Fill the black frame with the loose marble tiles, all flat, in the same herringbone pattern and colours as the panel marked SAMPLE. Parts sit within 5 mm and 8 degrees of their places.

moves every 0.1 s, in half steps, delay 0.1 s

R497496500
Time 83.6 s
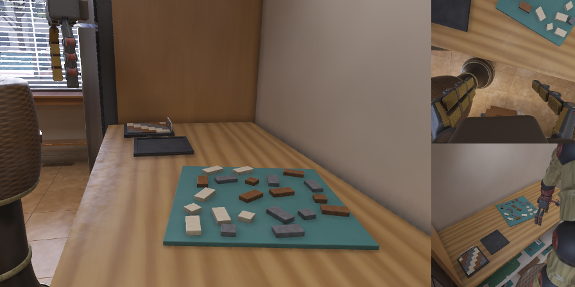C517 R422522417499600499551499414132e357384458

B500498500
B499494500
B498488500
B497481500
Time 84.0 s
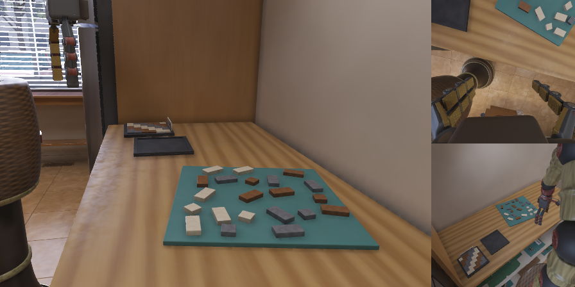C517 R423522415499600498551499414132e358384455

R499498498 B496474500
B495468500
B494463500
B493458500
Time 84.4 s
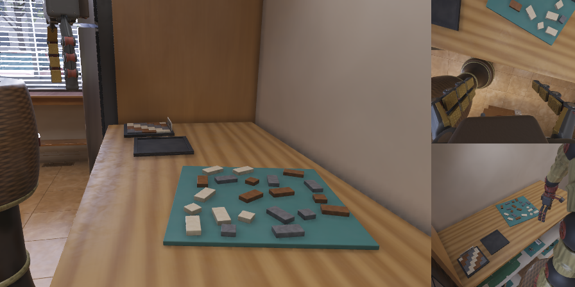C517 R427522405499600498551499414132e362384448

B493454500
B492450500
B492447500
B491445500
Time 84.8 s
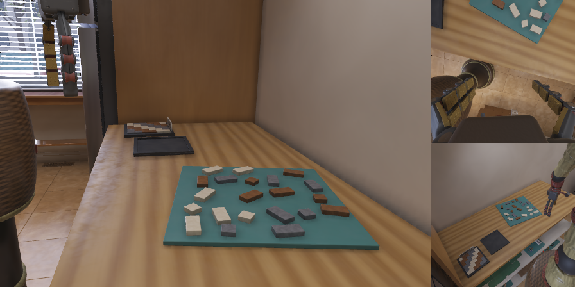C517 R434522387499600498551499414132e368384430

B491444500
B491443500
B491443499
B491445499
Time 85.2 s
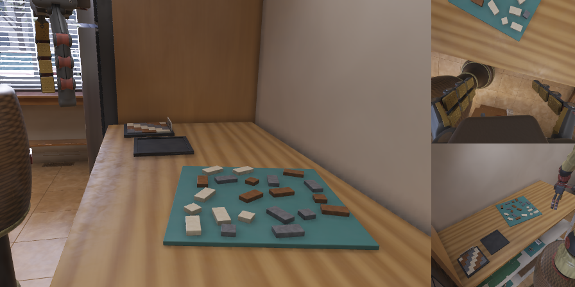C517 R442522366499600499551499414132e376384409

B491447500
B492449500
B493453500
B493457500
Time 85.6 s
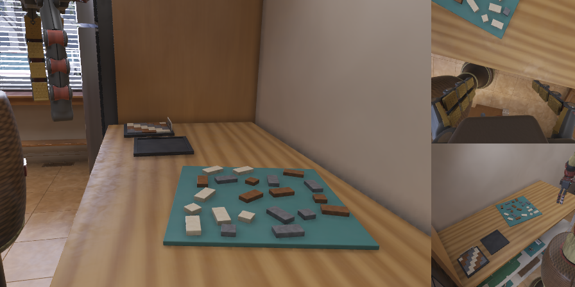C517 R450522345499600499551499414132e384384389

B494462500
B495467500
B496473500
B496479500
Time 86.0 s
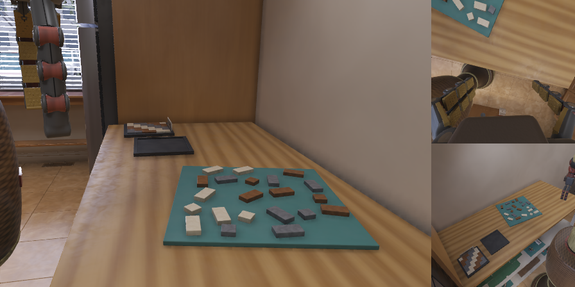C517 R456522331499600499551499414132e390384374

B498486500
B499493500
hold
hold
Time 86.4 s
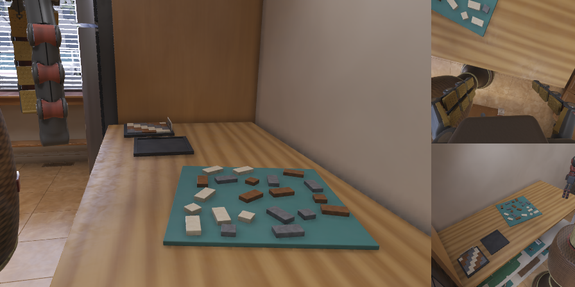C517 R457522327499600499551499414132e392384368

hold
hold
R500498500500500500460
R502498513500504500460
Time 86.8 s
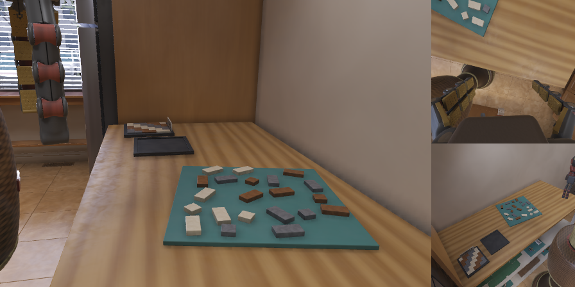C517 R457522327499600499551499414132e392384368

R505500528500510500460
R511504546500516500500
R517508562500518500500
R524510578500524500460
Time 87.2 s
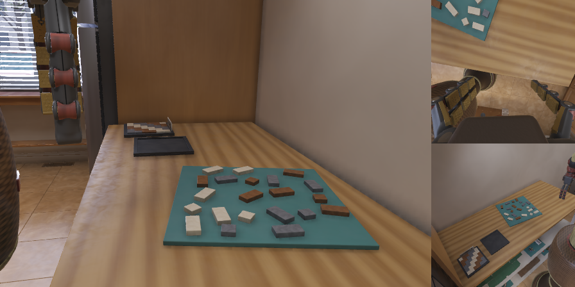C517 R460524335499600498542499409120e394384371

R528512591502530499460
R531514598502532499460
R532518603502534499460
R533518604502534499466
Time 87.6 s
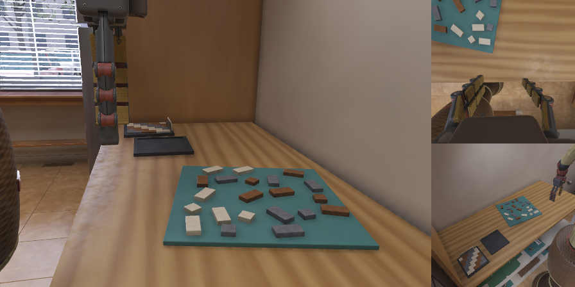C517 R467527355498600498521499402084e397385377

R533518604502534499500
R535518603502534499500
R535520600502534499500
R535522600503536498500
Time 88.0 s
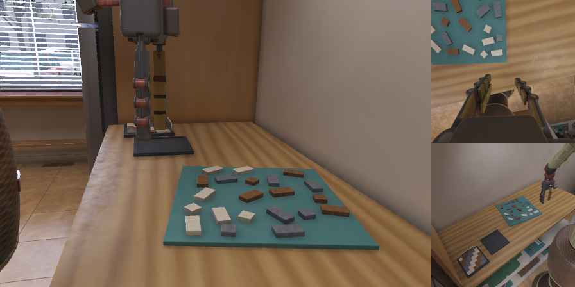C517 R475532376498600498497498400060e404387384

R534522601503536498500
R532522603502534499500
R532524603502534499500
R533528604502534499500
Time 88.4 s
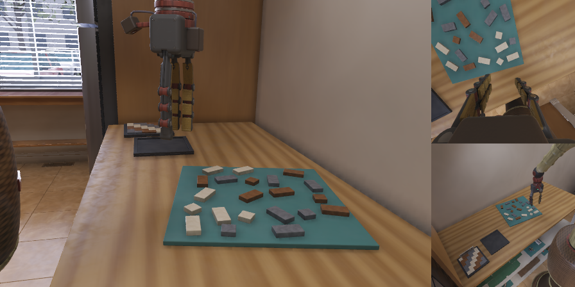C517 R483537397498600498472498404060e411391392

R532530603503534498500
R532530603503534498500
R531530601502536499500
R530534599502536499500
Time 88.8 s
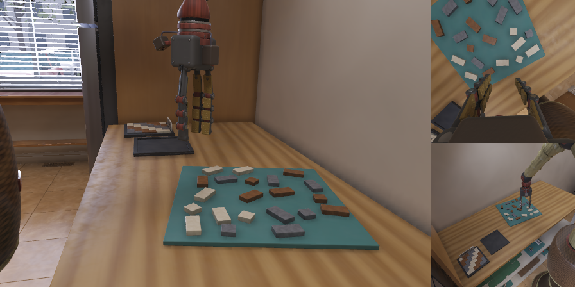C517 R490543415498600499452498412060e417396399

R530538597502534499500
R531544591503534498500
R529548585503532498500
R523550570502528499500
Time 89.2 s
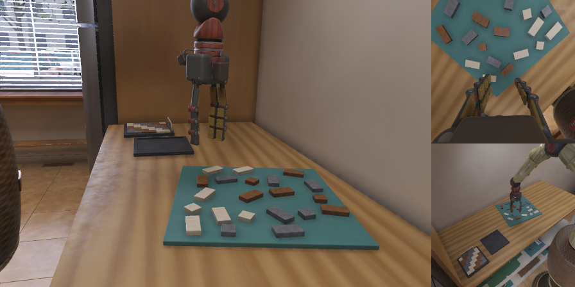C517 R497551434498600500432498426060e426404410

R517548552502522499500
R509540530502516499500
R505532514
R501516502
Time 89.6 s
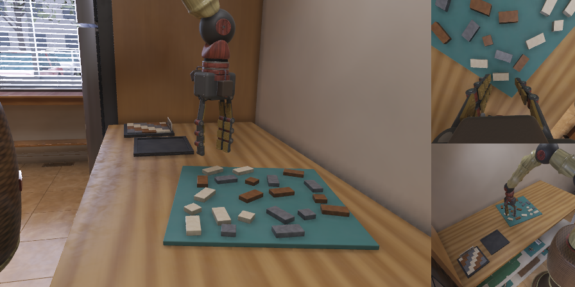C517 R500561444497600500423498437060e432413417

hold
R499496498
hold
hold
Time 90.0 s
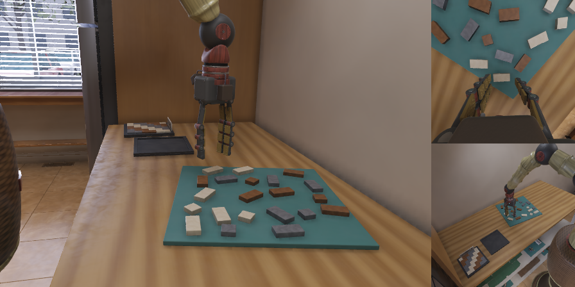C517 R501563444498600500423499437060e433415417

hold
hold
R498494497
hold
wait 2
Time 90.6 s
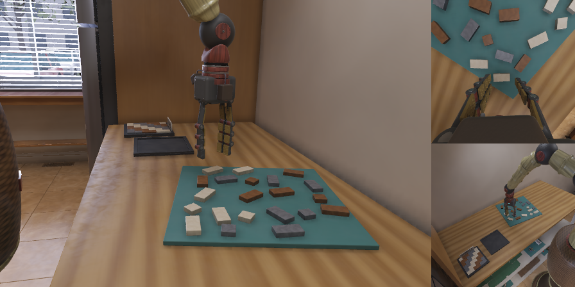C517 R501562444498600500423499437060e433414417

hold
R498500501
R498504501
R498506501
R500508503502502499500
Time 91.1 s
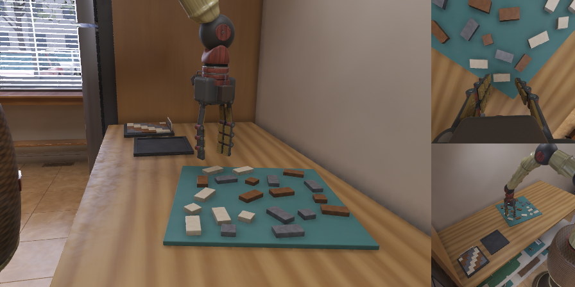C517 R501563444498600500423499437060e433415418

R500508503
R498510501
R499508498
R499510498
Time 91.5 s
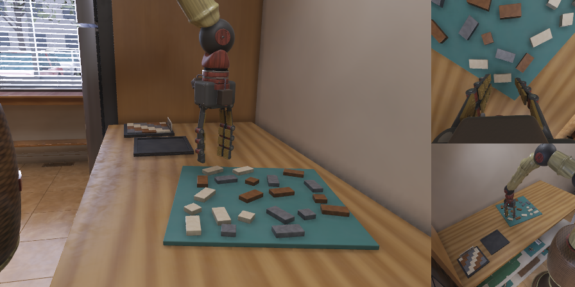C517 R501566445498600501422499437060e434416418

R499510498
R498510501
R498508501
R498508501
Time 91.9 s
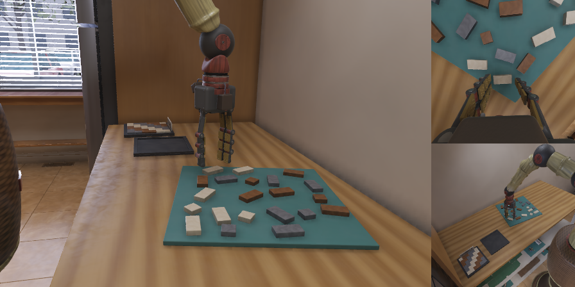C517 R501568445498600501422499437060e435418418

R497508500
R497508500
R499508498
R499508498
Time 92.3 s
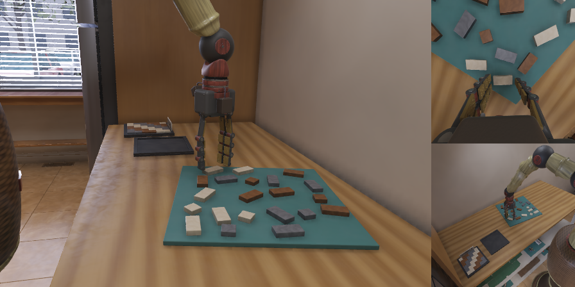C517 R501571445498600501422499437060e436419419

R499508498
R497506500
hold
hold
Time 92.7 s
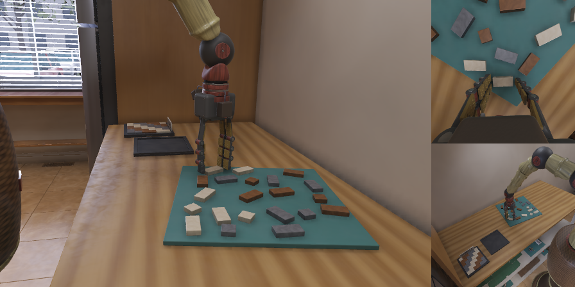C517 R501573445498600501422499437060e437421419

R499498498
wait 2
R499498498
hold
R497500500
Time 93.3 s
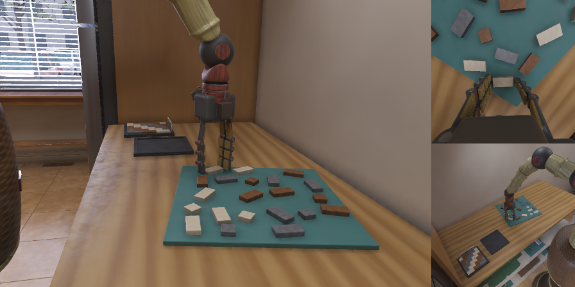C517 R501573445498600501422499437060e437421419

hold
hold
R499498498
hold
hold
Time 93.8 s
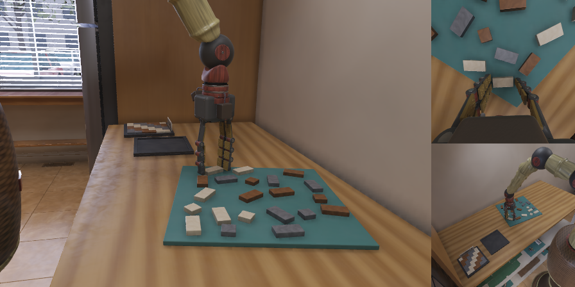C517 R501574445498600501422499437060e438422419

R499498498
R499500498
hold
R497498500
R497498500
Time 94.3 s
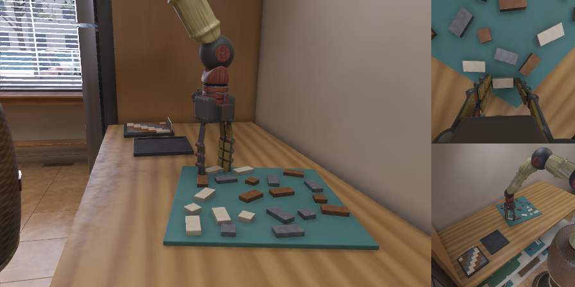C517 R501574445498600501422499437060e438422419

hold
R497500500
hold
R499496498
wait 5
R497492500
R497488500500500500489
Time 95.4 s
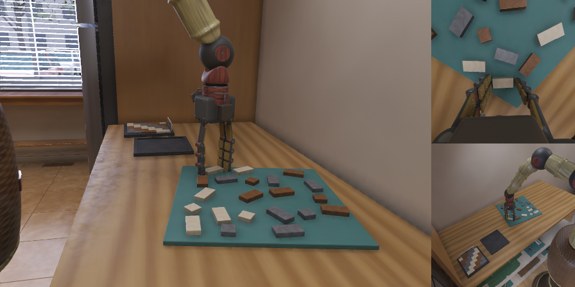C517 R501574445498600501422499437060e438422419

hold
hold
hold
R499496498
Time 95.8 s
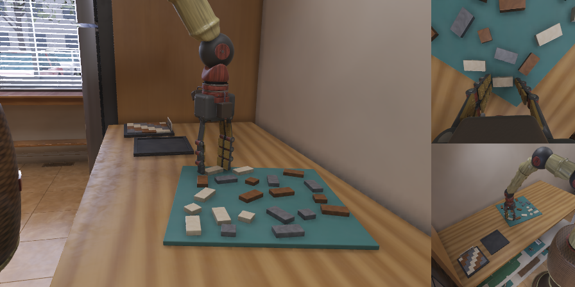C517 R501573445498600501422499437057e437421419

hold
R499496498499500498497
hold
R497496500500500500497
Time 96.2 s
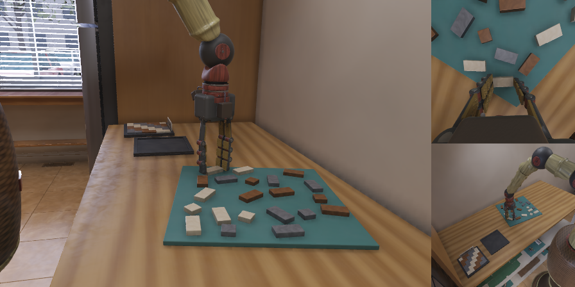C517 R501573445498600501422499437050e437421419

hold
hold
hold
R499484498
R496470501
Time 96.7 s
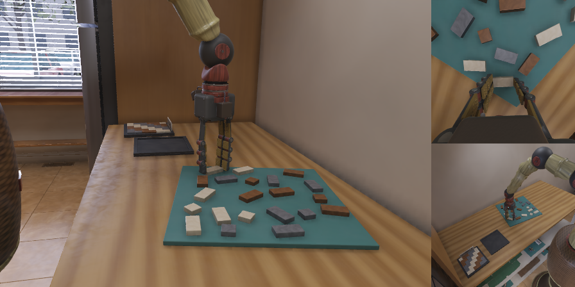C517 R501573445498600501422499437050e437421419

R485458513500496500500
R468456531500490500500
R451460552500480500500
R437468567500468500500
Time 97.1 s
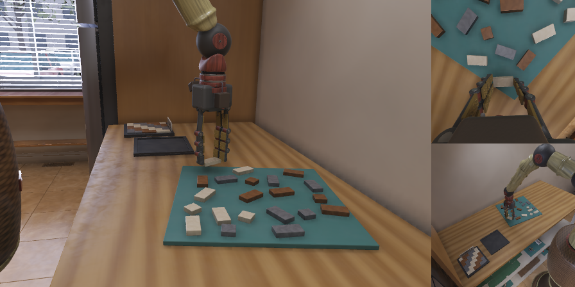C517 R497565449499600501425500434050e431414421

R429476576500462500500
R428480579500460500500
R426486578500460503500
R427488580501458502500
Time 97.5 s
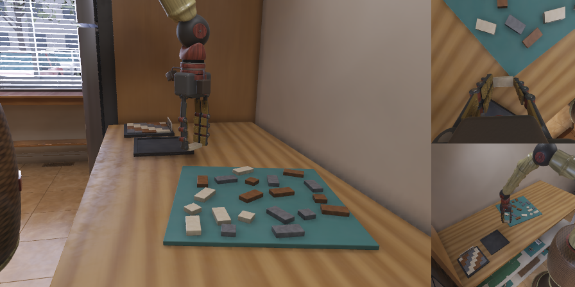C517 R484561462499600500442499419050e424411427

R424490579501458502500
R424490579501460502500
R426494578501460502500
R426500578501460502500
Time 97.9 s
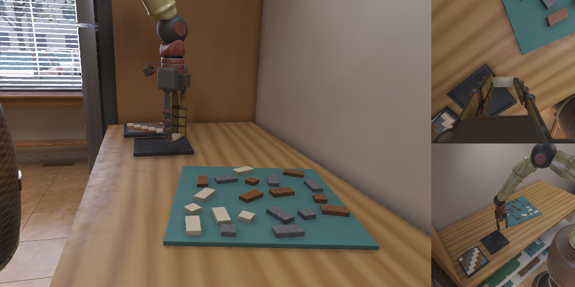C517 R469560479499600499467499405050e416408436

R426502578501458502500
R426504578501460502500
R429508576503460500500
R431512572503462500500
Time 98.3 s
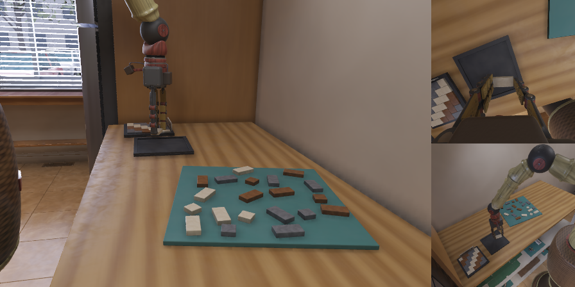C517 R453561495499600498496498400050e408409445

R441516562501466502500
R455518550501474502500
R471522531501484502500
R483522517503492500500
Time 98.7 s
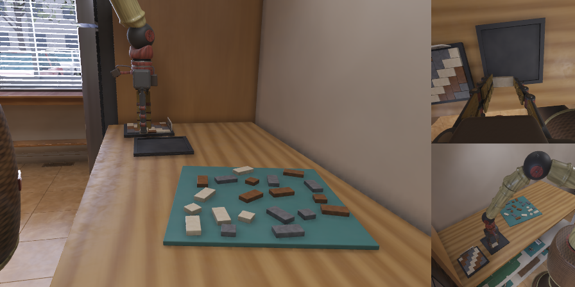C517 R439565509499600498521498402050e402413454

R492512506
hold
R499496498
hold
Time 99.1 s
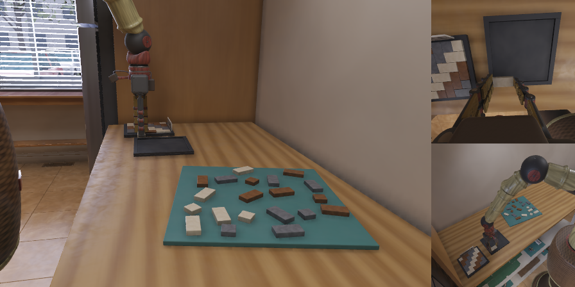C517 R438568511499600499523499403050e402415455

hold
R500498497
R500502497500498500500
R500508497
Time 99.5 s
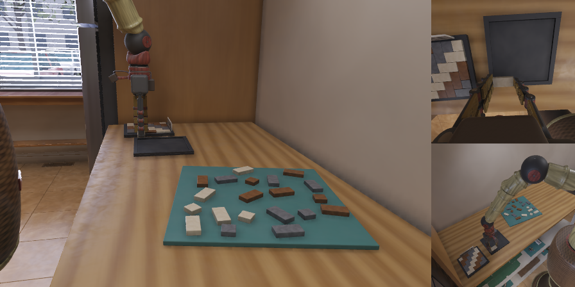C517 R438568511499600499523499403050e402415456

R499510498
R499508498
R499506498
R500506497
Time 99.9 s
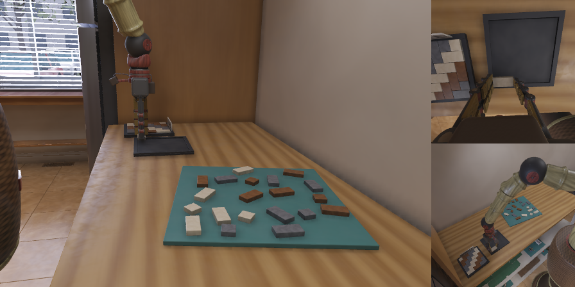C517 R438571511499600499524499403050e403417457

R499506498
hold
R496500498
hold
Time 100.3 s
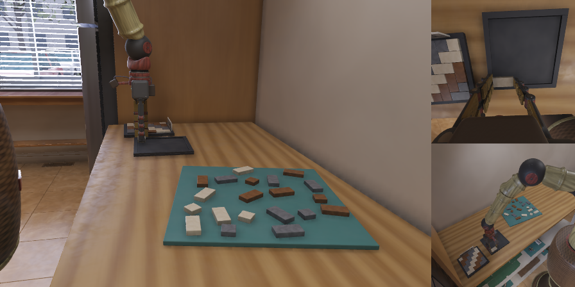C517 R438572511499600498524499403050e404418457

R498498497
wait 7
R499496498
hold
hold
R499498498
hold
R500498497
R500498497
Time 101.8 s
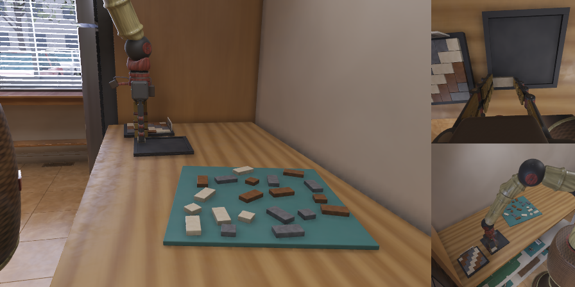C517 R438573511499600499523499403050e404418458

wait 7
R498496497500500500506
hold
hold
hold
hold
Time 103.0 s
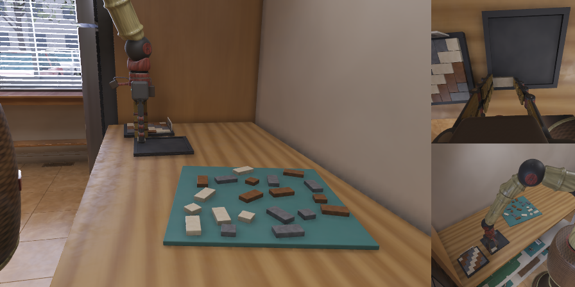C517 R438573511499600499524499403050e404418458

hold
hold
hold
R500482497
R504468495
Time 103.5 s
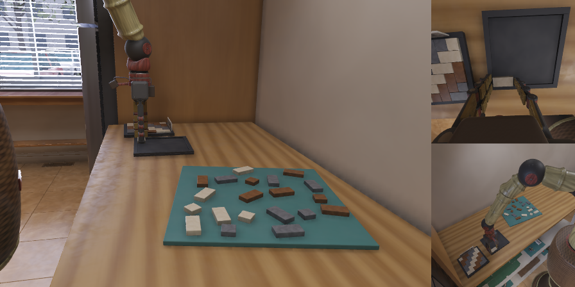C517 R438573511499600498524499403057e404418458

R514456482
R526458461500500500477
R546462440500498500500
R561470424
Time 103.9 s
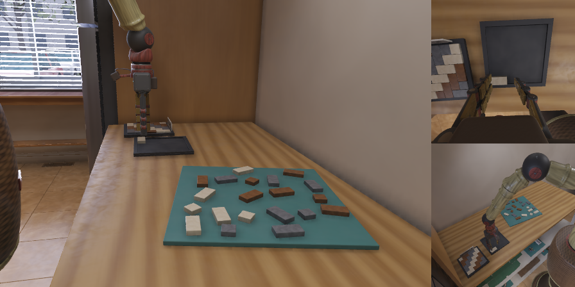C517 R443564505499600499524499403057e404412451

R570478415500498500500
R571482414500496500500
R570482413
R571486410497496500500
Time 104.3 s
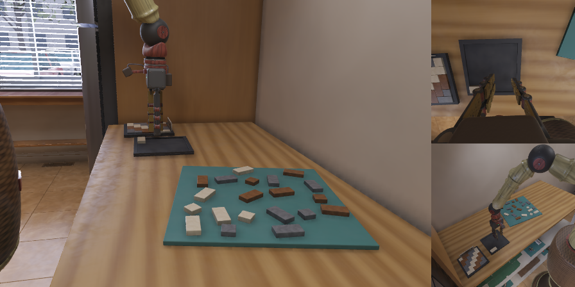C517 R456561490498600500526500403037e410409443

R571490410
R572492411499496498500
R572494411
R573496410499496498500
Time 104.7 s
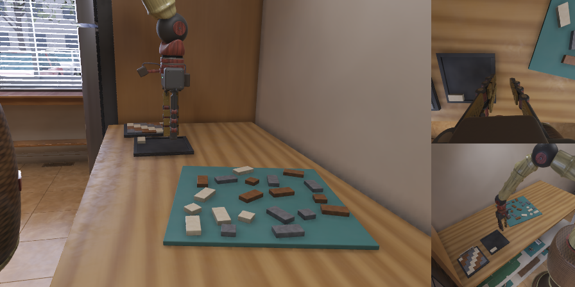C517 R472559470498600500529500404034e419408431

R573498410
R575500412499496498500
R573502410
R572504409499498498500
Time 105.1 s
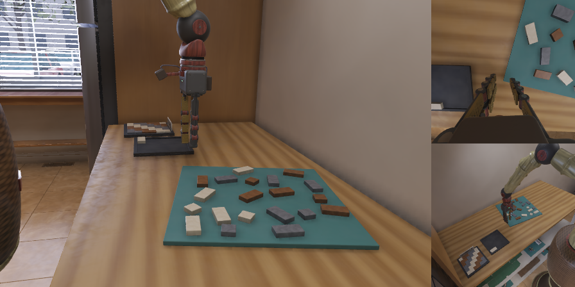C517 R487560453498600500531500405034e427410422

R570508413499496498500
R568514419
R559518431
R546520444499498498500
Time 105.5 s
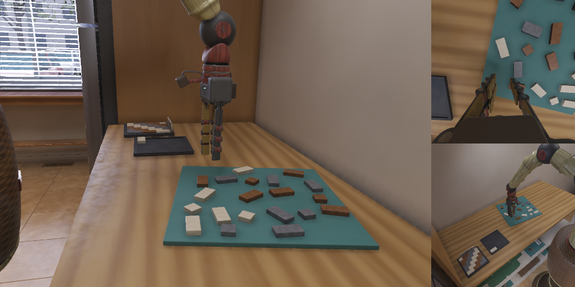C517 R500562438498600500533500405034e433414415

R529520462
R516518478
R506510491
R500502497
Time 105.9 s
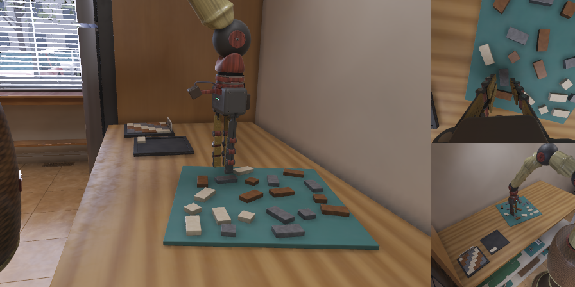C517 R506567431498600499533500406034e439419411

hold
hold
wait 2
R497496502
hold
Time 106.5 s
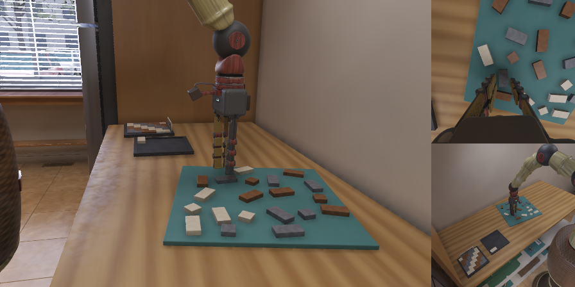C517 R506567430499600499533500406034e439419411

hold
hold
R498504501
R498510501
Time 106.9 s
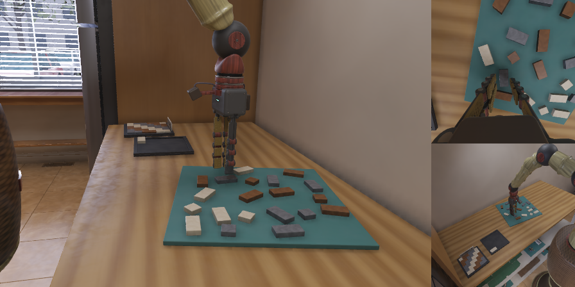C517 R506567431499600499533500406034e439419411

R497516500
R499518498
R499516498
R499512498
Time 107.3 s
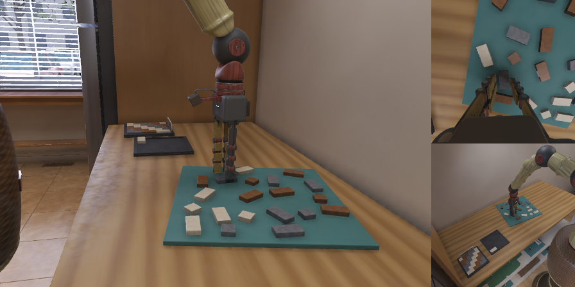C517 R506571431499600499533500406034e440421411

R497504500
hold
hold
R498496501500500500488
hold
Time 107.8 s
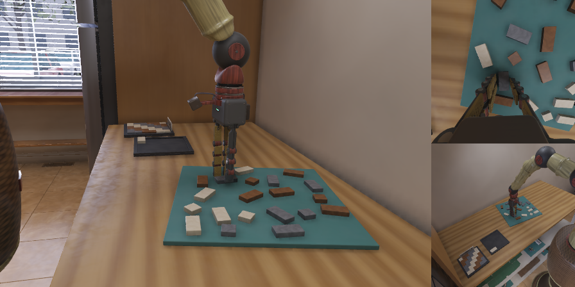C517 R506573431499600499533500406034e441423411

hold
hold
hold
hold
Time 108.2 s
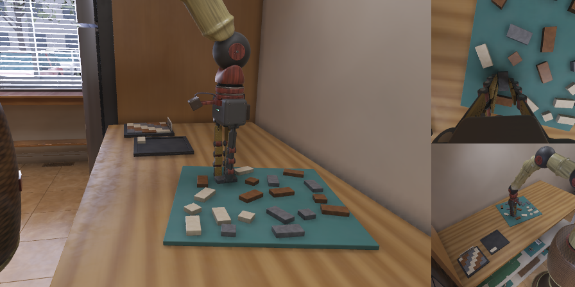C517 R506573431499600499533500406025e441423412

hold
R497496500499500498496
hold
hold
R497484500
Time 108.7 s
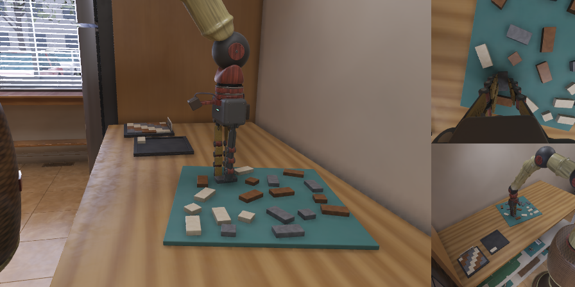C517 R506573431499600499533499406025e441423412

R496468501
R486456515
R471456535
R456462559
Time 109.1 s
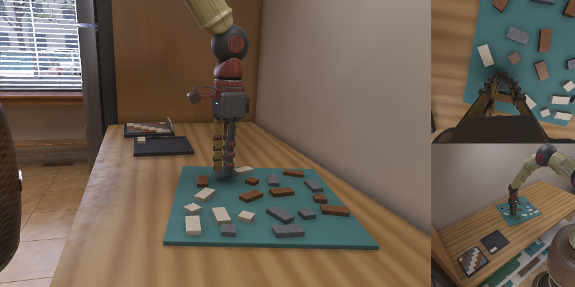C517 R505568432499600499533499406025e439419412

R443470578501502502500
R435478588501504502500
R435480591501504502500
R435484591
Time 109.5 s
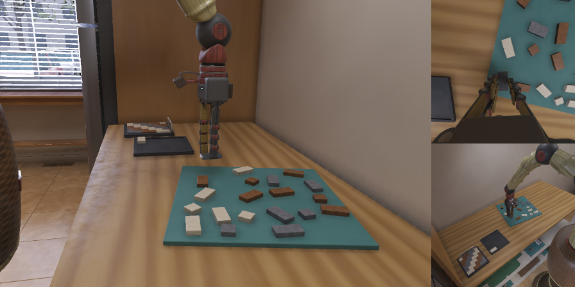C517 R495562446499600499532499405025e431413419

R433488592501504502500
R433492592
R435492591501504502500
R435494591501504502500
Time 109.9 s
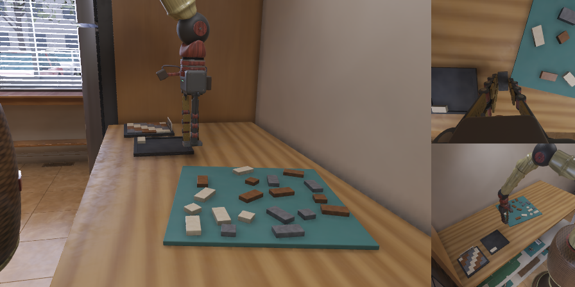C517 R482560465499600498530499405025e424411429

R435496591
R435498588503502500500
R435500588503504500500
R435502588
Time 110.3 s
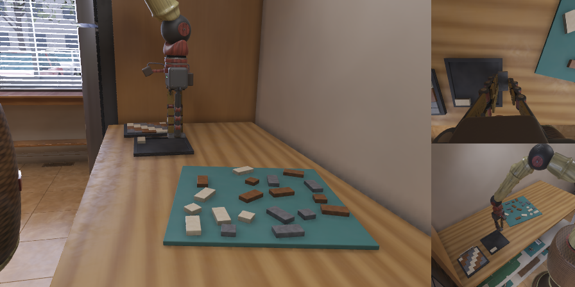C517 R469560484499600498528498404025e417410439

R437506590501504502500
R437510587
R441512582501504502500
R449514569
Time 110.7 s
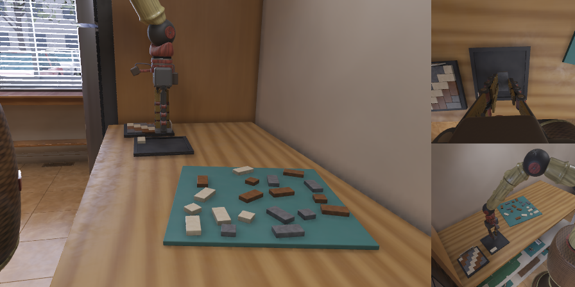C517 R454562505499600498525498403025e409414451

R459516556503502500500
R471520535
R482520523
R491512509
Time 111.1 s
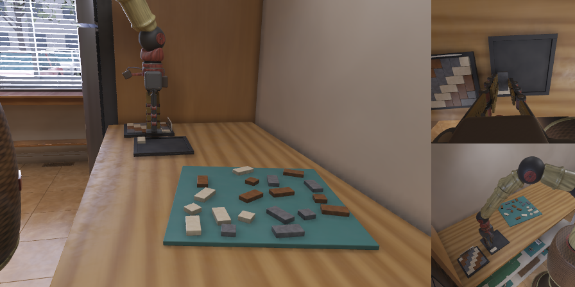C517 R447566516499600498524499403025e407418457

hold
hold
hold
hold
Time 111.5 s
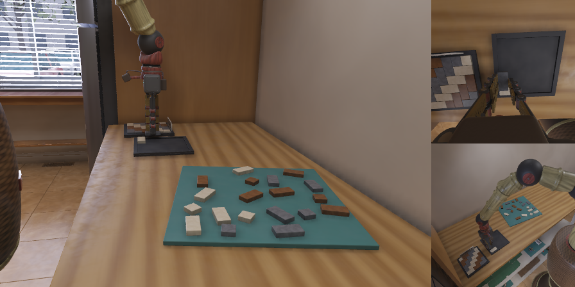C517 R446568517498600499524499403025e407419458

hold
hold
R501496494
hold
hold
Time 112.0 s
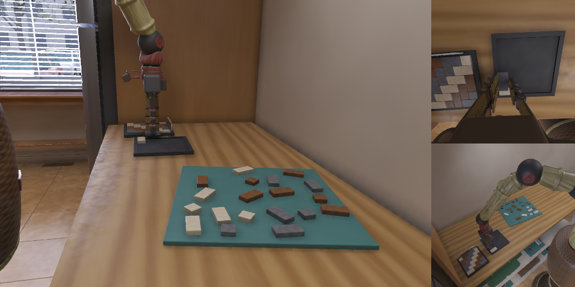C517 R446568516498600499524499403025e407419458

hold
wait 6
R500500497
R500504497
R500508497
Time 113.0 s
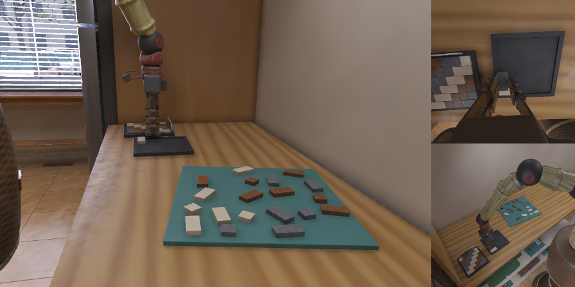C517 R447568516498600499524499403025e407419458

R499508498
R499508498
R499506498
R499504498
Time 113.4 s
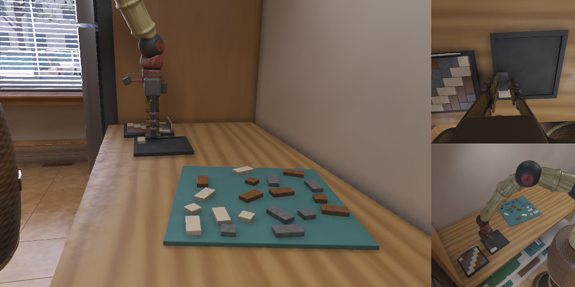C517 R447571516498600499524499403025e408420459

R499506498
R499506498
R499504498
hold
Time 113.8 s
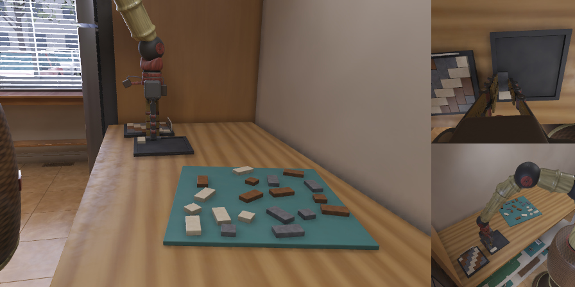C517 R447572517498600499524499403025e408422459

R498498497
hold
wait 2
R498496497500502500500
hold
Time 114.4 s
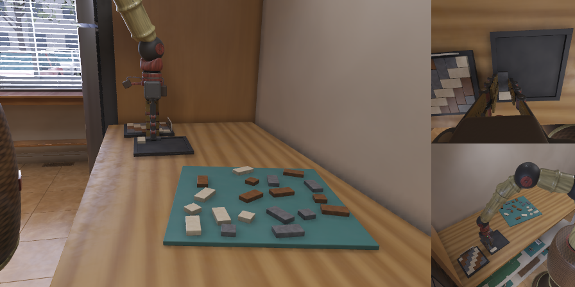C517 R446573517499600499523499403025e408422460

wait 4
R498496497
hold
hold
hold
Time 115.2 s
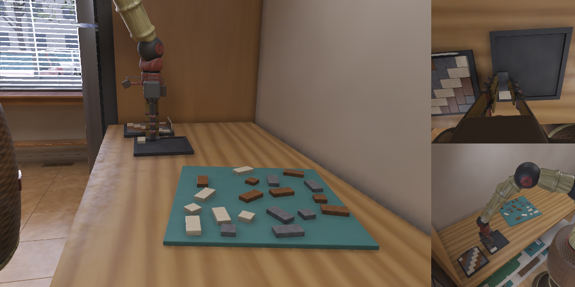C517 R446573517499600499523499403025e408422459

hold
hold
R499498498500500500514
R499498498500500500506
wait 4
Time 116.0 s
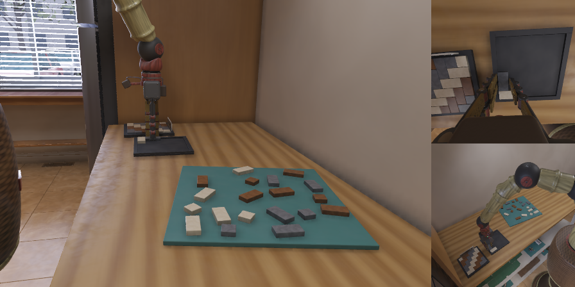C517 R446573517499600499523499403030e408422460

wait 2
R499482496
R503468493
R518458480
R533460464500500500503
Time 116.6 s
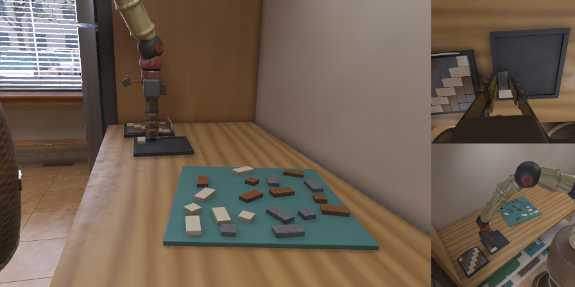C517 R446570516499600499523499403031e407420459

R553466444500502500500
R569472431500506500500
R578478419500506500500
R581480417500506500500
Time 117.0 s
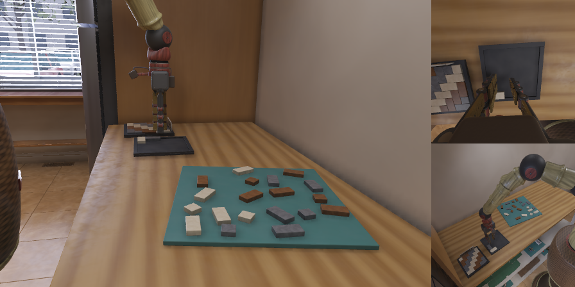C517 R458564505498600499520499402034e413415449

R581482417499506498500
R579486418499506498500
R578488419499504498500
R579490418499506498500
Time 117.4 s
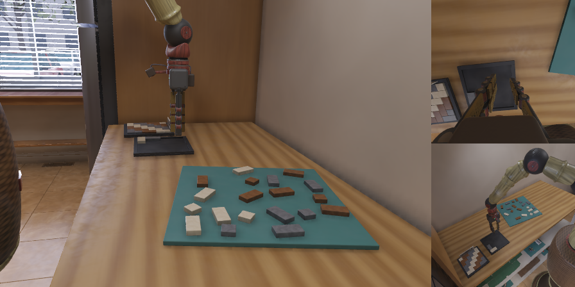C517 R473561491498600499517500401034e419414442

R581492417499506498500
R581492414499506498500
R580492416499506498500
R580494416499506498500
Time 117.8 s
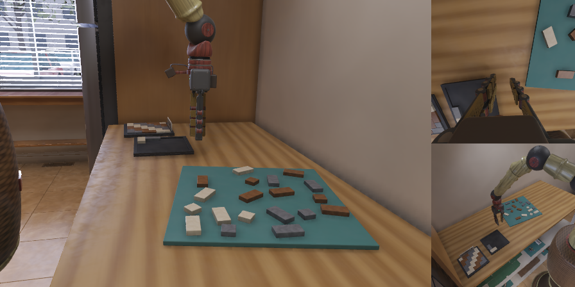C517 R489560474498600499513500401034e427415433

R578496417500506500500
R581496417499506498500
R581498417499506498500
R581498417499506498500
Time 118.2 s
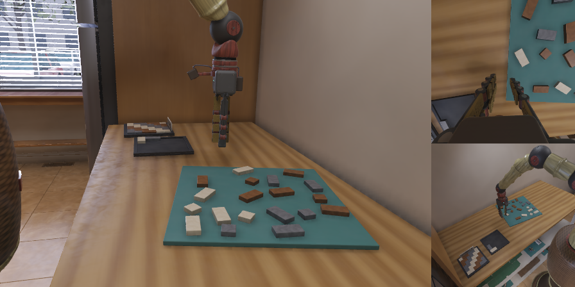C517 R506559458498600500509500400034e436419424

R579498418
R579498418499506498500
R579500418499506498500
R580504416499506498500
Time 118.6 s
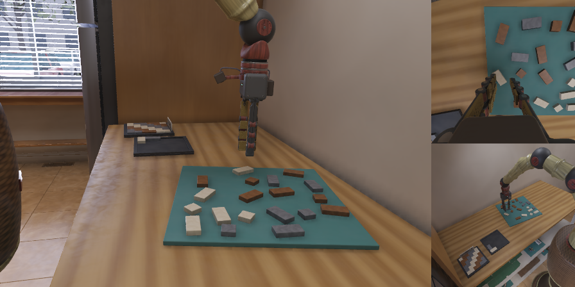C517 R523560441498600499505500400034e444425415

R580506416499506498500
R578506417499506498500
R576506421499506498500
R572510426499506498500
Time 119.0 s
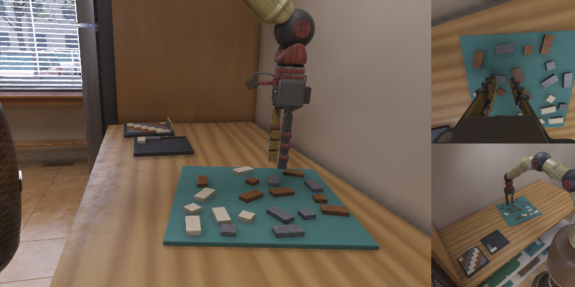C517 R540561424498600499501499400034e453434406

R560512437
R547514449500504497500
R533516467
R521516478
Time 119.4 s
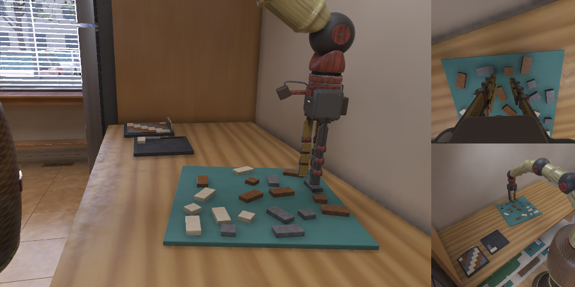C517 R554565410498600500497500400034e462449398

R507510490
hold
hold
R497494502499500498500
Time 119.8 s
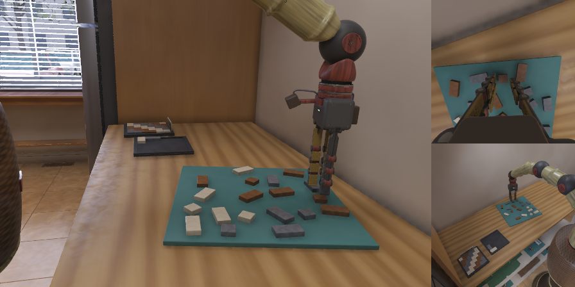C517 R557567408498600500497500400034e462451398

hold
hold
hold
R497496500
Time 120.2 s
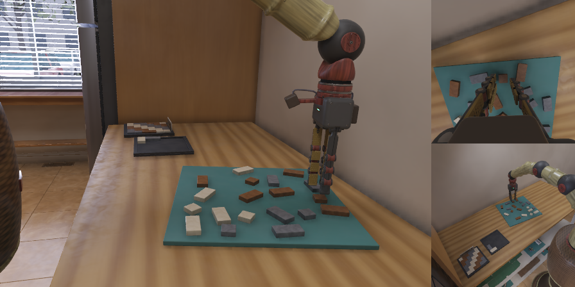C517 R557567408499600499497499400034e462451398

hold
hold
R496496501
hold
hold
R492494503
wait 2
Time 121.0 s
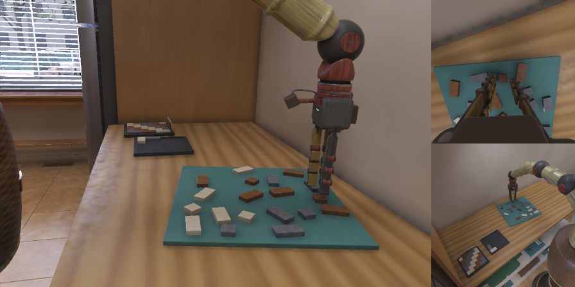C517 R556567408499600499497499400034e462451398

hold
hold
hold
R498504501
R498512501
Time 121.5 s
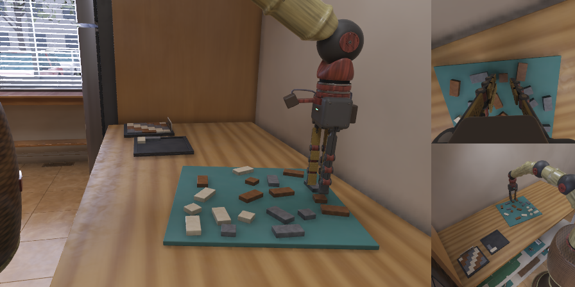C517 R556568408499600499497499400034e462451398

R498520501
R498518501
R498516501
R496510501
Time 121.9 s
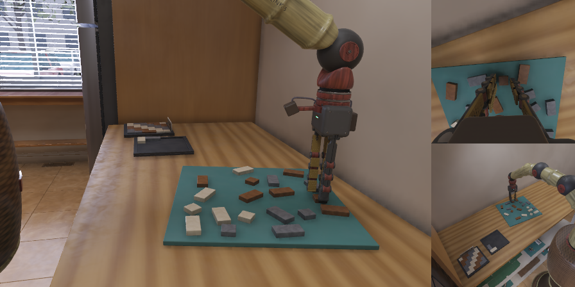C517 R557572408498600499497499400034e463454398

hold
hold
hold
R497496500500500500488
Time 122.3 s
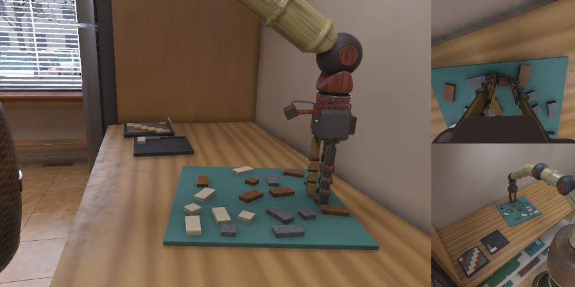C517 R557573408499600499497499400034e463455398

hold
hold
R496496501
hold
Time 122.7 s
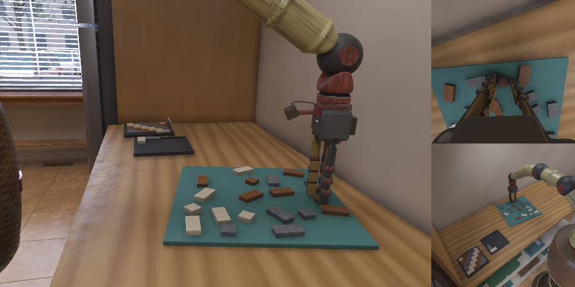C517 R557573408498600499497499400030e463455398

hold
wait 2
R497496500500500500496
hold
hold
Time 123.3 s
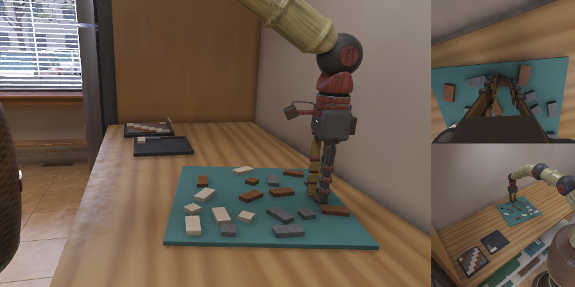C517 R557573408498600499497499400024e464455398

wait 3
R497482502
R494468505
R479456515
R458458530500498500500
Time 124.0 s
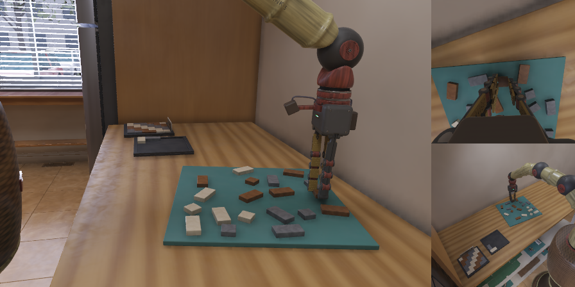C517 R556570408499600499497499400024e463453398

R438464547500496500500
R424470559498496501500
R415478566498494501500
R414480569501494502500
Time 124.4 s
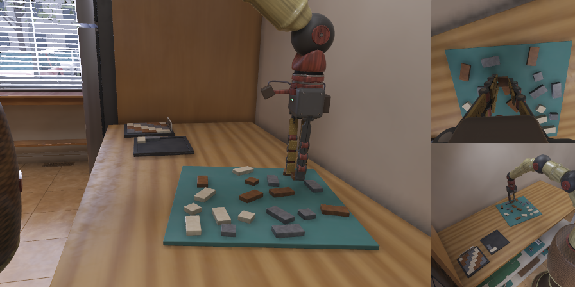C517 R544564418499600499499499400024e456439403

R411484569501494502500
R413486568501494502500
R413488570501494502500
R413488570501494502500
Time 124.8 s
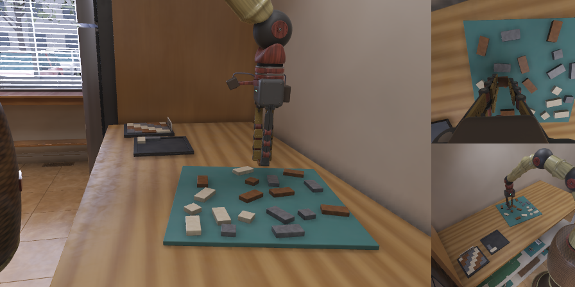C517 R526561432499600499504499400024e447427410

R410490570500494503500
R410492570
R409494573501494502500
R411496571501494502500
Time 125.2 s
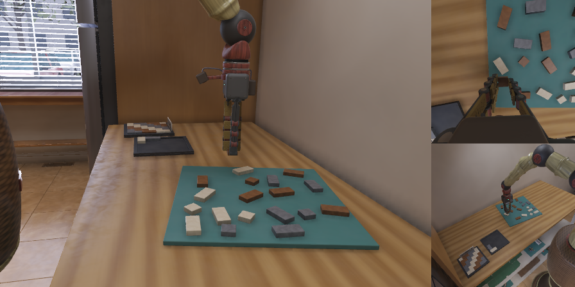C517 R509560446499600498507499400024e438419417

R413496570501494502500
R414496569501494502500
R414498569501494502500
R413498568501494502500
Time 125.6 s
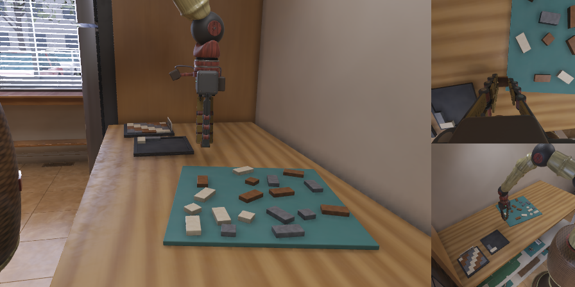C517 R489560463499600499512499401024e427413427

R411500569500494500500
R410500567501494502500
R413500568501494502500
R415502566501494502500
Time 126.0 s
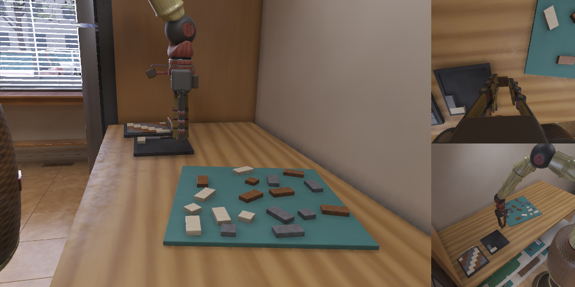C517 R473561475499600498516498401024e420410433

R415504566501494502500
R414508565501494502500
R416508565503494500500
R420510563503494500500
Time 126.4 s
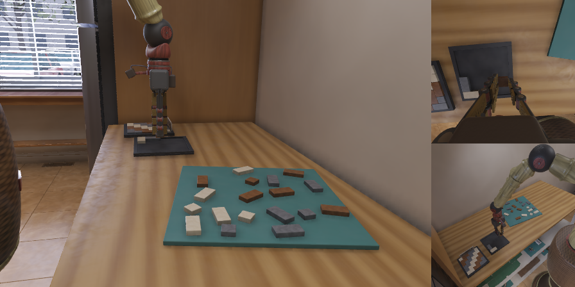C517 R453563491499600498521498402024e409410443

R430512553
R443516541501496502500
R463518527
R477518516
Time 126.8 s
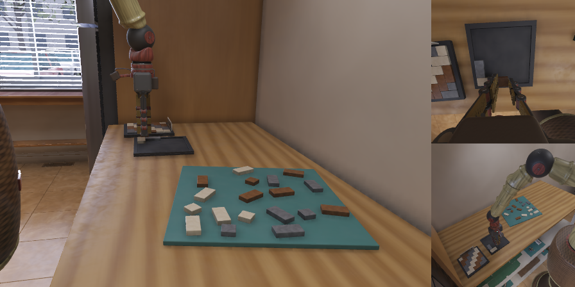C517 R441566501499600498523498403024e404412450

R487510507
hold
hold
R500496497
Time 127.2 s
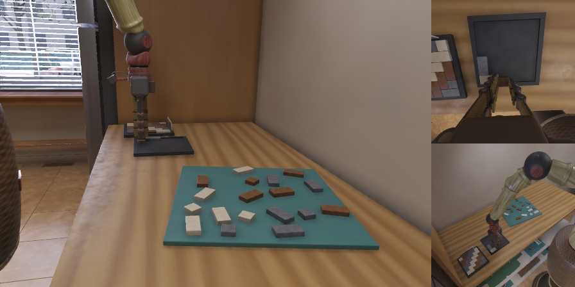C517 R440568502499600499523499403024e404413451

hold
hold
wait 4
R501496494
R503496493
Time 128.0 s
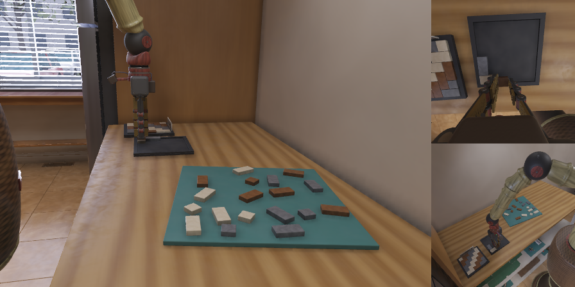C517 R440568502499600499523499403024e404413451

hold
hold
hold
R499498498
R500502497
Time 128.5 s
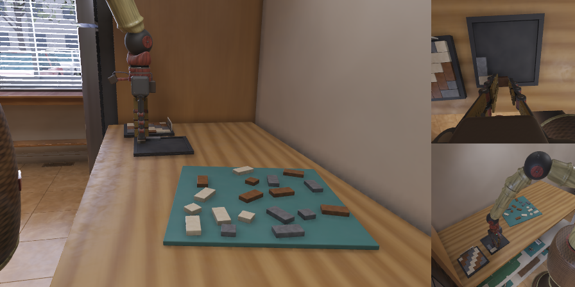C517 R440568501499600499523499403024e404413451

R500504497
R500508497
R500508497
R500508497
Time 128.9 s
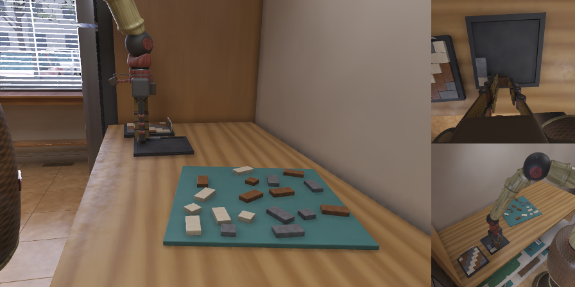C517 R441570501499600499523499403024e405414451

R499506498
R499504498
R496502498
hold
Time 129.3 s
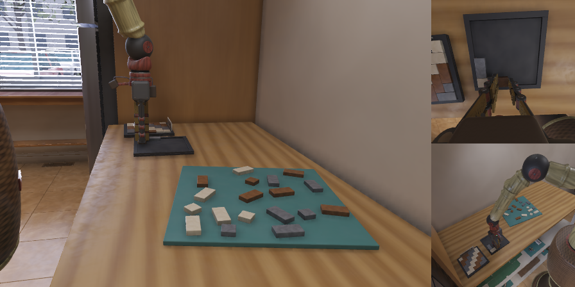C517 R441572501499600499523499403024e405415452

R496500498
R499496498
R500498497
hold
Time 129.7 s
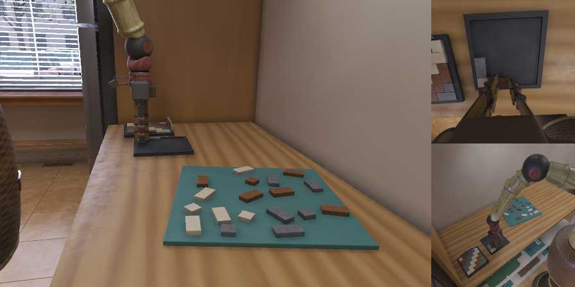C517 R440572502499600499523499403024e405415452

hold
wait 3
R498496497
R496494498
hold
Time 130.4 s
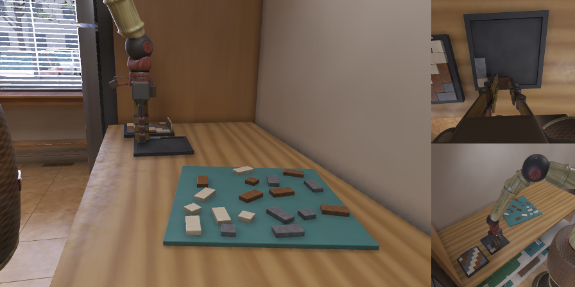C517 R440572501499600499523499403024e405415452

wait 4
R499496498
hold
R499498498
R499498498500500500515
R499498498500500500505
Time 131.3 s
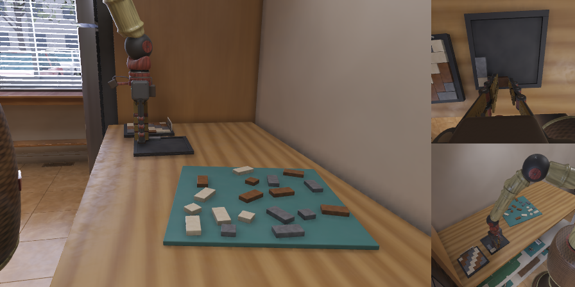C517 R440572502499600499523499403024e405415452

R499496498
hold
hold
hold
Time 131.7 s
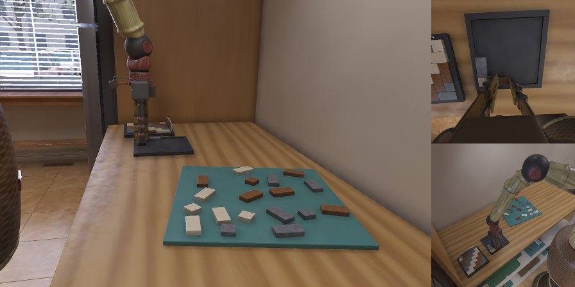C517 R440572502499600499523499403030e405415452

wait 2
R500484497
R502470496
R515458487502504499500
R530458473500510500530
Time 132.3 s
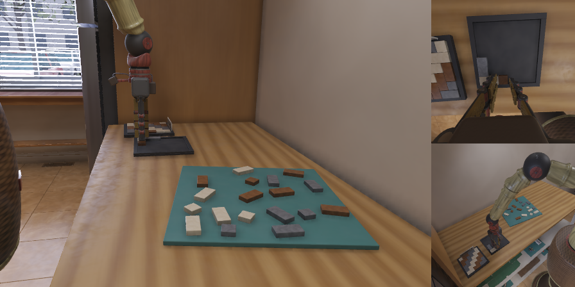C517 R440568502499600499523499403030e404413451

R552462460500520500500
R569470448500530500500
R578478441500536500500
R583480438500538500500
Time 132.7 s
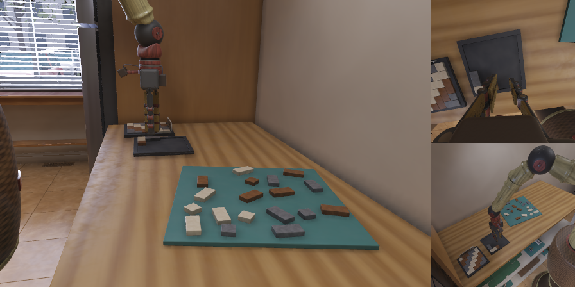C517 R452562494499600499507500400030e407409445

R583486438500538500500
R585488436499538498500
R582492436497538500500
R582494436499538498500
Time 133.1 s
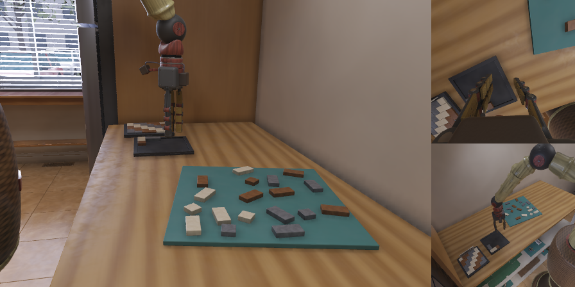C517 R470559482498600500481499402058e416409437

R585496436499538498500
R584498435499538498500
R583498438499538498500
R582502439499538498500
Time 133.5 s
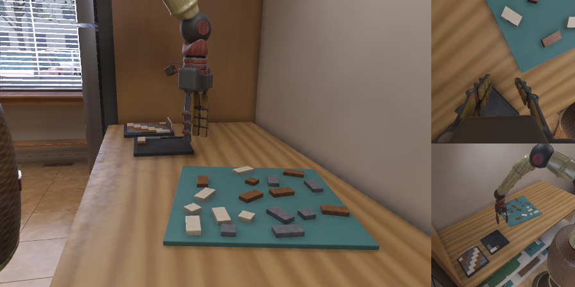C517 R488559469498600500455499411060e424412431

R582504439499538498500
R580506440499538498500
R578510441500538500500
R576514445500536497500
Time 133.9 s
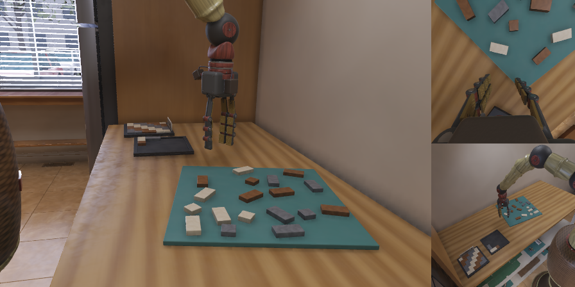C517 R506561457498600500433498426060e434418425

R565518450500532497500
R552520460499526498500
R535520473499516498500
R517520483
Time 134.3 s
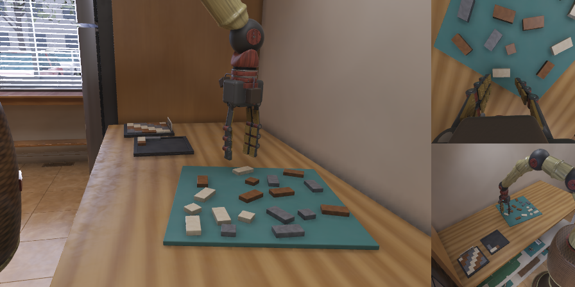C517 R519565448497600501418498442060e442425420

R504512492500502497500
R500502497
hold
hold
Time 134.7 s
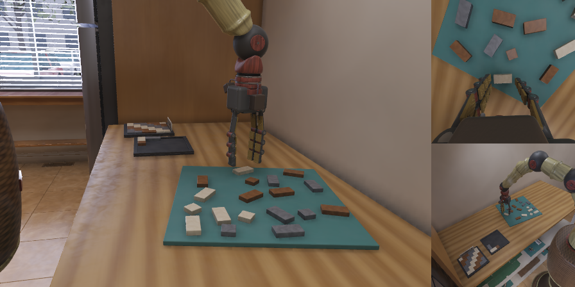C517 R521568446498600501417499444060e444428419

hold
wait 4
R497496502
hold
hold
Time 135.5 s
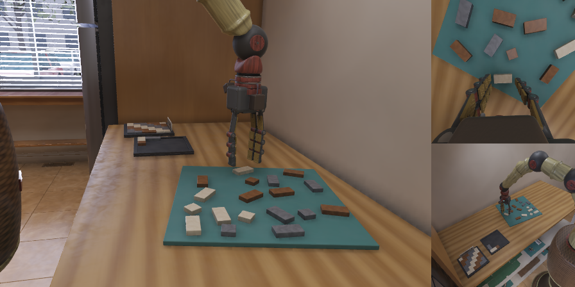C517 R521568447499600501417499444060e444428419

R497496500
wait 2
R499504498
R500510497
R499516496
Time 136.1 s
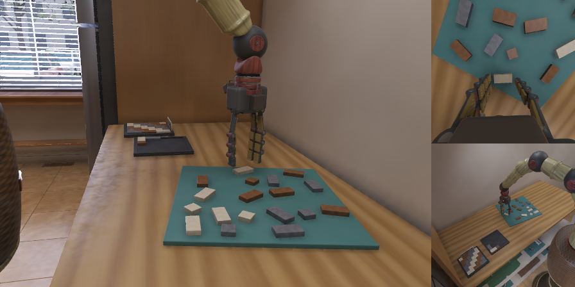C517 R521569447499600501417499443060e444428419

R500514497
R498512497
R499506498
R496502498
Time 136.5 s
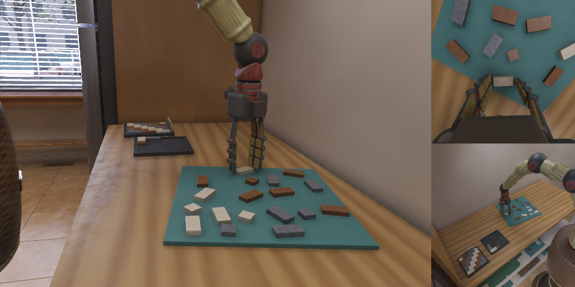C517 R521572446499600501417499443060e446430419

R497498500
R497496500500500500488
hold
hold
hold
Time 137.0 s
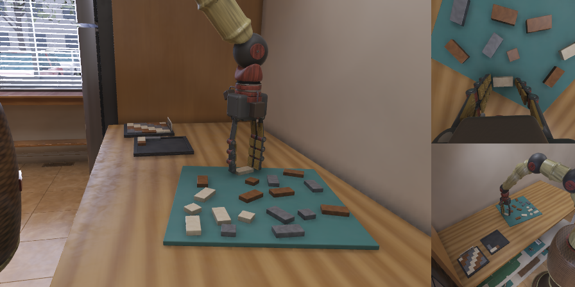C517 R521572446498600501418499443059e446431419

hold
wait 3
R497496500500500500496
hold
hold
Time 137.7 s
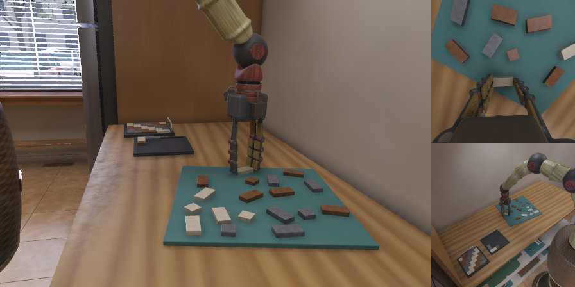C517 R521572446498600501417499443050e446431419

hold
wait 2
R497484500
R496472501
R485458511500496500500
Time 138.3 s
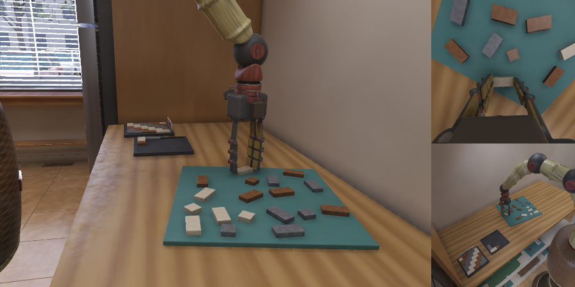C517 R521572446498600501418499443050e446430419

R470456524500492500500
R450460541500480500500
R434468552500470500500
R424476562498464501500
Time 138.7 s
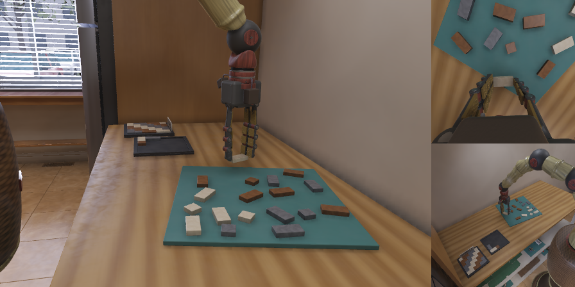C517 R516564450499600501421500438050e440423421

R419480566498462501500
R419486566501462502500
R419486566501462502500
R420488563501462502500
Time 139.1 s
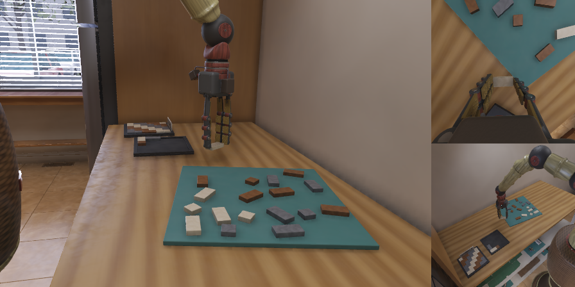C517 R500561464499600500440499420050e431417427

R420490563501460502500
R422494563501460502500
R422498566501462502500
R421502564501462502500
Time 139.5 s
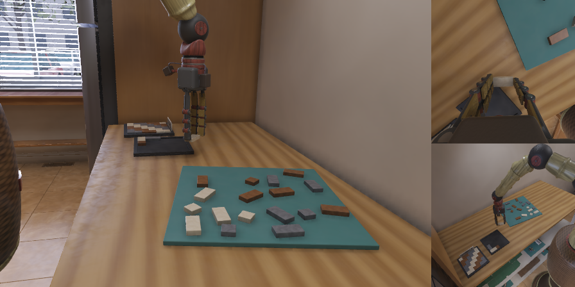C517 R481559479499600499468499405050e421412436

R421504564501462502500
R420504563501462502500
R420504563501462502500
R423508561501462502500
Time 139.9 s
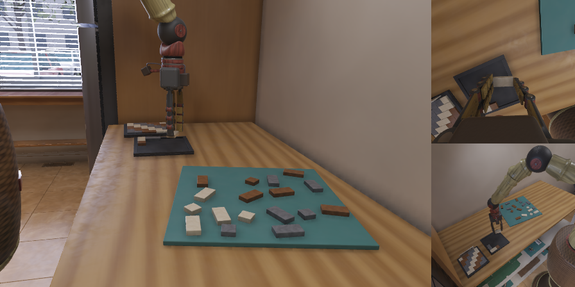C517 R464561492499600499494498400050e413411444

R428512557501464502500
R437518550501470502500
R449518539503476500500
R466520525503484500500
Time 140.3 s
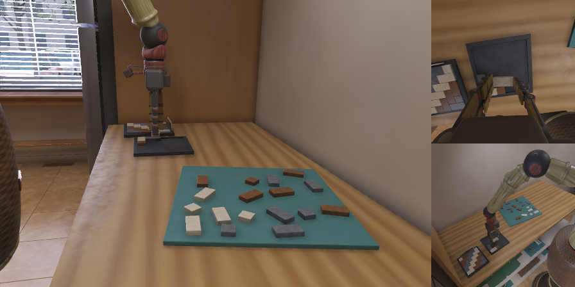C517 R449564504499600498518498402050e407414451

R479518512
R491512504500498500500
hold
hold
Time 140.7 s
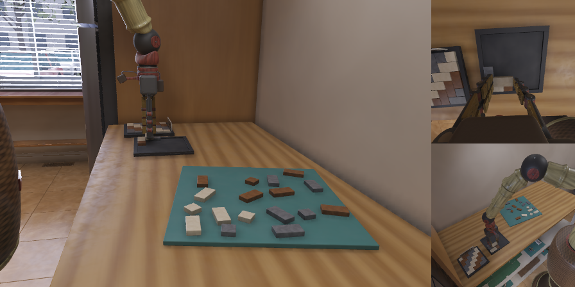C517 R445568507499600498523499403050e406416453

hold
hold
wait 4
R502496496
hold
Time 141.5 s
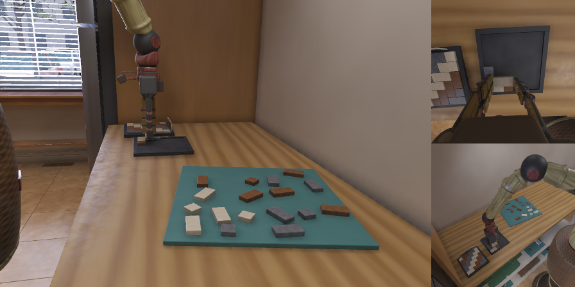C517 R445568507499600498523499403050e407415453

hold
R498496497
R498496497
hold
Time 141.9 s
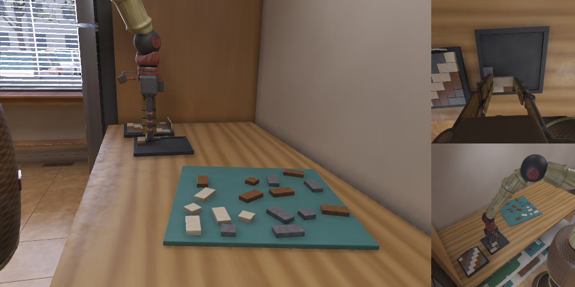C517 R446568506499600498523499403050e407415453

R500498497
R501502494
R501504494
R499506496
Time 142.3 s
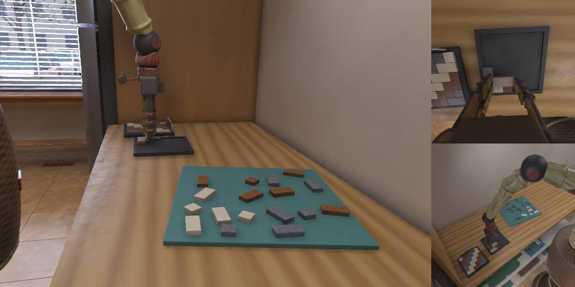C517 R446569506499600498523499403050e407416453

R500506497
R499506498
R499504498
hold
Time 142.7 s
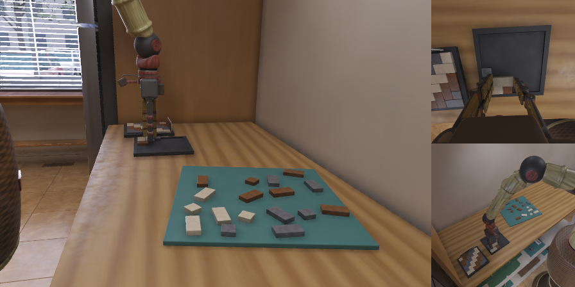C517 R446571506499600498523499403050e408417454

R498500497
R496498498
R496498498
hold
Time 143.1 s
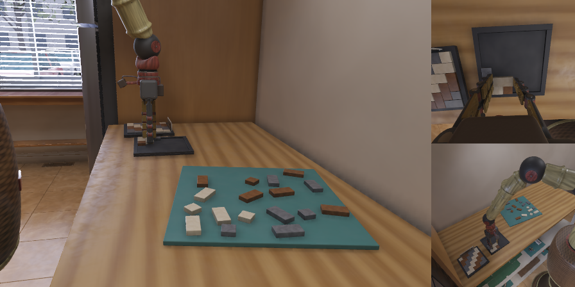C517 R446571506499600498523499403050e408417454

R499498498
hold
hold
hold
hold
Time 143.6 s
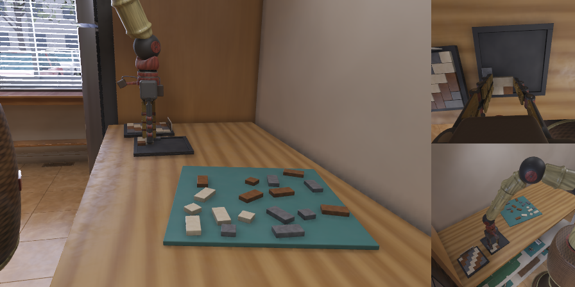C517 R446571506499600498523499403050e407418454

hold
R499496496500498500515
R499496496500498500505
hold
R499496498
hold
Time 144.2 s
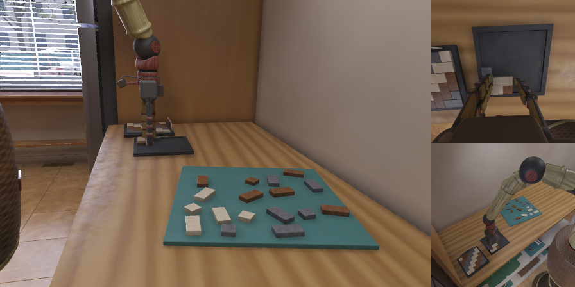C517 R446571506499600498524499403056e407418454

hold
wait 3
R499484498
R499472496
R507462485503496500500
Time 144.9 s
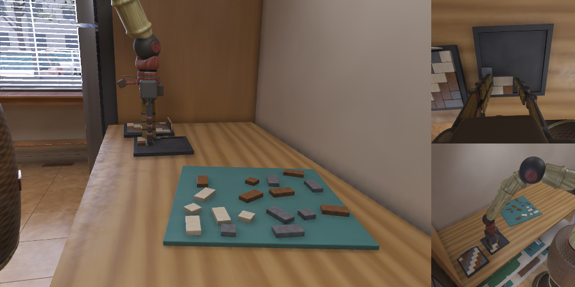C517 R445571506499600498524498403055e407417454

R512460469501492502478
R527462451500480500500
R535468435500470500500
R542476425500462500500
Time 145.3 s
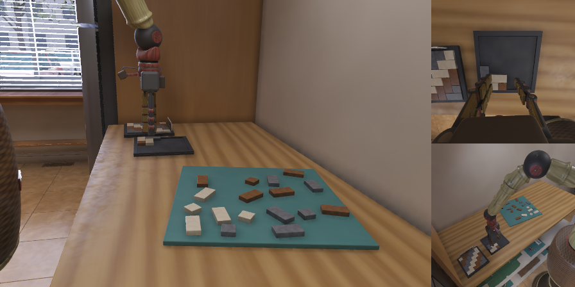C517 R448564501499600499530499405056e407412449

R546480420499462498500
R546486420497460500500
R544488421497460500500
R544492421499460498500
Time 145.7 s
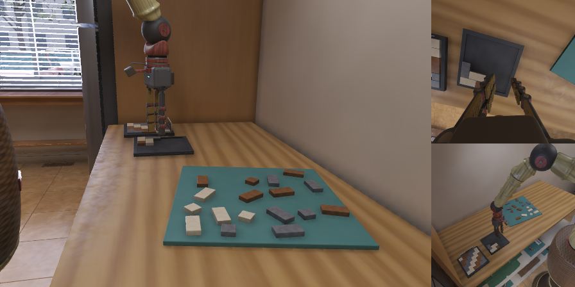C517 R457560486499600499555500416035e411408439

R545494418499460498500
R544494417500460500500
R545496418500462500500
R545498418499462498500
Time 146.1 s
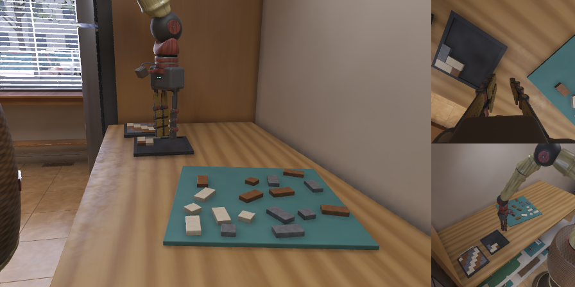C517 R466559469499600499576500435034e415406431

R543502420497460500500
R542502421497460500500
R543502420499460498500
R545504418499460498500
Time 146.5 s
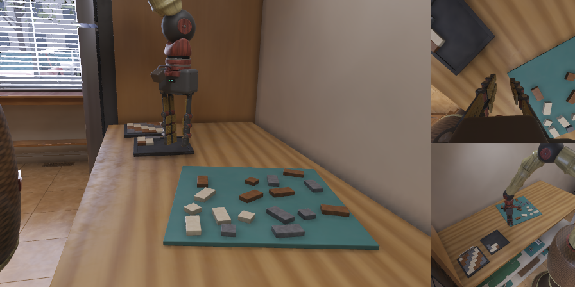C517 R475560453499600499591500458034e421407423

R543506420499460498500
R543510422499462498500
R541514426499464498500
R535520435499468498500
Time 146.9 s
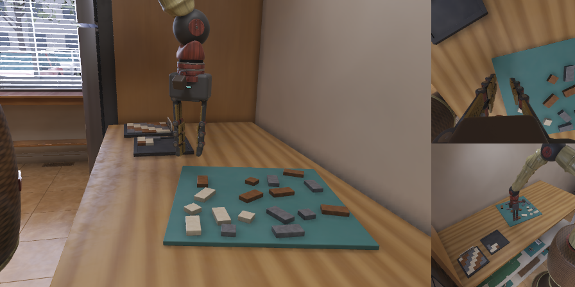C517 R484561436500600499599500485034e426408415

R527520449499474498500
R517520468499484498500
R510518483499492498500
R503510493
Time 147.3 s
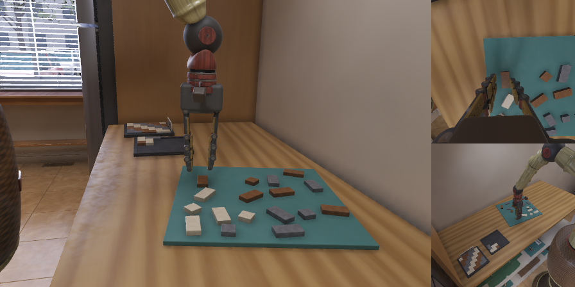C517 R491566425501600499600499504033e431412409

R498502497
hold
R496496501500500500500
hold
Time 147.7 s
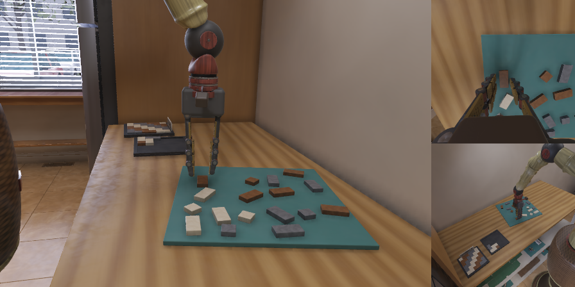C517 R491568424501600499600499505034e432413409

hold
R499498498
hold
hold
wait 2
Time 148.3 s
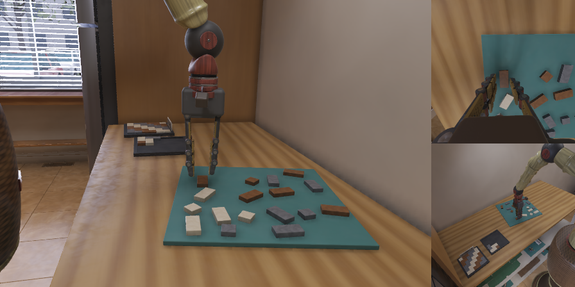C517 R491568424501600499600499505033e432414409

hold
R497496502
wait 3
R499504498
R500510497
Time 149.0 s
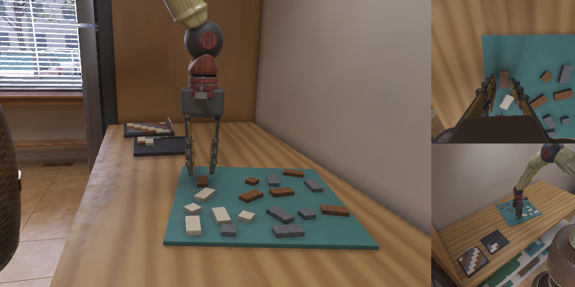C517 R491568424501600499600499505034e433414409

R500516497
R502514499
R500512500
R500508500
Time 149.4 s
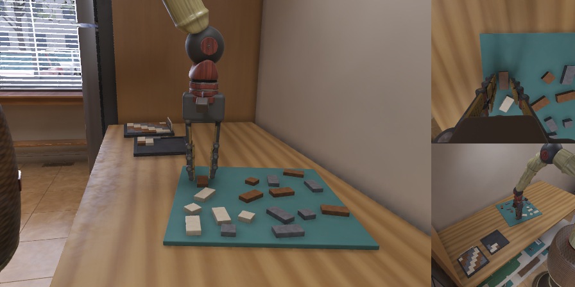C517 R492571424501600499600499505034e434416410

R497502500
hold
R497496500500500500488
hold
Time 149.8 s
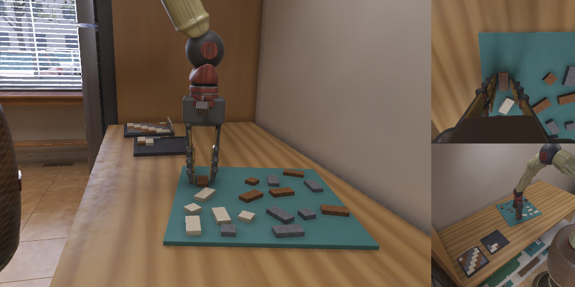C517 R491572424501600499600499505034e435417410

hold
hold
hold
hold
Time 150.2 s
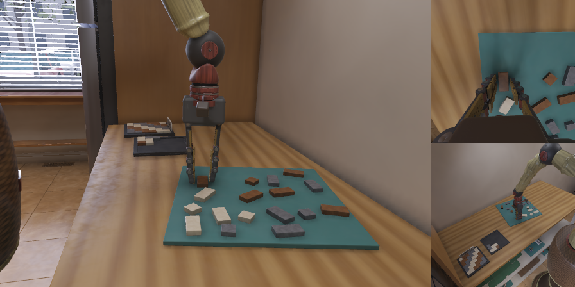C517 R492573424501600499600500505029e435417410

hold
hold
R497496500500500500496
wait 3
R499486498
R498474501
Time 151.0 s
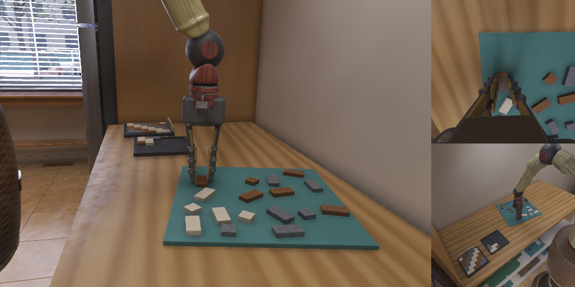C517 R491572424500600499600500505025e435416410

R494462509500504500500
R484460519500510500500
R472462537500520500500
R460468554500530500500
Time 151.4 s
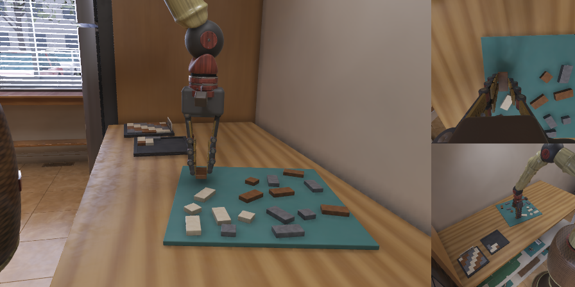C517 R491567426501600499600499502025e431413410

R454474566500536500500
R451480569500540500500
R451484569501540502500
R450488568501540502500
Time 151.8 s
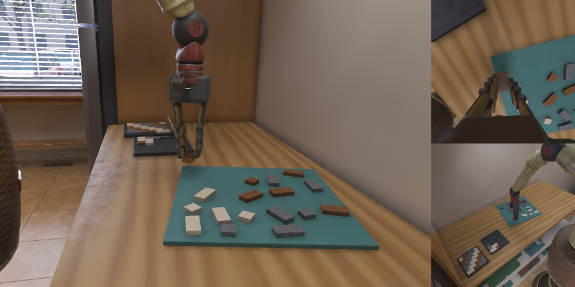C517 R481561440501600498597498474025e423407418

R452490567501540502500
R452492567501540502500
R451494569503538500500
R451494569502538499500
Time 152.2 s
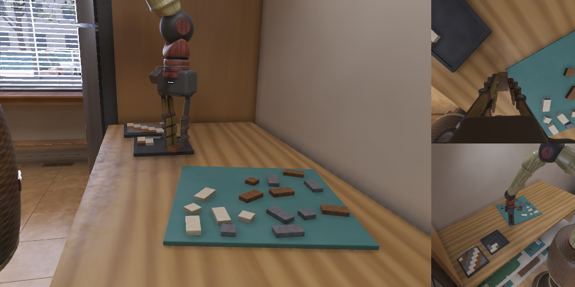C517 R472560453500600498587499452025e419406423

R452496567500540500500
R454498566501540502500
R454500566503540500500
R452502567503540500500
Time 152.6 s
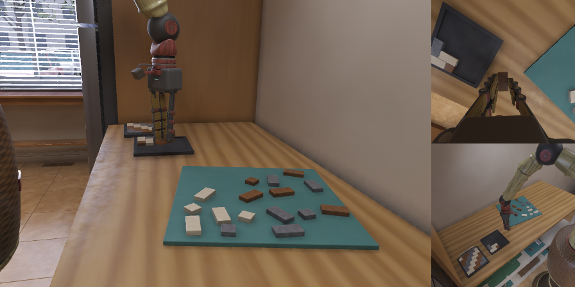C517 R463560468500600497571498429025e414406431

R451504565501540502500
R451506565501538502500
R454510563503538500500
R457514560503536500500
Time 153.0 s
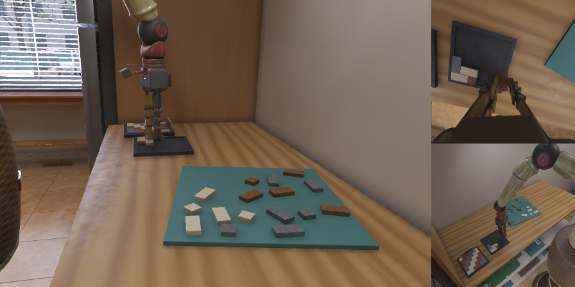C517 R453561483499600498549498413025e409407439

R462516550503532500500
R469518539501526502500
R480520524501518502500
R489518513
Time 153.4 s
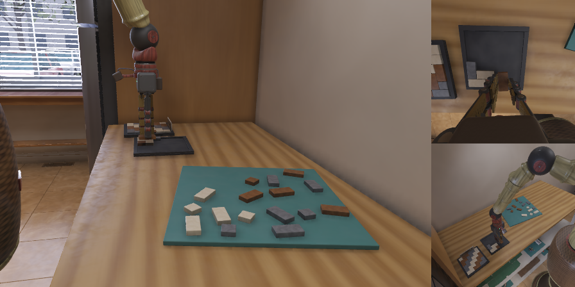C517 R446565494499600498527499404025e407410446

R495510504502502499500
hold
hold
hold
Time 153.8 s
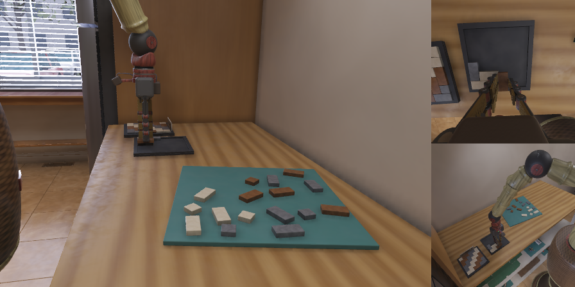C517 R445568496499600499524499403025e407412448

hold
hold
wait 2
R499496496
R501496494
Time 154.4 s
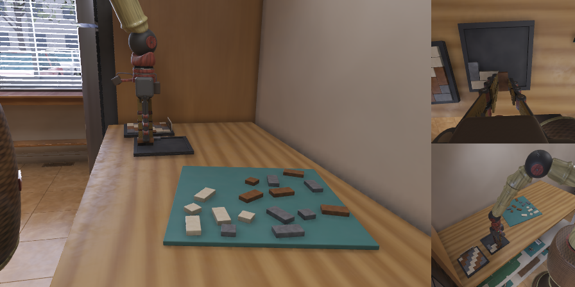C517 R445568496499600499524499403025e407412448

R501496494
hold
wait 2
R500500497500502500500
R502504496
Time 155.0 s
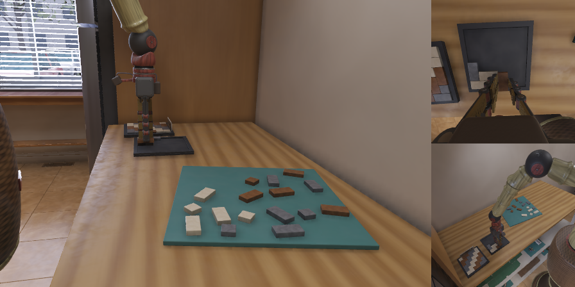C517 R445568496499600499523499403025e407412448

R503506498
R503504498
R500504497
R500504497
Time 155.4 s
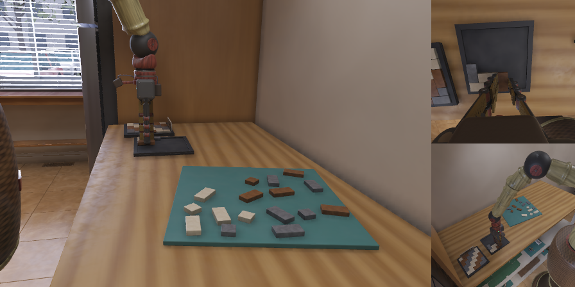C517 R446570496499600499523499403025e408413448

R498502497
R499500498
R496498498
R497498500
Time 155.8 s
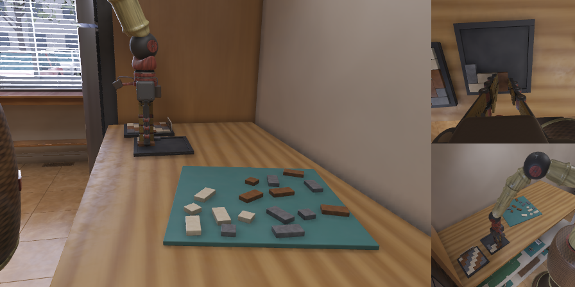C517 R446571496499600499523499403025e408414449

hold
R499498498
hold
hold
R498496497
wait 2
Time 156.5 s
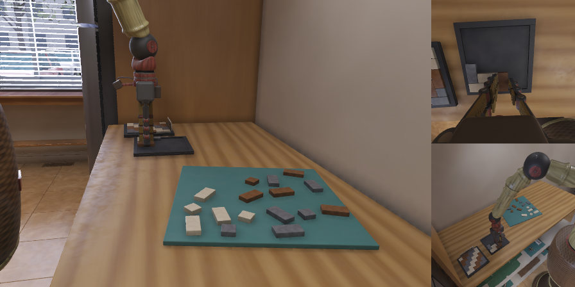C517 R445571496499600499523499403025e408414449

hold
R499496498
hold
R499498498
R499498498500500500515
R499496498500500500505
R499496498
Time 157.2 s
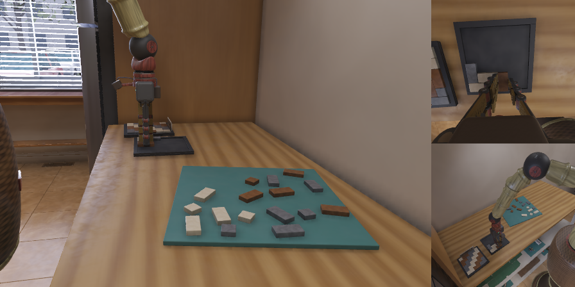C517 R445572496499600499523499403025e408415449

hold
hold
hold
hold
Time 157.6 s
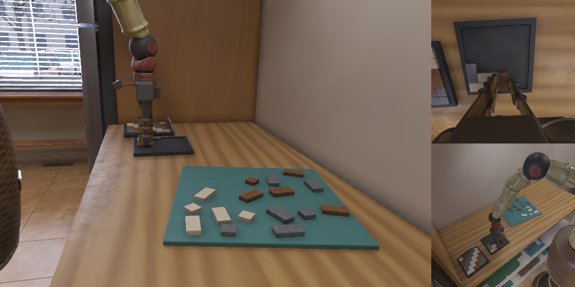C517 R445572496499600499523499403030e408415449

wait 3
R499482496
R503468493
R521458485
R541460471500500500530
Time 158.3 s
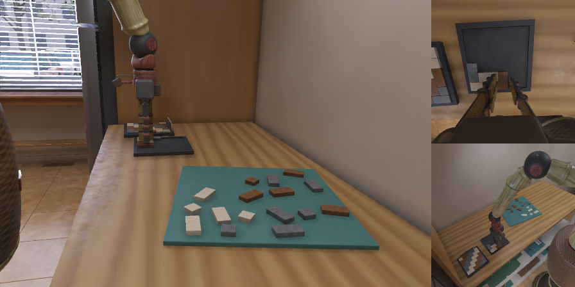C517 R445569496499600499523499403030e407413448

R566464455
R581472444500502500500
R592476439
R595480437500504500500
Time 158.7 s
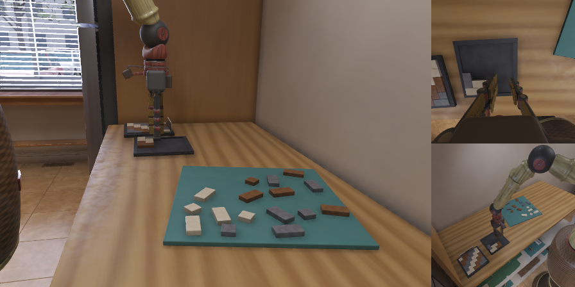C517 R459562487499600499522499403031e413410439

R596484435
R595488434
R598490434499502498500
R598494434
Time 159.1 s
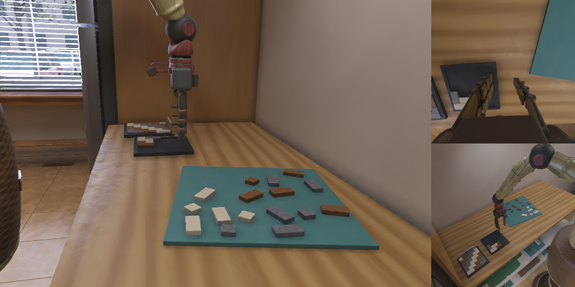C517 R477559476498600500521500402057e421411434

R598496434499502498500
R598496434499502498500
R598496434499504498500
R597498433
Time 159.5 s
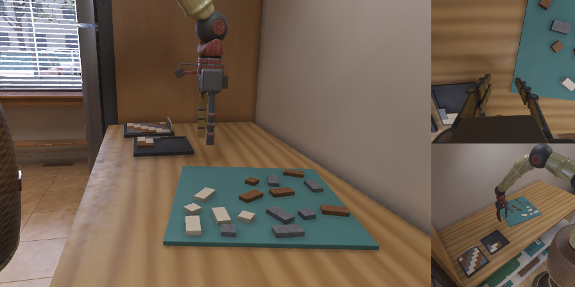C517 R500559462498600499519500402060e434417425

R598500434
R596502435500502497500
R596504435
R595504437499502498500
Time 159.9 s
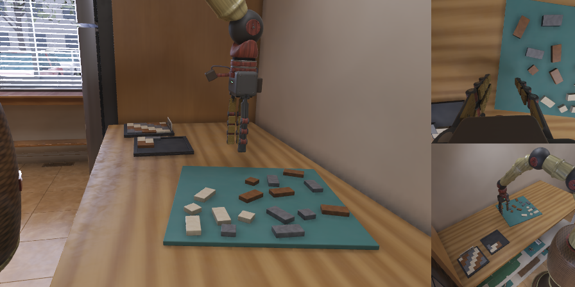C517 R517559450498600499518500402060e442423420

R595506437499504498500
R596508438
R593510438
R588512441499502498500
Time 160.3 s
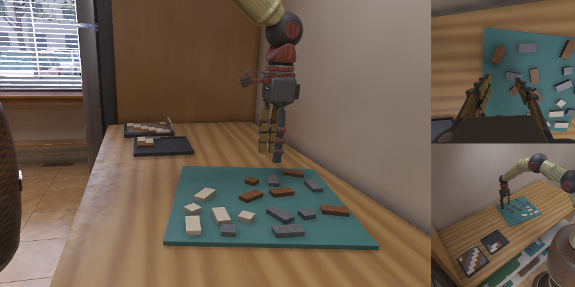C517 R540562436498600499516500401060e455439412

R574516449
R561518461
R540518474
R524516485499502496500
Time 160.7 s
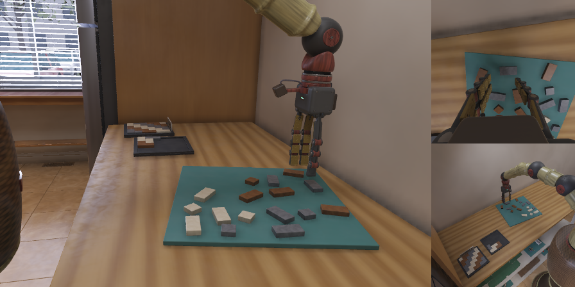C517 R555566426497600499515499401060e462453407

R507510493
hold
hold
hold
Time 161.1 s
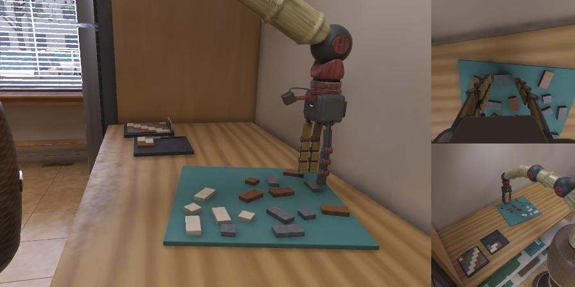C517 R558568425499600499514499401060e463455407

hold
R498498501
hold
hold
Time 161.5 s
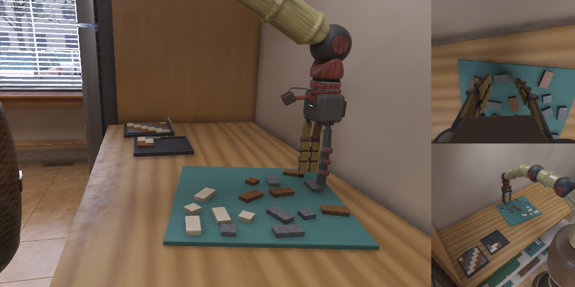C517 R558568425499600499514499401060e463455407

hold
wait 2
R494494502
R492494503
hold
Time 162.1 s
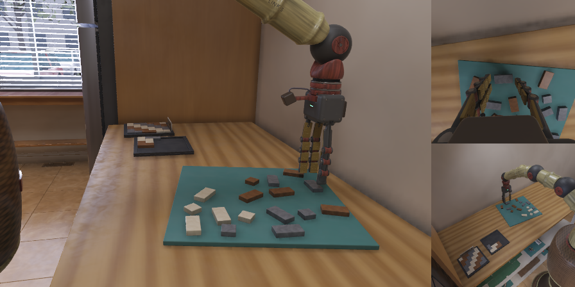C517 R558568425499600499514499401060e463455407

hold
hold
R497502500
R497508500
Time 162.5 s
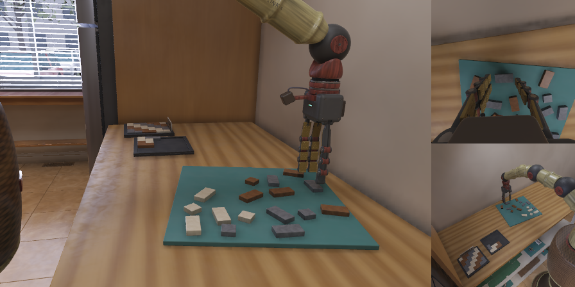C517 R557568425499600499514499401060e463455407

R496514498
R497514500
R496510501
R496506501
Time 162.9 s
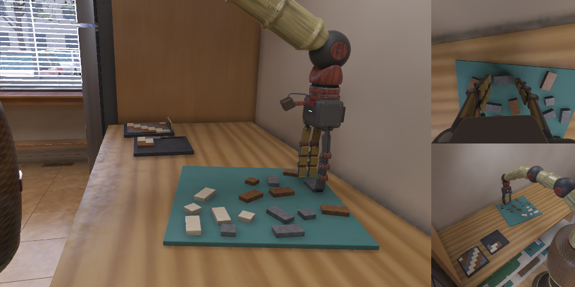C517 R557571425499600499514499401060e463457407

hold
hold
R496496501500500500488
hold
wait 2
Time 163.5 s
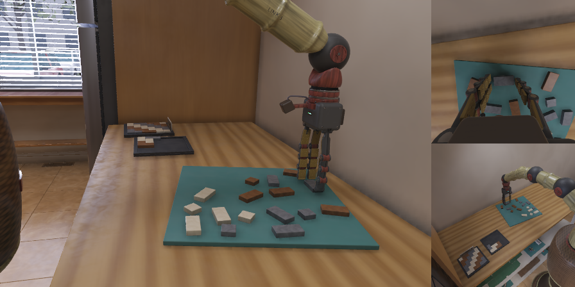C517 R557572425499600499514499401060e463458407

hold
hold
hold
hold
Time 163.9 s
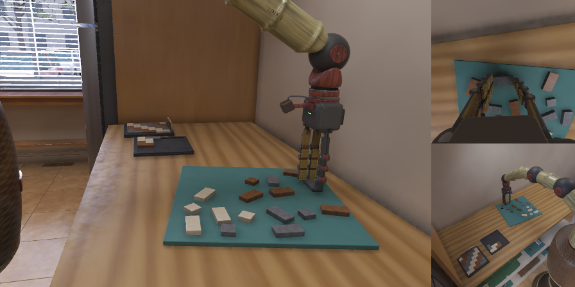C517 R557572425499600499514499401051e463458407

R496496498500500500496
hold
R496496501
hold
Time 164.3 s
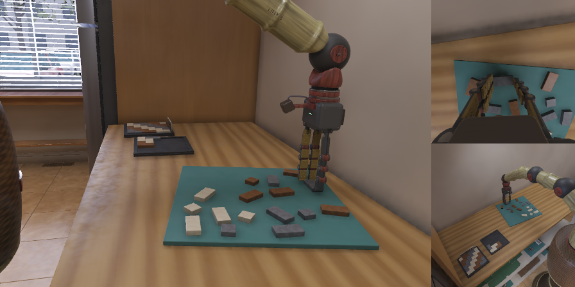C517 R557572425499600499514499401050e463458407

hold
hold
R496482501
R494468502
R478456511
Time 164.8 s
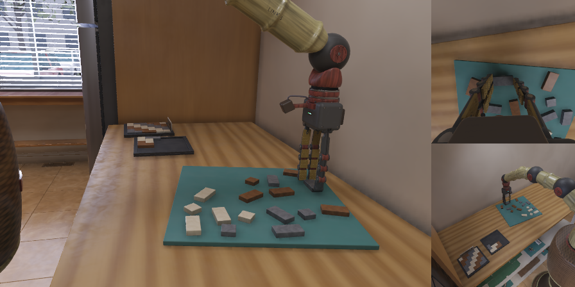C517 R557571425499600499514499401050e463456407

R455456523500498500500
R430460536
R412466546
R403476553501498502500
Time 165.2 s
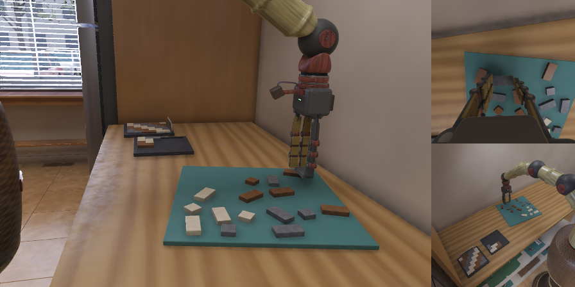C517 R548564430499600499515499401050e456440410

R401482554
R399486555500496503500
R398486554
R397488555
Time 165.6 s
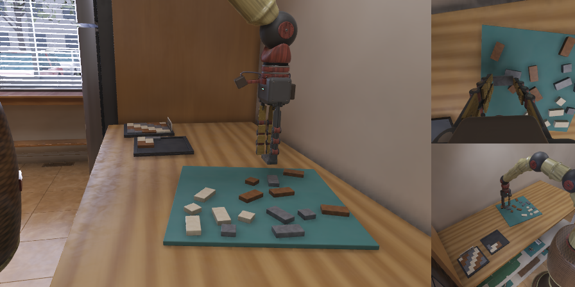C517 R528561441499600499517499401050e445426416

R398488554501498502500
R398490554
R399492555501498502500
R399496555500498503500
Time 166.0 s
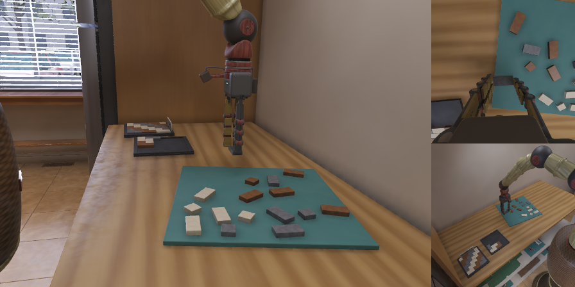C517 R507559452500600499518499402050e434417422

R399498555500496503500
R400500552
R400500552
R399502551501498502500
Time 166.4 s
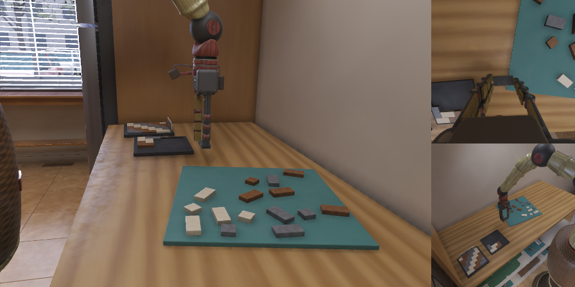C517 R489559462499600498520499402050e427413427

R399502551
R399504551501496502500
R401506551
R404510552
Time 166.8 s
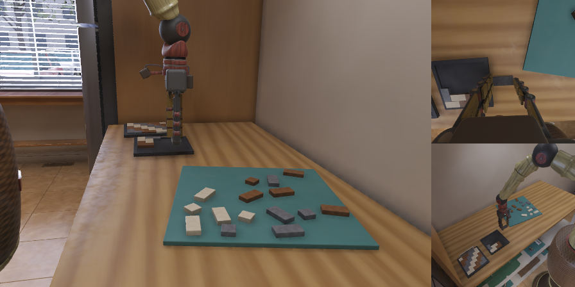C517 R466561474499600498522499402050e414408434

R406514548501498502500
R419514541
R436514531503498500500
R455518520501498502500
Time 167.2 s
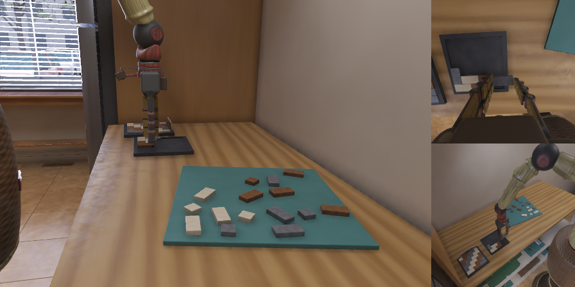C517 R450564483499600498523498403050e408407439

R473518510
R489510505
R496502501
hold
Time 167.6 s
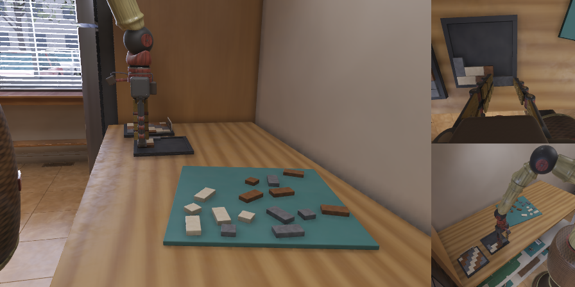C517 R444568486499600498523499403050e406409443

hold
hold
hold
hold
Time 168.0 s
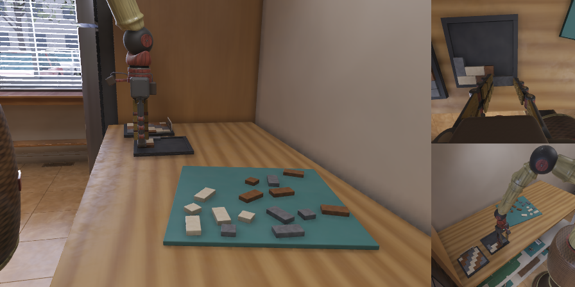C517 R443568487499600498523499403050e406409443

hold
hold
R503498493
hold
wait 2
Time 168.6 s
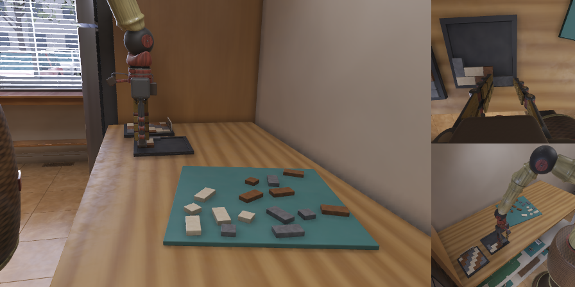C517 R444568486498600499523499403050e407409443

hold
R500498497
R501502494
R501506494
R501508494
R500508497
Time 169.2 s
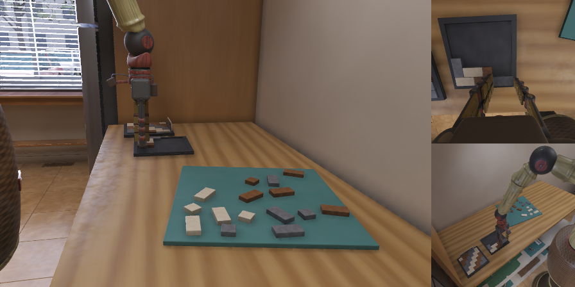C517 R444569486498600498523499403050e407410443

R498508497
hold
R498502497
R498500497
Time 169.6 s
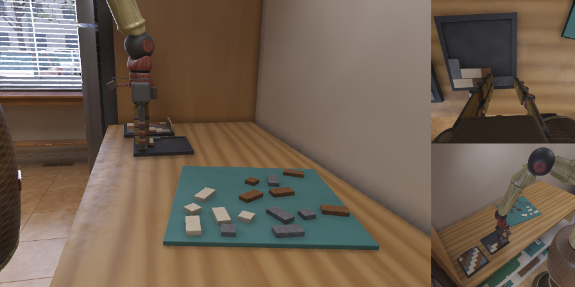C517 R444571486499600498523499403050e408411444

hold
R500496497
hold
hold
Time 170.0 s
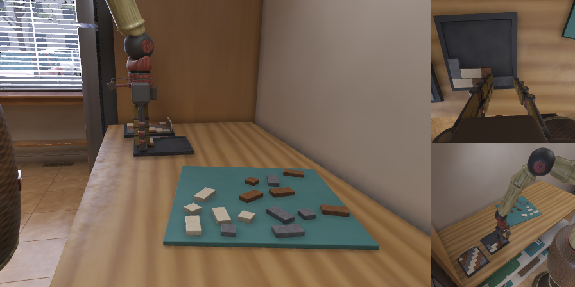C517 R444571486499600498524499403050e408412444

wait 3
R498496497
R496496498
R494496499502502499500
R494496499
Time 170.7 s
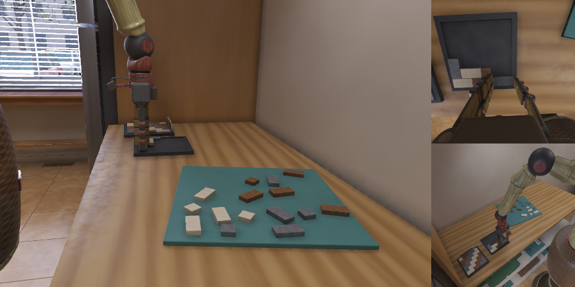C517 R444571486499600499523499403050e408411444

R494498499
hold
R499498498
hold
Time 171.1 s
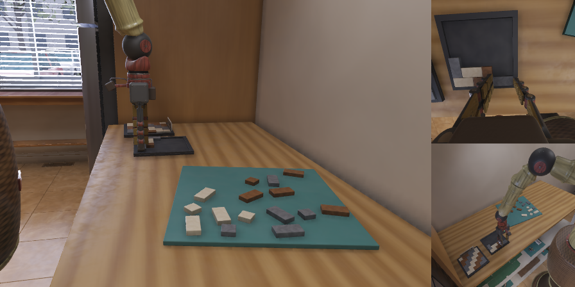C517 R443571486499600499523499403050e407411444

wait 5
R500498497
hold
R500498497500500500514
R499496496500500500505
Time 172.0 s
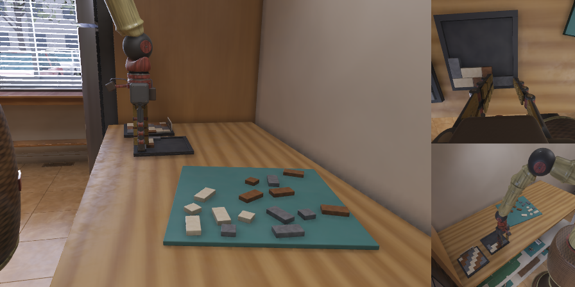C517 R443572486499600499523499403050e408412444

R498496497
hold
hold
hold
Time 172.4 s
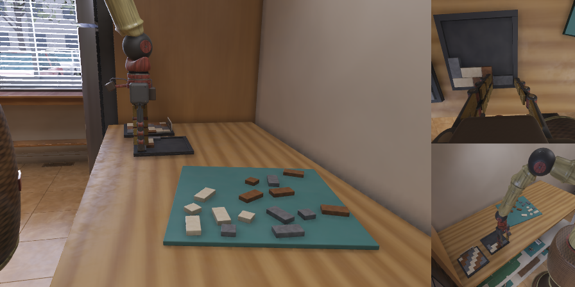C517 R443571486499600499523499403056e408412444

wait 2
R500482497
R504468495
R518456484500498500500
R537456469500494500478
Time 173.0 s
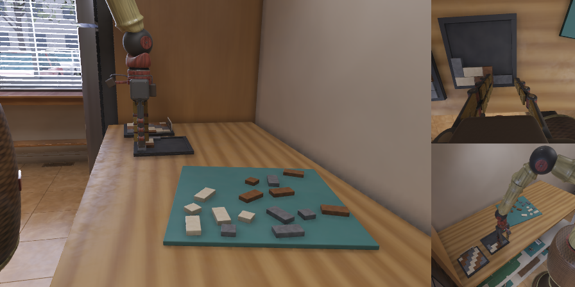C517 R445567485499600499523499403055e407408441

R561462454500486500500
R577470442500480500500
R588478434500476500500
R593482431499476498500
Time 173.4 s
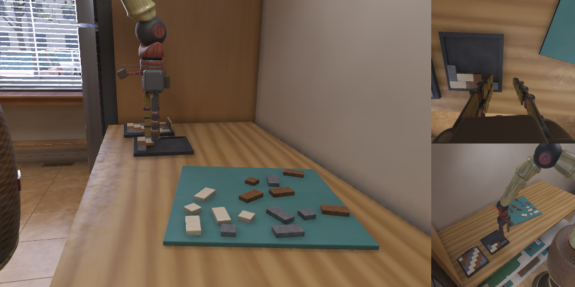C517 R459561474499600499535500406042e412406433

R595486429499476498500
R595490429499476498500
R593496428499474498500
R593496428499474498500
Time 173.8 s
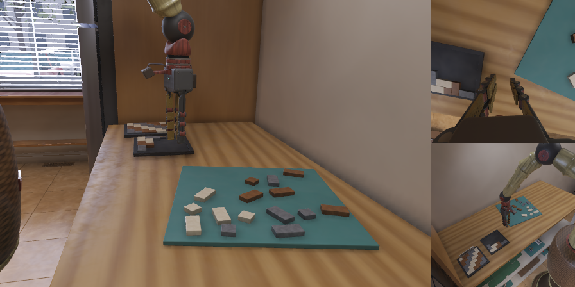C517 R478559460499600499551500414034e422408425

R593498428499476498500
R595500429499476498500
R592506429499476498500
R591508432499474498500
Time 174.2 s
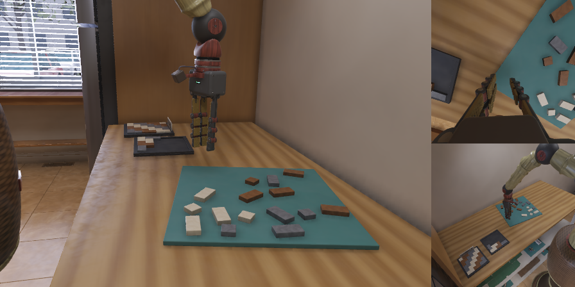C517 R495560447498600499563500423034e429412420

R587510432499476498500
R584512435498478497500
R572516443498480497500
R559518455500482497500
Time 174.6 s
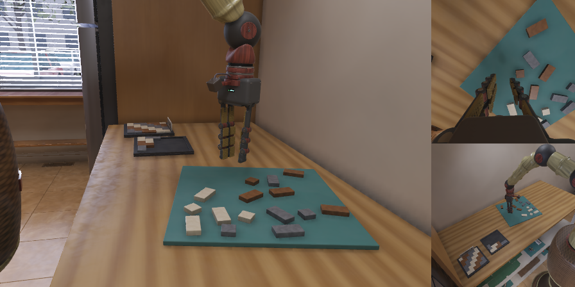C517 R513563433499600498575500434033e440420413

R541522471500490497500
R522522482499496498500
R507512493
R500502500
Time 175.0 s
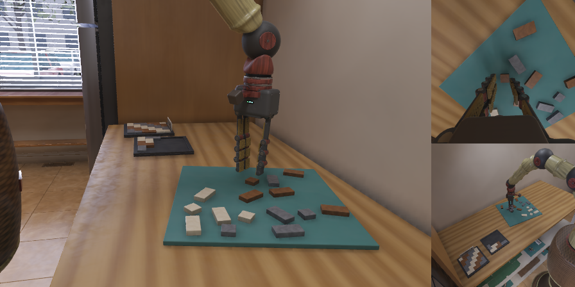C517 R521568428499600498580500439033e446427410

hold
hold
R497496500
hold
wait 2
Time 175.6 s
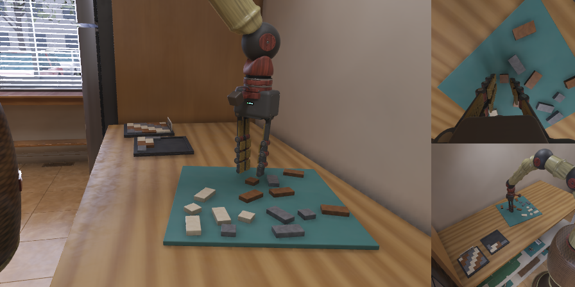C517 R521568428499600498579499439033e446427410

hold
R495496504
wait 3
R499502498
R502508499
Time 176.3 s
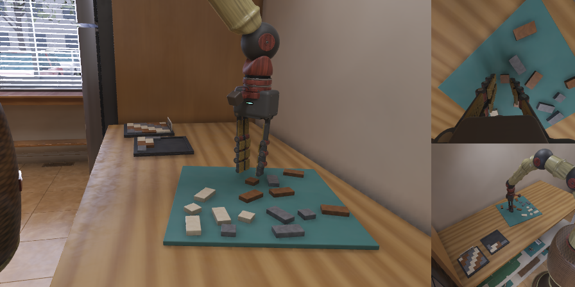C517 R520568428500600498579499439034e446427410

R502514499
R502516499
R499514498
R496508498
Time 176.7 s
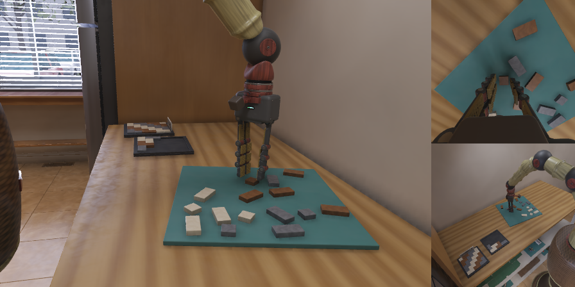C517 R521571428499600498579499439034e447430410

R496500501
hold
R497496502500498500500
R497496500500498500488
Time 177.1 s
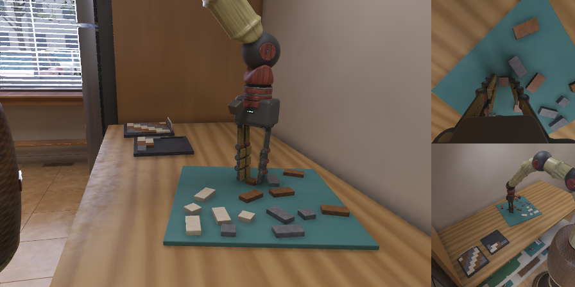C517 R521572428500600498579499439034e448430410

hold
hold
hold
hold
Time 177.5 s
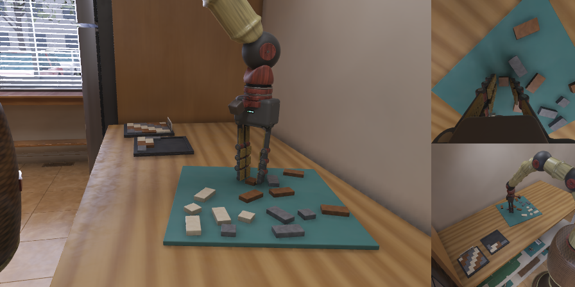C517 R521572428499600498580499440032e448430410

hold
hold
R498496501500500500496
hold
hold
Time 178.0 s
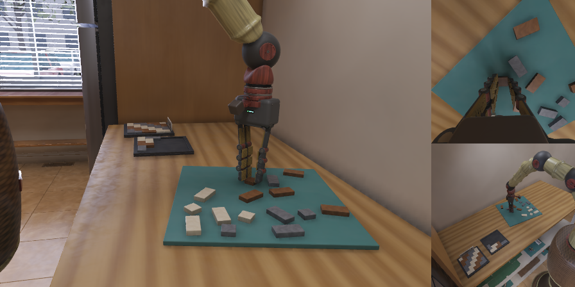C517 R521572428499600498580500440025e448431410

hold
R497484500
R494470502
R484458516502502499500
R473458534500506500500
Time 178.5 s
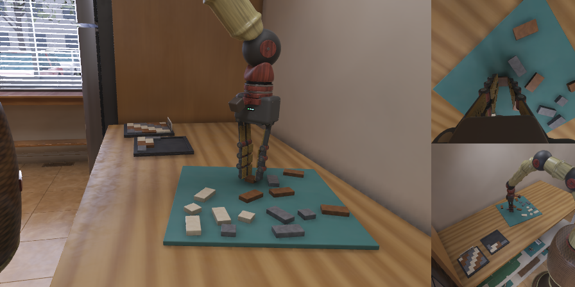C517 R521570428499600498580499440025e447429410

R458460558500510500500
R447468573498514501500
R438474582500518500500
R436480586500520500500
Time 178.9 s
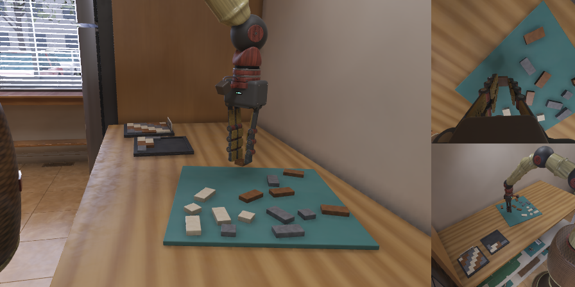C517 R512562440500600498575499434025e439420417

R434484587501520502500
R434486587501520502500
R436488586501520502500
R435492584501520502500
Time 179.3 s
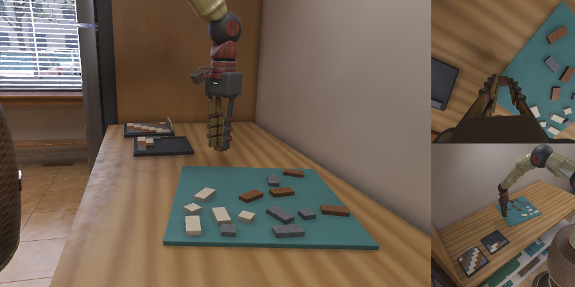C517 R501560456500600498566499425025e433417424

R435494584501520502500
R435494584501520502500
R435496584500520500500
R436496586502518499500
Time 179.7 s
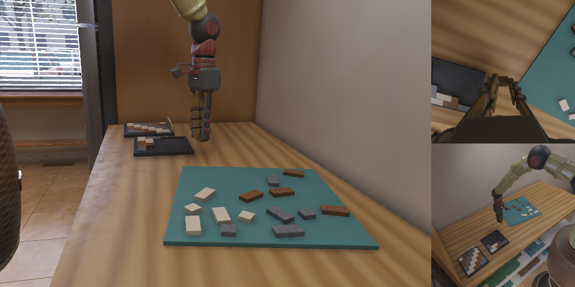C517 R488559474499600498554499416025e426415433

R434496587503518500500
R436496586503520500500
R436500586501520502500
R438504584501520502500
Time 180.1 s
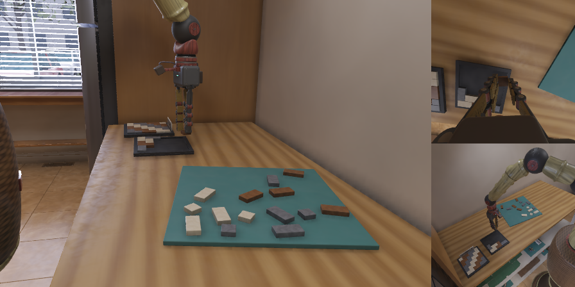C517 R475559492500600498542498409025e419415442

R438508582501518502500
R440512578503518500500
R447516567503516500500
R458518555503514500500
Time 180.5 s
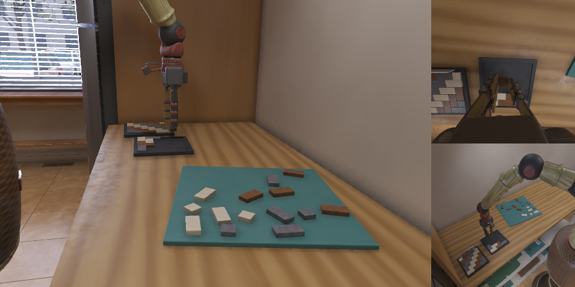C517 R463561510499600498530498405025e413418452

R471520535
R484518522502504499500
R492516506
R494514499
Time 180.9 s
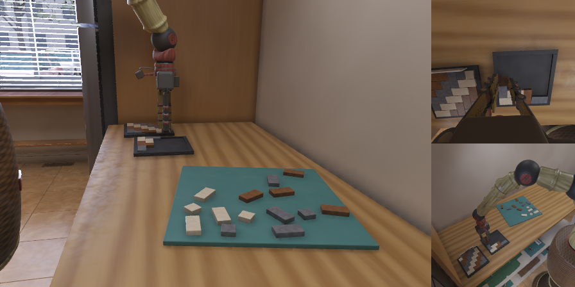C517 R456566519499600498523499403025e411422458

R498508497501500502500
R499504496
R500500497
R500500497
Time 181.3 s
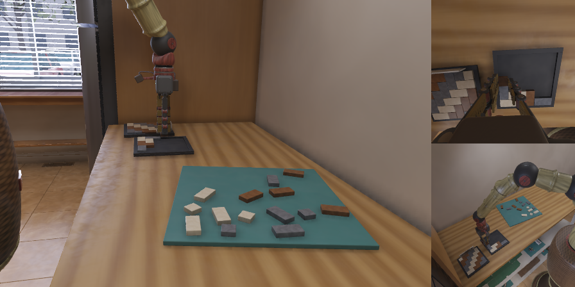C517 R456568519498600499523499403025e412423459

hold
hold
R499496498
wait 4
R501496494
hold
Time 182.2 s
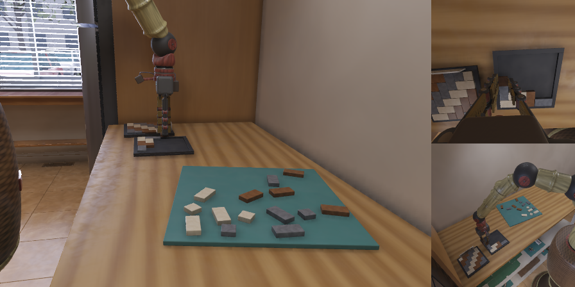C517 R456569519498600499523499403025e412424459

hold
hold
hold
R499498496
R500500493
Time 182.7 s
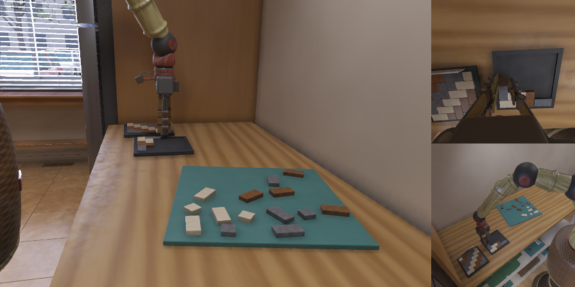C517 R456569519498600499523499403025e412424459

R500504493
R501506494
R500506497
R499502498
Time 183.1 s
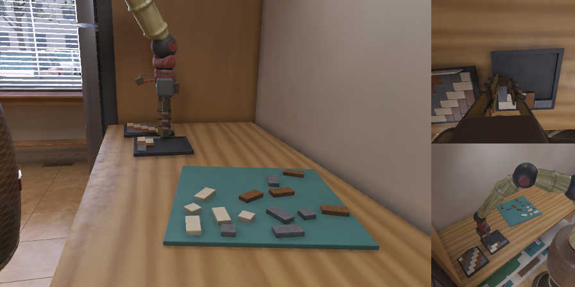C517 R457571518498600499523499403025e412424459

R496500498
R496498498
R496498498
hold
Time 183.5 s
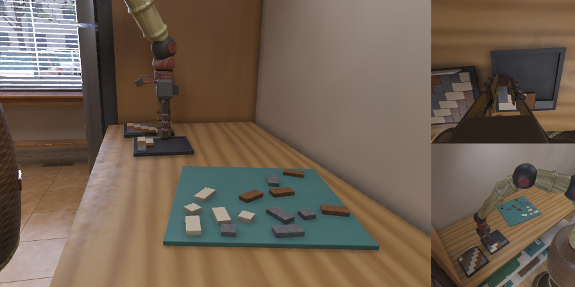C517 R456571518498600499523499403025e412425459

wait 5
R497496500
R498496501
hold
R499496498500500500514
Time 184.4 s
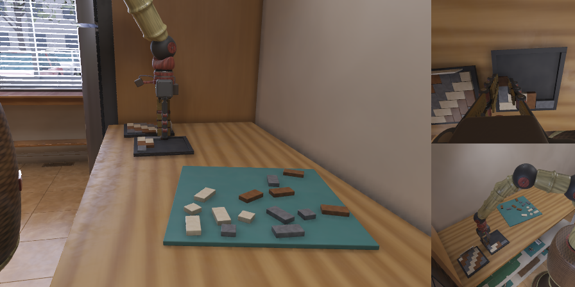C517 R456572519498600499523499403025e412425460

R498496497500500500505
hold
hold
hold
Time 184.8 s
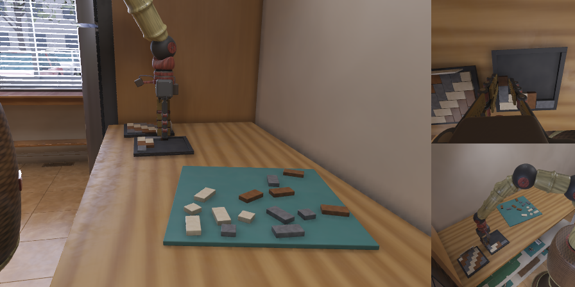C517 R456571519498600499523499403030e412425460

hold
R500496497
hold
hold
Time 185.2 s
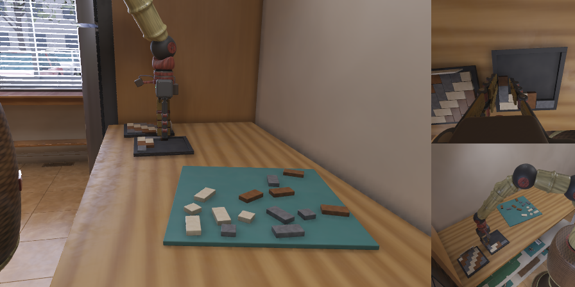C517 R456571519498600499523499403030e412425460

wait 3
R498482497
R501468494502498499500
R514456482502496499500
R529458462500492500504
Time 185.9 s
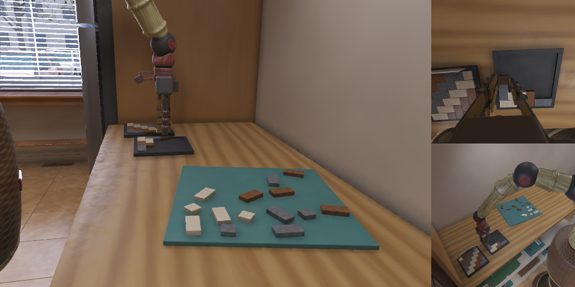C517 R456568519499600499524499403030e412423459

R550464442500482500500
R562472426500472500500
R570478415500466500500
R573482413498464501500
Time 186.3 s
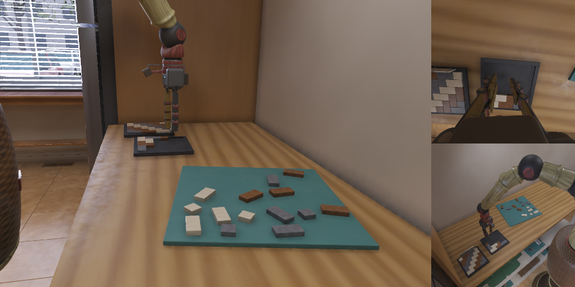C517 R466561506499600499538500407033e415418451

R575488412497464500500
R575490412499464498500
R575492412499464498500
R577492412499464498500
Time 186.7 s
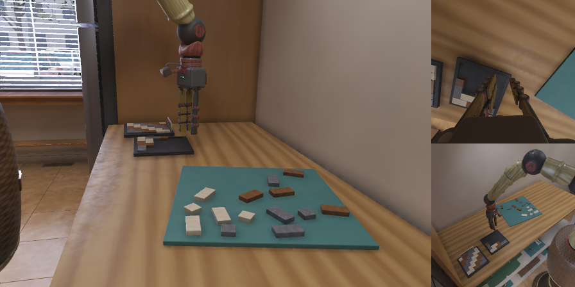C517 R481560488499600499560500420034e422417442

R577492412499464498500
R575494412500464500500
R573496413500464500500
R573498413499464498500
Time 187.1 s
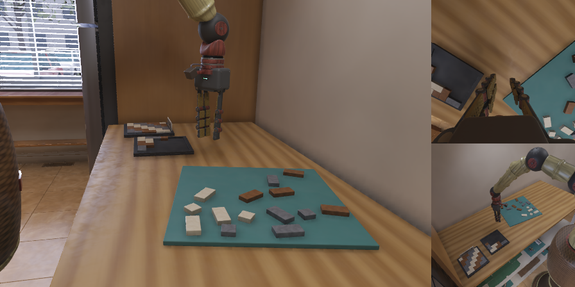C517 R499559468499600499580500440034e432419430

R573500413499464498500
R573502413499464498500
R573504413499464498500
R573508413499464498500
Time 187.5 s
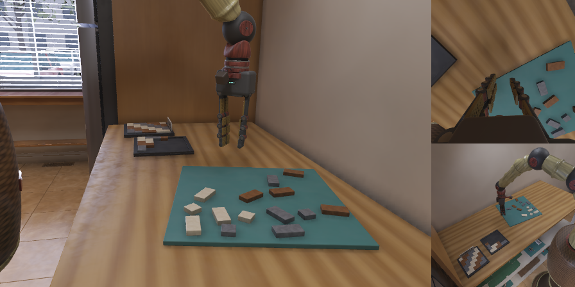C517 R514560450499600499593500463034e440423421

R571510417499464498500
R567512422500466497500
R557514432500470497500
R545518443499476498500
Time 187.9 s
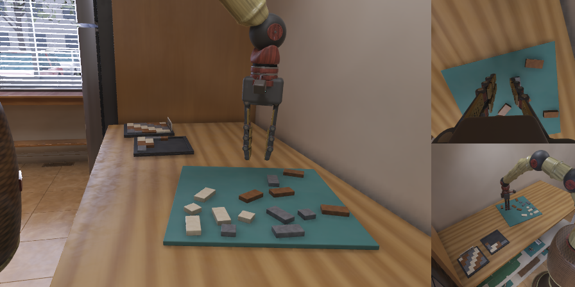C517 R528563434500600499599500486034e448430413

R532520462499484498500
R519520479
R506512491
hold
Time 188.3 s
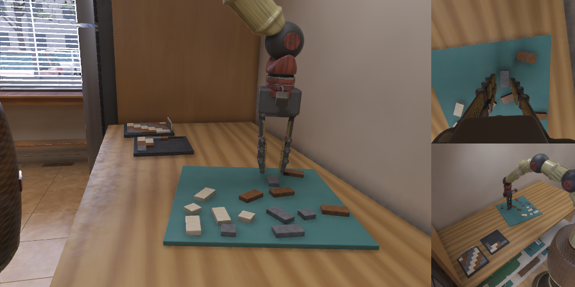C517 R533568428500600499600500493034e452435410

hold
hold
hold
hold
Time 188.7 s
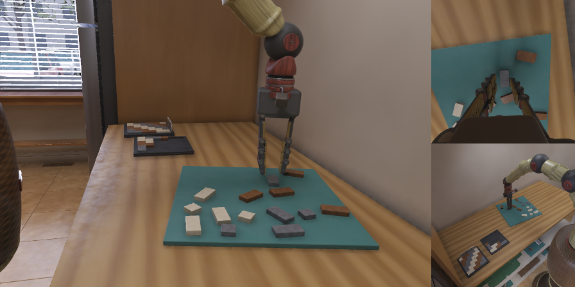C517 R533567428501600499600499493034e452435410

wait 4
R495496504
hold
hold
hold
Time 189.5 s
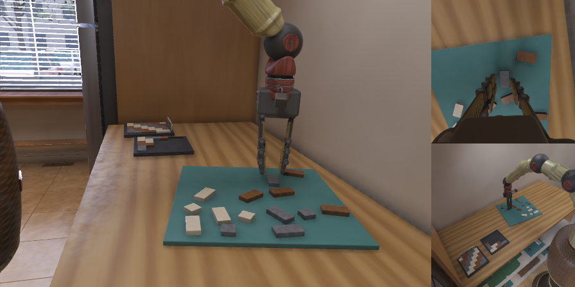C517 R533567428501600499600499493034e452435411

R498502501500498500500
R500510500
R500516500
R502518499
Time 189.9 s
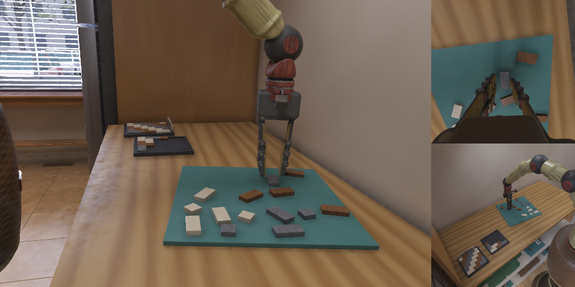C517 R533569428500600499600500494034e452436411

R500514500
R497508500
hold
R496498501
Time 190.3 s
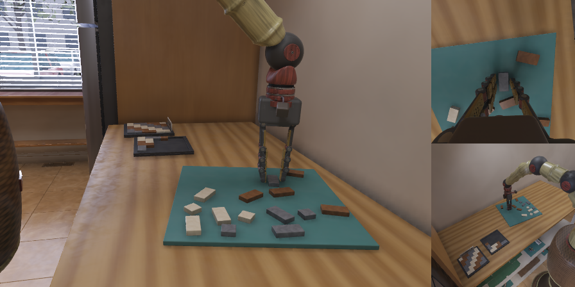C517 R534572428500600499600500494034e454439411

hold
R497498500500500500488
hold
R497496500
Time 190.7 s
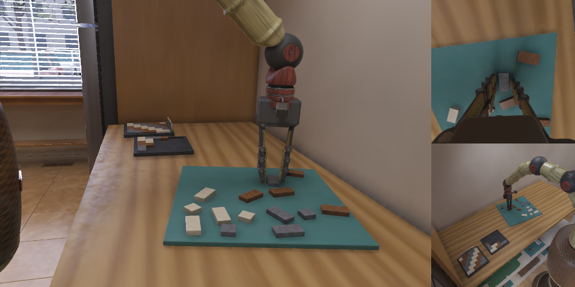C517 R534573428500600499600500494034e454439411

hold
hold
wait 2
R497496502499500498496
hold
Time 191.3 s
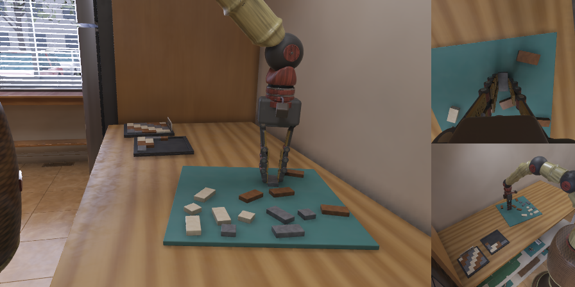C517 R534573428500600499600500494025e454439411

hold
R497496500
hold
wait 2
R497484500
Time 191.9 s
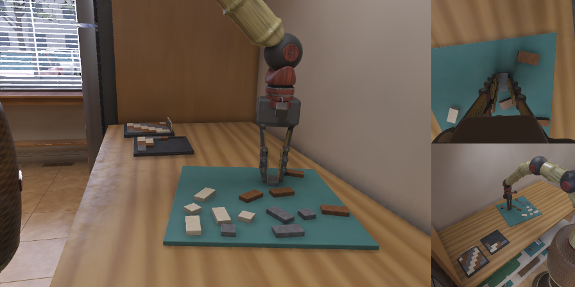C517 R534573428501600498600499494025e453439411

R494470502
R483456514500502500500
R468456531500508500500
R447462550500518500500
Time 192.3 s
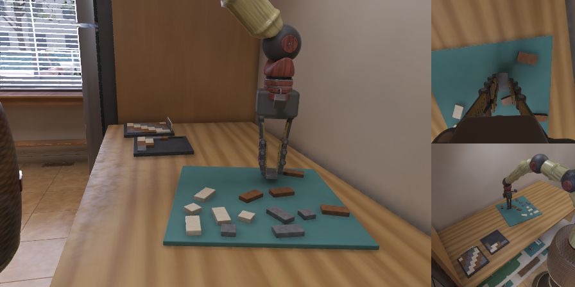C517 R532567430501600498600499493025e452435411

R434470565500528500500
R425476574501534502500
R423480578501536502500
R423484578501538502500
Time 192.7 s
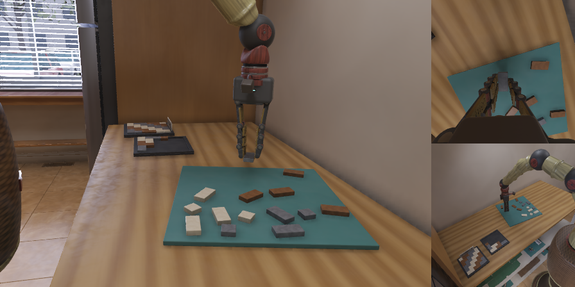C517 R519562443501600498596499473025e444426417

R423488578501538502500
R422490576501536502500
R423492575501536502500
R421492574501536502500
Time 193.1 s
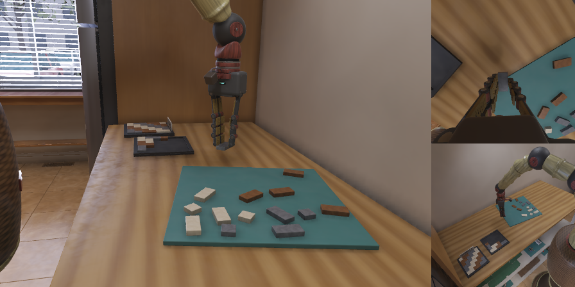C517 R503560460501600498586499449025e436420425

R421494574501536502500
R423494575500536500500
R423496575501536502500
R423498575501536502500
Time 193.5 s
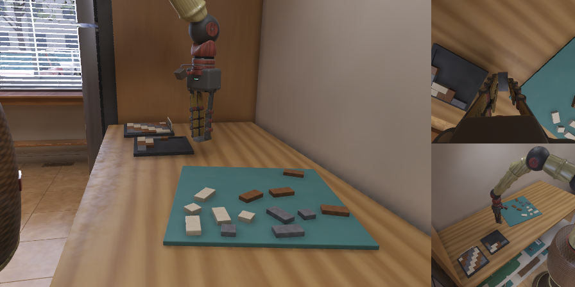C517 R486560478500600498568498427025e425416436

R422502573501538502500
R424504572501538502500
R426502575501536502500
R426504575503534500500
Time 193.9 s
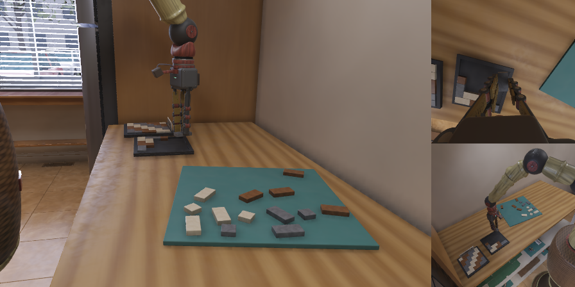C517 R473561492499600498549498413025e420415442

R428508571503534500500
R437512560501530502500
R449514546501524502500
R465516530501516502500
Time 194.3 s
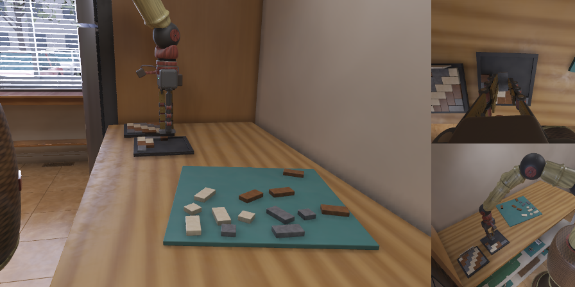C517 R459563507499600498529498404025e413416450

R478518518
R489514508
R492510503502500499500
R494506502
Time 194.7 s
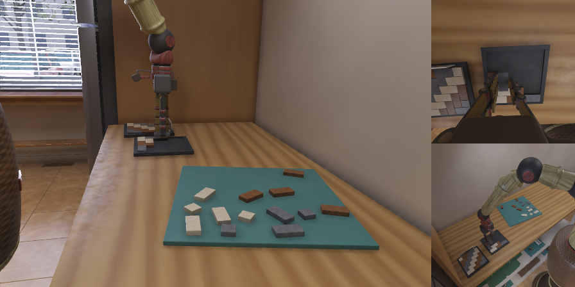C517 R455567511498600498524499403025e411419454

R496506501
R497502500
R497500500
R497498500
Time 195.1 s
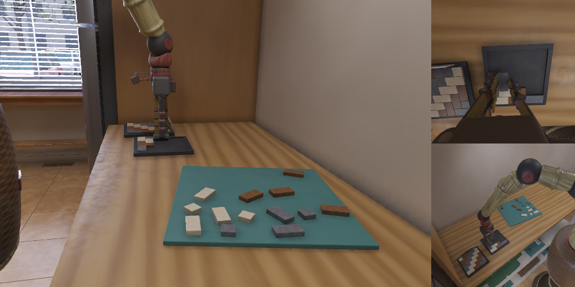C517 R455569512499600499524499403025e411420455

R498498497
hold
hold
hold
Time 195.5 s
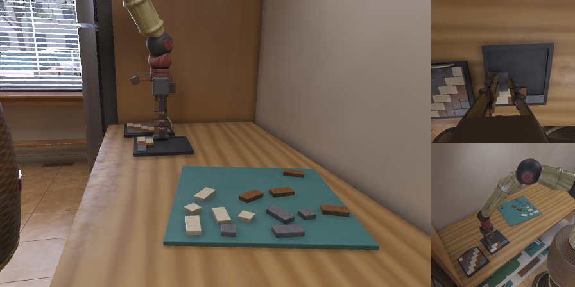C517 R454569512499600499524499403025e411420455

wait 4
R501496494
hold
hold
hold
R500498497
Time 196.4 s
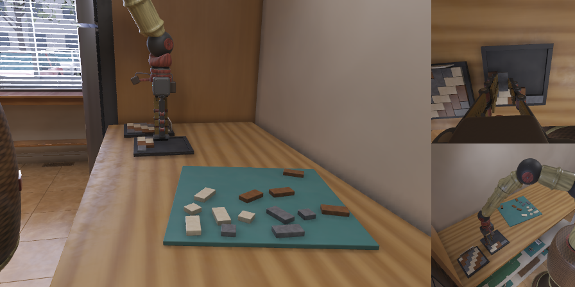C517 R455569512499600499523499403025e411420455

hold
R502500496
R500504497
R499508496
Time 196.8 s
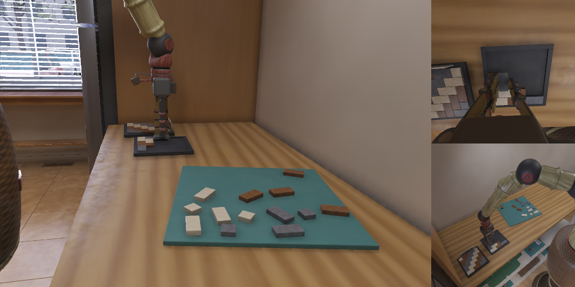C517 R455570511499600499524499403025e412421455

R498506497
hold
R497498500
hold
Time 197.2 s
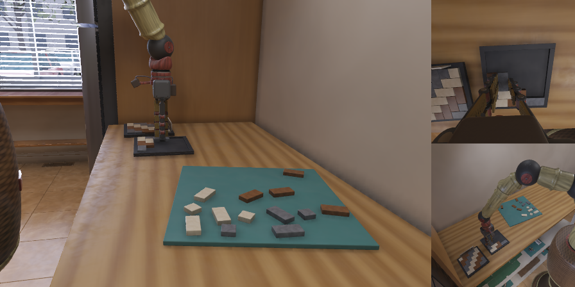C517 R455571511499600499524499403025e412422456

hold
R499496498
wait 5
R499496498
R497496500
hold
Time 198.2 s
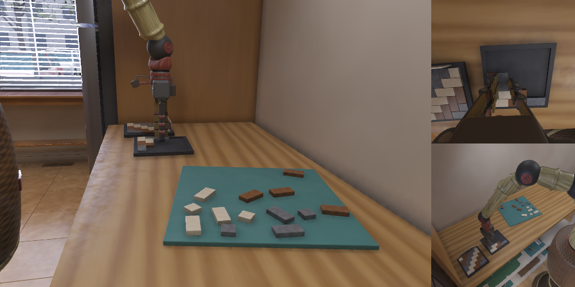C517 R455571512499600499524499403025e412422456

R499498498500500500515
R500496497500500500505
hold
hold
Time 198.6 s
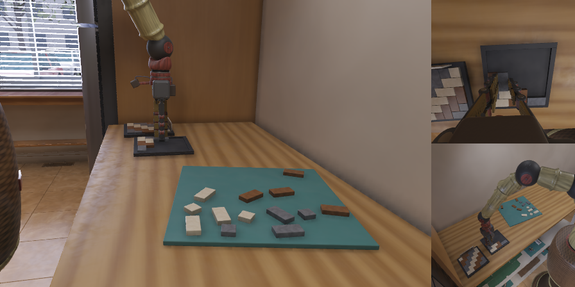C517 R455571512499600499524499403026e412422456

hold
R498498497
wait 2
R499484498
R501470494
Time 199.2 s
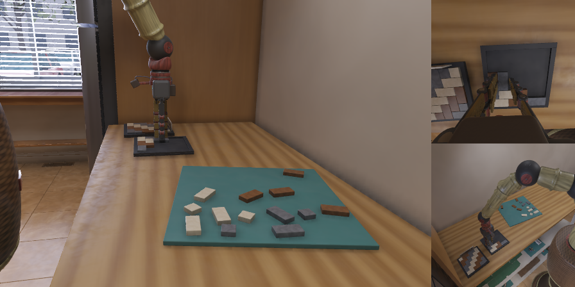C517 R454572512499600499524499403030e412422456

R508456480500502500500
R513458456500506500530
R525464432500512500500
R532470415500516500500
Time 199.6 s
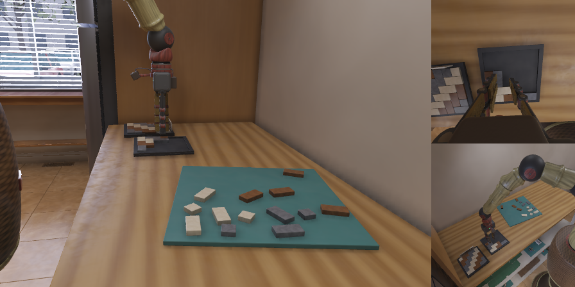C517 R456564507499600499521499402030e411417452

R537476404500520500500
R536482400500520500500
R535486398498520501500
R535488398498520501500
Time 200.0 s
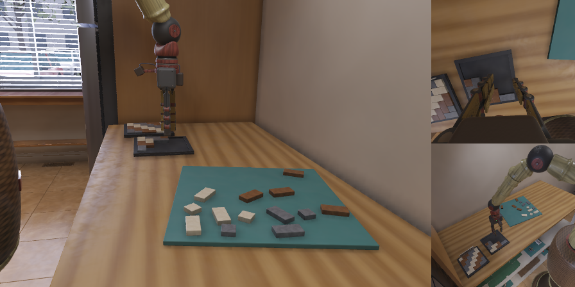C517 R464560488499600500508500400052e414411441

R537490397497520500500
R537492394499520498500
R538494396499520498500
R538496396500520500500
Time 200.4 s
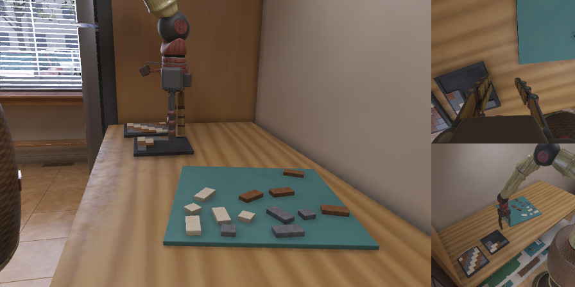C517 R472559468499600500493500400060e417407430

R540498398498520501500
R540500398497522500500
R537504397497522500500
R536504395499520498500
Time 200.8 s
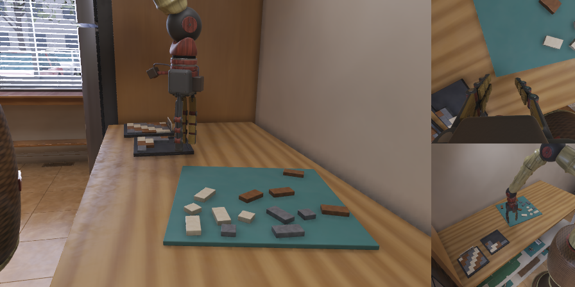C517 R481559447498600500478500402060e422406420

R536506395499520498500
R537508397497520500500
R538512402497520500500
R537514407497518500500
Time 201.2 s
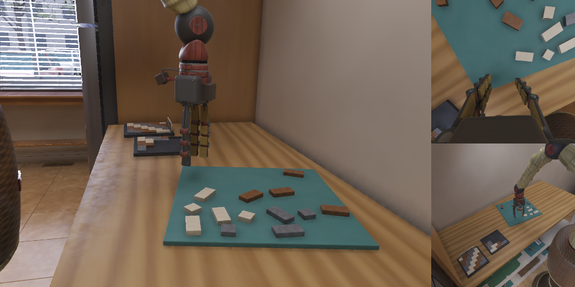C517 R489561426498600500465499406060e427408409

R529516420499516498500
R522516435499514498500
R513518456
R509518474499504498500
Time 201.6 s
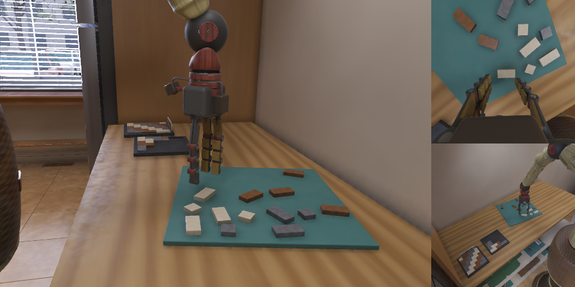C517 R495566410498600501454500411060e433412399

R503512490
hold
hold
hold
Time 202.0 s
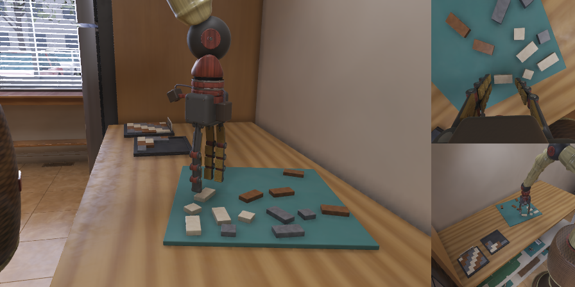C517 R496568409498600500454500411060e434413399

hold
hold
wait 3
R495498504
hold
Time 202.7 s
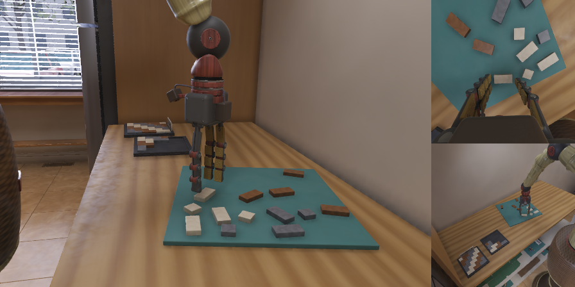C517 R496568409499600500454500411060e434413399

hold
hold
R498502501
R498508501
R496516501
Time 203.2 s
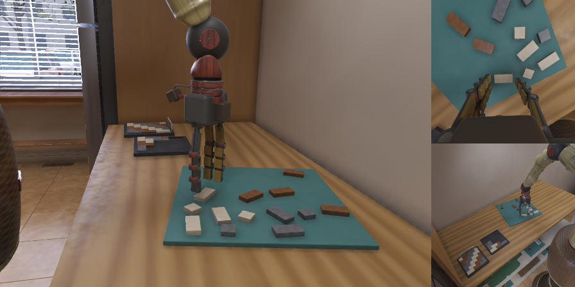C517 R496568409499600500454500411060e434413399

R496516501
R497512500
R499506498
R497502500
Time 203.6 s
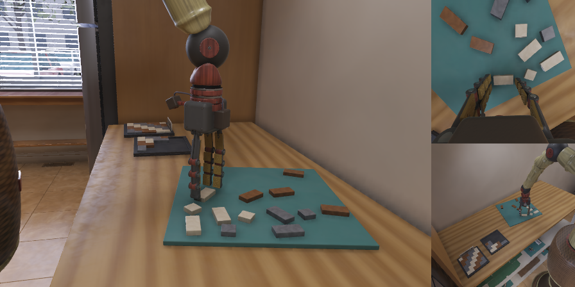C517 R496572409498600500454499411060e436416399

hold
hold
R497496500500500500488
hold
hold
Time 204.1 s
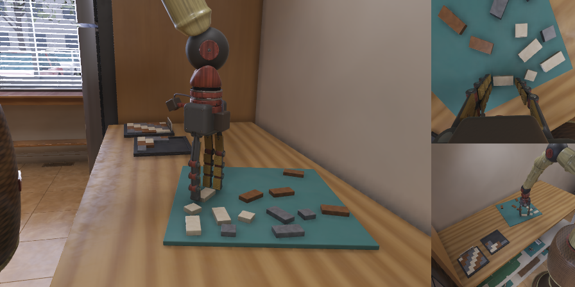C517 R496572409498600500454499411060e436416399

hold
hold
hold
hold
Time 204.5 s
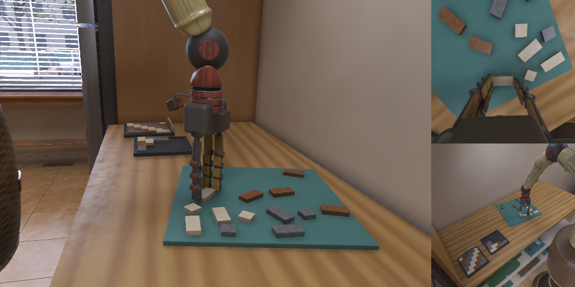C517 R496572409498600500454499411050e436416399

hold
R498498501500500500496
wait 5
R496484501
R495470504
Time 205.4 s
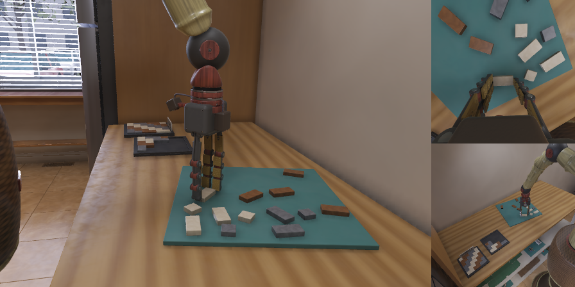C517 R496572409498600500454499411050e436416399

R490458517500498500500
R480456537500496500500
R470462564500488500500
R464468583500482500500
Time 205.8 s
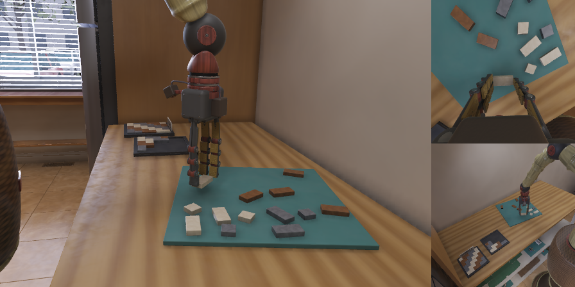C517 R494565414499600500456500410050e432411401

R456476593498478501500
R457480598500478500500
R455486599501478502500
R454488597501478502500
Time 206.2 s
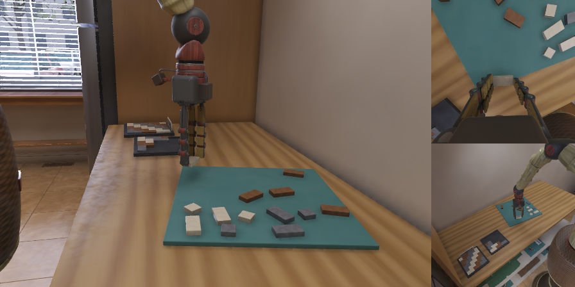C517 R485561433499600499470499405050e426407410

R454490597501476502500
R455492599503476500500
R457494598503476500500
R457496598503478500500
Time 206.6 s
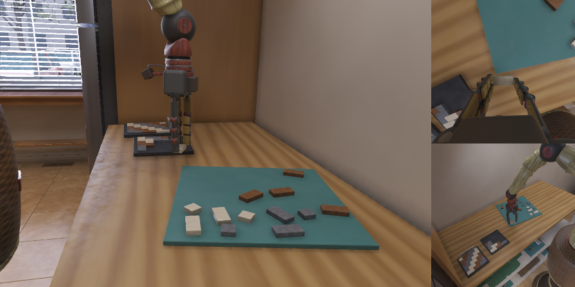C517 R476560453499600498486498401050e420406421

R457498598503478500500
R457500598503478500500
R457500595501476502500
R457502595501476502500
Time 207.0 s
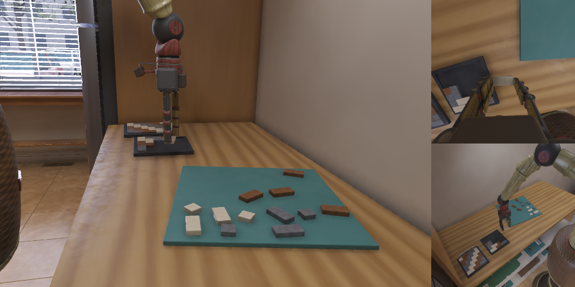C517 R467560473499600498501498400050e415407431

R459506594503478500500
R460512588503480500500
R466514576503482500500
R473516561503484500500
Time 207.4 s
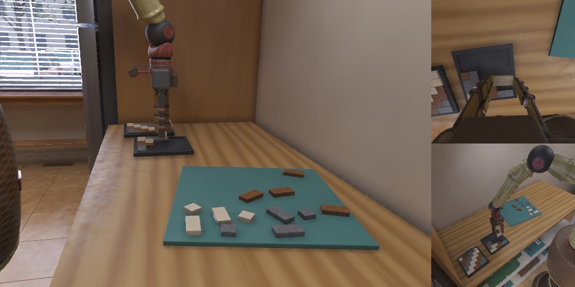C517 R458562492499600498517498401050e412410442

R480516541503490500500
R486518525
R493516510
R495512504
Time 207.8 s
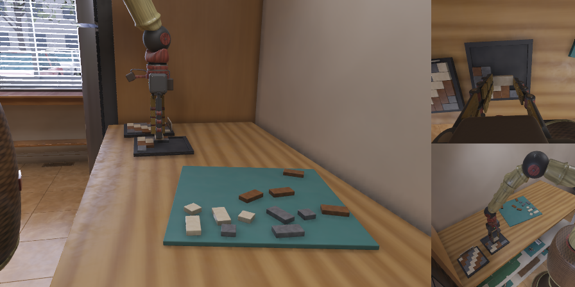C517 R454566500499600499523499403050e411414448

R496508501
R497504502
R497502502
R498500501
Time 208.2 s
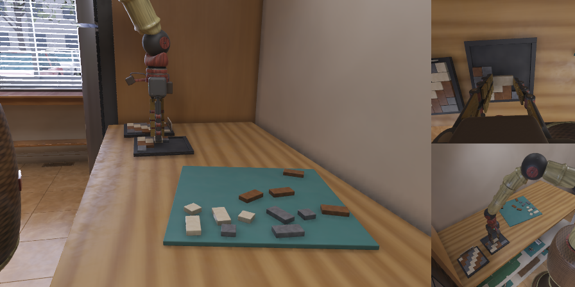C517 R453569501499600499523499403050e411416450

hold
R499498498
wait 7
R501496494
hold
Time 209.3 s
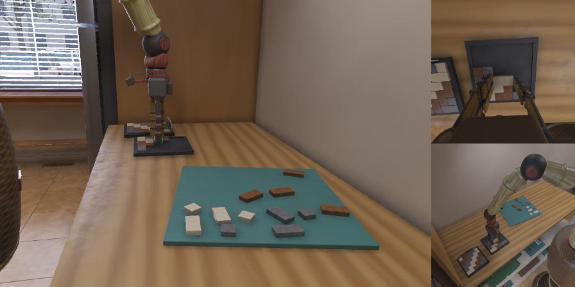C517 R453569502499600499523499403050e411417450

hold
hold
R498496497500498500500
R498498497
R499502496
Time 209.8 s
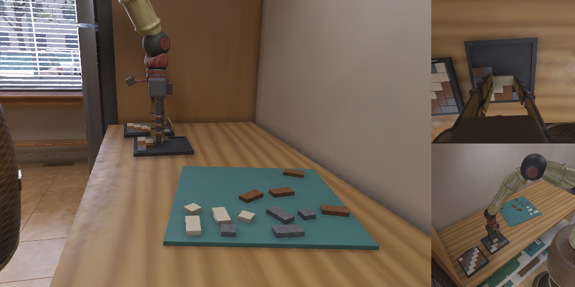C517 R453569501499600499523499403050e411417450

R499506496
R498508497
hold
R497500500
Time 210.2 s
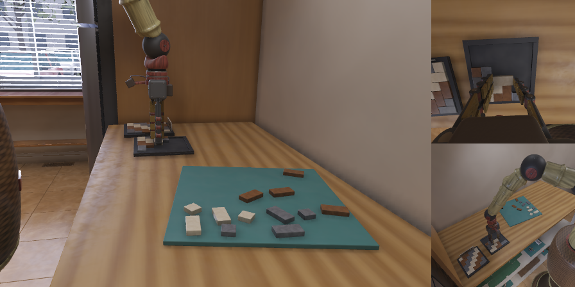C517 R453571501499600499523499403050e412418451

R497498500
R496498498
hold
R499496498
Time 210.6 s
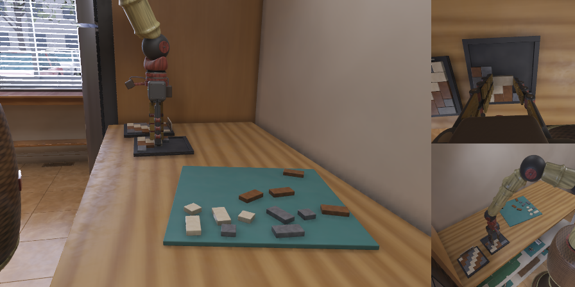C517 R453571501499600499523499403050e412418451

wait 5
R499496498
R497498500
hold
R499496498500500500515
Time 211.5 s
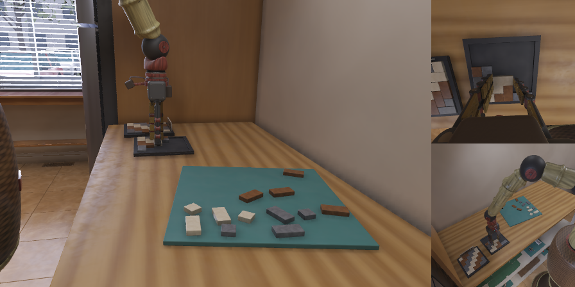C517 R453571501499600499523499403050e411418451

R498496497500500500505
hold
hold
R500496497
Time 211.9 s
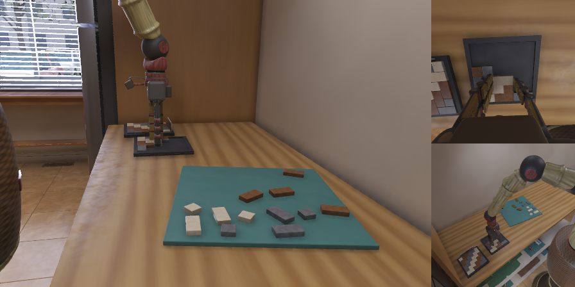C517 R452571502499600499524499403053e411418451

hold
hold
hold
R499482498
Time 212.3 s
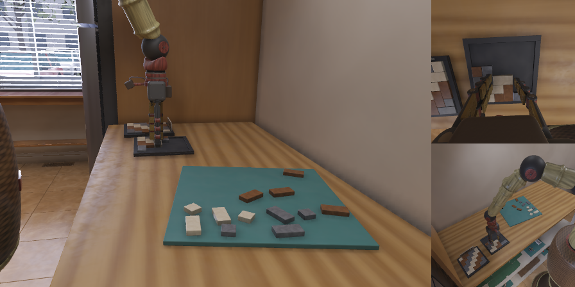C517 R453571501499600499523499403055e411418451

R501468494
R516458481
R531462461500502500478
R552466443500504500500
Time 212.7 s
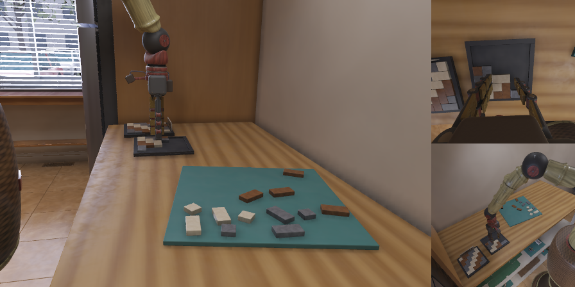C517 R454566499499600499523499403055e411415449

R566474430500508500500
R576478423500508500500
R578482419500508500500
R578484419499508498500
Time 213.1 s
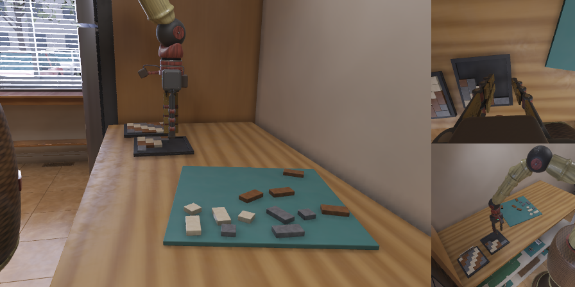C517 R470561484498600500518500402034e418412438

R576488421499510498500
R576490421499510498500
R576490418497508500500
R579492418499508498500
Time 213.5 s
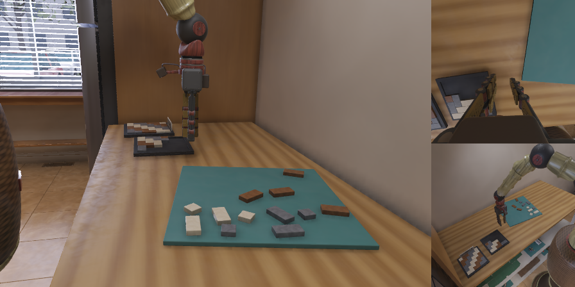C517 R484559470498600500512500401033e423412431

R579494418499510498500
R578496417499510498500
R579494418499508498500
R576496418499508498500
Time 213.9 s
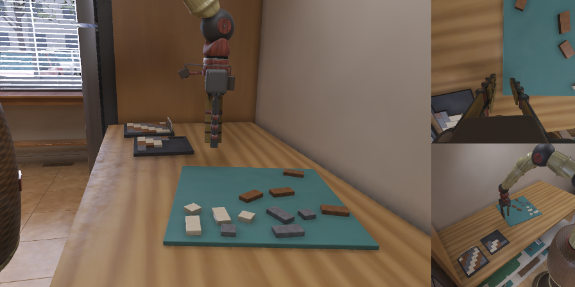C517 R501559454498600499506500400033e431415423

R578498419499508498500
R578498419499510498500
R578500419499510498500
R575502419499508498500
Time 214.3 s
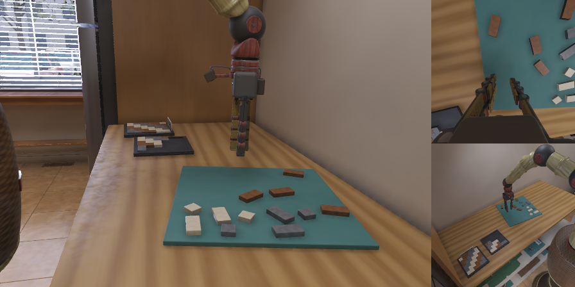C517 R517559438498600499500499400033e440420414

R576502421499508498500
R576504421499508498500
R578504419499510498500
R578506419499510498500
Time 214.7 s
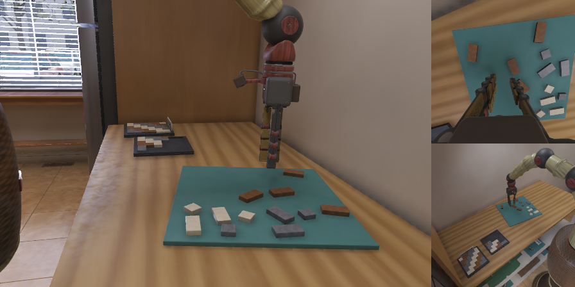C517 R534560421498600499494499400033e449428406

R576506421499508498500
R573508423499508498500
R569510428500508497500
R559512438500508497500
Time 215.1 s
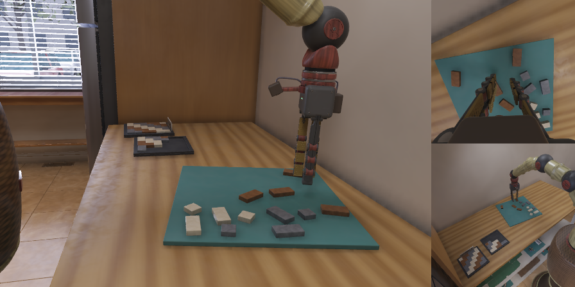C517 R550562405497600499488499401033e457440398

R547516449499506498500
R531518465
R519518479
R507508493
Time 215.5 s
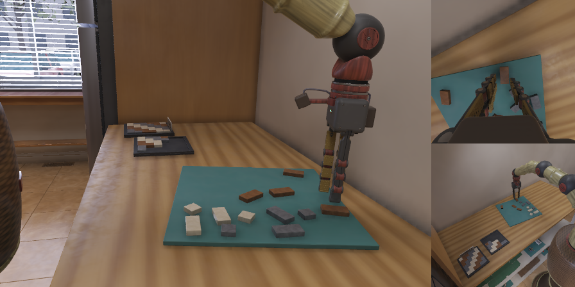C517 R559567396497600500484499401033e463453392

R499500498
hold
hold
hold
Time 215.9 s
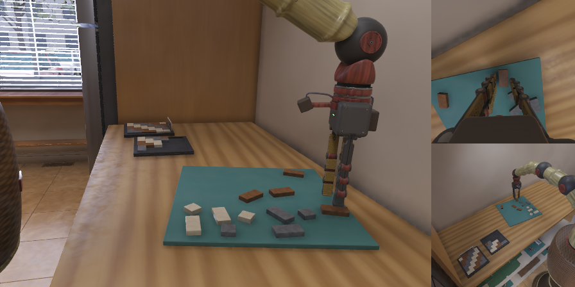C517 R560567395498600499484499401033e464455391

hold
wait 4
R494496505
hold
hold
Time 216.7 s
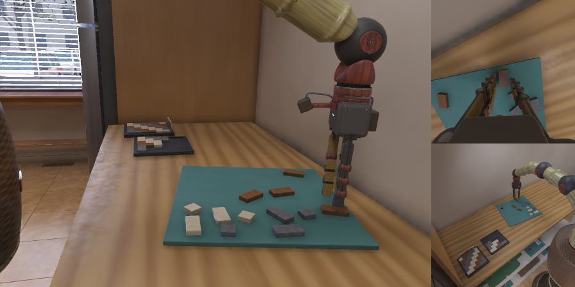C517 R560568395498600499484499401033e464455391

R496494501
hold
hold
R497502500500502500500
R499508498
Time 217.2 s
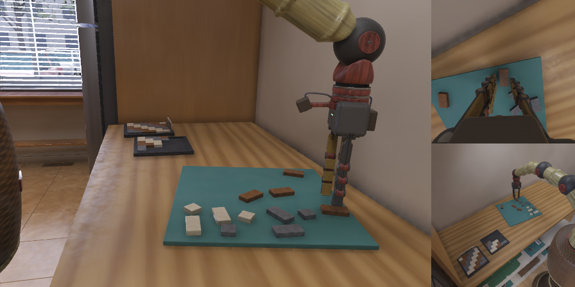C517 R560568396498600499484499401034e464454392

R498516497
R498516497
R497512500
R497504500
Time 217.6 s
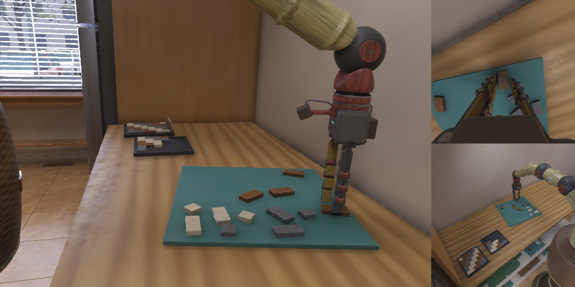C517 R560572395498600499483499401033e465458391

R496500501
hold
hold
R496496501500500497488
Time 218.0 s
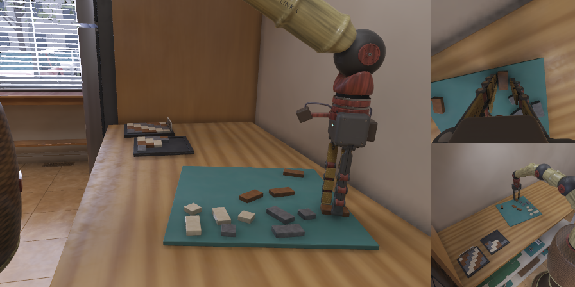C517 R560572395498600499483499401033e465458391

hold
R496496501500500500500
hold
hold
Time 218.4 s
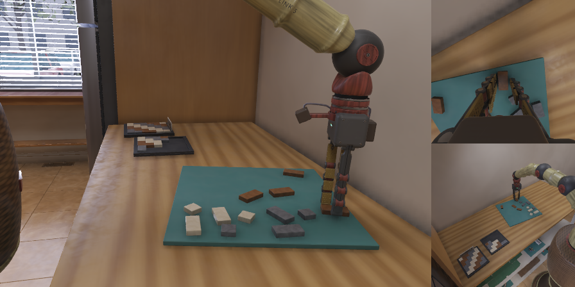C517 R560572395498600500483499401033e465457391

hold
hold
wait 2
R497496500500500500496
hold
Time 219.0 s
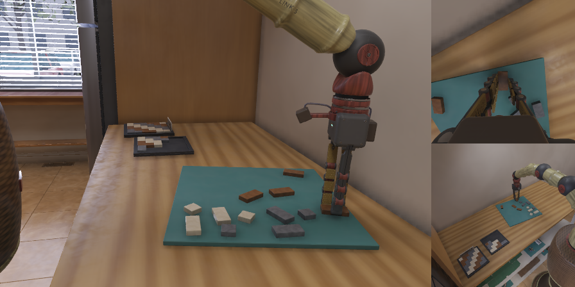C517 R560572395498600499483499401025e465458391

hold
hold
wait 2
R496480501
R492466503
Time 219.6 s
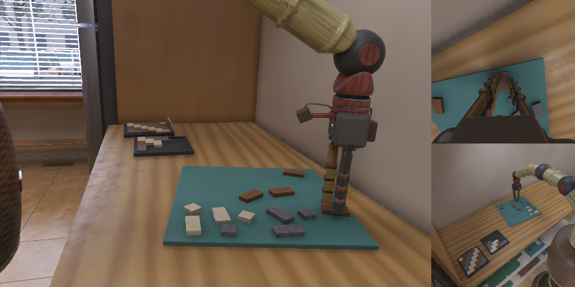C517 R560572395498600500483499401025e465458391

R477456516
R457458533500498500500
R440462553500494500500
R427466567500492500500
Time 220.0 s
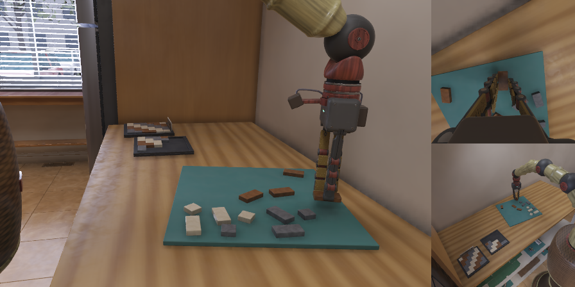C517 R555565399499600500484499401025e462449393

R418476574498492501500
R414482576500490503500
R413484575501490502500
R412486576501490502500
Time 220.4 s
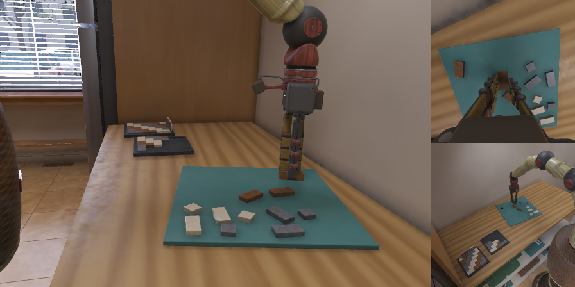C517 R537561416499600499492499400025e451430402

R410486577501492502500
R411490579501490502500
R413492578501490502500
R414492576501490502500
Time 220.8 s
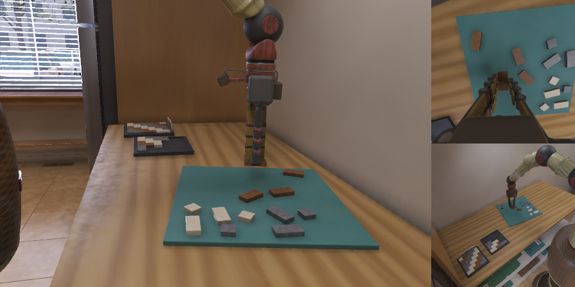C517 R521560429499600499498499400025e444422408

R414492576501490502500
R413494578501490502500
R413496578501492502500
R413496578500492500500
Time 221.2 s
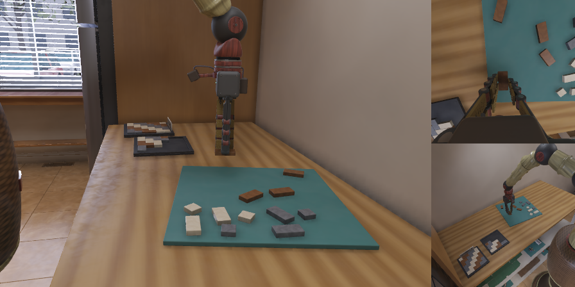C517 R501559447499600499505499400025e433414418

R414498576500490500500
R413498575501490502500
R413500575501490502500
R413500575501490502500
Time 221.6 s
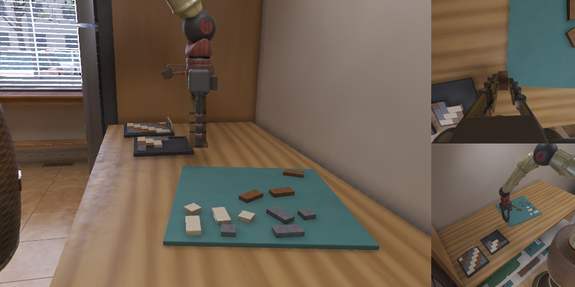C517 R486559461499600499511499401025e426411425

R413504575501490502500
R413504575501490502500
R417506572501490502500
R421508569501492502500
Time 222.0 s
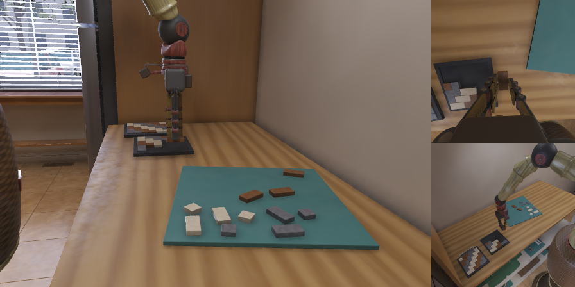C517 R468561476499600498518498402025e417409433

R433512561501492502500
R445514547501494502500
R462516532
R475518520503498500500
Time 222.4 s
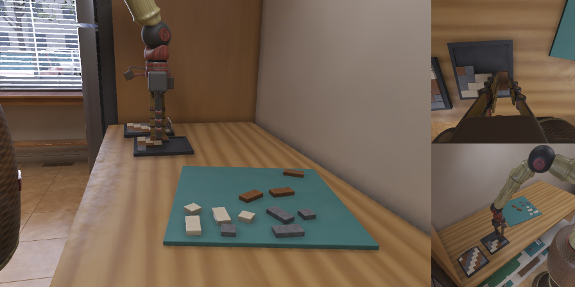C517 R455564488499600498523498403025e411410441

R485516511
R494512505
R497506502
R497504502
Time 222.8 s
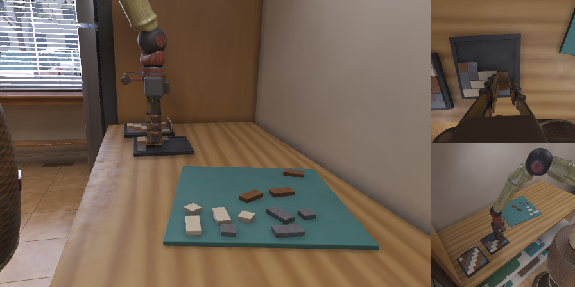C517 R453568491499600499523499403025e411413445

R498502501
R498500501
hold
R499498498
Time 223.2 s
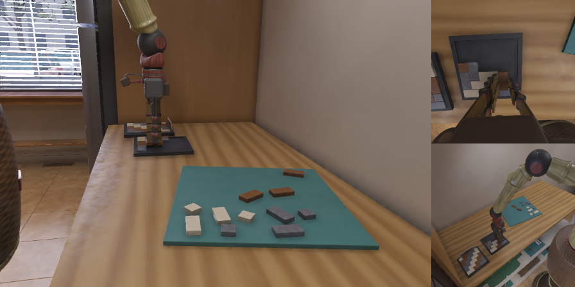C517 R452569492499600499523499403025e411413445

R499498498
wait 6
R501498494
R503498493
hold
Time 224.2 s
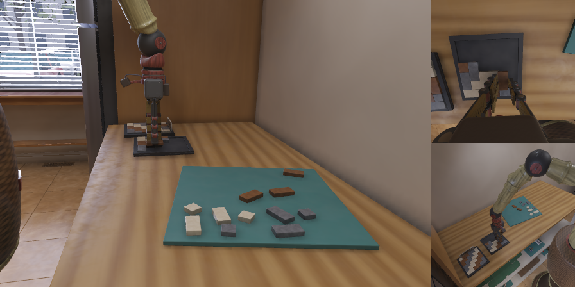C517 R452569492499600499523499403025e411413445

hold
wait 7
R499498496
R499500496
R499506496
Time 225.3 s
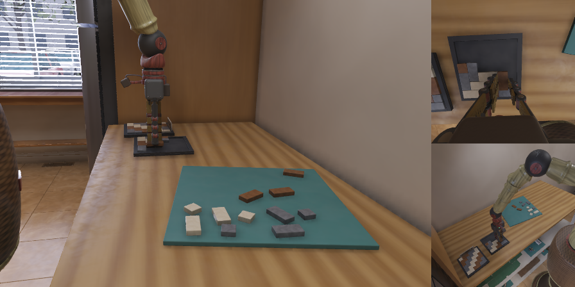C517 R453569491499600499523499403025e411414445

R498508497
R498506497
R497502500
hold
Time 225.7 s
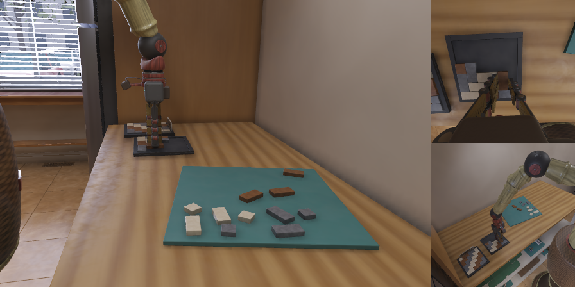C517 R453571491499600499523499403025e412415446

R496498498
R496498498
hold
hold
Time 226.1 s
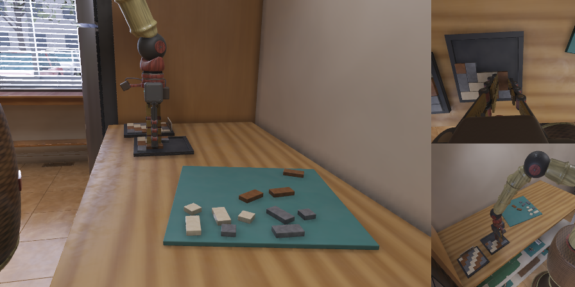C517 R452571491499600499523499403025e412415446

hold
hold
hold
hold
R498496497500500500514
R499496498500500500505
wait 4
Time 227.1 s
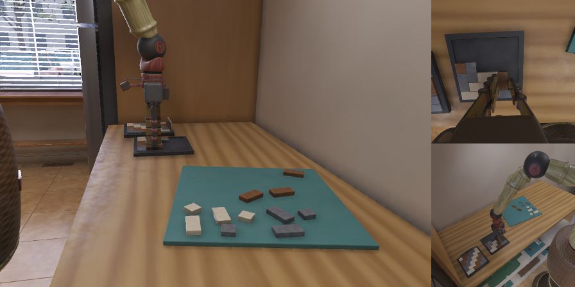C517 R452572491499600499523499403029e412415446

hold
hold
R499484496
R501474494
R506462484500504500500
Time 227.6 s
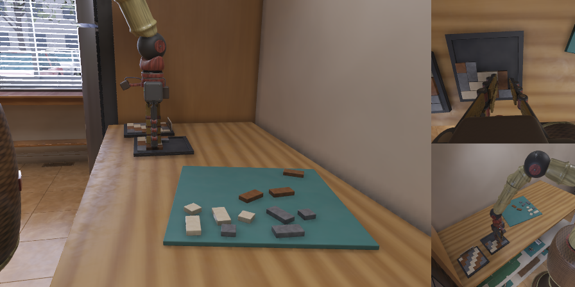C517 R452570491499600499523499403030e411415446

R511462467500510500504
R524464448500520500500
R531472431500530500500
R537478422500536500500
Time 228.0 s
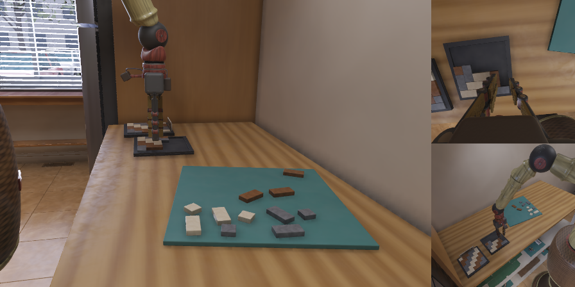C517 R456564484499600499514499401030e411409441

R536482417500538500500
R535486415500538500500
R535488415500538500500
R536488413498538501500
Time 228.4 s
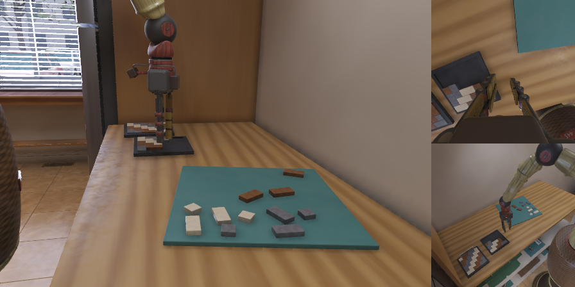C517 R465560466498600500484500401034e414405428

R537490414497538500500
R537492414497538500500
R537494414499538498500
R537496414499538498500
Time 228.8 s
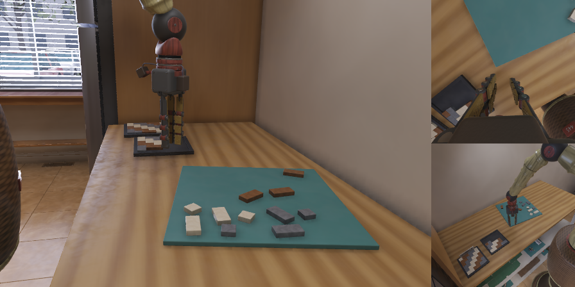C517 R472559451498600500461499408034e417404422

R537496414499538498500
R535496415498538501500
R535496415498538501500
R535498415499538498500
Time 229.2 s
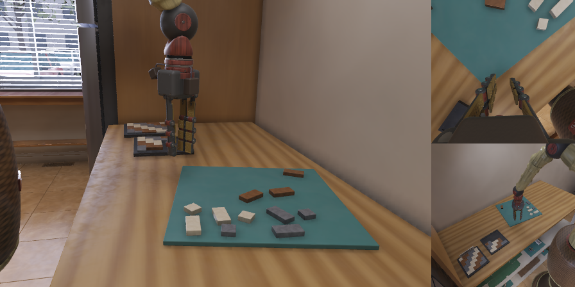C517 R482559432498600501435499424034e422404410

R535498415499538498500
R535498415499536498500
R537500414497536500500
R535502415497538500500
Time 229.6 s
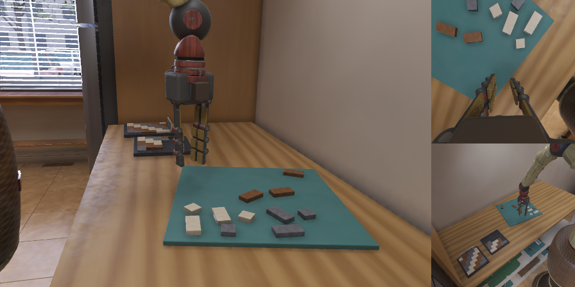C517 R489559417498600502420500440034e425405403

R535502418499538498500
R536502420499538498500
R535504418497538500500
R536506417497538500500
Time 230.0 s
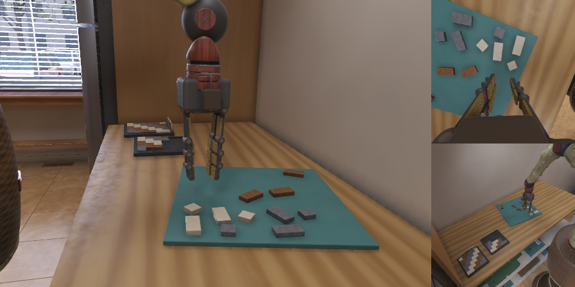C517 R497560399498600502407499464034e429408395

R535510418499538498500
R534510421499536498500
R531512426499534498500
R526514437499530498500
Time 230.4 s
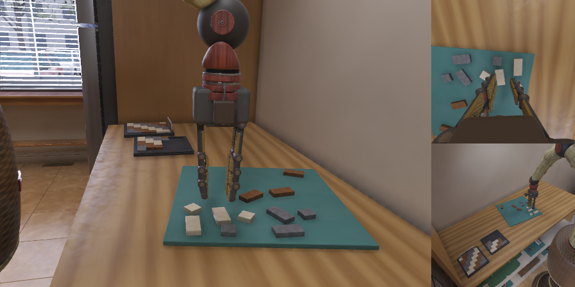C517 R506563380499600502400499493034e436414384

R521516448499526498500
R514516465497516500500
R508514480497508500500
R501508492
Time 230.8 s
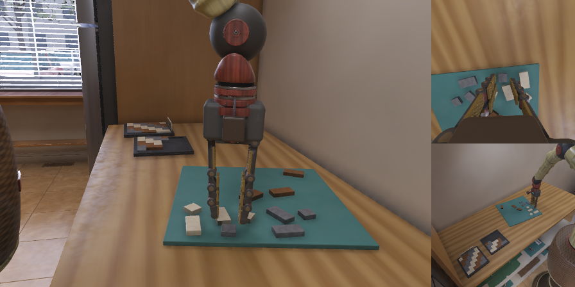C517 R510567372499600502400498505034e439417380

hold
hold
hold
R498496501
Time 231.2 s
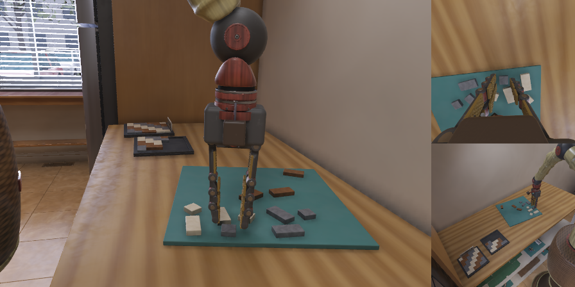C517 R510568371499600501400499506034e439418379

hold
hold
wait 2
R495496504
hold
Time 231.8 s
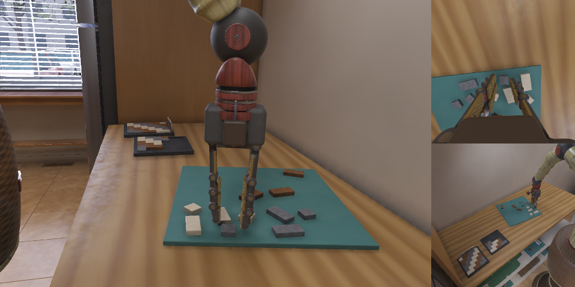C517 R510568371499600501400499506034e439418379

hold
hold
hold
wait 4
R497502502
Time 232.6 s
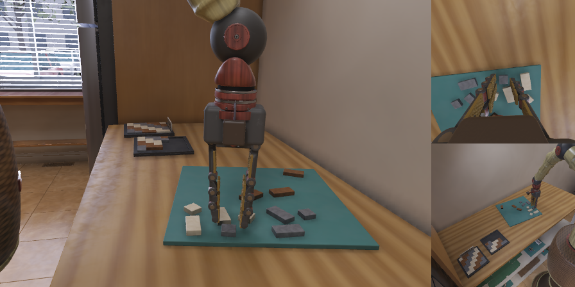C517 R510568372499600501400499506034e439418380

R496508505
R496514505
R497514502
R497512500
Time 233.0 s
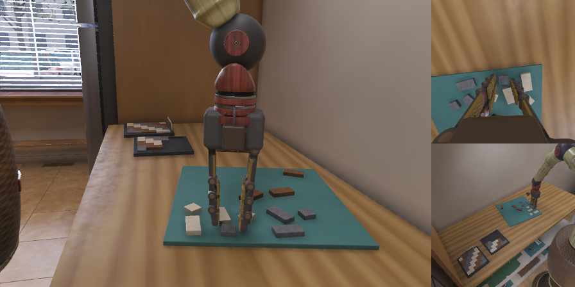C517 R510571372499600501400499506034e440420380

R497506500
hold
hold
R498496501502500499488
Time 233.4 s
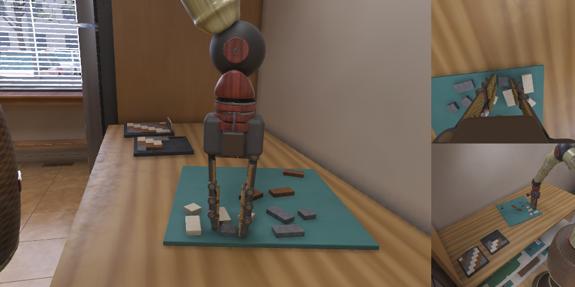C517 R510572372499600501400499506034e441421380

hold
hold
hold
hold
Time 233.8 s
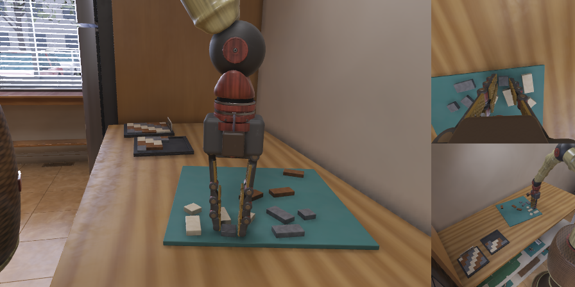C517 R510572372499600502400499506025e441421379

hold
hold
R496496501500500500496
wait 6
R498486501
R497474502
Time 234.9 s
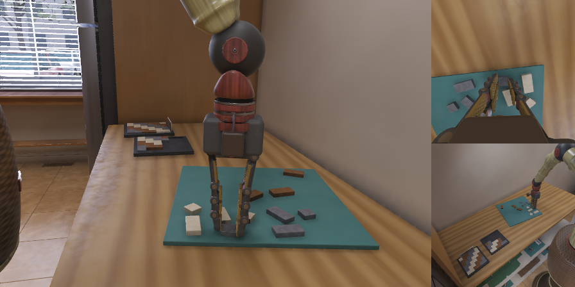C517 R510572372499600502400499506025e441421379

R494464512500496500500
R484460526500492500500
R474464546498482501500
R467470563500470500500
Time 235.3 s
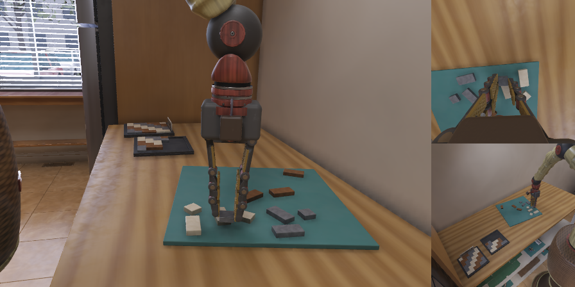C517 R508566376500600502400500502025e438417381

R459478574500464500500
R459480576501462502500
R461482575501462502500
R461484575501462502500
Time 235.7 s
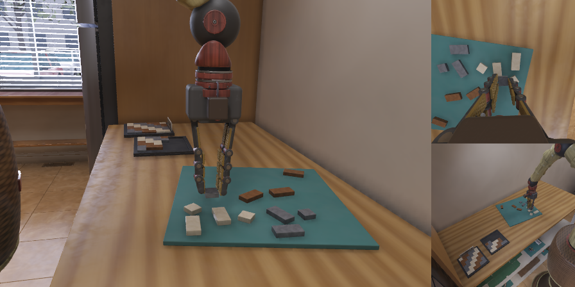C517 R500562391499600501403499477025e433411389

R459488576501462502500
R459490576500462500500
R459492576502462499500
R460492578503462500500
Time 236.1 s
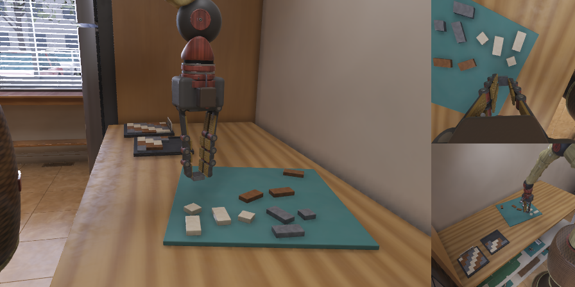C517 R492560407499600500412499452025e428407397

R462492577501462502500
R460494578501462502500
R460496578501462502500
R460496578503462500500
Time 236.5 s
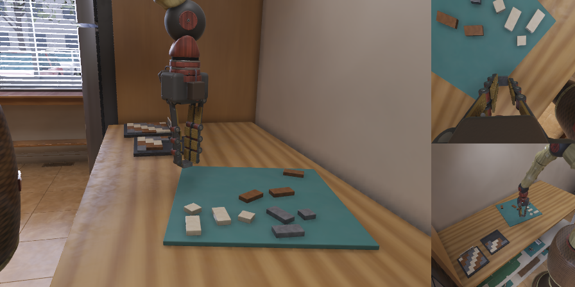C517 R483559425498600500431499428025e423404407

R460496578502462499500
R459498576502462499500
R459498576501462502500
R461500575501462502500
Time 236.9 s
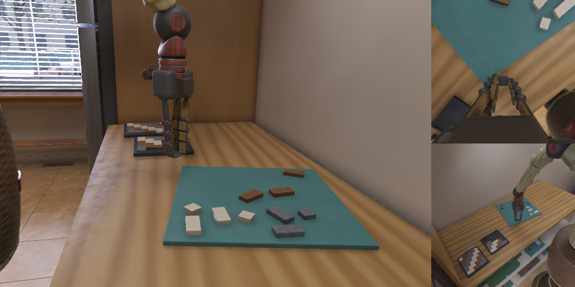C517 R475559439499600499450499414025e419403413

R463498576501462502500
R462500574501464502500
R462500574503464500500
R461502575503462500500
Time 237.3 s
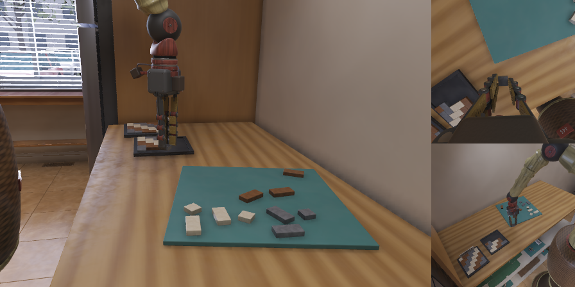C517 R466560457498600499477498403025e415404424

R462502574503462500500
R462504574501462502500
R464506573501462502500
R466510569502464499500
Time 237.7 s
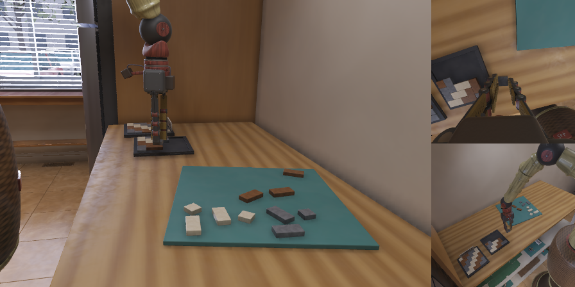C517 R458561472498600498504498400025e411406433

R470512558502470499500
R474512546503476500500
R482512530501484502500
R487516517501492502500
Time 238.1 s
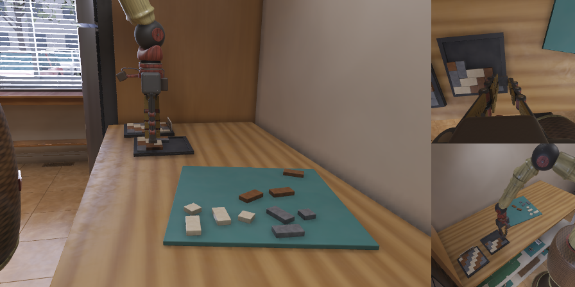C517 R452564482499600498521499402025e410408438

R493514507
R496512505
R497508502502500499500
R497506500
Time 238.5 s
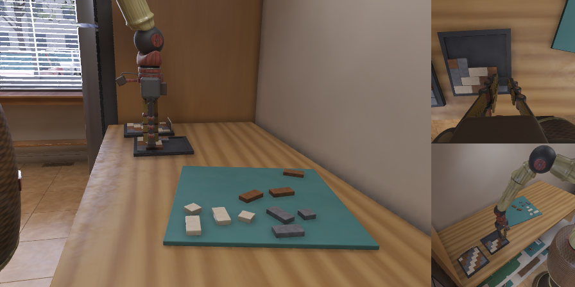C517 R451568484498600499523499403025e410410441

R497502500
hold
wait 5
R501498494
hold
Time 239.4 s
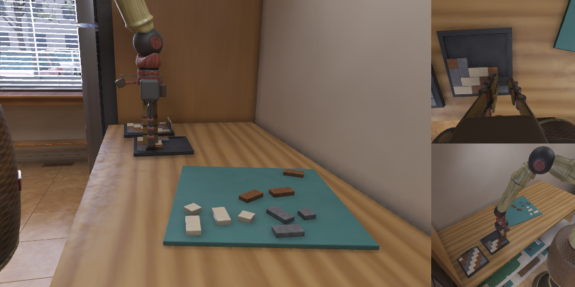C517 R451569485499600499523499403025e411411442

hold
hold
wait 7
R499500498
R500504497
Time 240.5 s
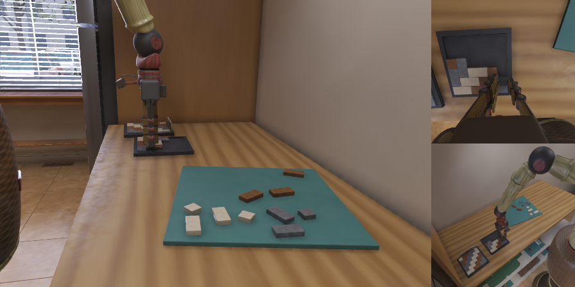C517 R451569484499600499523499403025e411411442

R499506496
R498506497
R496504498
R496502498
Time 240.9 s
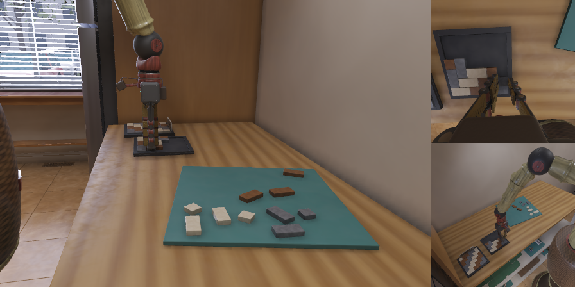C517 R451571484499600499523499403025e411412442

hold
R496498498
hold
hold
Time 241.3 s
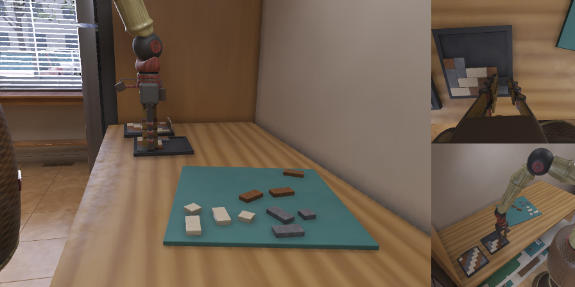C517 R450571484499600499523499403025e411413443

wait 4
R500496497500502500514
R500496497500502500505
R499498498500500500500
hold
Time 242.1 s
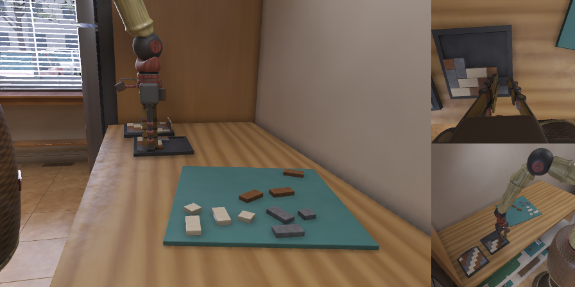C517 R451571484499600499522499403025e411413443

hold
hold
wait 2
R500482497
R502466496
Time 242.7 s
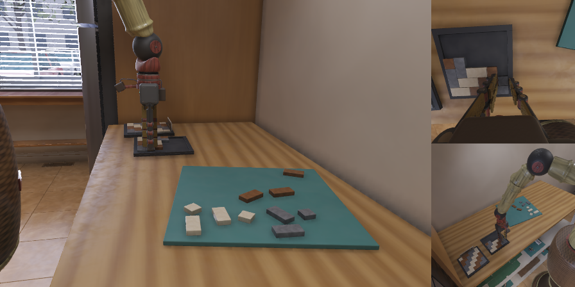C517 R450571484499600499523499403030e411413443

R520456490500496500500
R542458480500492500530
R572464470500484500500
R591470462500476500500
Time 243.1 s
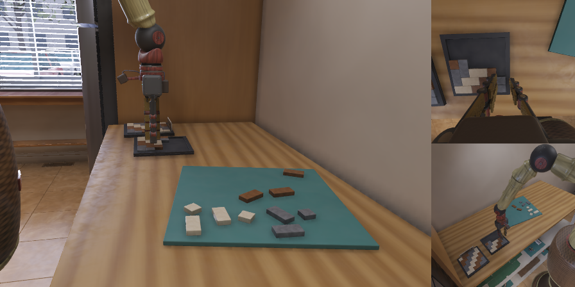C517 R454565483499600499525499403030e411409439

R602476456500470500500
R602482454500468500500
R605486454500466500500
R607490453499466498500
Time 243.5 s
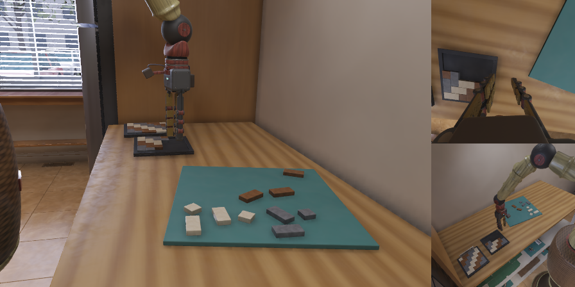C517 R474560475498600499543500410045e419410433

R608492454499468498500
R606494456499468498500
R606498456500468497500
R603500455500468497500
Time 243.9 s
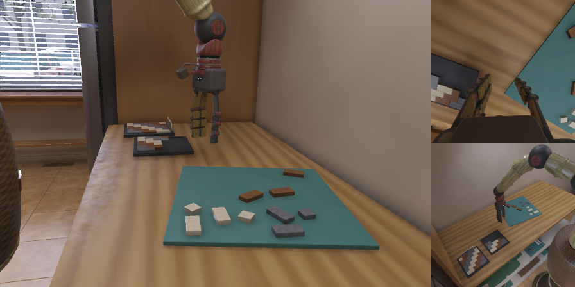C517 R498559464498600498566500424060e433418427

R605500454500468497500
R606502456500468497500
R606504456500468497500
R603508455499468498500
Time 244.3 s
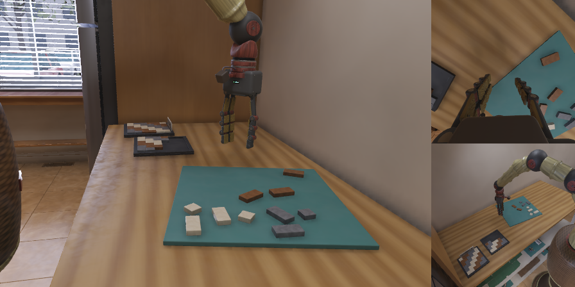C517 R517560456499600499579500439060e442426424

R602512456499468498500
R596516458500470497500
R582518463500474497500
R565518470500478497500
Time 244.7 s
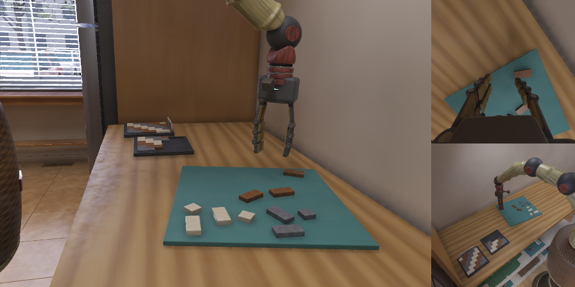C517 R538562447499600498591501458060e453440420

R543520481500486497500
R525520490499494496500
R509512496
hold
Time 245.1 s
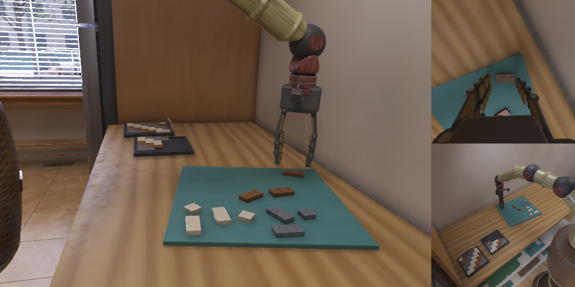C517 R549568442500600498595500469060e459452417

hold
R496496501500500500500
hold
hold
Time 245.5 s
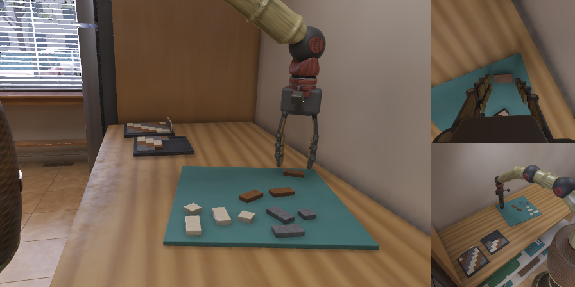C517 R550568442500600498595499469060e460453417

hold
hold
hold
R492494503
hold
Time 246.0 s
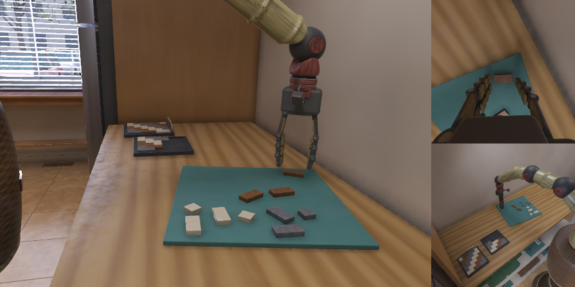C517 R549568442500600498595499469060e459452417

hold
hold
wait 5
R497502500
R500508500
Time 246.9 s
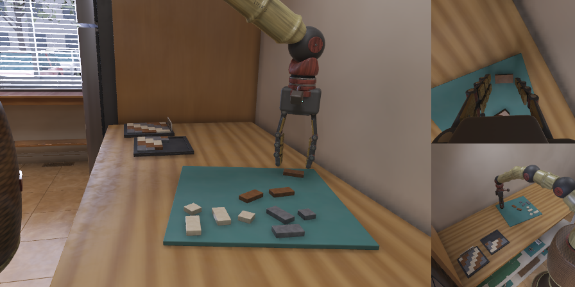C517 R549568442500600498595499469060e459452418

R499514498500498500500
R499516498
R499512498
R498506501
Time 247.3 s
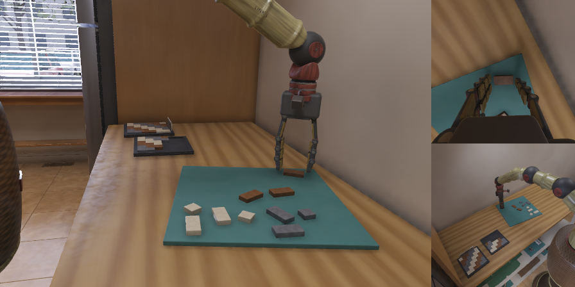C517 R550571442500600498595500469060e460455418

hold
hold
R496496498500500500488
hold
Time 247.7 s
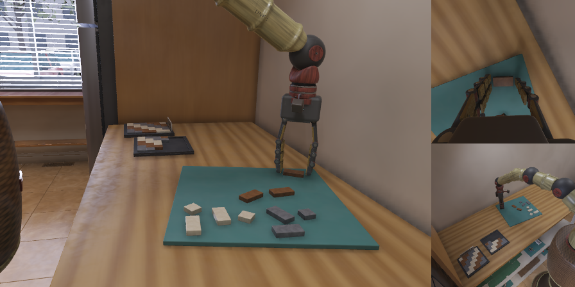C517 R550572442500600498595500469060e460456418

hold
hold
R496496501
hold
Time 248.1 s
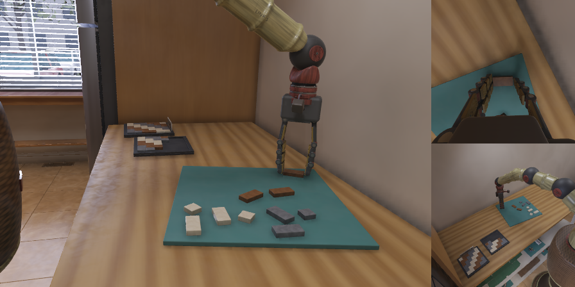C517 R550572442500600498595500469051e460456417

hold
R496496501500500497496
hold
R496496501500500500500
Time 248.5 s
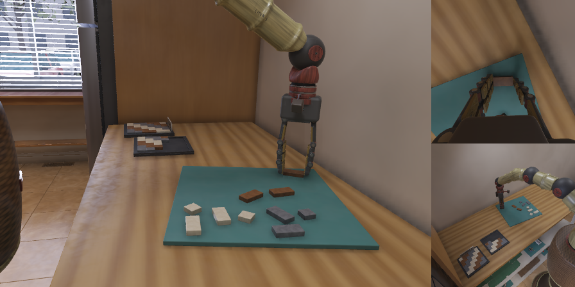C517 R550572442501600499595499469050e460455417

hold
hold
hold
R497496500
R497488500
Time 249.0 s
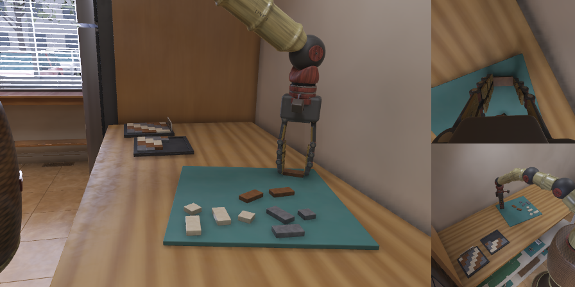C517 R550572442500600498595500469050e460456418

R497476500
R489464508500502500500
R472458520500504500500
R452460537500510500500
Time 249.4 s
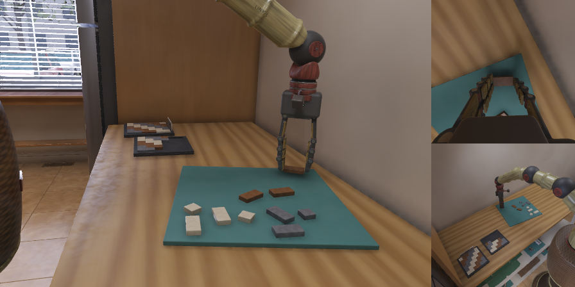C517 R549569442500600499595500469050e460453418

R434464552500520500500
R422470563500526500500
R416476568498528501500
R414482569498528501500
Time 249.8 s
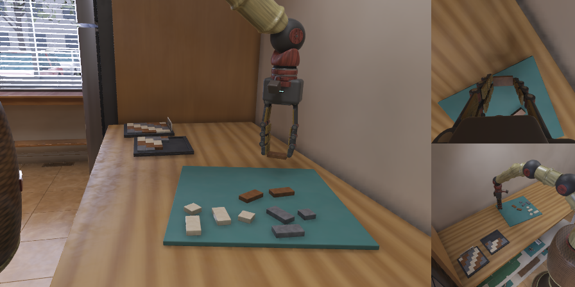C517 R538563452501600499591499458050e452440422

R414486569501530502500
R413488570501530502500
R413490570501530502500
R413492570501528502500
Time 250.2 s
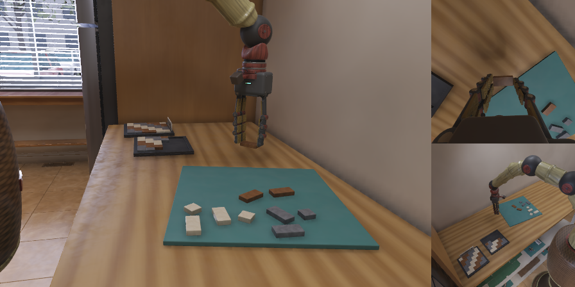C517 R519560469500600498578498438050e441429432

R413496568501528502500
R416496568501528502500
R415496566501530502500
R416496568501530502500
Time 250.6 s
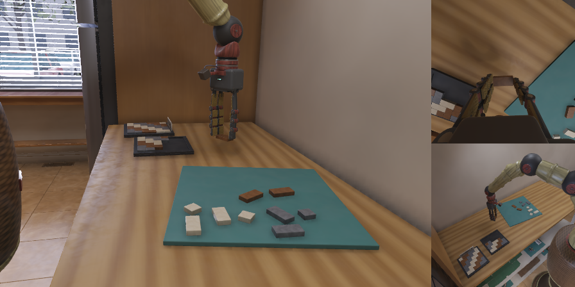C517 R501560484500600498564499423050e432424439

R415498566501530502500
R415500566501528502500
R416500565500528500500
R416502565501528502500
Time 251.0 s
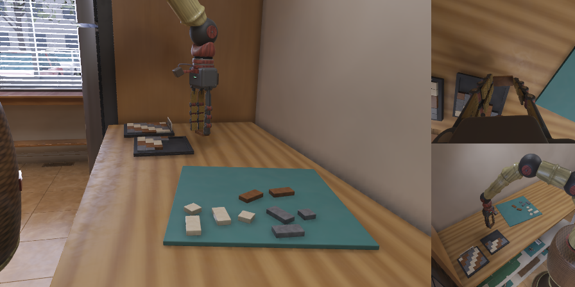C517 R487560497500600498549499413050e426422445

R417510562501528502500
R427512555501526502500
R438514547501522502500
R454516536501516502500
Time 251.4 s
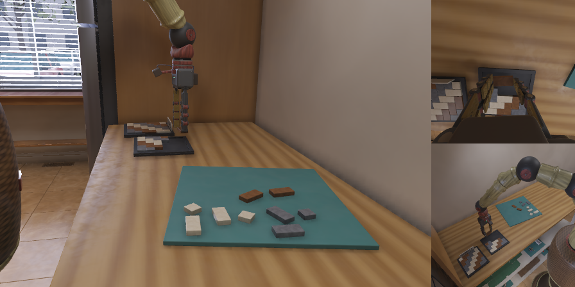C517 R469563512499600498529498404050e416422454

R469518522
R482518513502504499500
R492514506
R496508501
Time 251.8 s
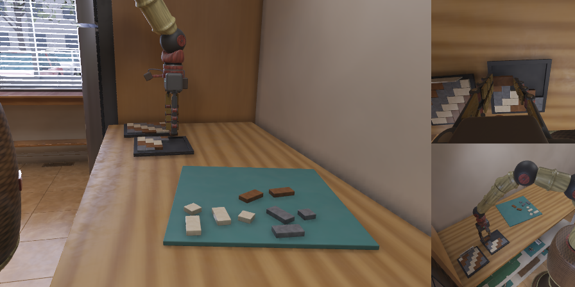C517 R463567517499600498523499403050e415424457

R497504500
R497502500
R497500500
R499498498
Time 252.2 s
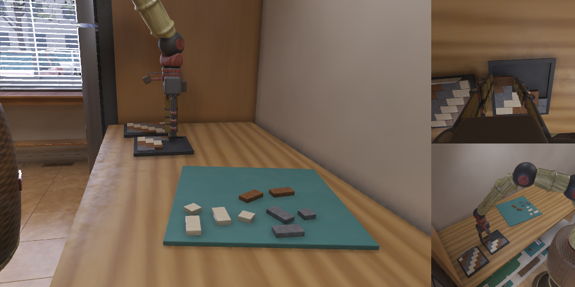C517 R463569517499600499523499403050e415425458

R499498498
hold
hold
hold
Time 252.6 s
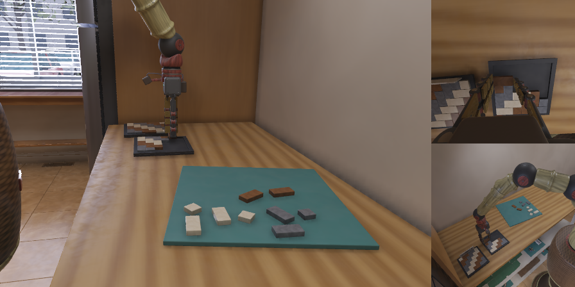C517 R463569517499600499523499403050e415425458

hold
hold
R501496494
R503496493
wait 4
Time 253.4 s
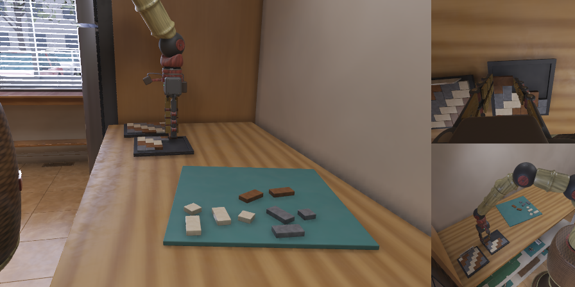C517 R463569517499600499523499403050e415425458

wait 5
R499498498
R499500498
R499504498
R500504497
R498504497
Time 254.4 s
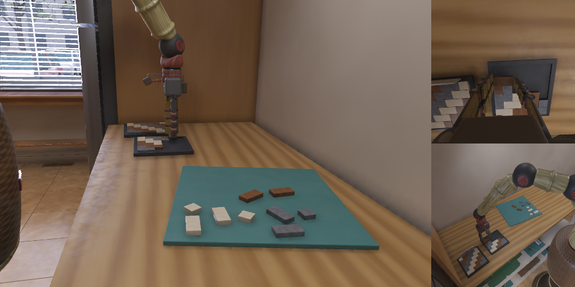C517 R463570517499600499523499403050e416426458

hold
R496498498
R497498500
R497498500
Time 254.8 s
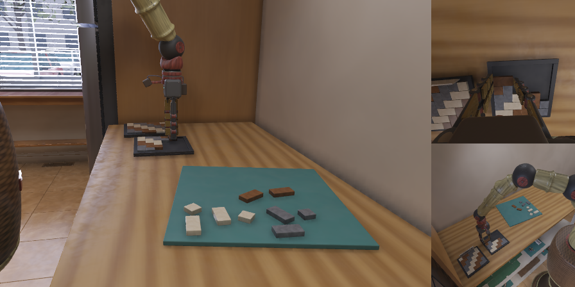C517 R463571517499600499523499403050e416426458

hold
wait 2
R498496497
hold
hold
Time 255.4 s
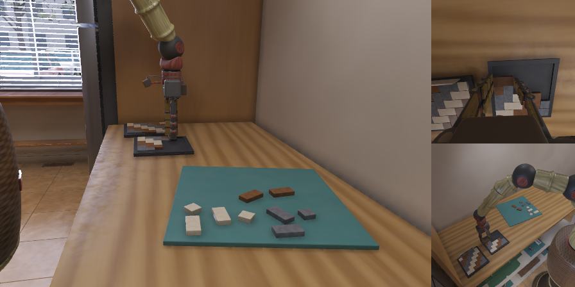C517 R463571517499600499523499403050e416426458

hold
hold
hold
R498496497
R498496497500500500514
R498496497500500500505
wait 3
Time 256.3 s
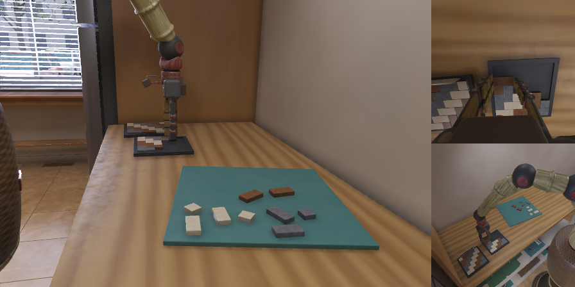C517 R463571517499600499523499403051e415426458

hold
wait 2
R499484498
R501472494
R509462481501496502500
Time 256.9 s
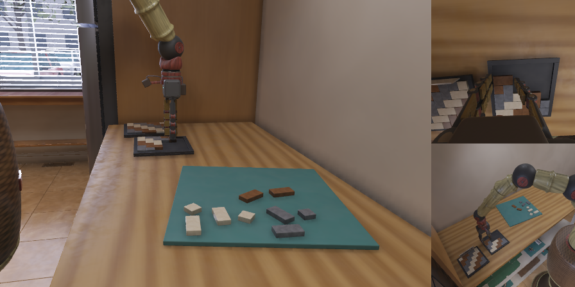C517 R462571517499600499523499403055e415426458

R516462461501490502478
R530464439500480500500
R540472422500470500500
R545478411500464500500
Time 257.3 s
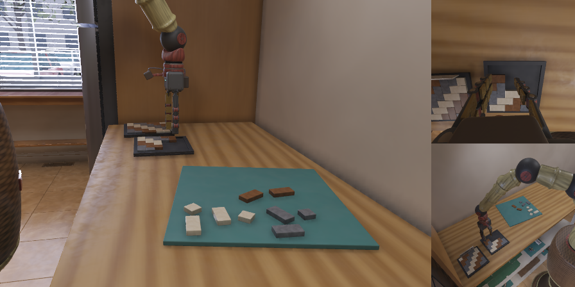C517 R466564511499600499530500405055e416420453

R545484408498460501500
R545486408497460500500
R546488410499460498500
R546488410499460498500
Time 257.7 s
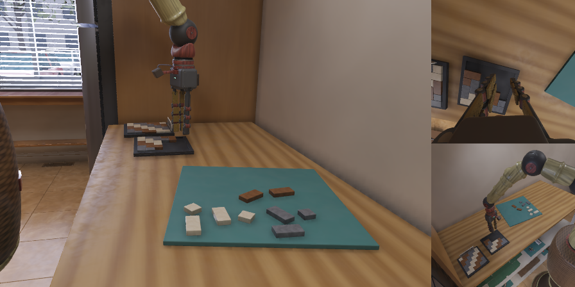C517 R475561492499600499555500416033e420416443

R545490408499460498500
R545490408499462498500
R544494407498462501500
R546492410498460501500
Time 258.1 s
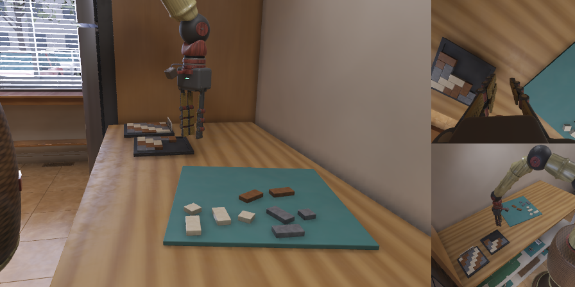C517 R485559471500600499578499437034e426413431

R546494410499460498500
R548496409499460498500
R547498407499460498500
R548498409499460498500
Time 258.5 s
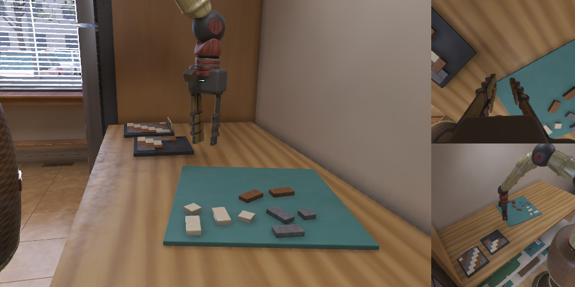C517 R495559453500600499592500461034e431414421

R546500410499462498500
R546500410500462500500
R545502408500460500500
R547500407499460498500
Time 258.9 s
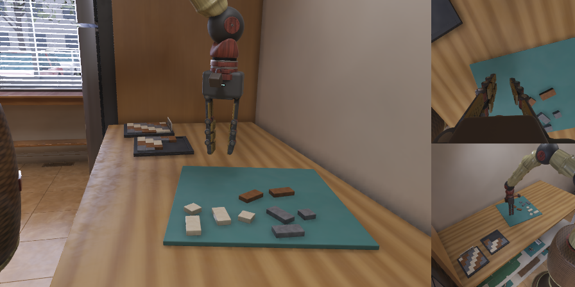C517 R505560434500600499599500488034e436416412

R545502408499460498500
R543502410499460498500
R545504411499460498500
R545506411499460498500
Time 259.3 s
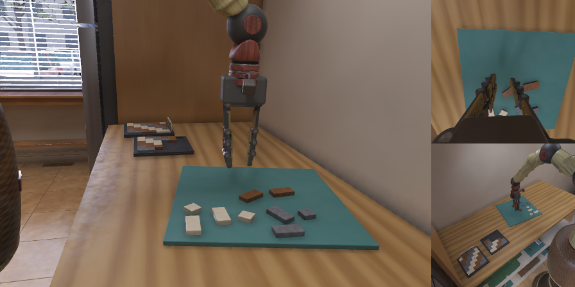C517 R515561414500600500599500516034e442419402

R546508413499462498500
R544510414499462498500
R542512418499464498500
R535512428499468498500
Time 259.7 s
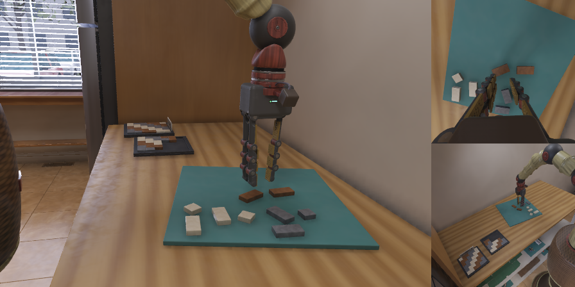C517 R524563398501600500592499539033e446424395

R526514444499474498500
R515516462499482498500
R509516479
R503508490
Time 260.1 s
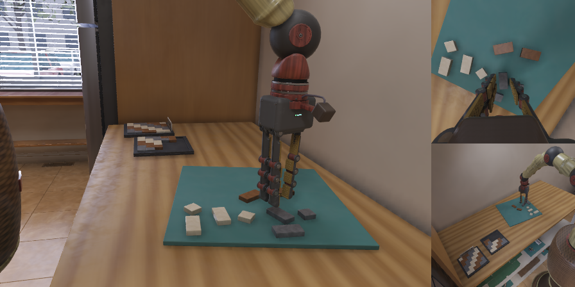C517 R531567385501600500582499557033e451430388

R500500497499500498500
hold
R496496501
hold
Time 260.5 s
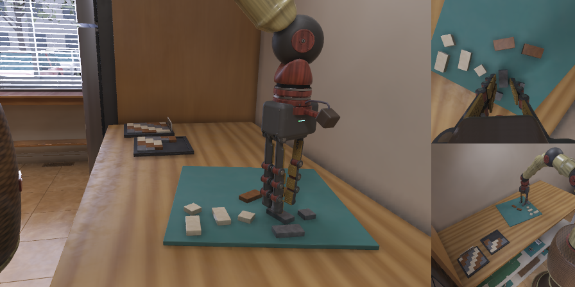C517 R531568384501600500582499557034e451431388

hold
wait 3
R496496505
hold
hold
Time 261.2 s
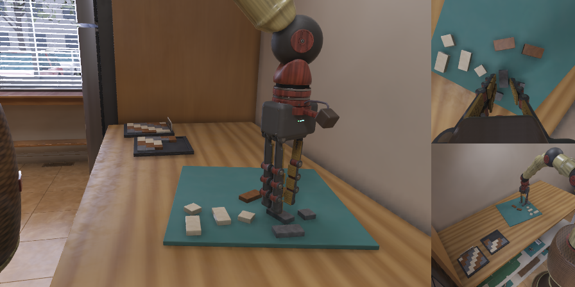C517 R531568384501600500582499557034e451431388

hold
hold
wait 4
R497502500
R499508498
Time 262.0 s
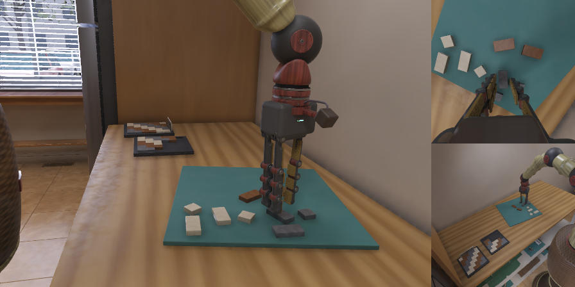C517 R531568385501600500582499557034e451431388

R499512498
R499512498
R497510500
R497506500
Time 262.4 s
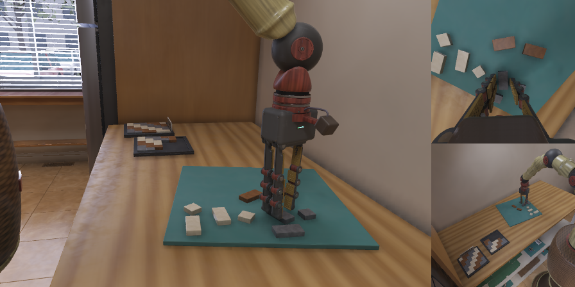C517 R531572384501600500582499557034e452433388

hold
hold
R496496501500500500488
hold
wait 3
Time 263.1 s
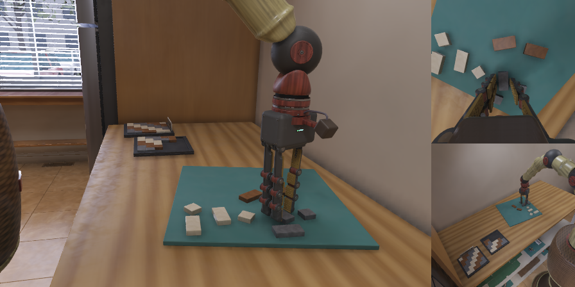C517 R531572384501600500582499557033e452433388

hold
hold
hold
R498500501
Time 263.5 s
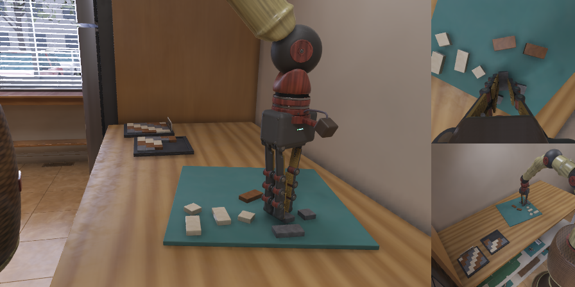C517 R531572384501600500582499557022e452433388

hold
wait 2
R496494501
R496490501500500500512
R497490500
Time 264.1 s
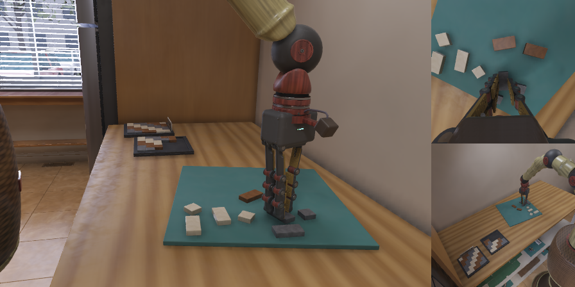C517 R531572384501600500582499557022e452433388

hold
hold
hold
hold
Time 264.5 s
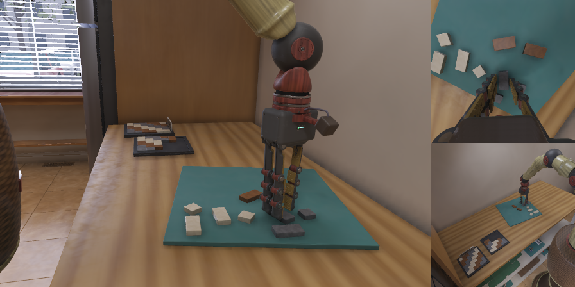C517 R531571384501600500582499557034e452433388

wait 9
R497498502
R497500502
R497502502499498498500
R498504501
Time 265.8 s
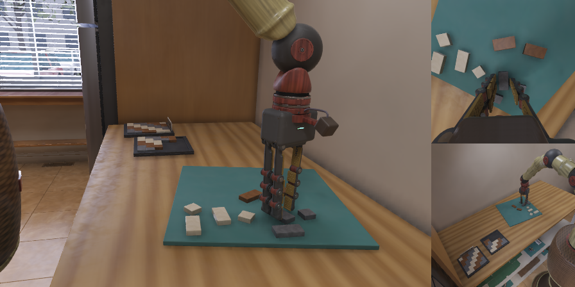C517 R531571384501600500582499557034e452433388

hold
R498500501
hold
R496498501500500500488
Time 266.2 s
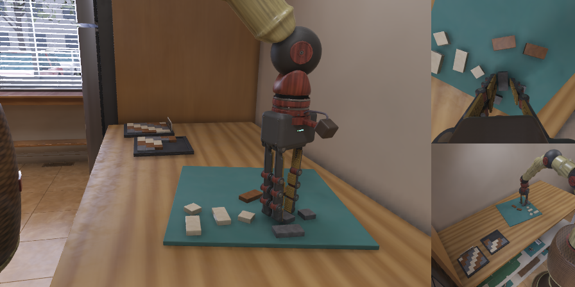C517 R532572384502600499582499558034e452434388

hold
hold
hold
hold
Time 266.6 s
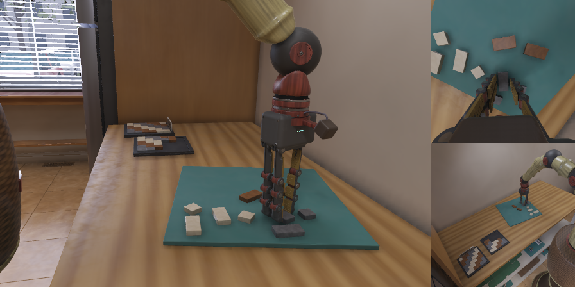C517 R531573384502600499582499558030e452434388

hold
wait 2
R498496501500500500496
hold
hold
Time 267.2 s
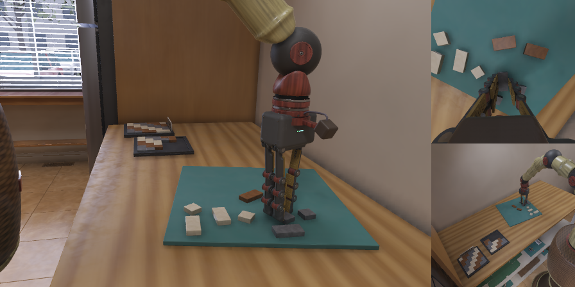C517 R532573385502600499582499558025e452434388

hold
R496496501
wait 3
R497484500
R497472502
R491460514500504500500
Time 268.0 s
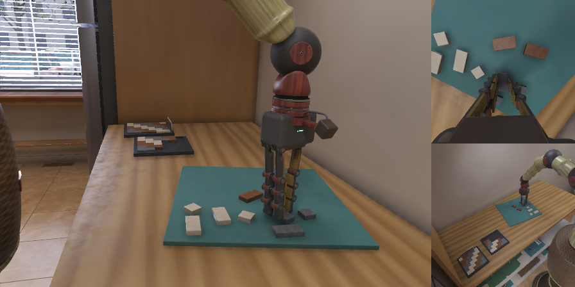C517 R531571384502600499582499558025e452432388

R479460530500510500500
R469464552500520500500
R459470569500530500500
R451476579500538503500
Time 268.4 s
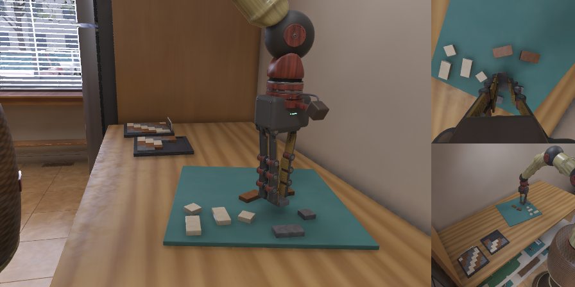C517 R527565392502600499587499549025e447425393

R451480582501540502500
R452486581501540502500
R451488579500540500500
R450490581500540500500
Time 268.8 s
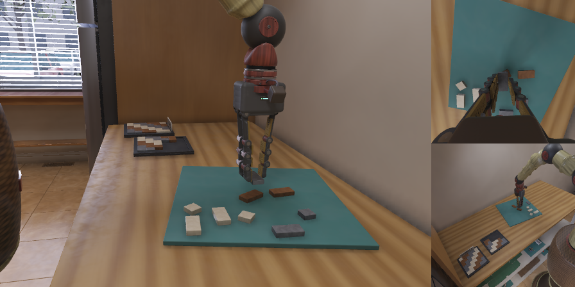C517 R518562407501600499596499527025e443420400

R451488582500540500500
R451490582501538502500
R451492582501538502500
R451492582503540500500
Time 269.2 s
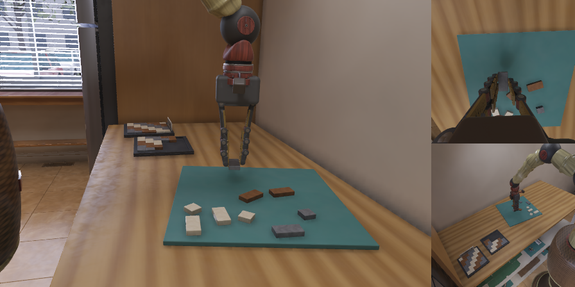C517 R507560426501600498600499496025e436416411

R449492583503540500500
R449492583502540499500
R448494582500540500500
R450496581501540502500
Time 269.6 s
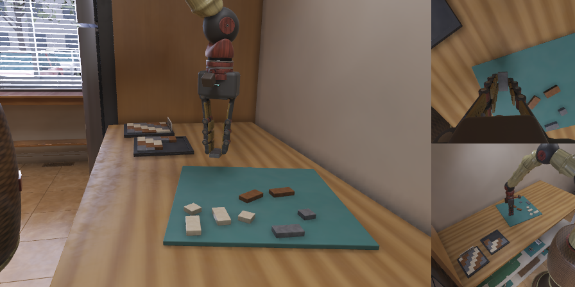C517 R498560442501600498596499471025e432413417

R450496581501540502500
R451500579501540502500
R452498581501538502500
R452500581503538500500
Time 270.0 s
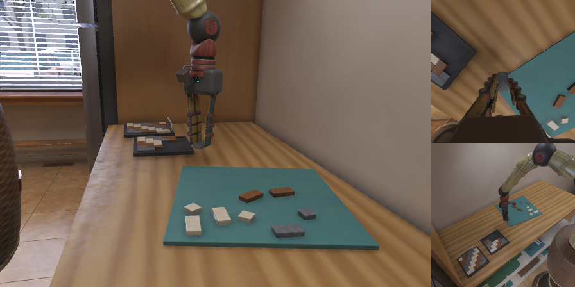C517 R487560461500600498582499443025e426413428

R451500579502540499500
R450502578500540500500
R453500578501540502500
R453504578503540500500
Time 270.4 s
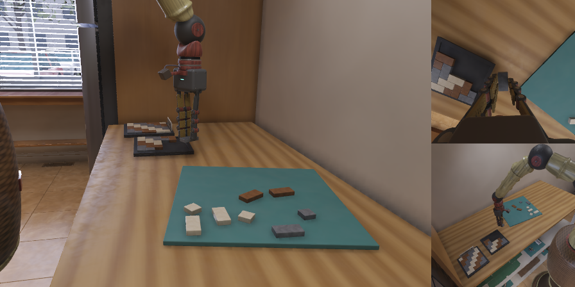C517 R478560479500600497563498422025e421413437

R451506579503540500500
R452508577503538500500
R454508573501536502500
R460512561501532502500
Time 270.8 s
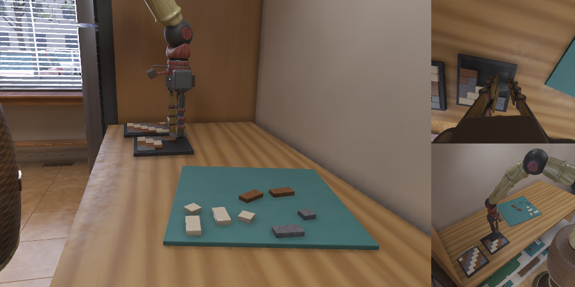C517 R470562494499600498542499409025e418415444

R467512551502526499500
R477514534502518499500
R487514519
R493514507
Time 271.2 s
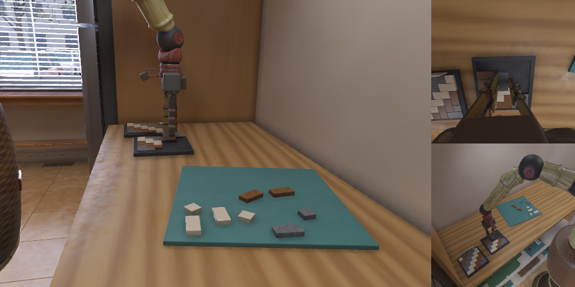C517 R463565505499600498524498403025e415419451

R498512504
R498508501
R498504501
hold
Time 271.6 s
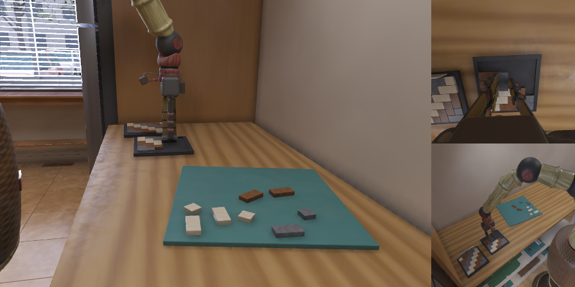C517 R462569507499600498524499403025e415421453

R499498498
R499498498
hold
hold
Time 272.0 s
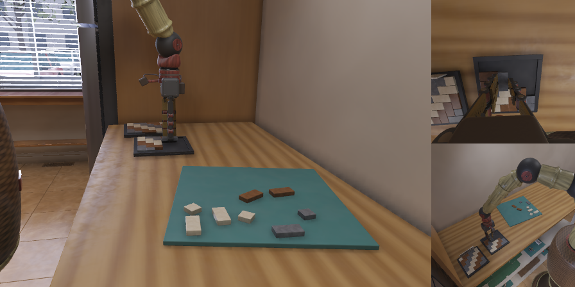C517 R462569507499600499524499403025e415421453

hold
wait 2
R500496493
hold
R501496494
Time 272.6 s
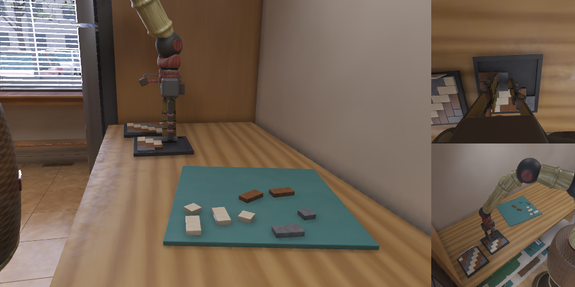C517 R462570507499600499524499403025e415421453

hold
hold
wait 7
R498498497
R498500497500502500500
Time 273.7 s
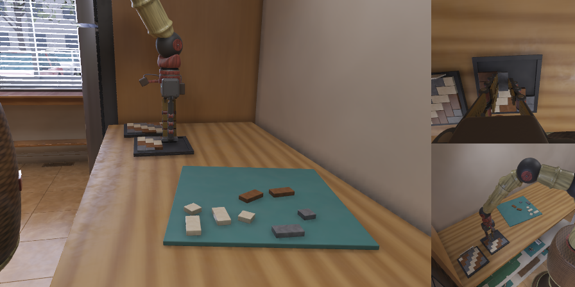C517 R462569507499600499524499403025e415421453

R499504496
R500504497
R499502498
R497500500
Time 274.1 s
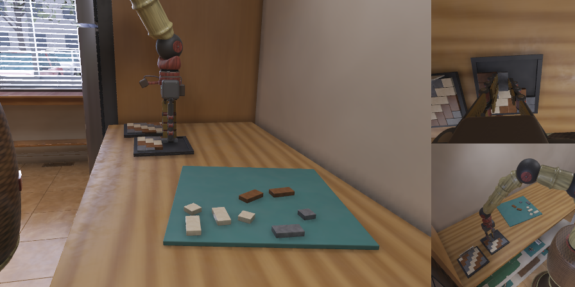C517 R463571507499600498523499403025e416422453

R496498498
R496498498
hold
hold
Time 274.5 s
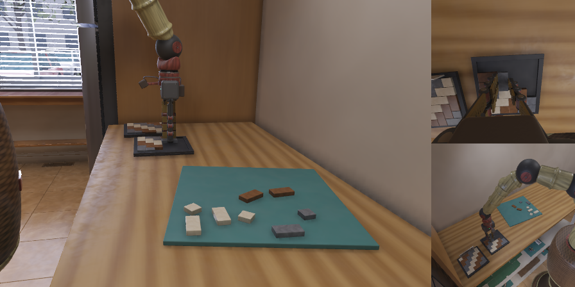C517 R462571507499600498523499403025e416422453

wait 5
R498498497
hold
hold
R500496497500500500515
R500496497500500500505
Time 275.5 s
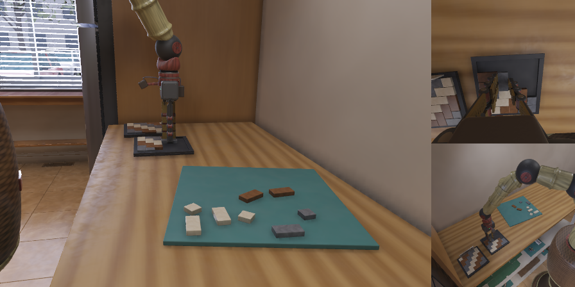C517 R462572507499600498523499403025e416423454

hold
hold
hold
hold
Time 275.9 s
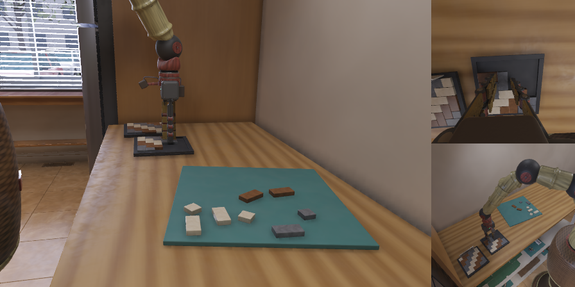C517 R462571507499600498523499403033e416423454

hold
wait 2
R499484498
R499470496
R506458478
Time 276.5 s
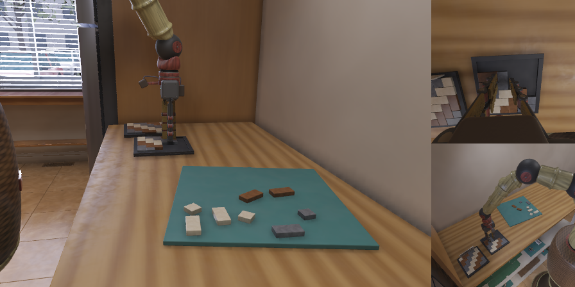C517 R462569507499600498523499403030e415421453

R513458453502500499530
R523464426
R528472409
R534478397
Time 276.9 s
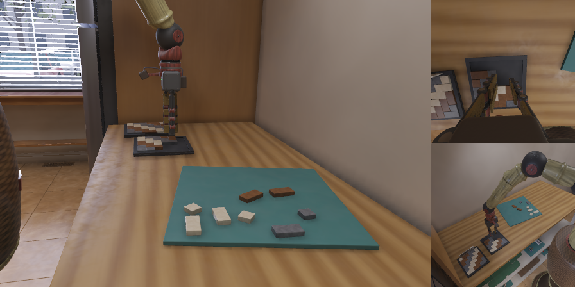C517 R465563497500600499523499403030e415416447

R536482393498500501500
R537486390
R535490391
R535490391
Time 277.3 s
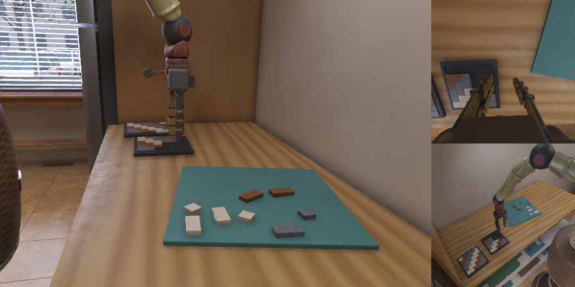C517 R474560473499600499523500403058e419410432

R535492391
R535494391
R535496391
R535498391
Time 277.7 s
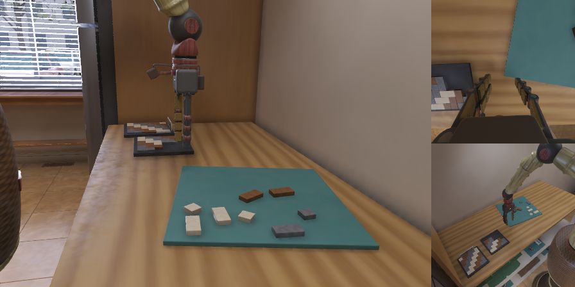C517 R480559454499600499523500403060e422408423

R535500391
R535500391
R535500391
R536502393
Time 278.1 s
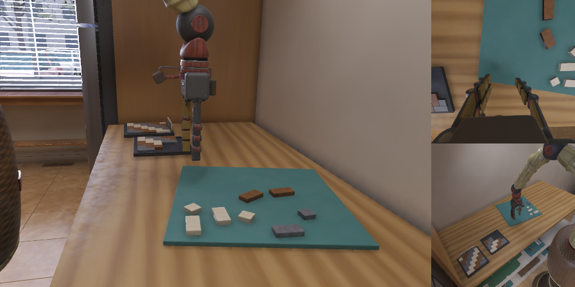C517 R487560432499600499523500403060e426407412

R536504393
R535506391
R533508392
R534510397
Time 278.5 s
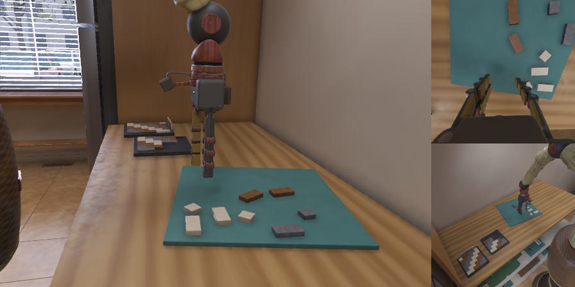C517 R495561410498600499523500403060e430409401

R533514402
R528516416
R523516432
R513516453
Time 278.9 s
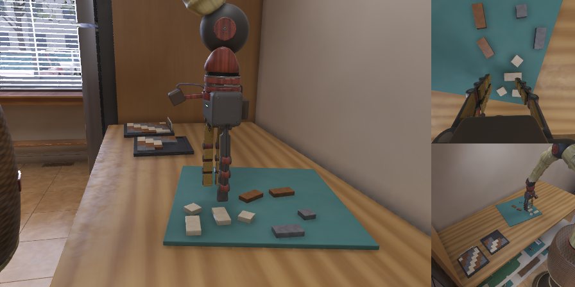C517 R502565391498600500523500403060e436413390

R506518471
R501510487
hold
R498496501
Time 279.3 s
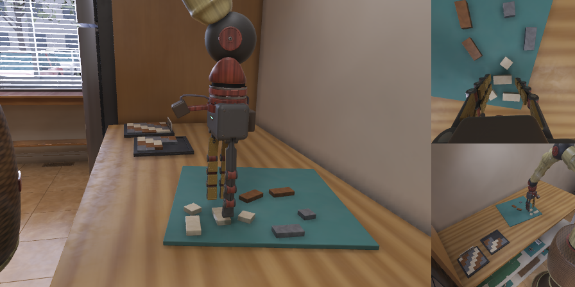C517 R503568386499600499523499403060e438417386

hold
hold
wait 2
R496496505
hold
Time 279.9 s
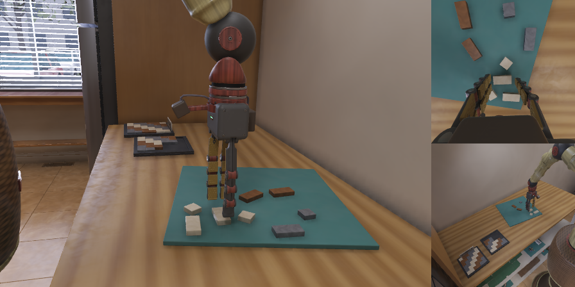C517 R504568385499600499523499403060e438417386

hold
hold
hold
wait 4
R496502501
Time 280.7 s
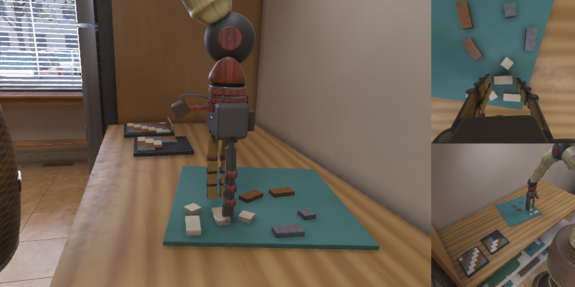C517 R503568386499600499523499403060e438417387

R493508500500502500500
R493514500
R494514499
R496510501
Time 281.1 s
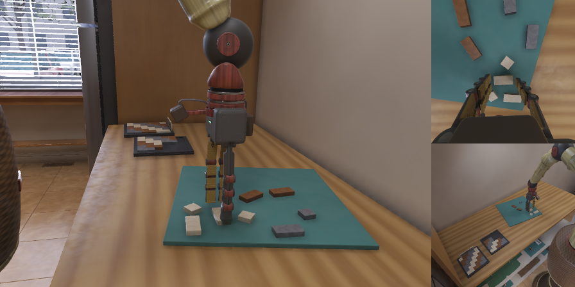C517 R503571386499600499522499402060e439418387

R496506501
hold
hold
R497496500500500500488
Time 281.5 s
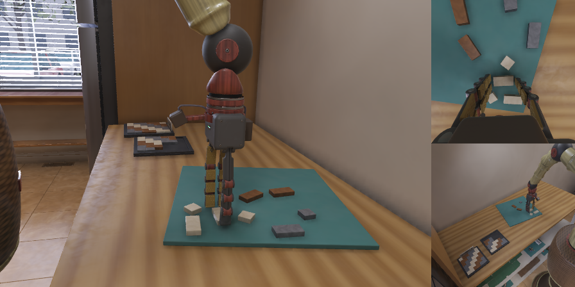C517 R502572386499600499522499402060e440419387

hold
hold
hold
hold
hold
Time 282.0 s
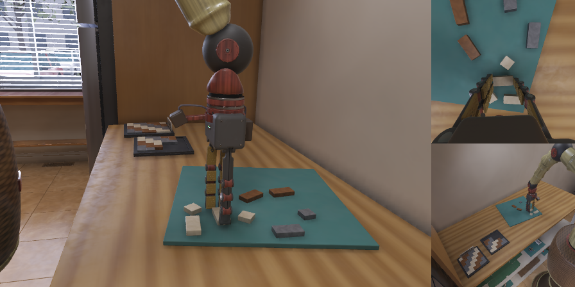C517 R503572386498600499522499402050e440419386

hold
R498496501500500500497
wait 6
R496482501
R495468504
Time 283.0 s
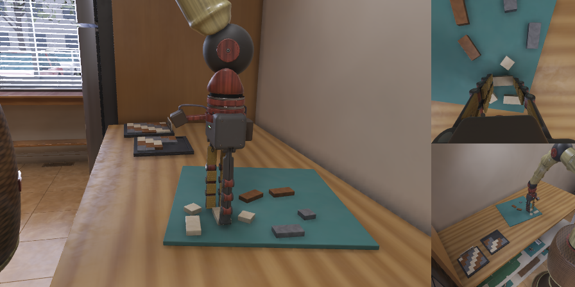C517 R503572386498600499522499402050e439419387

R491458521
R483458544
R473462571
R465468589
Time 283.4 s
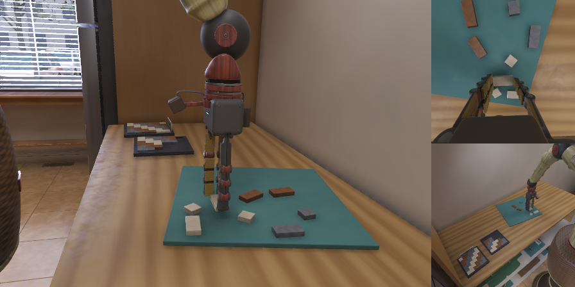C517 R501566390499600499522499402050e436414389

R461476600
R462482604
R460486605
R457488605
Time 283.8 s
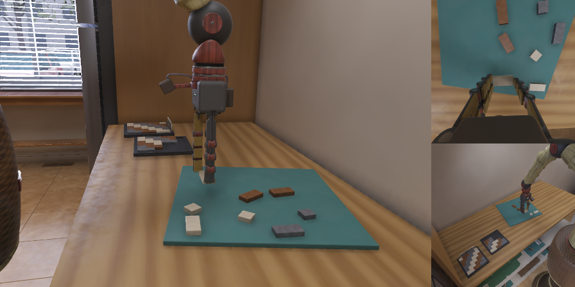C517 R493561412499600498522498402050e429408402

R454490607503498500500
R455492609
R458492609
R458496606
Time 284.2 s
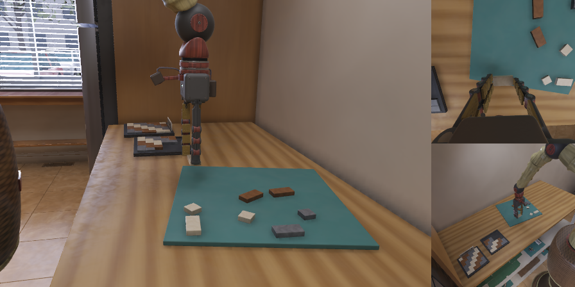C517 R486560431499600498523499403050e425407410

R459498604
R460500602
R462500604
R460502605
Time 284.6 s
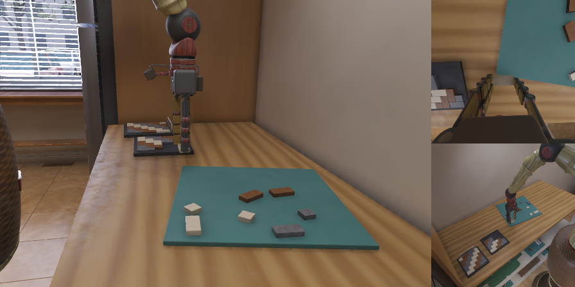C517 R478559453499600498523499403050e421407422

R458504606
R460506605
R461510600
R465510595
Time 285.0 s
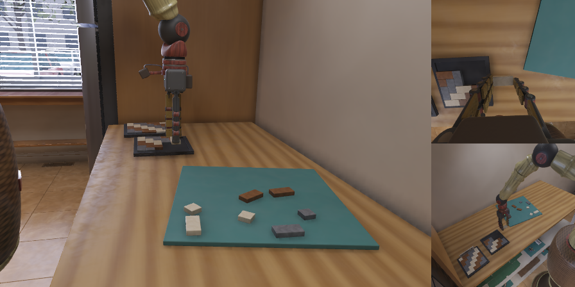C517 R470561474499600498523498403050e417409434

R468514582
R475514568
R481518546
R488518528
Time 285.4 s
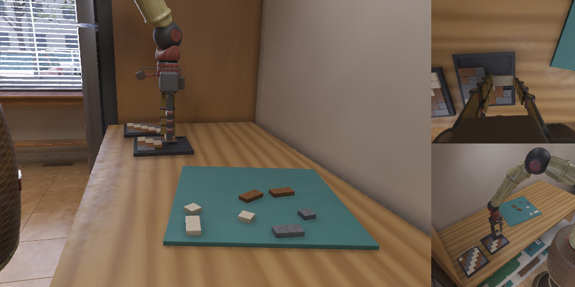C517 R463564492499600498523498403050e415414444

R492518513
R496512505
R496508501
R497506500
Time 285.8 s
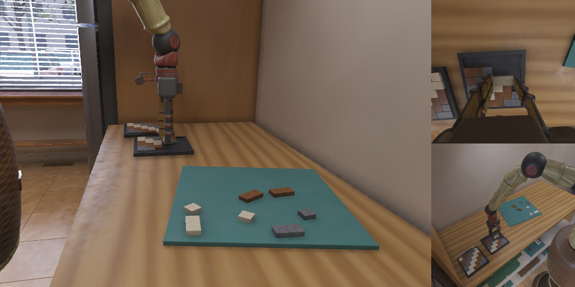C517 R461568496499600499523499403050e415417447

R497502500
R499500498
hold
hold
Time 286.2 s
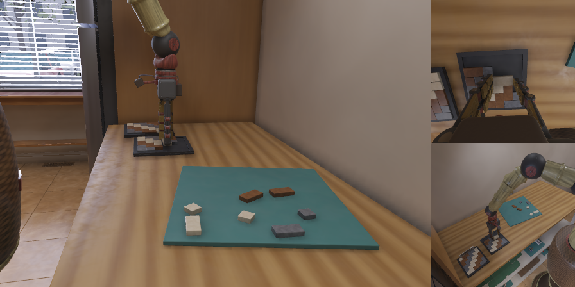C517 R461569497499600499523499403050e415418448

hold
hold
R499496498
R500496497
R499496496
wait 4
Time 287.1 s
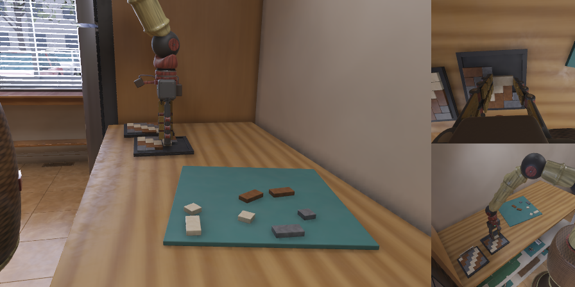C517 R461569497499600499523499403050e415418447

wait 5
R500498497
R500502497
R499504496
R498504497
R498502497
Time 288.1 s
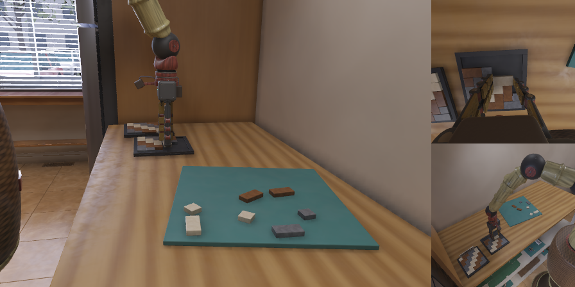C517 R461571496499600499523499403050e416418448

R497500500
R497498500
hold
R498498497
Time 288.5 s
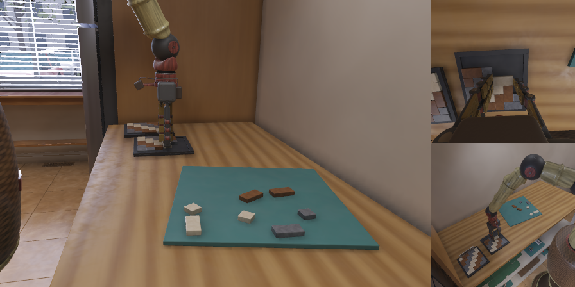C517 R461571497499600499523499403050e416419448

R498498497500498500500
hold
hold
hold
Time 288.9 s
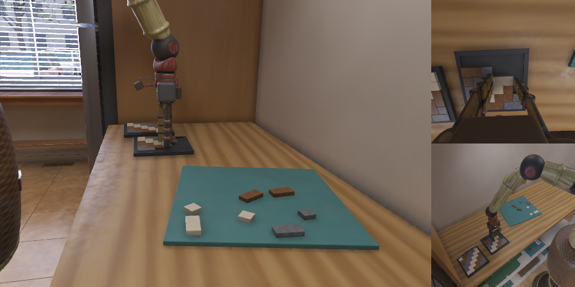C517 R461571497499600499524499403050e416419448

hold
hold
R499496498500500500505
hold
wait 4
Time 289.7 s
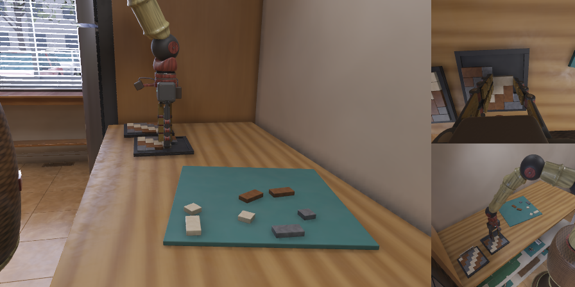C517 R461571497499600499524499403052e416419448

hold
hold
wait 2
R499482496
R503468493
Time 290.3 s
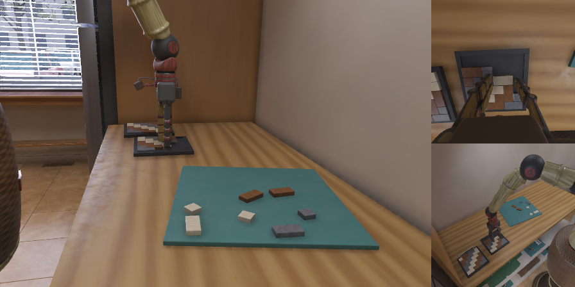C517 R461571497498600499524499403056e416418448

R514458482
R528460467500500500478
R547464446
R563470433
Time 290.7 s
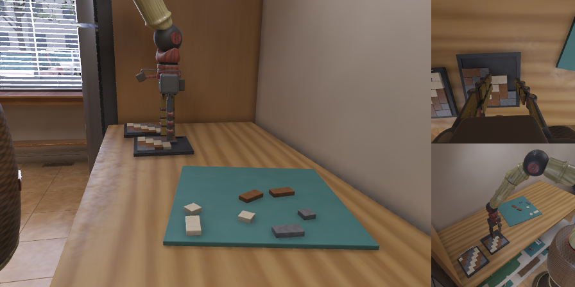C517 R464564493499600499524499403056e415415445

R570478423500498500500
R572484419
R571486417499498498500
R571488417499498498500
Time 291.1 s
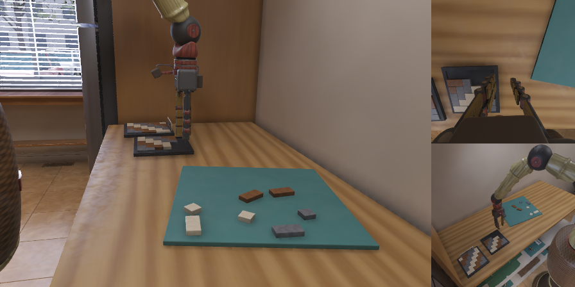C517 R479560477498600499525500403034e421413436

R571490417
R572494416499498498500
R574496417499496498500
R575496419
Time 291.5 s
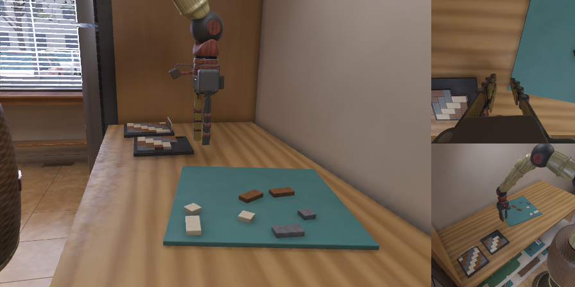C517 R494559461499600499526500404034e428414427

R572498419
R572498419499498498500
R572502419
R573502420499498498500
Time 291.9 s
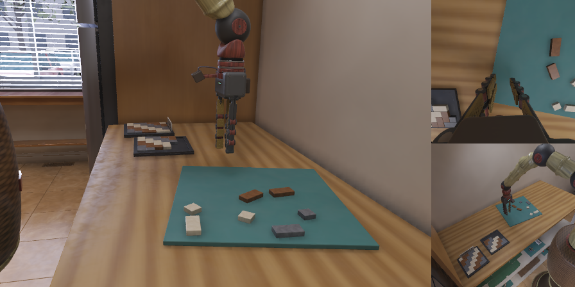C517 R509559445499600499528500404034e436417418

R572504419499498498500
R570508420
R569510421499498498500
R565514426
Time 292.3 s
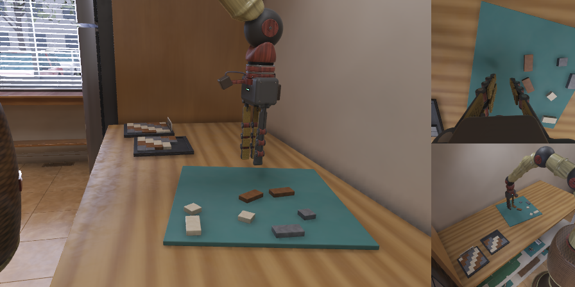C517 R526562426498600499530500404034e447426408

R556516437499498498500
R543518450
R528520467
R516518481
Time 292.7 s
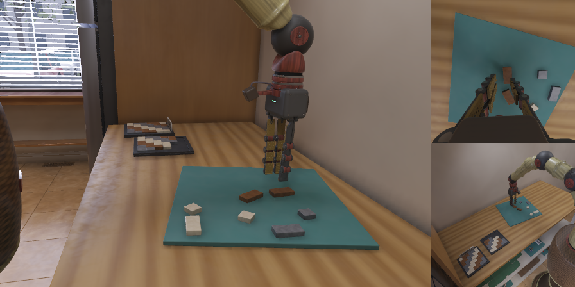C517 R535565416498600499531500405034e452432403

R504512492
hold
hold
hold
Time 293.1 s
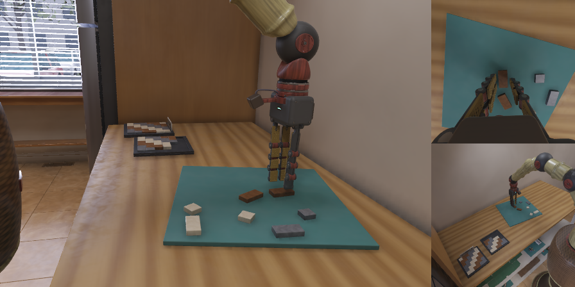C517 R537568414499600499530499405034e454436402

hold
hold
R497496502
hold
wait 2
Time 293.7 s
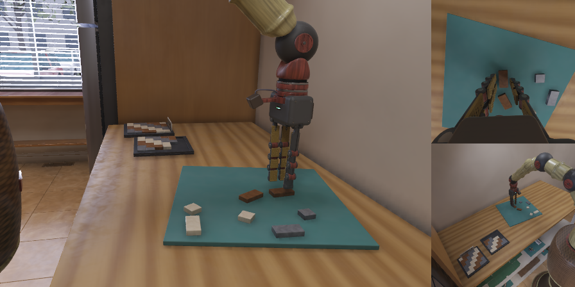C517 R537568415499600499530499405034e454436402

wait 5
R496502501500498500500
R496510501
R496516498
R497516500
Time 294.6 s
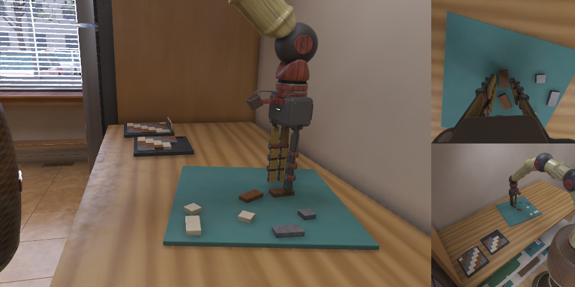C517 R537569415499600499531499405034e454436402

R497512500
R497508500
R497502500
hold
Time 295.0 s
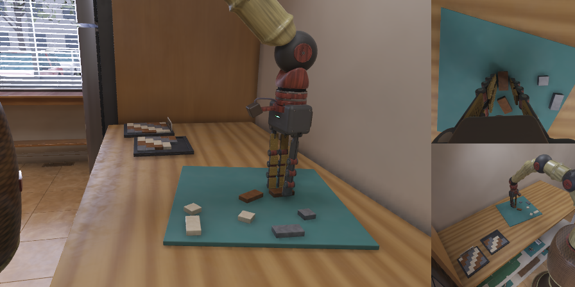C517 R537573414499600499531499405034e455439402

hold
R497494502500500500489
hold
hold
hold
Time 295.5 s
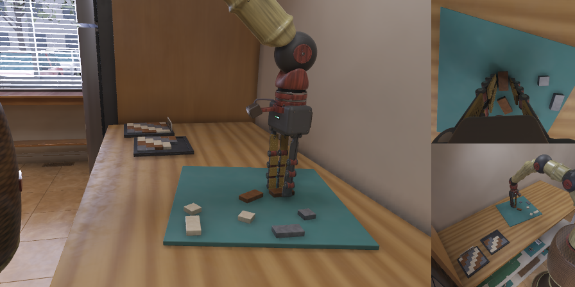C517 R537573414499600499531499405034e455439402

R497496500
hold
R497496500500500500496
hold
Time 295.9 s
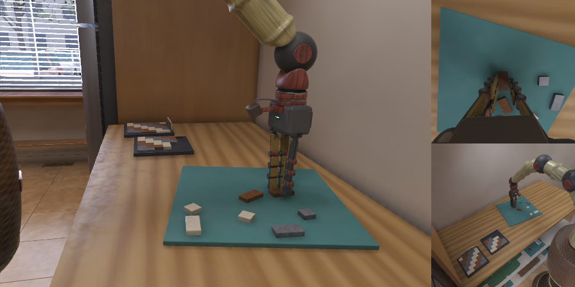C517 R537573414499600499531499405025e455439402

hold
hold
R497484500
R495470504
R482456516
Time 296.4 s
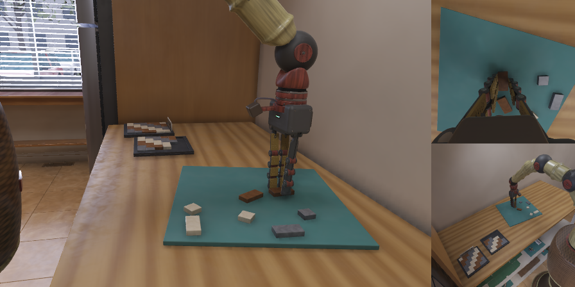C517 R537571414499600499531499405025e454437402

R463456531
R445462550500502500500
R431468565
R421474574500502500500
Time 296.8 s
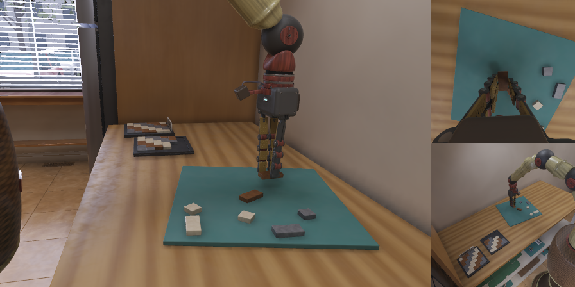C517 R527563423499600499530499405025e447427407

R417478577500502500500
R417484577
R417488577501504502500
R417490577
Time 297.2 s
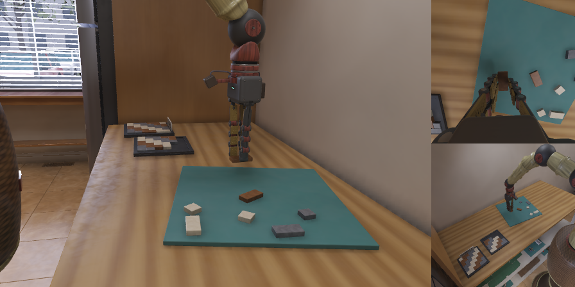C517 R511561439500600498529499404025e438418415

R419490576
R418494574500502503500
R416496575501504502500
R417496577
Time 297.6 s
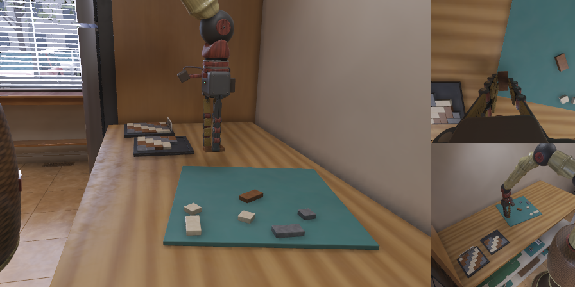C517 R494560455499600498527498404025e429413423

R417498577501502502500
R417502577501502502500
R418504574501502502500
R418510571501502502500
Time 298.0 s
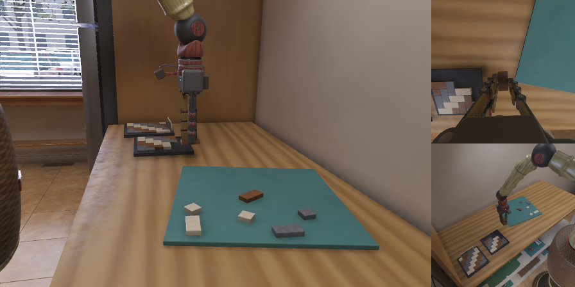C517 R480560469499600498525498403025e423411429

R423512568501504502500
R433514558
R448514547
R465518530
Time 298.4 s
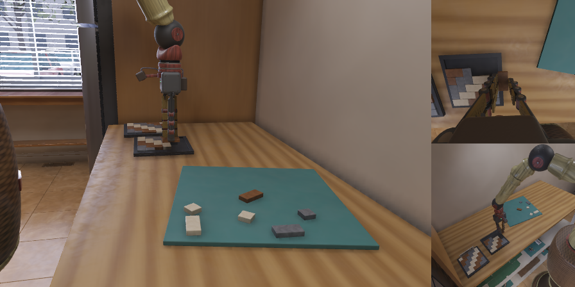C517 R465564482499600498524498403025e416411438

R478520518
R489518508
R492512503
R496508501
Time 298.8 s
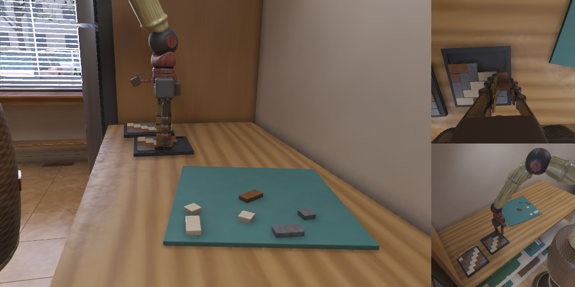C517 R461568486499600498524499403025e415414442

R497504500
R498502501
hold
hold
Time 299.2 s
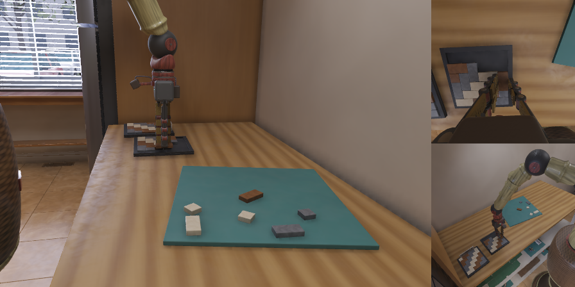C517 R460570487499600499524499403025e416415443

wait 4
R501498494
hold
R501496494
hold
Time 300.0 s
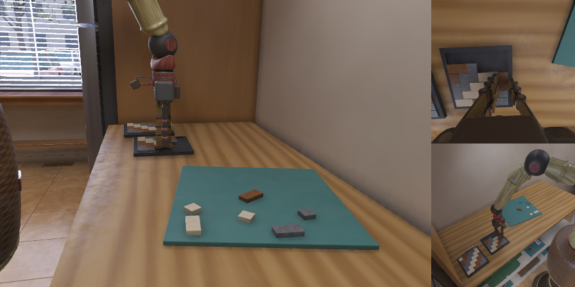C517 R461570487499600499524499403025e416415443

hold
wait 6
R498498497
hold
R498500497500502500500
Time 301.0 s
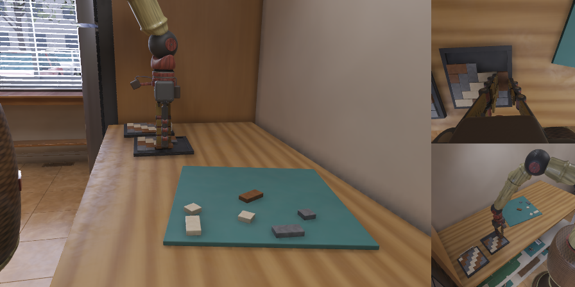C517 R461570486499600499524499403025e416415443

R500502497
R500504497
R498504497
hold
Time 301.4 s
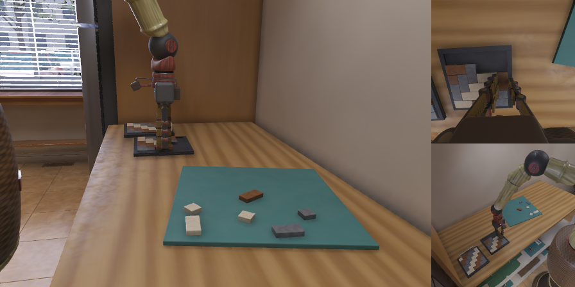C517 R461571486499600498523499403025e416416443

R493500497
hold
R496498498
hold
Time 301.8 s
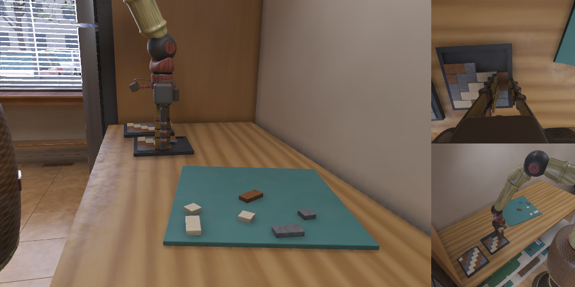C517 R460572486499600498523499403025e416416443

hold
R498496497
hold
hold
R499496498
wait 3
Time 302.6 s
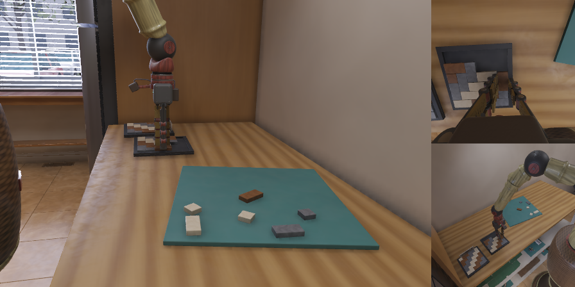C517 R460571486499600498523499403025e416416443

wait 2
R499496498502500499515
R499496498502500499505
hold
R500496497
hold
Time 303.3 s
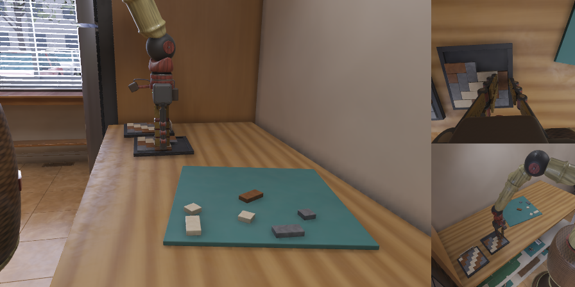C517 R460571486499600499523499403030e416416443

hold
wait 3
R499484498
R499470496
R505458479500498500500
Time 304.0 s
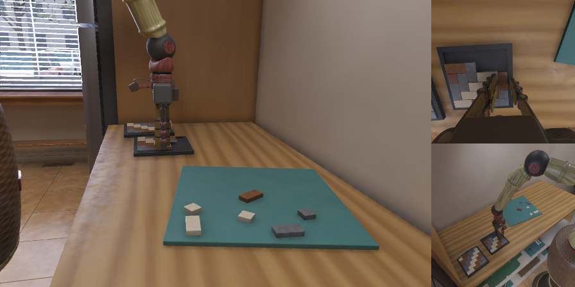C517 R460570487499600499523499403030e415414442

R510458456500496500504
R520462432500492500500
R527470414498486501500
R530478402498484501500
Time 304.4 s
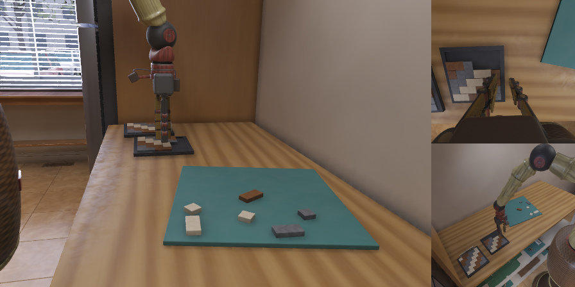C517 R462563479500600499526499403030e414409436

R530484397498484501500
R530486397500484500500
R530490395500482500500
R532492393499482498500
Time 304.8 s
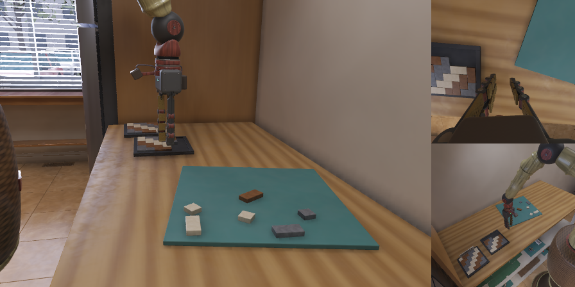C517 R469560457499600500538500407034e417405422

R532496393497482500500
R533498395497484500500
R533500395497484500500
R531500396499482498500
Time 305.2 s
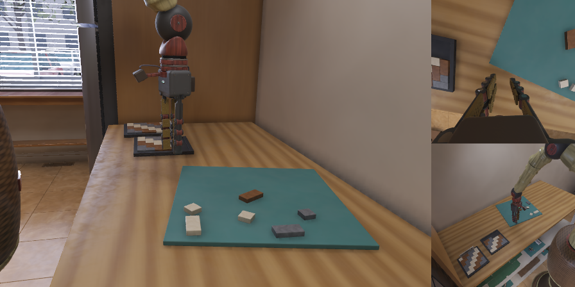C517 R475559438499600499548500412034e420404414

R530500397499482498500
R530504397497484500500
R530508397497484500500
R529514400497484500500
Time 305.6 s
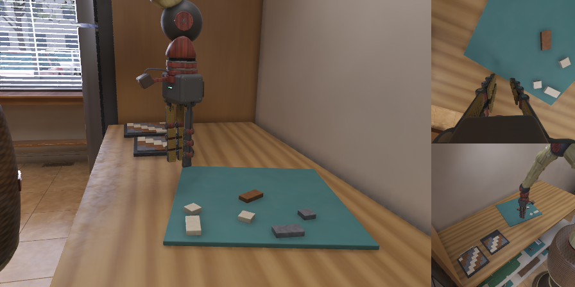C517 R481560417499600499558500418034e424404403

R527516404499484498500
R524520416499486498500
R519520434499488498500
R511522457497492500500
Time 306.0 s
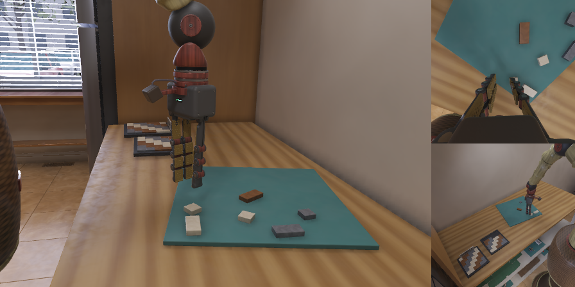C517 R487563397499600500567500425034e428408393

R507520475
R499514488
hold
hold
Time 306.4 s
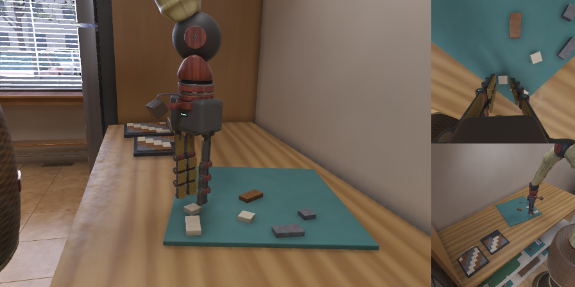C517 R489568391499600499569500428034e432412390

hold
R498496501
hold
R498496504
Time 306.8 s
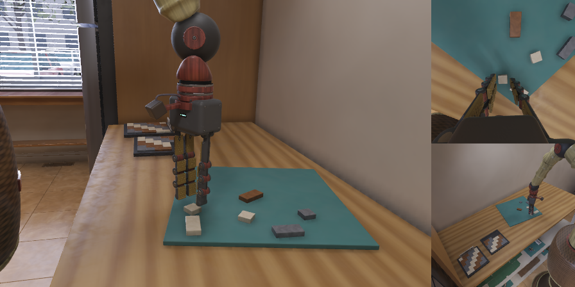C517 R489568391499600498569499428034e432411390

R496496505
hold
hold
hold
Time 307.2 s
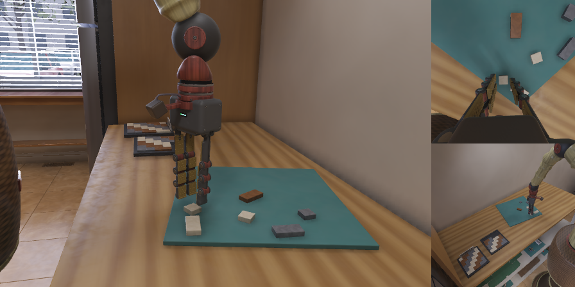C517 R489568391499600498569499428034e432411390

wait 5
R497502500
R496508498
R495514496
R495516496
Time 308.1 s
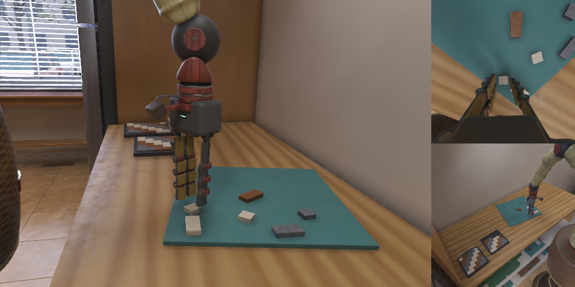C517 R488570391499600498569499428034e433413390

R496512498
R497508500
hold
hold
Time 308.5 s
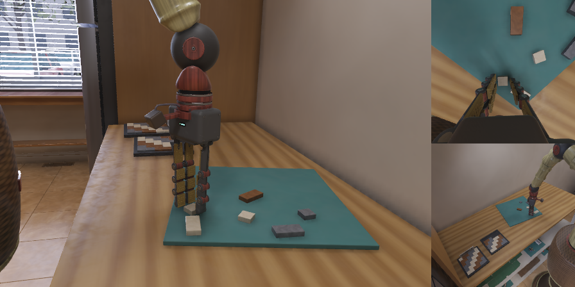C517 R488573390499600498569499428034e434414390

hold
R497496502500500500488
hold
hold
hold
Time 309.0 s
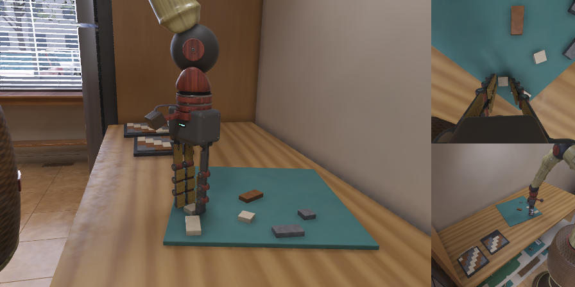C517 R488573391499600498569499428034e434414390

R497496500
hold
hold
hold
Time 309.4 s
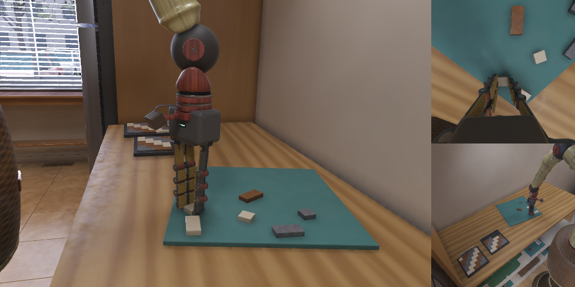C517 R488572390499600498569499428025e434414390

R498496501500500500496
hold
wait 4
R494498499
hold
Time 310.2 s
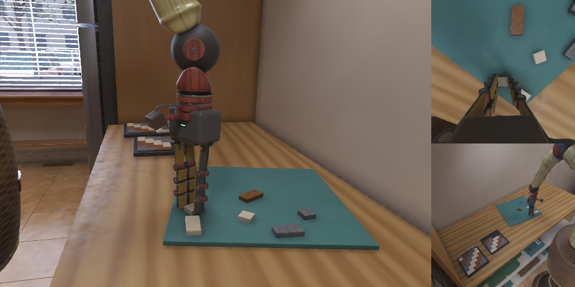C517 R488572391499600499569500428025e434414390

hold
hold
R498482501
R496468505
R495458524
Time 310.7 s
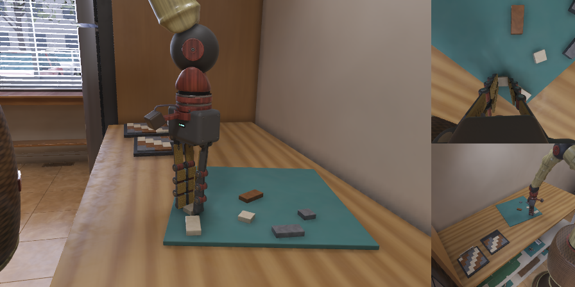C517 R488572390499600499569500428025e434414390

R488460548500502500500
R486464577500508500500
R483472596500512500500
R484478608500512500500
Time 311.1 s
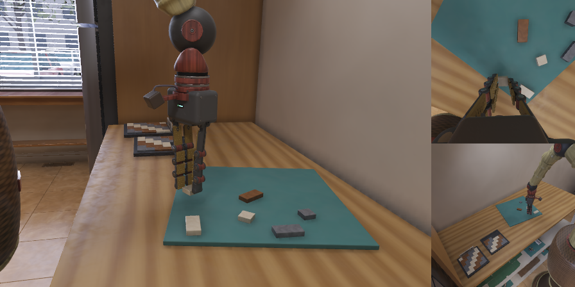C517 R487564399500600498567499426025e429408394

R482480612500512500500
R482484612503514500500
R481486610503514500500
R481490610503514500500
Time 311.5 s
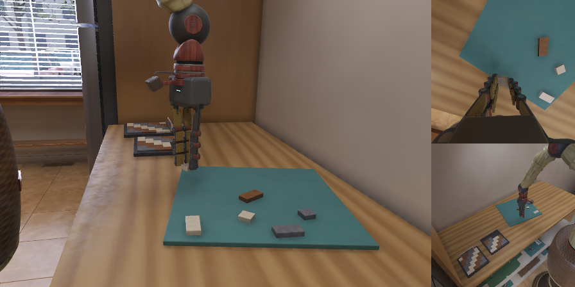C517 R483561424500600498559498419025e425406409

R482492612503514500500
R481494614503514500500
R481496614503514500500
R481496614502514499500
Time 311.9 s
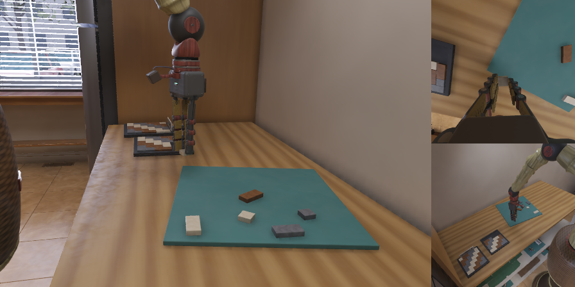C517 R480560448499600498551499414025e422407421

R481498614502514499500
R483498613503514500500
R483498613503514500500
R483500613503514500500
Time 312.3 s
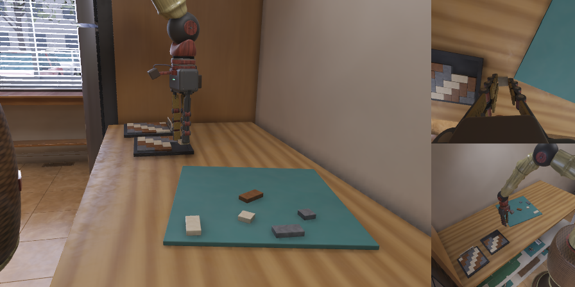C517 R477560468499600498543498410025e421410430

R482502612503514500500
R483504610503512500500
R483504610503512500500
R484508608502514499500
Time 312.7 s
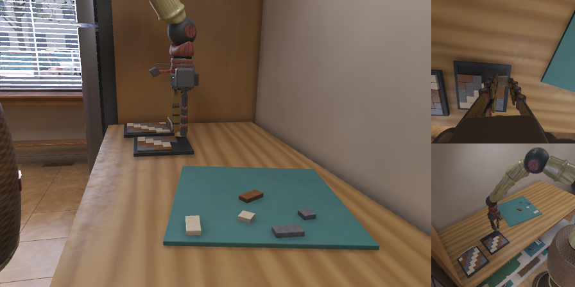C517 R473561492499600498535498406025e419415443

R485510602502514499500
R486514587503512500500
R489512570503508500500
R492516547503506500500
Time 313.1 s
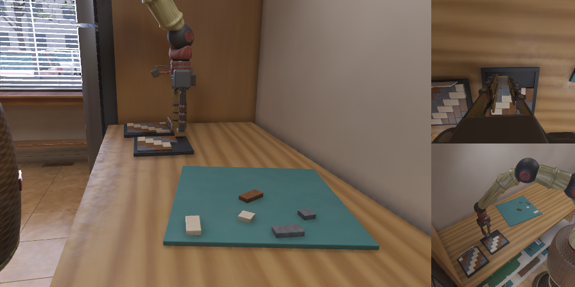C517 R470564515499600498525498403025e418425456

R494516529
R494516512
R495512504
R496508501
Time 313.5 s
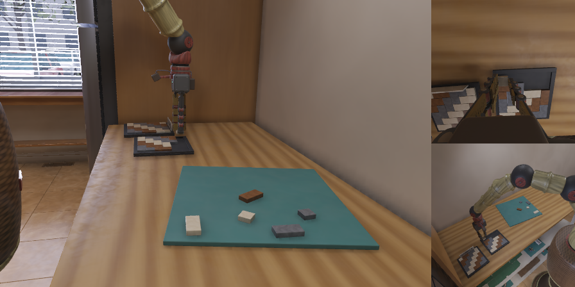C517 R469568521499600499523499403025e418428459

R497504500
R497502500
R499500498
hold
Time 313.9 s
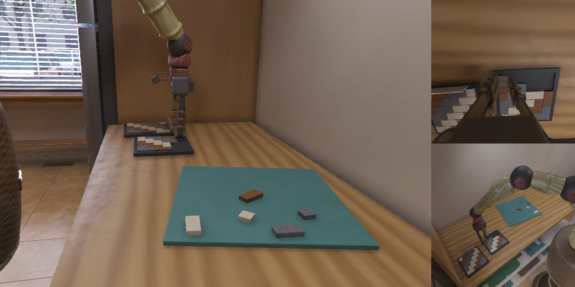C517 R469569522499600499523499403025e418429460

hold
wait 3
R501496494
hold
hold
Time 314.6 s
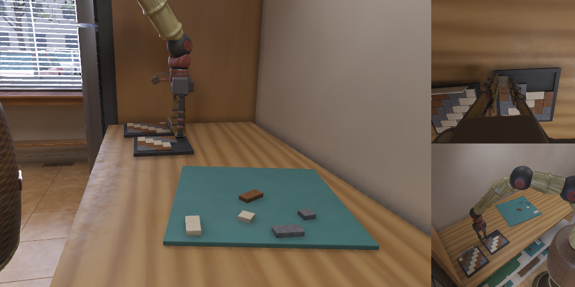C517 R469569522499600499523499403025e418429460

hold
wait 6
R498498497
R498502497
R498504497
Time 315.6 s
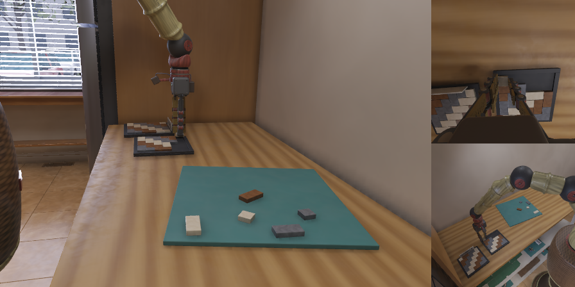C517 R469569522499600499523499403025e418429460

R499504496
R500502497
R498500497
R497498500
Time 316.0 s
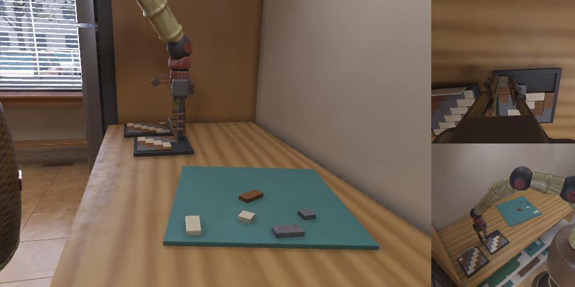C517 R469571521499600499523499403025e419430460

hold
hold
R498496497
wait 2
R499496498
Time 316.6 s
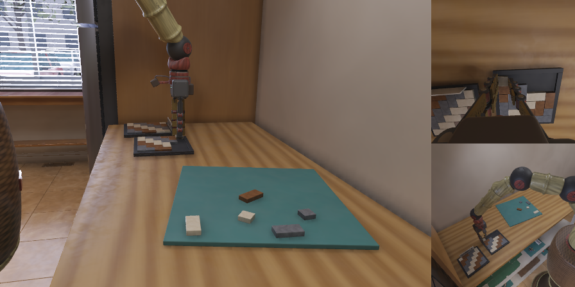C517 R468571522499600499523499403025e418430460

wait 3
R500496497
R502496499
hold
R499496498500500500514
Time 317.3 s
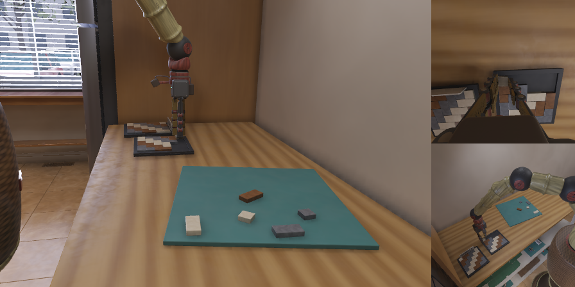C517 R469572522499600499523499403025e418431460

R499496498500500500505
hold
hold
hold
hold
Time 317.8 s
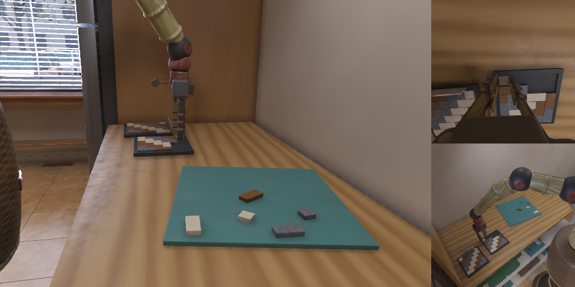C517 R469571522499600499523499403030e418431461

R499496496
hold
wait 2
R499482498
R501468494
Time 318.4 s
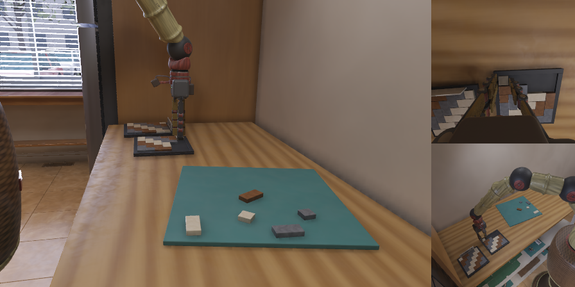C517 R469571522499600499523499403030e419431460

R508458477502502499500
R518462453500506500530
R530466429500516500500
R537470414500522500500
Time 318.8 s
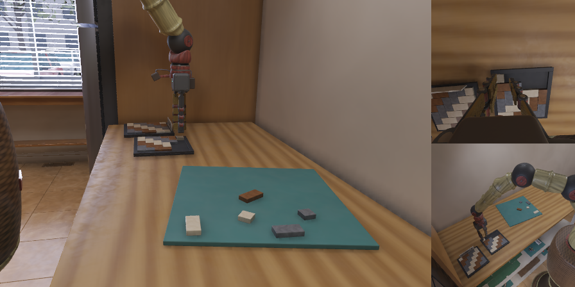C517 R471564516499600499521499402030e419424454

R541478404500526500500
R541482399498528501500
R541486396498528501500
R545486398498528501500
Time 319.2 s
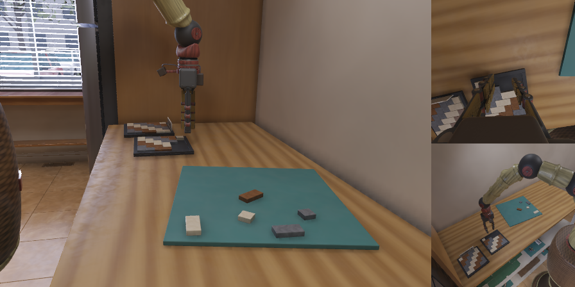C517 R479561500499600500504500400048e422419446

R545490398499528498500
R542492398499528498500
R541496396499528498500
R541496396498528501500
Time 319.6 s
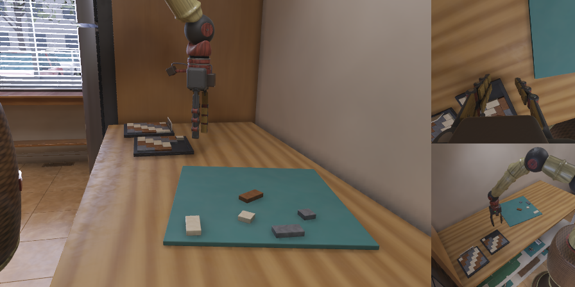C517 R490559477499600500482500402060e427415432

R541498396498528501500
R545496398499528498500
R545498398499528498500
R544500397499528498500
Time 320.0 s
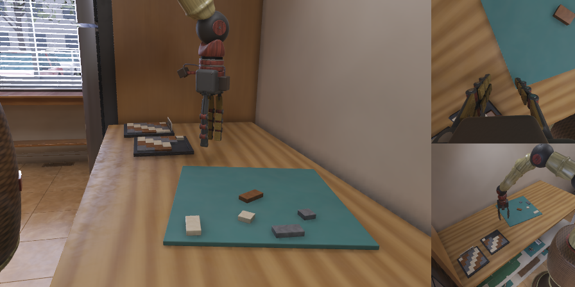C517 R498559459498600500465500406060e431415424

R544500397498528501500
R544502397497528500500
R544504400499528498500
R539508400499528498500
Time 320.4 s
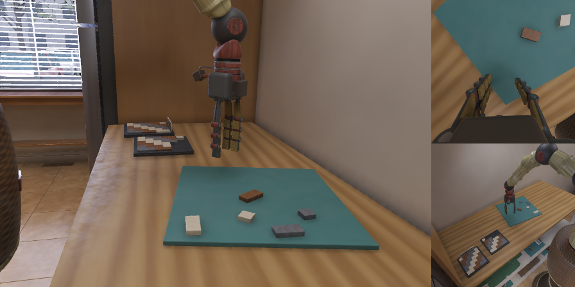C517 R508560439498600500447499415060e436416414

R540508402500526500500
R539510408497526500500
R533516419497522500500
R526518437499518498500
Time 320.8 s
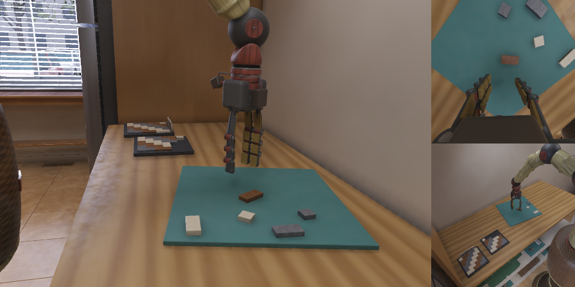C517 R517562419498600501432499427060e441420404

R516520457499512498500
R510518473499506498500
R502510489
R499502496
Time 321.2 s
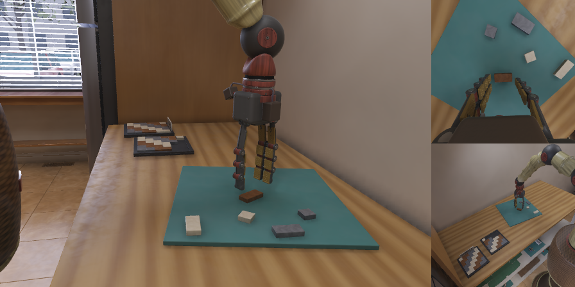C517 R522567408498600501425499433060e445424398

hold
hold
R497496502
hold
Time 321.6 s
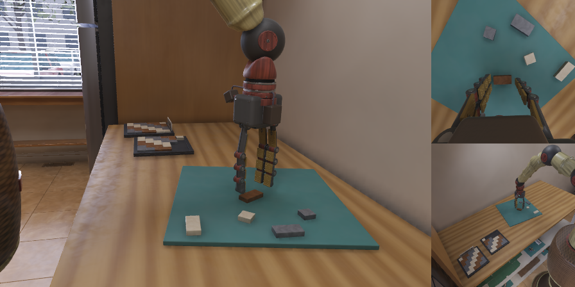C517 R522568408498600501425499433060e446424398

hold
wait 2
R495496504
hold
hold
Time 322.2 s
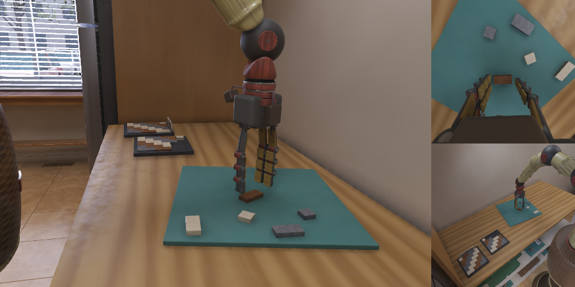C517 R522568408498600501425499433060e445424398

hold
hold
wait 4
R498502501
R500510503
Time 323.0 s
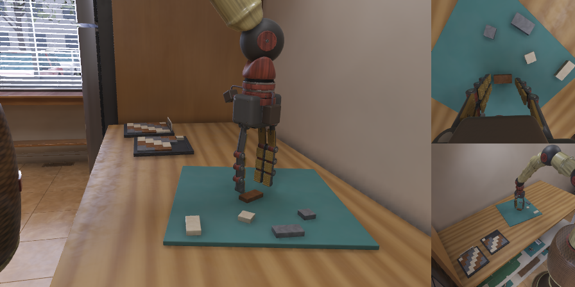C517 R522568408498600501425499433060e446425398

R500516503500502500500
R498518501
R497514502
R496508501
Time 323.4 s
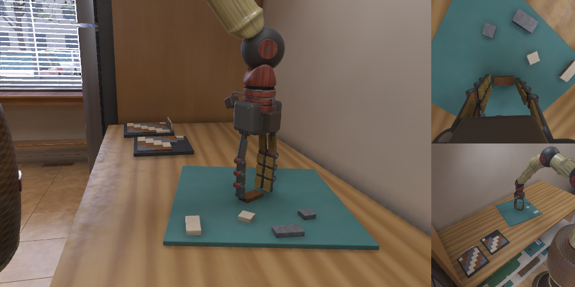C517 R522572409498600501425499434060e447427399

hold
hold
R498496501500500500488
hold
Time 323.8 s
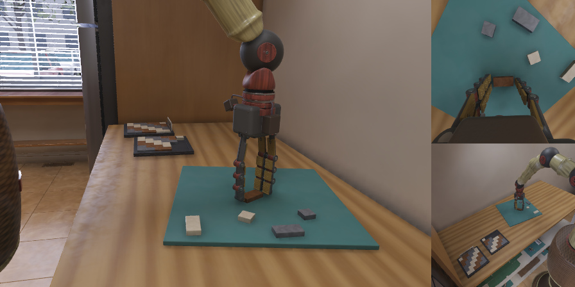C517 R522573409498600501425499434060e447428399

hold
hold
hold
hold
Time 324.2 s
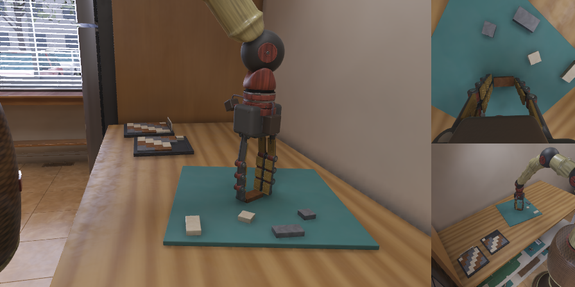C517 R522573409498600501425499434052e447428399

hold
hold
R497496500499500498497
hold
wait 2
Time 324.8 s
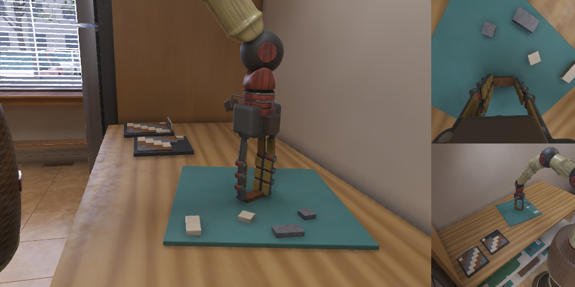C517 R522573409498600500425499434050e447428399

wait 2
R497484500
R495470504
R490458520502496499500
R479458542500492500500
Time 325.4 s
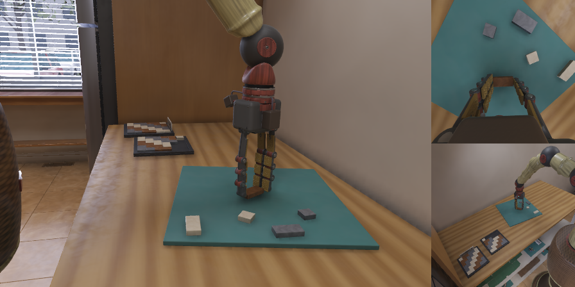C517 R522569409499600500425499434050e446426399

R466462566500484500500
R458468585500476500500
R451474597500470500500
R448480599500470503500
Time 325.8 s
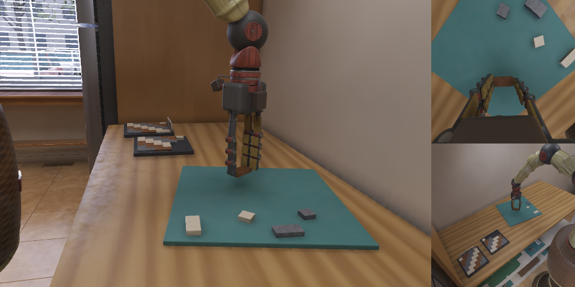C517 R515563423499600500434500425050e441419405

R451486599501470502500
R452488598501468502500
R454490600501468502500
R452492601501468502500
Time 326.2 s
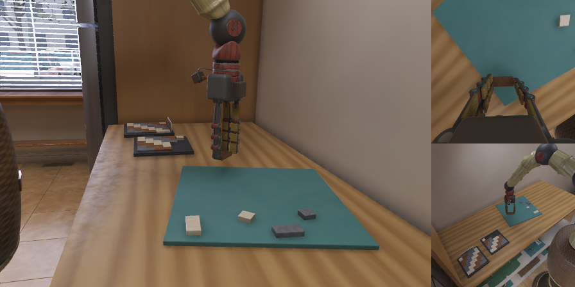C517 R505561443498600499452499412050e435416415

R454494600502470499500
R452494598502470499500
R451494599501470502500
R451496599501468502500
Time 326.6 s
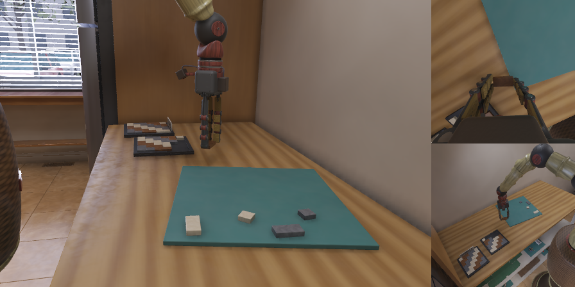C517 R495560464499600499472499404050e430415426

R452500598503468500500
R452502598503470500500
R453504596501470502500
R453506596501470502500
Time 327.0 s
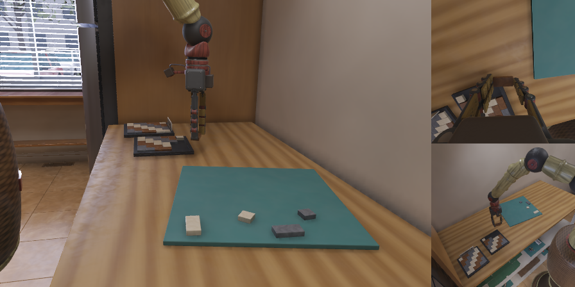C517 R483561487499600498497498400050e424417440

R456508593503470500500
R457510588502470499500
R463512576502474499500
R470514561503480500500
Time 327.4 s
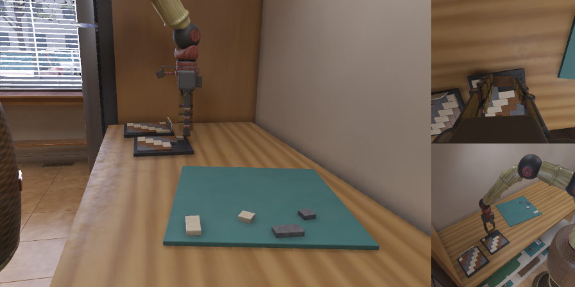C517 R475563503499600498515498401050e421420448

R480514541503488500500
R488516524501494502500
R493514510
R494512505
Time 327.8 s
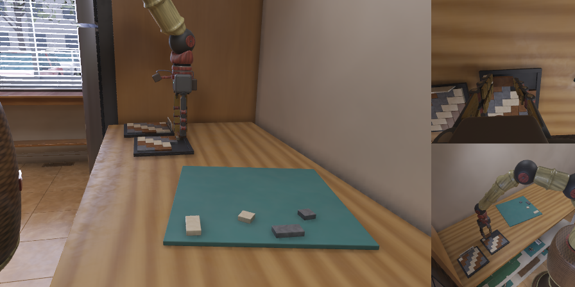C517 R472567512498600498523499403050e420425455

R496508501
R497504500502500499500
R497500500
R497500500
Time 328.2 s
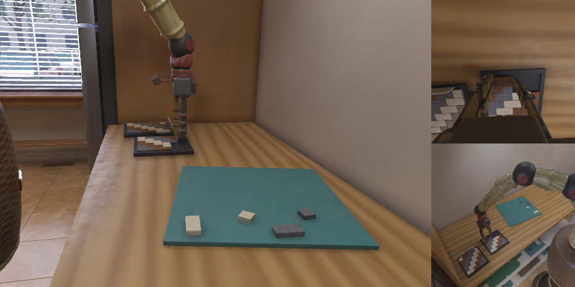C517 R471569513499600499523499403050e419426455

R499498498
hold
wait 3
R499496496
R501496494
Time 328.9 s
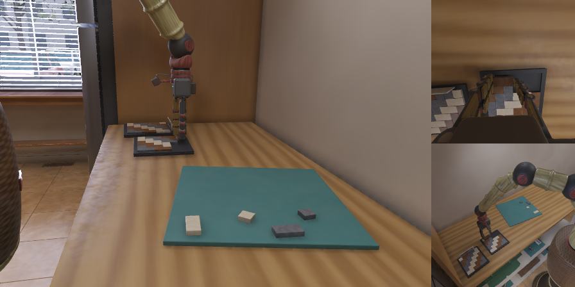C517 R471570513499600499523499403050e420426455

hold
hold
R499496496
hold
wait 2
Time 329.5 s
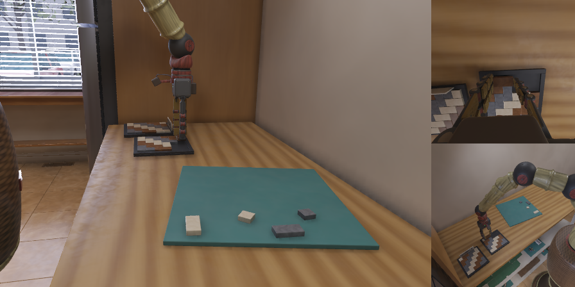C517 R471570512499600499523499403050e420426455

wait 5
R499498498
R499500498
R498502497
R498502497
hold
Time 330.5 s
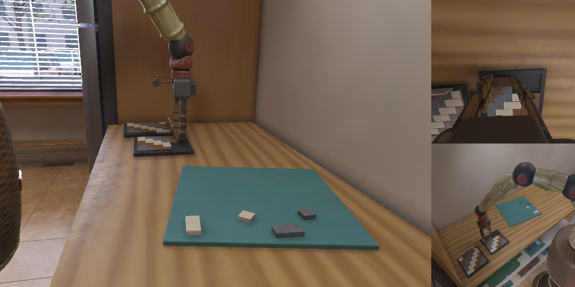C517 R471570512499600499523499403050e420427455

R499498498
R497496500
hold
R497496500
hold
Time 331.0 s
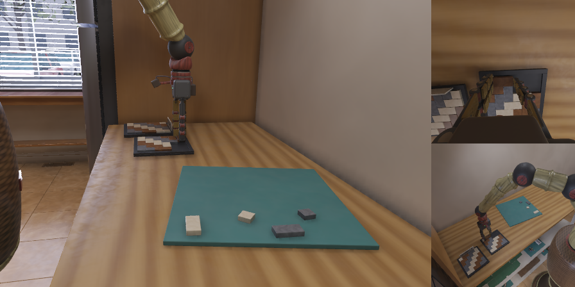C517 R471571512499600499523499403050e420427455

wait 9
R500498497
R499500496
hold
R498498497500500500505
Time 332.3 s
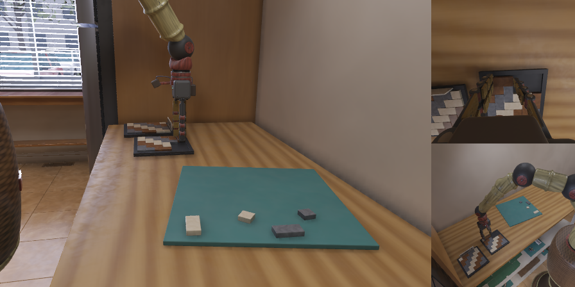C517 R471571513499600499523499403050e420427456

hold
hold
hold
hold
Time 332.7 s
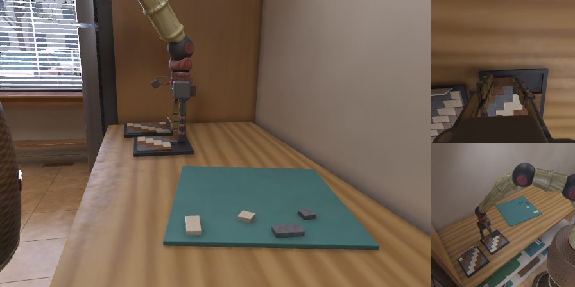C517 R471571512499600499523499403053e420428456

hold
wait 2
R499482496
R500468493
R510458476
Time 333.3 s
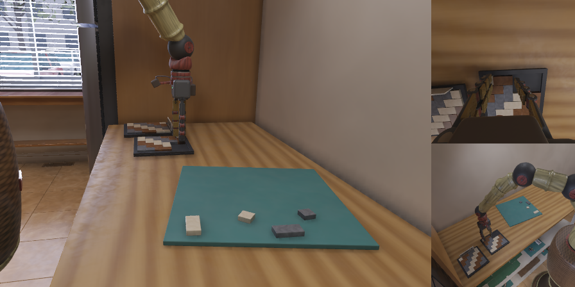C517 R471570512499600499523499403056e420427455

R518462453500500500478
R530468429
R537474412
R545480401500502500500
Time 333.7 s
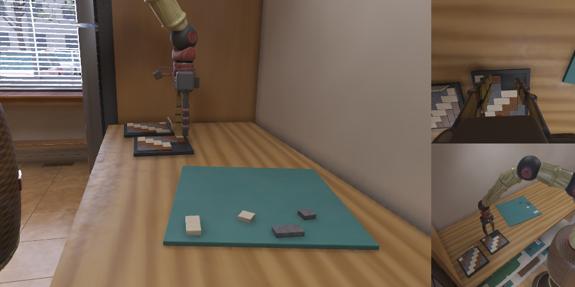C517 R476563500499600499523499403054e421419447

R546484396
R546488396
R544490397498502501500
R546490396
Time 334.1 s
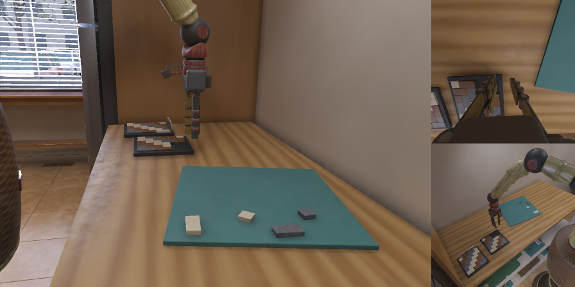C517 R486561479498600500522500402034e425416435

R544490394499502498500
R544490394499502498500
R544490394
R543494392
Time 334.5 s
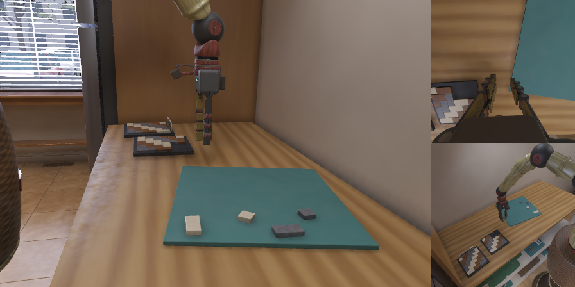C517 R494559461499600500521500402034e429414427

R542496394497502500500
R543496395
R544496397499502498500
R544498397
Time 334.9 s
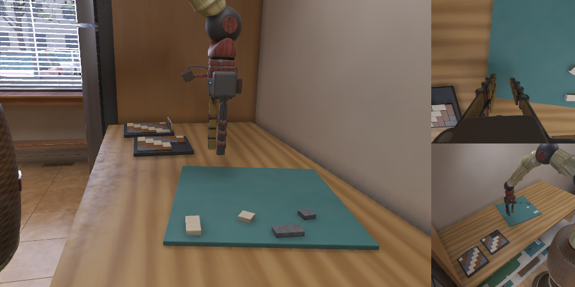C517 R503559440498600499520499402034e433414416

R544498397
R544500397497502500500
R542502398
R541504396
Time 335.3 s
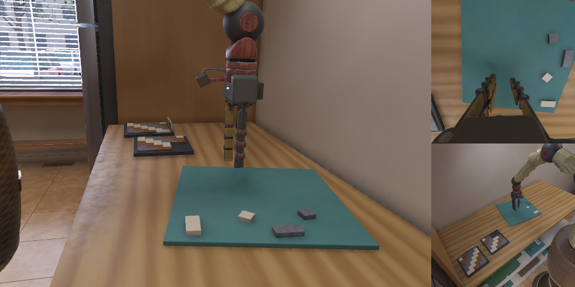C517 R512560419498600499519499402034e438416405

R544504397499502498500
R542504398
R541506399499502498500
R539510403499502498500
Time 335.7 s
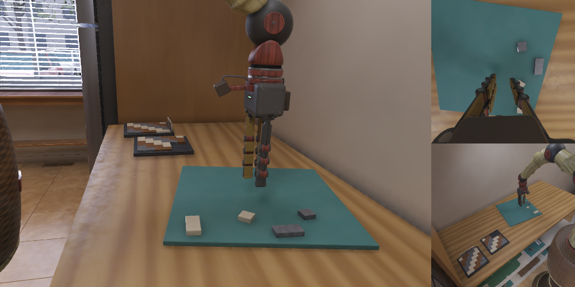C517 R523561395498600499518500402034e445422391

R538514409
R534514421499502498500
R526516434
R517516456
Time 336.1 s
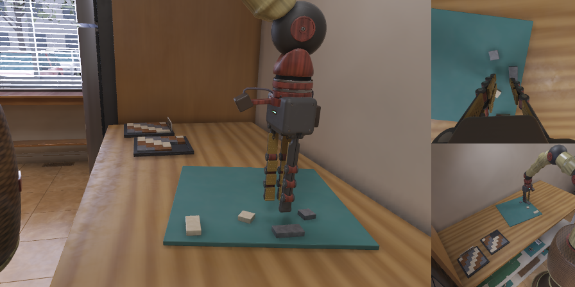C517 R530565380498600500516500401034e449427384

R510516473
R503510488
hold
hold
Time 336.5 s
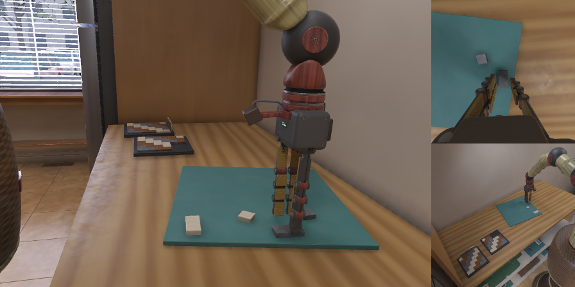C517 R532568374499600499516500401034e451432380

hold
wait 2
R495496504
hold
R495496504
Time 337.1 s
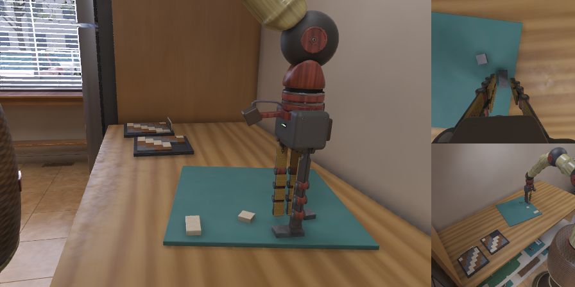C517 R532568375499600499516499401034e451432380

hold
hold
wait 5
R497502500
R496508498
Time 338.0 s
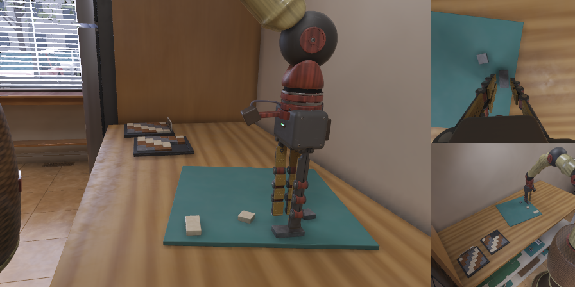C517 R532568375499600499516499401034e451432381

R496514498
R496514498
R496512498
R497506500
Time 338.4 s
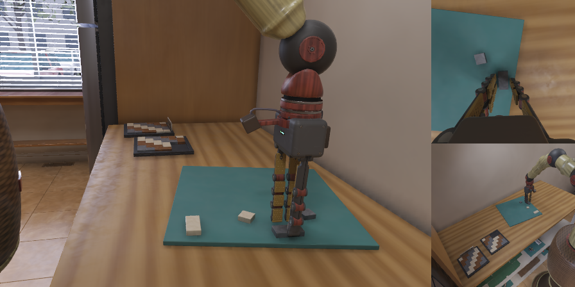C517 R532572374499600499516499401034e452434380

hold
hold
R497496502500500500489
hold
R497496500
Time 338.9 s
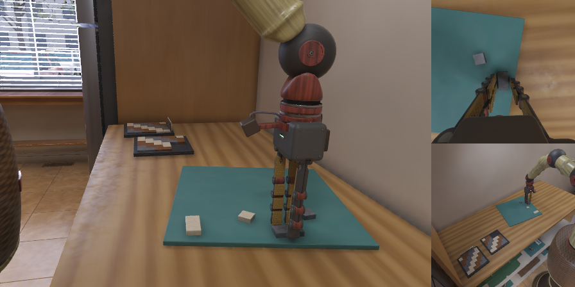C517 R532573374499600499516499401034e453435380

hold
hold
hold
R497496502500500500496
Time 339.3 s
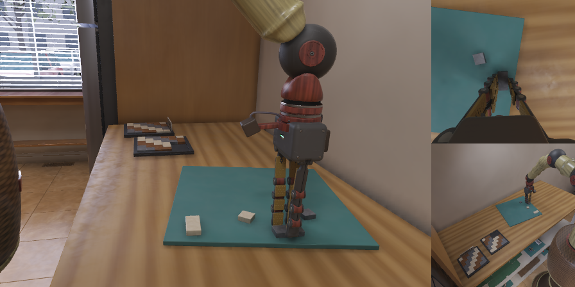C517 R532573374499600499516499401025e453435380

hold
hold
hold
R497482500
R495468504
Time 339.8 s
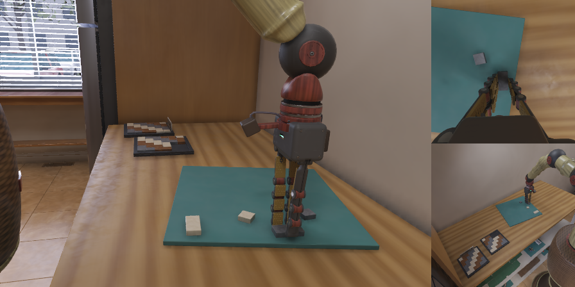C517 R532573374498600499516499401025e453435380

R488456521
R476460545
R466464569
R457472588500498500500
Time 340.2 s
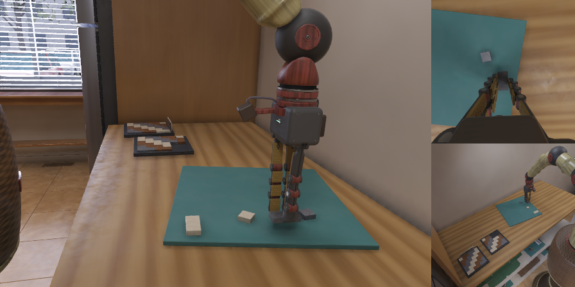C517 R529565380499600499516499401025e448427385

R452480598
R448484602
R449484601501498502500
R448486602
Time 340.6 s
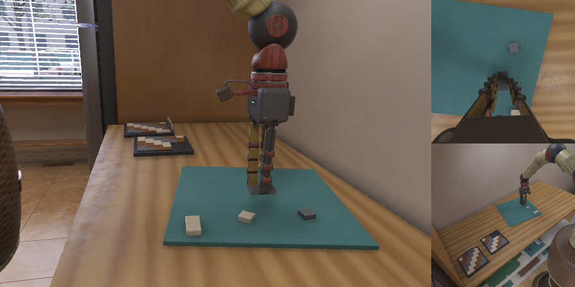C517 R521562397499600498517499401025e444421393

R449488601501498502500
R450490602
R449492603501498502500
R449492603
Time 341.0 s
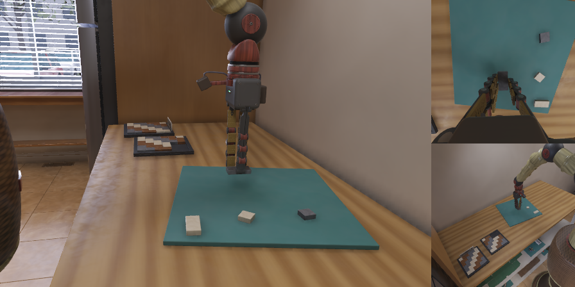C517 R511560418499600498518499402025e438416404

R448494602502498499500
R448494602502498499500
R446496603
R449496603501498502500
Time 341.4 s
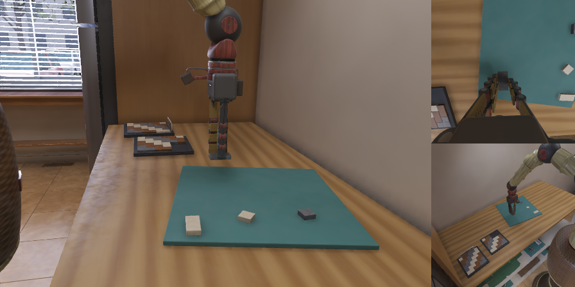C517 R501560439499600498520498402025e433413414

R449498601
R448500599501498502500
R448500599503498500500
R449502601
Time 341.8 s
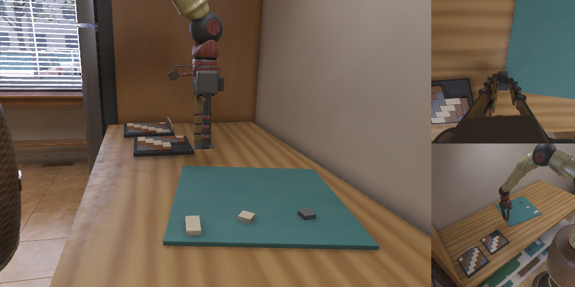C517 R491560460499600498521498402025e428413426

R451504599503498500500
R451506599
R454508597501498502500
R455510592
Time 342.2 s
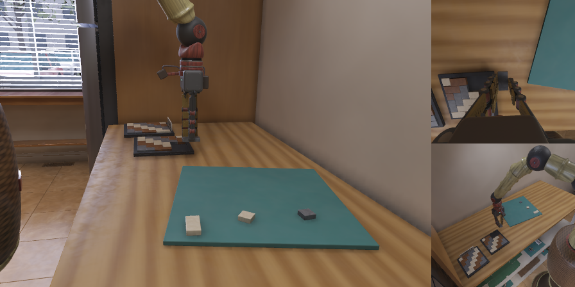C517 R480561480499600498522499402025e423415437

R460512578503498500500
R467512563
R476514542
R484516526
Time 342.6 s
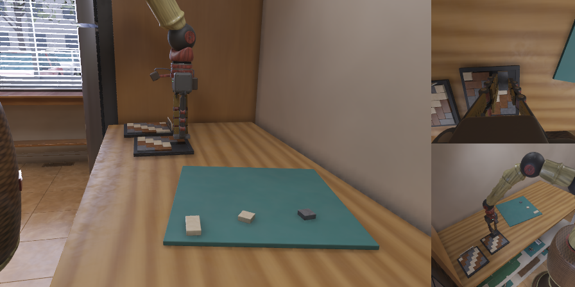C517 R471565499499600499523499403025e419419447

R491516514
R495512506500500500500
R497508502
R498504501
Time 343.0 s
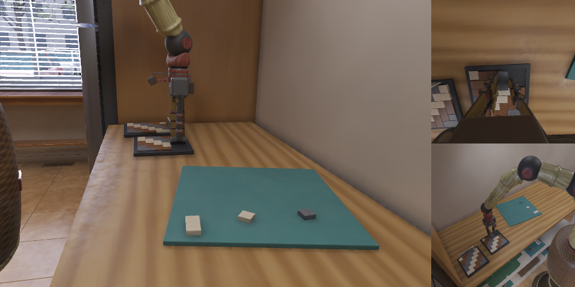C517 R470568502499600499523499403025e419421449

R497502500
hold
R499498498
hold
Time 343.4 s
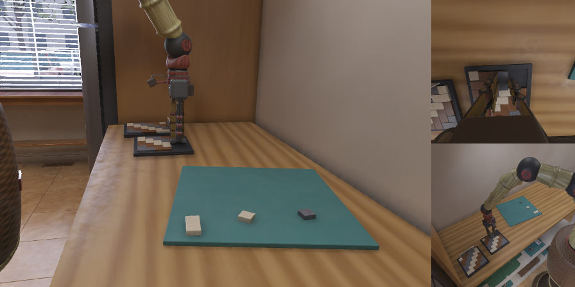C517 R469570502499600499523499403025e419422450

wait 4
R499496496
R500496493
hold
hold
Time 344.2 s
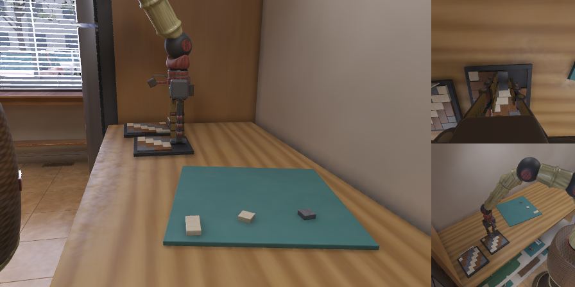C517 R470570502499600499523499403025e420422450

R500496497
hold
hold
hold
hold
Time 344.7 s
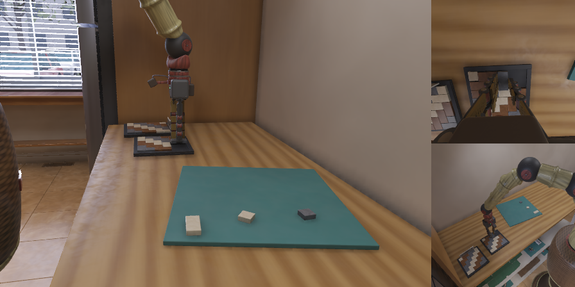C517 R470570502499600499523499403025e420422450

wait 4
R498500497
R499502496
R500504497
hold
R499500498
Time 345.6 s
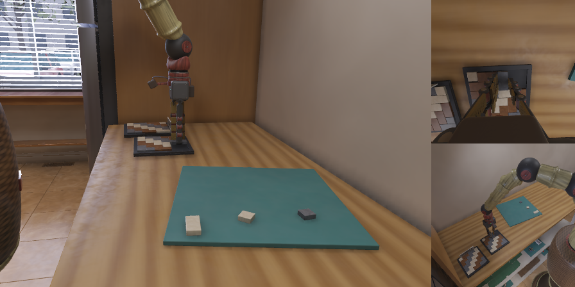C517 R470571502498600499523499403025e420423450

R497498500
hold
R497498500
hold
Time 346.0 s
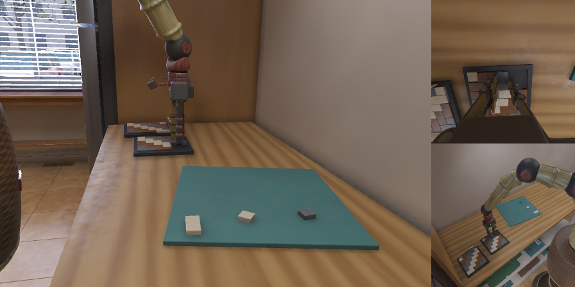C517 R470571502499600499523499403025e420423450

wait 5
R499496498500500500515
R499496498500500500505
hold
hold
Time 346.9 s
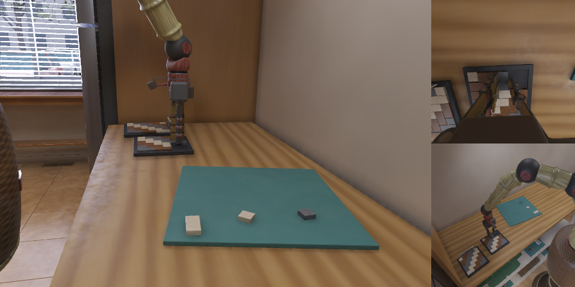C517 R470571502499600499523499403025e420424451

hold
hold
hold
hold
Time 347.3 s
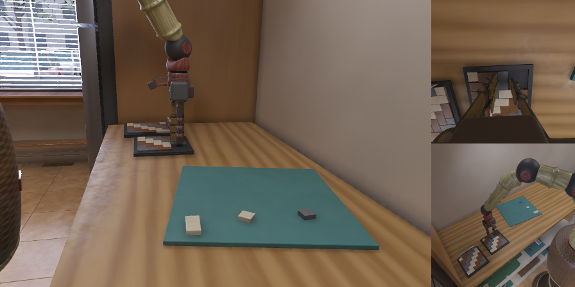C517 R470571502499600499523499403030e420424451

hold
R499482496
R500468493
R504458475
R507460451500500500530
R511466423500502500500
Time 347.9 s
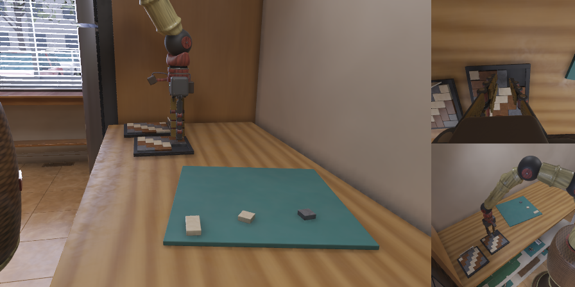C517 R470567501499600499523499403030e419420449

R515470405
R516480392500504500500
R517484390
R517488387
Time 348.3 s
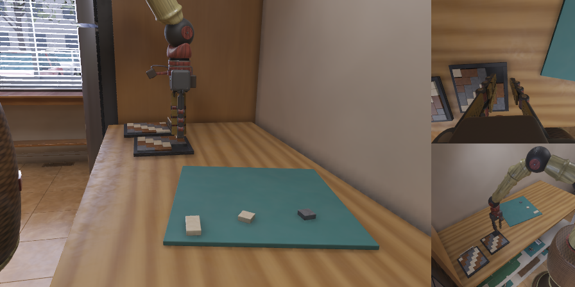C517 R473561483499600499522500402037e419412438

R518488388498502501500
R517492387498504501500
R517494387497504500500
R517494387497504500500
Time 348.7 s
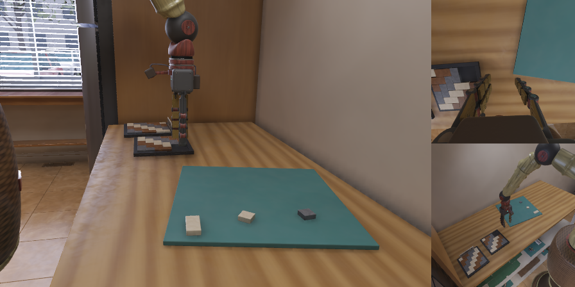C517 R477559458499600500520500402060e421407423

R517496387
R517498384500504500500
R519498386
R518498388497504500500
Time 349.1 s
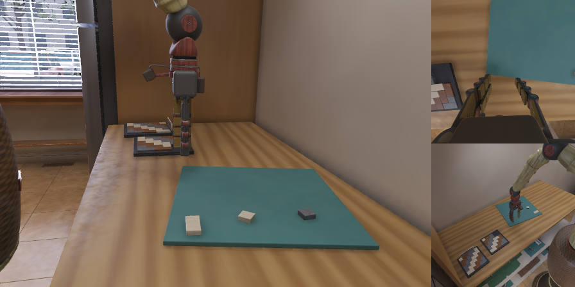C517 R481559435499600500517500401060e423405410

R517500390
R517502390497502500500
R517502390499502498500
R517506390497504500500
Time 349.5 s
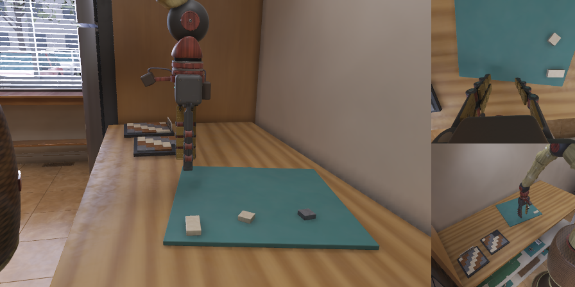C517 R484560416498600500516500401060e425405402

R517510390497504500500
R519512393
R515512398497502500500
R513516412497504500500
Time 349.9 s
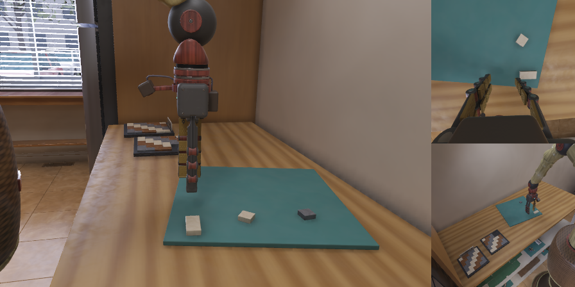C517 R488562393499600500514500401060e428407390

R510518429
R508520453
R502518472
R499510488
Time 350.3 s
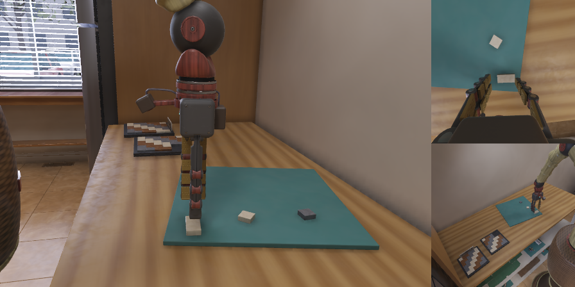C517 R491566378498600500512500401060e431411382

R498502497
hold
hold
hold
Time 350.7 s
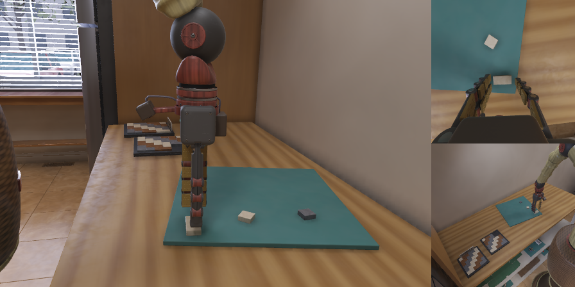C517 R491568377499600499512499401060e432412381

hold
R497498502
R496498505
hold
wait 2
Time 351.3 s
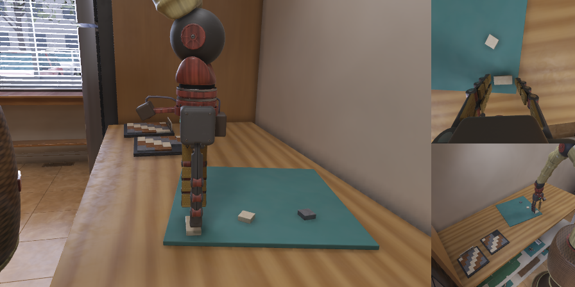C517 R491568377499600499512499401060e432412382

R497496500
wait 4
R496502501
R493508500
R493514500
R493514500
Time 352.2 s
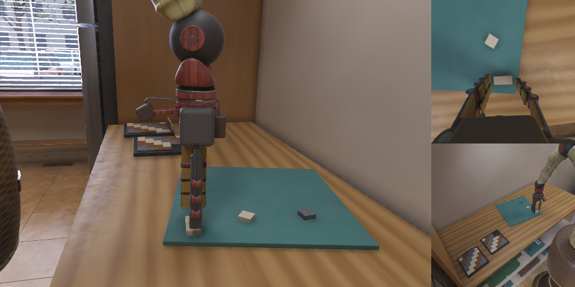C517 R491570377499600499512499401060e433413381

R496512501
R497506502
hold
hold
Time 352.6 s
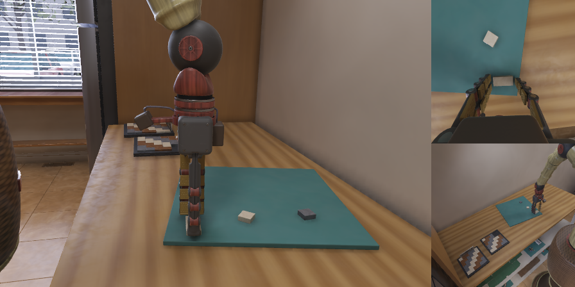C517 R490572377498600499512499401060e434415381

R497498500500500500489
R497498500
hold
hold
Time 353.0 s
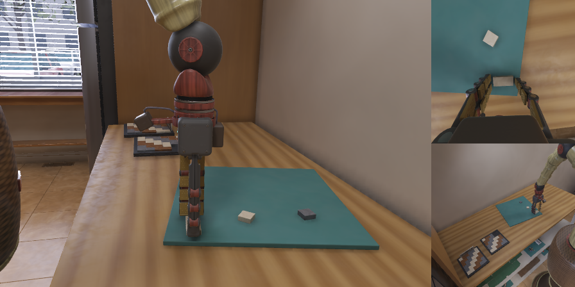C517 R490573377498600499512499401060e434415381

hold
hold
hold
R498496501500500500496
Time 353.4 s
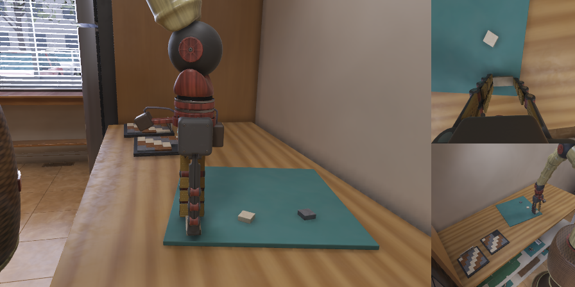C517 R490573377498600499512499401051e434415381

hold
hold
R496482501
R495468504
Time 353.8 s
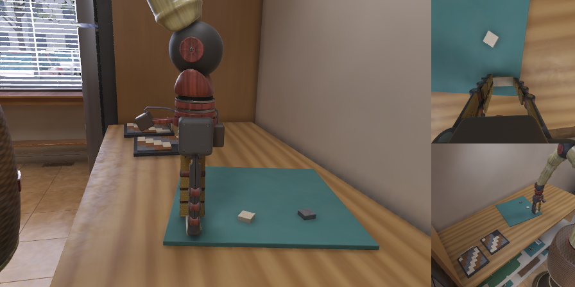C517 R490572377498600499512499401050e434414381

R494458522
R488458545
R485464575500498500500
R483470593
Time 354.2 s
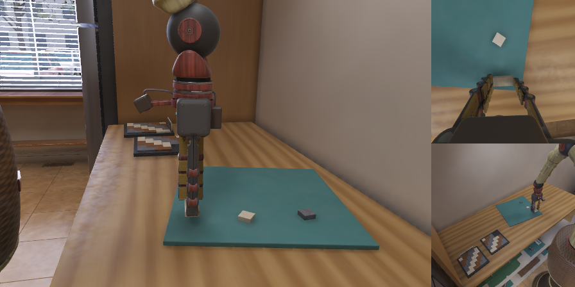C517 R489565383499600498512499401050e431410384

R479476604500496500500
R477480608
R475484609503496500500
R478488610
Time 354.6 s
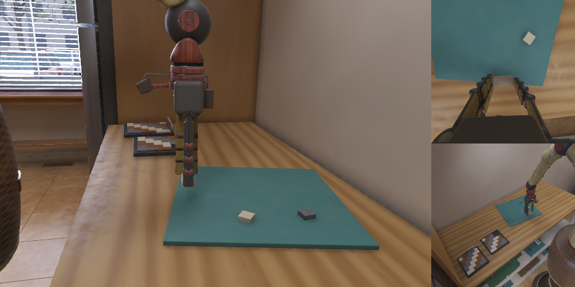C517 R485561404499600498514498401050e426406395

R478490610503496500500
R478494610
R478494610503496500500
R479494611503496500500
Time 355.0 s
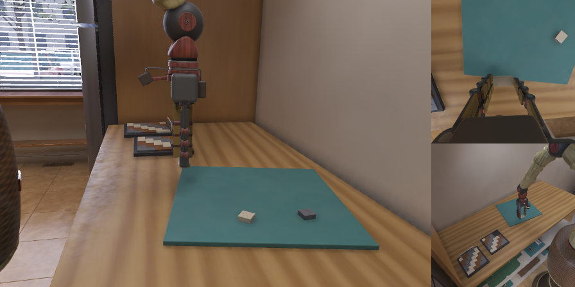C517 R481560426499600498516498401050e423405407

R479496611503496500500
R479498611
R481500610503496500500
R482502612502496499500
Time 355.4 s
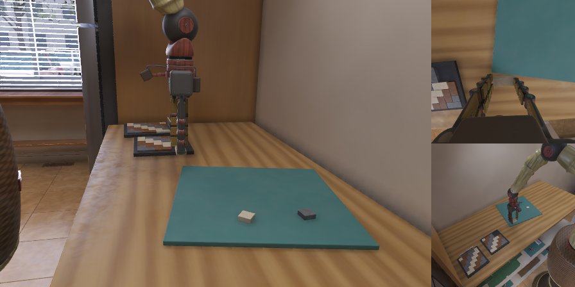C517 R476560452499600498519499402050e420406421

R481504610502496499500
R479506608501496502500
R482508604503496500500
R485512599
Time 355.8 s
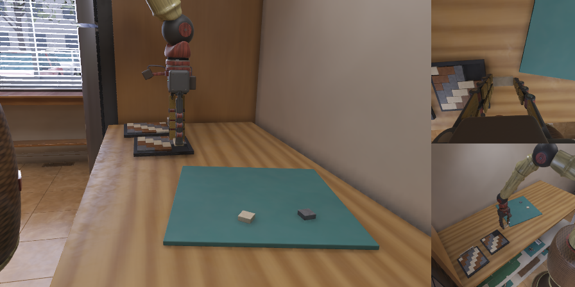C517 R473561474499600498522498402050e419411434

R485514585503498500500
R486514569
R491516549503498500500
R495518531
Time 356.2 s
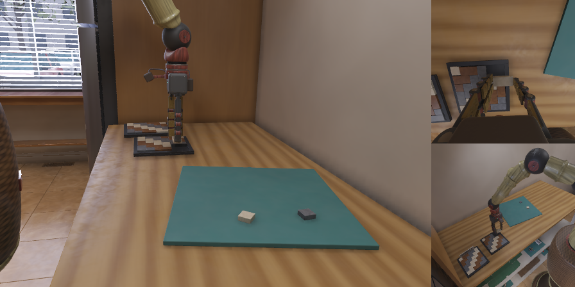C517 R470565488499600498523498403050e419415441

R497516512
R496512505
R497508502
R497506502
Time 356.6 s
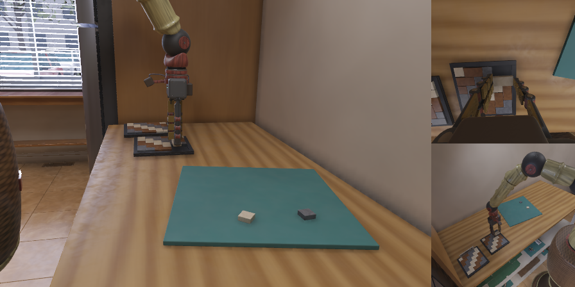C517 R469568492499600499523499403050e419418444

R497502500
hold
R498498497
hold
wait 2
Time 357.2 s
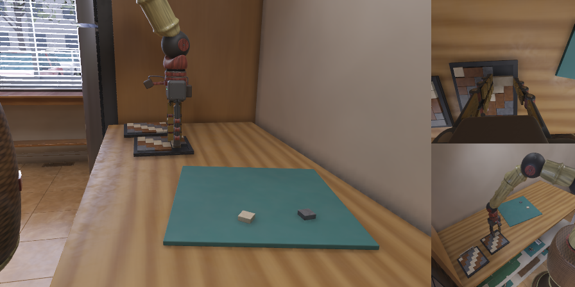C517 R469570492499600499523499403050e420419445

hold
hold
R501496494
hold
R501496494
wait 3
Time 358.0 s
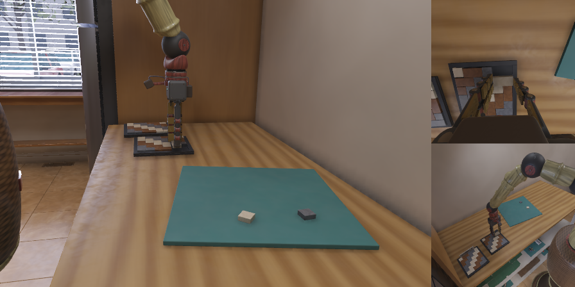C517 R469569492499600499523499403050e420419445

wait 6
R499498498
R498500497
R498504497
R499504496
R499502498
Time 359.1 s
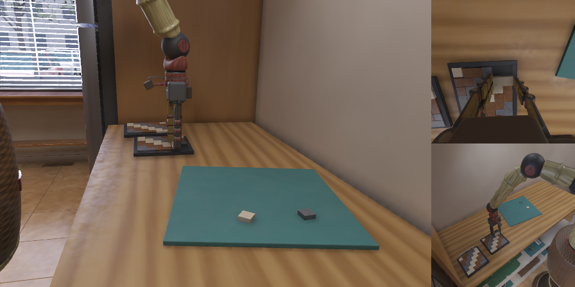C517 R469571492499600499523499403050e420420445

hold
R496498498
R496498498
hold
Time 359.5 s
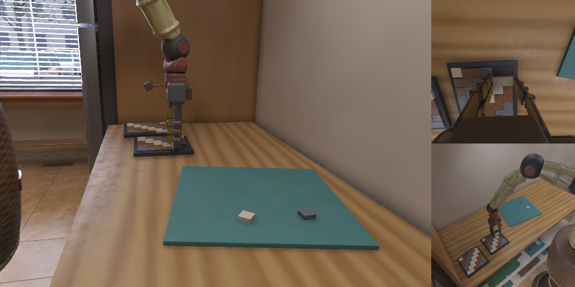C517 R469571492499600499523499403050e420420445

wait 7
R498498497
hold
R498498497500500500514
R500496497500500500505
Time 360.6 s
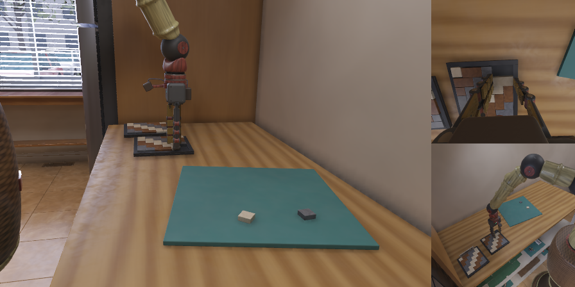C517 R468571492499600499523499403050e420420445

hold
hold
hold
hold
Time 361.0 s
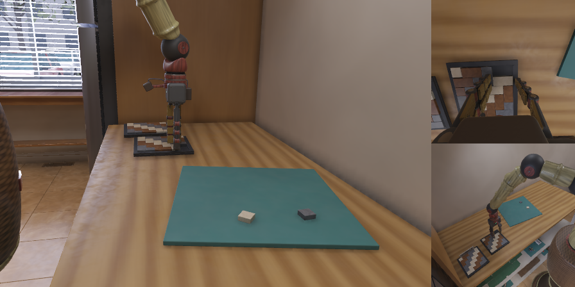C517 R469571492499600499523499403064e420420445

hold
hold
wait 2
R498484497
R501468494
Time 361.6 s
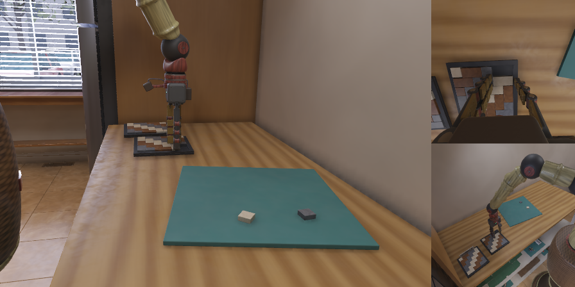C517 R469571492499600499523499403055e420420445

R513458481
R525458460500500500478
R544464438500498500500
R557472425
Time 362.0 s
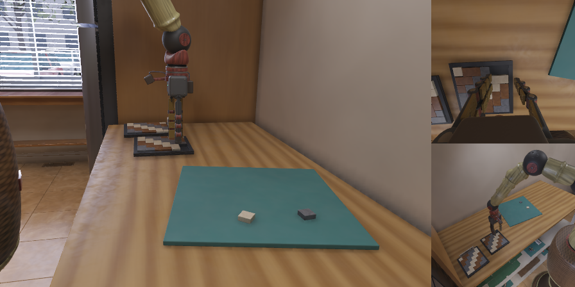C517 R471565488499600499523499403055e419416442

R563480413
R566482410
R565484409499498498500
R565488409
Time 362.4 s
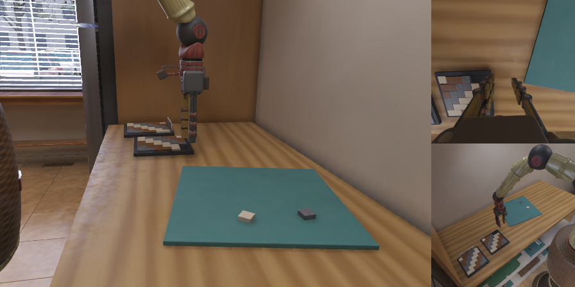C517 R483561472498600499524500403038e425413432

R564492407499498498500
R565492406
R564494407499498498500
R564496407
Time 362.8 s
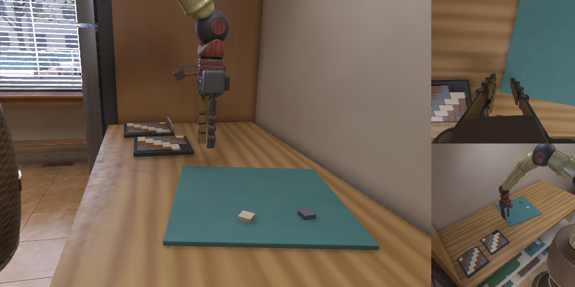C517 R497559454499600499525500403033e431414422

R565498409497498500500
R565496409
R563500410500498500500
R563500410
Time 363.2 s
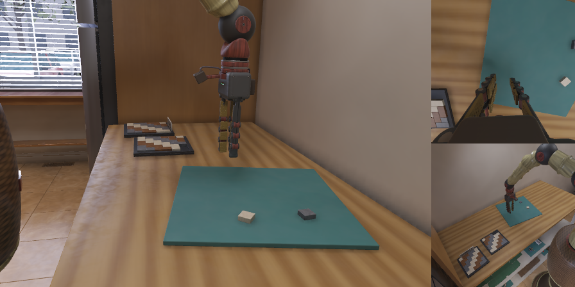C517 R512559433498600499527499404033e440418410

R563502410499498498500
R563502410
R565504409499498498500
R563508410499498498500
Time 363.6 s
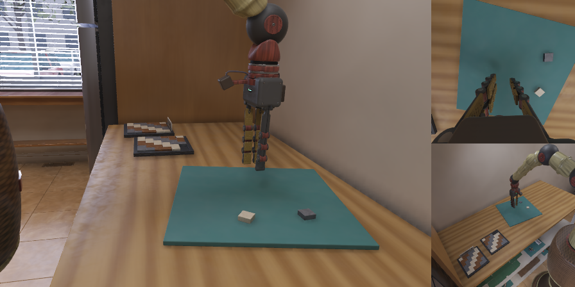C517 R524560417498600499528500404034e445423403

R562512411
R558514419499498498500
R549514431499498498500
R539516445
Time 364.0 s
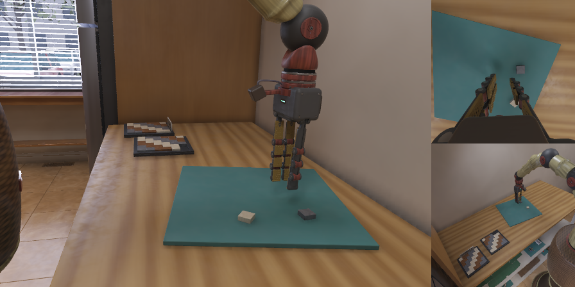C517 R537563399498600499529500404033e453432393

R526518461
R514518478
R503510490
hold
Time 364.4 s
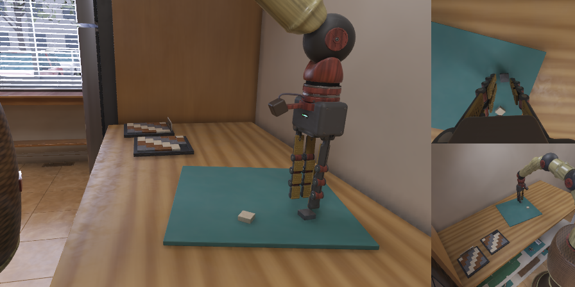C517 R544568390498600499530500405033e457440389

hold
hold
R498496501
hold
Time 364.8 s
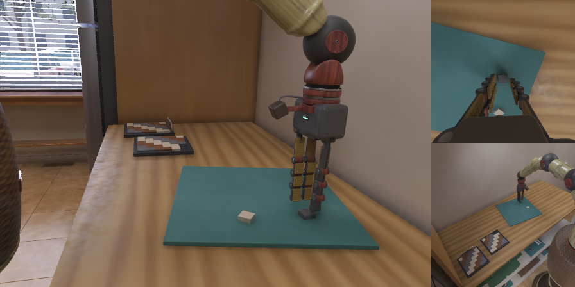C517 R544568390498600499530499405033e457440389

hold
hold
hold
R495496504
R494496505
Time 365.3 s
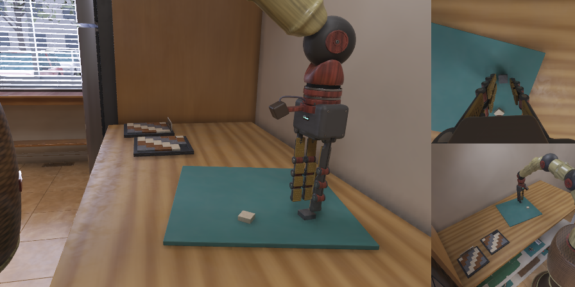C517 R544568390499600499530499405034e457440389

hold
hold
hold
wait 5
R497502500
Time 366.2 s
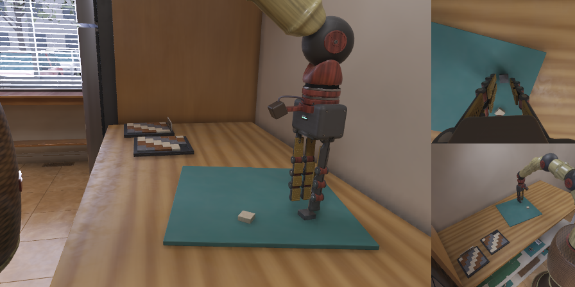C517 R544568390499600499530499405034e457440389

R499508498500498500500
R500514497
R500516497
R497512500
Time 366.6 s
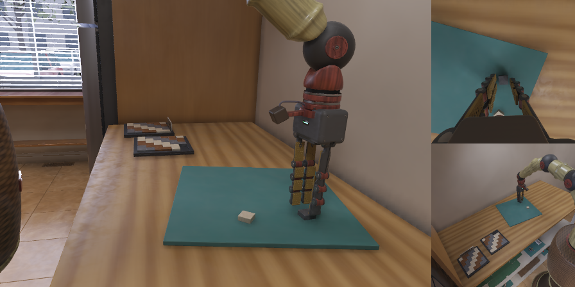C517 R544571390498600499531500405034e458442389

R497506500
R496500501499498498500
R496498501
hold
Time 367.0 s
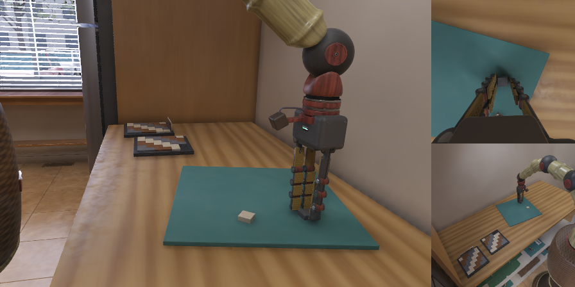C517 R544573390499600498531499405034e458443389

hold
R498496501500500500489
hold
hold
R496496501
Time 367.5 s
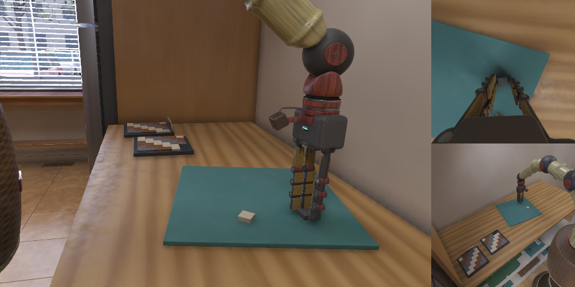C517 R544573390499600498531499405033e458443389

hold
hold
R497496500500500500496
hold
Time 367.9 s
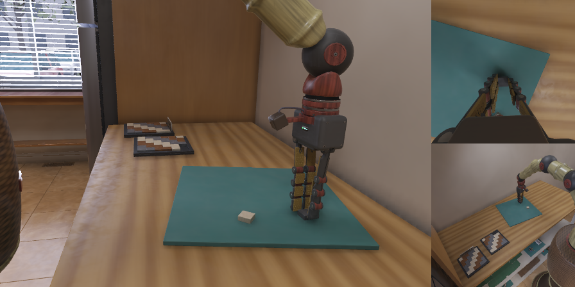C517 R544573390499600498531499405025e458443389

hold
hold
R497482502
R494468505
R485456521
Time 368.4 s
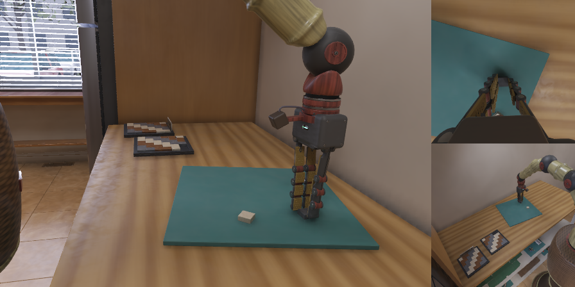C517 R544571390499600499531499405025e458443389

R471458538500502500500
R457462560
R446470576
R441478589500502500500
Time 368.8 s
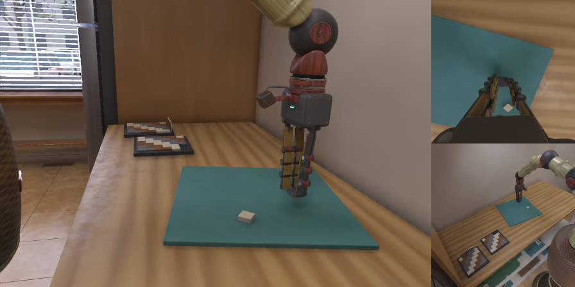C517 R538564398499600498531499405025e454434392

R437482594
R437486594501502502500
R436486593501502502500
R438488592
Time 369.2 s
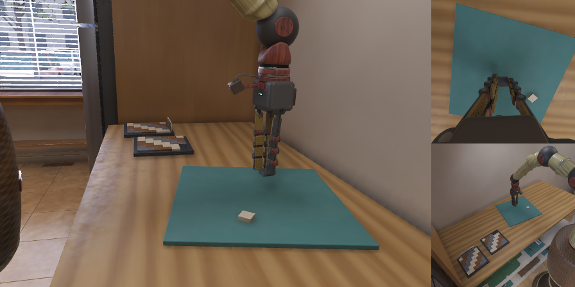C517 R526561417499600498529498404025e447425402

R436488593501502502500
R437492594501502502500
R436494596
R435496594503502500500
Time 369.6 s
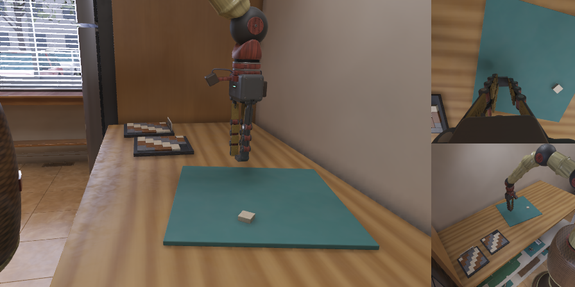C517 R512560439499600498528498404025e439419415

R436496593
R438494592501502502500
R438498592500502500500
R438500592500502500500
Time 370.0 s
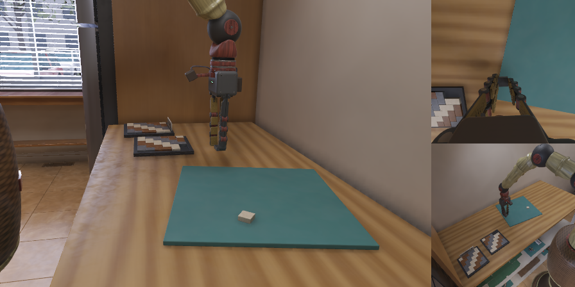C517 R501560455499600498527499404025e434417422

R439502590501502502500
R439502590501502502500
R437506590503502500500
R438508589503502500500
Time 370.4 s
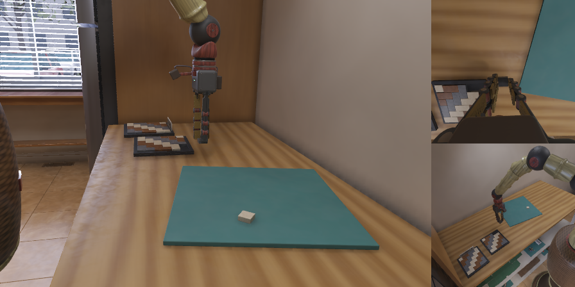C517 R487561477499600498525498403025e426416435

R442510584
R453512571501502502500
R460512558
R474514539
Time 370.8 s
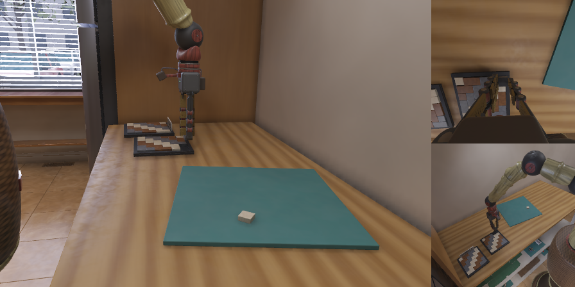C517 R478564491499600498524498403025e423418442

R483516524
R491516511
R496512505
R498508501
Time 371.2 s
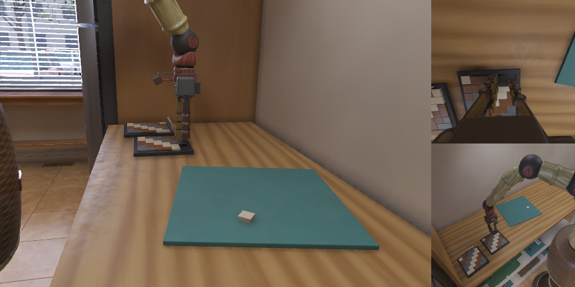C517 R475567496498600498524499403025e422421446

R497506500
R497502500
hold
R499496498
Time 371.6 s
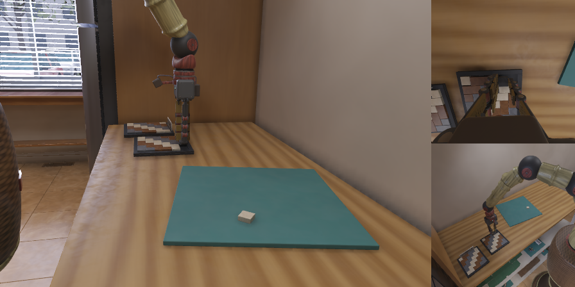C517 R475569497498600499524499403025e422422447

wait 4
R501498494
R503498493
hold
hold
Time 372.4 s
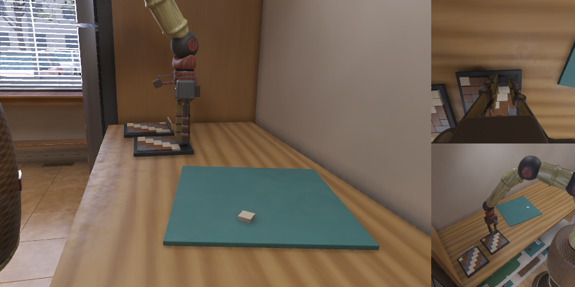C517 R475569496498600499524499403025e422422447

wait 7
R498498497
R498500497
R499504498
R500506497
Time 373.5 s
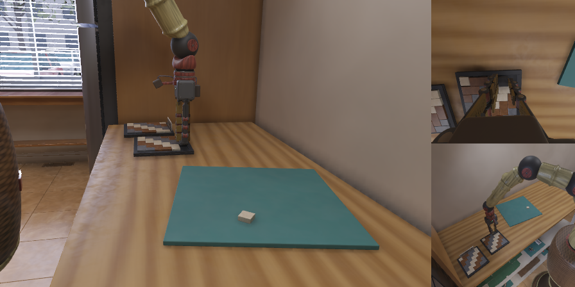C517 R475570496498600499524499403025e422422447

R499504498
R499500498502502499500
hold
R498498497
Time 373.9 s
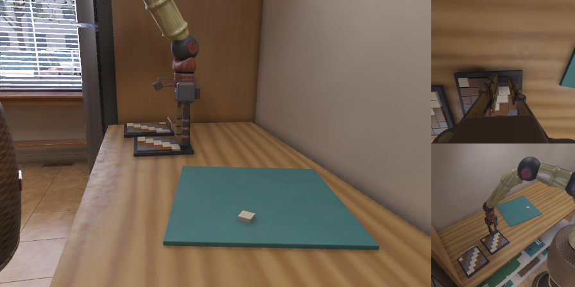C517 R475571497499600499523499403025e423423447

hold
R497498500
hold
R499496498
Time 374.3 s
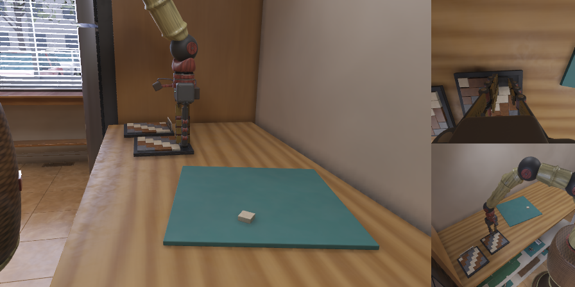C517 R475571497499600499523499403025e423423447

hold
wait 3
R499496496
hold
R500496497500500500515
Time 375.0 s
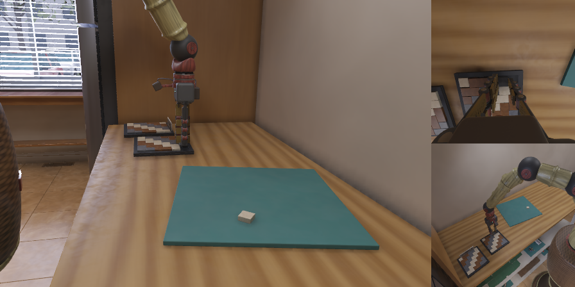C517 R475571497499600499523499403025e423423447

R500496497500500500505
hold
hold
hold
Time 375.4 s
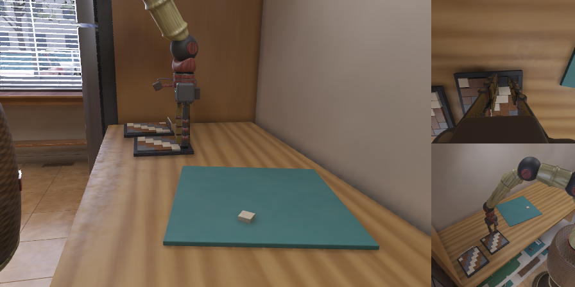C517 R475571497499600499523499403030e423423447

hold
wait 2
R499482498
R500468493
R507456475500502500500
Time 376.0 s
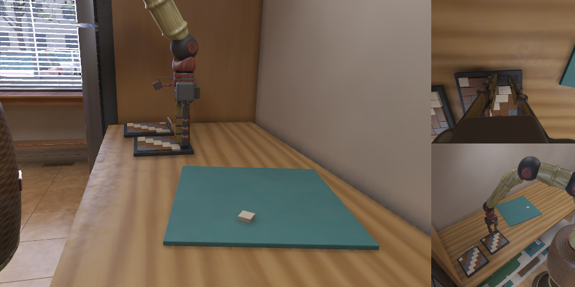C517 R475569497499600499523499403030e422421447

R514460451500504500504
R525464428500510500500
R532472408500516500500
R536478395498520501500
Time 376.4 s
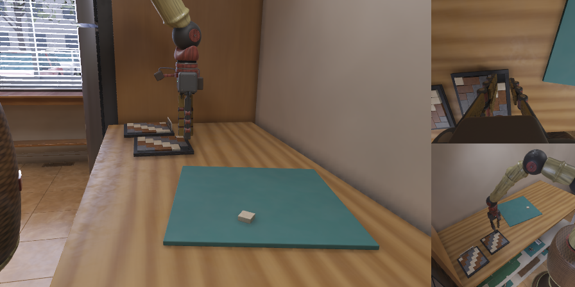C517 R479562486499600499518499402030e422417441

R538482392498520501500
R538488392500520500500
R537490390499520498500
R535492388497520500500
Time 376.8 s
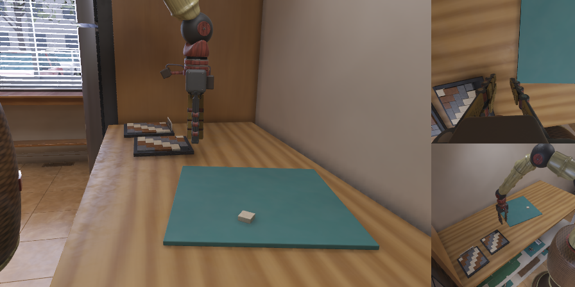C517 R488560462499600500502500400034e426412426

R538492389497520500500
R538494389500522500500
R537496390500522500500
R538498392497520500500
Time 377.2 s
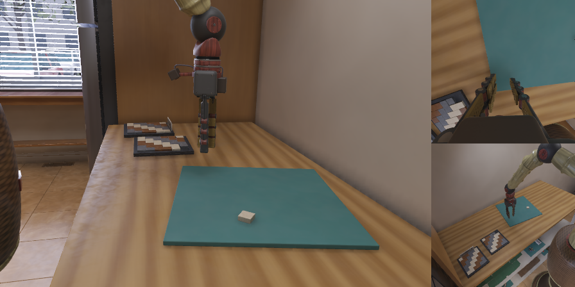C517 R495559443498600500489500401034e429411417

R538500392497520500500
R539500393497520500500
R536500393499520498500
R536504393499520498500
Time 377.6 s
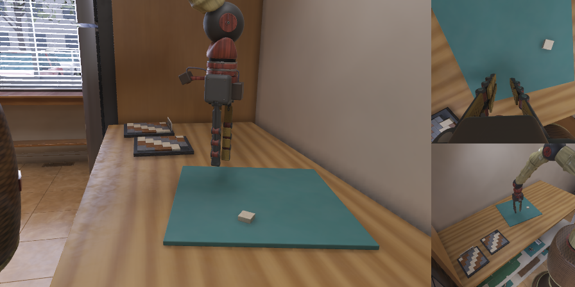C517 R503560421498600500475499403034e433412406

R536508393499520498500
R536512395497520500500
R535514401497520500500
R528518416497518500500
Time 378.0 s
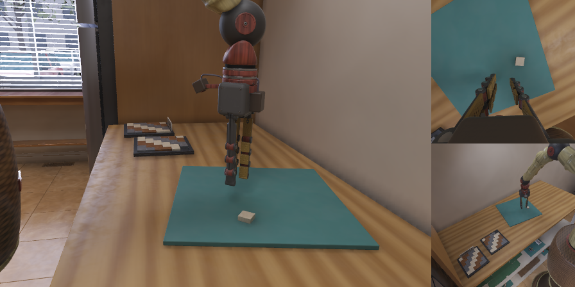C517 R512563397498600500460499408034e440417392

R524518434499514498500
R514520455499508498500
R509520471
R503512488
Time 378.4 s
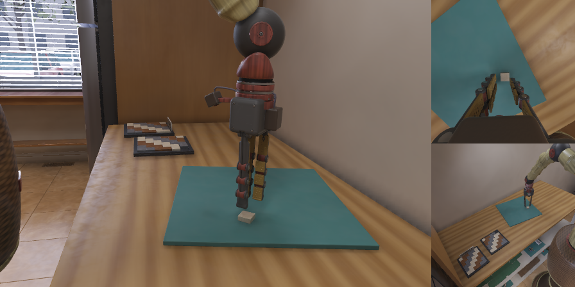C517 R517567386498600500454499411034e443422386

hold
hold
hold
hold
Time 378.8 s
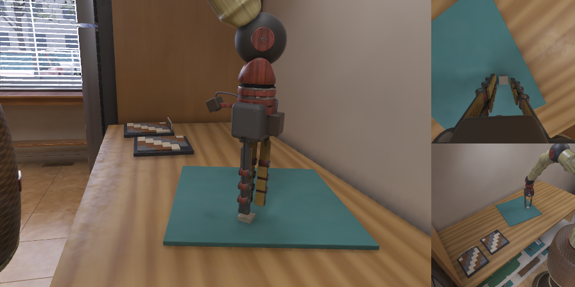C517 R517568386498600500454499411034e444422386

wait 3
R495496504
hold
R495496504
hold
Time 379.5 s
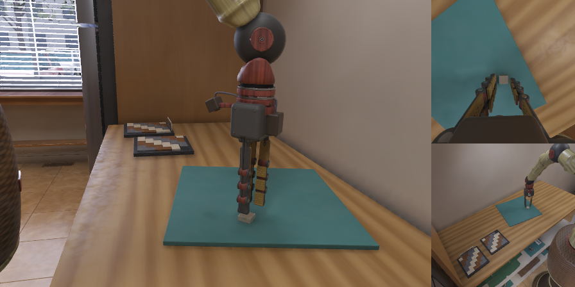C517 R517568386498600500454499411034e444422386

hold
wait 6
R497502500
R496508501
R494516499
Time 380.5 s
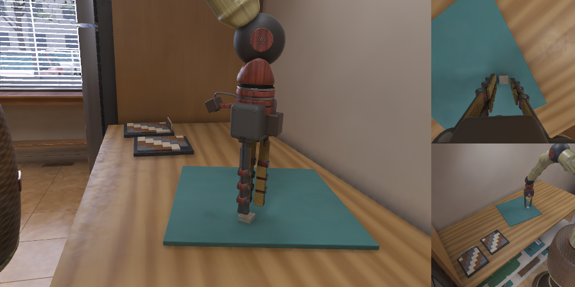C517 R517569386498600500454499411034e444422386

R494516499
R496512498
R497506500
hold
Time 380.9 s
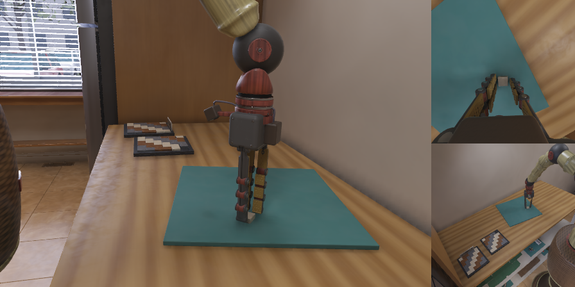C517 R517572386498600500454499411034e445424386

R497498502
R497496502500500500488
hold
hold
hold
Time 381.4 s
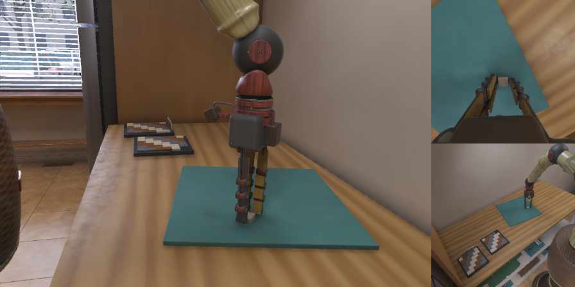C517 R516573386498600500454499411034e445425386

hold
hold
hold
hold
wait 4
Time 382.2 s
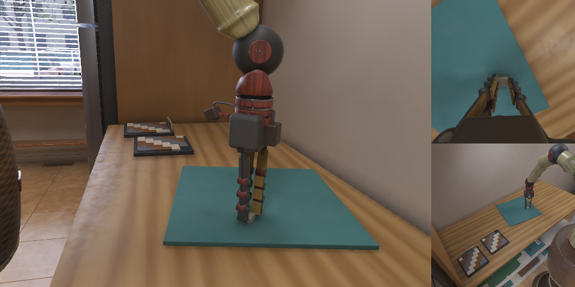C517 R516572386498600500454499411025e445425386

hold
R497496500500500500496
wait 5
R498484501
R496470505
R491458519
R481456538500496500500
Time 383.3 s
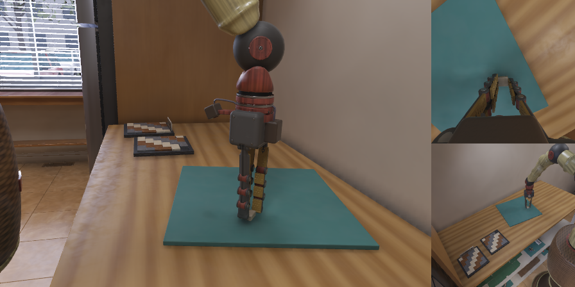C517 R517570386498600500454499411025e444423386

R474462566500488500500
R466470583500484500500
R463478596500480500500
R462480598500480500500
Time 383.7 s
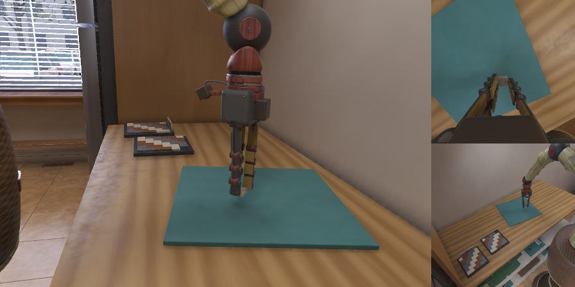C517 R512563398499600499460499408025e439417393

R461484600501480502500
R461486600501480502500
R459488601501480502500
R459490601503480500500
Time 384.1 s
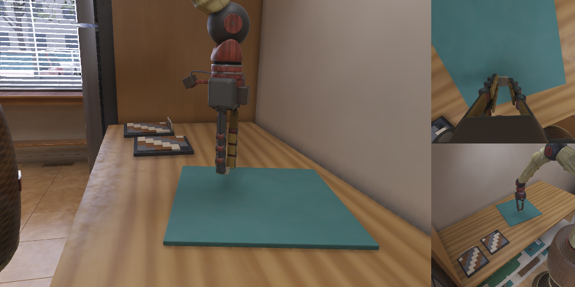C517 R504560418498600499473498404025e434413403

R460492602503478500500
R462494601503478500500
R463496603500480500500
R462498601500480500500
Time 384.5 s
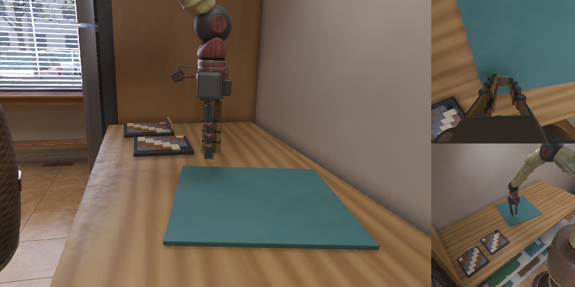C517 R496559439499600499488499401025e430411414

R460500602501480502500
R461500600503480500500
R462502598503480500500
R462504598503480500500
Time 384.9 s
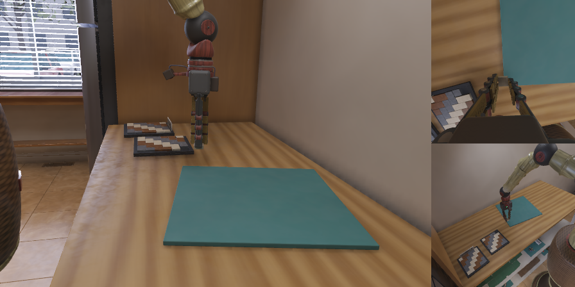C517 R488560459499600498502498400025e426412425

R463508596503480500500
R465512592502480499500
R470514578502482499500
R477516564501486502500
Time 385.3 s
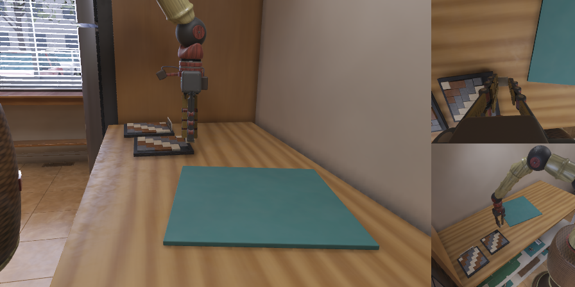C517 R480562479499600498516498401025e423415436

R485518541501492502500
R490520524503496500500
R494516509
R495510504
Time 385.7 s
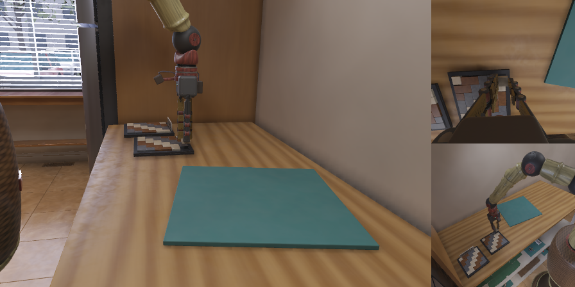C517 R477566490499600498523498403025e423419443

R496508501
R496506501
hold
R499500498
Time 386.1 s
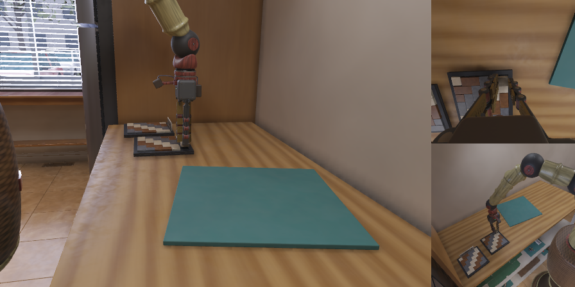C517 R476569491499600499523499403025e423421444

hold
hold
hold
hold
hold
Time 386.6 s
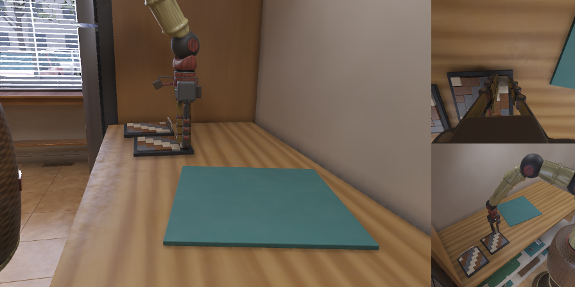C517 R476569491499600499523499403025e423421444

R499496496
R501496494
hold
hold
hold
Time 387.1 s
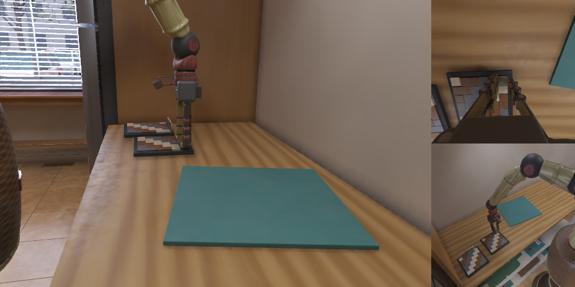C517 R476569490499600499523499403025e423421444

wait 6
R498494497
hold
R499498498
R499504498
hold
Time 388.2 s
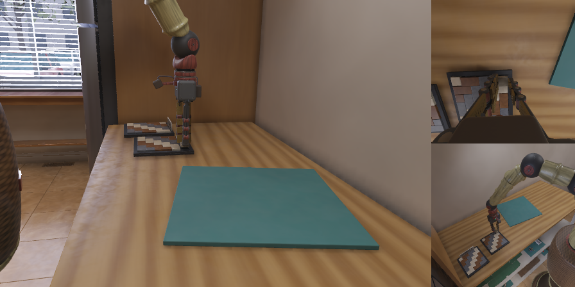C517 R476569490499600499523499403025e423421444

R499500498
hold
R498498497
hold
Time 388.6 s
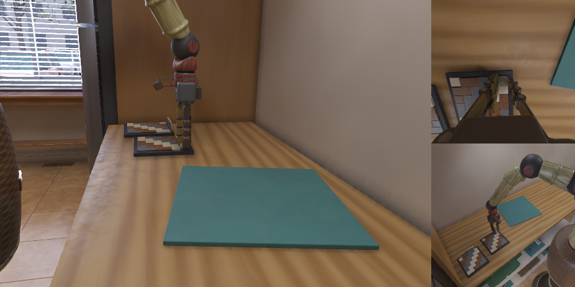C517 R476570490499600499523499403025e423421444

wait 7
R499496496
hold
R499498496
R498500497
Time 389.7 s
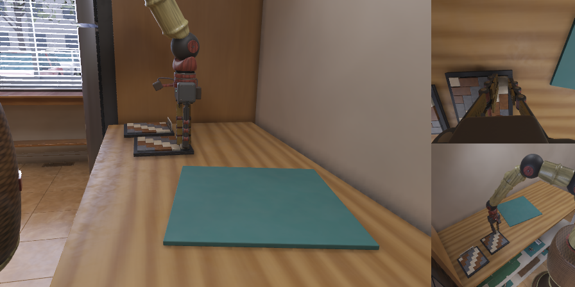C517 R476570490499600499523499403025e423421444

R499502498
R499500498
hold
R499498496
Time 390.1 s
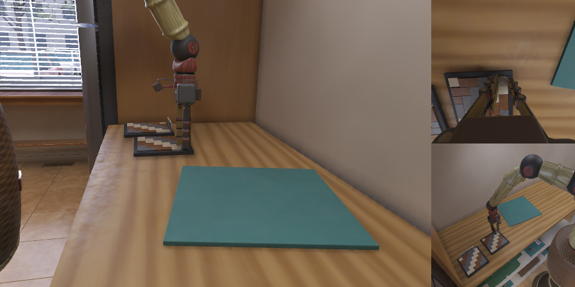C517 R476571490499600499523499403025e424422444

hold
hold
R499496498
hold
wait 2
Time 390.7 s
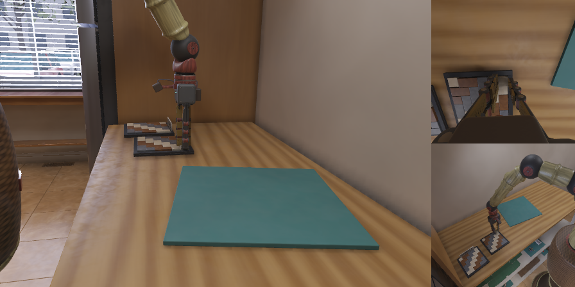C517 R476571490499600499523499403025e424422444

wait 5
R499496498500500500514
R499496498500500500505
hold
hold
hold
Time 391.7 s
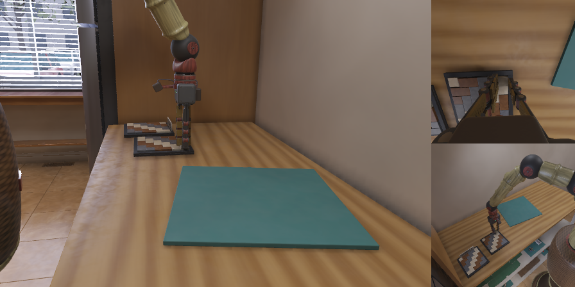C517 R476571490499600499523499403026e424422444

hold
hold
hold
hold
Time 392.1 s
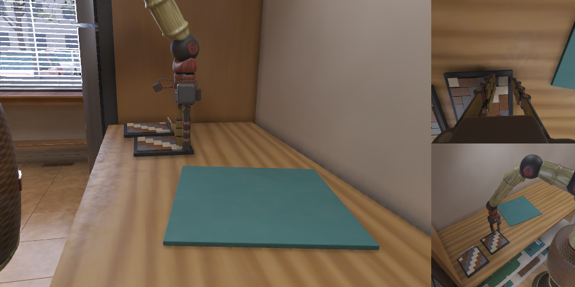C517 R476571490499600499523499403039e424422444

hold
hold
hold
R500482497
R498466497
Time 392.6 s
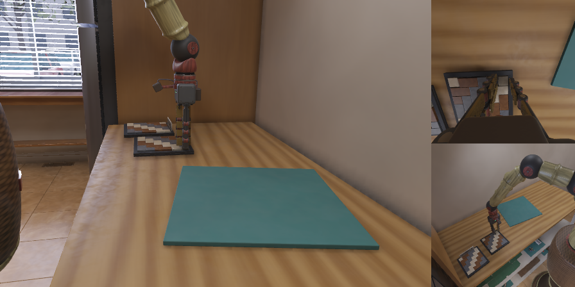C517 R476571490499600499523499403030e424422444

R488448494
R473440487500500500540
R453434482500500500540
R431434476500500500540
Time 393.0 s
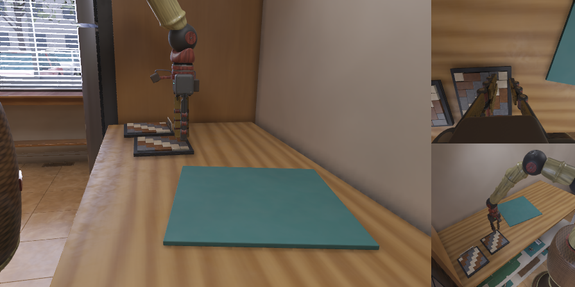C517 R473561489499600499524499403030e417412440

R413440469498500501540
R407446466498500501540
R404456466500500503540
R407464466500500503540
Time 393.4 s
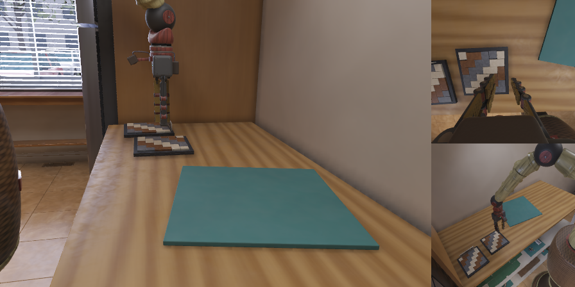C517 R455550483500600499524499403047e404400433

R417470471500500503540
R430476474498500501540
R447482481498500501540
R462486485500502503540
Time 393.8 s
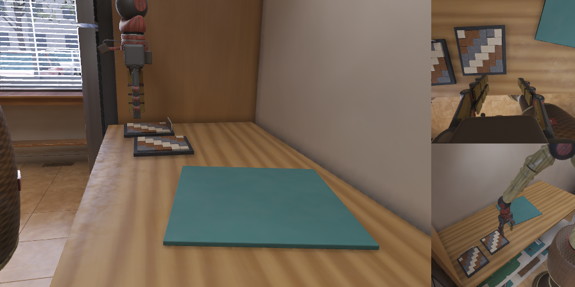C517 R441545478500600499524499403078e395394429

R480492490500500503540
R493496493500500503536
hold
R499496498500500500500
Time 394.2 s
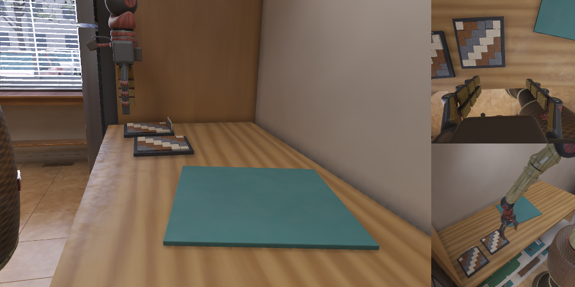C517 R436544477499600499523499403118e392392427

R499496498
hold
hold
hold
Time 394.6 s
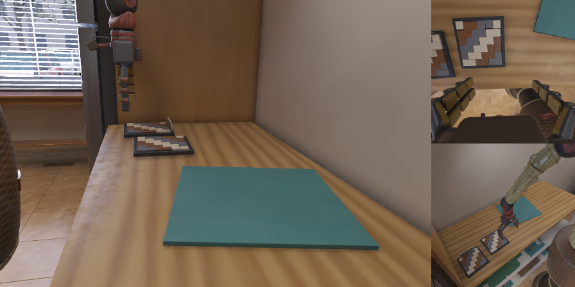C517 R436544477499600499524499403132e392392427

hold
hold
hold
hold
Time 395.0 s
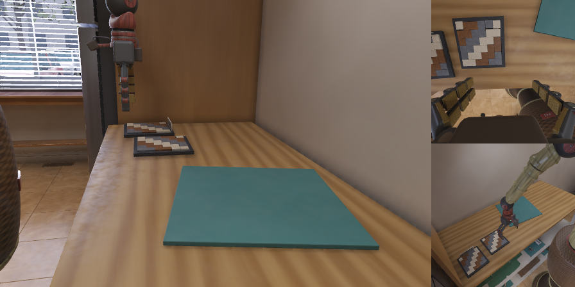C517 R436544477499600499524499403132e392392427

hold
hold
hold
hold
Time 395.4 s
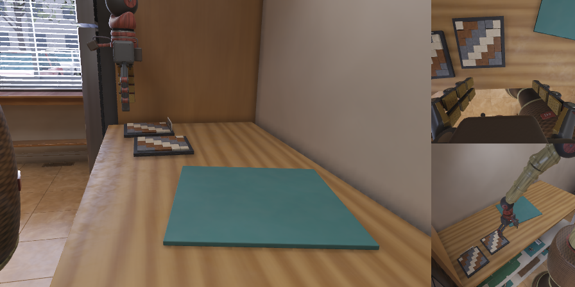C517 R436544477499600499524499403132e392392427

done
